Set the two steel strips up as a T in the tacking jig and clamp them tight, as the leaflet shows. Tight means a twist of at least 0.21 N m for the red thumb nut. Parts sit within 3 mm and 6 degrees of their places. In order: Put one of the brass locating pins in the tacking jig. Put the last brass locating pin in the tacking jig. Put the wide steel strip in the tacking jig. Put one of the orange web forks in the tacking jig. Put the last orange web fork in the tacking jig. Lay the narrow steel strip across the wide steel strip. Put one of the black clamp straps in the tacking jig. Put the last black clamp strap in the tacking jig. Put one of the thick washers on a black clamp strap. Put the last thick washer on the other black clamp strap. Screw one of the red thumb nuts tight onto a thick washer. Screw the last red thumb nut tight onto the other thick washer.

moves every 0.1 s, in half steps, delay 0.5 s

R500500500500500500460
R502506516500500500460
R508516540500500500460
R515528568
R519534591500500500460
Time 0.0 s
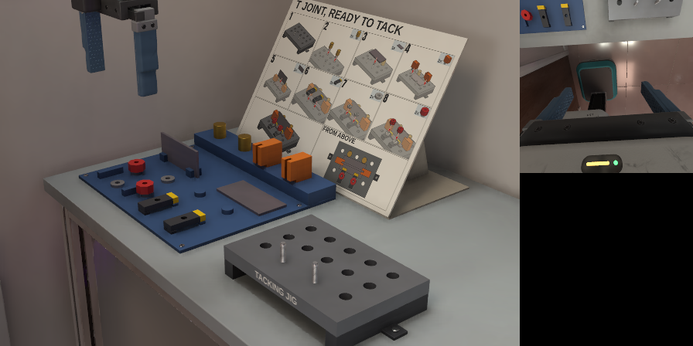C524 R460572471501600500560499420110e378473449

R521536602500500500460
R525536608502502501460
R526538606502502501463
R525538604
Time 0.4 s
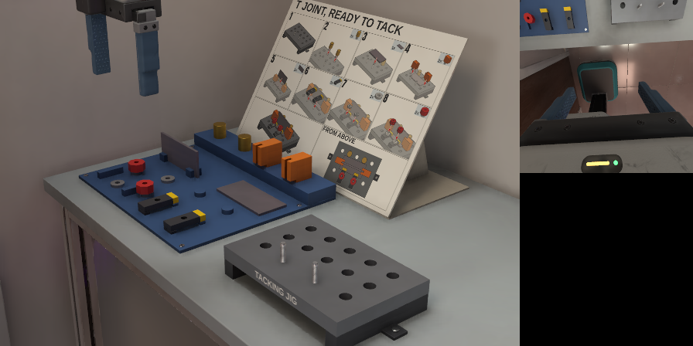C524 R462576481501600499560499420088e382473451

R525540604
R524542605
R524542605
R523540603
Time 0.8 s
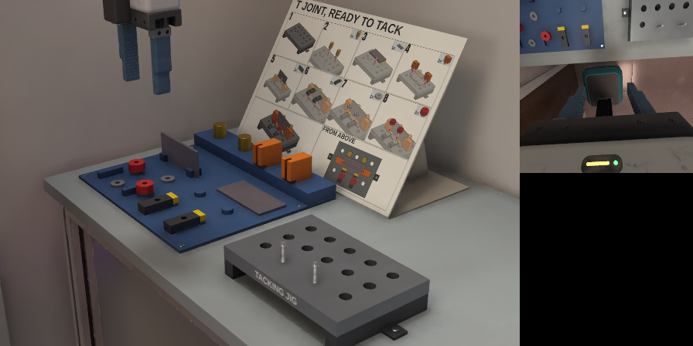C524 R466583500500600499560499420056e395477461

R521540602
R520542606
R521544607501502498500
R524544605
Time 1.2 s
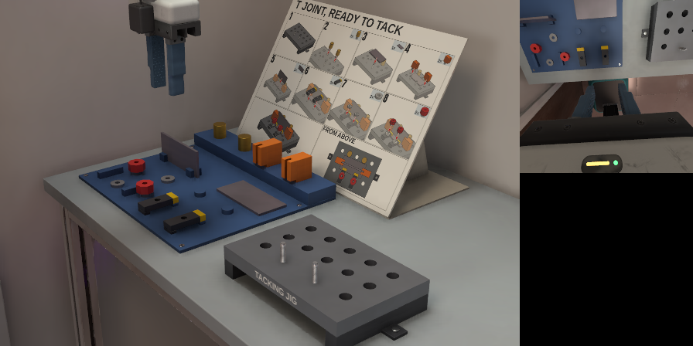C524 R470592524500600499560499420037e406483474

R525544604
R522544605
R522546605
R522546605
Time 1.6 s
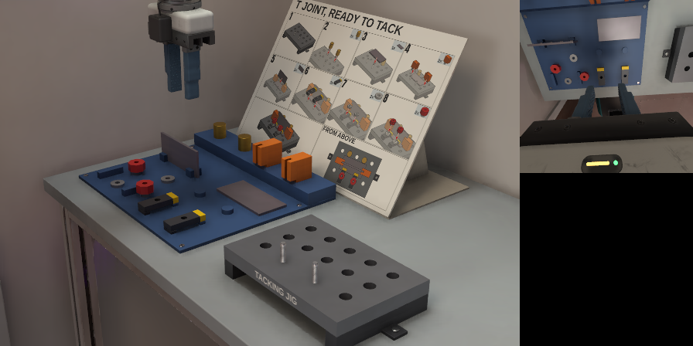C524 R474600543500600499559499419037e414494489

R523546603503502499500
R524546601
R521546596
R521546591
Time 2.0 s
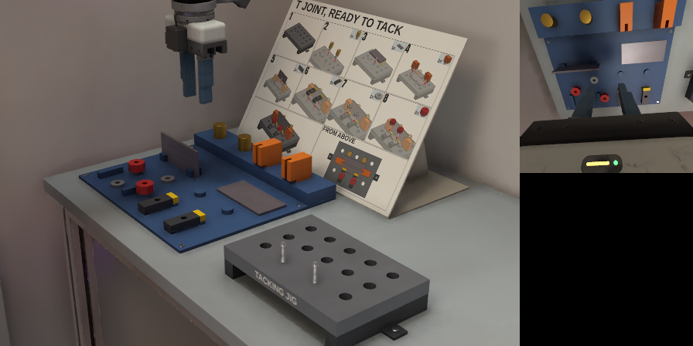C524 R478609565501600499559499419037e421509504

R516542575
R512536552
R506522528
hold
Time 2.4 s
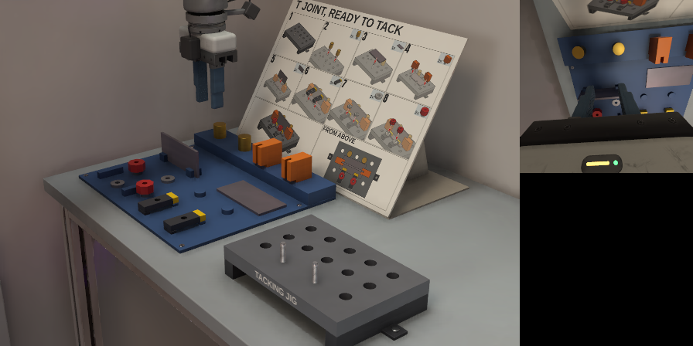C524 R482619586501600499558499419037e426530518

hold
hold
R502504501
R502520505
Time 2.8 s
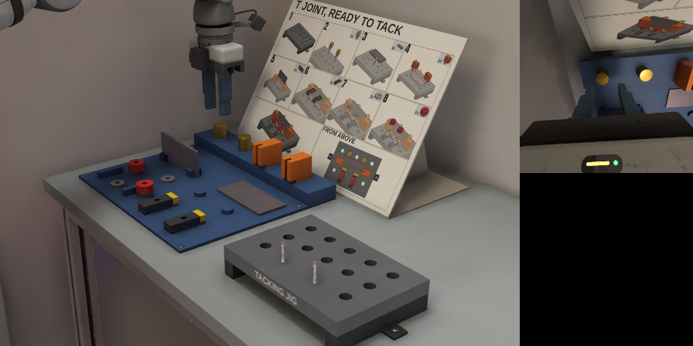C524 R484627598501600499558499419037e428551525

R503538508499500502500
R502540505
R502532501
R501522498
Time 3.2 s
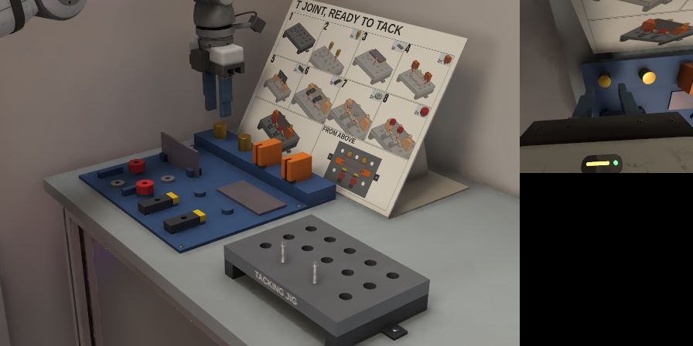C524 R484627598501600500558499419037e428552525

R499520497
R500514500
R500504500
hold
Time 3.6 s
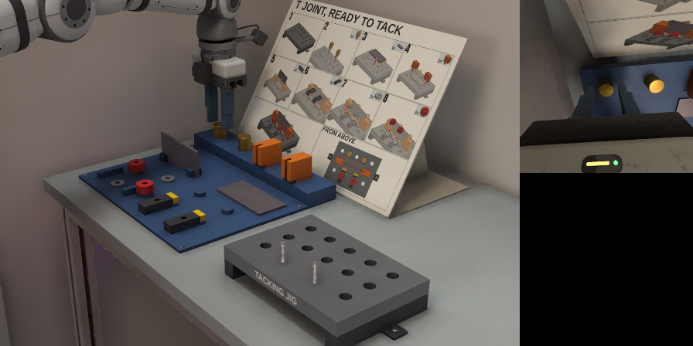C524 R485634599500600499558499419037e429560526

R498498499500500500474
hold
R500500500
hold
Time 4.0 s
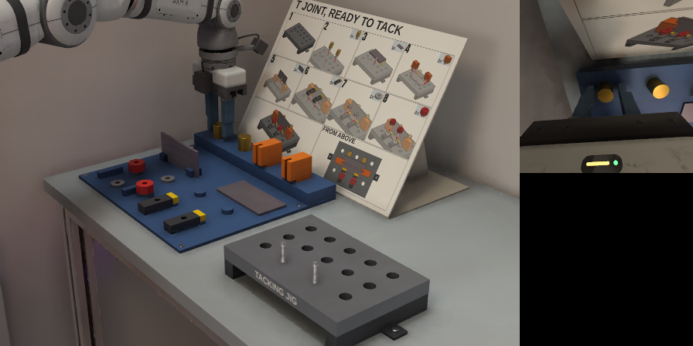C524 R485637599500600499558499419037e429561526

hold
hold
hold
hold
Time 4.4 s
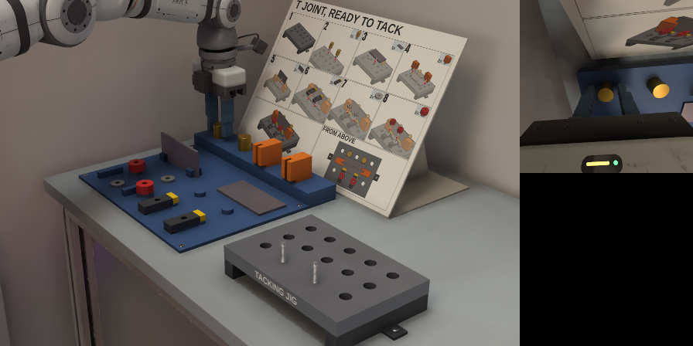C524 R485637599500600500558499419024e429561526

R500478500
R501456496
R506438485
R513438466
R523446438
R532458411
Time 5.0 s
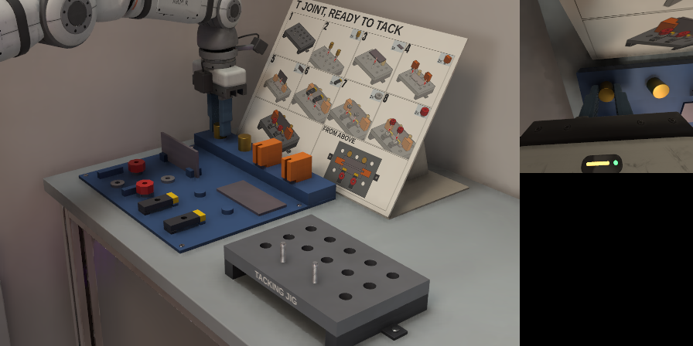C524 R485634599500600499558499419023e429561526

R535468396
R534476393
R537484392
R539488391
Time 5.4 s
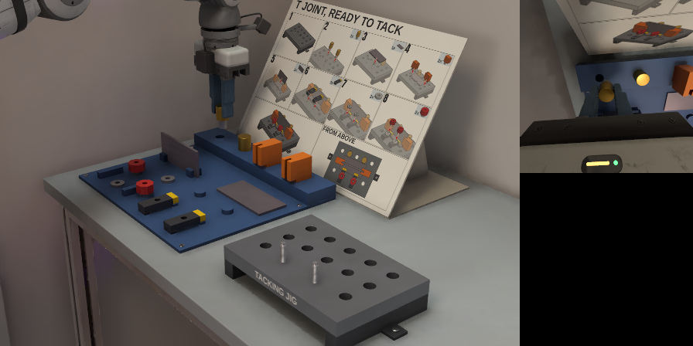C524 R488623590500600500558499419023e430546522

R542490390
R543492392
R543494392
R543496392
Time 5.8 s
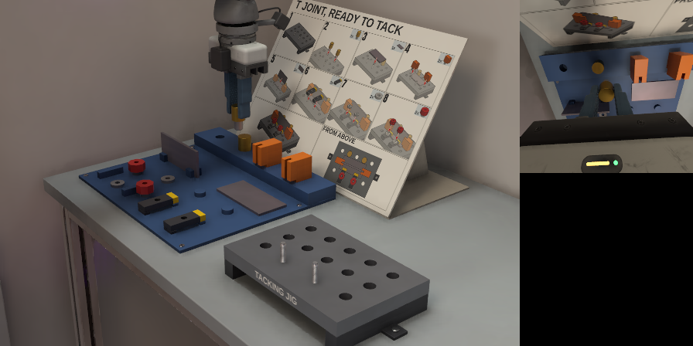C524 R497619568500600500558500419023e433528510

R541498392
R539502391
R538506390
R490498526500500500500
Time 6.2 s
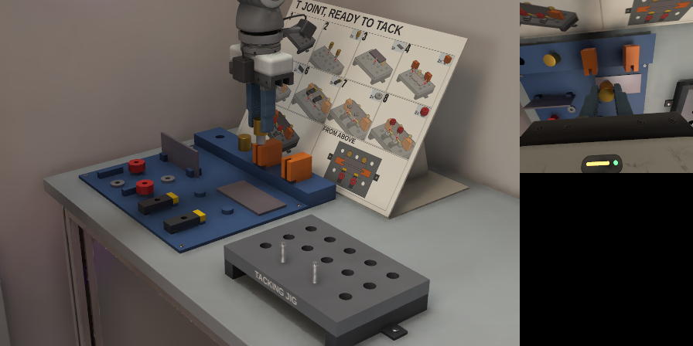C524 R505618549500600500558500419023e437519498

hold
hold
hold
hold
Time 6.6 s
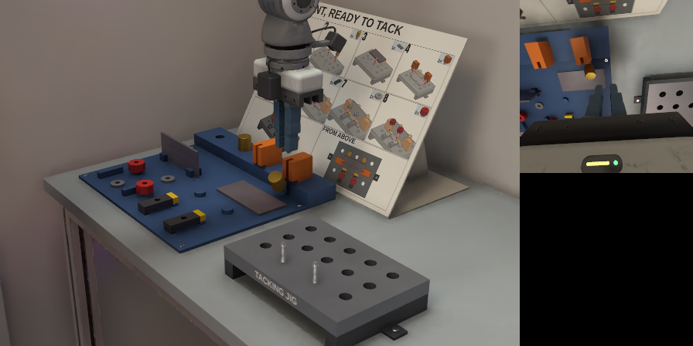C524 R514618526500600500558500419011e441516487

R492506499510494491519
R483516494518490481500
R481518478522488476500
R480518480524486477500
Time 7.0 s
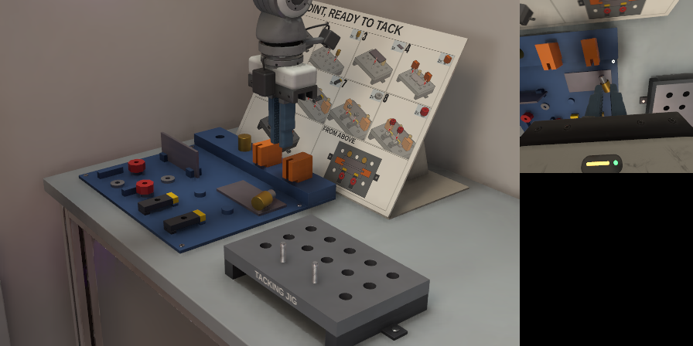C524 R511618535500600500558500419011e440517491

R482520487524486477500
R482518487523486479500
R484516485520488480500
R485516488518488481500
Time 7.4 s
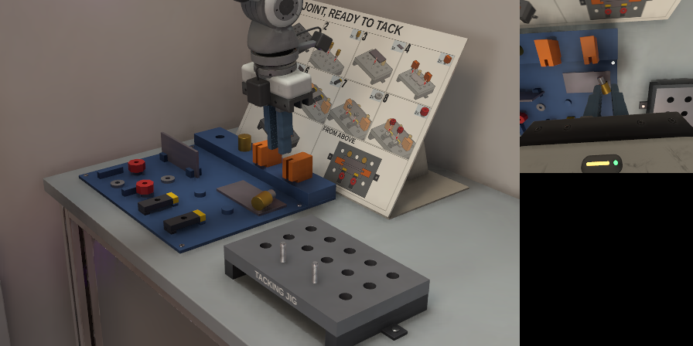C524 R508620533510599511563502422024e436510487

R487514489515490482500
R489512489514492486500
R488512491513492488500
R489512494511492487500
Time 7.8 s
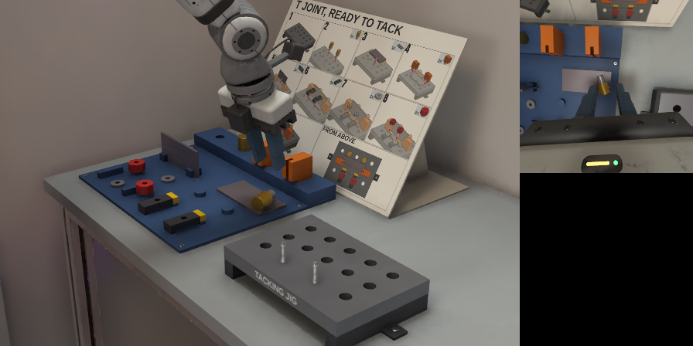C524 R505624530523593528571504429030e433504482

R490514492514492486500
R488514491515490484500
R488514491517490483500
R490516492518490481500
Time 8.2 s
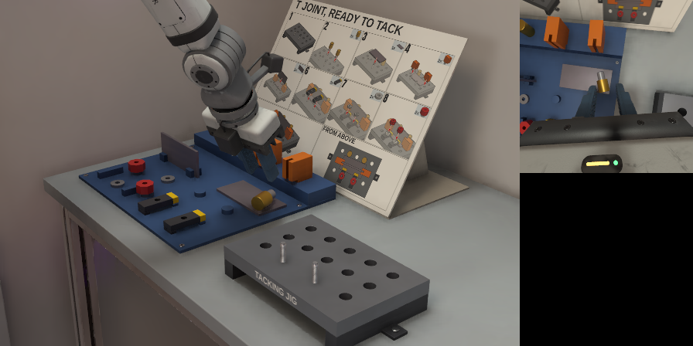C524 R502627528531586541576504435030e433502479

R494520493518490481500
R497516497512492485500
hold
hold
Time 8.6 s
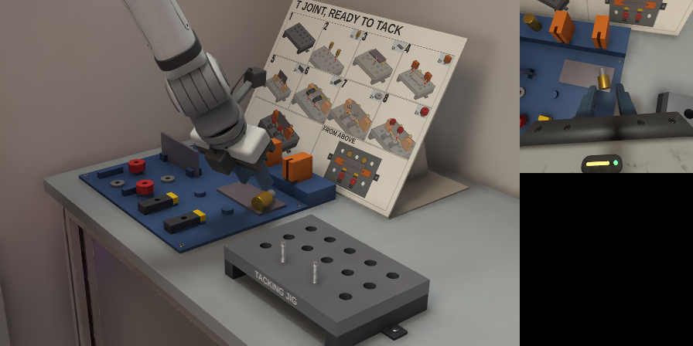C524 R500630526536579550580502440030e435503477

hold
R505508510503502499500
R509518521503504497500
R512524524
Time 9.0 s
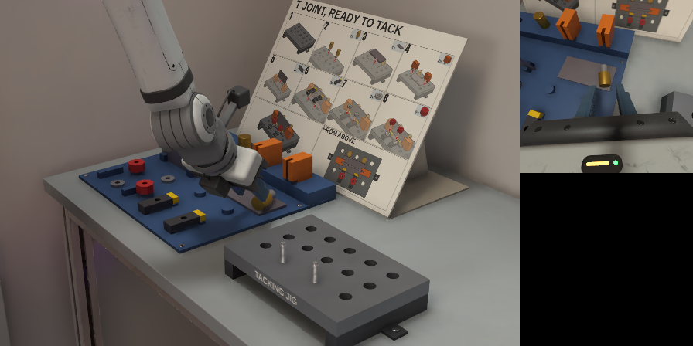C524 R499633526540570559583500444030e439507476

R513520522
R511518517
R508516512
R508512507
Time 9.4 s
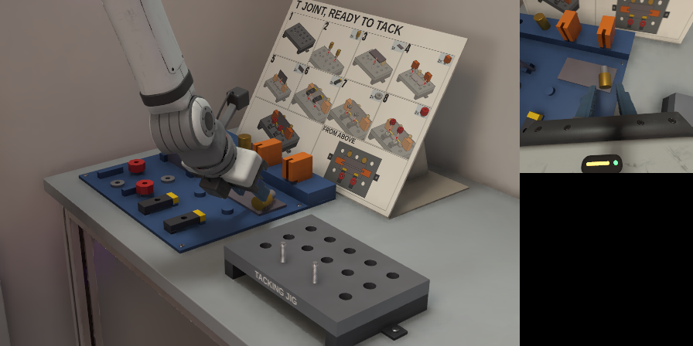C524 R500635528542569559582500443030e440509478

R507506505
R503502503
hold
hold
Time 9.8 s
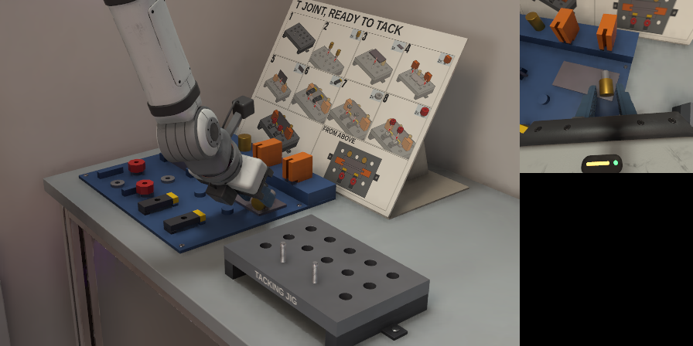C524 R502639532542569559582499442030e442513481

R500498500501500498481
hold
R500500500
hold
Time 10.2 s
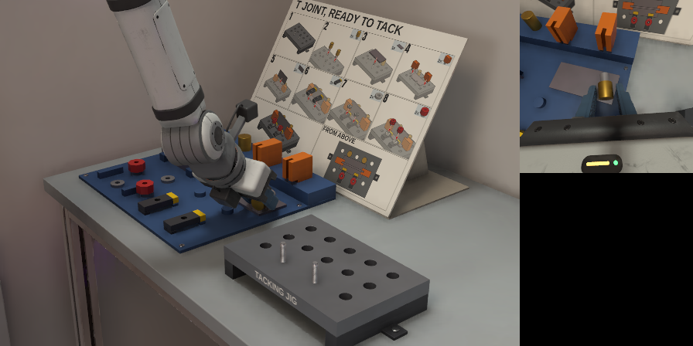C524 R503640532542569559582499442030e443514481

hold
hold
hold
hold
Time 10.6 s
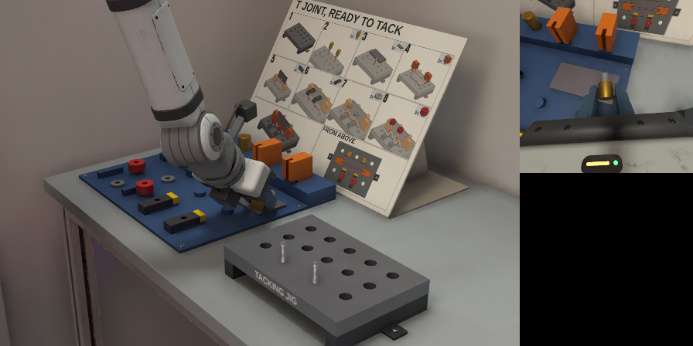C524 R503640532543568559582499442023e443514481

R498480499
R499460497497500501500
R500448494490496505500
R503452486480492507500
R510464478476490508500
R513474473476490508500
R513482471476492508500
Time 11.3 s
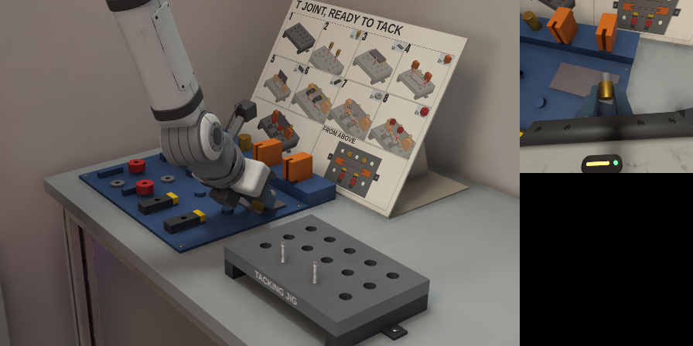C524 R503637532543568559582499442023e441511480

R516486470476492506500
R515488472477492504500
R514490469476492506500
R515490465474492507500
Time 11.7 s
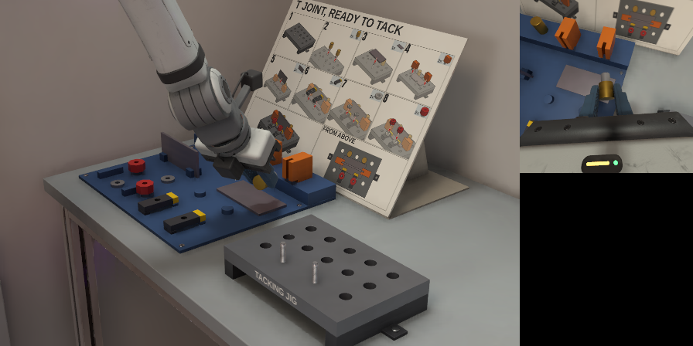C524 R504629529536578551585495448023e436504477

R518492460473492509500
R522494455471490508500
R524494449467488509500
R526492448464488510500
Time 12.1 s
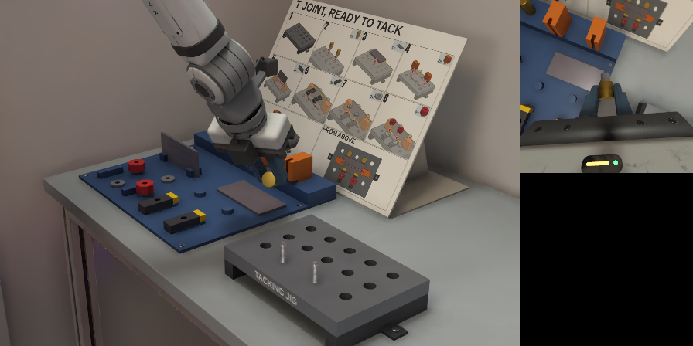C524 R507626523530587539588490454023e435503476

R529490447464490510500
R529492447464488510500
R526494448464488510500
R526496450464488510500
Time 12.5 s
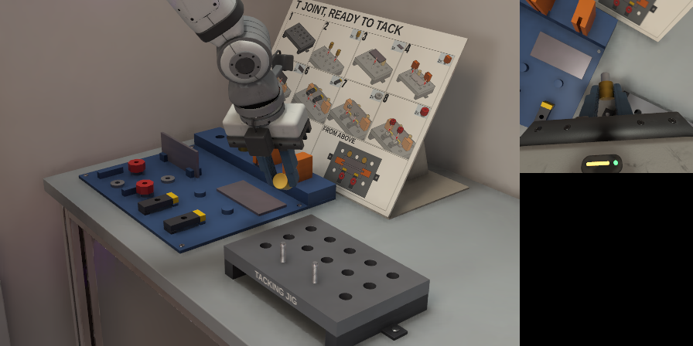C524 R512625513522595520592487464023e437504475

R526496450464488510500
R526498450466488511500
R526498448466488511500
R526498448464488510500
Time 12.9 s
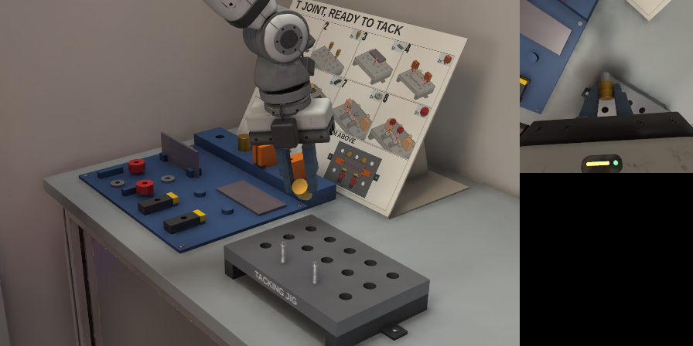C524 R518623503515599497596485475023e441509476

R527498451464486510500
R527498451466486511500
R528500449466488511500
R528502449465488508500
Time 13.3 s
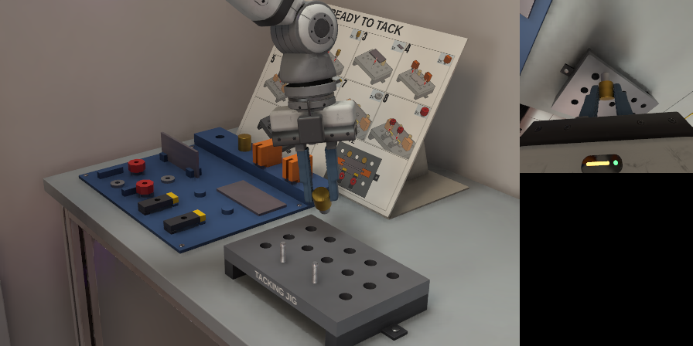C524 R523623493510597476598487485023e446516478

R527504451465488508500
R523508457469488509500
R518514464471490508500
R511512476481494506500
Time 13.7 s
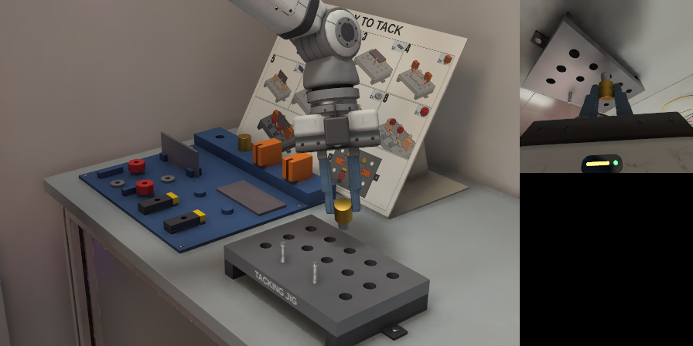C524 R530623481506587451600492499023e451525480

R504506491
R499500497498498499500
hold
R499498502
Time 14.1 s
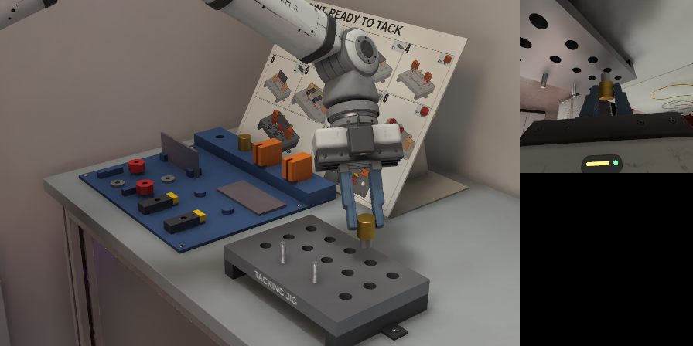C524 R535624473506576435600498507023e456536481

hold
R499500504
R496504509501500503500
R496506509
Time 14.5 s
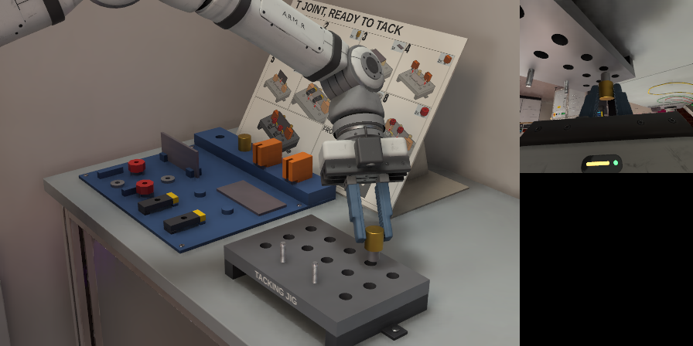C524 R536626471507571430600500509023e456537482

R498502506
hold
hold
hold
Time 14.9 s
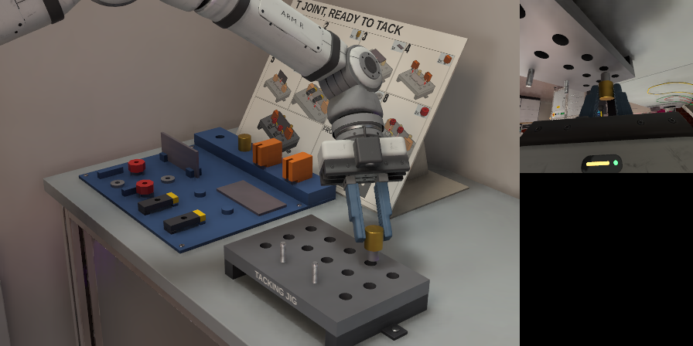C524 R536626471507571430600500509023e456538482

R501498498
R500498496501500498500
R500502496
R499506497
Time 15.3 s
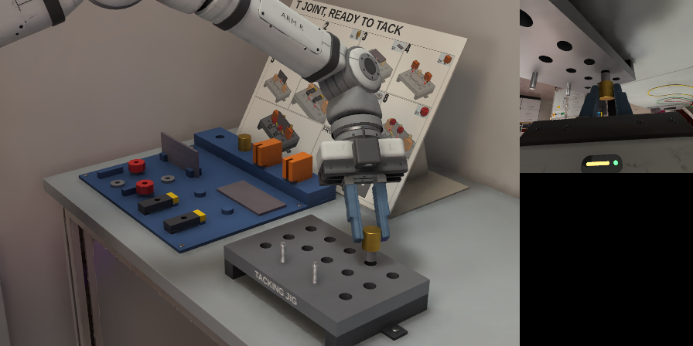C524 R535626472506572431600501509023e456538482

R498510499
R500512500
R500510500
R498514499
R498512499
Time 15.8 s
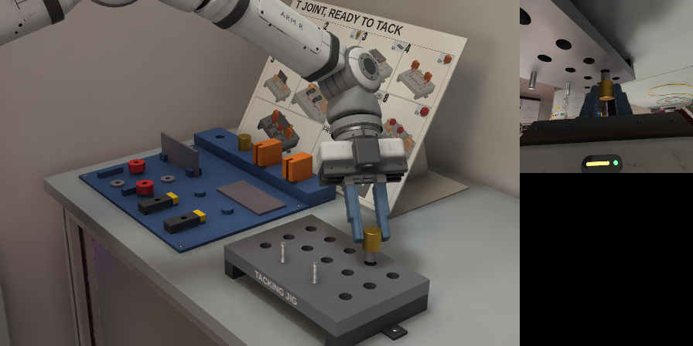C524 R536627472507572431600500509023e456538482

R498510499
R498510499
R498508499
hold
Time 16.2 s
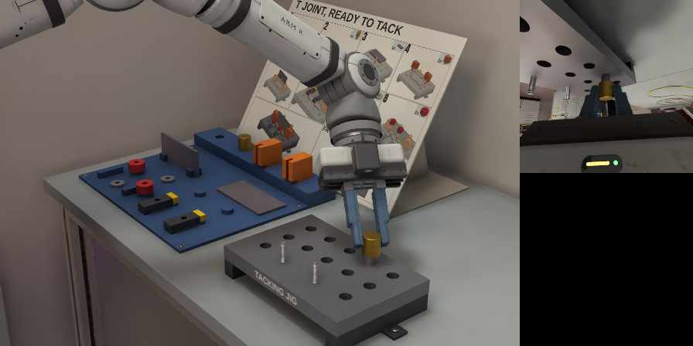C524 R536629472507572431600500509023e457539482

hold
hold
R499500497500500500515
R499500497500500500511
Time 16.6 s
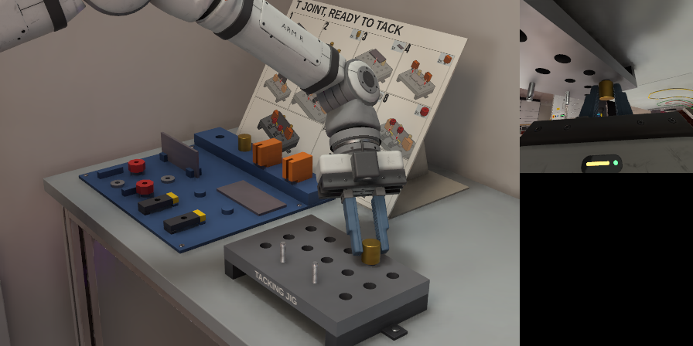C524 R535632472507572431600500509023e457541483

hold
hold
R499488502
R499470502
R499454502
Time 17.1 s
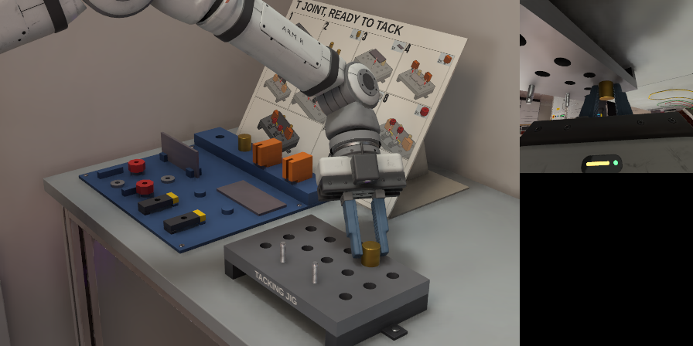C524 R535632472507572431600499510034e457541482

R497452503500502500500
R492458521505506498500
R483468549510514495500
R472478579514520492503
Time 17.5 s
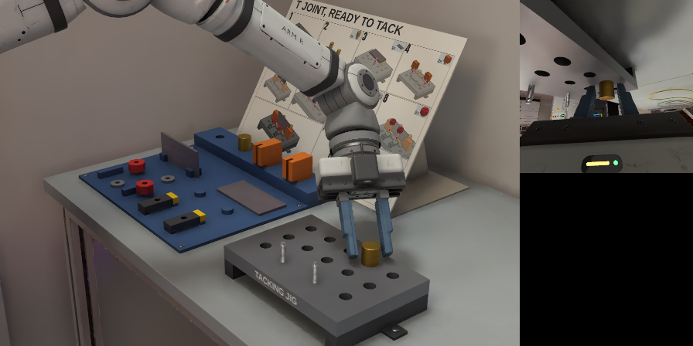C524 R535630472507572431600500510034e457539482

R463488597518524492500
R461494607521526491500
R461498607521528491500
R464500606521528491500
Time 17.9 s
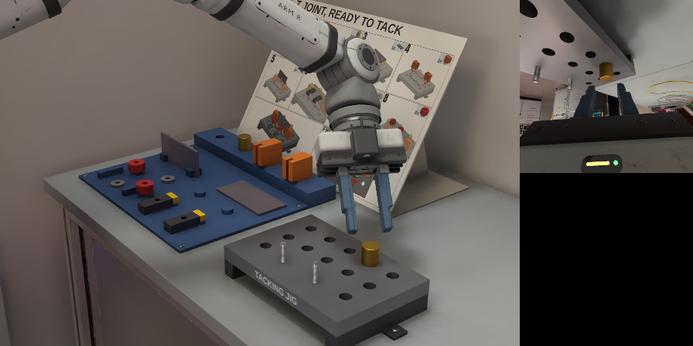C524 R534621475506574433600498507034e454534483

R464502606521528491500
R464500606521528491500
R462500605521528491500
R464500606521528491500
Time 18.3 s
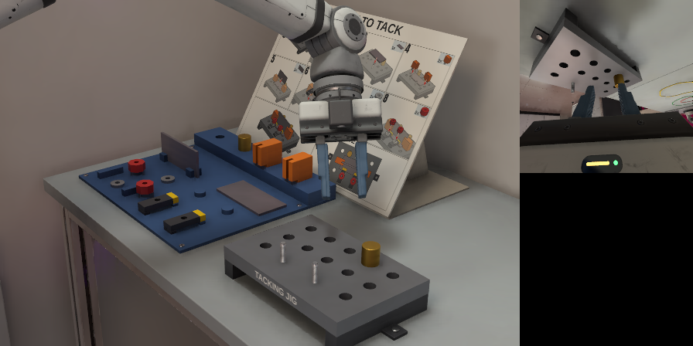C524 R527619495500582442599492489037e450533490

R466502607521528491500
R466506607521528491500
R466508607521526491500
R466506607521526491500
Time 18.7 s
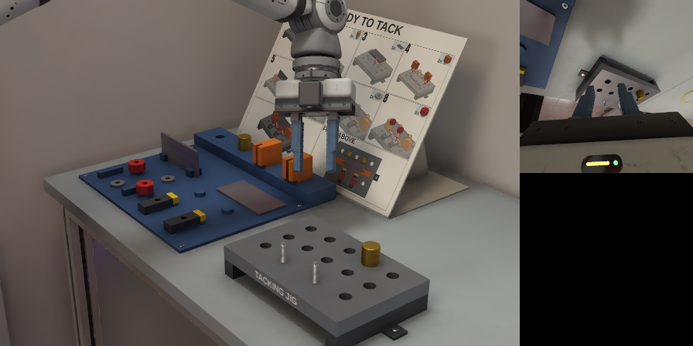C524 R519619517495589455594489468037e447534497

R466506607521526491500
R465508609521528491500
R464508611521528491500
R466510607521526491500
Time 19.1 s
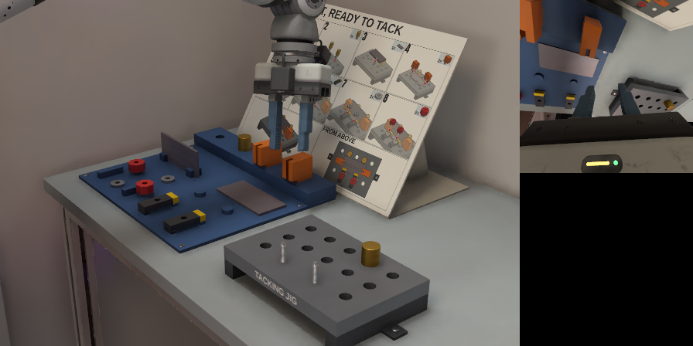C524 R510620542494596471584489446037e443536504

R469514599521524491500
R474520580517520494500
R484520554513514494500
R493514529508510497500
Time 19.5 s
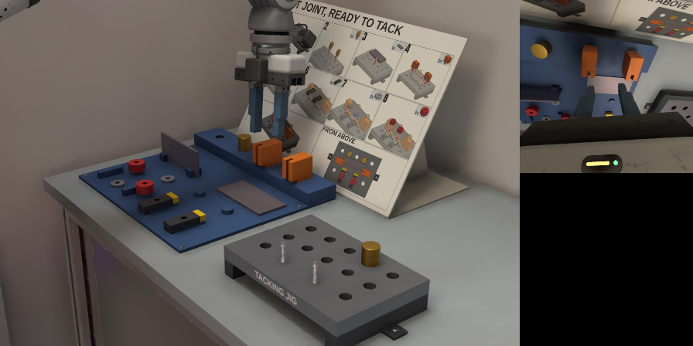C524 R503622561495599485572493431037e438539511

R496506509
R499502502
hold
hold
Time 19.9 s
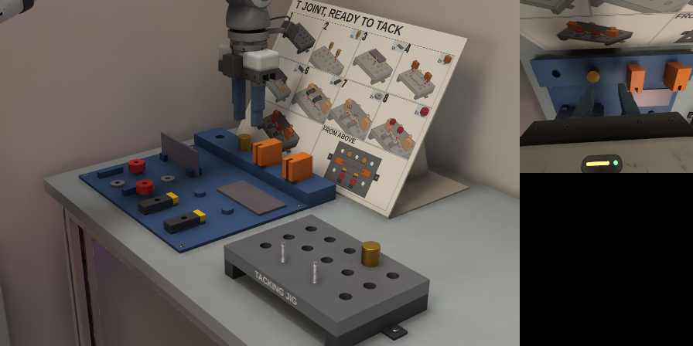C524 R496625580499600498560499420037e434542516

R499518502
R500538504501498498500
R501542503
R500530500
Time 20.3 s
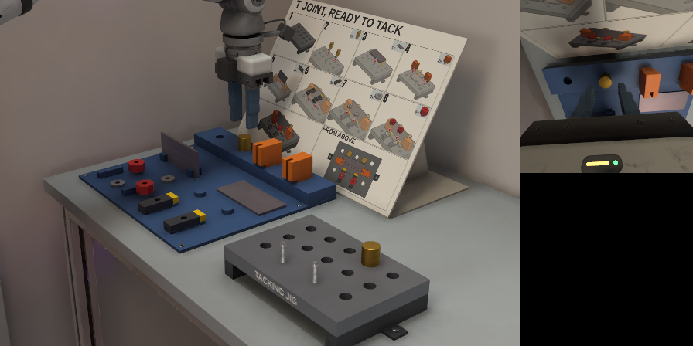C524 R496626582500600500558500418037e434543517

R501522498
R499520497
R500514500
hold
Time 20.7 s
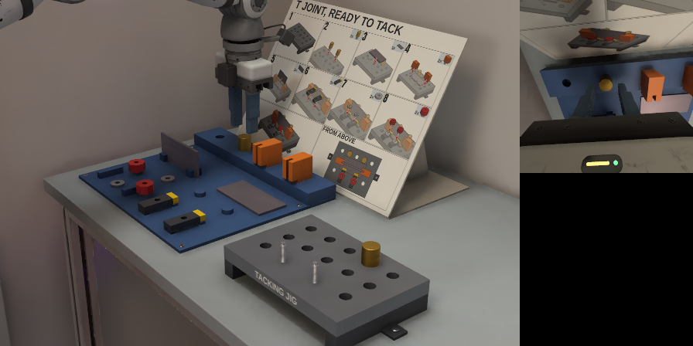C524 R496631583501600500558500419037e435546518

hold
R500498500500500500474
hold
hold
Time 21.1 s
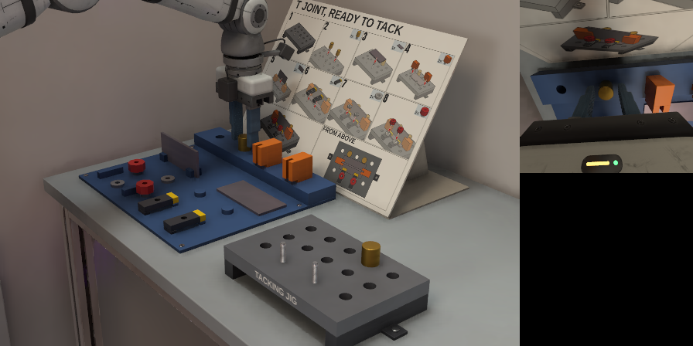C524 R496636583501600500558500419037e435548518

hold
hold
hold
hold
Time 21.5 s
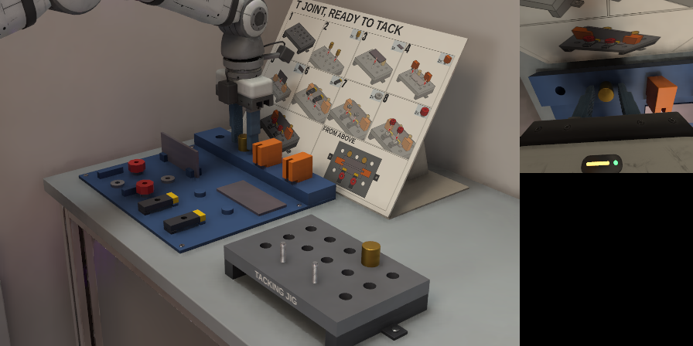C524 R496636583501600500558500419030e435548518

hold
R498478499
R500456496
R502432488
R506426472
R517430444
R524442415
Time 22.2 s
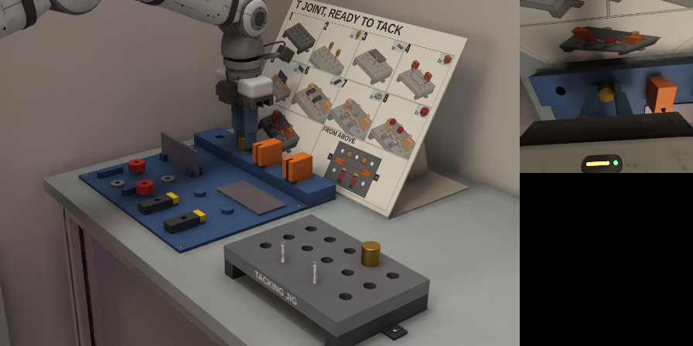C524 R496636583501600500558500419023e435547518

R528458399
R527474395
R531486392
R534492389
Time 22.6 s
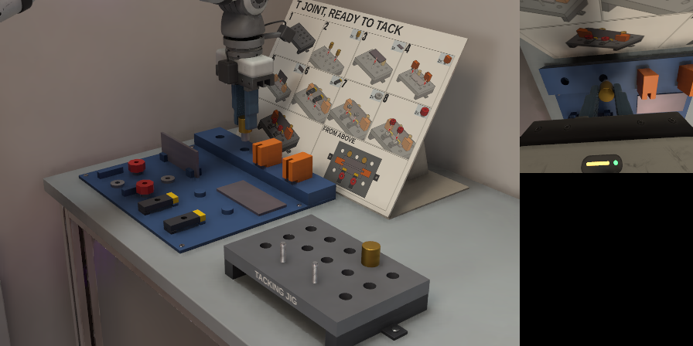C524 R497623579501600500558500419023e434535513

R534496389
R532500388
R530504387
R529508385
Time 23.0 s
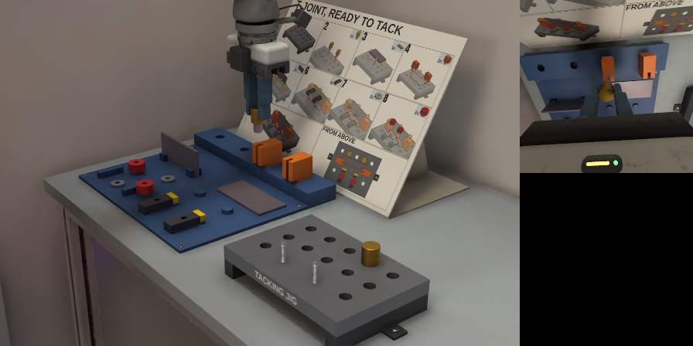C524 R503616559501600501558500419023e436522501

R528512387
R527516388
R529518389
R531518392
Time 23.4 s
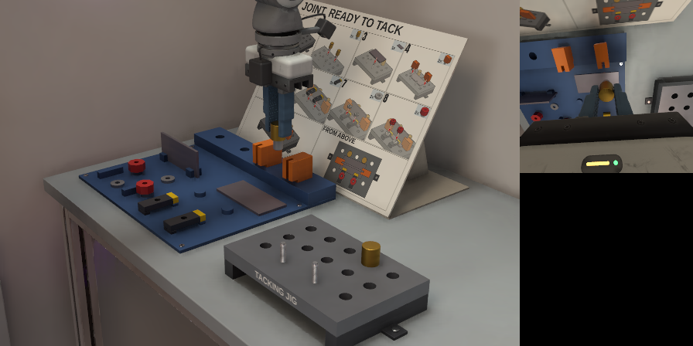C524 R511616536501600501558500419023e439515489

R527522397
R521524405
R514524428
R511522455
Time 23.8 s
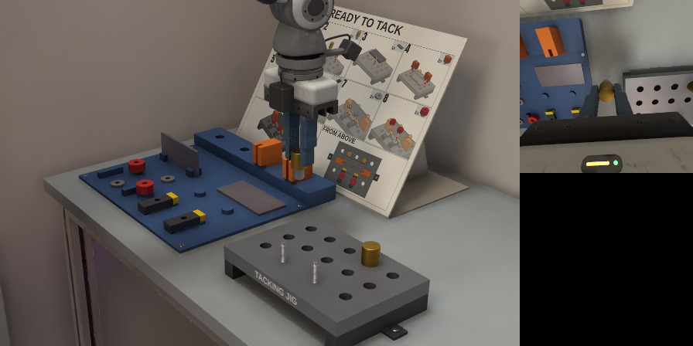C524 R518619509501600501558500419023e443513478

R505514481
R502506494
hold
hold
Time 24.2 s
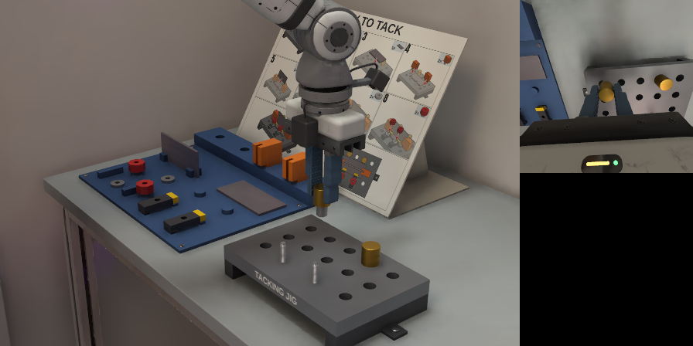C524 R523624490501600501558500419023e447514469

hold
R499502502499500502500
R499506502
R499510502
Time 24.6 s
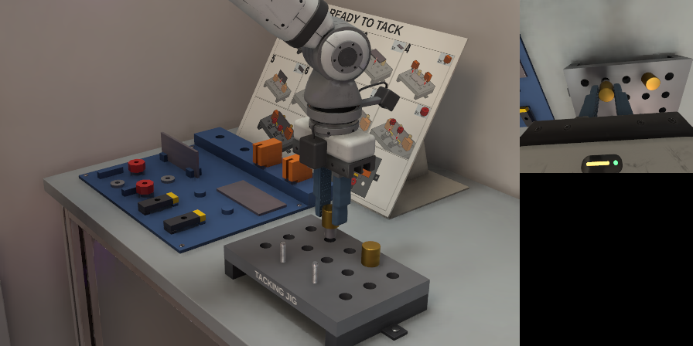C524 R524626488501600500558500419023e449515468

R499510502
R499510502
R500512500
R500510500
R500510500
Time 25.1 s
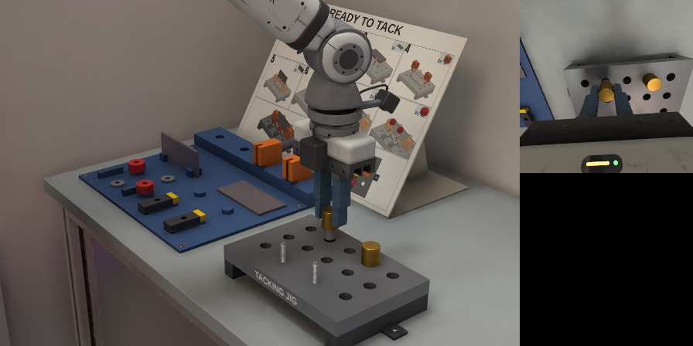C524 R524628488500600500558500419023e449516468

R500510500
R500510500
R500508500
hold
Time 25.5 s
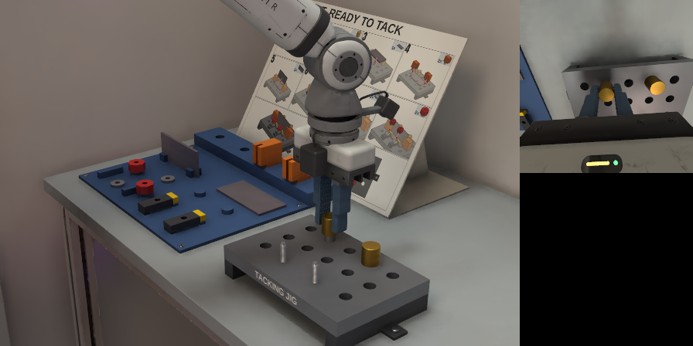C524 R524630488500600500558500419023e450518469

hold
R500502500500502500515
R500502500500502500511
hold
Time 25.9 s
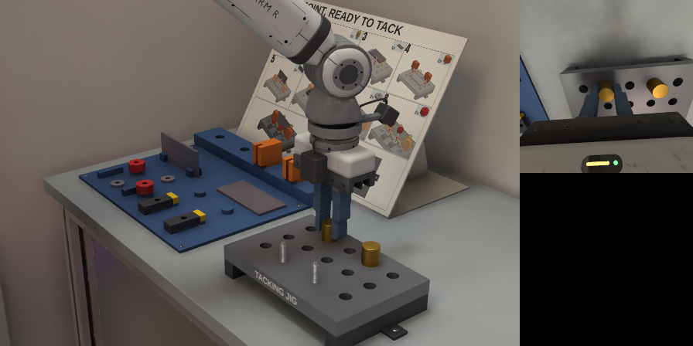C524 R524632488500600500558500419023e451519469

hold
hold
hold
R498492499
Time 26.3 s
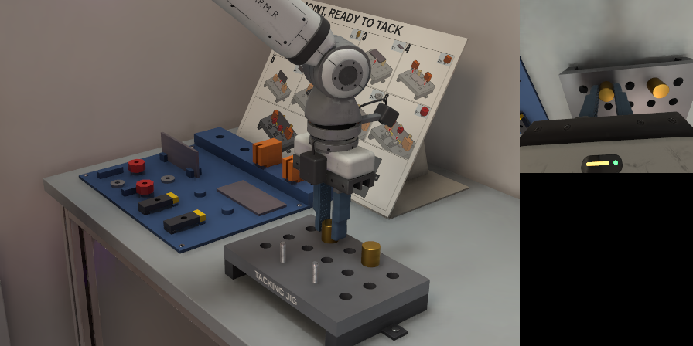C524 R524632488500600500558500418028e451519469

R500474500
R499460502500496500500
R494458511500486500500
R487468523500476500500
R484478537500468500500
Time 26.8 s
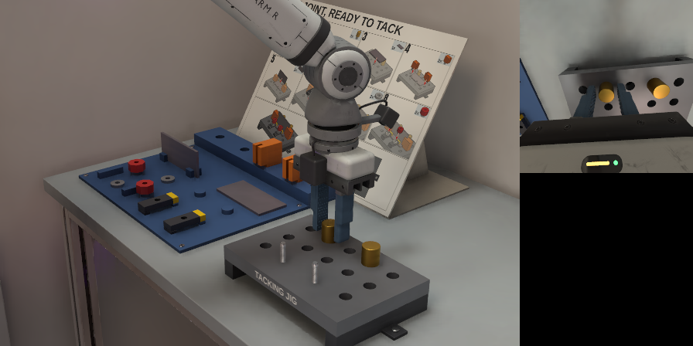C524 R524632488500600500558500418034e451519469

R479488543500464500536
R480494548500462500500
R478498547500462500500
R477500549500462500500
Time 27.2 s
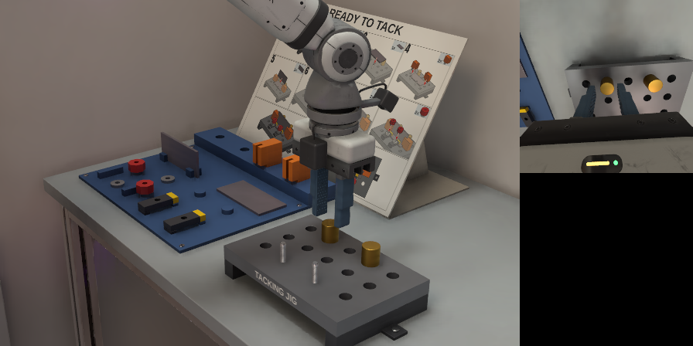C524 R524625490500600500563500422034e448514469

R477502549500462500500
R478504547500462500500
R478506547500462500500
R478506547500462500500
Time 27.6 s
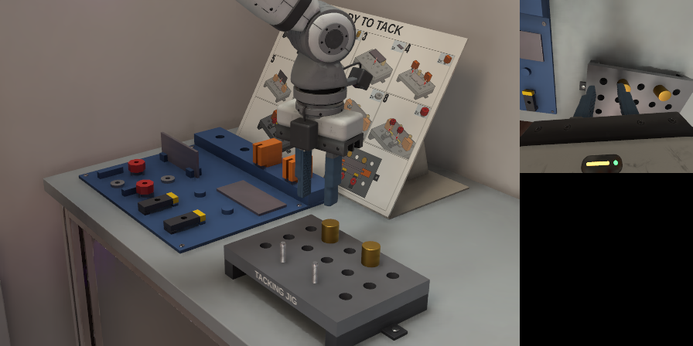C524 R519623499501600500581499441042e445512474

R477506549500462500500
R478506547500462500500
R478508547502462501500
R478508547502462501500
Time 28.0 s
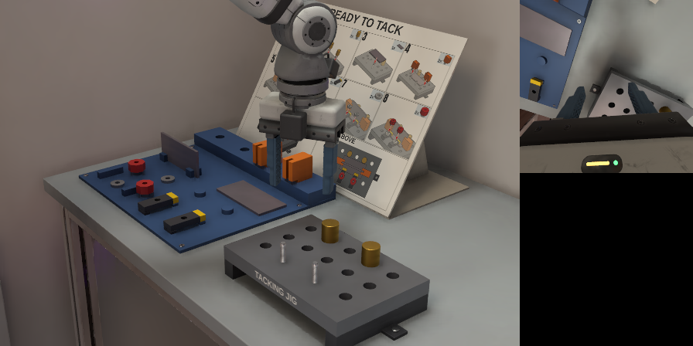C524 R514623509501600500594499465070e442512479

R478508547500462500500
R478506547500464500500
R478508547500464500500
R478512545500462500500
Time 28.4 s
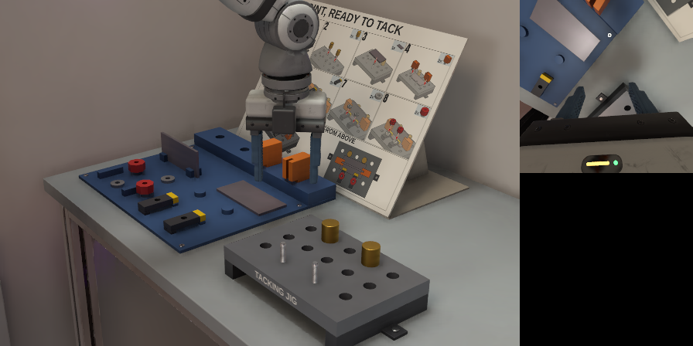C524 R509625519501600500600499492070e440513484

R478516545500462500500
R478518545500462500500
R480520542502464501500
R483524532502468501500
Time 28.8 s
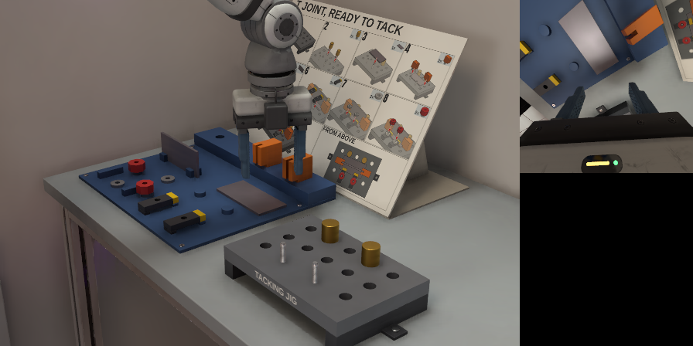C524 R505627529500600500598500519070e439514490

R490522522500474500500
R494514511
hold
hold
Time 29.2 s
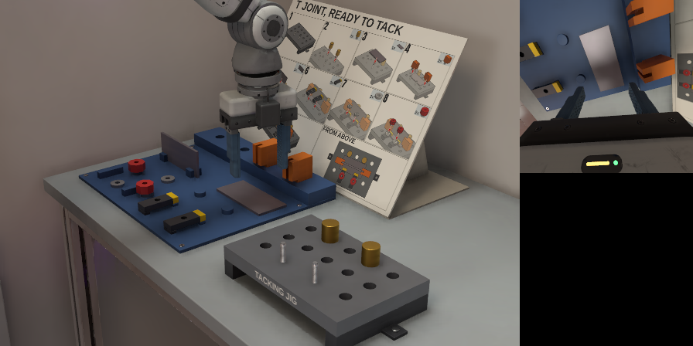C524 R500630539500600500589500545070e437517495

hold
R501514503
R500528504502500501500
R499538504
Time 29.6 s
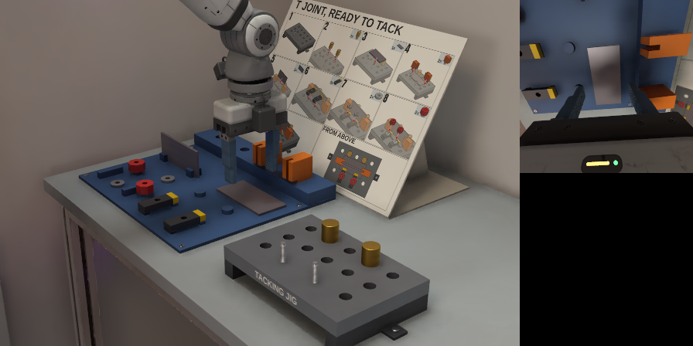C524 R498634543500600500581500558070e437519497

R500536500
R498528499
R500520500
R500512500
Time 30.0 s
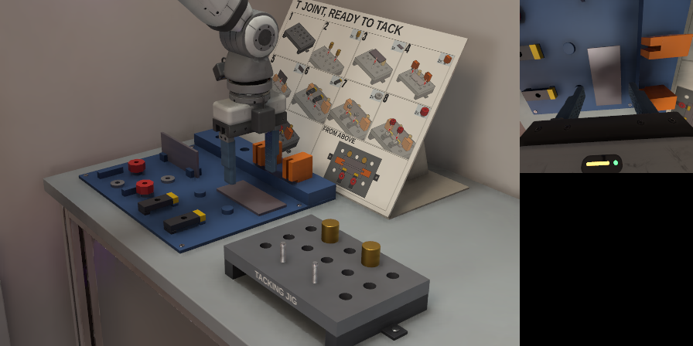C524 R498636543500600500582500558070e438521498

R500508500
R501504498
R500502500
R500500500500500500473
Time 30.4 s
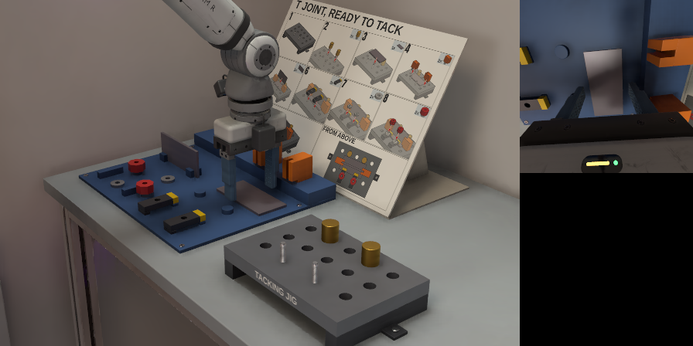C524 R497642543500600501581500558070e440525499

hold
hold
hold
hold
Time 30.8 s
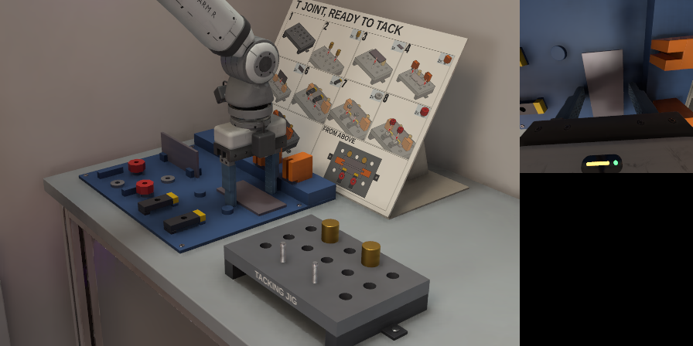C524 R498644543500600501581500558070e440525499

hold
hold
hold
R500484496
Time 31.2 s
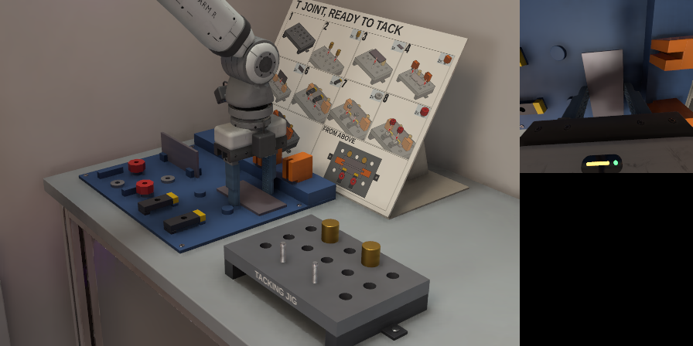C524 R498644543500600501581500558055e440525500

R500466489
R508450469
R515442444
R522442425
R525444417
R527450412
R529456406
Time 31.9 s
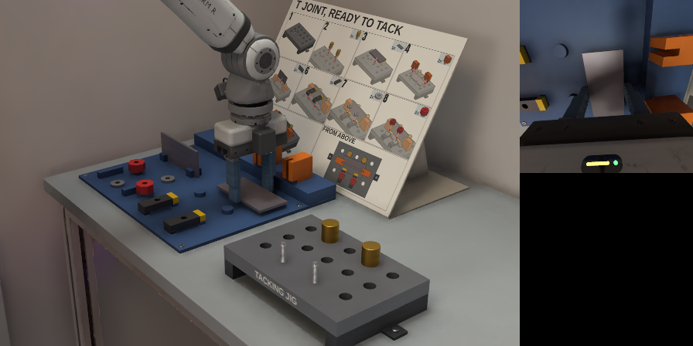C524 R498640542500600501581500558055e439521497

R528460404
R527462406
R527468407
R527474406
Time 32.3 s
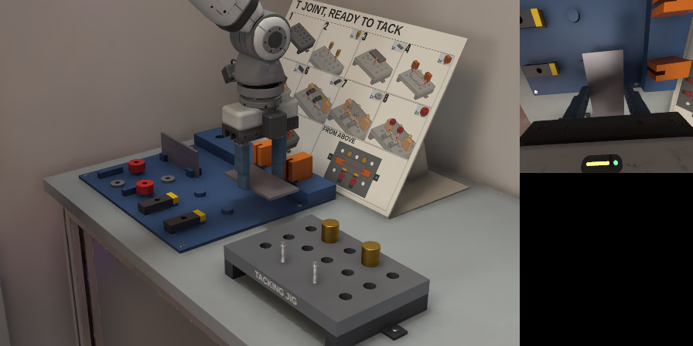C524 R504628524500600501581499558055e439512486

R528482404
R531490403
R531508403
R529530408
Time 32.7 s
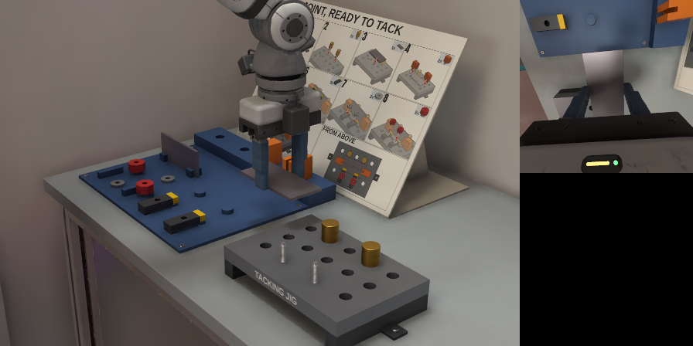C524 R509621507500600501581499558055e440507475

R519550432
R511558459
R503548482
R501534492
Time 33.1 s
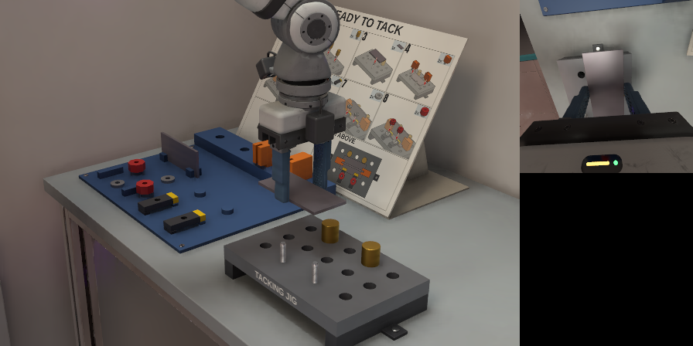C524 R516618487500600501581500558055e442507465

R501516498
R499504502
hold
hold
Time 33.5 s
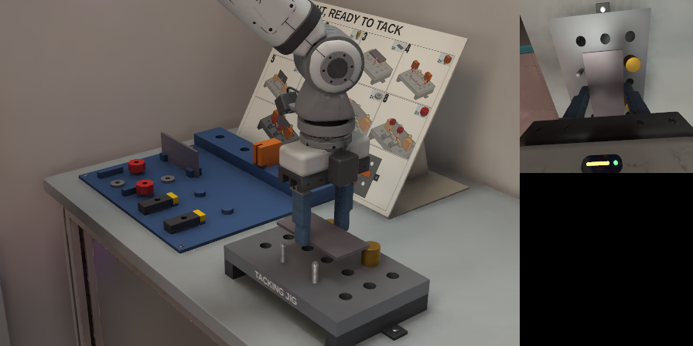C524 R520629475499600501581500558055e448512461

hold
hold
R502500501
R504502501
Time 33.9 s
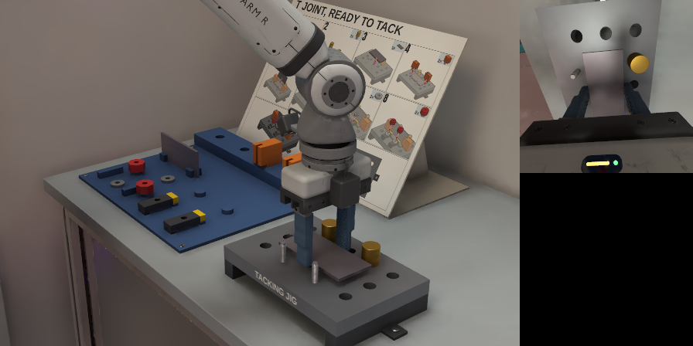C524 R520632474500600501581500558055e449514461

R506506502
R506508502499500497500
R506508502
R502506501
R502502501
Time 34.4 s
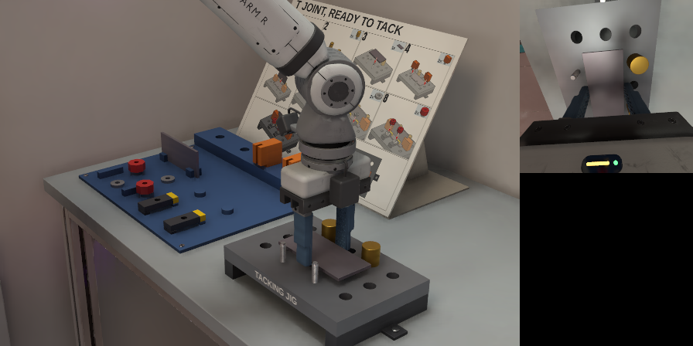C524 R520633475500600501581500558055e449514461

hold
hold
hold
R500498500500500500500
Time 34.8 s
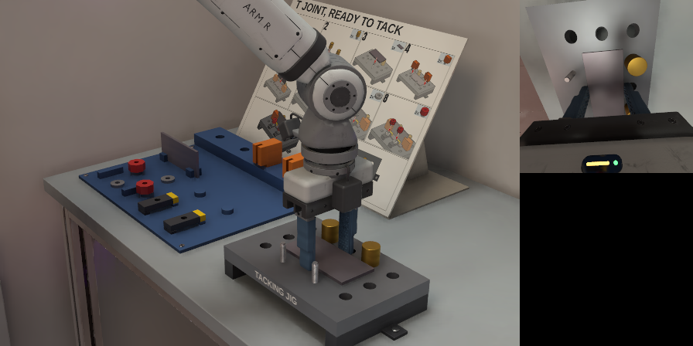C524 R521634475500600501581499558055e450516461

hold
hold
hold
R500500500500500500514
R500500500500500500511
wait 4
R500492500500502500500
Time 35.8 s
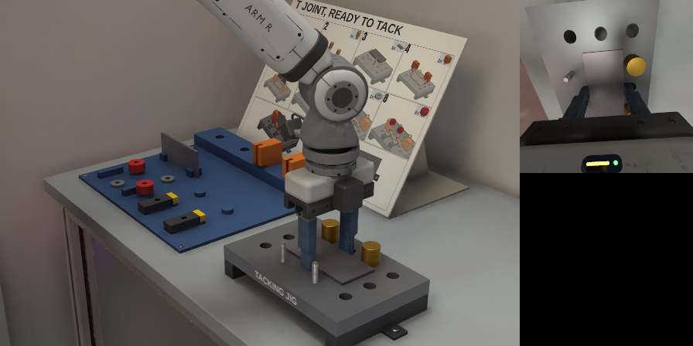C524 R521634475500600501581500558058e451516461

R499474502500506500500
R499456513500514500500
R499452532500526500500
R498456551500534500472
R497466563500538500500
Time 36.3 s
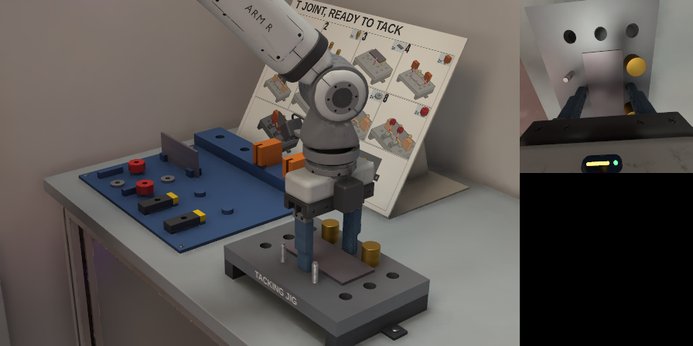C524 R521634475500600501581500558066e450516461

R497476565500538500500
R500482568500538500500
R500486568500538500500
R499488570500538500500
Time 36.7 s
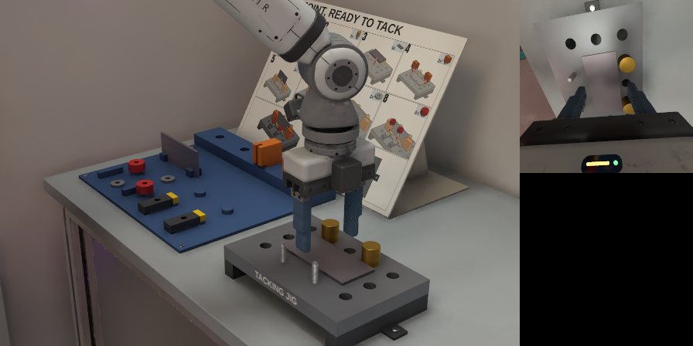C524 R521626479500600501589499546066e447512464

R497490570500538500500
R497490570500538500500
R499492570500538500500
R499494570500538500500
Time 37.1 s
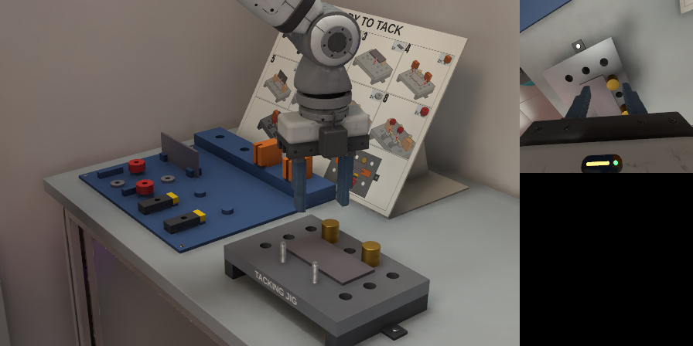C524 R521621493500600500598499520041e445512471

R499496570502538501500
R499496570502538501500
R499494570501538498500
R498496572501538498500
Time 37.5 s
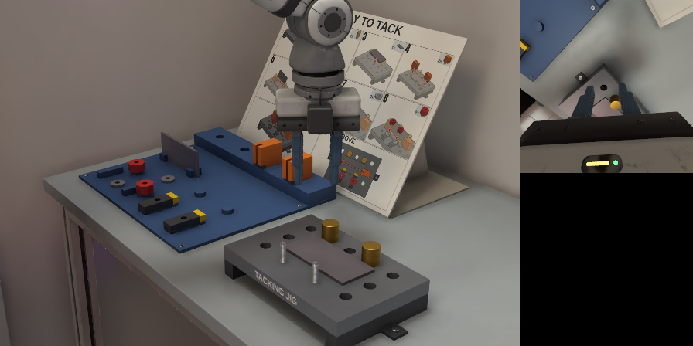C524 R520619509501600500599499489038e444514478

R498498572500538500500
R496502571500538500500
R496506571500538500500
R497510570502538501500
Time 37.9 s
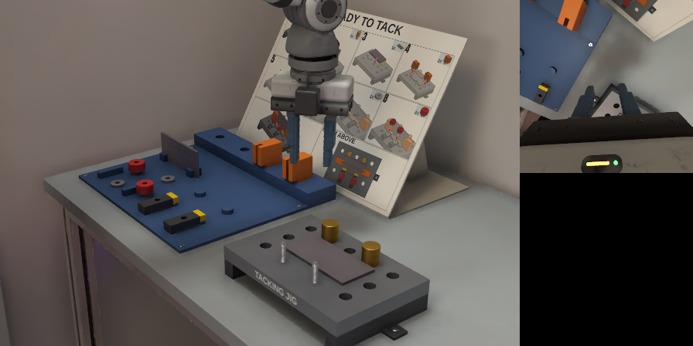C524 R520618524501600500593499463038e444518485

R499514564502534501500
R500520551500530500500
R498518533500522500500
R499510515
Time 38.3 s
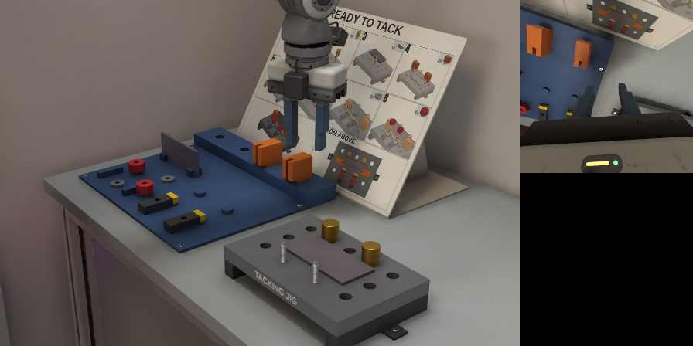C524 R519618539501600499579499439038e444525493

hold
R500500500
hold
R500508500501500498500
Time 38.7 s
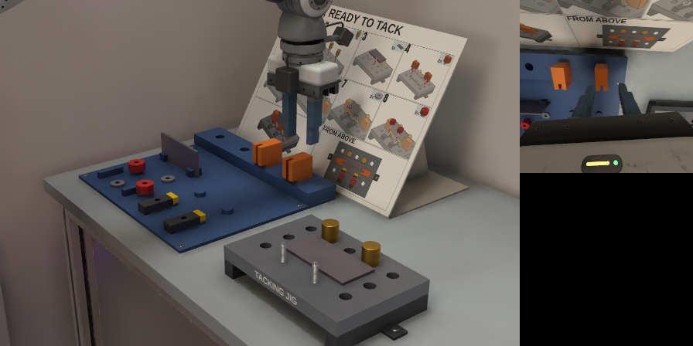C524 R518622549500600499564499423038e445534499

R500524500501502498500
R500538500
R500538500
R500528500
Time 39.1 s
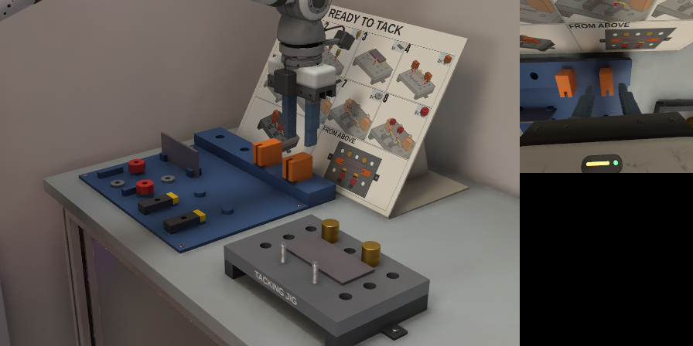C524 R518622550500600500563499422038e445534500

R500522500
R499522502
R499522502
R500516500
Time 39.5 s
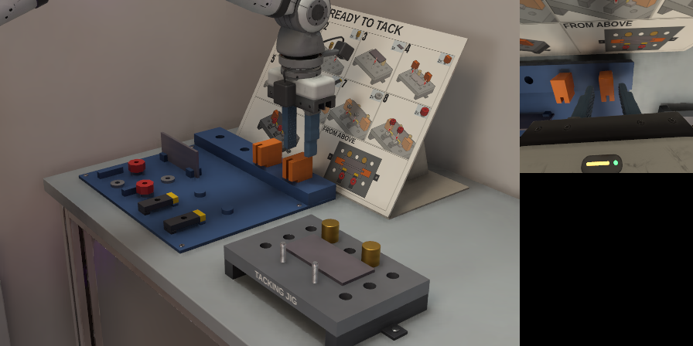C524 R519629550501600500562499422038e446537500

R499508497
hold
R500500500
R500500500500500500473
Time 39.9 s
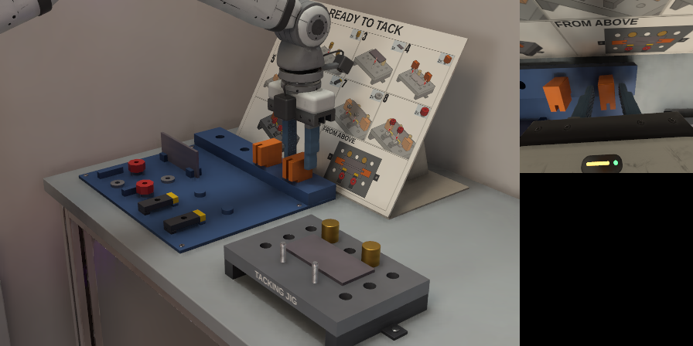C524 R519633550501600500562499422038e447539501

R500500500
hold
hold
hold
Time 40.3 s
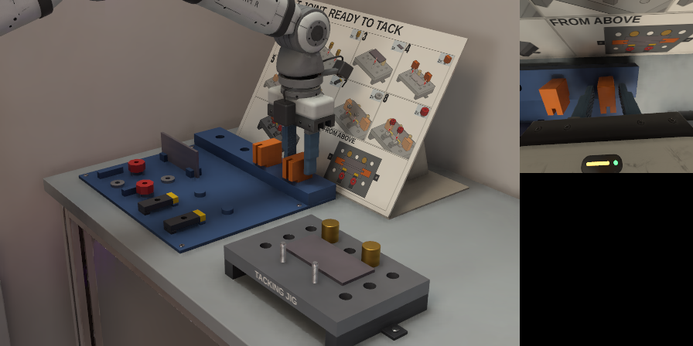C524 R518635550501600500562499422038e447540501

hold
hold
hold
R500478500
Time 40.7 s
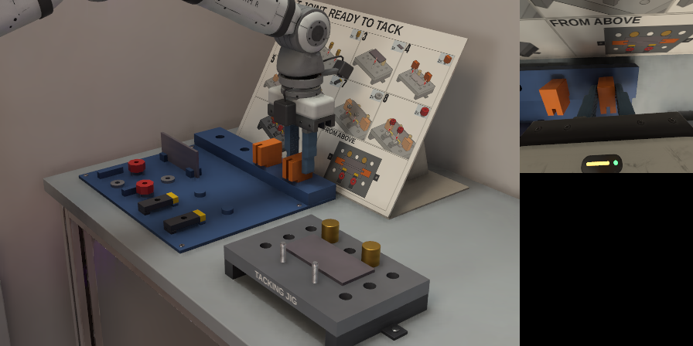C524 R519635550501600500562499422024e447540501

R501458498500502500500
R502446484500512500500
R503450465500522500500
R507458443500532500500
R511462427500536500500
R512468419500540500500
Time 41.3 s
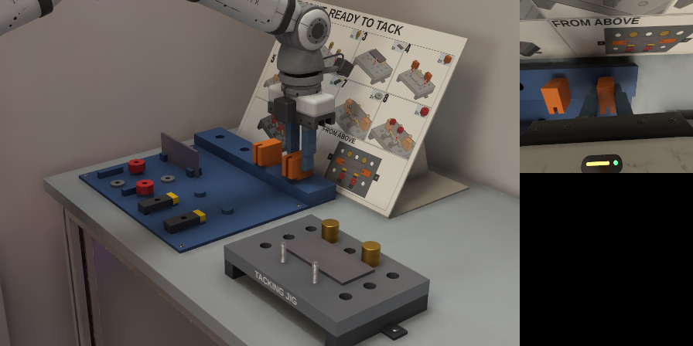C524 R519631550501600500562499422023e446538500

R510472416500540500500
R510478418500540500500
R510480418500540500500
R510484416500540500500
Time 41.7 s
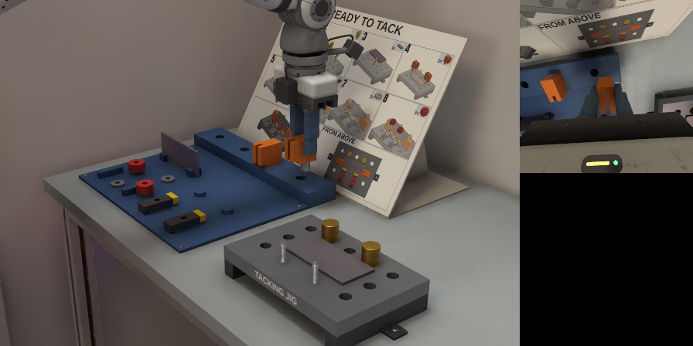C524 R520622539501600500545499411023e446528494

R509484414500540500500
R510486412500540500500
R511488414500540500500
R511492414499540502500
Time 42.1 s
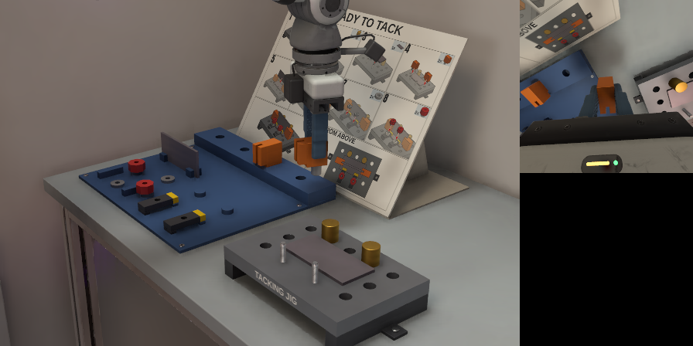C524 R523617520501600500513500401023e446520485

R511496414499540502500
R511496414500540500500
R510496416498540499500
R510500416498540499500
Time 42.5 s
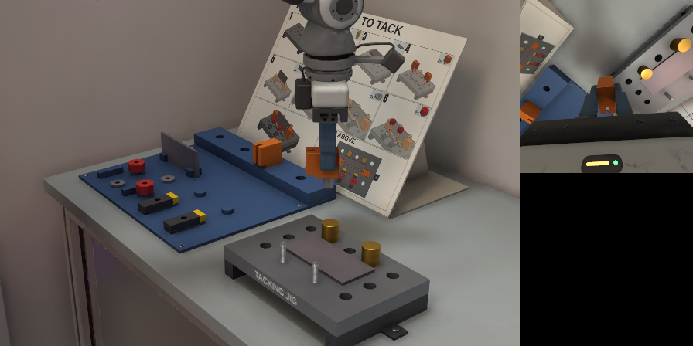C524 R525615504501600500488500401023e446515475

R511506414500540500500
R512510413500540500500
R510514416500540500500
R508524422500540500500
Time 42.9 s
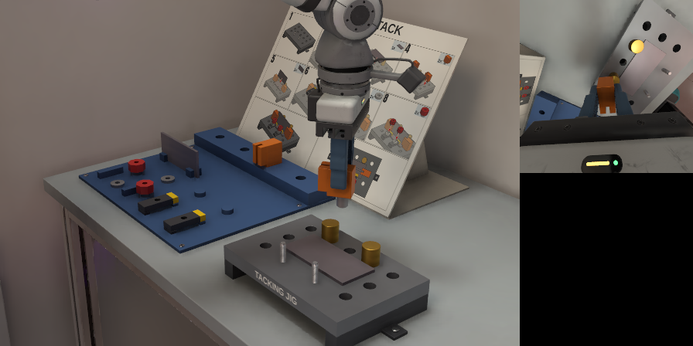C524 R528614484500600499457499410023e447513466

R507532432500538500500
R505536453500532500500
R506534474498522499500
R502520490498512499500
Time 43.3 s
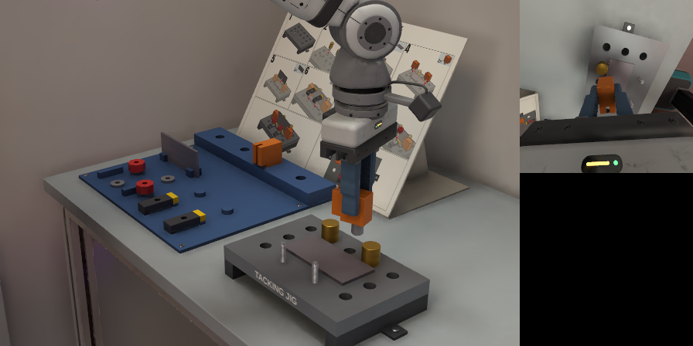C524 R530616469500600499435500424023e449513458

R501506498500504500500
hold
hold
hold
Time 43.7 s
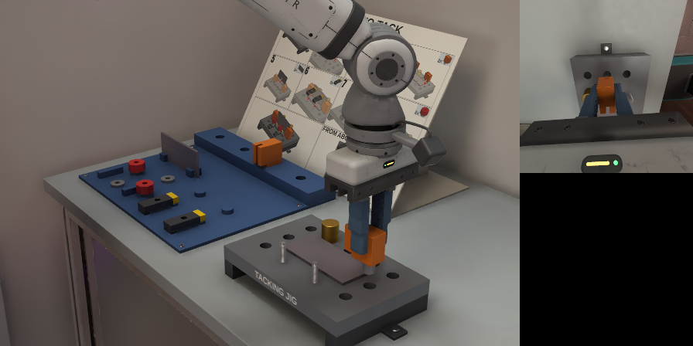C524 R532624458500600499419500441023e452517453

hold
R498500499
R498506499
R498510499
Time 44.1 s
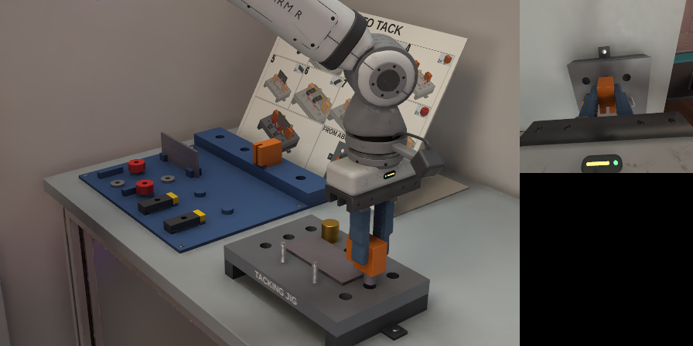C524 R532625458500600499418499442023e453517453

R501512498
R501510498
R501510498
R499510497
R499510497
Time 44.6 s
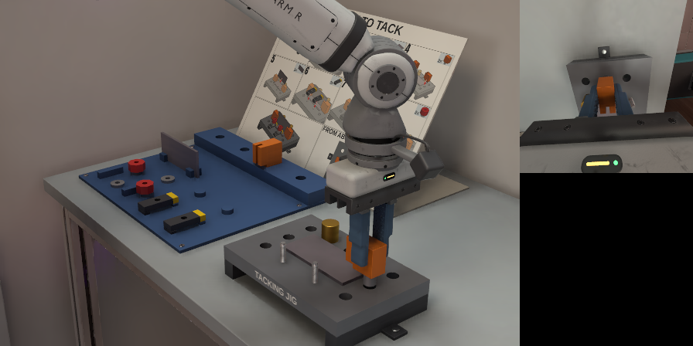C524 R532626458500600499418500442023e453518453

R499510497
R499510497
R499508497
hold
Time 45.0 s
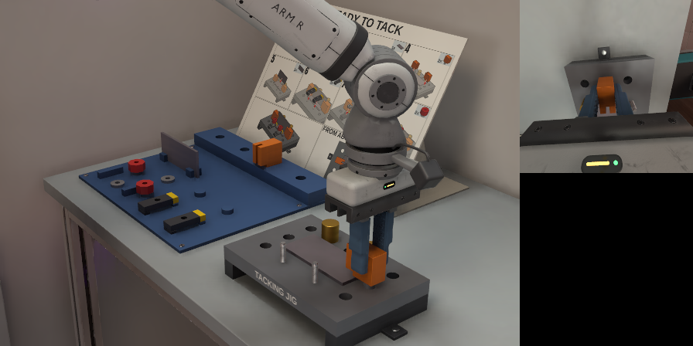C524 R532628458500600500418500442023e454519453

hold
R500498500500500500500
hold
hold
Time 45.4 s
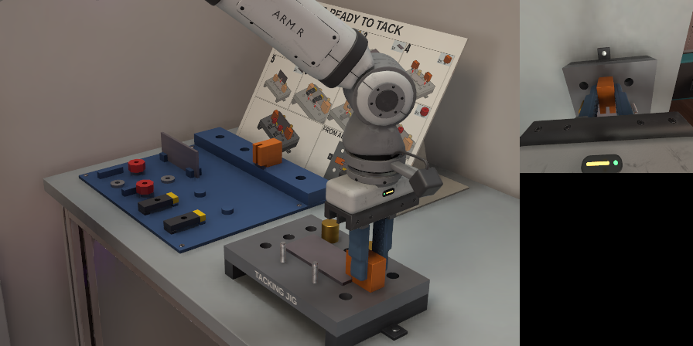C524 R532630458500600500418500442023e454520453

hold
R500500500500500500515
R500500500500500500510
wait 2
R498496499
R498478499
R499460504500498500500
R497454514500492500500
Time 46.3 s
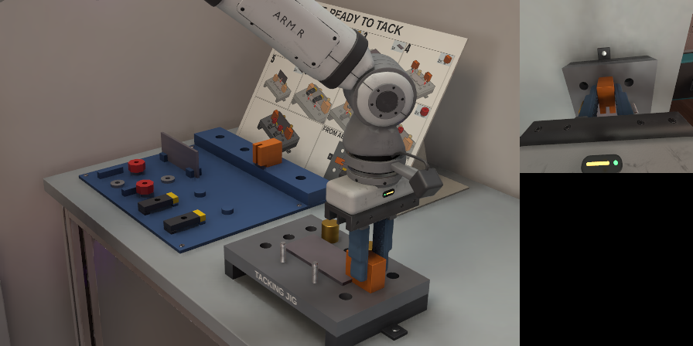C524 R532630458500600500418500442033e454520453

R494460532499486502500
R488470560499474502500
R483478583500466500504
R478484597500460500500
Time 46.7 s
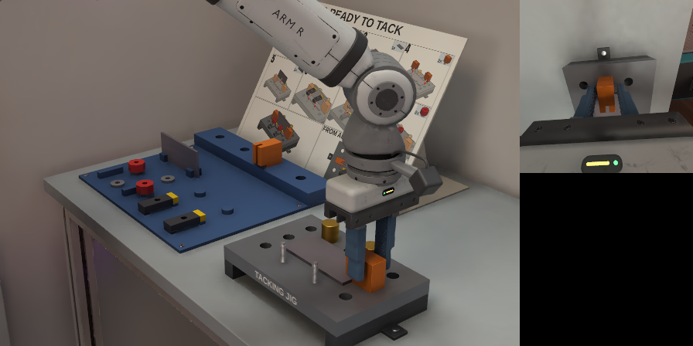C524 R532626458500600500419500442033e453518453

R478488597500460500500
R478490597500460500500
R478494597500460500500
R480496597502460501500
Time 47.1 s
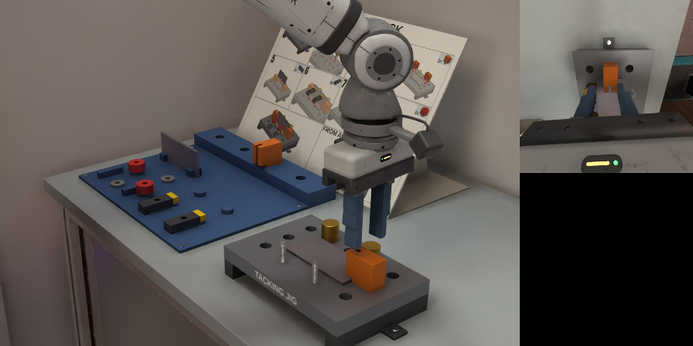C524 R530620467500600499427499431033e450514458

R483498596502460501500
R482498598500460500500
R479498601500458500500
R477498600500460500500
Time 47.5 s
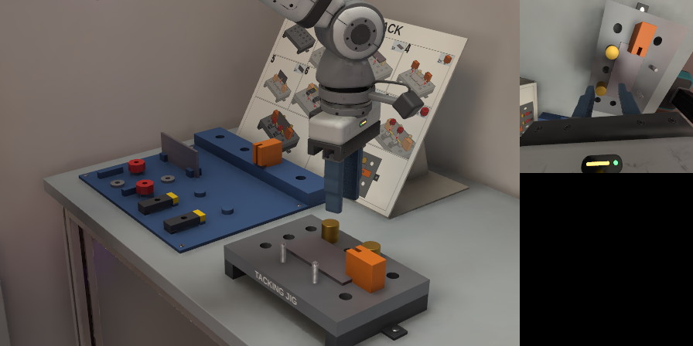C524 R525618487500600499450499413037e447512468

R477500598502460501500
R480502597502460501500
R482504598500460500500
R479506599500460500500
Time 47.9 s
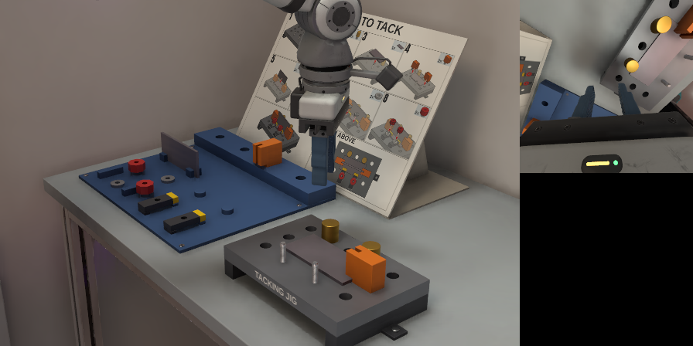C524 R520617510500600499481499402037e444514479

R476508598500460500500
R474508597503460499500
R474510597503460499500
R475514593500460500500
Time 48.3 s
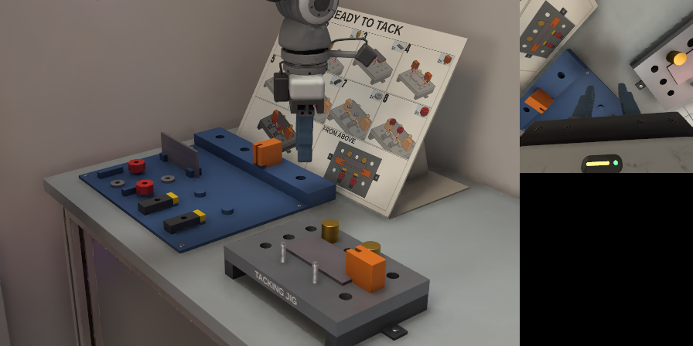C524 R516618530500600499510499400037e443519489

R478516586500462500500
R483518566500470500500
R490516543500480500500
R497510520502490501500
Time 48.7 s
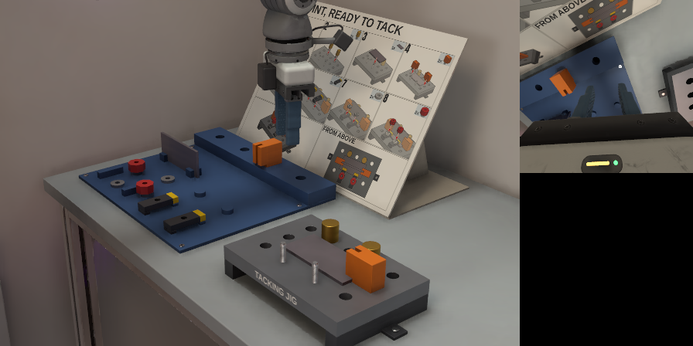C524 R511619548501600500535499406037e440526500

R498502506
hold
hold
hold
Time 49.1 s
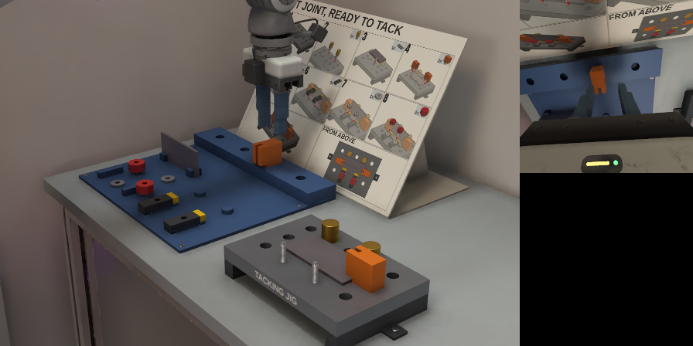C524 R507623565501600499558499418037e439535508

R503502499
R504516500
R504532500499502497500
R504534500
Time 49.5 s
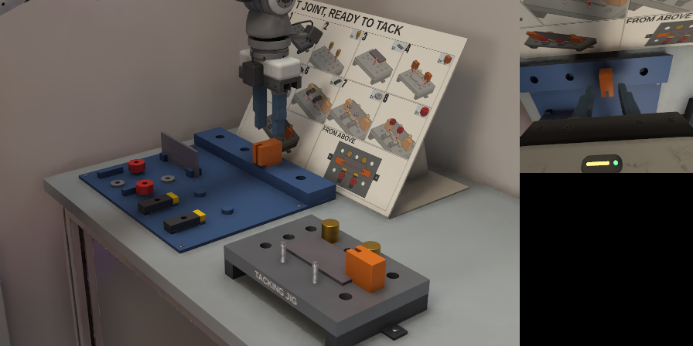C524 R506623566500600500559500419037e439535508

R502526501
R501520498
R500520500
R500520500
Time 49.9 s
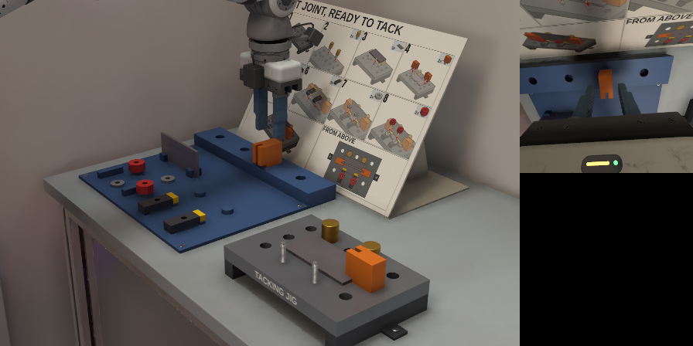C524 R507627566501600500558499419037e440537508

R500518500
hold
hold
hold
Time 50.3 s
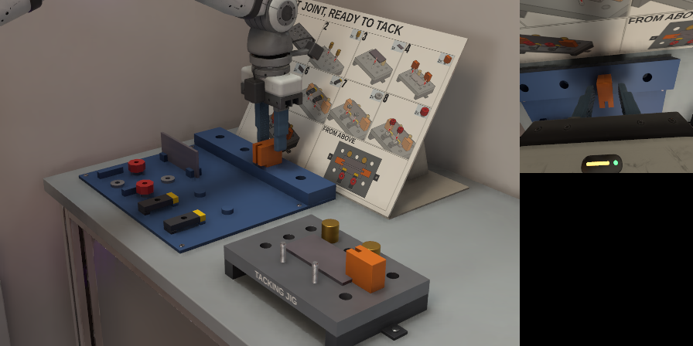C524 R507632566501600499558499419037e441540509

R498500499502500501473
hold
hold
hold
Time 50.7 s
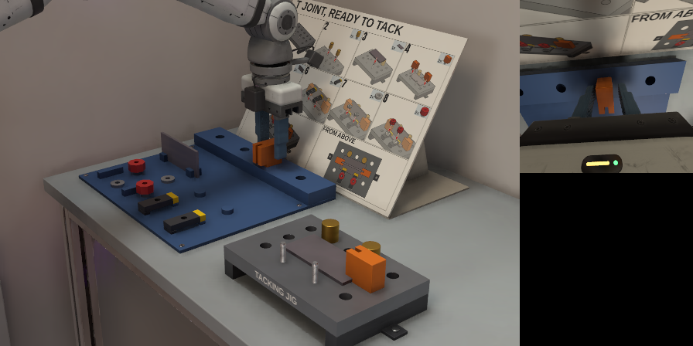C524 R507634566502600500558499419037e441541509

hold
hold
hold
hold
R501478498
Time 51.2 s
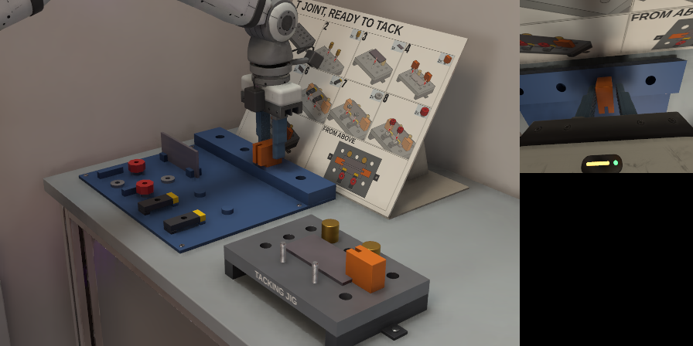C524 R507634566501600500558500419024e441541509

R501458496498498499500
R501450485498490499500
R502458471498480499500
R502466456500472500500
R500476444500466500500
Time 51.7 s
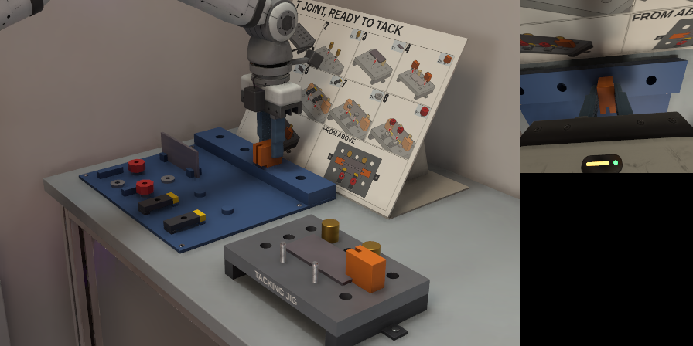C524 R507632566501600501558500419024e441540509

R501482436500462500500
R502484432499462502500
R502486434499462502500
R500490434500462500500
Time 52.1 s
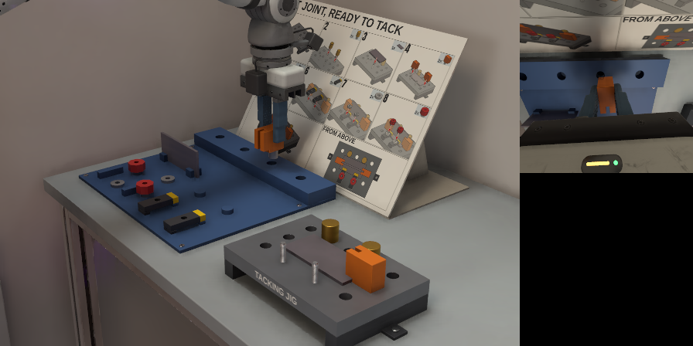C524 R508625561501600500568499426023e440532505

R500490434500460500500
R500492434500462500500
R502492432498462499500
R502494432498462499500
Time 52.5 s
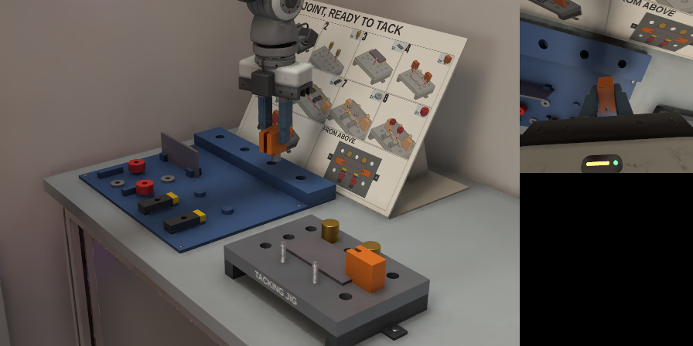C524 R509622548501600500585500448023e440523498

R502492432500462500500
R500496432500462500500
R501496430500462500500
R498498431500462500500
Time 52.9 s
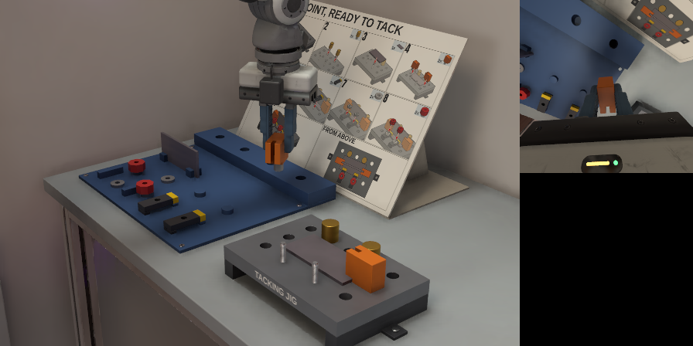C524 R509620532501600500597499477023e439516490

R498500433500462500500
R498502433498462499500
R500502432498460499500
R502502432500460500500
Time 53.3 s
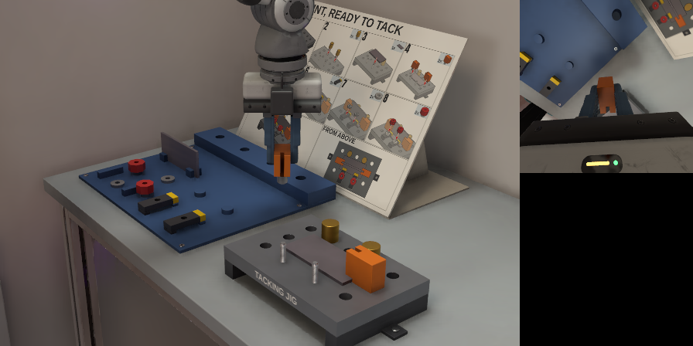C524 R510620518501600501600499504023e439510483

R502506432499462502500
R501510436498464499500
R500514449498468499500
R500516461500474500500
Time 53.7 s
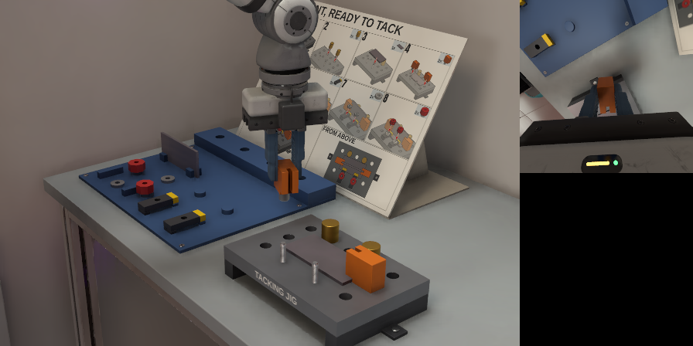C524 R510620506501600501596499529023e439507476

R501512481500484500500
hold
R498498499
R498498499
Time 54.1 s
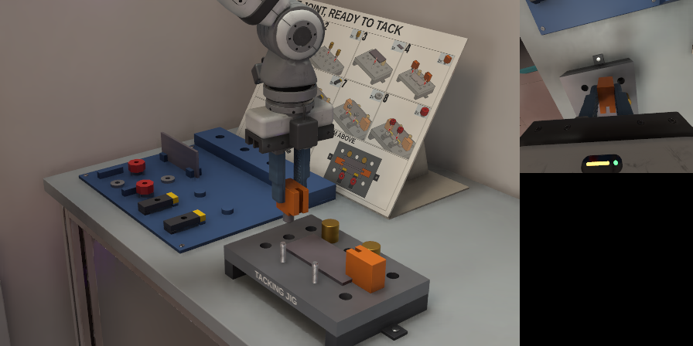C524 R510622493500600501585499552023e440505470

hold
hold
R499500502
R499504502
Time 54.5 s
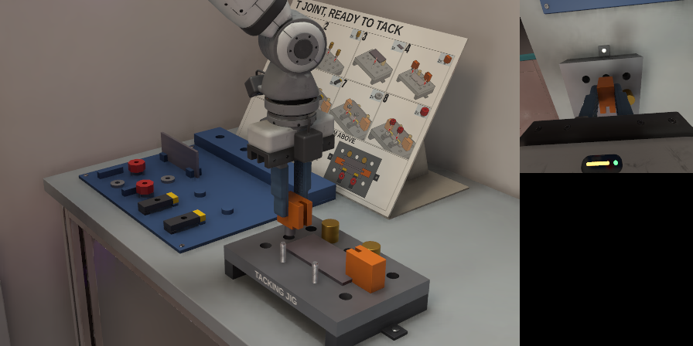C524 R510624491500600501581499558023e441506469

R499508502
R499510502
R500510500
R500512500
R500514500
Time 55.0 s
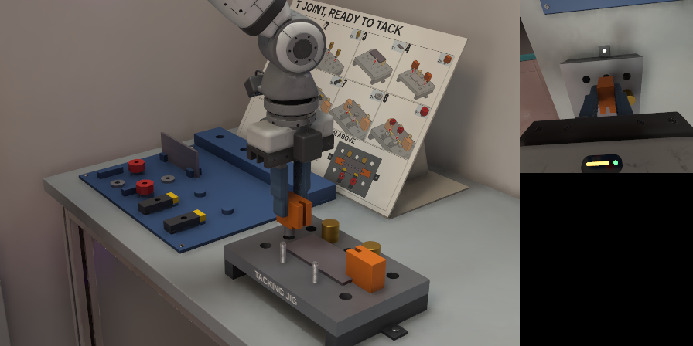C524 R510625491500600501581499558023e441506469

R500512500
R500510500
R500510500
R500510500
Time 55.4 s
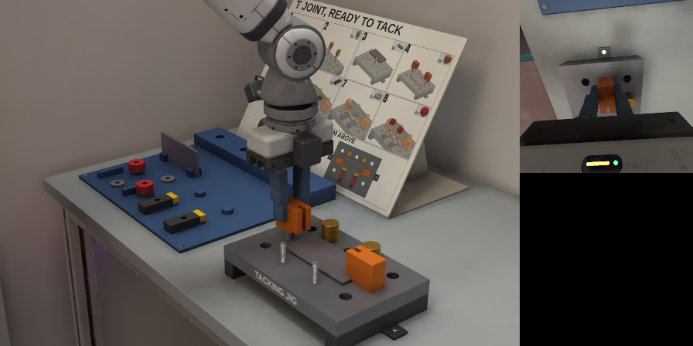C524 R510627491500600501581499558023e442507469

R498508499
hold
hold
R500500500
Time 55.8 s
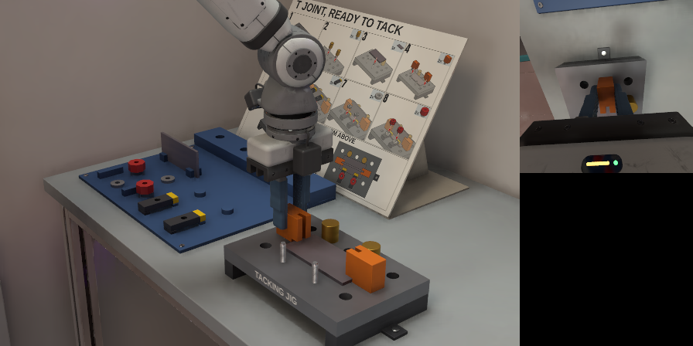C524 R510630491500600501581499558024e443509470

hold
hold
hold
R500498500
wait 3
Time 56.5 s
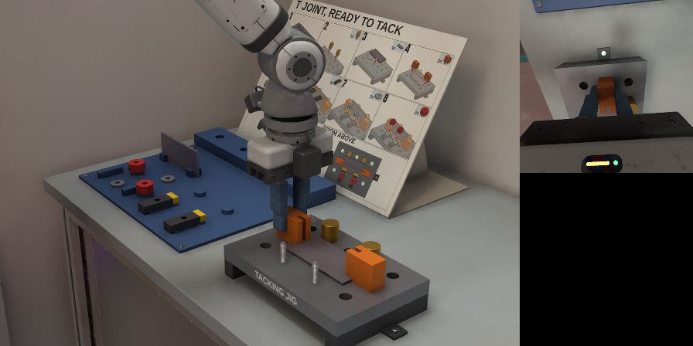C524 R510630491500600501581499558023e443509470

R500500500500500500515
R500500500500500500510
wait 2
R500498500
R500484500
R499468502
R495460509
R490460522
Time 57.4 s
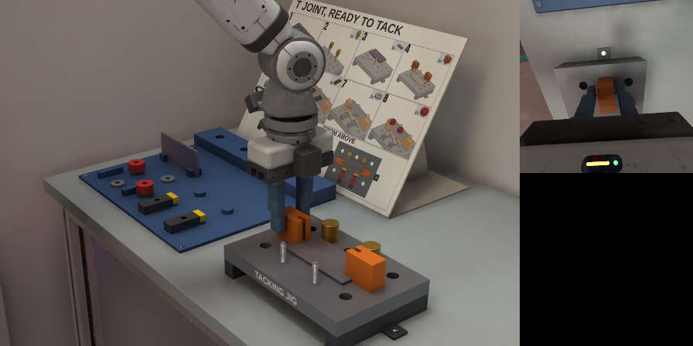C524 R510630491500600501581499558033e443509470

R478468547
R464476572500502500485
R455486590
R453488600
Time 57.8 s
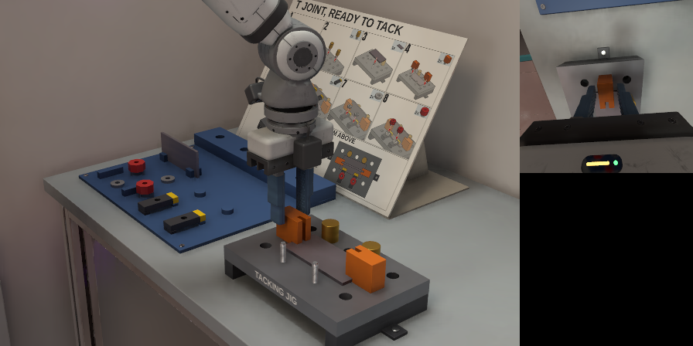C524 R510625492500600501581499558033e441506469

R453492600
R453496600
R451500599
R450502603
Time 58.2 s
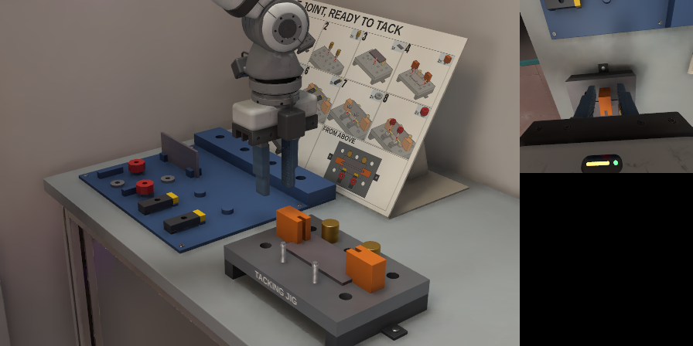C524 R502619508501600501582499557026e435503475

R450502603
R453502602
R454504598
R452506597
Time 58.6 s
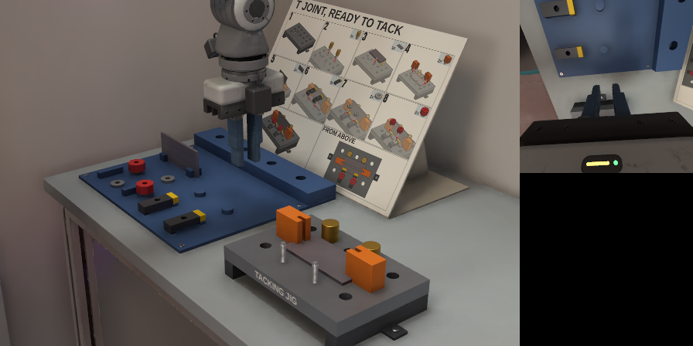C524 R493619526501600500582499558018e430503485

R452508597
R451508599
R454514594
R458518587
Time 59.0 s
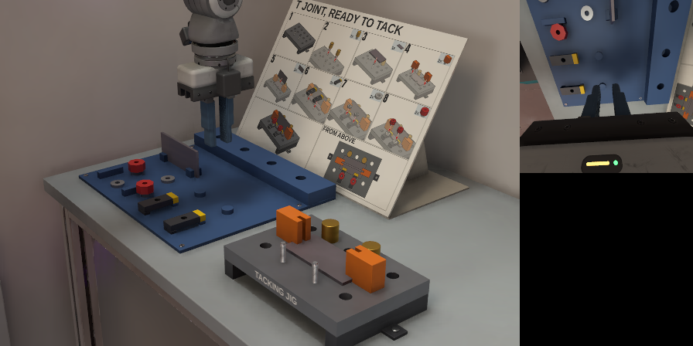C524 R482619547501600500582499558018e425506496

R471522566
R479522543
R490514520502502501500
R495504507
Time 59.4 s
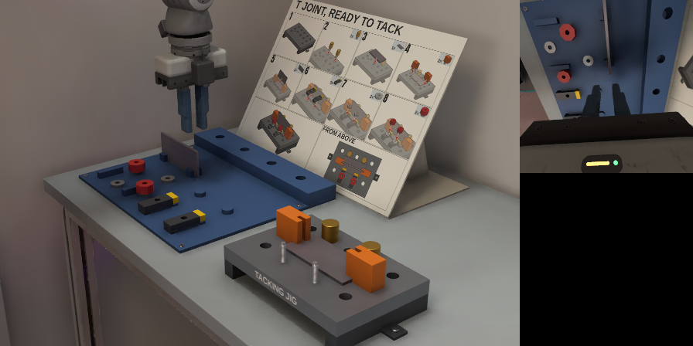C524 R472621567500600500582499557018e421511507

hold
hold
R499522502500498500500
R499542504
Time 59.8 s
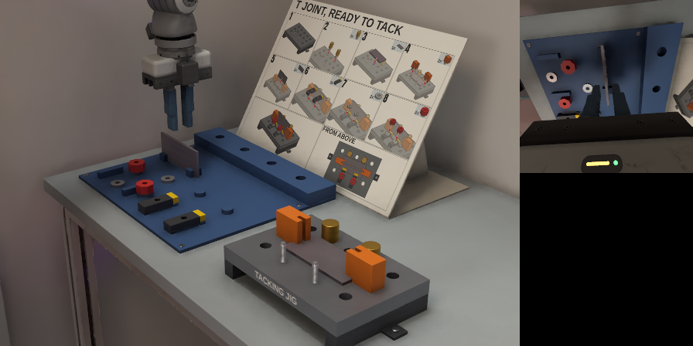C524 R467626577500600501582499557018e419517513

R497548501
R500534500500498500500
R499526497
R500522500
hold
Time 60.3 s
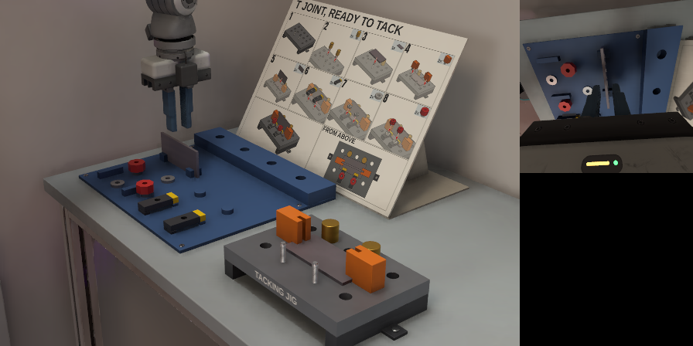C524 R467630577500600501582500558018e420519515

R500504500
hold
R501500498500500500481
hold
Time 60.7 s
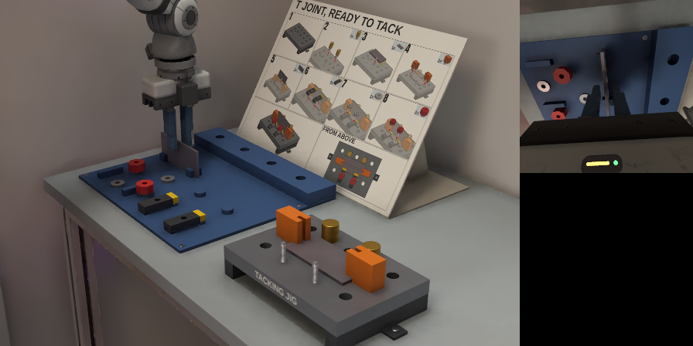C524 R467636577500600501581500558018e421522516

hold
hold
hold
hold
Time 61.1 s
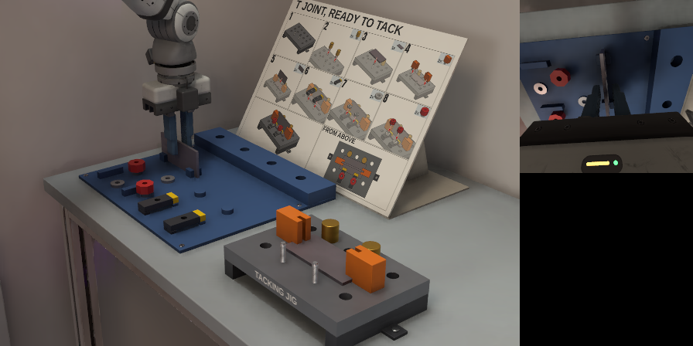C524 R467637577500600501581500558018e421523516

hold
hold
R500478500
R502458494
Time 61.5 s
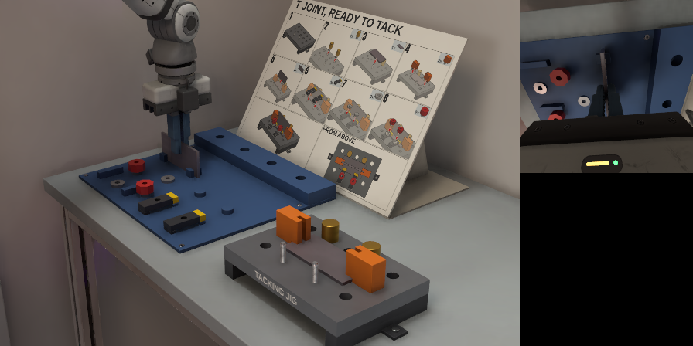C524 R467637577500600501581500558005e421523516

R513444473
R524444447
R537450424
R547458411
R550466403
R552470402
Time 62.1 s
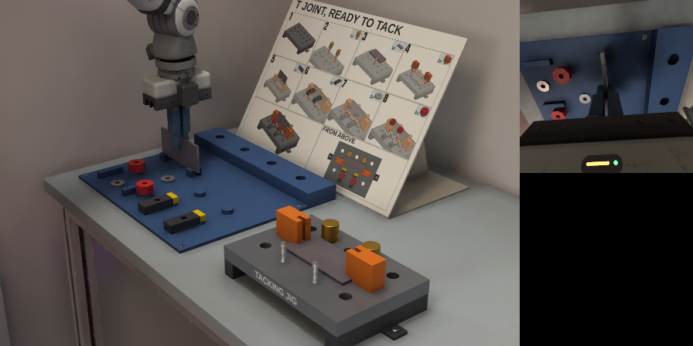C524 R467632577500600501581500558005e421518514

R550472401
R551476400
R549482399
R549484399
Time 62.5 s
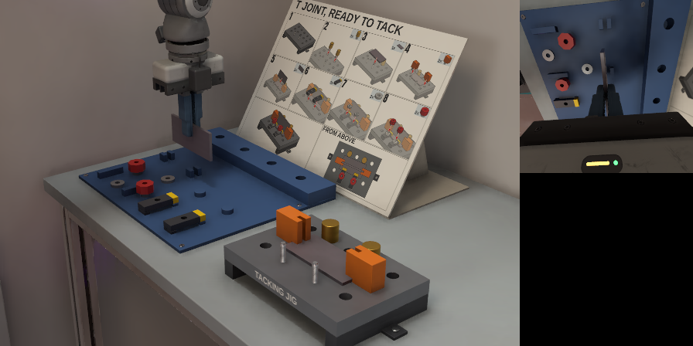C524 R476622561500600501581499558005e423509502

R551484400
R552484398
R551486395
R549488394
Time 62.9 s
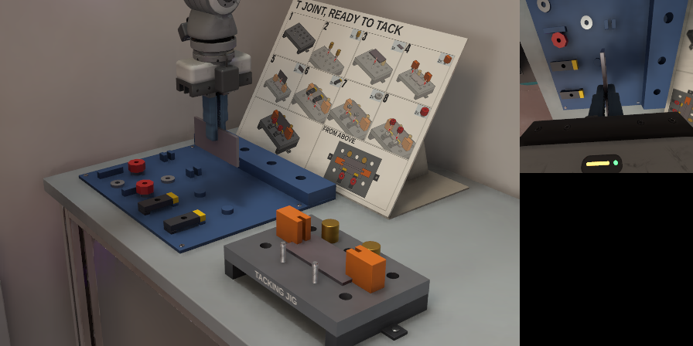C524 R487617540500600501581499558005e427504491

R550490397
R551492400
R553496400
R553498400
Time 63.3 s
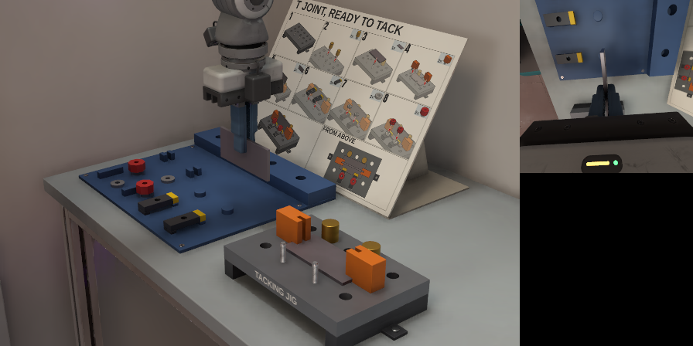C524 R499614517500600501581500558005e432502480

R552502404
R546506413
R534510434
R521512457
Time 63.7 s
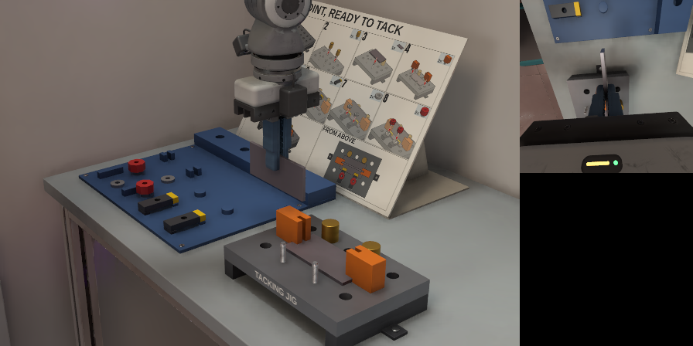C524 R509613498500600501581500558005e437502470

R508508479
hold
hold
hold
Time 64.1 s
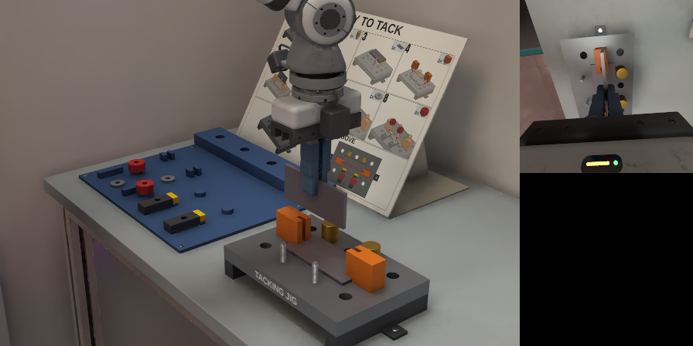C524 R520614478500600501581500558005e443506462

R500498500
R499498497
R499500497500502500500
R499504497
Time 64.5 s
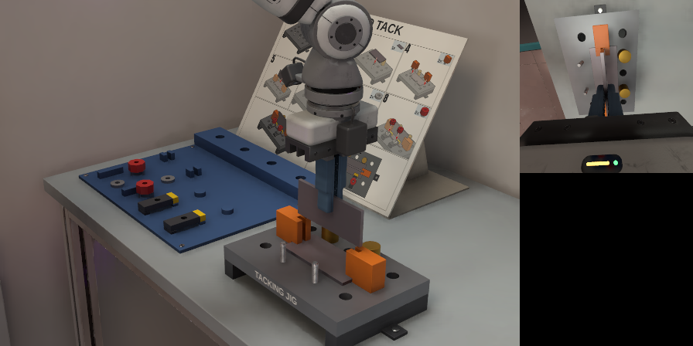C524 R522616476500600501581500558005e444507460

R499508497
R498510499
R498510499
R498510499
R498510499
R498510499
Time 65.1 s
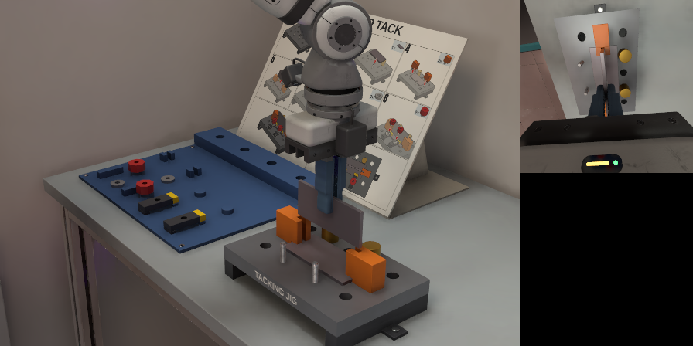C524 R522617475500600501582500558005e444507460

R498510499
R498510499
R498510499
R498508499
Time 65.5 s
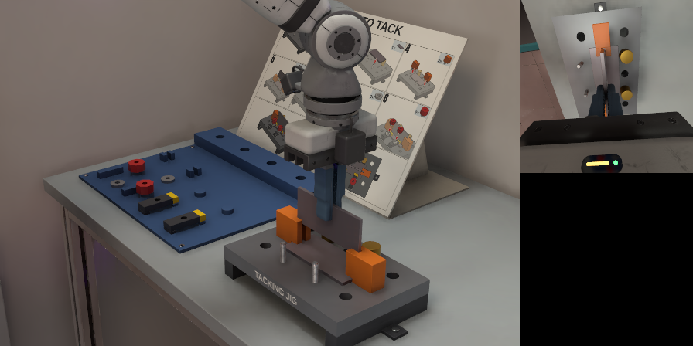C524 R521619475500600501582500558005e445508460

R499510497
R499510497
R498510499
R498510499
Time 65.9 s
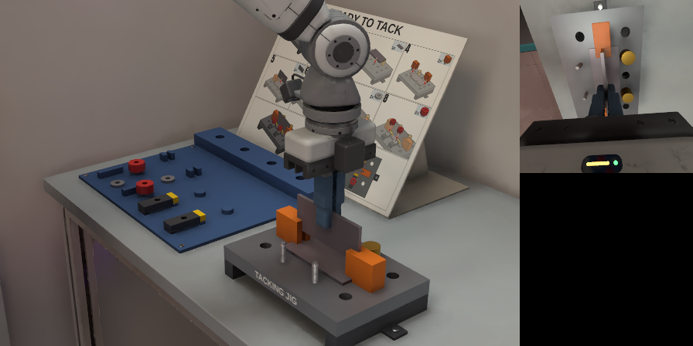C524 R521622475500600501582499558005e446509460

R498508499
R498504499
hold
hold
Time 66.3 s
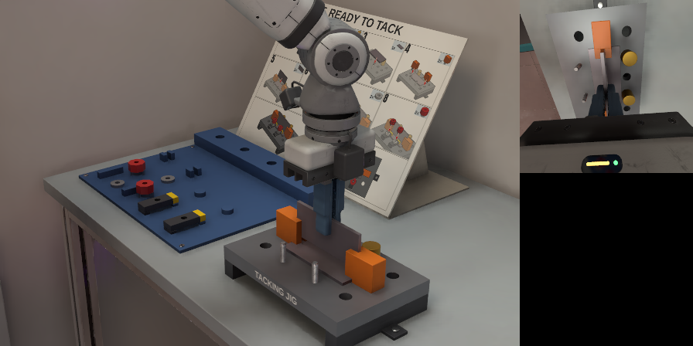C524 R521624475500600501582499558005e447510461

R500498500
R502498501
hold
hold
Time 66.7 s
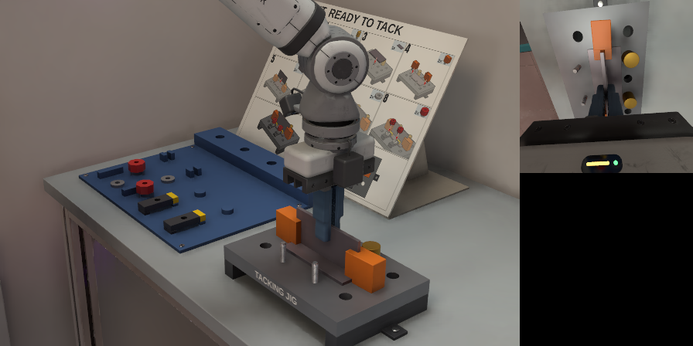C524 R521626475500600501582499558005e447511461

hold
R500500500500498500514
R500500500500498500510
hold
hold
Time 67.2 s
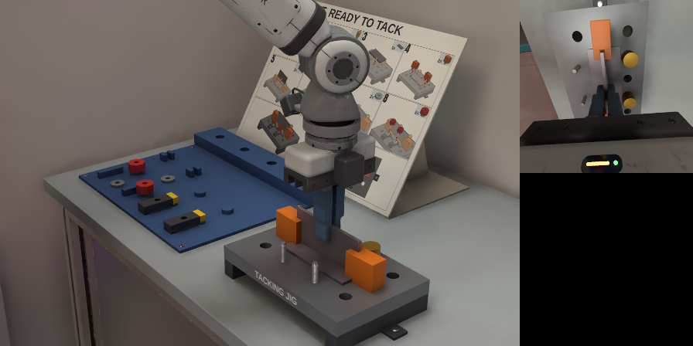C524 R521626475500600501582500558005e447511461

R500496500
R500480500
R497462501500502500500
R491454507500512500500
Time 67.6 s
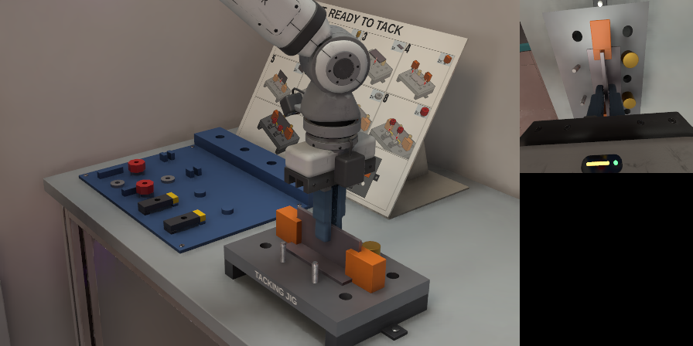C524 R521626475500600501581500558017e447511461

R484458515500522500500
R471474525500530500500
R461488534500534500521
R455498540500538500500
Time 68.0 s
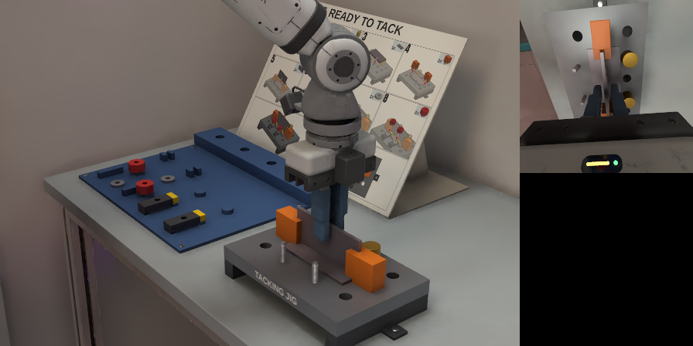C524 R521622475500600501582500558015e446509461

R455500540500538500500
R455504540500538500500
R456508541500538500500
R456510543500538500500
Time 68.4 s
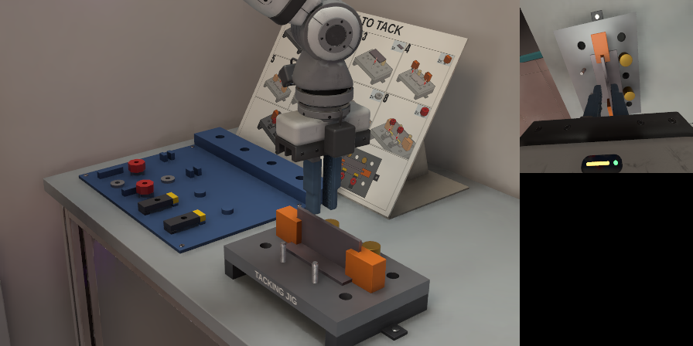C524 R516616480500600501591499541015e441504462

R456512543500538500500
R456512541502538501500
R455514540502538501500
R455516540499538502500
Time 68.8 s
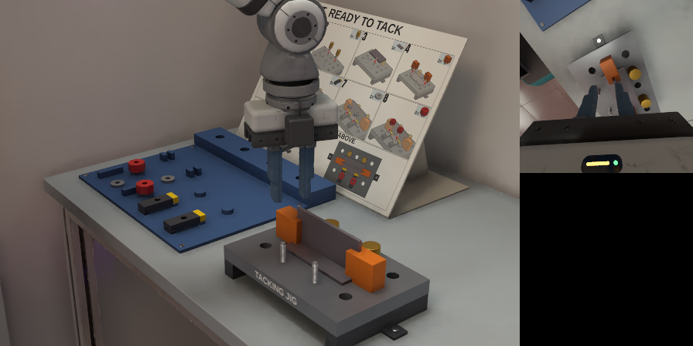C524 R508617487501600500598499518036e436500467

R456516541499538502500
R458518542500538500500
R459518540502538501500
R459518540502538501500
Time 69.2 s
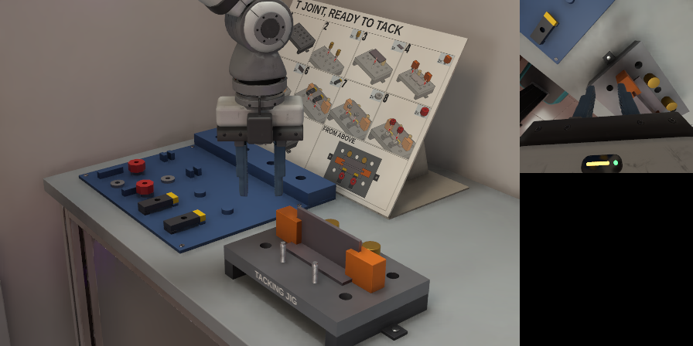C524 R499619495501600501599499490036e432498471

R458520537500538500500
R458520537500538500500
R457522539500538500500
R459524540500538500500
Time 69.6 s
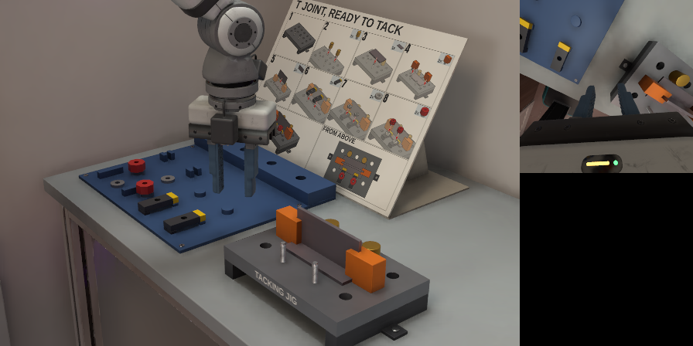C524 R488623504501600500592499460036e429498476

R462528537500536500500
R470530529502532501500
R477528521502526501500
R488518510500516500500
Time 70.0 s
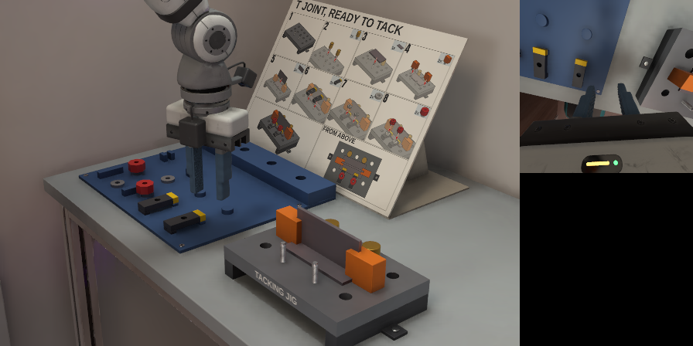C524 R481627511501600500579499439036e427498481

R496506505500506500500
R500500500
hold
hold
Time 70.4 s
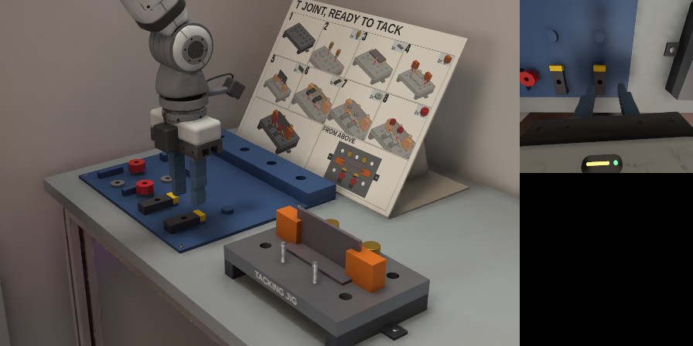C524 R473633518501600500562499421036e426500486

hold
R499514502
R497530501
R497532501
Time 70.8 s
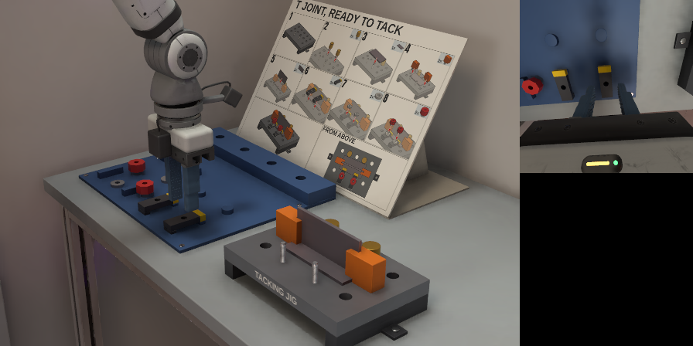C524 R472635519501600500558499418036e426501487

R500524500
R500518500
R500514500
R500508500
hold
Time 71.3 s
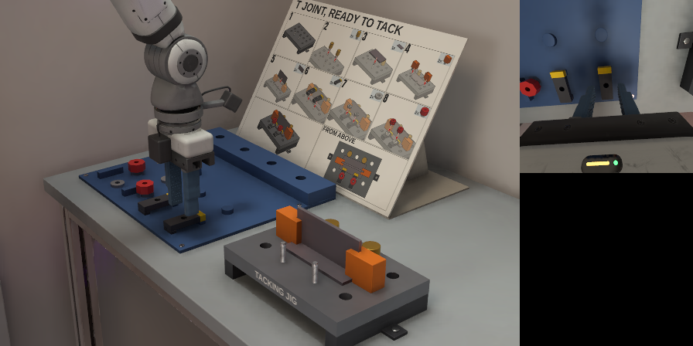C524 R472639519500600500558500419036e428503489

R500500500
R500500500500500500474
hold
hold
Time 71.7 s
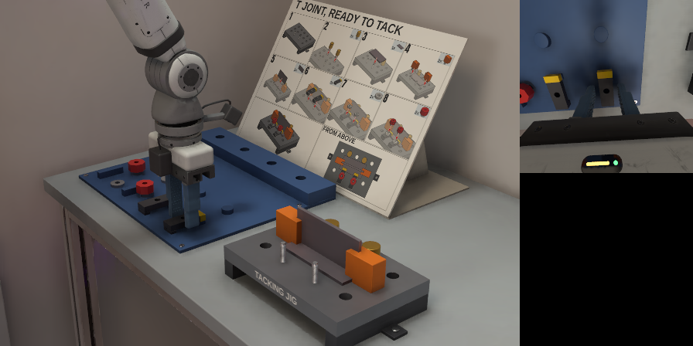C524 R472642519501600500558500419036e430505490

hold
hold
hold
hold
hold
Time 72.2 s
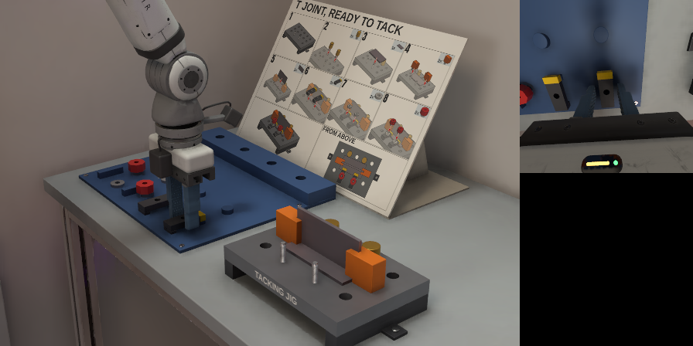C524 R472642519501600500558500419025e430505490

R499478497
R503456493
R516436474
R532432455
R550438436
R558448426
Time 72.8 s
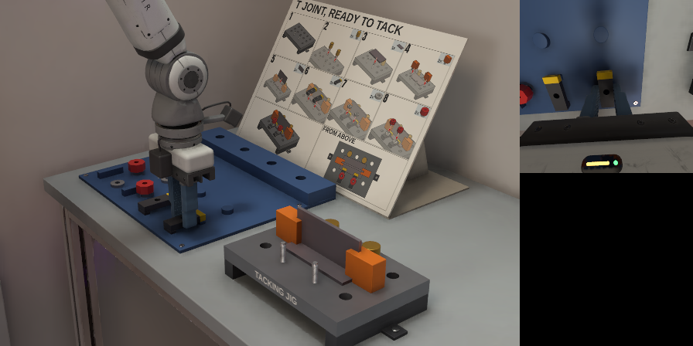C524 R472642519500600500558500419021e429504489

R562460421
R563470419
R562480417
R559484413
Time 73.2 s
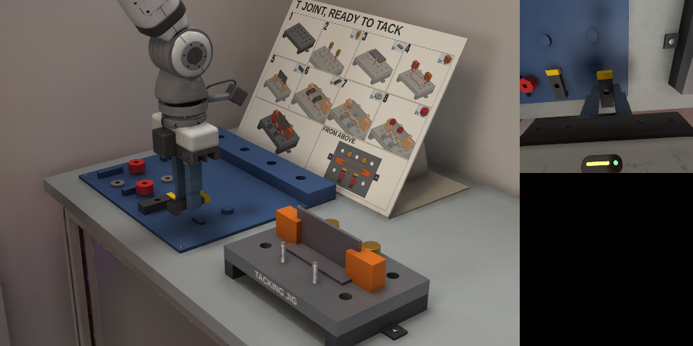C524 R478628511501600500558500419021e426497480

R559488411
R559492411
R563498413
R562504415
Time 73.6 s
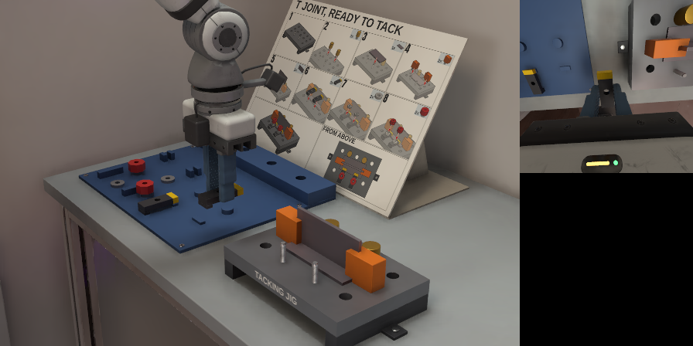C524 R492622494500600500558500419021e430496470

R556512421
R548518430
R534522451
R519524473
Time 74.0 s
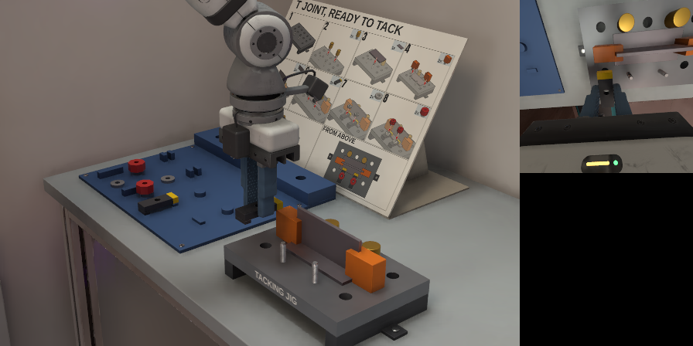C524 R503620478500600500558500419021e436499461

R508516490
hold
hold
hold
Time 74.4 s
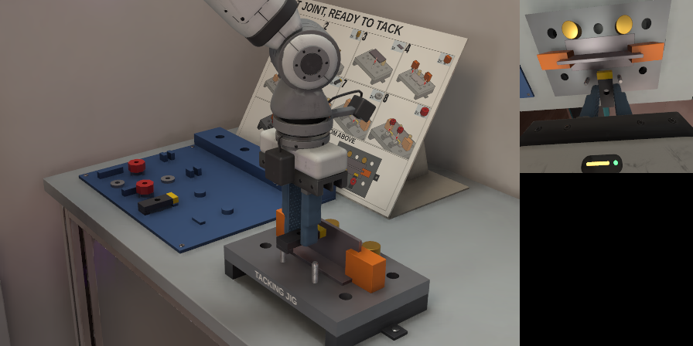C524 R514623463500600500558500419021e443505454

hold
R500500500
R500502500
R502504501
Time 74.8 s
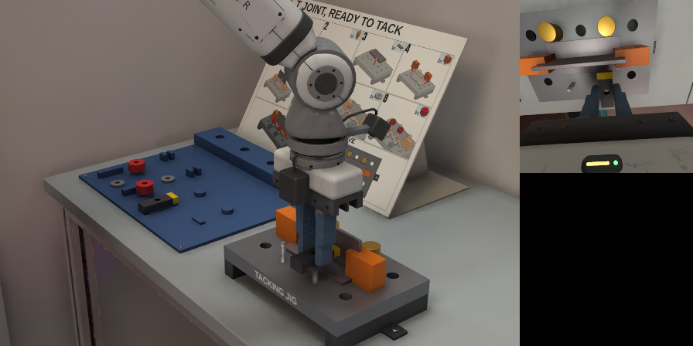C524 R516626461501600500558499419021e445507454

R501506503
R501508503
R500510500
R501510498
R500510500
R500510500
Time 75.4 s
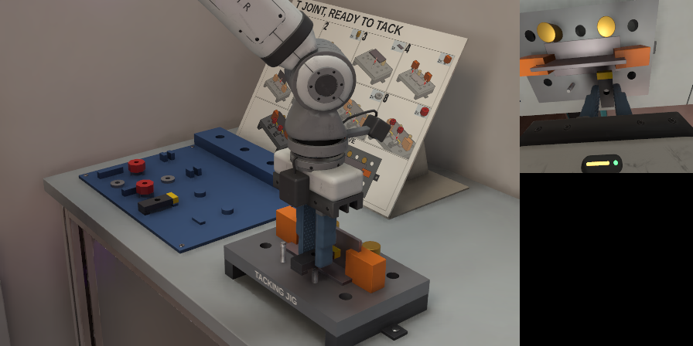C524 R517627461501600500558500419021e445507454

R500510500
R500512500
R500512500
R500510500
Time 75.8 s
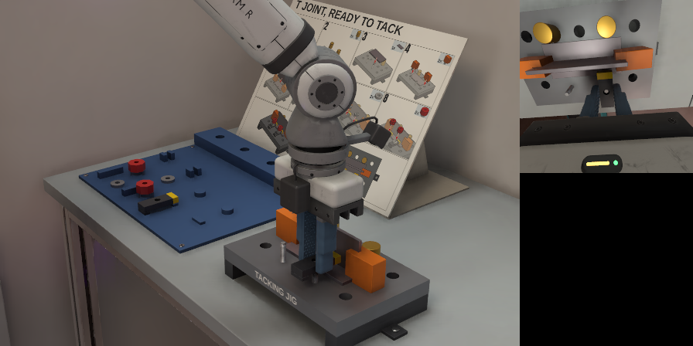C524 R517629461501600500558500419021e446509454

R500510500
hold
R500504500
hold
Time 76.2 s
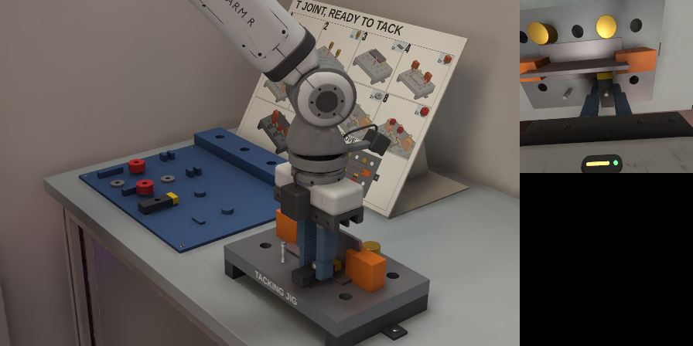C524 R517632461500600500558500419021e447510454

hold
R500500500
hold
hold
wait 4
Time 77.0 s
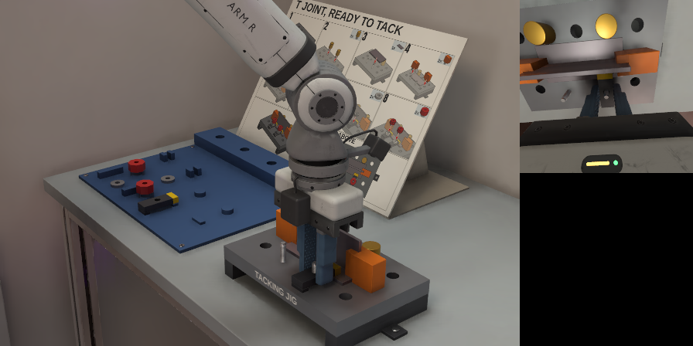C524 R517633461500600500558500419021e448511454

hold
R500500500500500500514
R500500500500500500511
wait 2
R500496500
R498482499
R495466502
R481458521
R467460547
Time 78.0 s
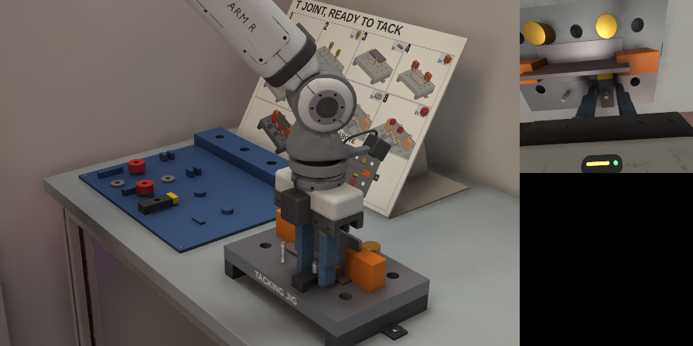C524 R517633461500600500558500419032e448511454

R451470573
R440480591500500500504
R434490595
R433496592
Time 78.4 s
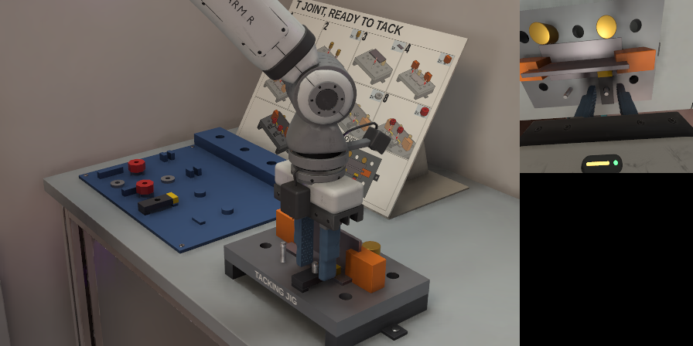C524 R516628461501600500558500418032e445507455

R431500591
R430502593
R430508595
R430512593
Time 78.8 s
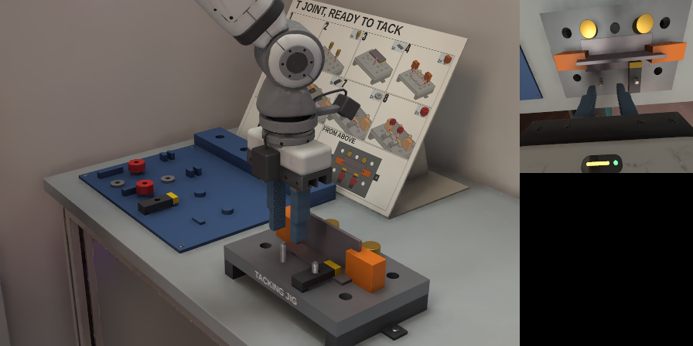C524 R505623477501600500558499419035e436500463

R429514591
R429516591
R431518591
R432522590
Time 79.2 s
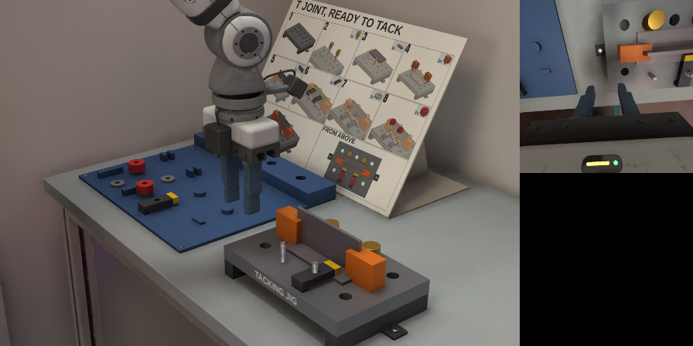C524 R490623496501600499558499419036e429496473

R436526585
R442528579
R458528559
R472526539
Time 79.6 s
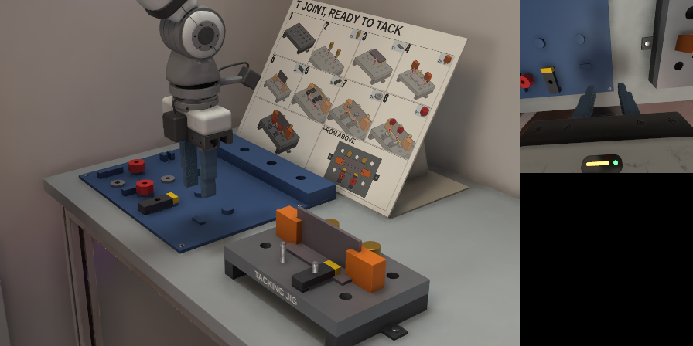C524 R475626515501600499558499419036e423496484

R487514518
hold
R500500500
hold
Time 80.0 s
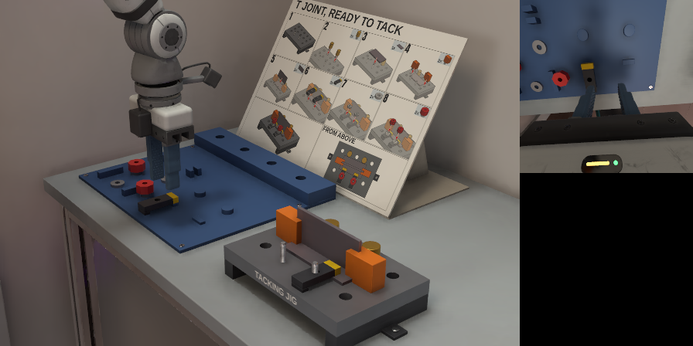C524 R461632533501600499558499419036e419499494

R503502499
R504516500
R507532498
R507534498
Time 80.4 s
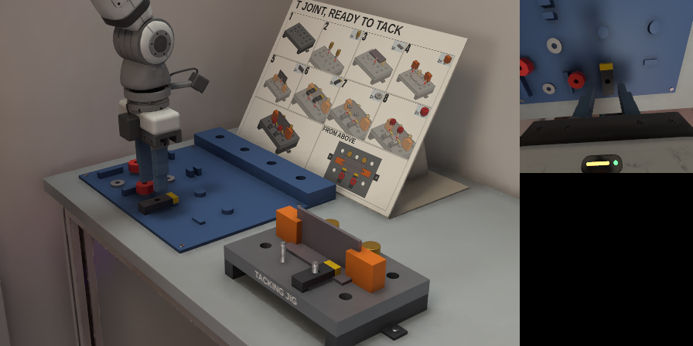C524 R460634535501600500558499419036e419501496

R505526498
R503518499
R500516500
R499512502
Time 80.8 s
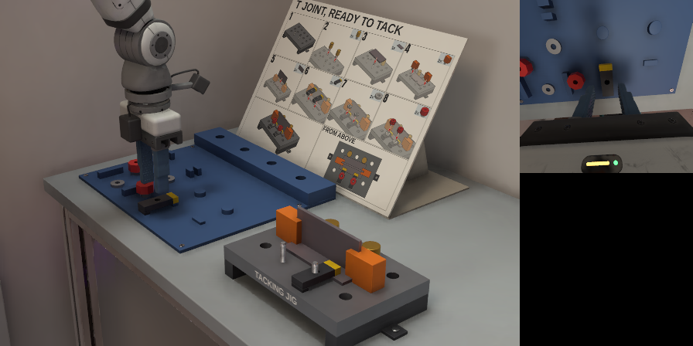C524 R460637535501600500558499419036e421503497

hold
hold
R501498498500500500473
hold
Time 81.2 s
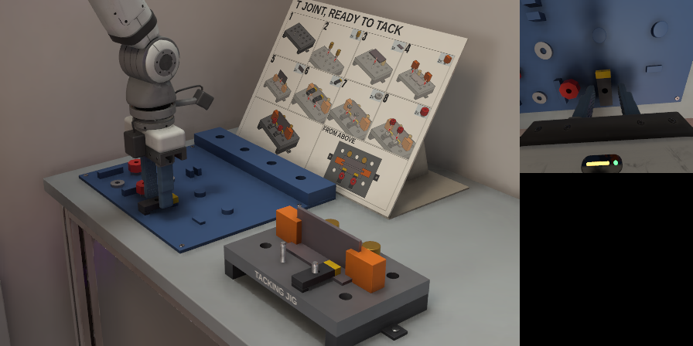C524 R461642535501600500558500419036e423506499

hold
hold
hold
hold
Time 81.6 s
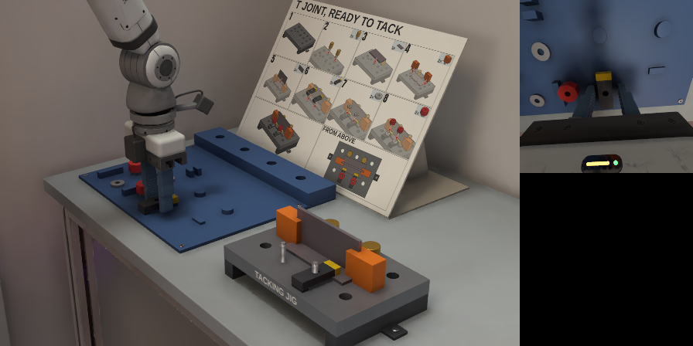C524 R461643535501600500558499419031e423506499

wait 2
R501482498
R505464493
R518452475
R534454451
R550456429
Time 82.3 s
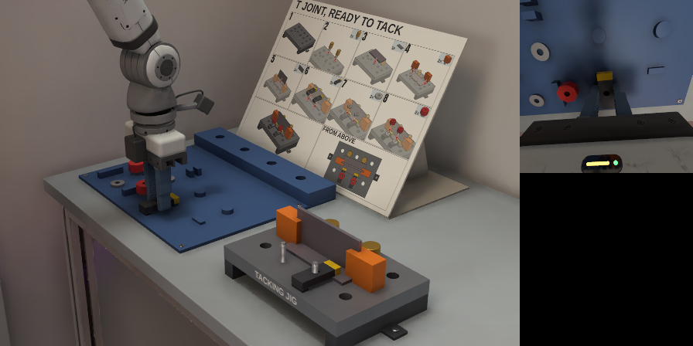C524 R461643535501600500558499419021e423506499

R562458417
R566462410500500500500
R569464409
R568470410
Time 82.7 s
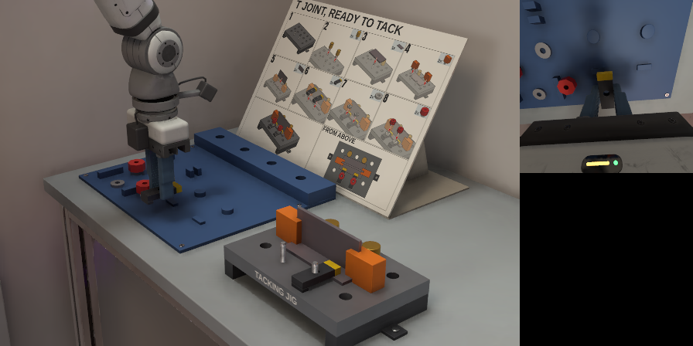C524 R466634528501600500558500419021e422501493

R565474413
R561478412
R560482409
R561486408
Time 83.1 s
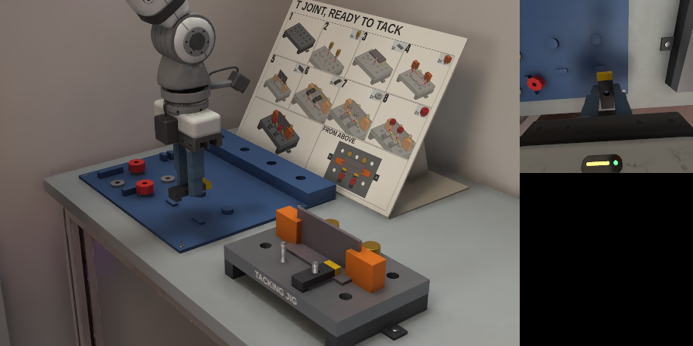C524 R479627512500600501558500419021e426497481

R563490408
R558500415
R551512427
R533524453
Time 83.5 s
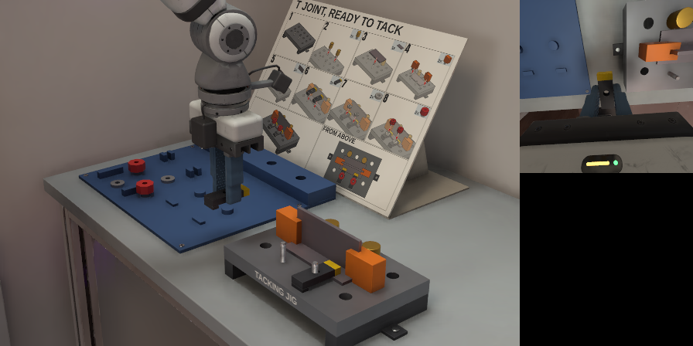C524 R492622494500600501558500419021e431497470

R518528475
R505518491
hold
hold
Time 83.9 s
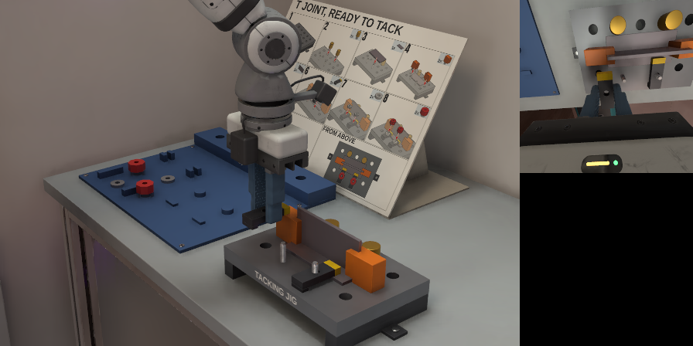C524 R505622477500600500558500419021e437500462

hold
hold
R501500503
R503502503
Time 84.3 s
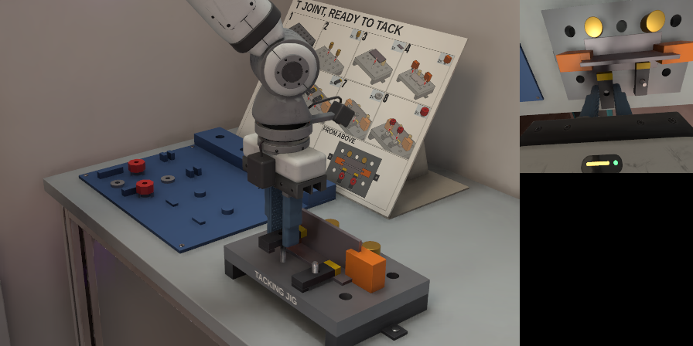C524 R507626474501600500558500419021e440503461

R503504503
R501508503
R499510502
R498510499
R498510499
R498510499
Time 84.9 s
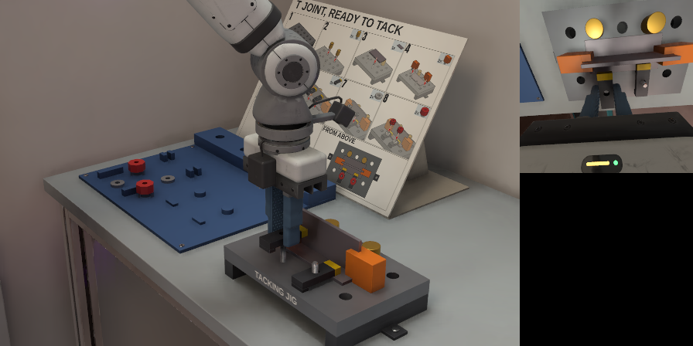C524 R508627474501600500558500419021e441504461

R500510500
R500512500
R500512500
R498510499
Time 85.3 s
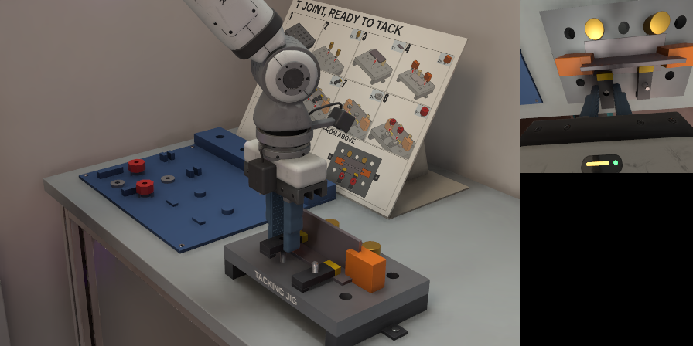C524 R507629474501600500558500419021e442505461

R500510500
R500508500
R500504500
hold
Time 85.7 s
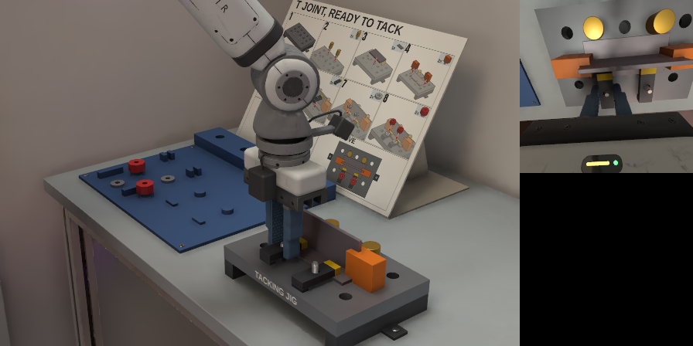C524 R507632474500600500558500419021e443506461

hold
R500502500500500500514
R500502500500500500511
hold
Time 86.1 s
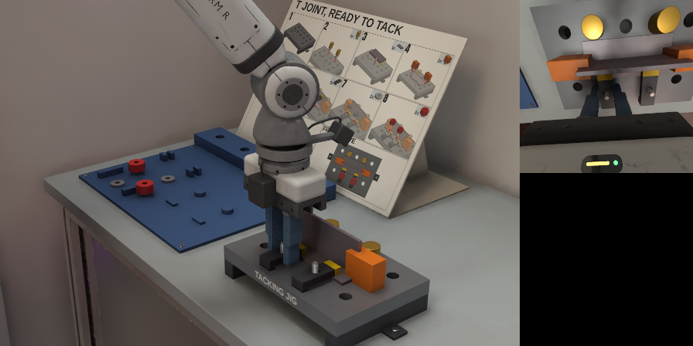C524 R507633474501600500558500419021e443507462

hold
R500492500
R499474502
R496456511
R486446531
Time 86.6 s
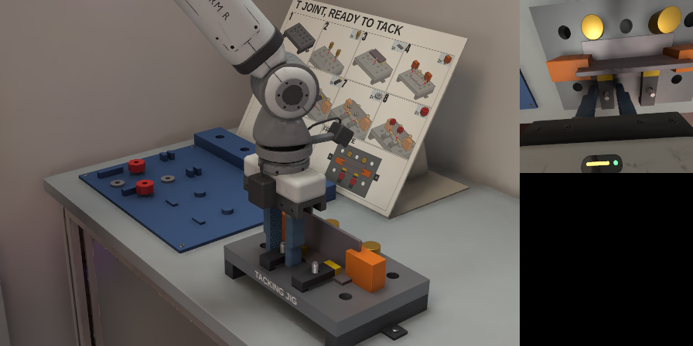C524 R508634474501600500558500419034e444507462

R472452556
R462466578
R454482592500500500505
R450494597
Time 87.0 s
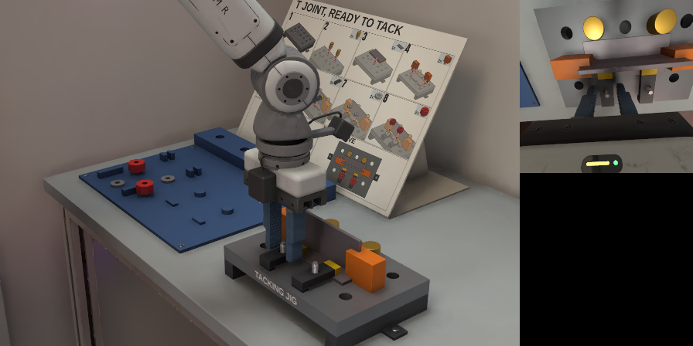C524 R507629475501600500558500419032e441504462

R450500599
R448504598
R450508599
R452510597
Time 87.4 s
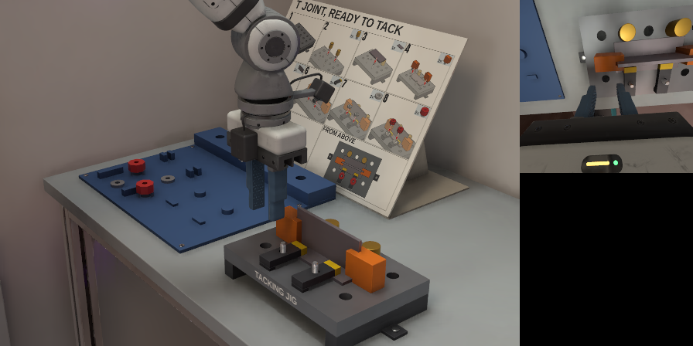C524 R499621492501600500558499419034e434499468

R454512598
R453514600
R453516600
R453520600
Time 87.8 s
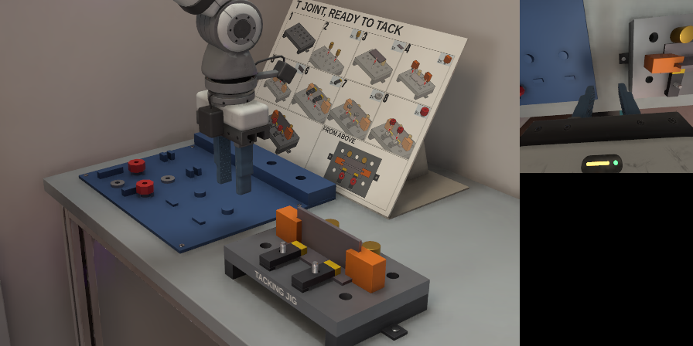C524 R489622510501600500558499418037e429498479

R454524598
R457526597
R458530593
R458532587
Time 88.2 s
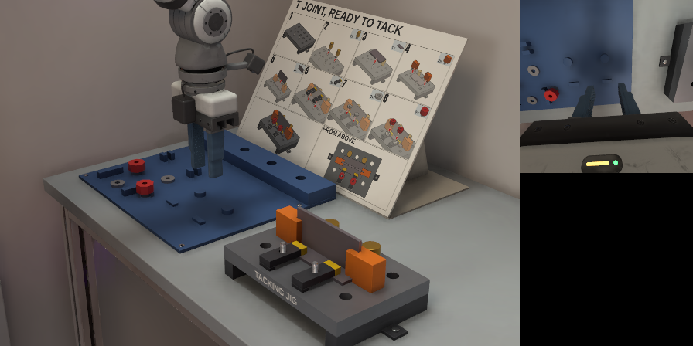C524 R477626533501600499558499418037e425501490

R463530574
R476528553
R486522531
R495512513
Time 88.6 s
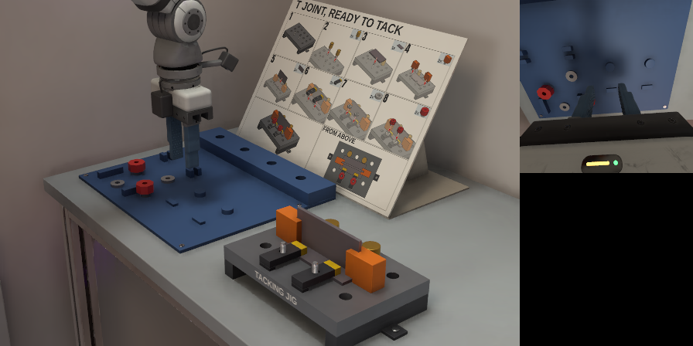C524 R468632553501600499558499418037e422507502

hold
hold
hold
hold
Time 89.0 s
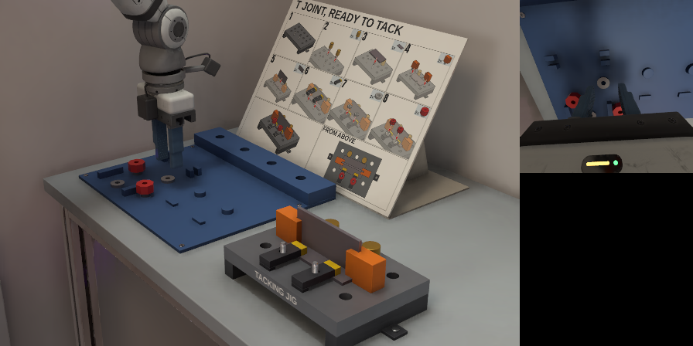C524 R463637562501600500558499418037e420513510

R497516497
R496530494
R497532497
R498522499
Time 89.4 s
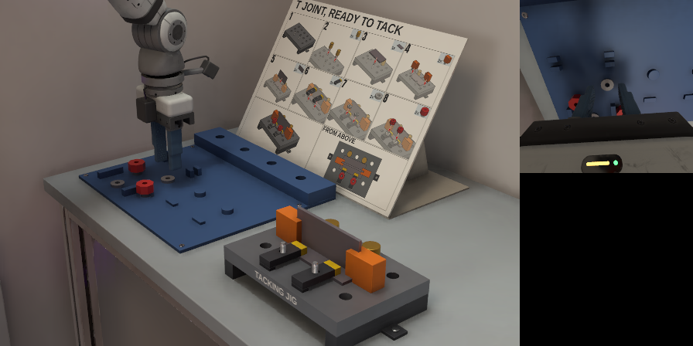C524 R463637563501600500558499419037e420514510

R498514499
R498510499
hold
hold
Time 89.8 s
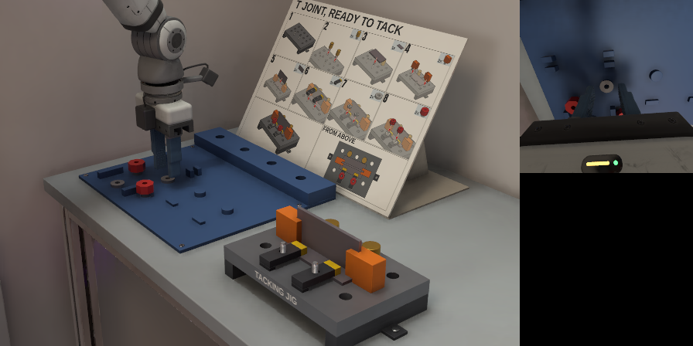C524 R462642562501600500558499419037e421516511

R500500500500500500474
hold
hold
hold
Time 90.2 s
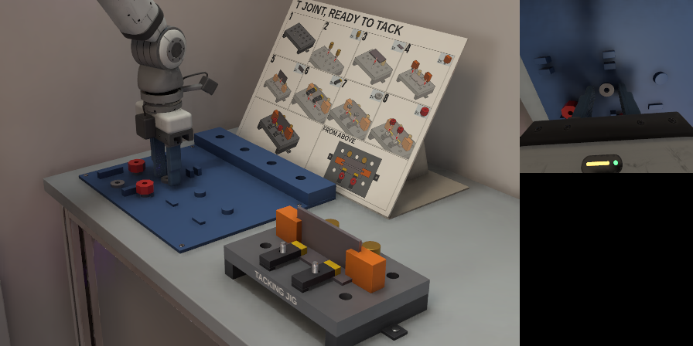C524 R462644562501600500558499419037e421517512

hold
hold
hold
hold
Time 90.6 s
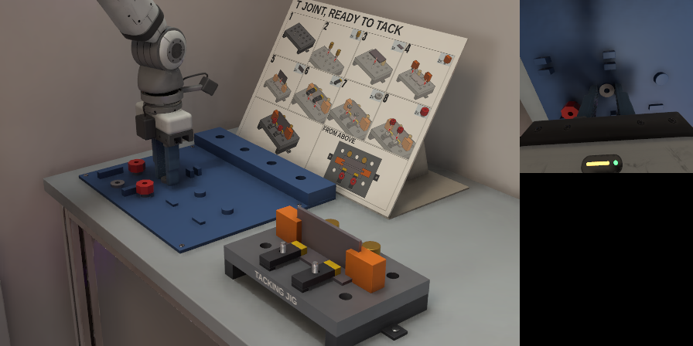C524 R462644562501600500558499419023e421517512

R502482494
R506466485
R519456460
R531460435
R544462414
R547466405
R549466401
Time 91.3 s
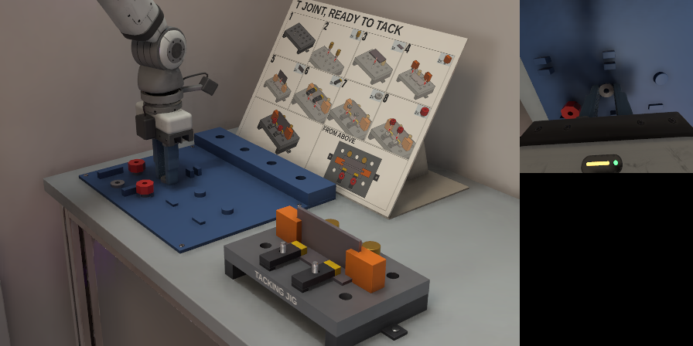C524 R463641561501600500558499419023e421515510

R550466401
R550466403
R550470403
R550472401
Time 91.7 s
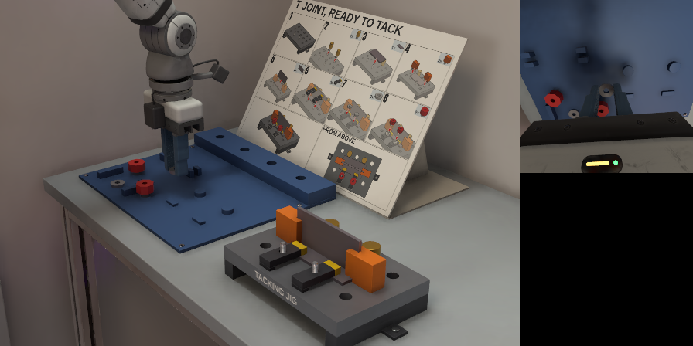C524 R471633545501600501558500419023e424507500

R551476400
R549480399
R547482398
R548484396
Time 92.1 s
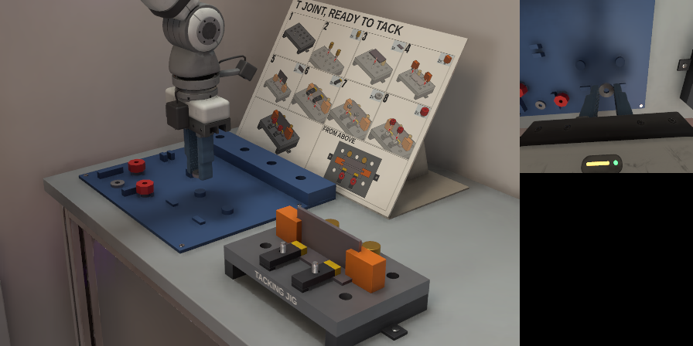C524 R481627527501600501558500419023e427501487

R550486397
R550490397
R550492397
R551496400
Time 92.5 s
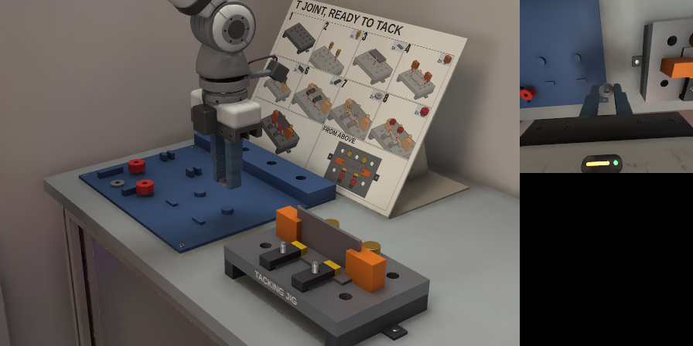C524 R492622507501600500558500419023e431499475

R552500404
R549512412
R542524424
R526530448
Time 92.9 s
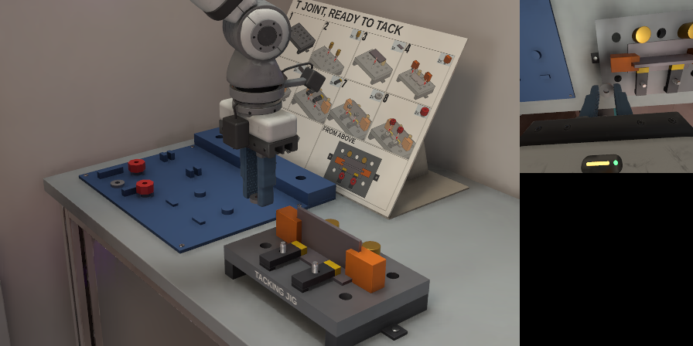C524 R502620485501600500558500419023e435499464

R513530473
R504520491
hold
hold
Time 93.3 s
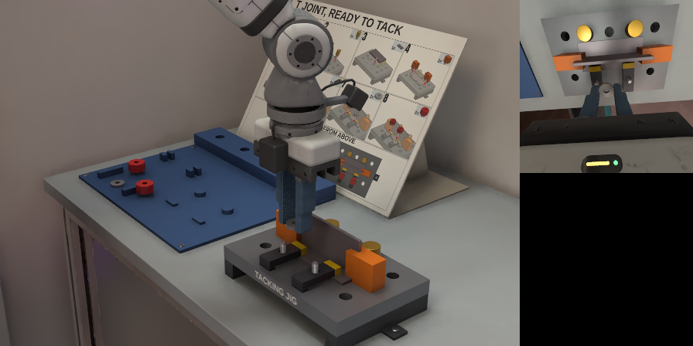C524 R513621466501600500558500419023e442504456

R500498500
hold
hold
R500500500
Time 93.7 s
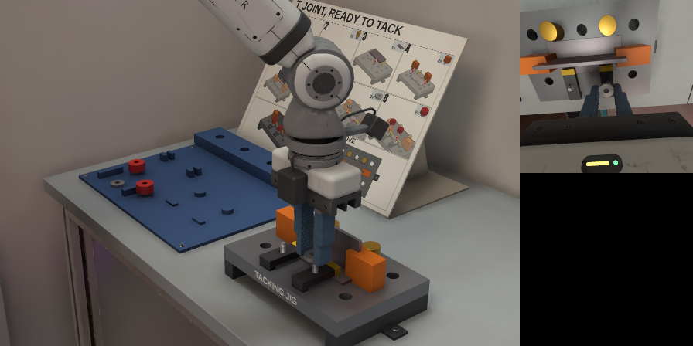C524 R516626461501600500558500419023e445507454

R500502500
R503504499
R501508498
R500510500
R498512499
R500512500
R500512500
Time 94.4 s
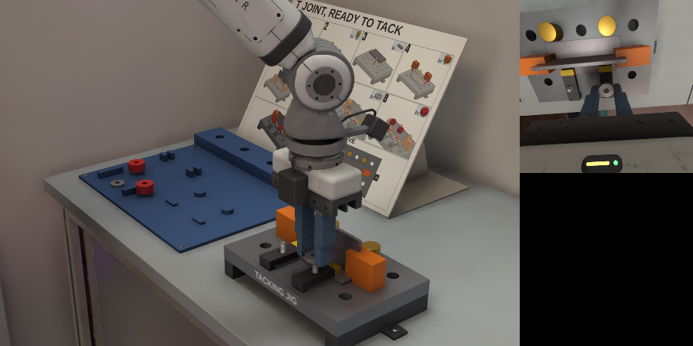C524 R516626461501600500558499419023e445507454

R500510500
R500508500
hold
hold
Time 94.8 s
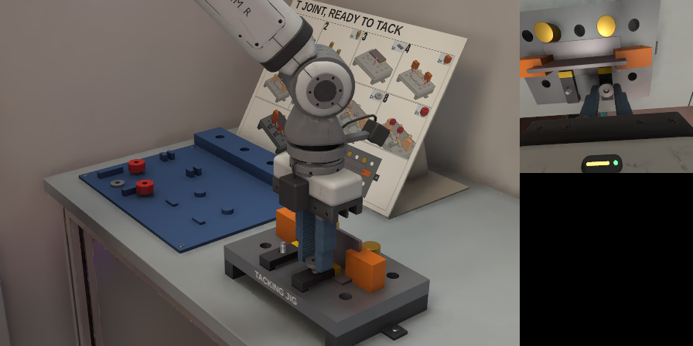C524 R516629461501600500558499419023e446508454

R498500499500500500515
R498500499500500500511
hold
hold
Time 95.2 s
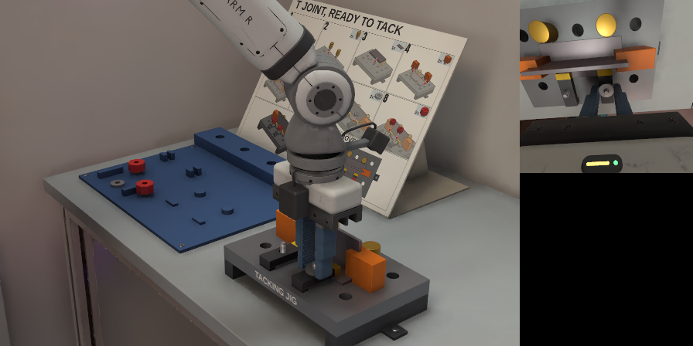C524 R516631461501600500558499419023e447509454

hold
R500488500
R499472502
R487466518
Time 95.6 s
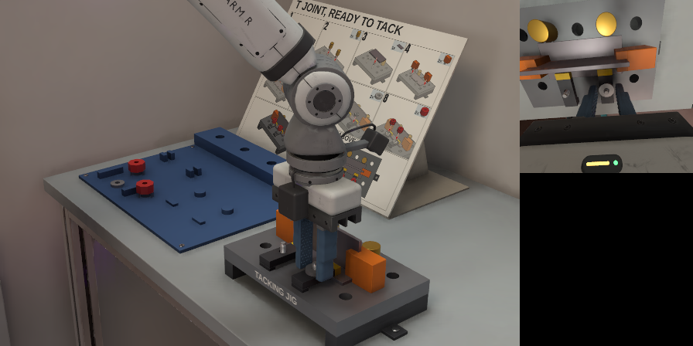C524 R516631461501600500558499419037e447509454

R469470542500500500503
R454480566
R442488579
R436496585
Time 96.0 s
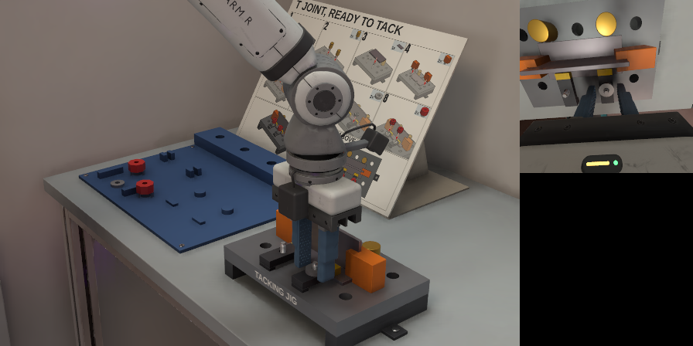C524 R516629461501600500558499419034e445508454

R435500587
R437504587
R437504587
R435504587
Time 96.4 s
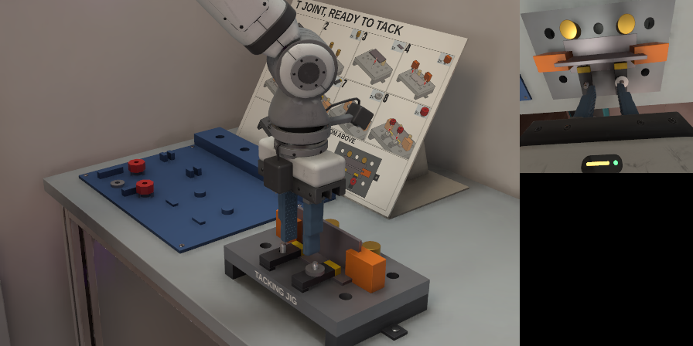C524 R509624470501600500558499419037e439502460

R435504587
R435506587
R434508588
R434510588
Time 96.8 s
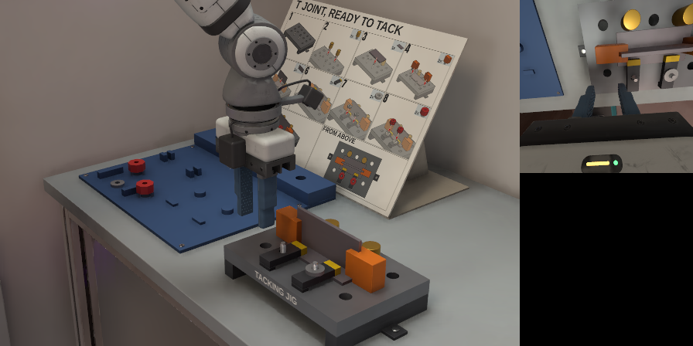C524 R495624488501600500558499418037e432498469

R434512588
R434512588
R436512589
R437512587
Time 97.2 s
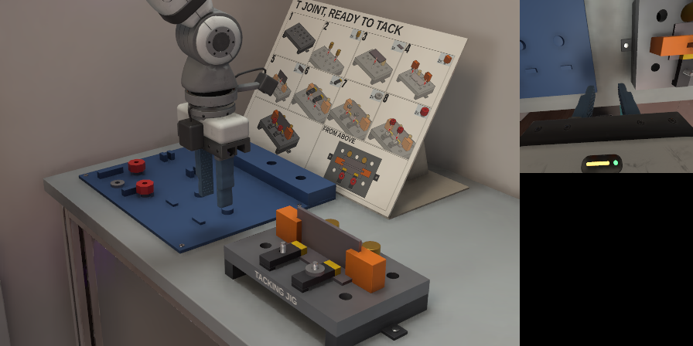C524 R481625506501600500558499418037e425496479

R439514588
R437514587
R437518587
R439520582
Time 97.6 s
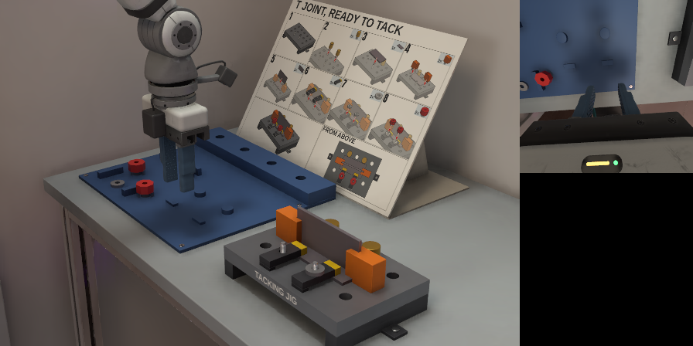C524 R467628524501600499558499418037e419497489

R443522577
R453522561
R469522542
R483516521
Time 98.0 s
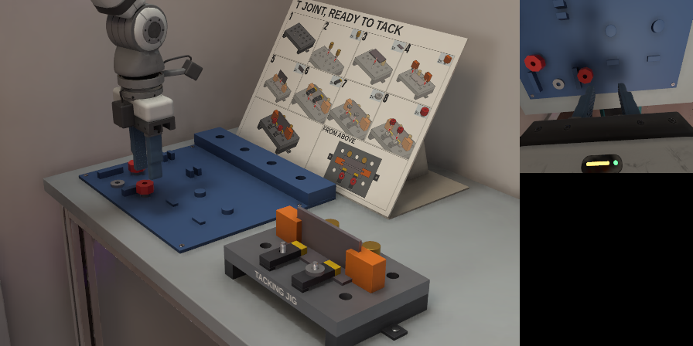C524 R454631542501600499558499418037e413500500

hold
hold
R500500500
hold
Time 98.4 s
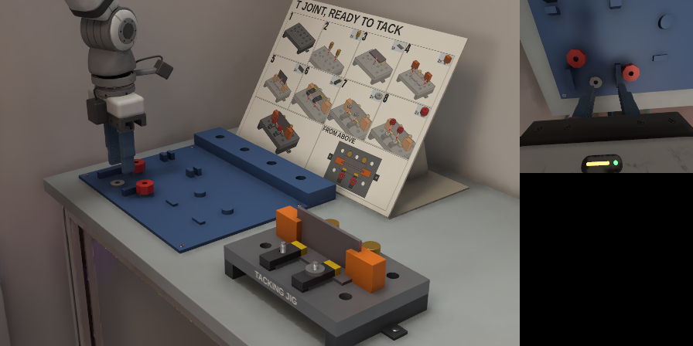C524 R442636557501600499558499418037e409504508

R502510501
R503522499
R503528497499502502500
R503524499
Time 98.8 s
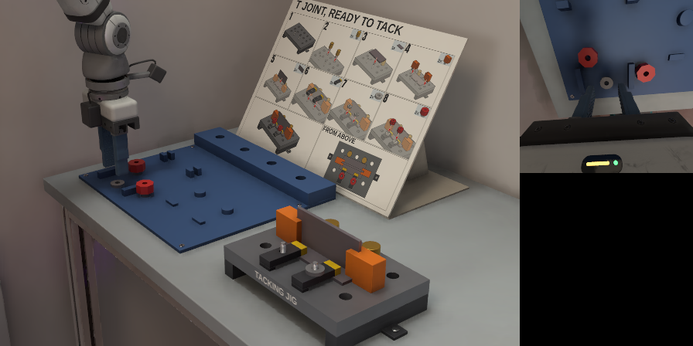C524 R441637558501600500558499419037e409505509

R501518498
R500512500
hold
hold
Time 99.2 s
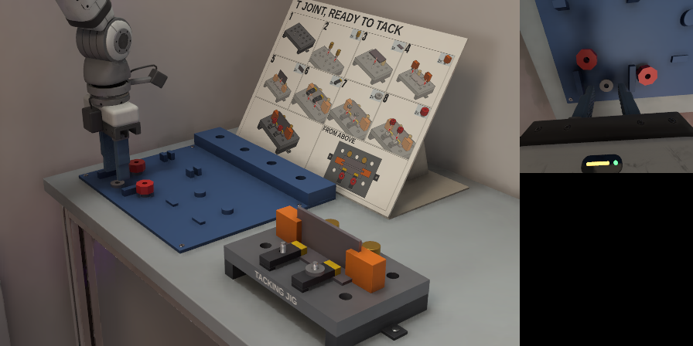C524 R442641558500600500558499418037e410507511

R500500500500498500474
hold
R500500500500500500500
hold
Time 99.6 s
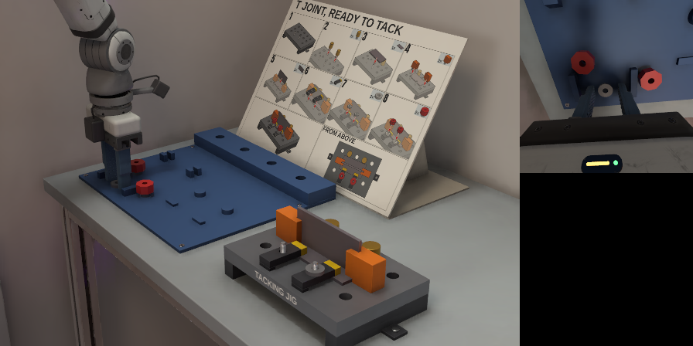C524 R442644558500600500557500418037e411509512

hold
hold
hold
hold
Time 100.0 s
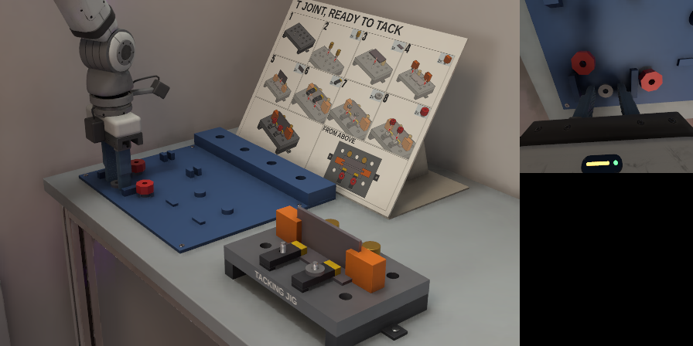C524 R442644558500600500558500418026e411509512

R504480495
R509460486
R527448463
R543452437
R558458421
R562466415500500500500
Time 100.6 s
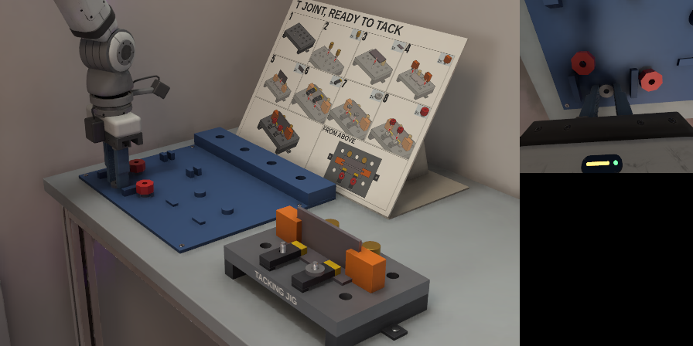C524 R442643558500600499558500418022e411509511

R564470411
R565474409
R568478410
R568482412
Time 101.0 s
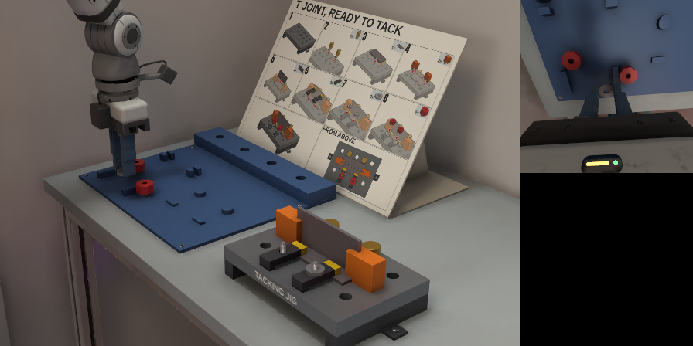C524 R450633547500600500558500418022e413501501

R566486412
R566488410
R567488408
R569488409
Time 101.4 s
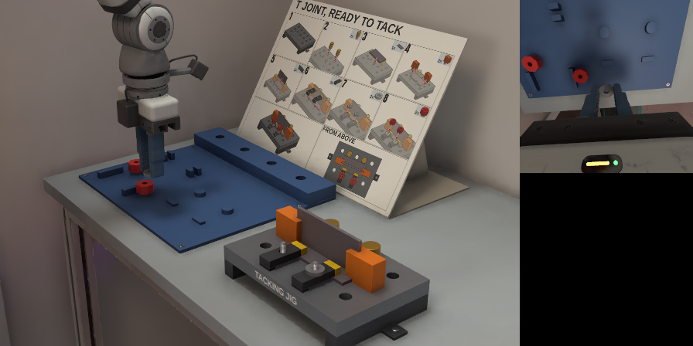C524 R463628531500600500558500418022e419497490

R570492411
R570496411
R568498410
R566500410
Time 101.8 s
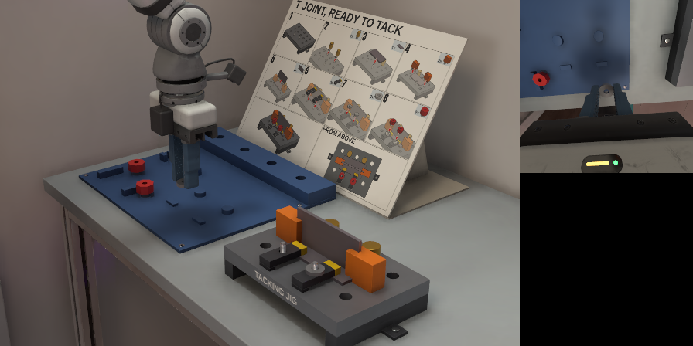C524 R479625510500600500558500418022e425496479

R561504414
R556508421
R544512442
R529514462
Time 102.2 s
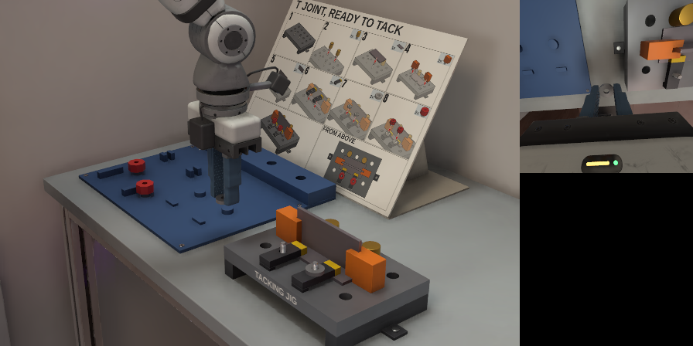C524 R492623494500600500558500418022e432498470

R515510482
hold
hold
hold
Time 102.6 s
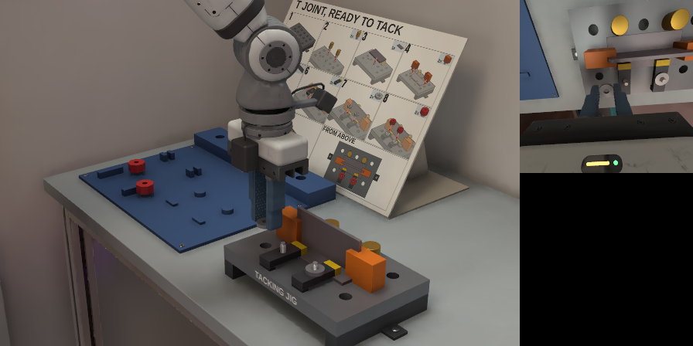C524 R505625477500600500558500418022e439502462

hold
hold
R498498499501498498500
hold
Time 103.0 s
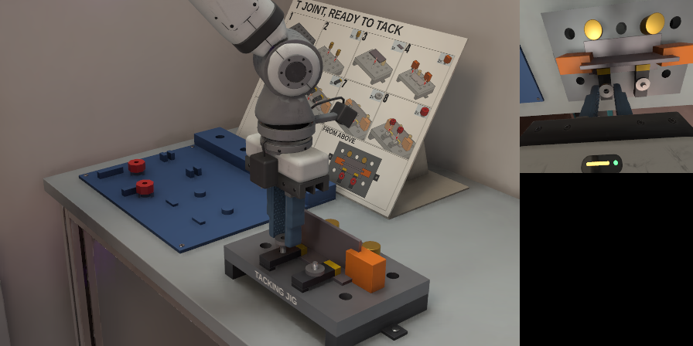C524 R508626474500600500558500418022e441504461

R498504499
R499510502
R499512502
R500510500
R500510500
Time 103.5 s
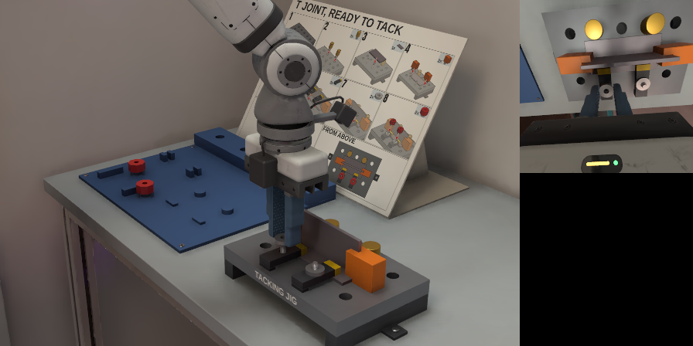C524 R508626474501600500558500419022e440503461

R500512500
R500510500
R498506499
hold
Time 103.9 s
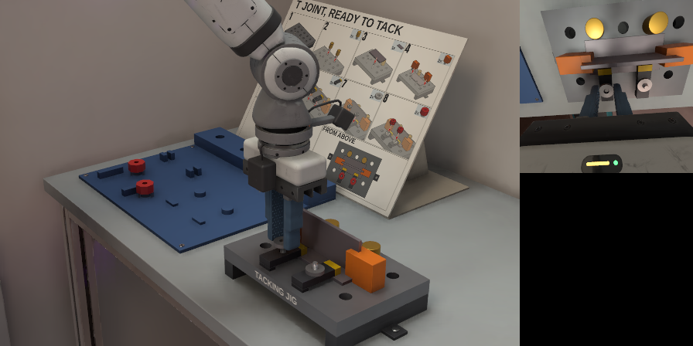C524 R507628474501600500558500419022e441504461

hold
hold
R500500500500500500514
R500500500500500500512
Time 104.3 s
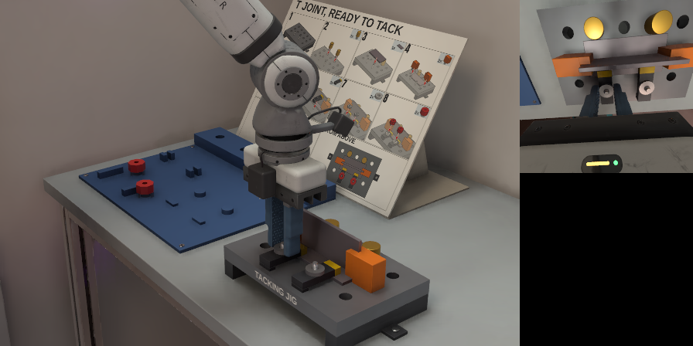C524 R508630474501600500558500419022e442505461

hold
hold
R500496500
R499482502500498500500
R493470508500492500500
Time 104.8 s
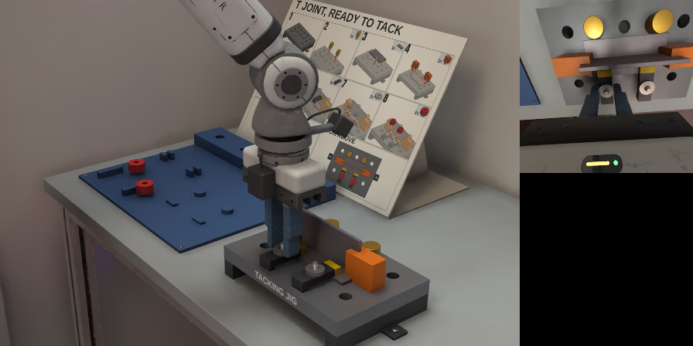C524 R507630474501600500558499419027e442505461

R479470526500480500500
R467478543500470500506
R460488553500464500500
R459492557500462500500
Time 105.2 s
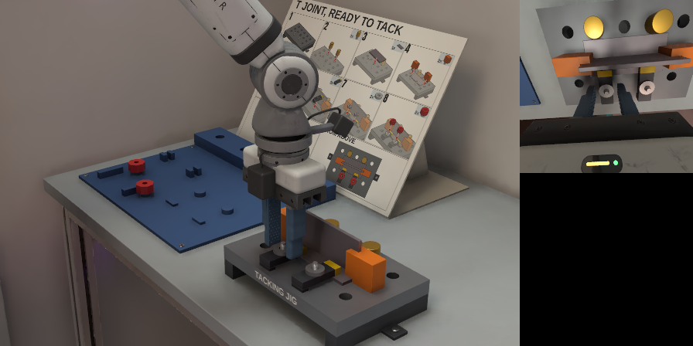C524 R507629474501600500559500419034e441504461

R459494557499462502500
R461494558500462500500
R461496558500462500500
R461498558500462500500
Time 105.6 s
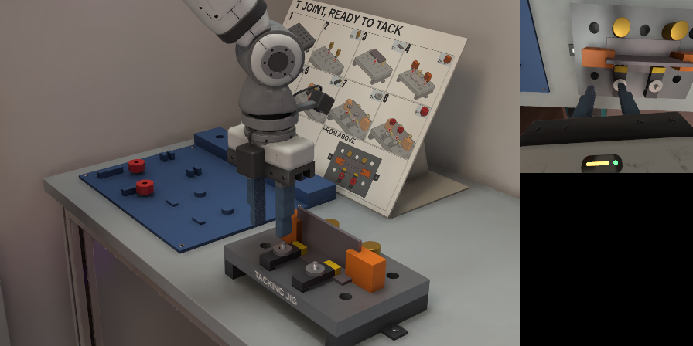C524 R502624482501600500573499432040e436500465

R463500557500462500500
R463500557502464501500
R461502558501464503500
R460502560500462500500
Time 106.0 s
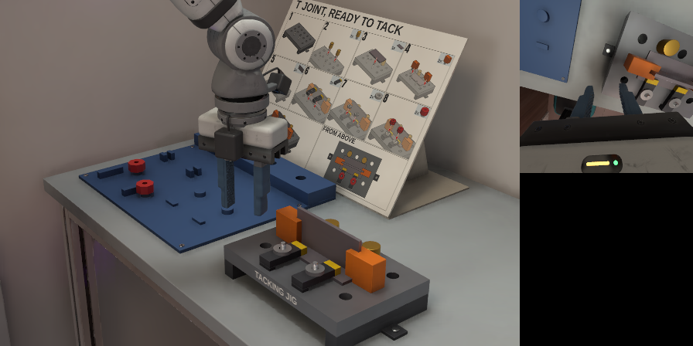C524 R493623494501600500589499454040e431497471

R461506558500462500500
R461506558500462500500
R459506557500464500500
R458504559500462500500
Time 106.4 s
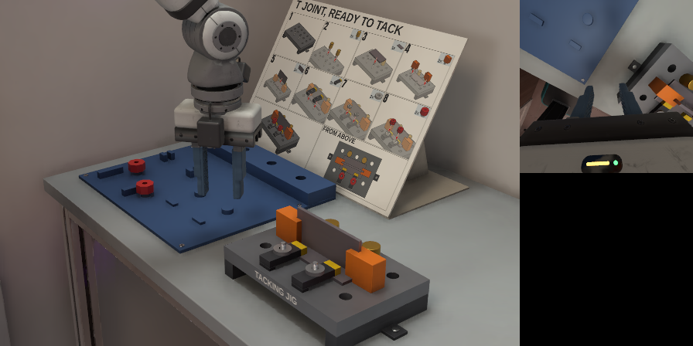C524 R485623506501600501598500479040e427496476

R459504557502462501500
R462506556502462501500
R462508556500464500500
R461508558500462500500
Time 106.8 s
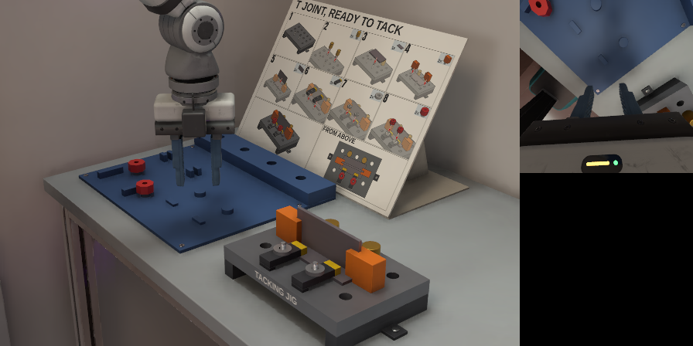C524 R476625518501600500600499507040e423496483

R460508560499462502500
R461510558499462502500
R461514558502464501500
R462518554502464501500
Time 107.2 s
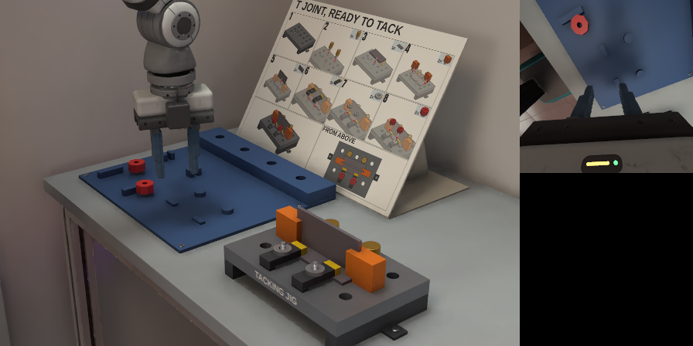C524 R467626530501600501594499534040e420497490

R469520542500470500500
R479520528500478500500
R491514514502488501500
hold
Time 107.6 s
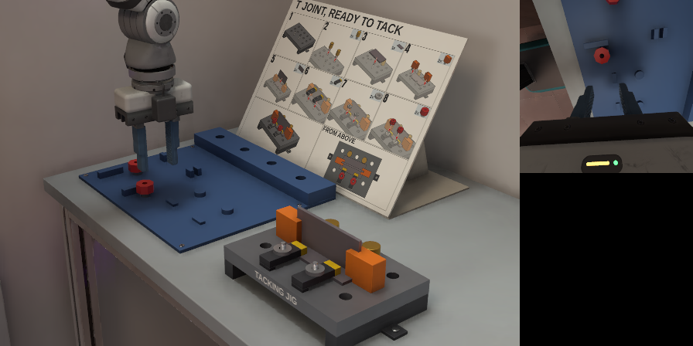C524 R459628542500600500582500558040e416499497

hold
hold
R501520498
R501540496499502497500
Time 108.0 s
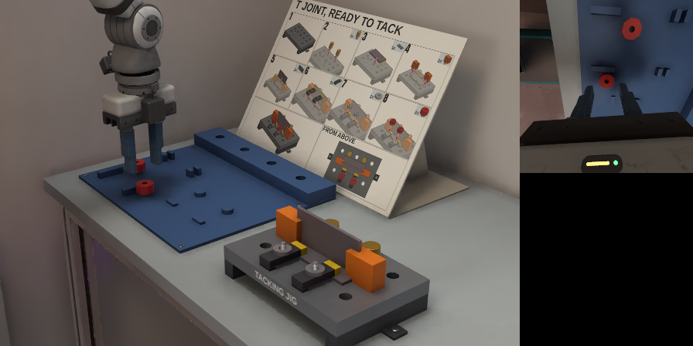C524 R454632549500600501570500571040e415502502

R500544496
R498532499
R498520499
R500514500
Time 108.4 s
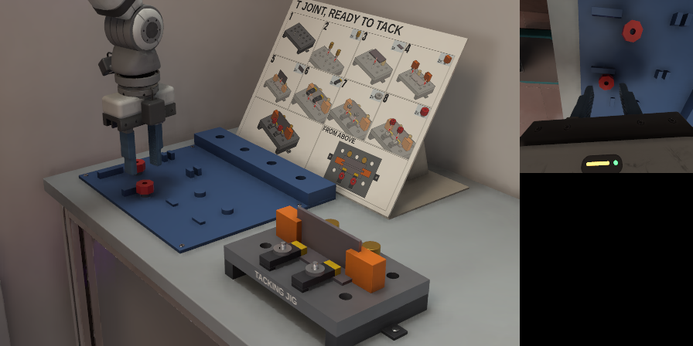C524 R454633549500600501571500571040e416503502

hold
hold
hold
R500500500500500500474
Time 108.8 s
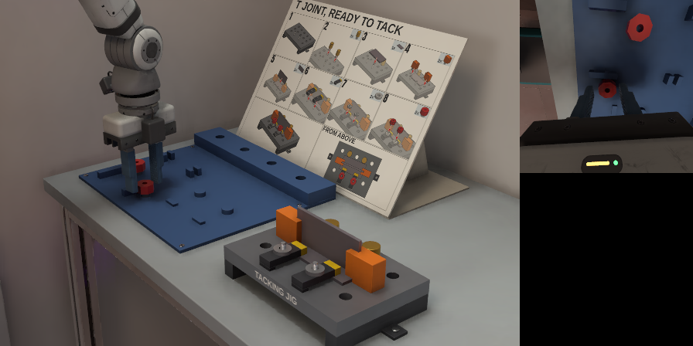C524 R454641548501600500571499570040e418507505

R500500500
hold
hold
hold
hold
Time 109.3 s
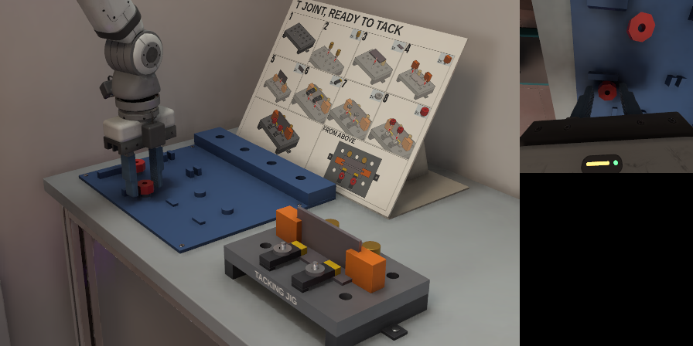C524 R454642548501600500571499570040e418507505

hold
hold
R503484497
R509468488
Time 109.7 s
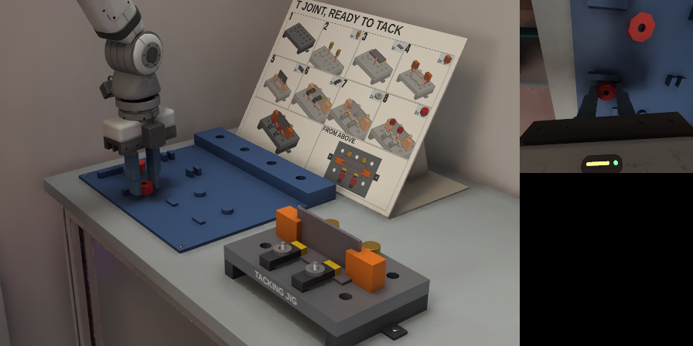C524 R454642548501600500571499570027e418507505

R524460466502502501500
R540464445500504500500
R550468425500504500500
R554470416500504500500
R559472411500506500500
R562476410497506501500
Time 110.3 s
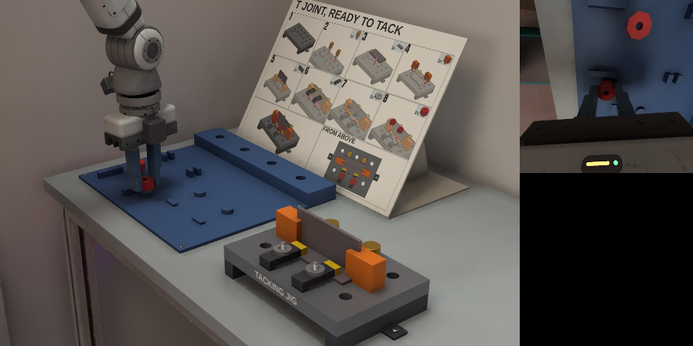C524 R455638547501600500571499570027e418504502

R564478411498506499500
R563478413500506500500
R561480412500506500500
R561482412498506499500
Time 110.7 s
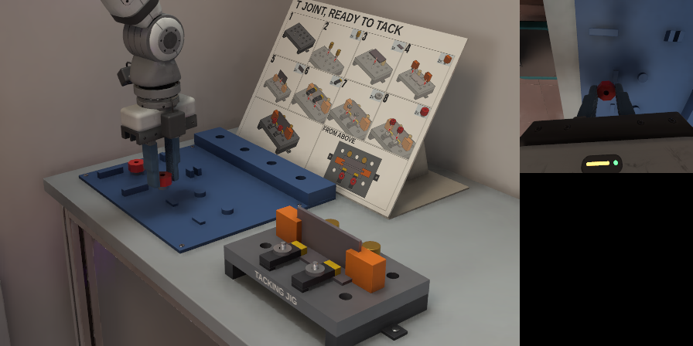C524 R468631529500600501574499567027e422499490

R560482409498506499500
R562482410
R561486408500504500500
R562492410500506500500
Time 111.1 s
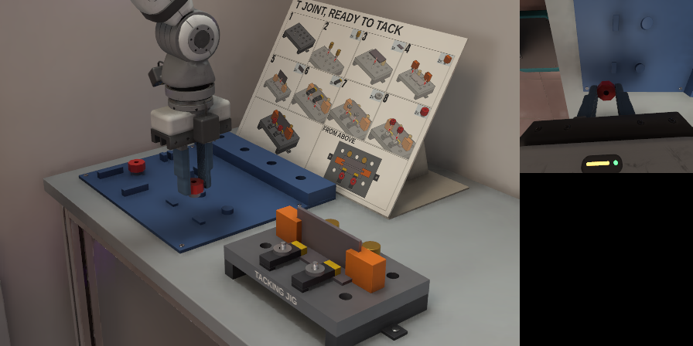C524 R481626511500600501577499564027e427497479

R558494415498506499500
R553498424498504499500
R537506441498504499500
R525512462
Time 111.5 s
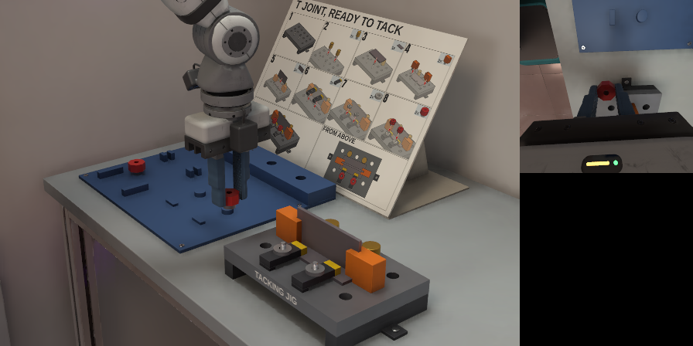C524 R493623495500600501578500562027e432498469

R511510483
hold
hold
hold
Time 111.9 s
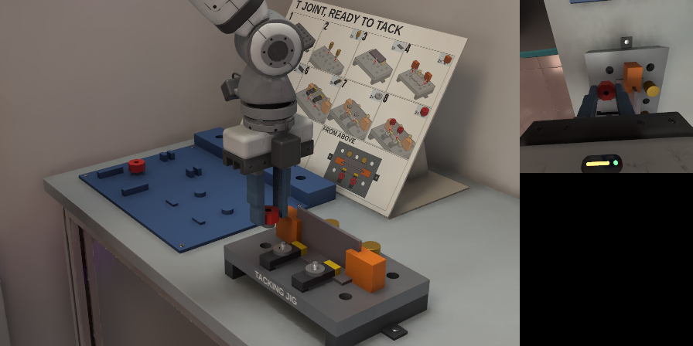C524 R505622478500600501581500559027e438501462

R500500500
hold
R500502500503502499500
R500506500
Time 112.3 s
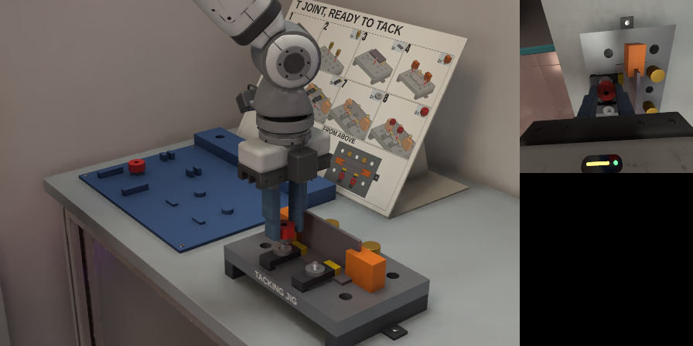C524 R507624475500600500581500558027e439502461

R500508500
R498510499
hold
hold
hold
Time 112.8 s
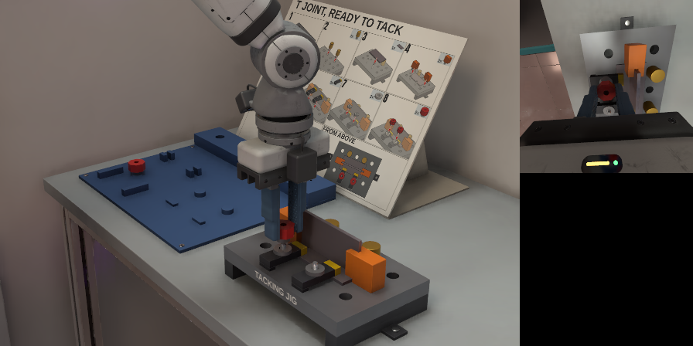C524 R507624475501600501582499558027e439502460

hold
R498500499500526500500
R498500499500554500500
R498500499500582500500
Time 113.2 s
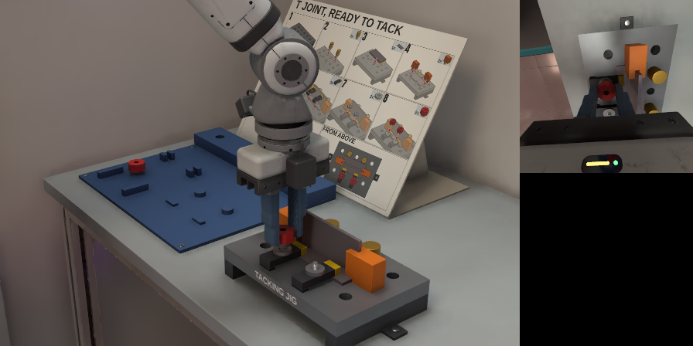C524 R507626475501600501582499558027e440503461

R498500499500598500500
R497500501500608500500
R497500501500610500500
R497500501500610500500
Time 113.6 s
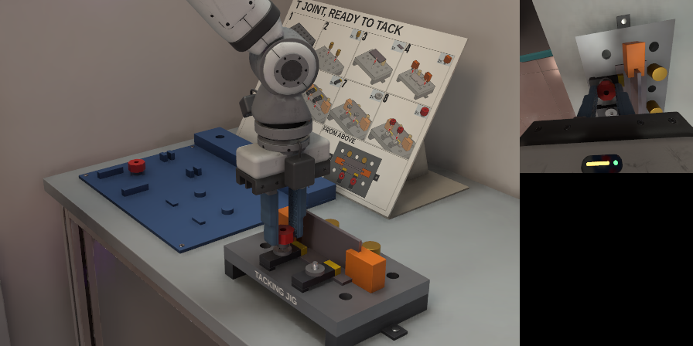C524 R507626475501600501594499535027e440503461

R496500500500608500500
R496500500500608500500
R497500501500610500500
R497500501500610500500
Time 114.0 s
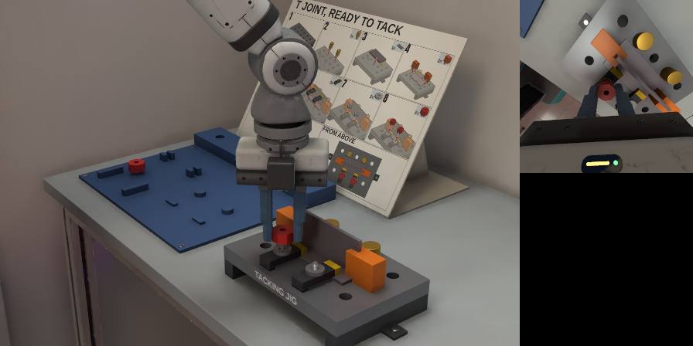C524 R507626474501600500595499469027e440503461

R497500501500610500500
R497500501500610500500
R497500501500610500500
R497500501500608500500
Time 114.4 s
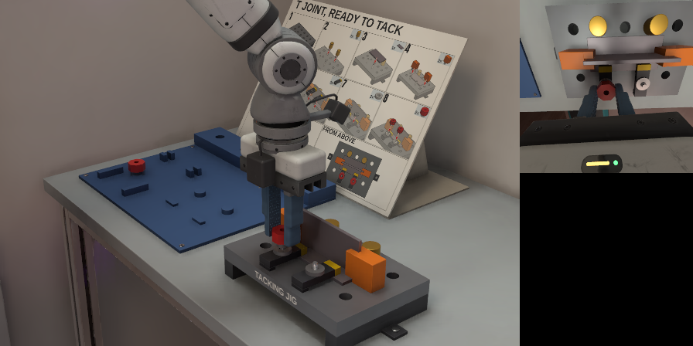C524 R507626474501600499546499411027e440503461

R497500501500608500500
R498500499500610500500
R498500499500610500500
R498500499500610500500
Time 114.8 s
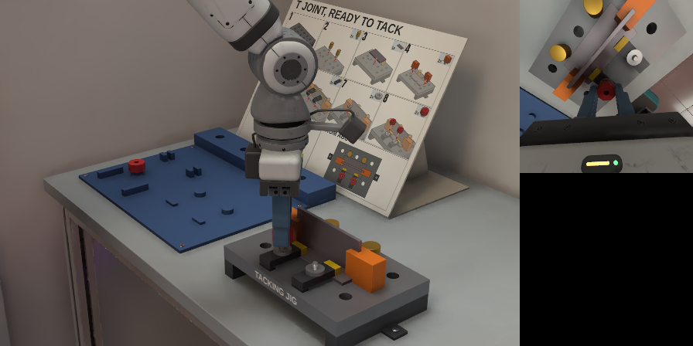C524 R506626474500600499469499405027e440503461

R498500499500610500500
R498502499500610500500
R498502499500610500500
R498500499500610500500
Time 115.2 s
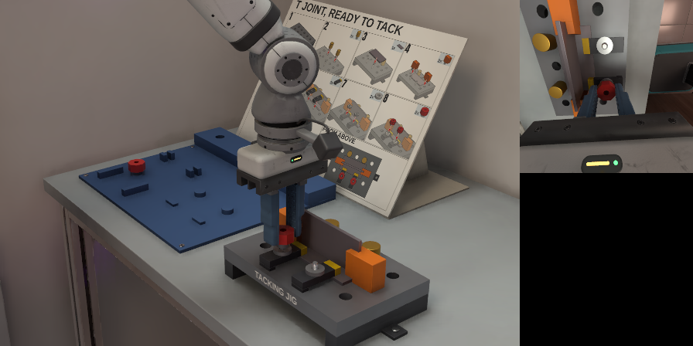C524 R506626474499600499407499463027e440503461

R500500500500606500500
R498500499500592500500
R498500499500572500500
R498500499500542500500
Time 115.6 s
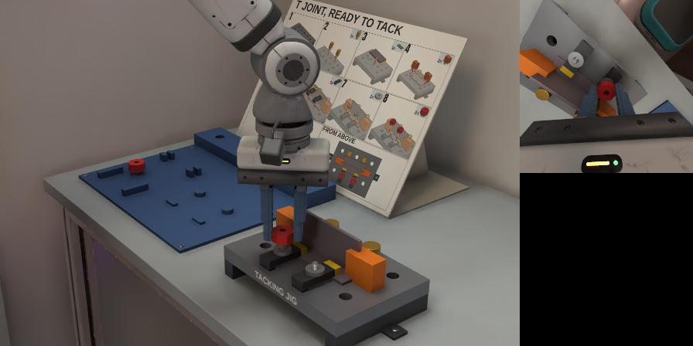C524 R506626474499600500405499531027e440503461

hold
hold
hold
R498500499500500500514
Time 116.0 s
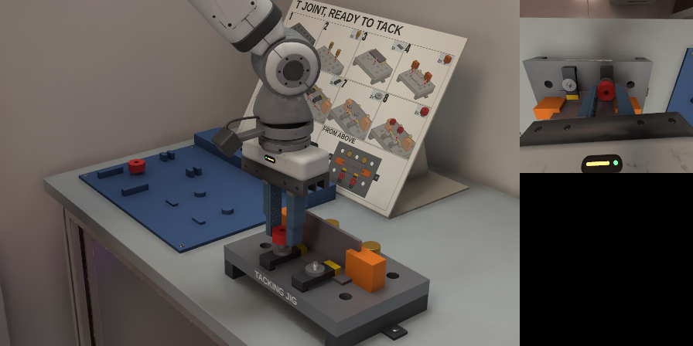C524 R506626475499600501444499583027e440503461

R498500499500500500510
hold
R500500500500498500500
R500500500500484500500
R500500500500458500500
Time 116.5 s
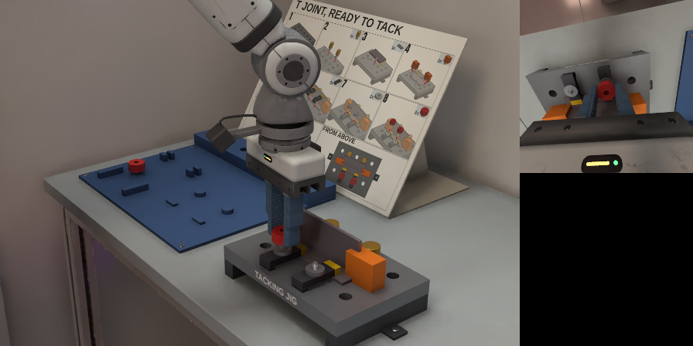C524 R506626475499600501450499587027e440503461

R500498500500428500500
R500498500500404500500
R500500500500390500500
R500500500500384500500
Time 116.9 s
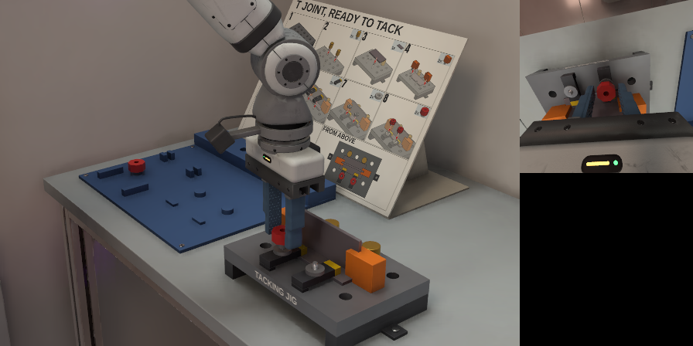C524 R506626475499600501443499582037e440503461

R500500500500384500500
R500498500500384500500
R498498499500384500500
R500500500500384500500
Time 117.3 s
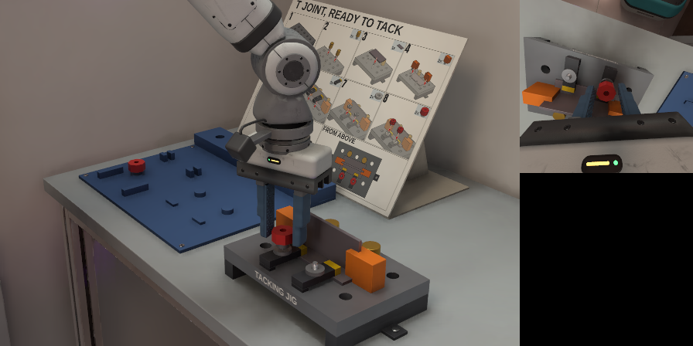C524 R506626474499600500407499537037e440503461

R500500500500384500500
R500500500500384500500
R500500500500384500500
R500500500500384500500
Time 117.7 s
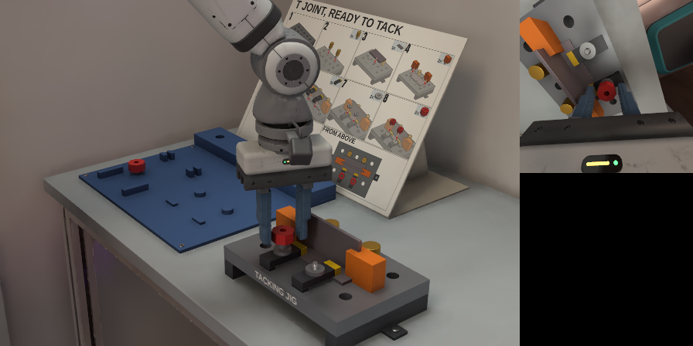C524 R506626474500600499416499446037e440503461

R500500500500384500500
R500500500500384500500
R500498500500384500500
R500500500500384500500
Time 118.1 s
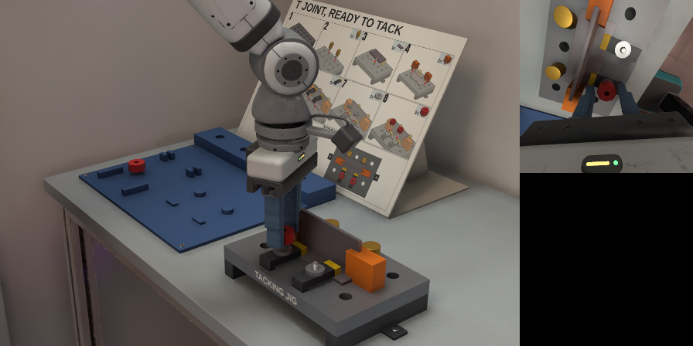C524 R507626474501600499483499401037e440503461

R500500500500384500500
R498500499500384500500
R498498499500384500500
R500498500500384500500
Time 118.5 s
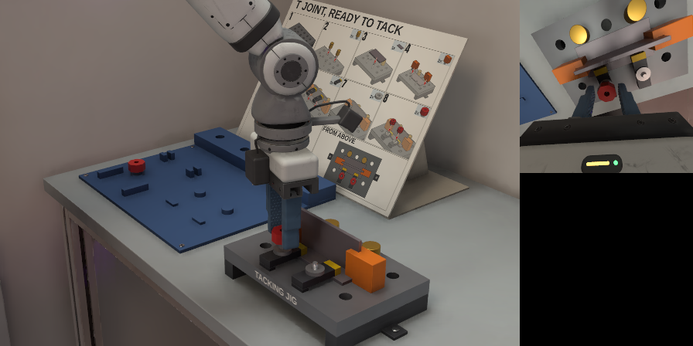C524 R507626474501600500553499415037e440503461

R500500500500386500500
R501500498500386500500
R499500497500384500500
R498500499501384498500
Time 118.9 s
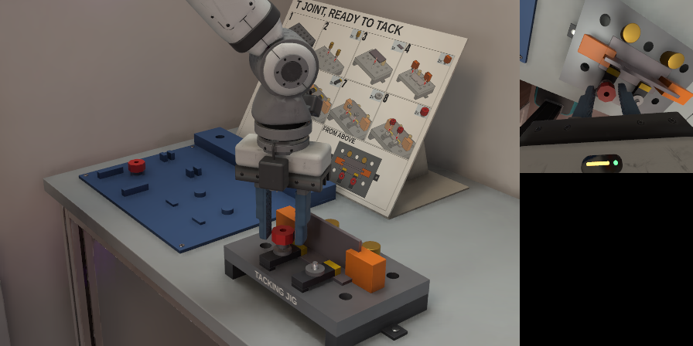C524 R507626475501600501598499482037e440503461

R498500499501394498500
R500498500500412500500
R500498500500440500500
R500500500500472500500
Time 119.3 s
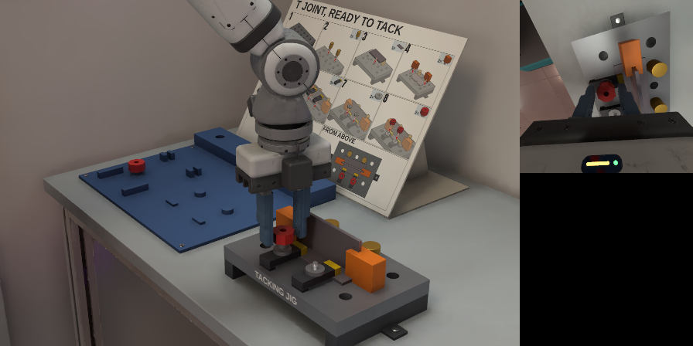C524 R507626475500600501580499560037e440503461

R500500500500492500500
hold
R500500500500500500484
hold
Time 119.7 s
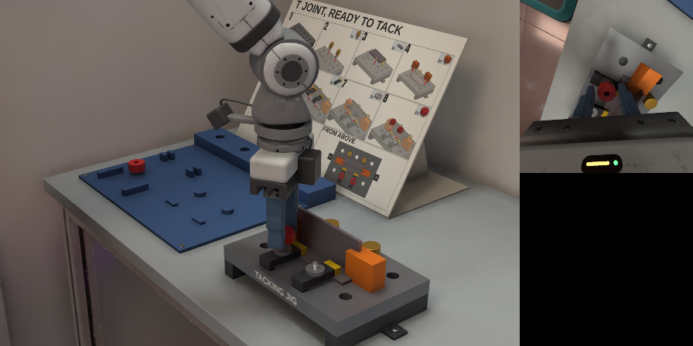C524 R506626475499600501526499597037e440503461

hold
hold
hold
hold
R500500500500516500492
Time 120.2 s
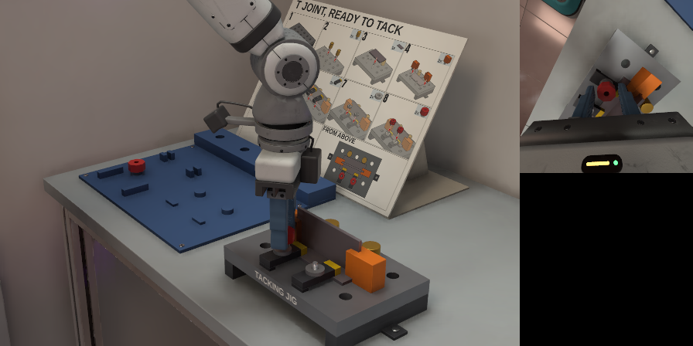C524 R506626475499600501525499597037e440503461

R500500500500542500500
R500500500500572500500
R500500500500596500500
R498500499500610500500
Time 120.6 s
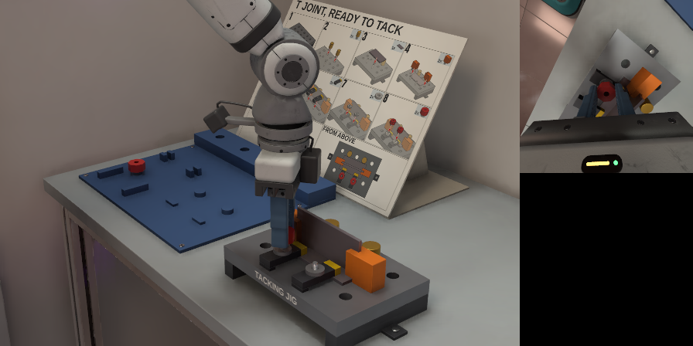C524 R506626475499600501525499597027e440503461

R498500499500614500500
R498500499500616500500
R498500499500616500500
R498500499500616500500
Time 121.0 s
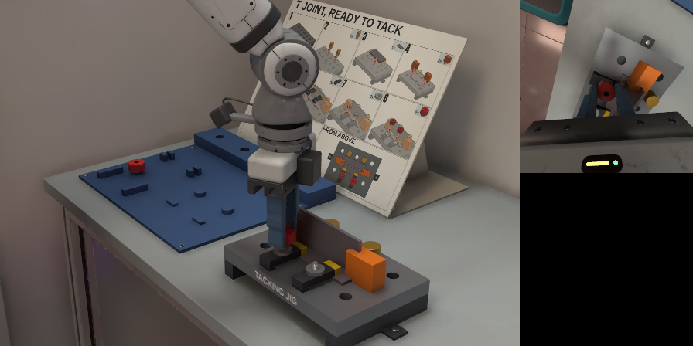C524 R506626475500600501558499581027e440503461

R498500499500616500500
R498500499500616500500
R498500499500616500500
R498500499500616500500
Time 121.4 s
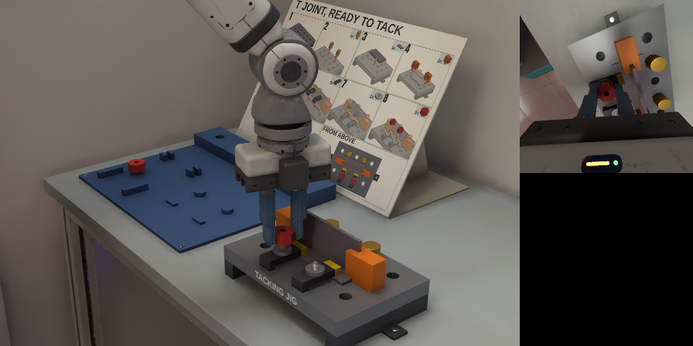C524 R507626475501600501599499513027e440503461

R498500499500616500500
R498498499500616500500
R498498499500616500500
R498498499500616500500
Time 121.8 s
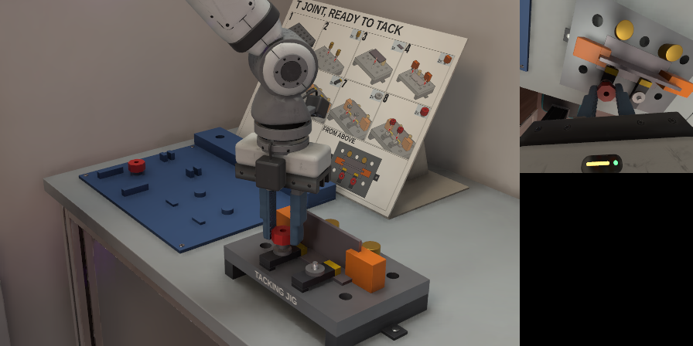C524 R507626474501600500569499428027e440503461

R498498499500616500500
R498500499500616500500
R498500499500616500500
R498500499500616500500
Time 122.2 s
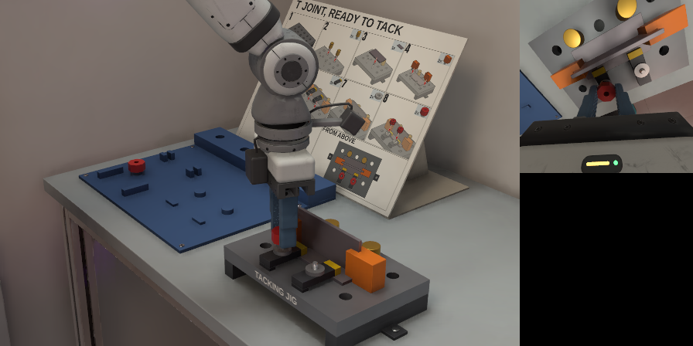C524 R507626474501600499504499400027e440503461

R498500499500616500500
R498500499500616500500
R498500499500616500500
R498498499500616500500
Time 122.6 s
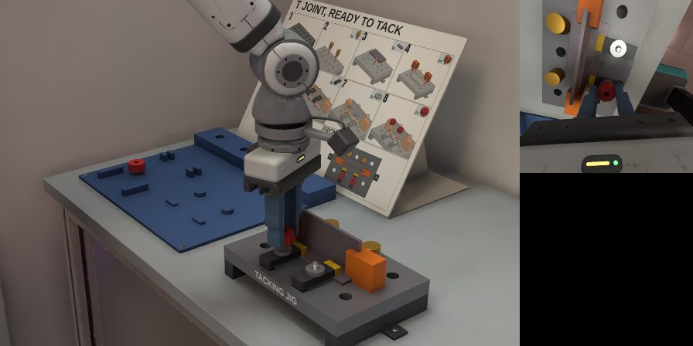C524 R506626473500600499428499430027e440503461

R500498500500616500500
R500498500500606500500
R500498500500588500500
R500498500500560500500
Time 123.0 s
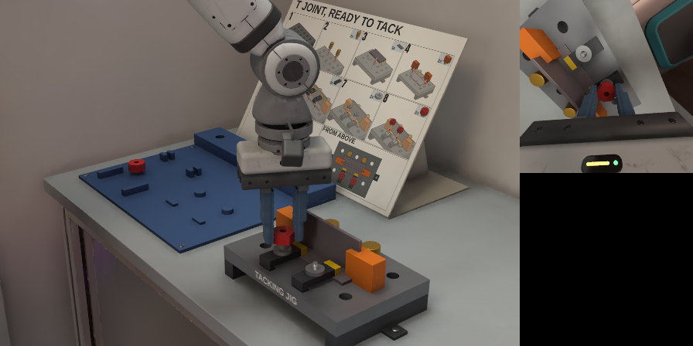C524 R506626474499600499400499506027e440503461

R500498500500528500500
R500498500500508500500
hold
hold
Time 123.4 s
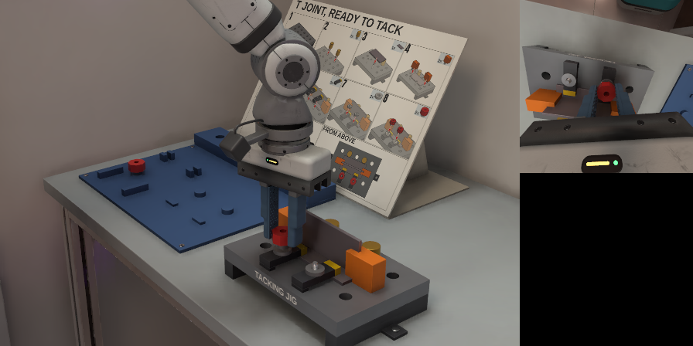C524 R506626474499600500439499579027e440503461

R500498500500500500515
R500498500500500500510
hold
hold
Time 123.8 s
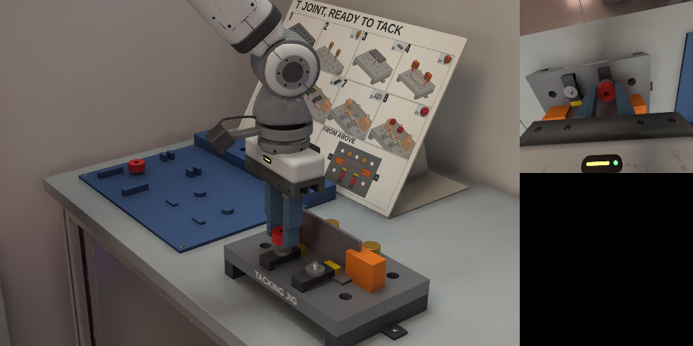C524 R506626474499600500449499586027e440503461

hold
hold
R498500499500484500500
R498500499500458500500
R500500500500428500500
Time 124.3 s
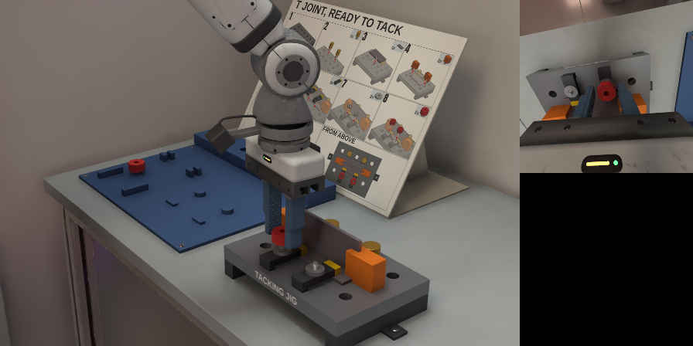C524 R506626475499600500449499586037e440503461

R500500500500404500500
R500500500500390500500
R498500499500386500500
R500500500500384500500
R500500500500384500500
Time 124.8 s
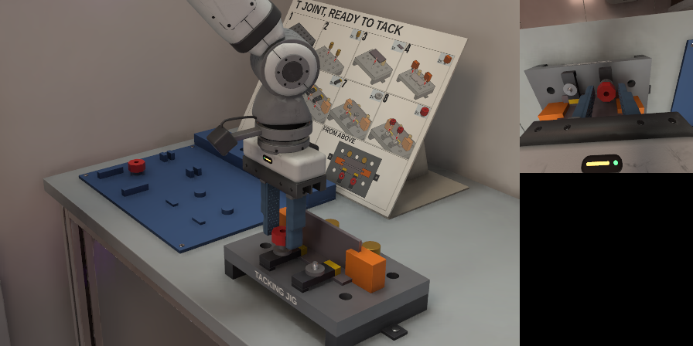C524 R506626474499600500427499569037e440503461

R500500500500384500500
R500500500500384500500
R500500500500384500500
R500500500500384500500
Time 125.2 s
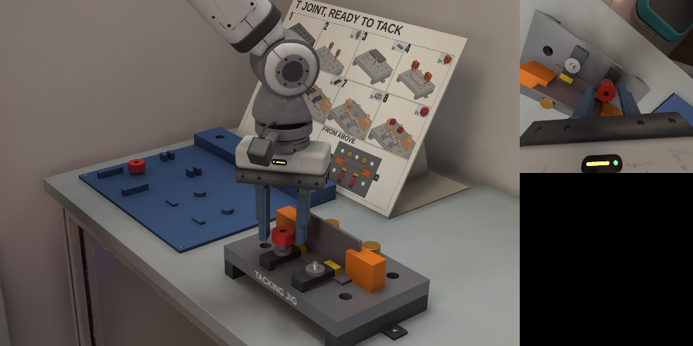C524 R506626474499600499400499495037e440503461

R501498498500384500500
R501498498500384500500
R500498500500384500500
R500500500500384500500
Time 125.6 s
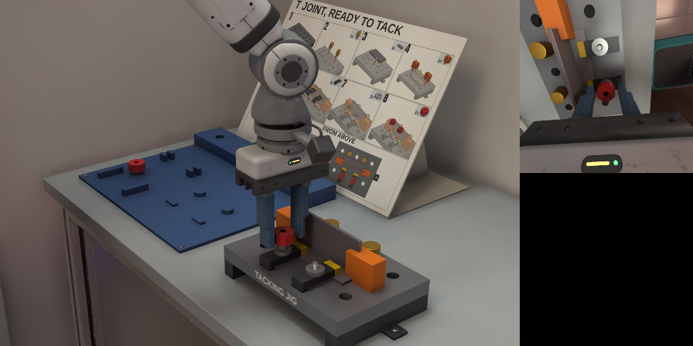C524 R506626473500600499429499430037e440503461

R500500500500384500500
R500500500500384500500
R500500500500384500500
R500500500498384499500
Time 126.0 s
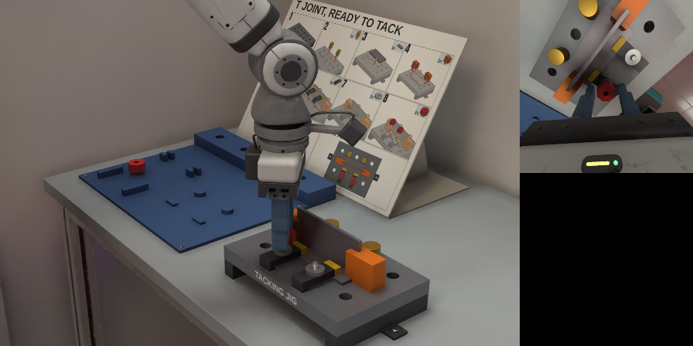C524 R507626473501600499504499400037e440503461

R500500500498384499500
R500500500500384500500
R498500499500386500500
R498500499500386500500
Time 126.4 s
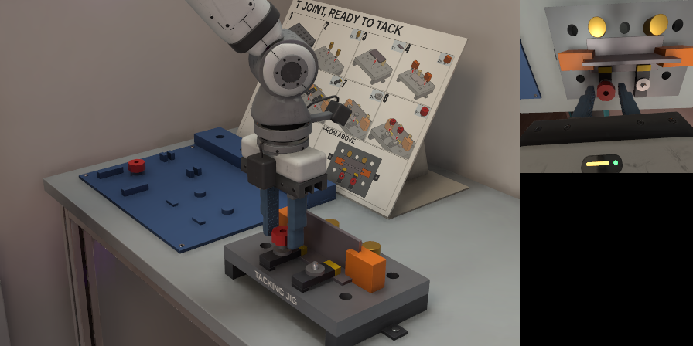C524 R507626474501600500577499436037e440503461

R499498502500384500500
R500498500500384500500
R500500500500394500500
R498500499500412500500
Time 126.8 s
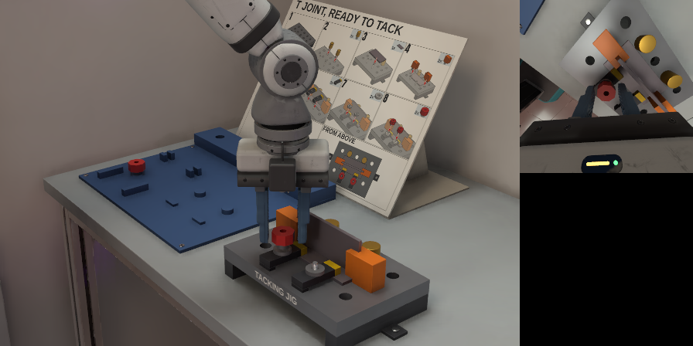C524 R507627475501600501597499524037e440503461

R500500500500440500500
R500500500500472500500
R500500500500492500500
hold
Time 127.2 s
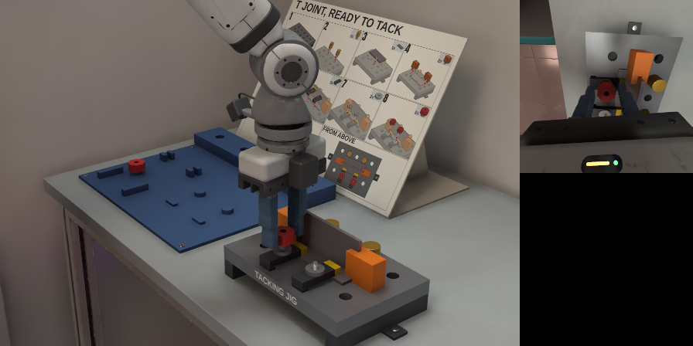C524 R506626475500600501557499582037e440503461

R500498500500500500484
hold
hold
hold
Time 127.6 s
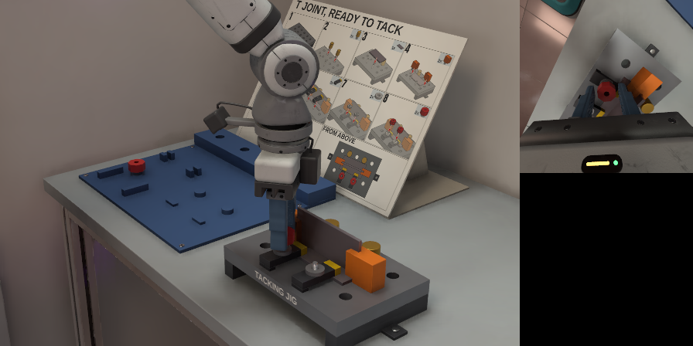C524 R506627475499600501525499597037e440503461

hold
R498500499500500500492
R498500499500516500500
R500500500500542500500
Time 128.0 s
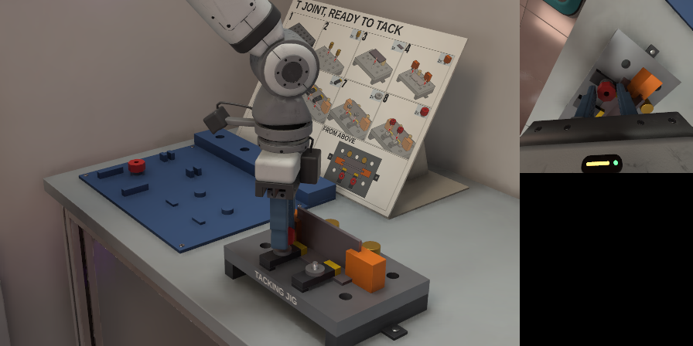C524 R506626475499600501524499597027e440503461

R500500500500572500500
R500500500500596500500
R500500500500610500500
R501500498500616500500
R501500498500616500500
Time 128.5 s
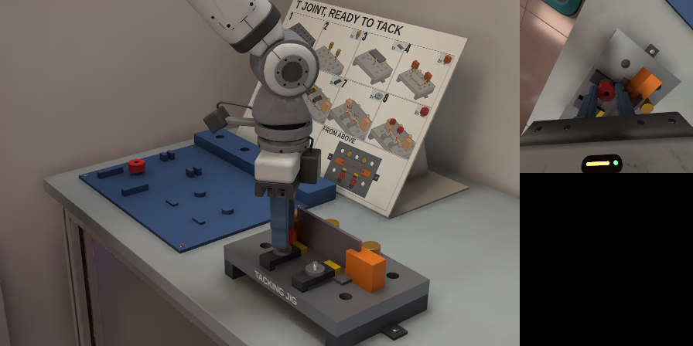C524 R506626475500600501532499595027e440503461

R499500497500616500500
R499500497500616500500
R499500497500616500500
R499500497500616500500
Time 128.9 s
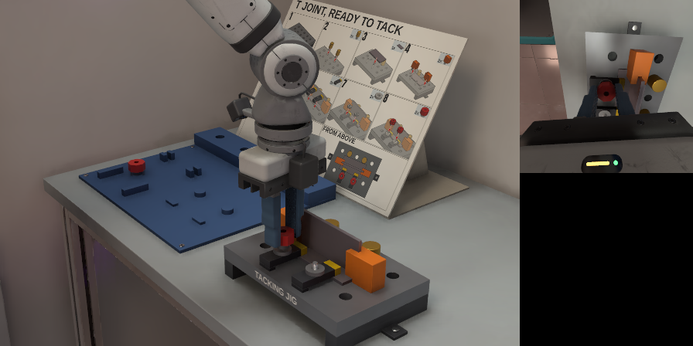C524 R507626475500600501585499552027e440503461

R499500497500616500500
R498500499500616500500
R498500499500616500500
R498500499500616500500
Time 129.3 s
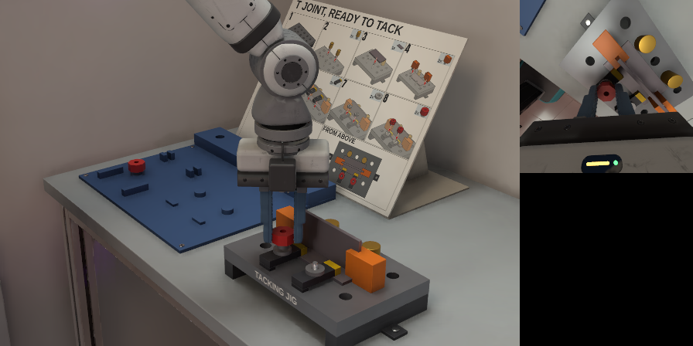C524 R507626475501600501596499472027e440503461

R498500499500616500500
R498500499500616500500
R498500499500616500500
R498500499500616500500
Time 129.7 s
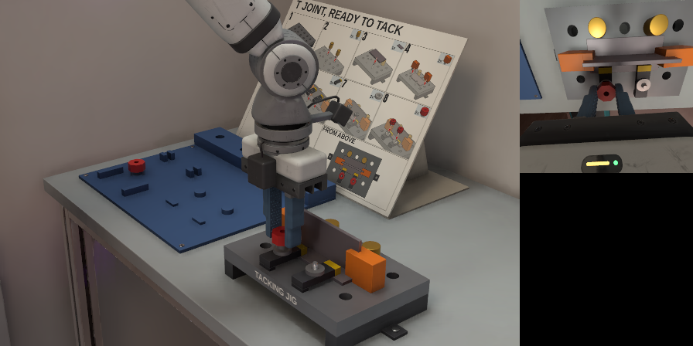C524 R507627474501600500544499410027e440503461

R498500499500616500500
R498500499500616500500
R498500499500616500500
R498500499500616500500
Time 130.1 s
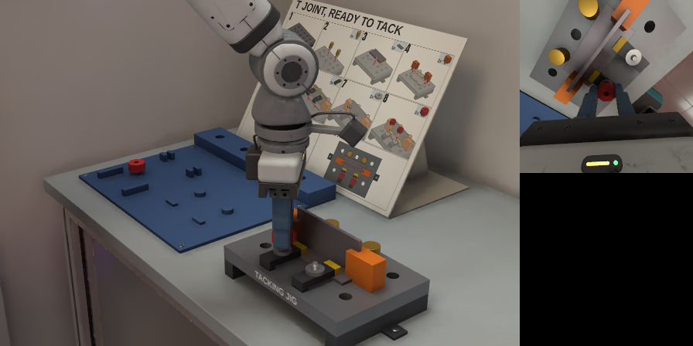C524 R507627473501600499463500407027e440503461

R498500499500616500500
R498500499500616500500
R498500499502616501500
R500500500502606501500
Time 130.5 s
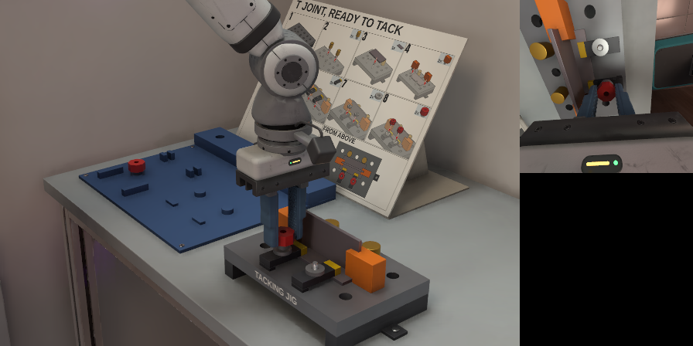C524 R506627474500600499403500475027e440503461

R500500500500588500500
R500500500500560500500
R500500500500530500500
hold
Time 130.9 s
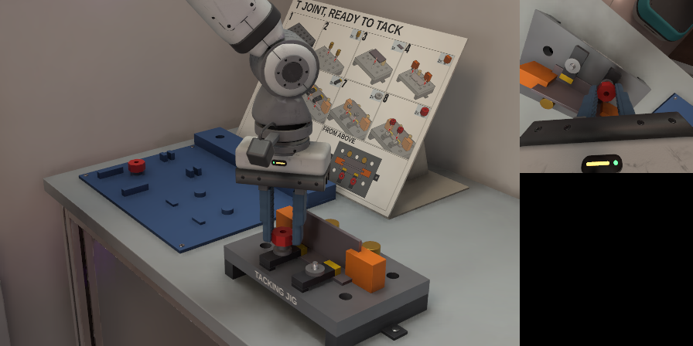C524 R506627474499600500416499555027e440503461

hold
R500500500500500500514
R500500500500500500510
hold
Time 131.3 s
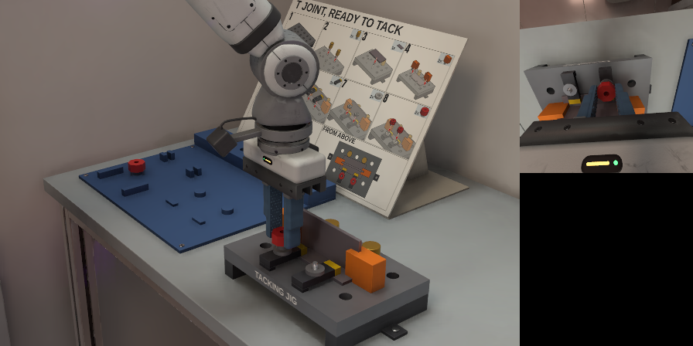C524 R506627475499600500449499586027e440503461

hold
R500498500500494500500
R500498500500472500500
R500500500500444500500
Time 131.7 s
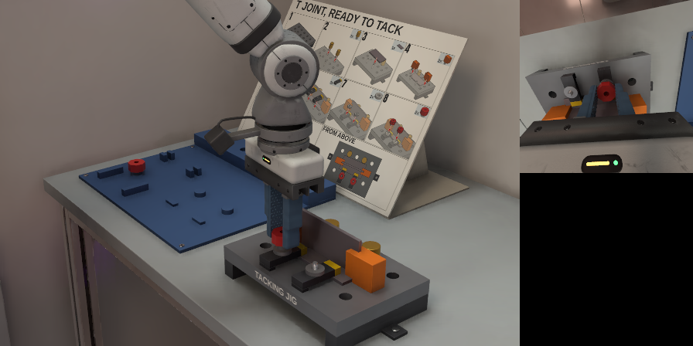C524 R506627475499600500450499586038e440503461

R498500499500414500500
R498500499500394500500
R500498500500386500500
R500498500500386500500
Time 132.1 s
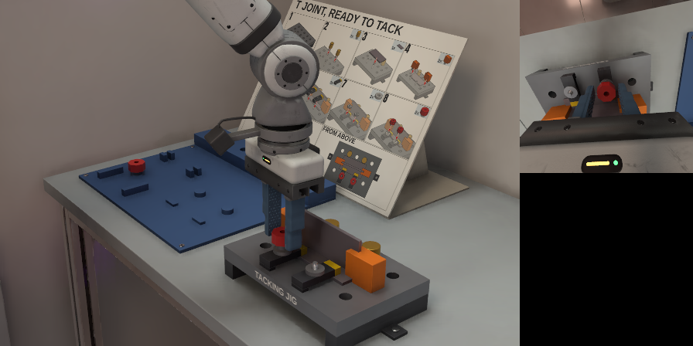C524 R506627474499600500443499582037e440503461

R500500500500384500500
R500500500500384500500
R500500500500384500500
R500500500500384500500
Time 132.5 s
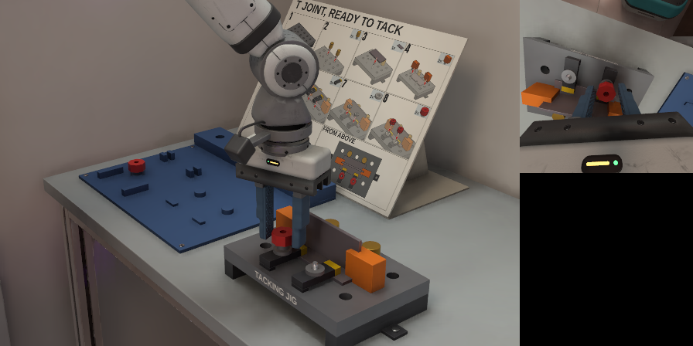C524 R506627474499600500407499536037e440503461

R500500500500384500500
R500500500500384500500
R500500500500384500500
R500500500500384500500
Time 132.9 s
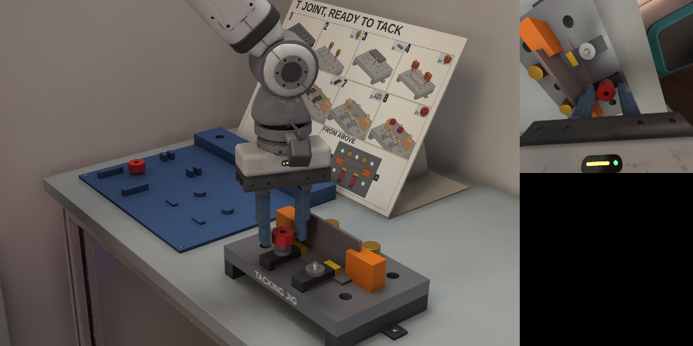C524 R506627473500600499411500455037e440503461

R500500500500384500500
R501500498498384499500
R501498498498384499500
R498498499500384500500
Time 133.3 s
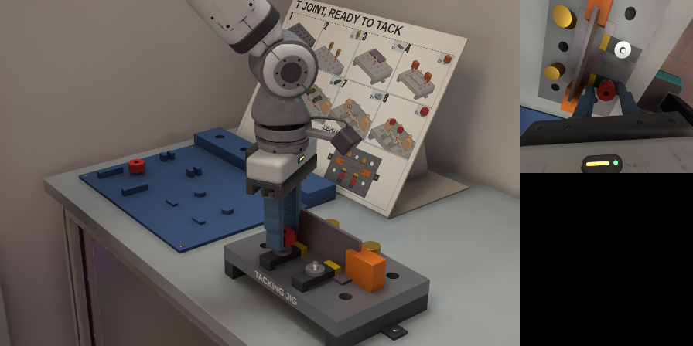C524 R507627474501600499483500401037e440503461

R498500499500384500500
R498500499500384500500
R500500500500384500500
R500500500500386500500
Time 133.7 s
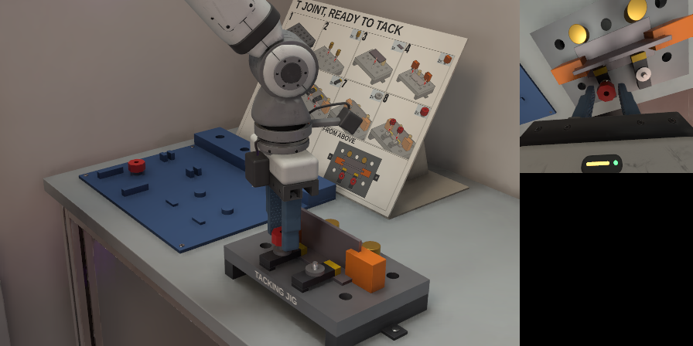C524 R507627474501600500562499421037e440503461

R500500500500386500500
R500500500500384500500
R500500500500384500500
R500500500500386500500
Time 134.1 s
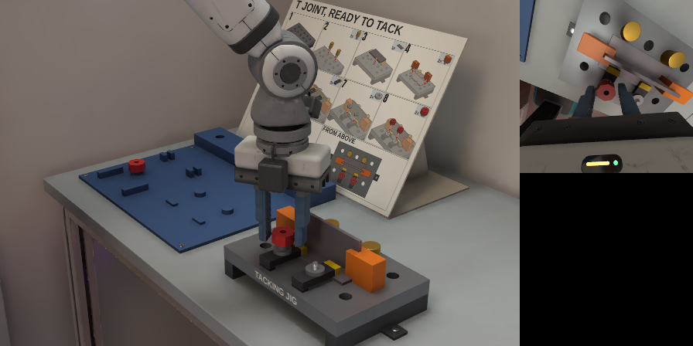C524 R507627474501600501600499493037e440503461

R500500500500402500500
R500500500500424500500
R500500500500456500500
hold
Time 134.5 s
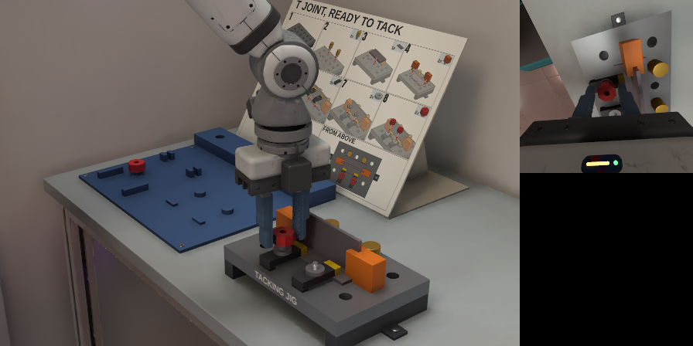C524 R507627475500600501579499561037e440503461

hold
R500498500501502498484
hold
R500498500500500500500
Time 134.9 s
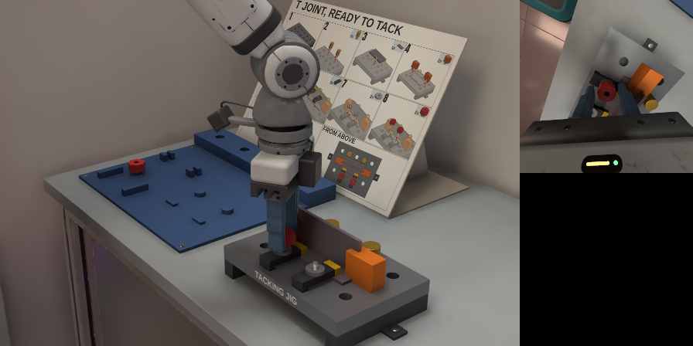C524 R506627475499600501526499597037e441504461

hold
R500500500500504500500
R500500500500528500491
R500500500500556500500
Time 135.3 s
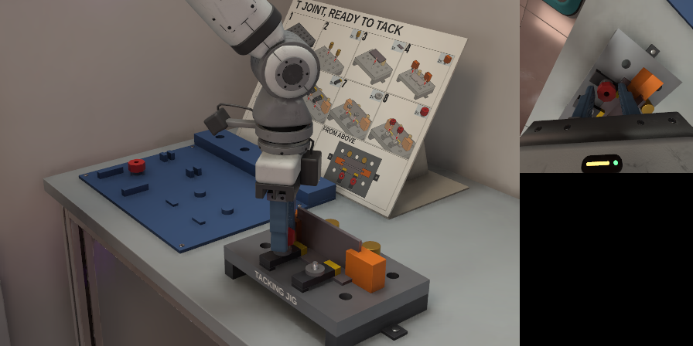C524 R506627475500600501525499597028e440503461

R500500500500586500500
R500500500500604500500
R500500500500614500500
R500500500500616500500
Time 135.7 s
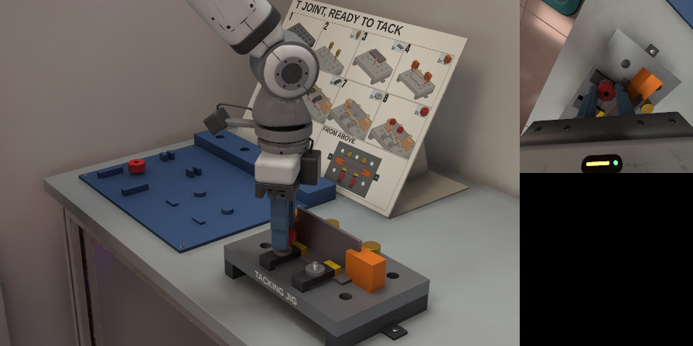C524 R506627475500600501532499595027e440503461

R500500500500616500500
R498500499500616500500
R498500499500616500500
R500500500500616500500
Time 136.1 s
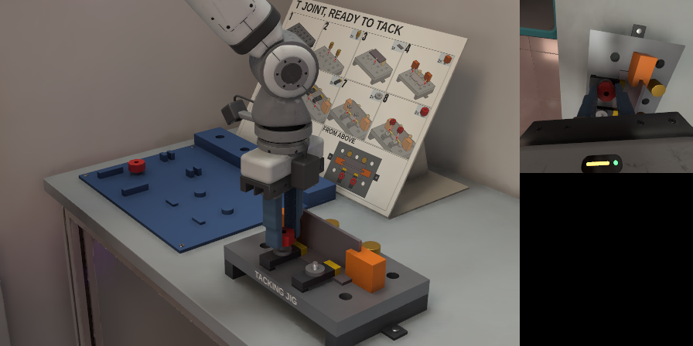C524 R507627475500600501579499561027e440503461

R498500499500616500500
R498500499500616500500
R498500499500616500500
R498498499500616500500
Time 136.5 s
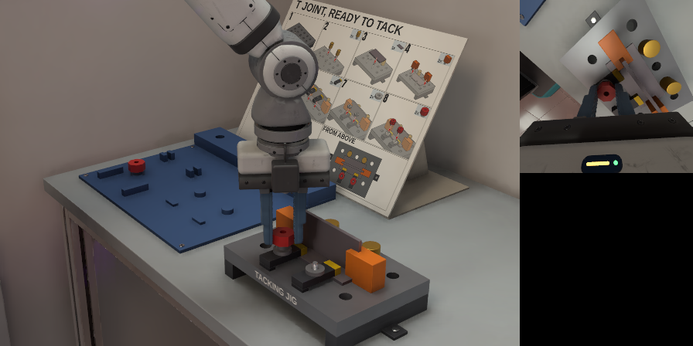C524 R507627475501600500598499482027e440503461

R498498499500616500500
R498498499500616500500
R498498499500616500500
R498500499500616500500
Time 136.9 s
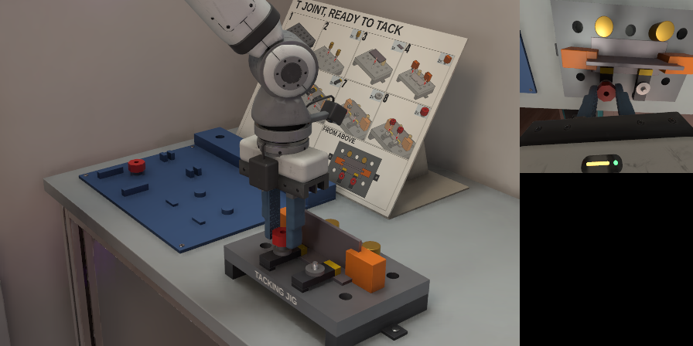C524 R507627474501600499544499410027e440503461

R498500499500616500500
R498498499500616500500
R498498499500616500500
R498500499500616500500
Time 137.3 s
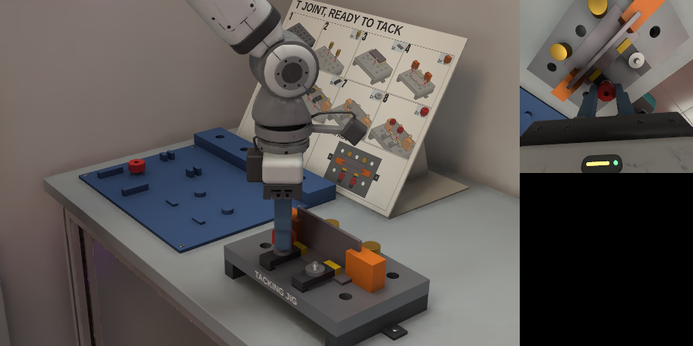C524 R507627473500600499473499404027e440503461

R498500499500616500500
R498500499500616500500
R498500499500616500500
R498500499500612500500
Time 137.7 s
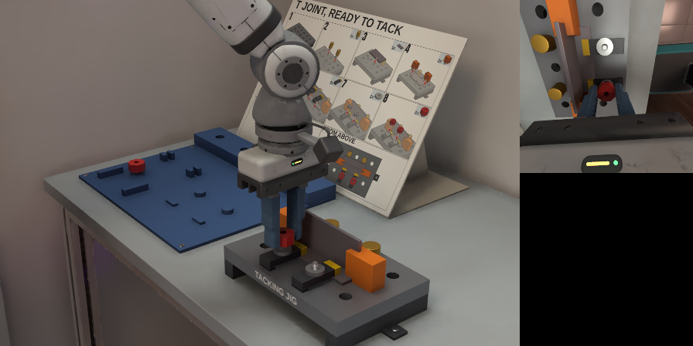C524 R506627474499600499406499465027e440503461

R498500499500596500500
R498500499500576500500
R498500499500544500500
hold
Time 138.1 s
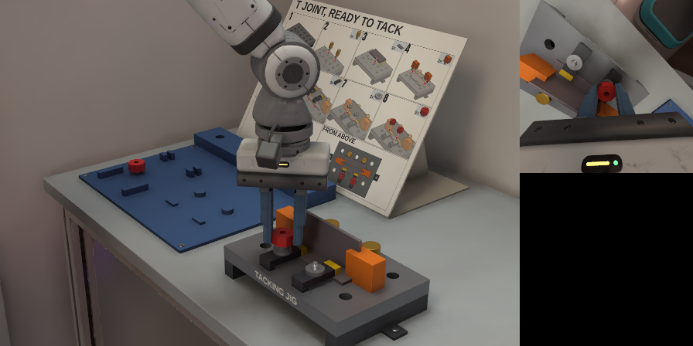C524 R506627474499600500407499536027e441504461

R498500499500502500500
hold
R498500499500500500514
R498500499500500500510
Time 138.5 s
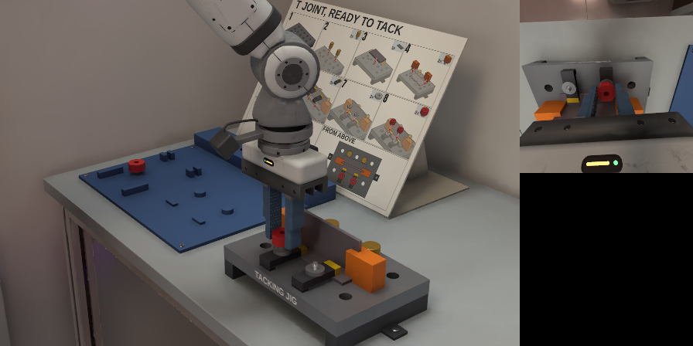C524 R506627475499600500446499584027e441503461

hold
hold
R500500500500494500500
R500498500500472500500
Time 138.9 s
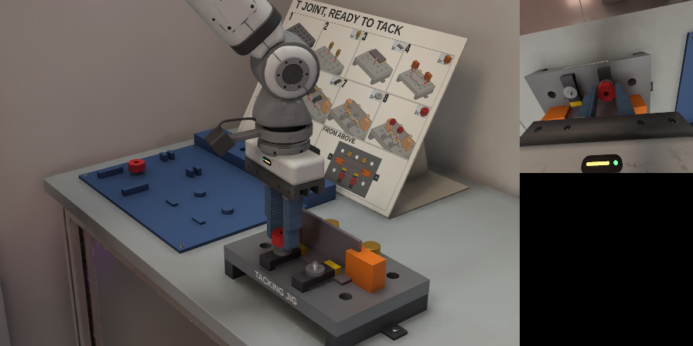C524 R506627475499600500449499586029e441503461

R500498500500444500500
R500498500500414500500
R500500500500394500500
R502500501500386500500
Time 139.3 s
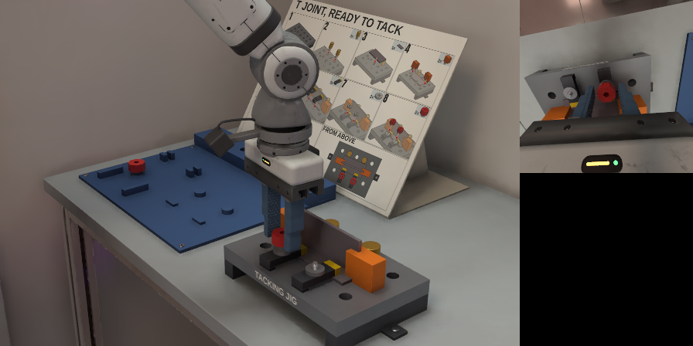C524 R506627474499600500448499585037e441503461

R502500501500384500500
R500500500500384500500
R498500499500384500500
R500498500500384500500
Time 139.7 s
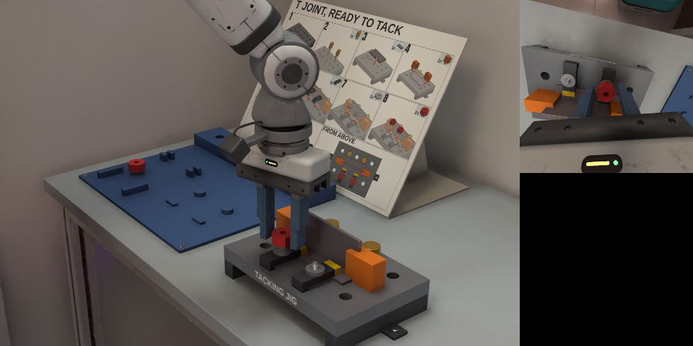C524 R506627474499600500406499535037e440503461

R500498500500384500500
R500500500500384500500
R498500499500384500500
R500500500500386500500
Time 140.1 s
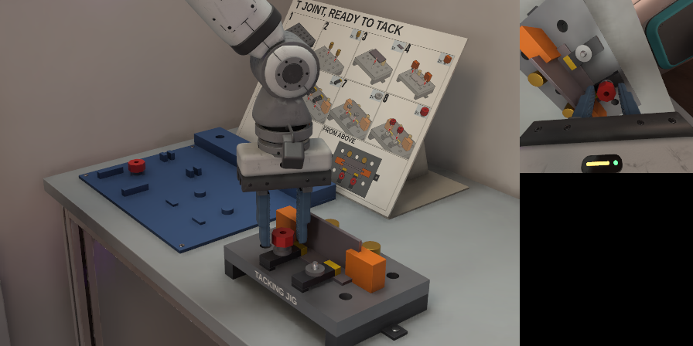C524 R506627474500600499407499464037e441504461

R503498499500386500500
R501500498500384500500
R500500500500384500500
R500500500500384500500
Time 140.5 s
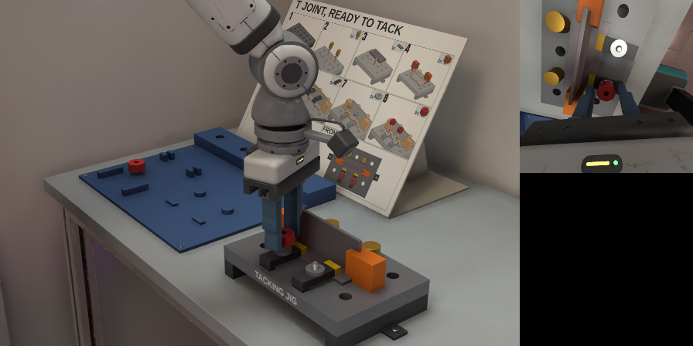C524 R507627473501600499464499407037e440503461

R500500500500384500500
R500500500500384500500
R498498499500384500500
R497498501500384500500
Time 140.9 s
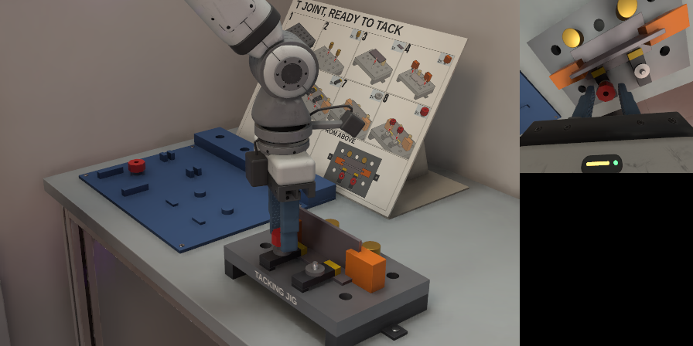C524 R507627474501600500553499415037e440503461

R499498502500384500500
R500500500500384500500
R500500500500384500500
R500500500501384498500
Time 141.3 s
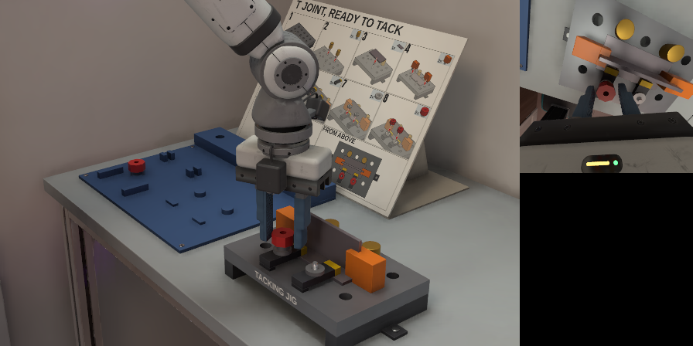C524 R507627474501600501596500473037e440503461

R500500500501388498500
R501500498500402500500
R501500498500424500500
R500500500500456500500
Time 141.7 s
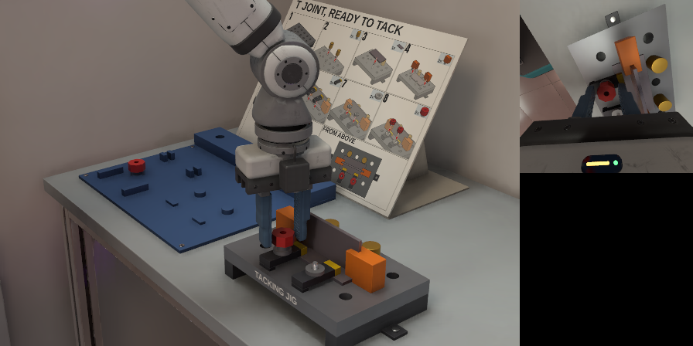C524 R507627475500600501579500561037e441503461

hold
hold
R500500500500500500477
hold
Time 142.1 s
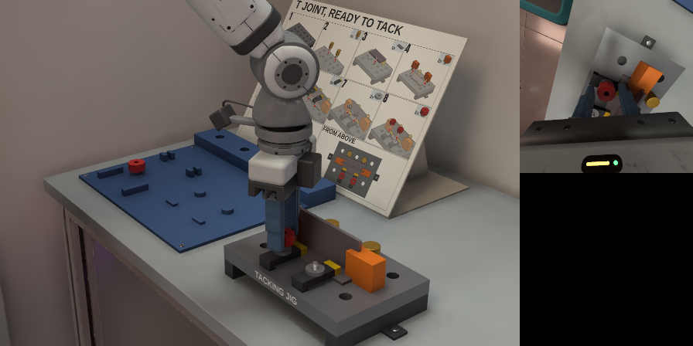C524 R506627475499600501527499596037e441504461

hold
hold
hold
hold
R500498500500506500500
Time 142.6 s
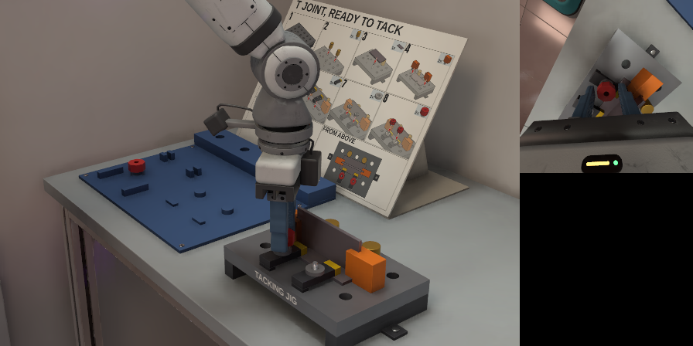C524 R506627475499600501524499597032e441504461

R500498500500528500500
R500498500500554500500
R500500500500580500500
R500500500500598500500
R500500500500606500500
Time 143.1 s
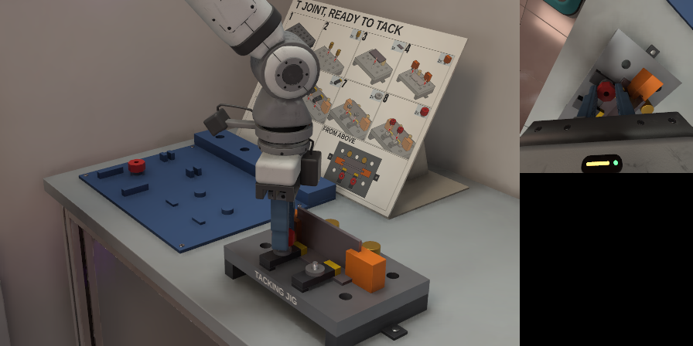C524 R506627475499600501524499597027e441504461

R500500500500610500500
R500500500500610500500
R500500500500610500500
R500500500500610500500
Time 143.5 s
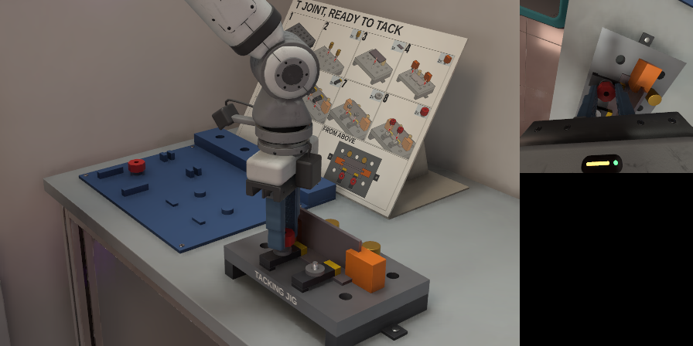C524 R507627475500600501570499571027e441504461

R500500500500610500500
R500500500500610500500
R500500500500610500500
R500500500500610500500
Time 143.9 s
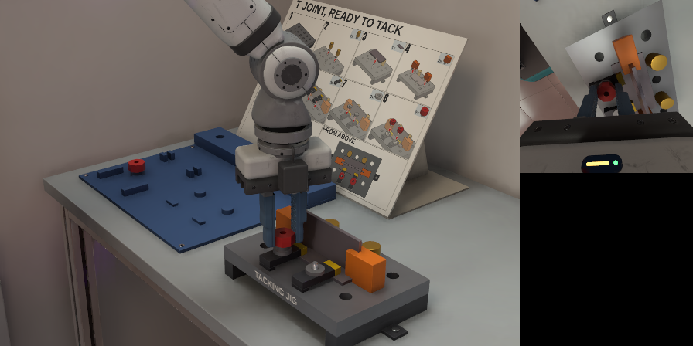C524 R507627475501600501599499510027e440503461

R500498500500608500500
R500500500500608500500
R500500500500610500500
R498500499500610500500
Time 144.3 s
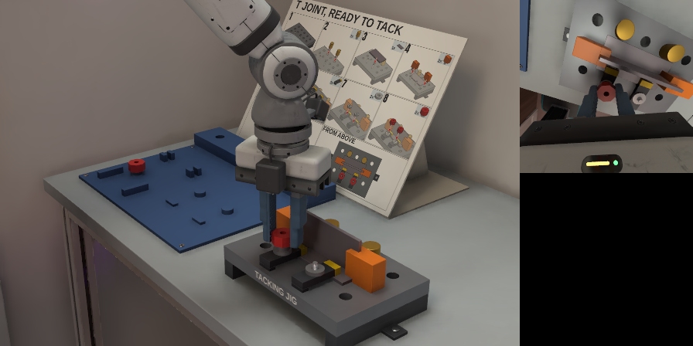C524 R507627474501600500571499429027e440503461

R498500499500606500500
R498498499500592500500
R500498500500578500500
R500498500500574500500
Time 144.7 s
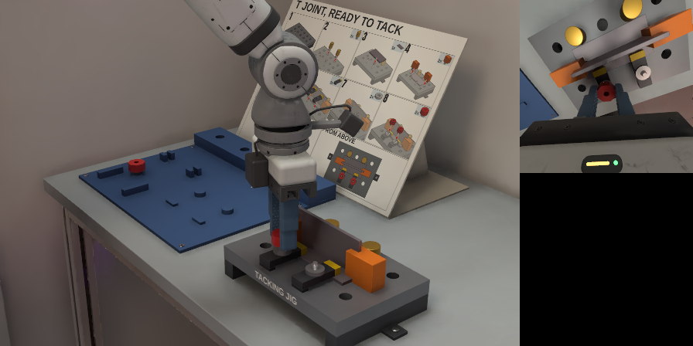C524 R507627474501600499500499400027e441503461

R498498499500578500500
R498500499500574500500
R498500499500568500500
R498500499500560500500
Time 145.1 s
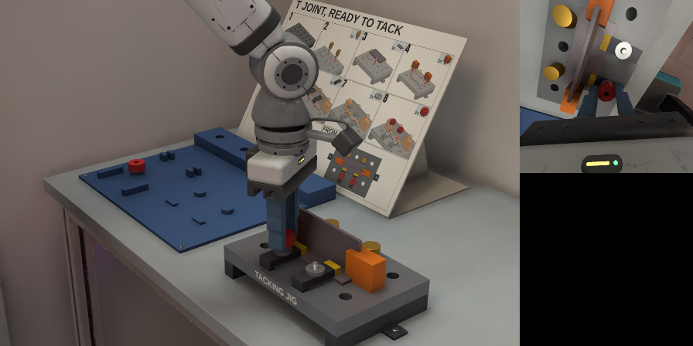C524 R507627473500600499438499422027e441504461

R498500499500550500500
R498500499500530500500
hold
hold
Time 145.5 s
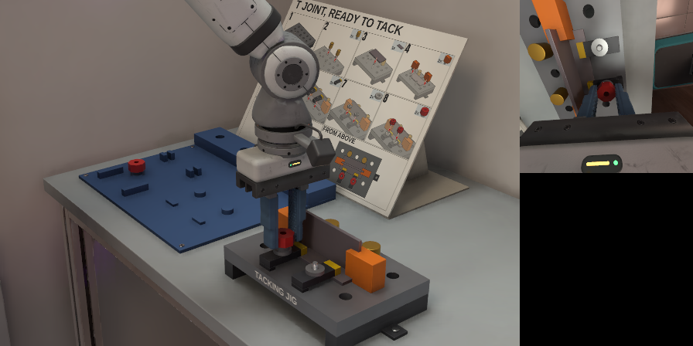C524 R506627473500600499409499458027e441504461

R498500499500502500514
R498500499500502500512
hold
hold
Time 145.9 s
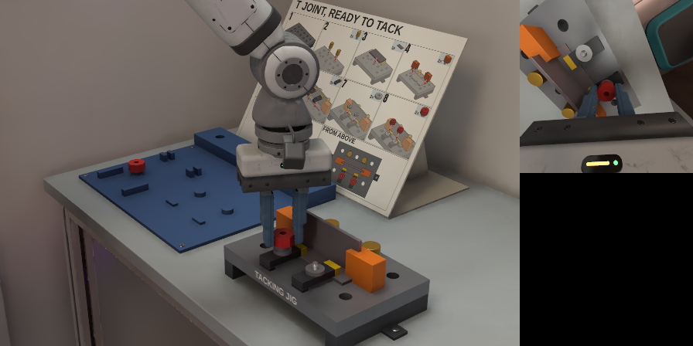C524 R506627474499600499401499484027e441504461

R502496501
R502478501
R499460504500498500500
R488456519500486500500
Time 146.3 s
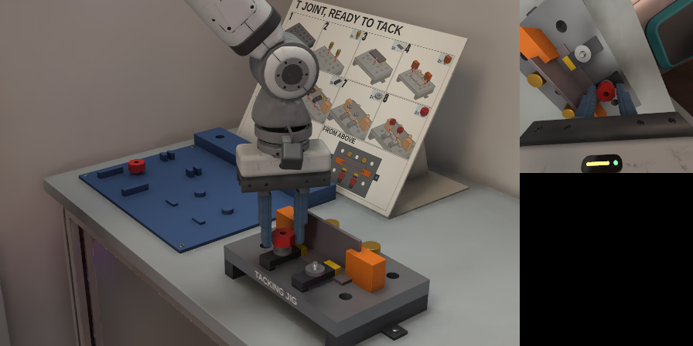C524 R506627474499600499401499485039e441504461

R476464540500474500500
R465478557500466500500
R460486566500462500505
R458494570499460502500
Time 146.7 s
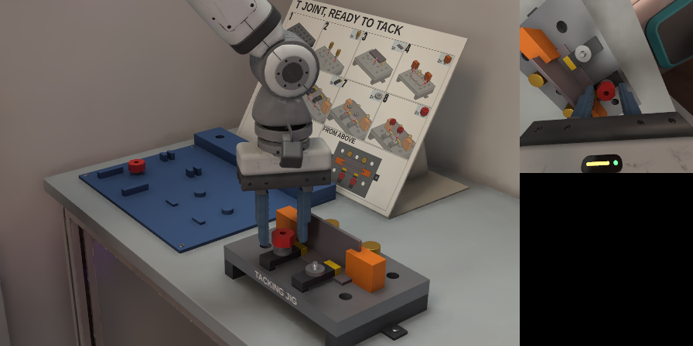C524 R506623474499600499401499485039e439502461

R460498572501460503500
R458500572502460501497
R458500570500460500500
R458504570500460500500
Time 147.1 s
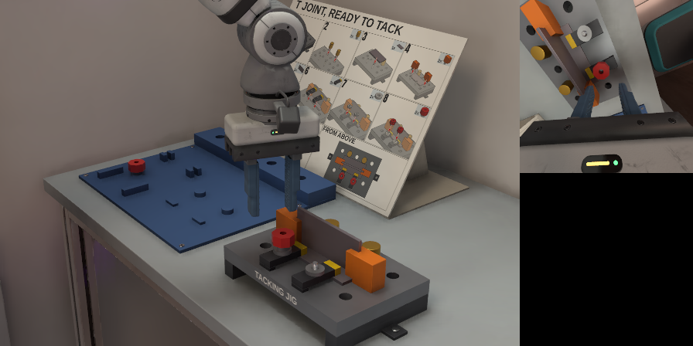C524 R499618484500600499407500463042e433497465

R460508570502460501500
R461508569502460501500
R459506568500460500500
R457506569500460500500
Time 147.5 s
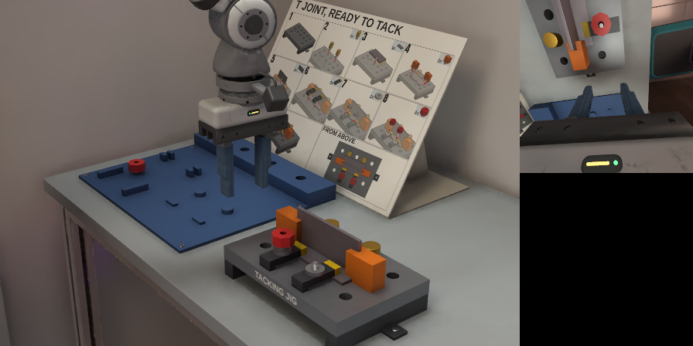C524 R492618497500600499419499441041e428496472

R456508571500460500500
R458510572502460501500
R460512572502460501500
R460512572500460500500
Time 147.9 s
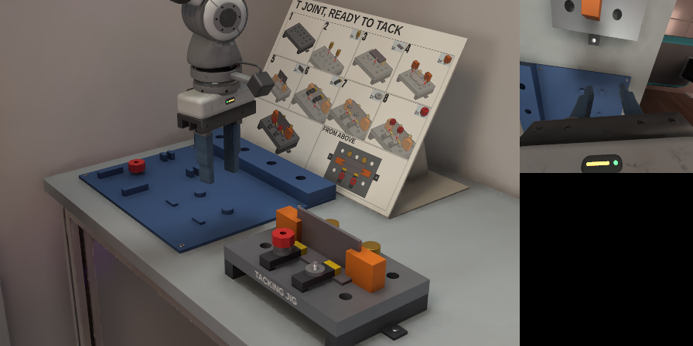C524 R483619511500600499440499420041e424496480

R460510572500460500500
R460510572500460500500
R461512573502460501500
R459514574502460501500
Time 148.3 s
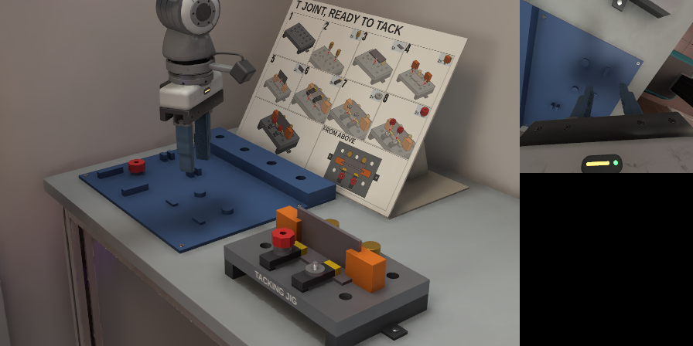C524 R473621528500600499469499405041e421497488

R457512574500460500500
R457516569500460500500
R458518570502460501500
R459520568502460501500
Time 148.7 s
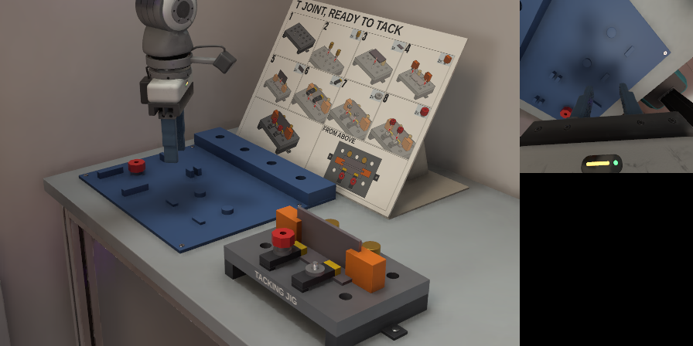C524 R465624543501600499498499400041e417500496

R461520569500462500500
R469524554500468500500
R477524538500476500500
R487516518502486501500
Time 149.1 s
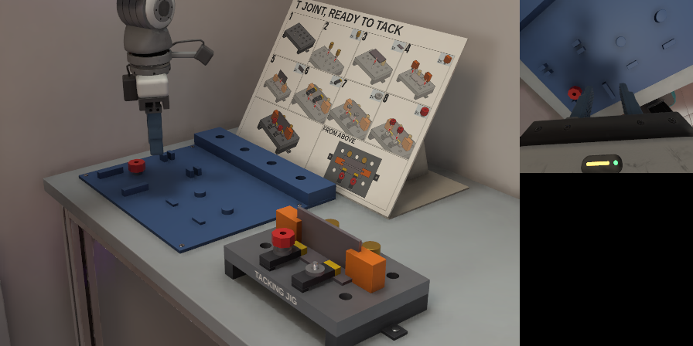C524 R457627556501600499523499403041e414504505

hold
hold
hold
R501518498500502500500
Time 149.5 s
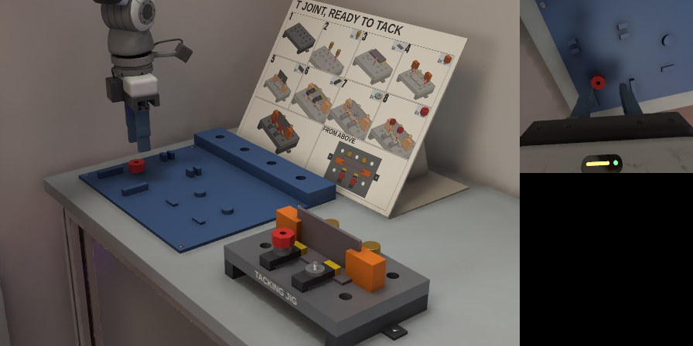C524 R449632569501600499548499412041e411509512

R501534498500504500500
R501538498
R501528498
R499520497
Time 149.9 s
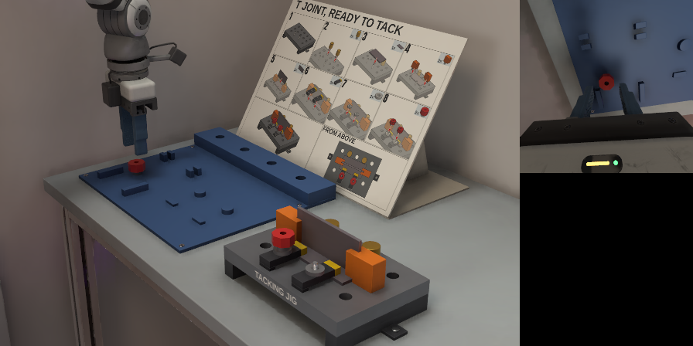C524 R448633570501600500550500414041e411510513

R501516498
R502510501
hold
hold
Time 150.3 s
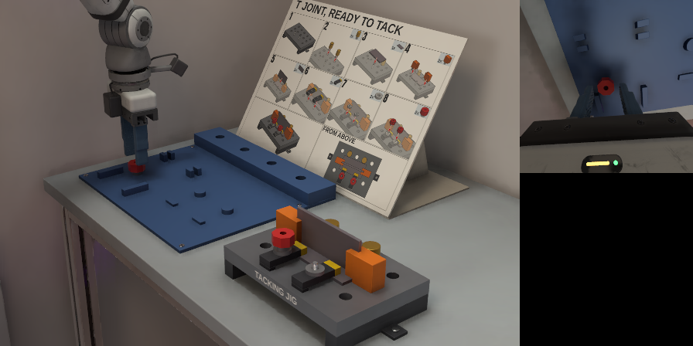C524 R448640570501600500549500413041e413514515

R499500497500500500474
hold
hold
hold
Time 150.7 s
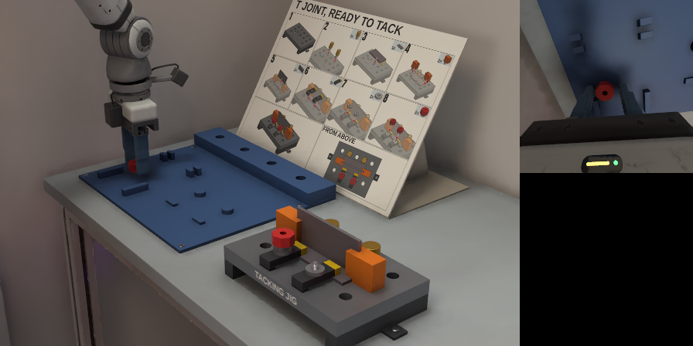C524 R449642570501600500549500413041e413515516

hold
hold
hold
hold
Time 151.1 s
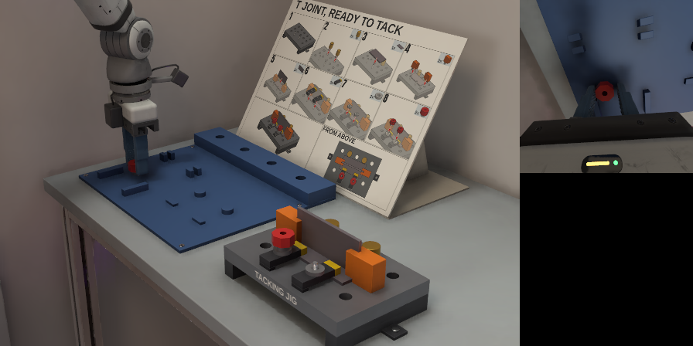C524 R449642569501600500549500413027e413515516

R504482495500498500500
R509466486500494500500
R523458462500484500500
R537460437500476500500
R549464416500470500500
R555466405498466499500
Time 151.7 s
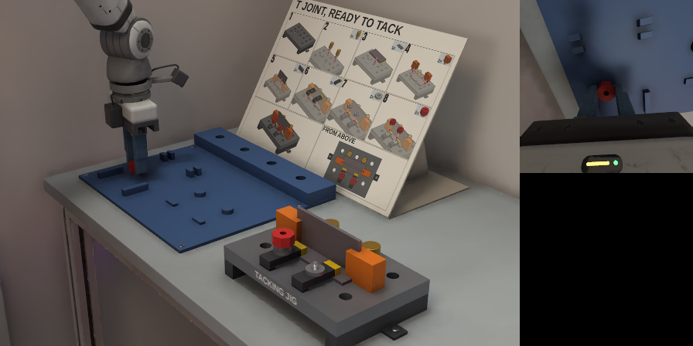C524 R449641569501600500549500413027e413514515

R556470404498466499500
R556472404498466499500
R559472402498466499500
R559474401498466499500
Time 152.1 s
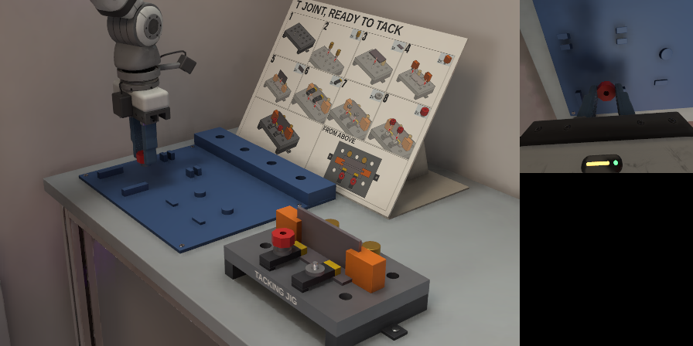C524 R458632555501600501564500424027e416507506

R557476402499466502500
R557476402500466500500
R557476400498466499500
R558480398498466499500
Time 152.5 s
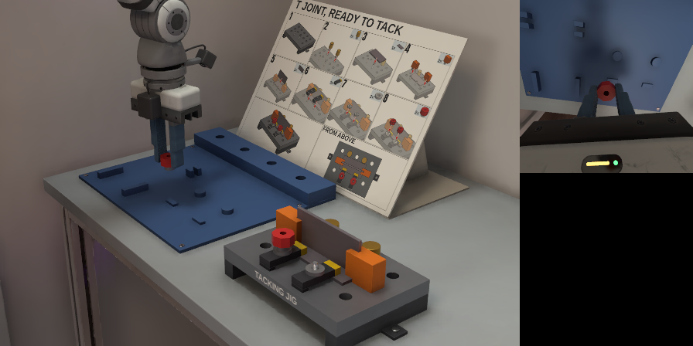C524 R470626536501600500581499442027e420500494

R557482400498466499500
R556486404500466500500
R556486404500466500500
R559486402498466499500
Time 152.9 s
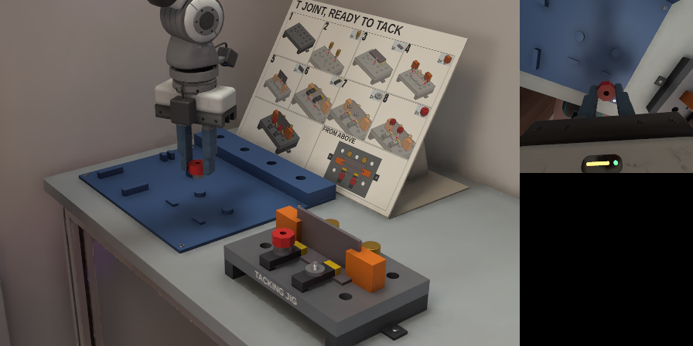C524 R483621515501600500593500463027e425497482

R559486401498466499500
R559490402500466500500
R556496404500466500500
R554504403499466497500
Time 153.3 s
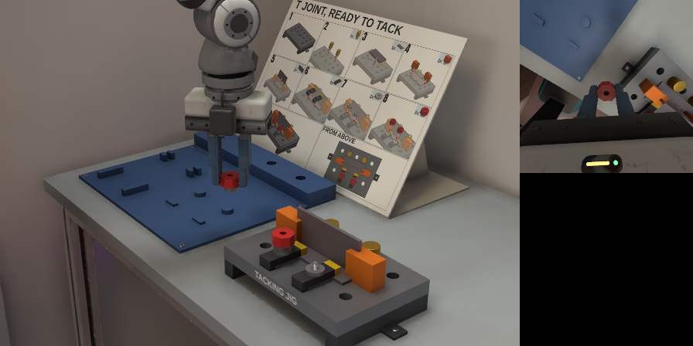C524 R495618496500600501599500487027e429496471

R550514408499468497500
R544522418500472500500
R531530446500478500500
R517532472498486499500
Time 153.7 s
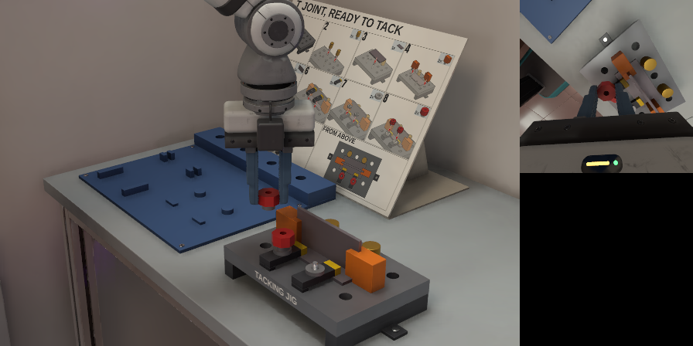C524 R506617478500600501600500509027e435498461

R505520491
R501508498500498500500
hold
hold
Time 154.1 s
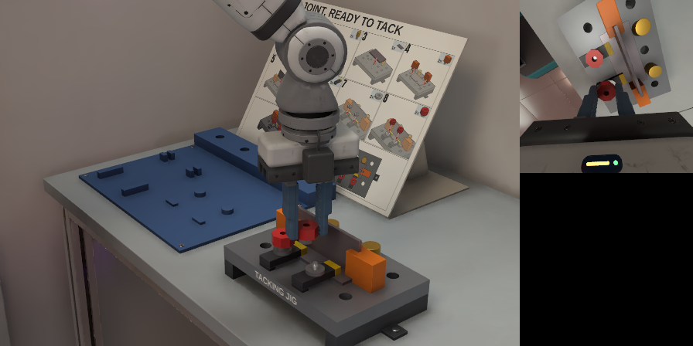C524 R515621462500600501596500529027e442504454

hold
R499500502
R500504504
R500508504
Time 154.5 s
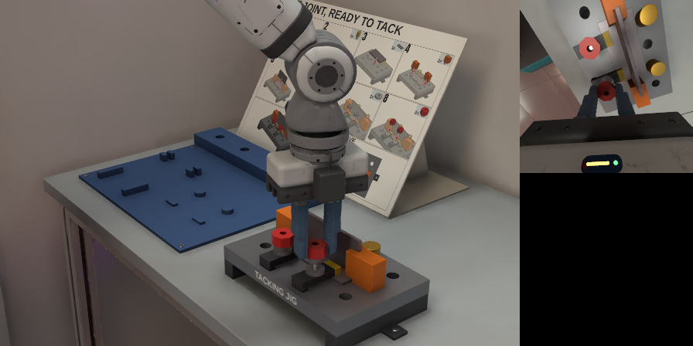C524 R516624461500600501595500532027e444506453

R501512503
R500510500
R498506499
hold
hold
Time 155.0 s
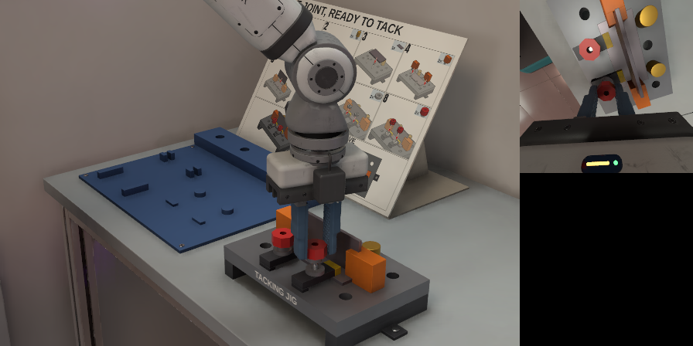C524 R516625462500600501595500532027e444506454

R498502499500526500500
R498502499500558500500
R499502502500586500500
R499502502500604500500
R499502502500612500500
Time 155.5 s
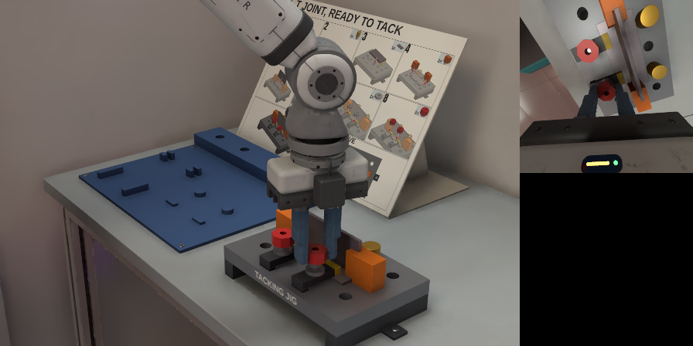C524 R516626462500600501595499532027e445507454

R499502502500614500500
R499502502500616500500
R499502502500616500500
R499502502500616500500
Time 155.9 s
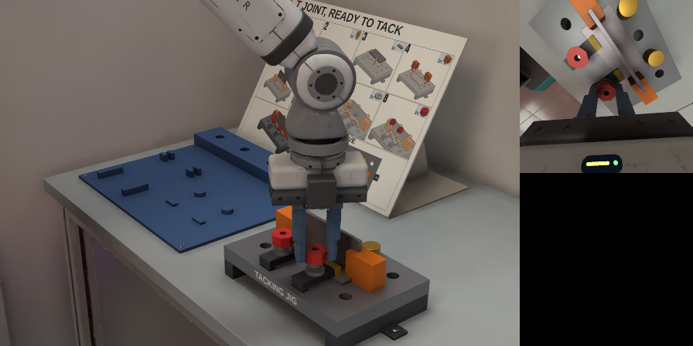C524 R516626461501600501599499487027e445507454

R499502502500614500500
R499502502500614500500
R499502502499614502500
R499502502499616502500
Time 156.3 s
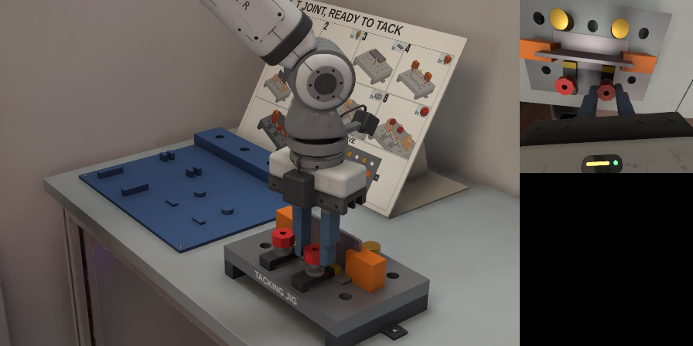C524 R516626461501600500550499413027e445507454

R499502504500616500500
R499502504500614500500
R499502504500614500500
R500502504500614500500
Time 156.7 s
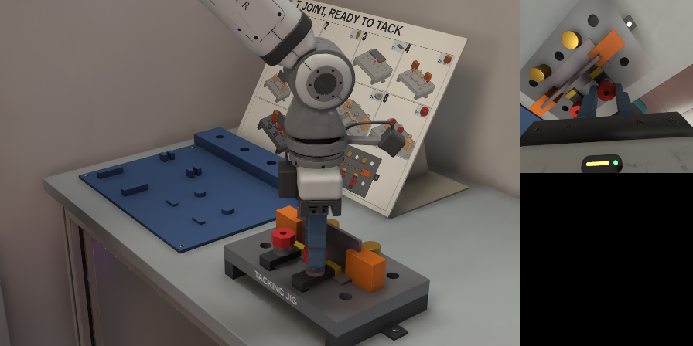C524 R516626460501600499480499402027e445507454

R501502503500614500500
R501502503500614500500
R501502503502614501500
R501502503500616500500
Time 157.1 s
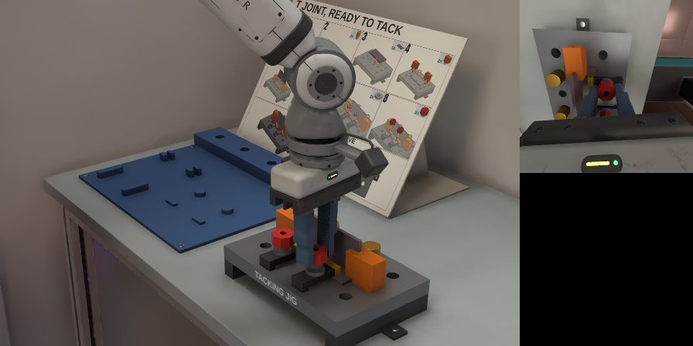C524 R515626461500600499415499448027e445507454

R501502503500612500500
R501502503500596500500
R503502503500574500500
R503502503500544500500
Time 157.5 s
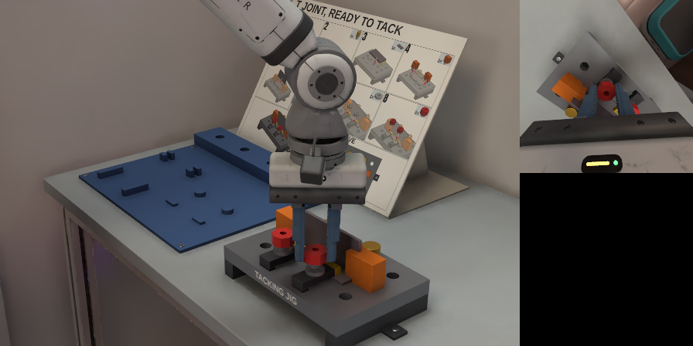C524 R515626461499600499404499527027e445507454

hold
hold
hold
R500500500500500500500
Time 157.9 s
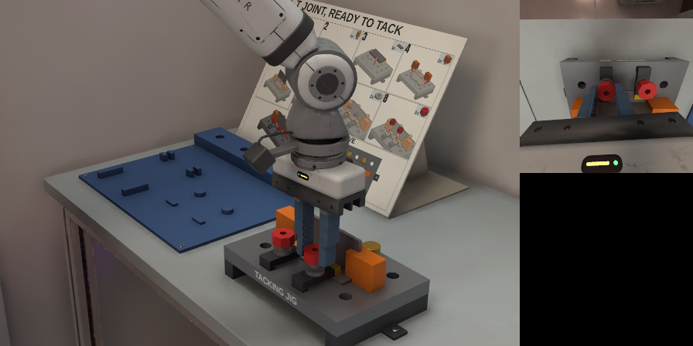C524 R515626462499600500447500585027e445507454

hold
hold
hold
R502500501500500500515
R502500501500500500510
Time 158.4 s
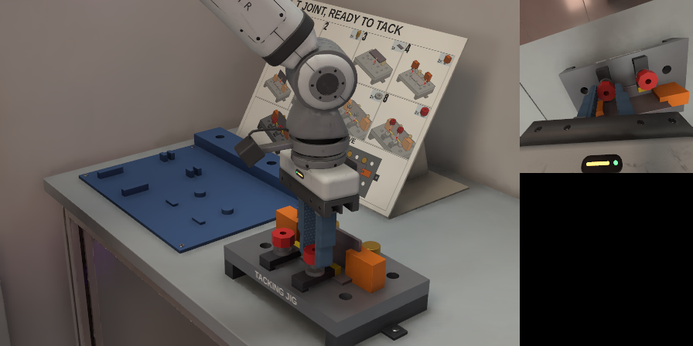C524 R515626462499600500458500591027e445507454

hold
hold
hold
hold
R498500499500488500500
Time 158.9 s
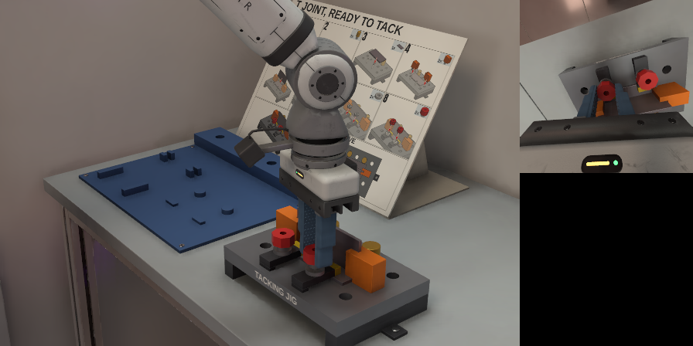C524 R515626462499600500459499591027e445507454

R499502502500462500500
R499502502500434500500
R500500500502408501500
R498500499502392501500
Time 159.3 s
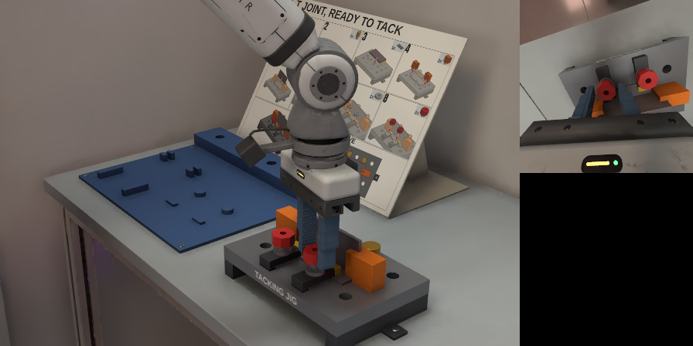C524 R515626462499600500458500591037e445507454

R498500499500386500500
R500500500500384500500
R500498500500384500500
R500498500500384500500
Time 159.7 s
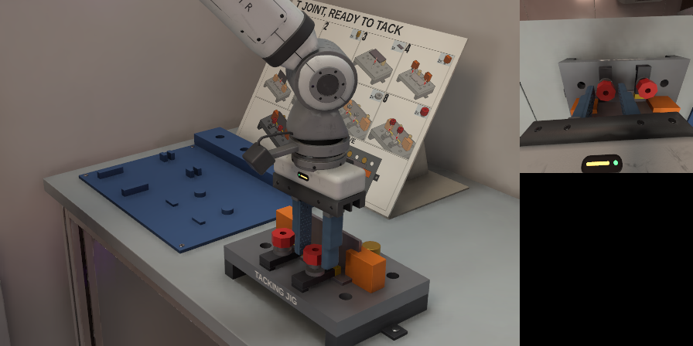C524 R515627462499600500424499565037e445507454

R500498500500384500500
R500500500500384500500
R500500500500384500500
R498500499500384500500
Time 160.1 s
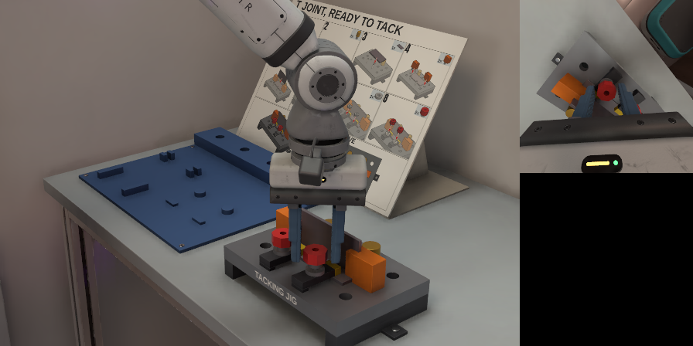C524 R515626461499600499402499478037e445507454

R498500499500384500500
R500500500500384500500
R500500500500384500500
R500500500500384500500
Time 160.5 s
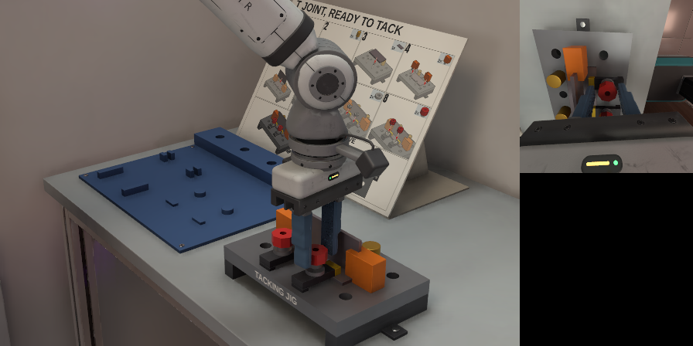C524 R516626461500600499442499419037e445507454

R498498499500384500500
R500498500500384500500
R500500500500386500500
R500500500500386500500
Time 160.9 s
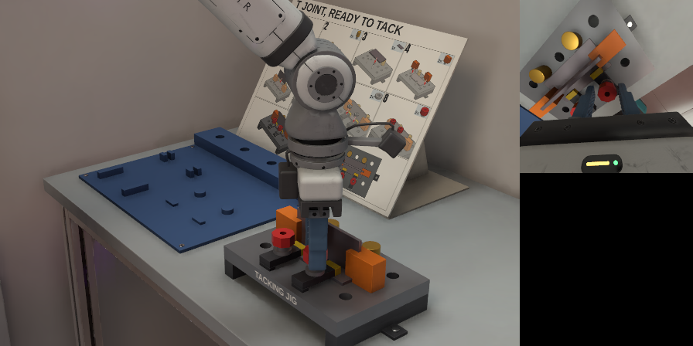C524 R516626461501600499521499402037e445507454

R500500500500384500500
R500500500498384499500
R500500500498384499500
R500500500500384500500
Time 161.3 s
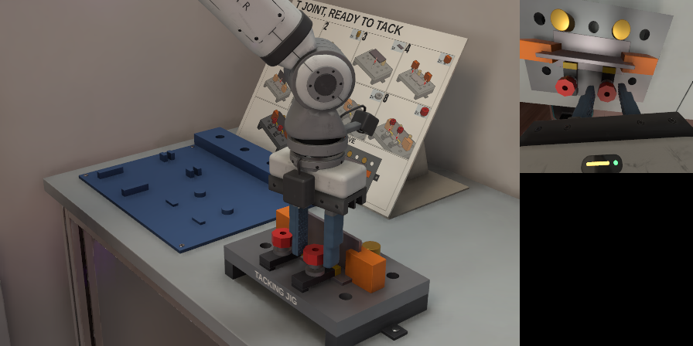C524 R517626462501600500591499459037e445507454

R500500500500384500500
R498500499500390500500
R498498499500408500500
R498498499500434500500
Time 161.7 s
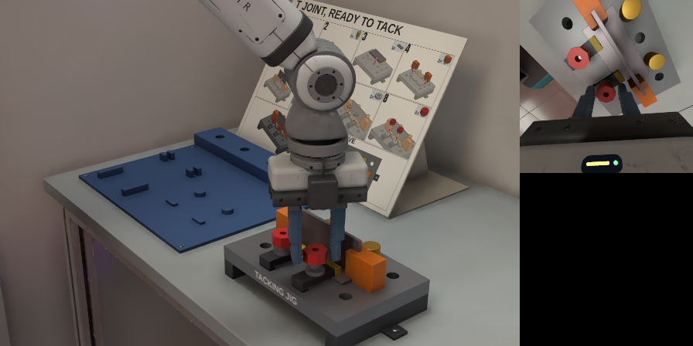C524 R516626462501600500595499530037e445507454

R500500500500466500500
hold
hold
R500500500500500500484
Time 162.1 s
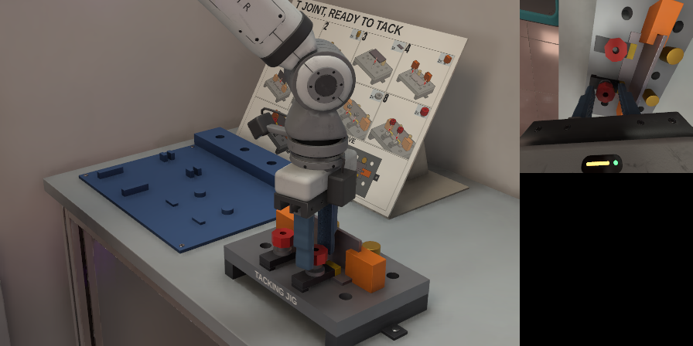C524 R516626462500600501548499588037e445507454

hold
hold
hold
hold
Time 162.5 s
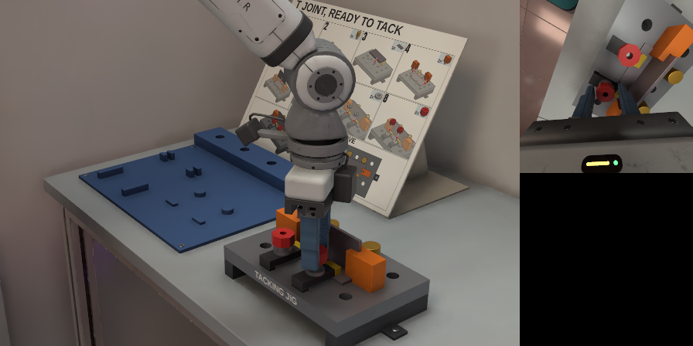C524 R516626462500600501534499594037e445507454

hold
R499498502502512501492
R499498502500536500500
R499498502500566500500
R501498503501592498500
R501498503500608500500
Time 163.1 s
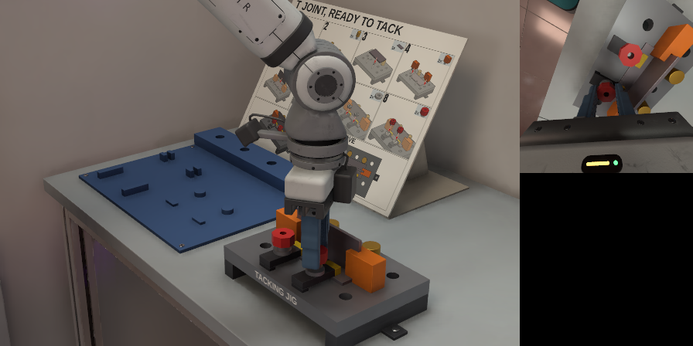C524 R515627462500600500534500594027e445507454

R500498500500614500500
R500498500501616498500
R500498500500618500500
R500500500500616500500
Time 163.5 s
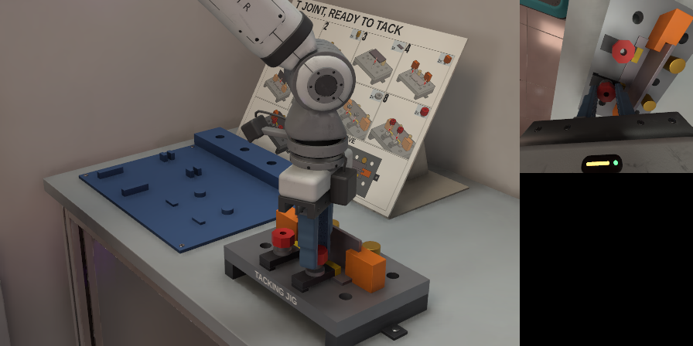C524 R516627462500600500570500572027e445507454

R500500500501616498500
R500500500500616500500
R500500500500616500500
R500500500500616500500
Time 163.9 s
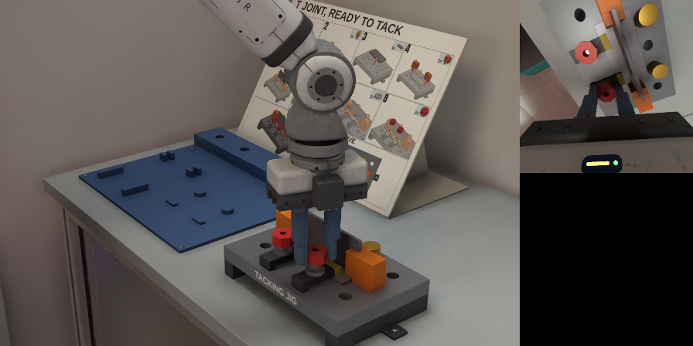C524 R516627462501600500600499508027e445507454

R497500501500616500500
R497498501500616500500
R497498501500616500500
R497498501500616500500
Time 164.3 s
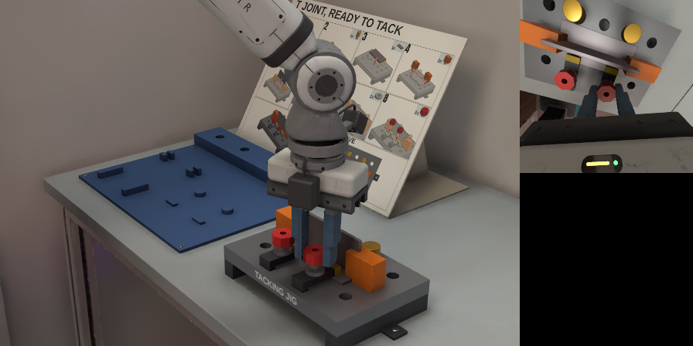C524 R517627461501600500573499431027e445507454

R497498501500616500500
R497498501500616500500
R499498502500616500500
R499498502500616500500
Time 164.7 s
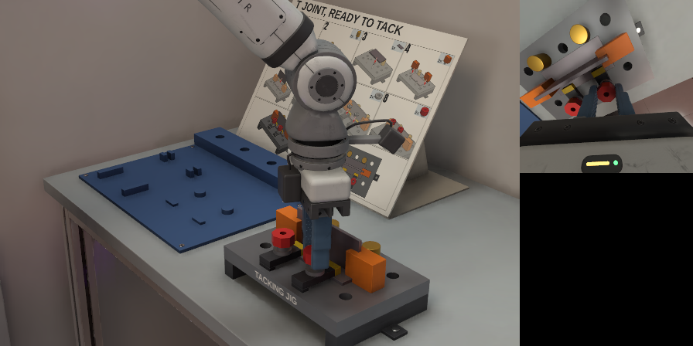C524 R516627460500600499498499400027e445507454

R499498502500616500500
R499498502500616500500
R501498503500616500500
R501498503500616500500
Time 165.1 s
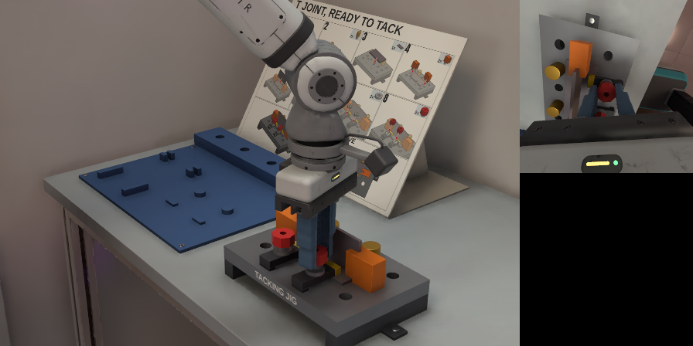C524 R516627460500600499425499434027e445507454

R501498503500616500500
R501498503500608500500
R501498503500592500500
R501498503500566500500
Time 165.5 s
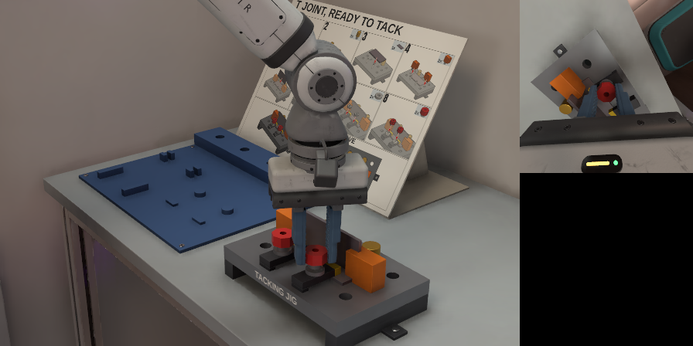C524 R515627461499600500401499511027e445507454

R501498503500534500500
hold
hold
R501498503500500500514
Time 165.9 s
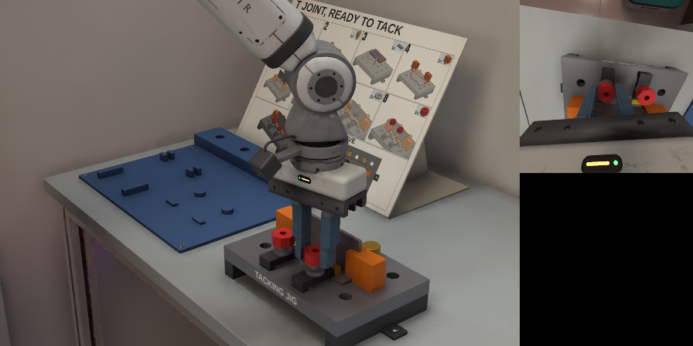C524 R515627461499600500438499579027e445507454

R501498503500500500510
hold
hold
R499500497500496500500
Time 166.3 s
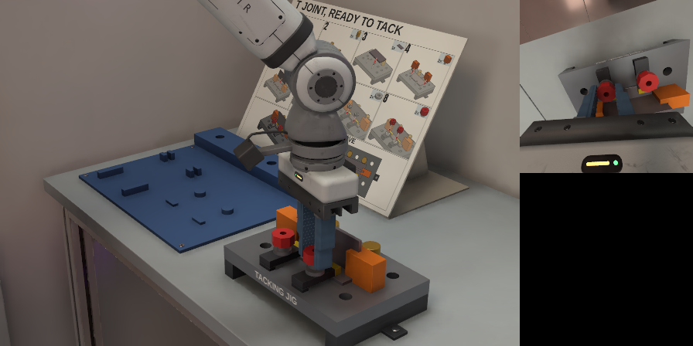C524 R515627461499600500457500590027e445507454

R498500499500476500500
R500498500500450500500
R500498500500420500500
R500500500500398500500
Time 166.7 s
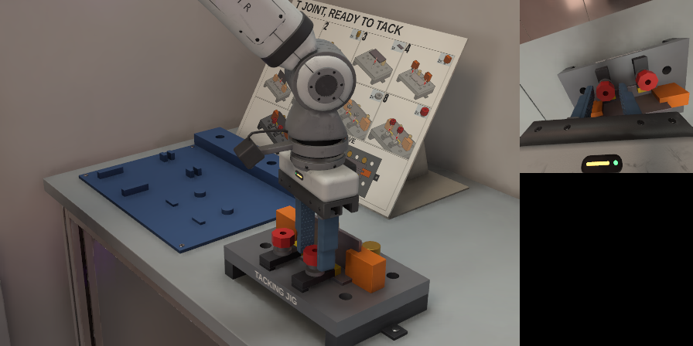C524 R515627462499600500458500591037e445507454

R500500500500388500500
R500500500500384500500
R500500500500384500500
R498500499499384502500
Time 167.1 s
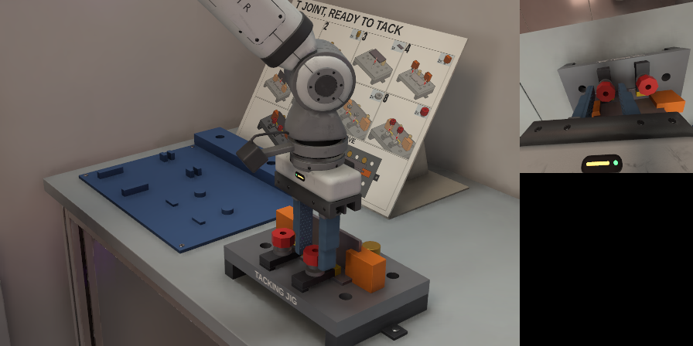C524 R515626462499600500437500578037e445507454

R498500499499384502500
R500500500500384500500
R500500500502384501500
R498498499500384500500
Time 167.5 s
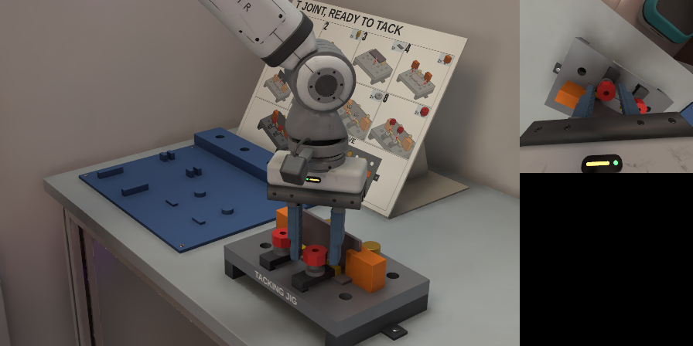C524 R515627461500600499400500508037e445507454

R500500500500384500500
R500500500500384500500
R501500498500384500500
R501500498500384500500
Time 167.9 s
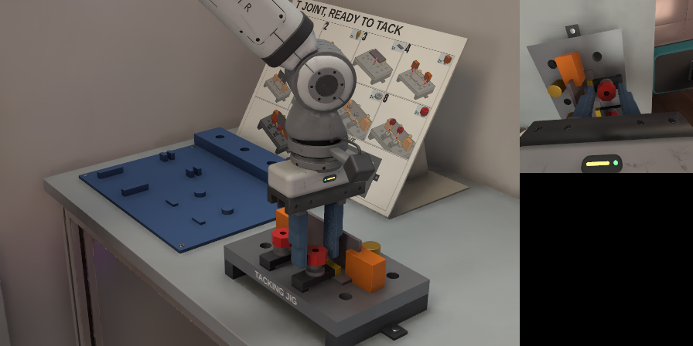C524 R516627461500600499434499425037e445507454

R500498500500386500500
R500500500500386500500
R500500500500384500500
R498500499500384500500
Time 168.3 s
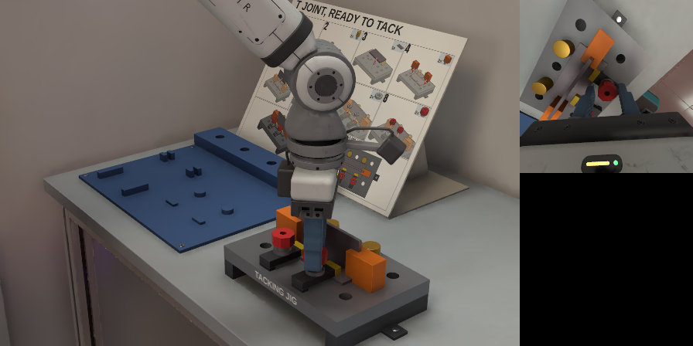C524 R516627461500600499501499400037e445507454

R498498499500384500500
R498498499500384500500
R500500500500384500500
R500500500500384500500
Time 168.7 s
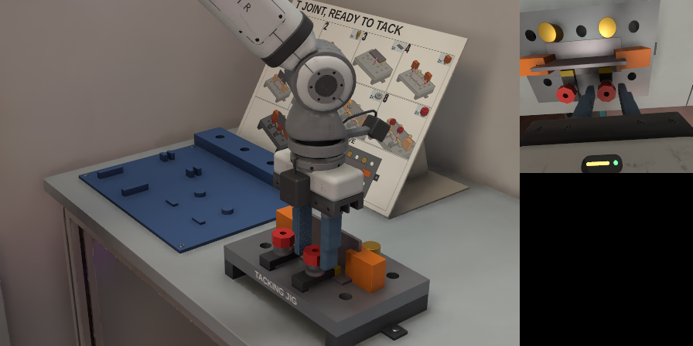C524 R517627461501600500581500441037e445507454

R499500502501384498500
R500500500501386498500
R500500500500400500500
R502500501500418500500
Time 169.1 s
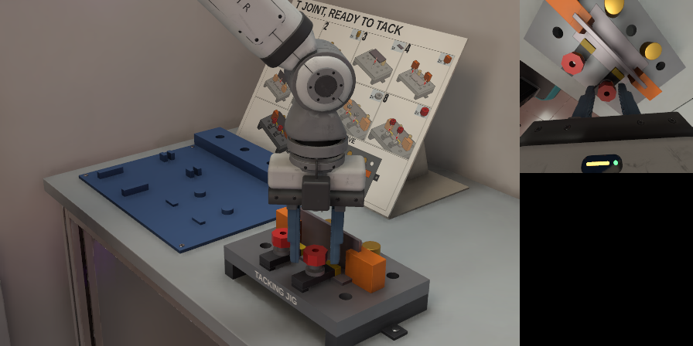C524 R516627462500600501598500521037e445507454

R502500501500450500500
R500498500500480500500
R498498499500496500500
R500500500500500500484
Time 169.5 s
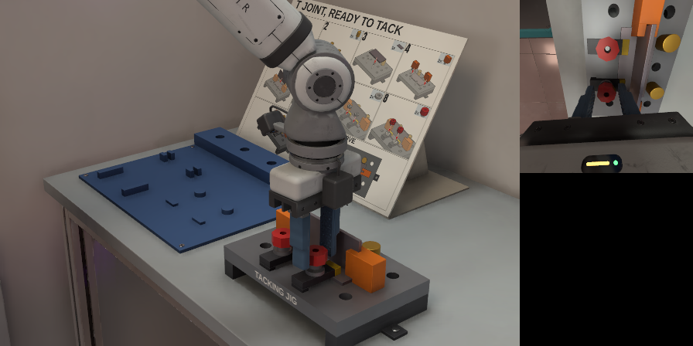C524 R516627462500600501554499584037e445507454

R500500500
hold
hold
R499498502500502500500
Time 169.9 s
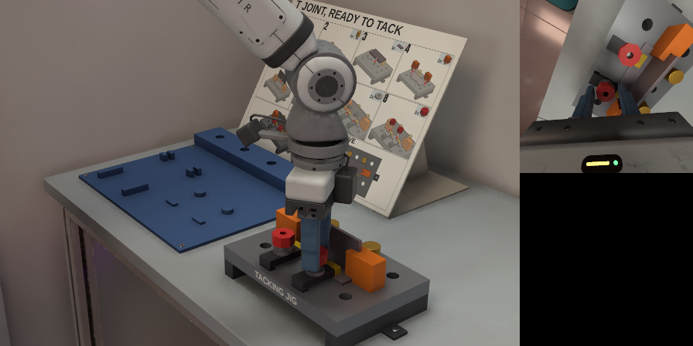C524 R516627462500600501533499594037e445507454

R499498502500522500500
R499498502501550498492
R500498500501580498500
R500500500500602500500
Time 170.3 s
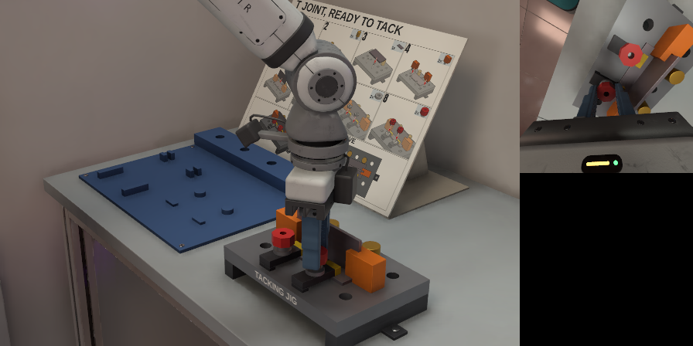C524 R516627462500600501534499594027e445507454

R500500500500614500500
R500500500500616500500
R500500500500616500500
R500500500500616500500
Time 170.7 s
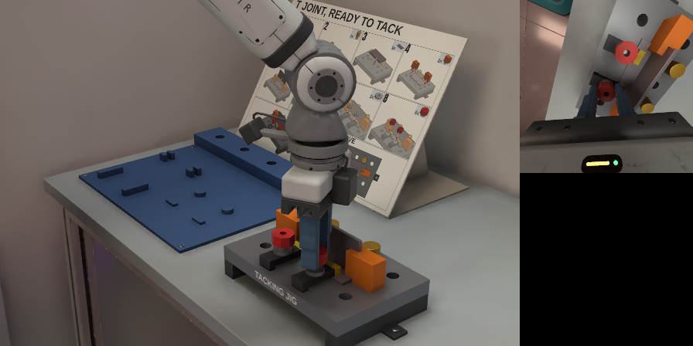C524 R516627462500600501554499584027e445507454

R500500500500616500500
R500500500500616500500
R500500500500616500500
R500500500500616500500
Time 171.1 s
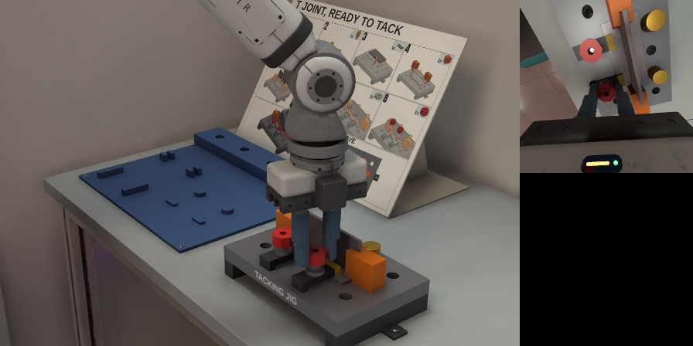C524 R516627462501600501598499519027e445507454

R500502500500616500500
R500502500500616500500
R500500500500616500500
R500500500500618500500
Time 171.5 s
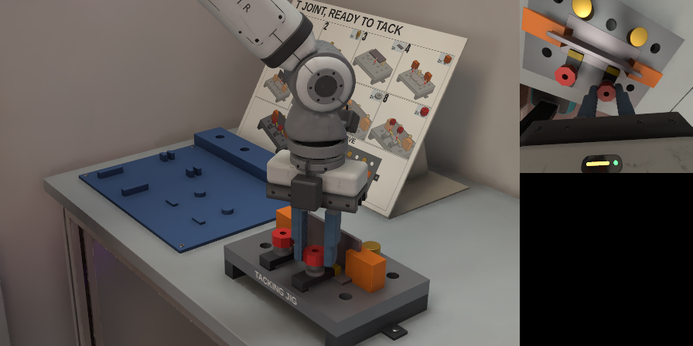C524 R517627461501600500580499440027e445507454

R500500500500618500500
R500500500500616500500
R500500500500616500500
R500500500500616500500
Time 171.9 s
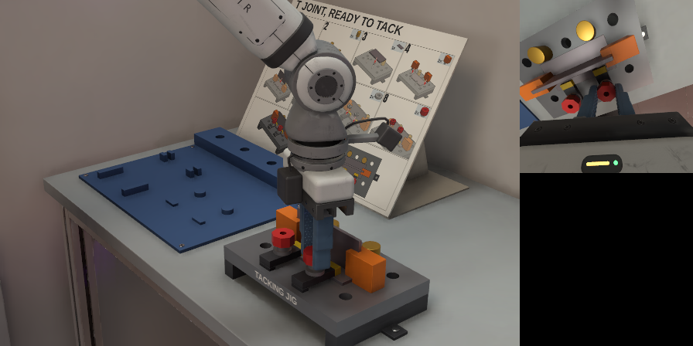C524 R516627460500600499509499400027e445507454

R500500500500616500500
R500500500500616500500
R500500500500616500500
R500498500500616500500
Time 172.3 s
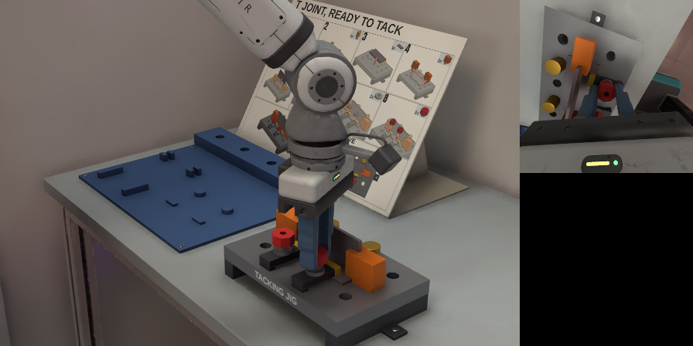C524 R516627460500600499432499426027e445507454

R500498500500616500500
R500498500500614500500
R500498500500602500500
R500498500500582500500
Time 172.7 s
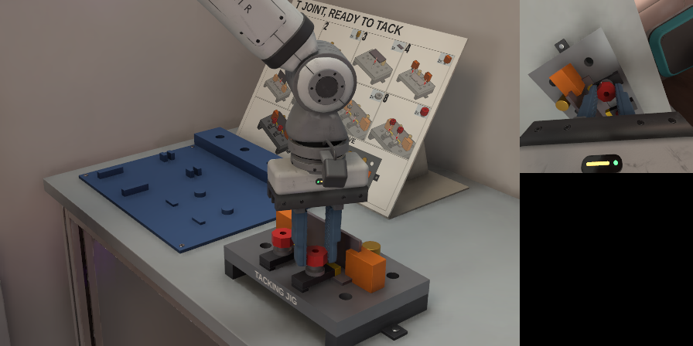C524 R515627461499600500400499501027e445508454

R500498500500550500500
R500498500500520500500
hold
hold
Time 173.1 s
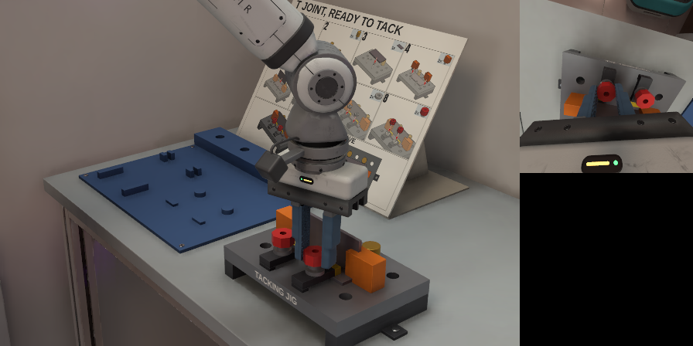C524 R515627461499600500432499573027e445507454

hold
hold
hold
hold
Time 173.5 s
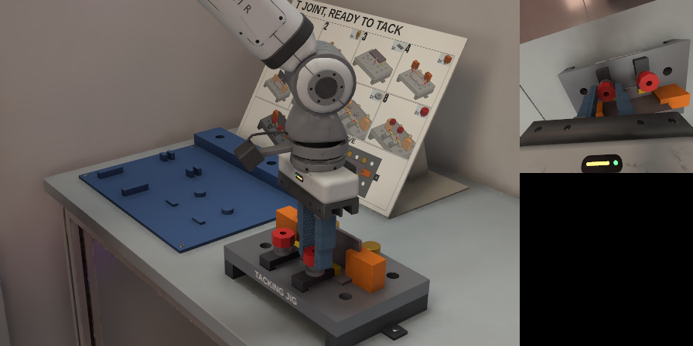C524 R515627462499600501457499590027e445507454

R500496500500500500514
R500496500500500500510
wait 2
R498500499
hold
R498500499500490500500
R500500500500464500500
R500500500500436500500
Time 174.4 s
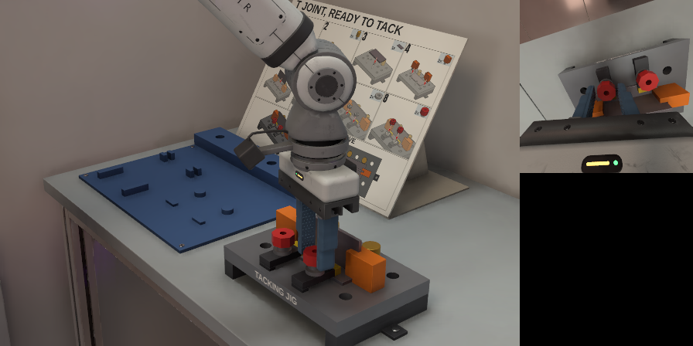C524 R515626462499600501457499590037e445507454

R500500500500408500500
R499500502500392500500
R499500502500386500500
R498500499500384500500
R498500499500384500500
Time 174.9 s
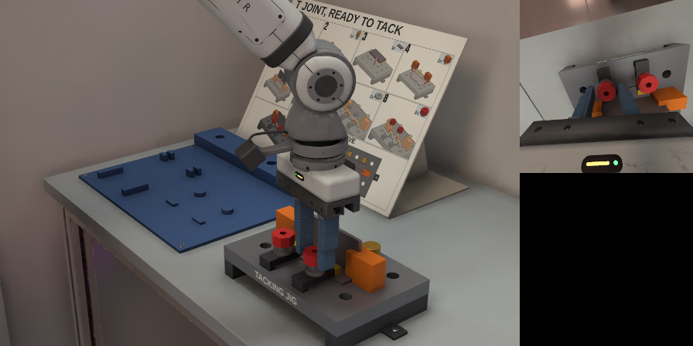C524 R515627461499600500443499582037e445507454

R500500500500384500500
R500500500500384500500
R500500500500384500500
R500498500500384500500
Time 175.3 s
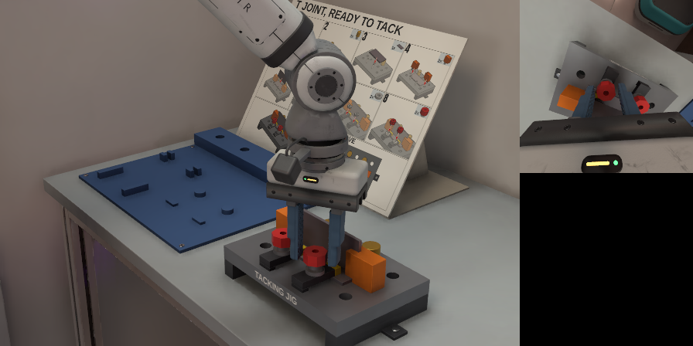C524 R515627461499600500400499509037e445507454

R500498500500384500500
R500498500500384500500
R501500498500384500500
R499500497500384500500
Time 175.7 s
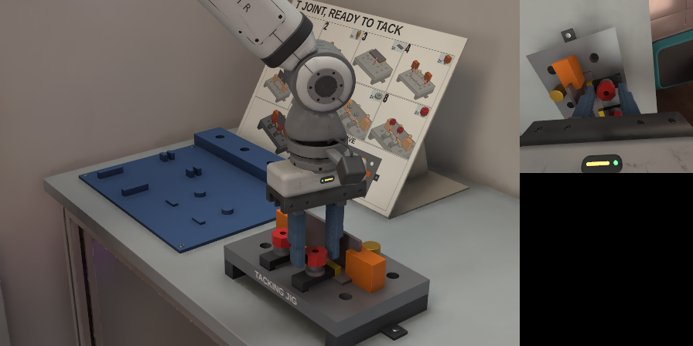C524 R515627460500600499426500432037e445507454

R498500499500384500500
R499500502498384499500
R500500500498384499500
R500500500500384500500
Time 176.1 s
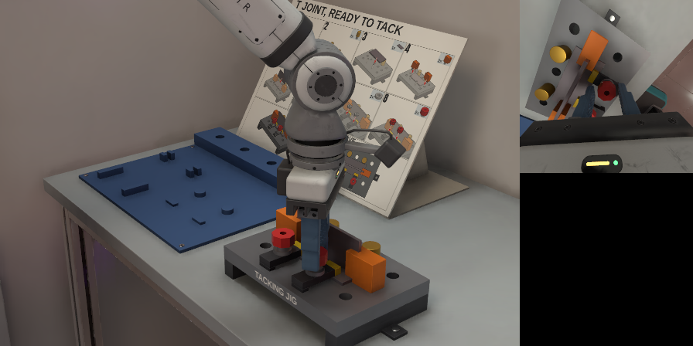C524 R516627461501600500490500400037e445507454

R501500498500384500500
R500500500500384500500
R500500500500384500500
R500500500500384500500
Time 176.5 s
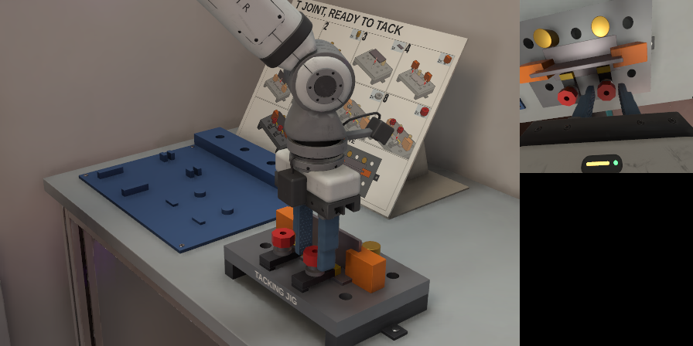C524 R516627461501600500567499426037e445507454

R500500500500386500500
R500500500500386500500
R500500500500390500500
R500498500500408500500
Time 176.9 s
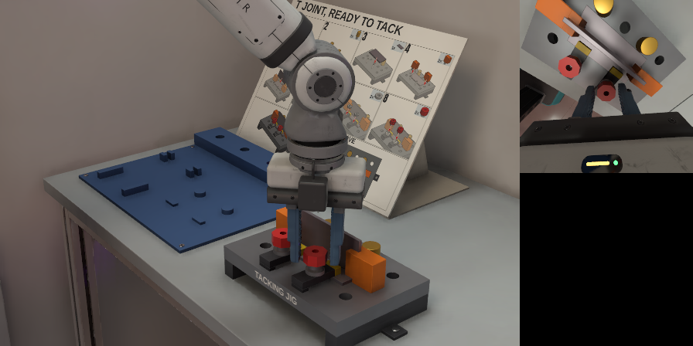C524 R516627462501600501600499500037e445507454

R500498500500434500500
R500500500500466500500
R500500500
hold
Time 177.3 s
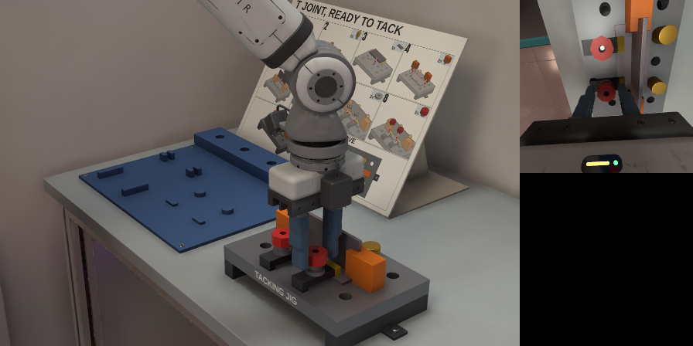C524 R516627462500600501568499573037e445507454

R500498500501500498484
hold
R498500499500500500500
hold
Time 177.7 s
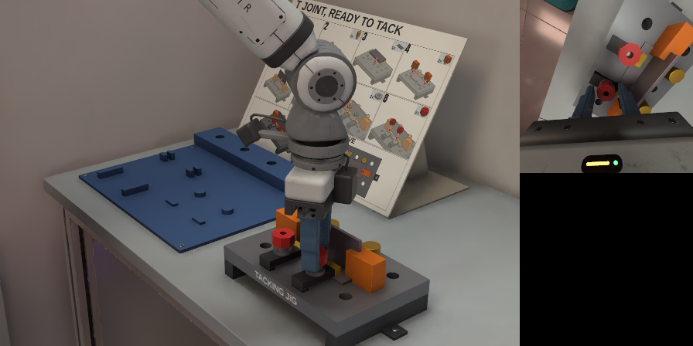C524 R516627462499600501534500594037e445507454

hold
hold
R500500500500510500492
R500500500500536500500
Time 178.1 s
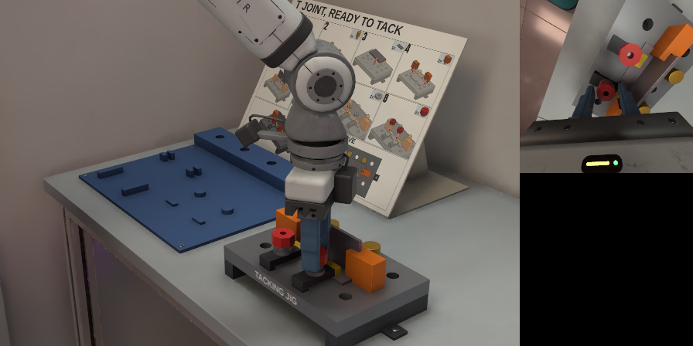C524 R516627462500600501534499594031e445507454

R500500500500566500500
R500500500500592500500
R500500500500608500500
R500500500500616500500
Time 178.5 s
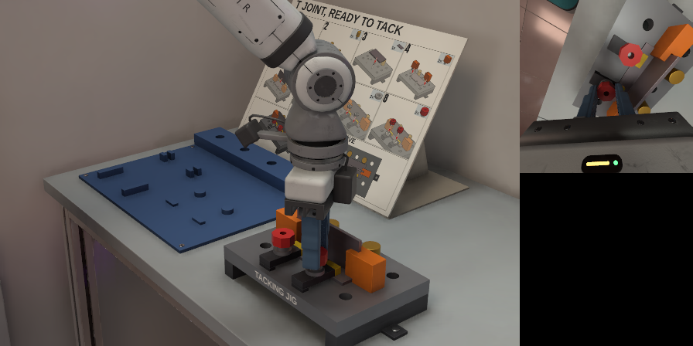C524 R516627462500600501536499593027e445507454

R500500500500616500500
R500500500500616500500
R500500500500616500500
R500500500500616500500
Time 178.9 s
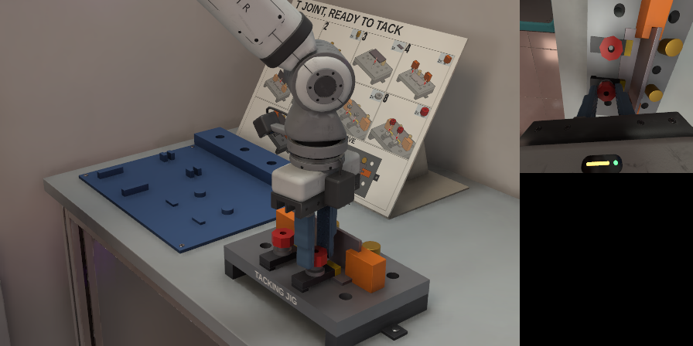C524 R516627462501600501583499556027e445507454

R500500500500616500500
R500500500500616500500
R500500500500616500500
R500500500500616500500
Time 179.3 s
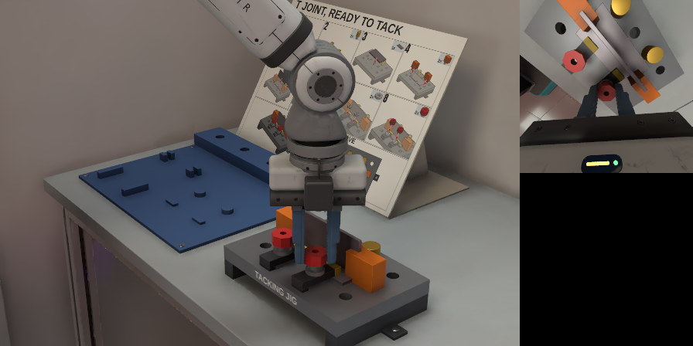C524 R517627461501600500594499467027e445507454

R500500500500616500500
R500500500500616500500
R500500500500616500500
R500500500500616500500
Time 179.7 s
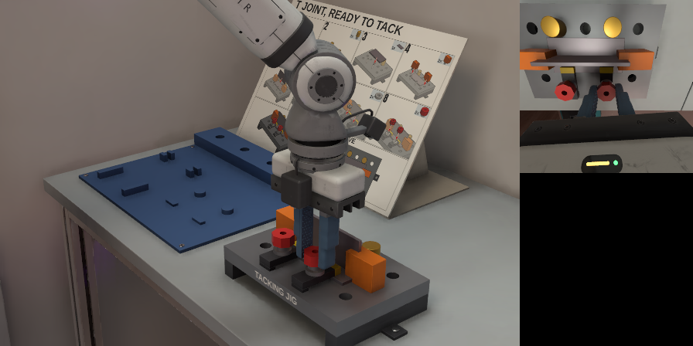C524 R516627461501600499539499408027e445507454

R500500500500616500500
R498500499500618500500
R497500501500618500500
R499500502500616500500
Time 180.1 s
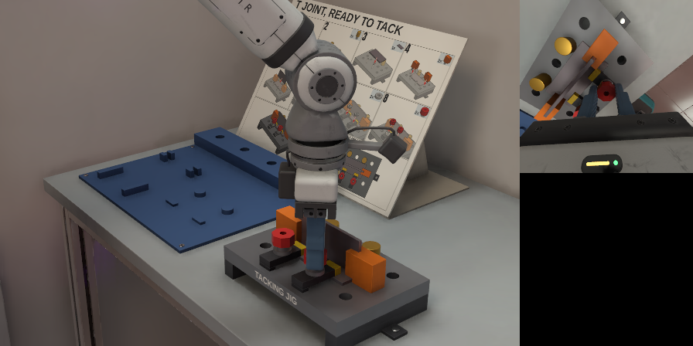C524 R516627460500600499468499405027e445507454

R499500502500616500500
R497500501500616500500
R497500501500616500500
R497500501500616500500
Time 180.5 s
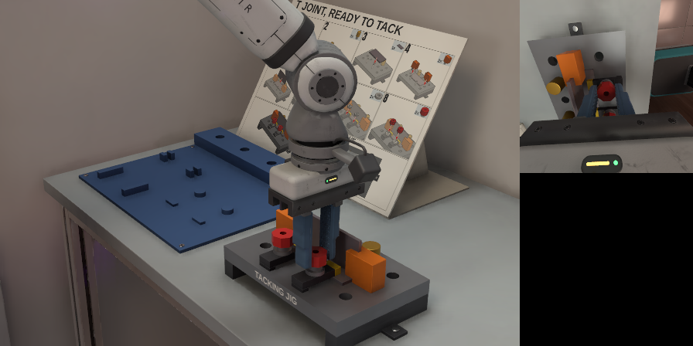C524 R515627460499600499408499461027e445507454

R497500501500610500500
R498500499500592500500
R498500499500566500500
R498500499500534500500
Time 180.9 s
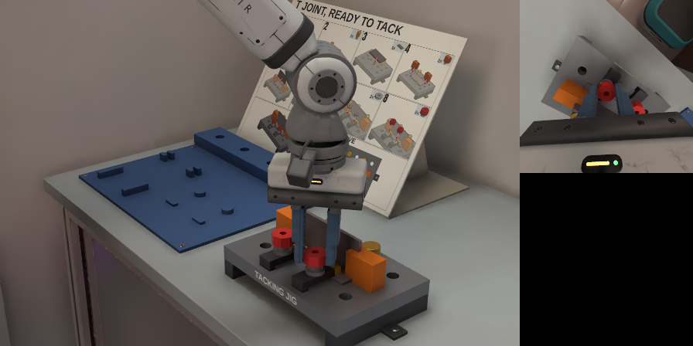C524 R515627461499600500409499542027e445507454

hold
hold
R498500499500500500514
R498500499500500500510
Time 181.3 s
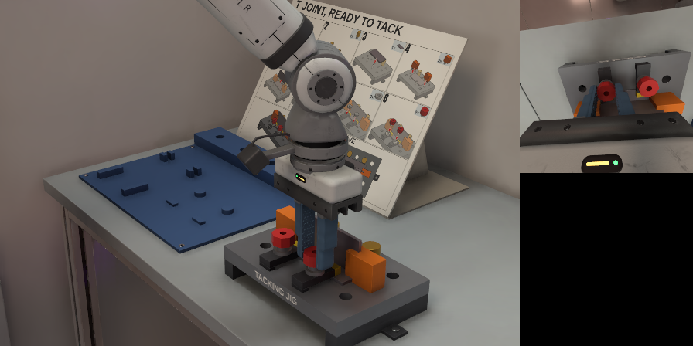C524 R515627461499600501454499589027e445507454

hold
hold
hold
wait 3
R500500500500498500500
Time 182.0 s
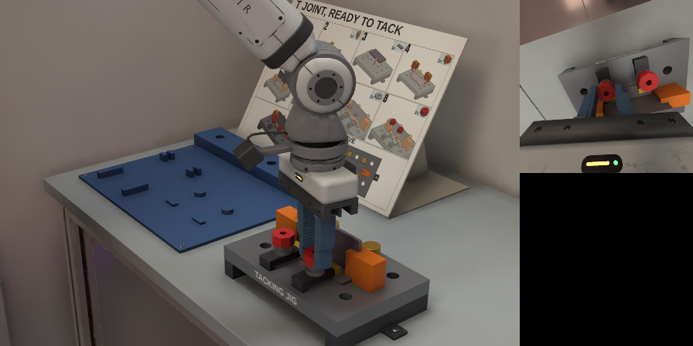C524 R515627462499600501458499591027e445507454

R500500500500476500500
R500500500500450500500
R500500500500420500500
R500500500500398500500
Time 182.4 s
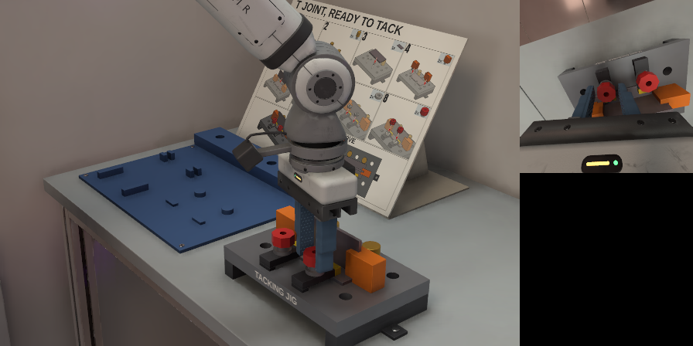C524 R515627461499600501458499591037e445507454

R499498502500388500500
R499498502500384500500
R500498500500384500500
R500500500500384500500
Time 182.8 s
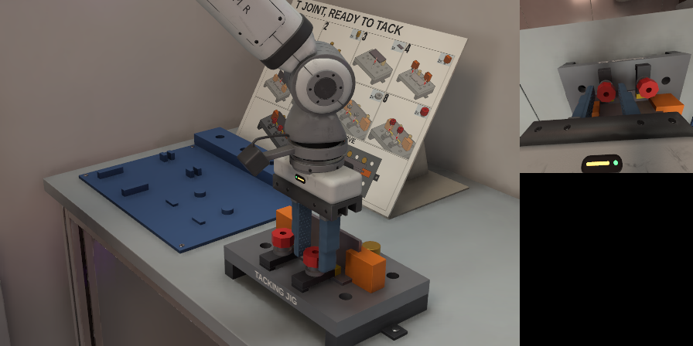C524 R515627461499600500431499573037e445507454

R500500500500384500500
R500500500500384500500
R500500500500384500500
R500500500500384500500
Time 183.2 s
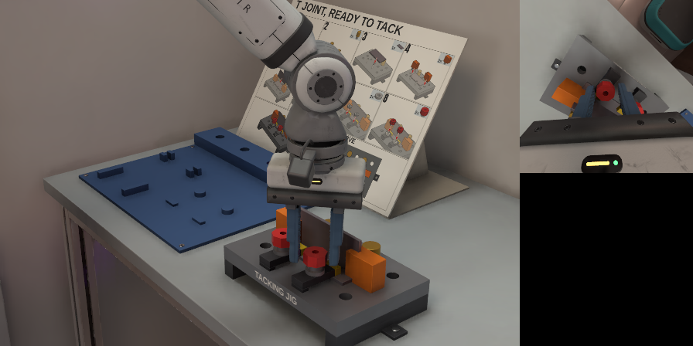C524 R515627461499600499401499489037e445507454

R500500500500384500500
R500500500500384500500
R500498500500384500500
R501498498500384500500
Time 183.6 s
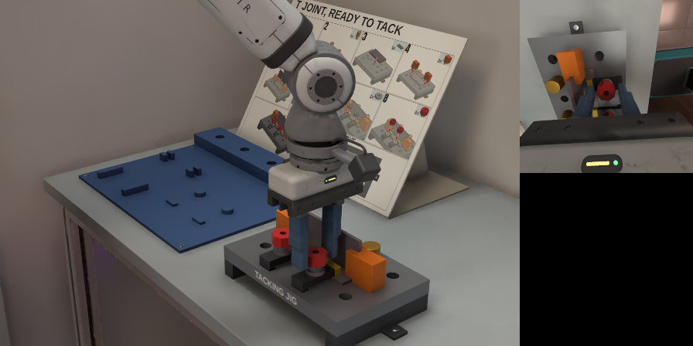C524 R515627460500600499433499425037e445507454

R501500498500384500500
R500500500500384500500
R500500500500384500500
R500498500498384499500
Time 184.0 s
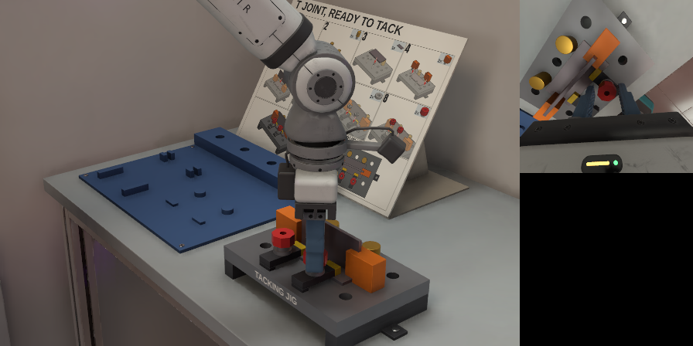C524 R516627461501600500511499401037e445507454

R500500500498386499500
R500500500500384500500
R500500500500384500500
R500500500500384500500
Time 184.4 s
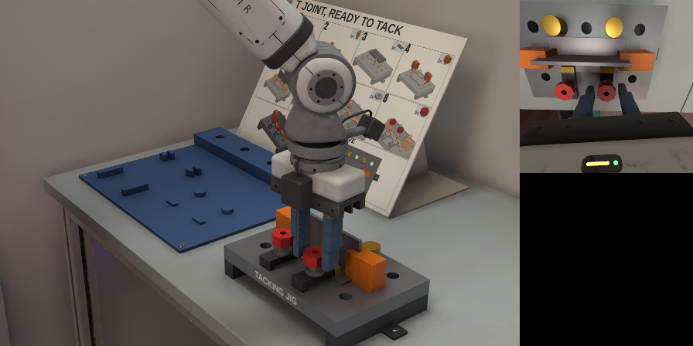C524 R517627461501600500581500441037e445507454

R500500500500384500500
R500500500500386500500
R500498500500400500500
R500498500500418500500
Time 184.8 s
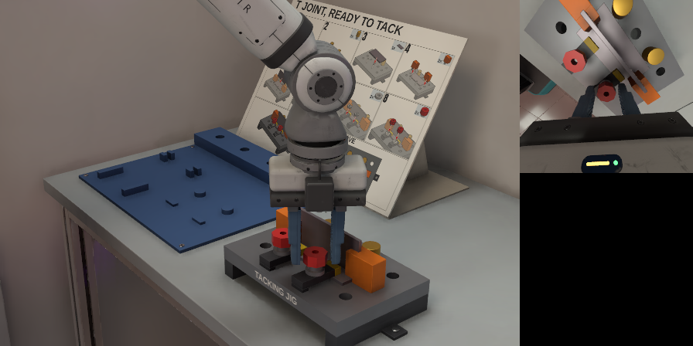C524 R516627462501600500598499520037e445507454

R500498500500450500500
R500498500500480500500
hold
R498500499500500500477
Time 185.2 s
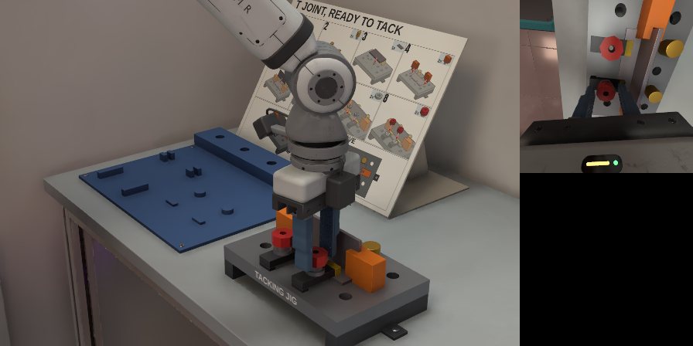C524 R516627462500600501555499584037e445507454

hold
R500500500
hold
hold
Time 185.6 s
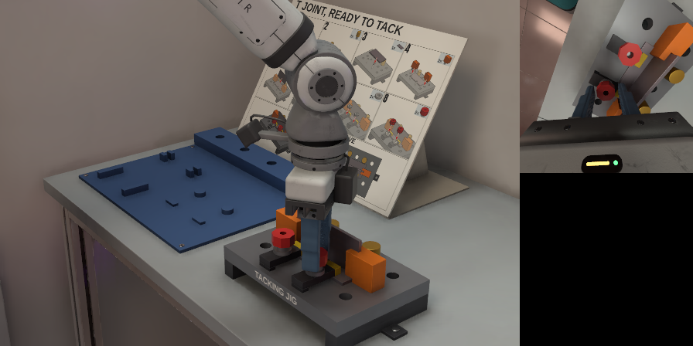C524 R516627462500600501534499594037e445507454

hold
R500498500500502500500
R500498500500522500500
R500498500500550500500
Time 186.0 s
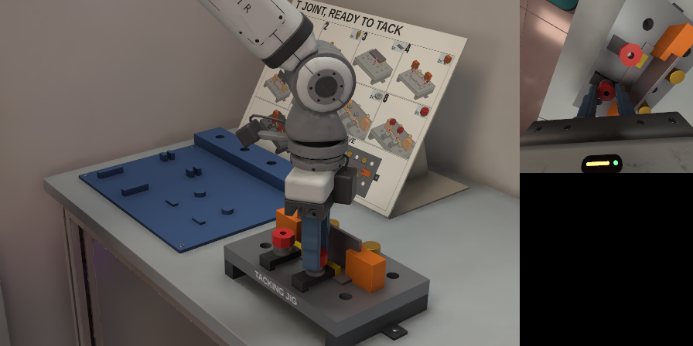C524 R516627462500600501534500594027e445507454

R500500500500580500500
R500500500500602500500
R500500500500612500500
R500500500500614500500
R500500500500616500500
R500500500500616500500
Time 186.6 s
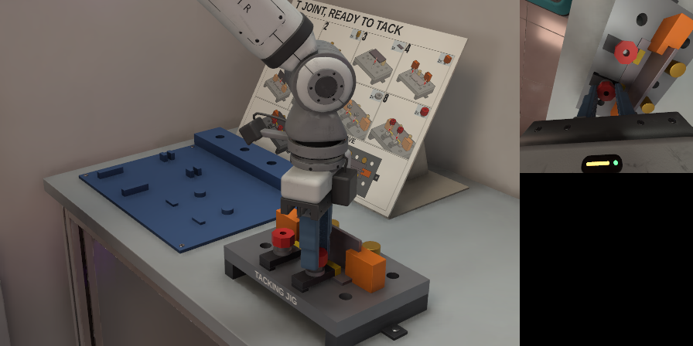C524 R516627462500600501556500583027e445507454

R500500500500616500500
R500500500500616500500
R500500500500616500500
R500500500500614500500
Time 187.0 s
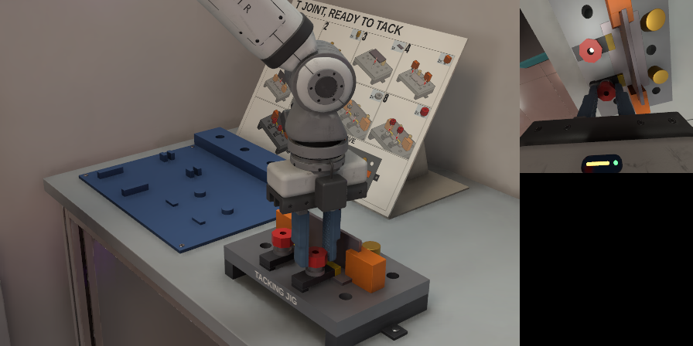C524 R516627462500600500600500508027e445507454

R500500500500614500500
R500500500500616500500
R500500500500616500500
R500500500500616500500
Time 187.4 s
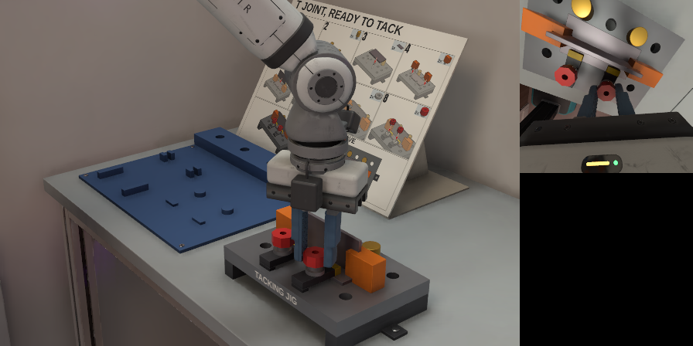C524 R517627461501600500580499439027e445507454

R500500500500616500500
R500500500500614500500
R500500500500600500500
R498500499500582500500
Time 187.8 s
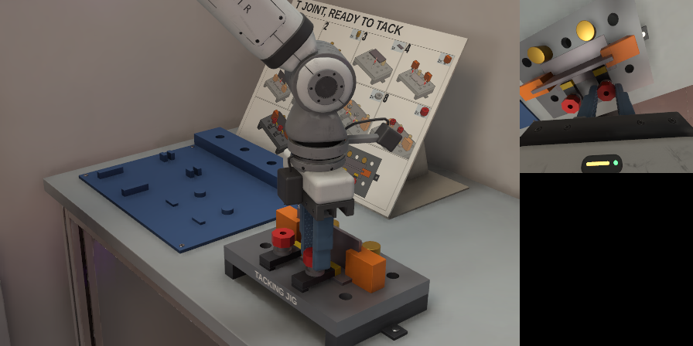C524 R516627460500600499499499400027e445507454

R498500499500576500500
R500500500500578500500
R500500500500576500500
R499500502500570500500
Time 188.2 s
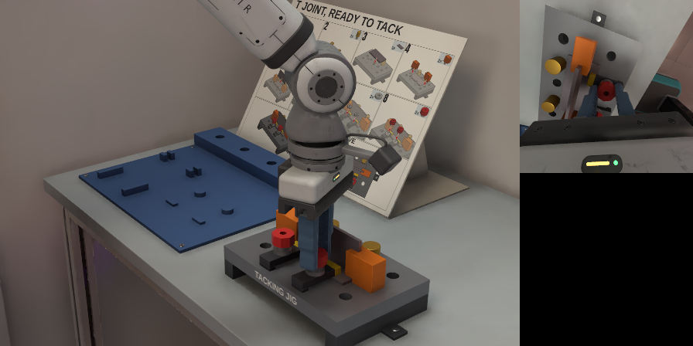C524 R516627460500600499434499425027e445507454

R499500502500560500500
R500500500500552500500
R500500500500536500500
hold
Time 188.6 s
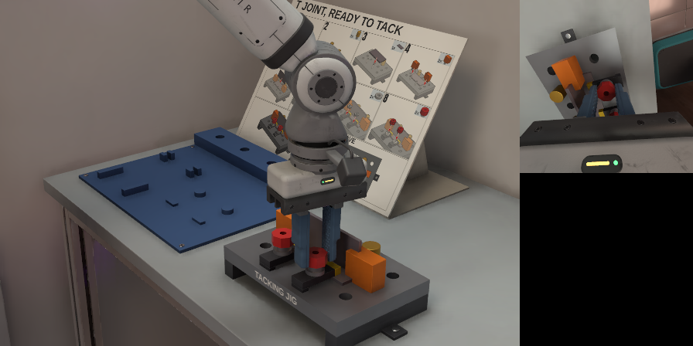C524 R515627461500600499403499478027e445507454

hold
hold
hold
hold
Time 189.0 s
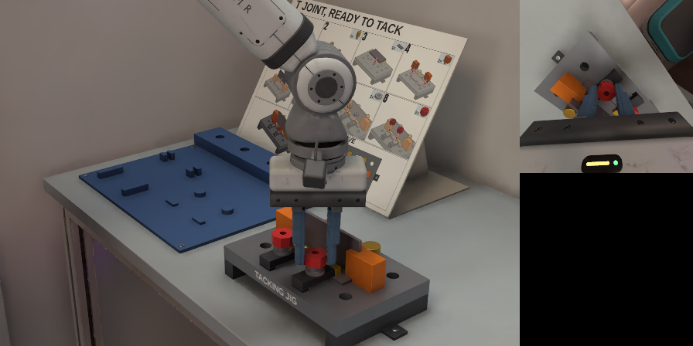C524 R515627461499600500401499513027e445507454

R500502500
hold
hold
R500500500500500500500
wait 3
R500500500500500500514
R500500500500500500512
hold
hold
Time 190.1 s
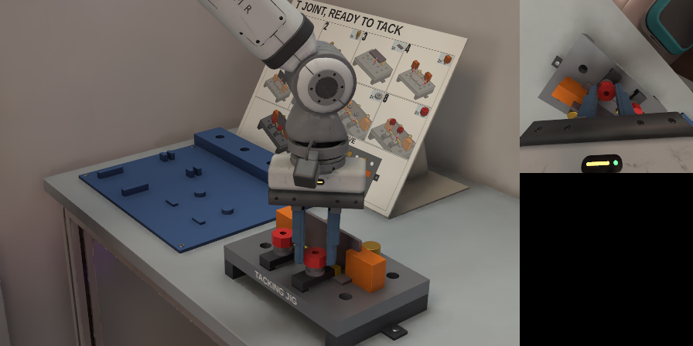C524 R515627461499600500401499514027e445508454

R500496500
R498482499
R498466499
R498454506500502500500
R501444515500502500531
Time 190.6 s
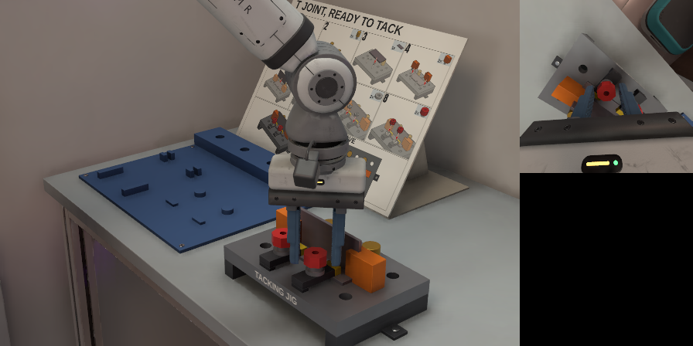C524 R515627461499600500401499514039e445508454

R503430527
R504418534
R504420536
R505432532
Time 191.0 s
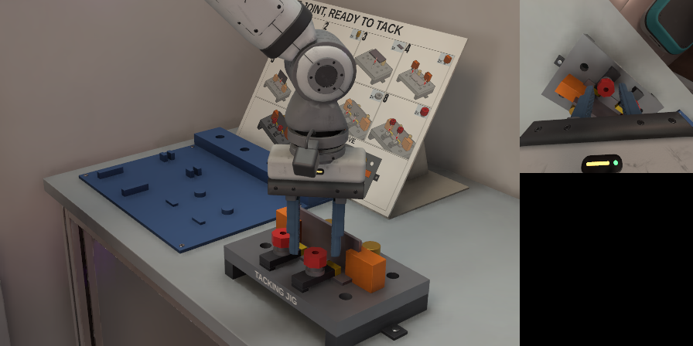C524 R515621461499600500401499515039e443505454

R507450526
R506468517
R505484510
hold
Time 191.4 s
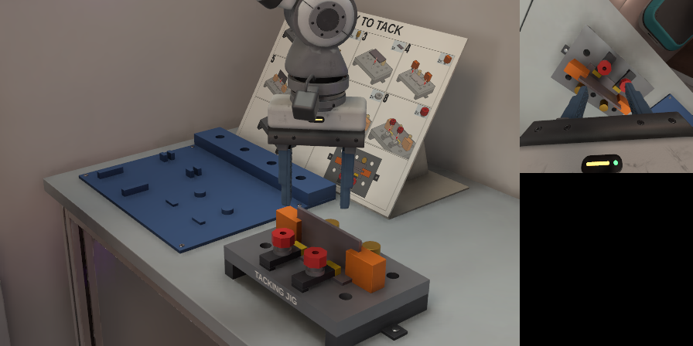C524 R515606467499600500401500515068e437499456

hold
hold
hold
hold
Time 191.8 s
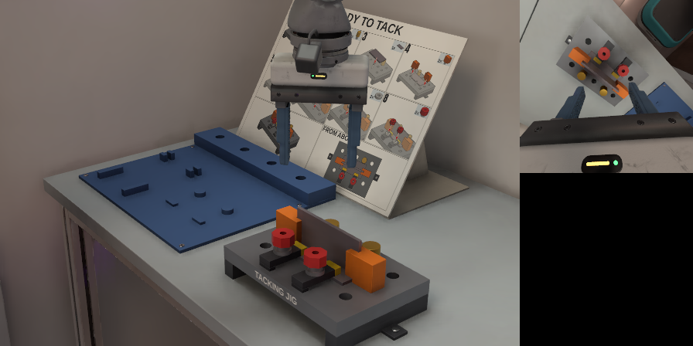C524 R516598472499600499401499515070e435498458

hold
hold
hold
hold
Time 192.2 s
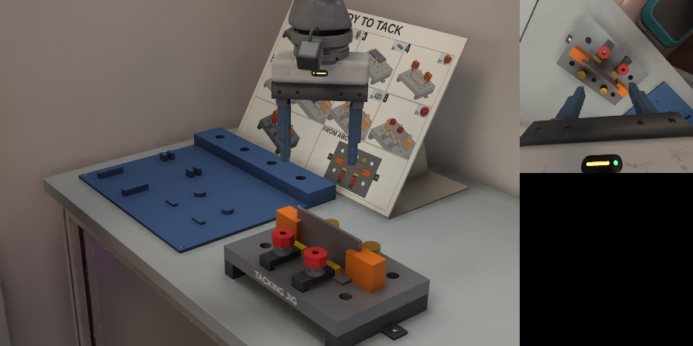C524 R516598472499600500401499515070e435498458

hold
hold
hold
hold
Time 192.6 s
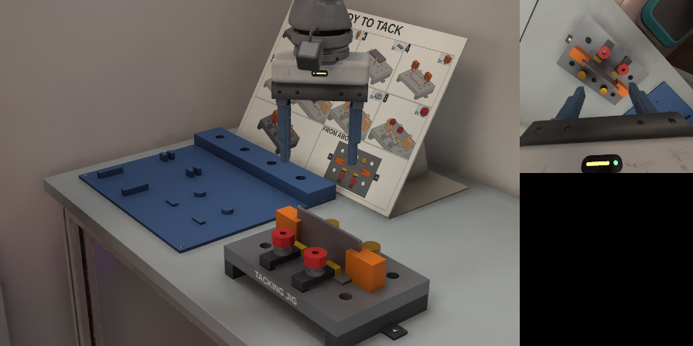C524 R516598472499600500401499515070e435498458

done
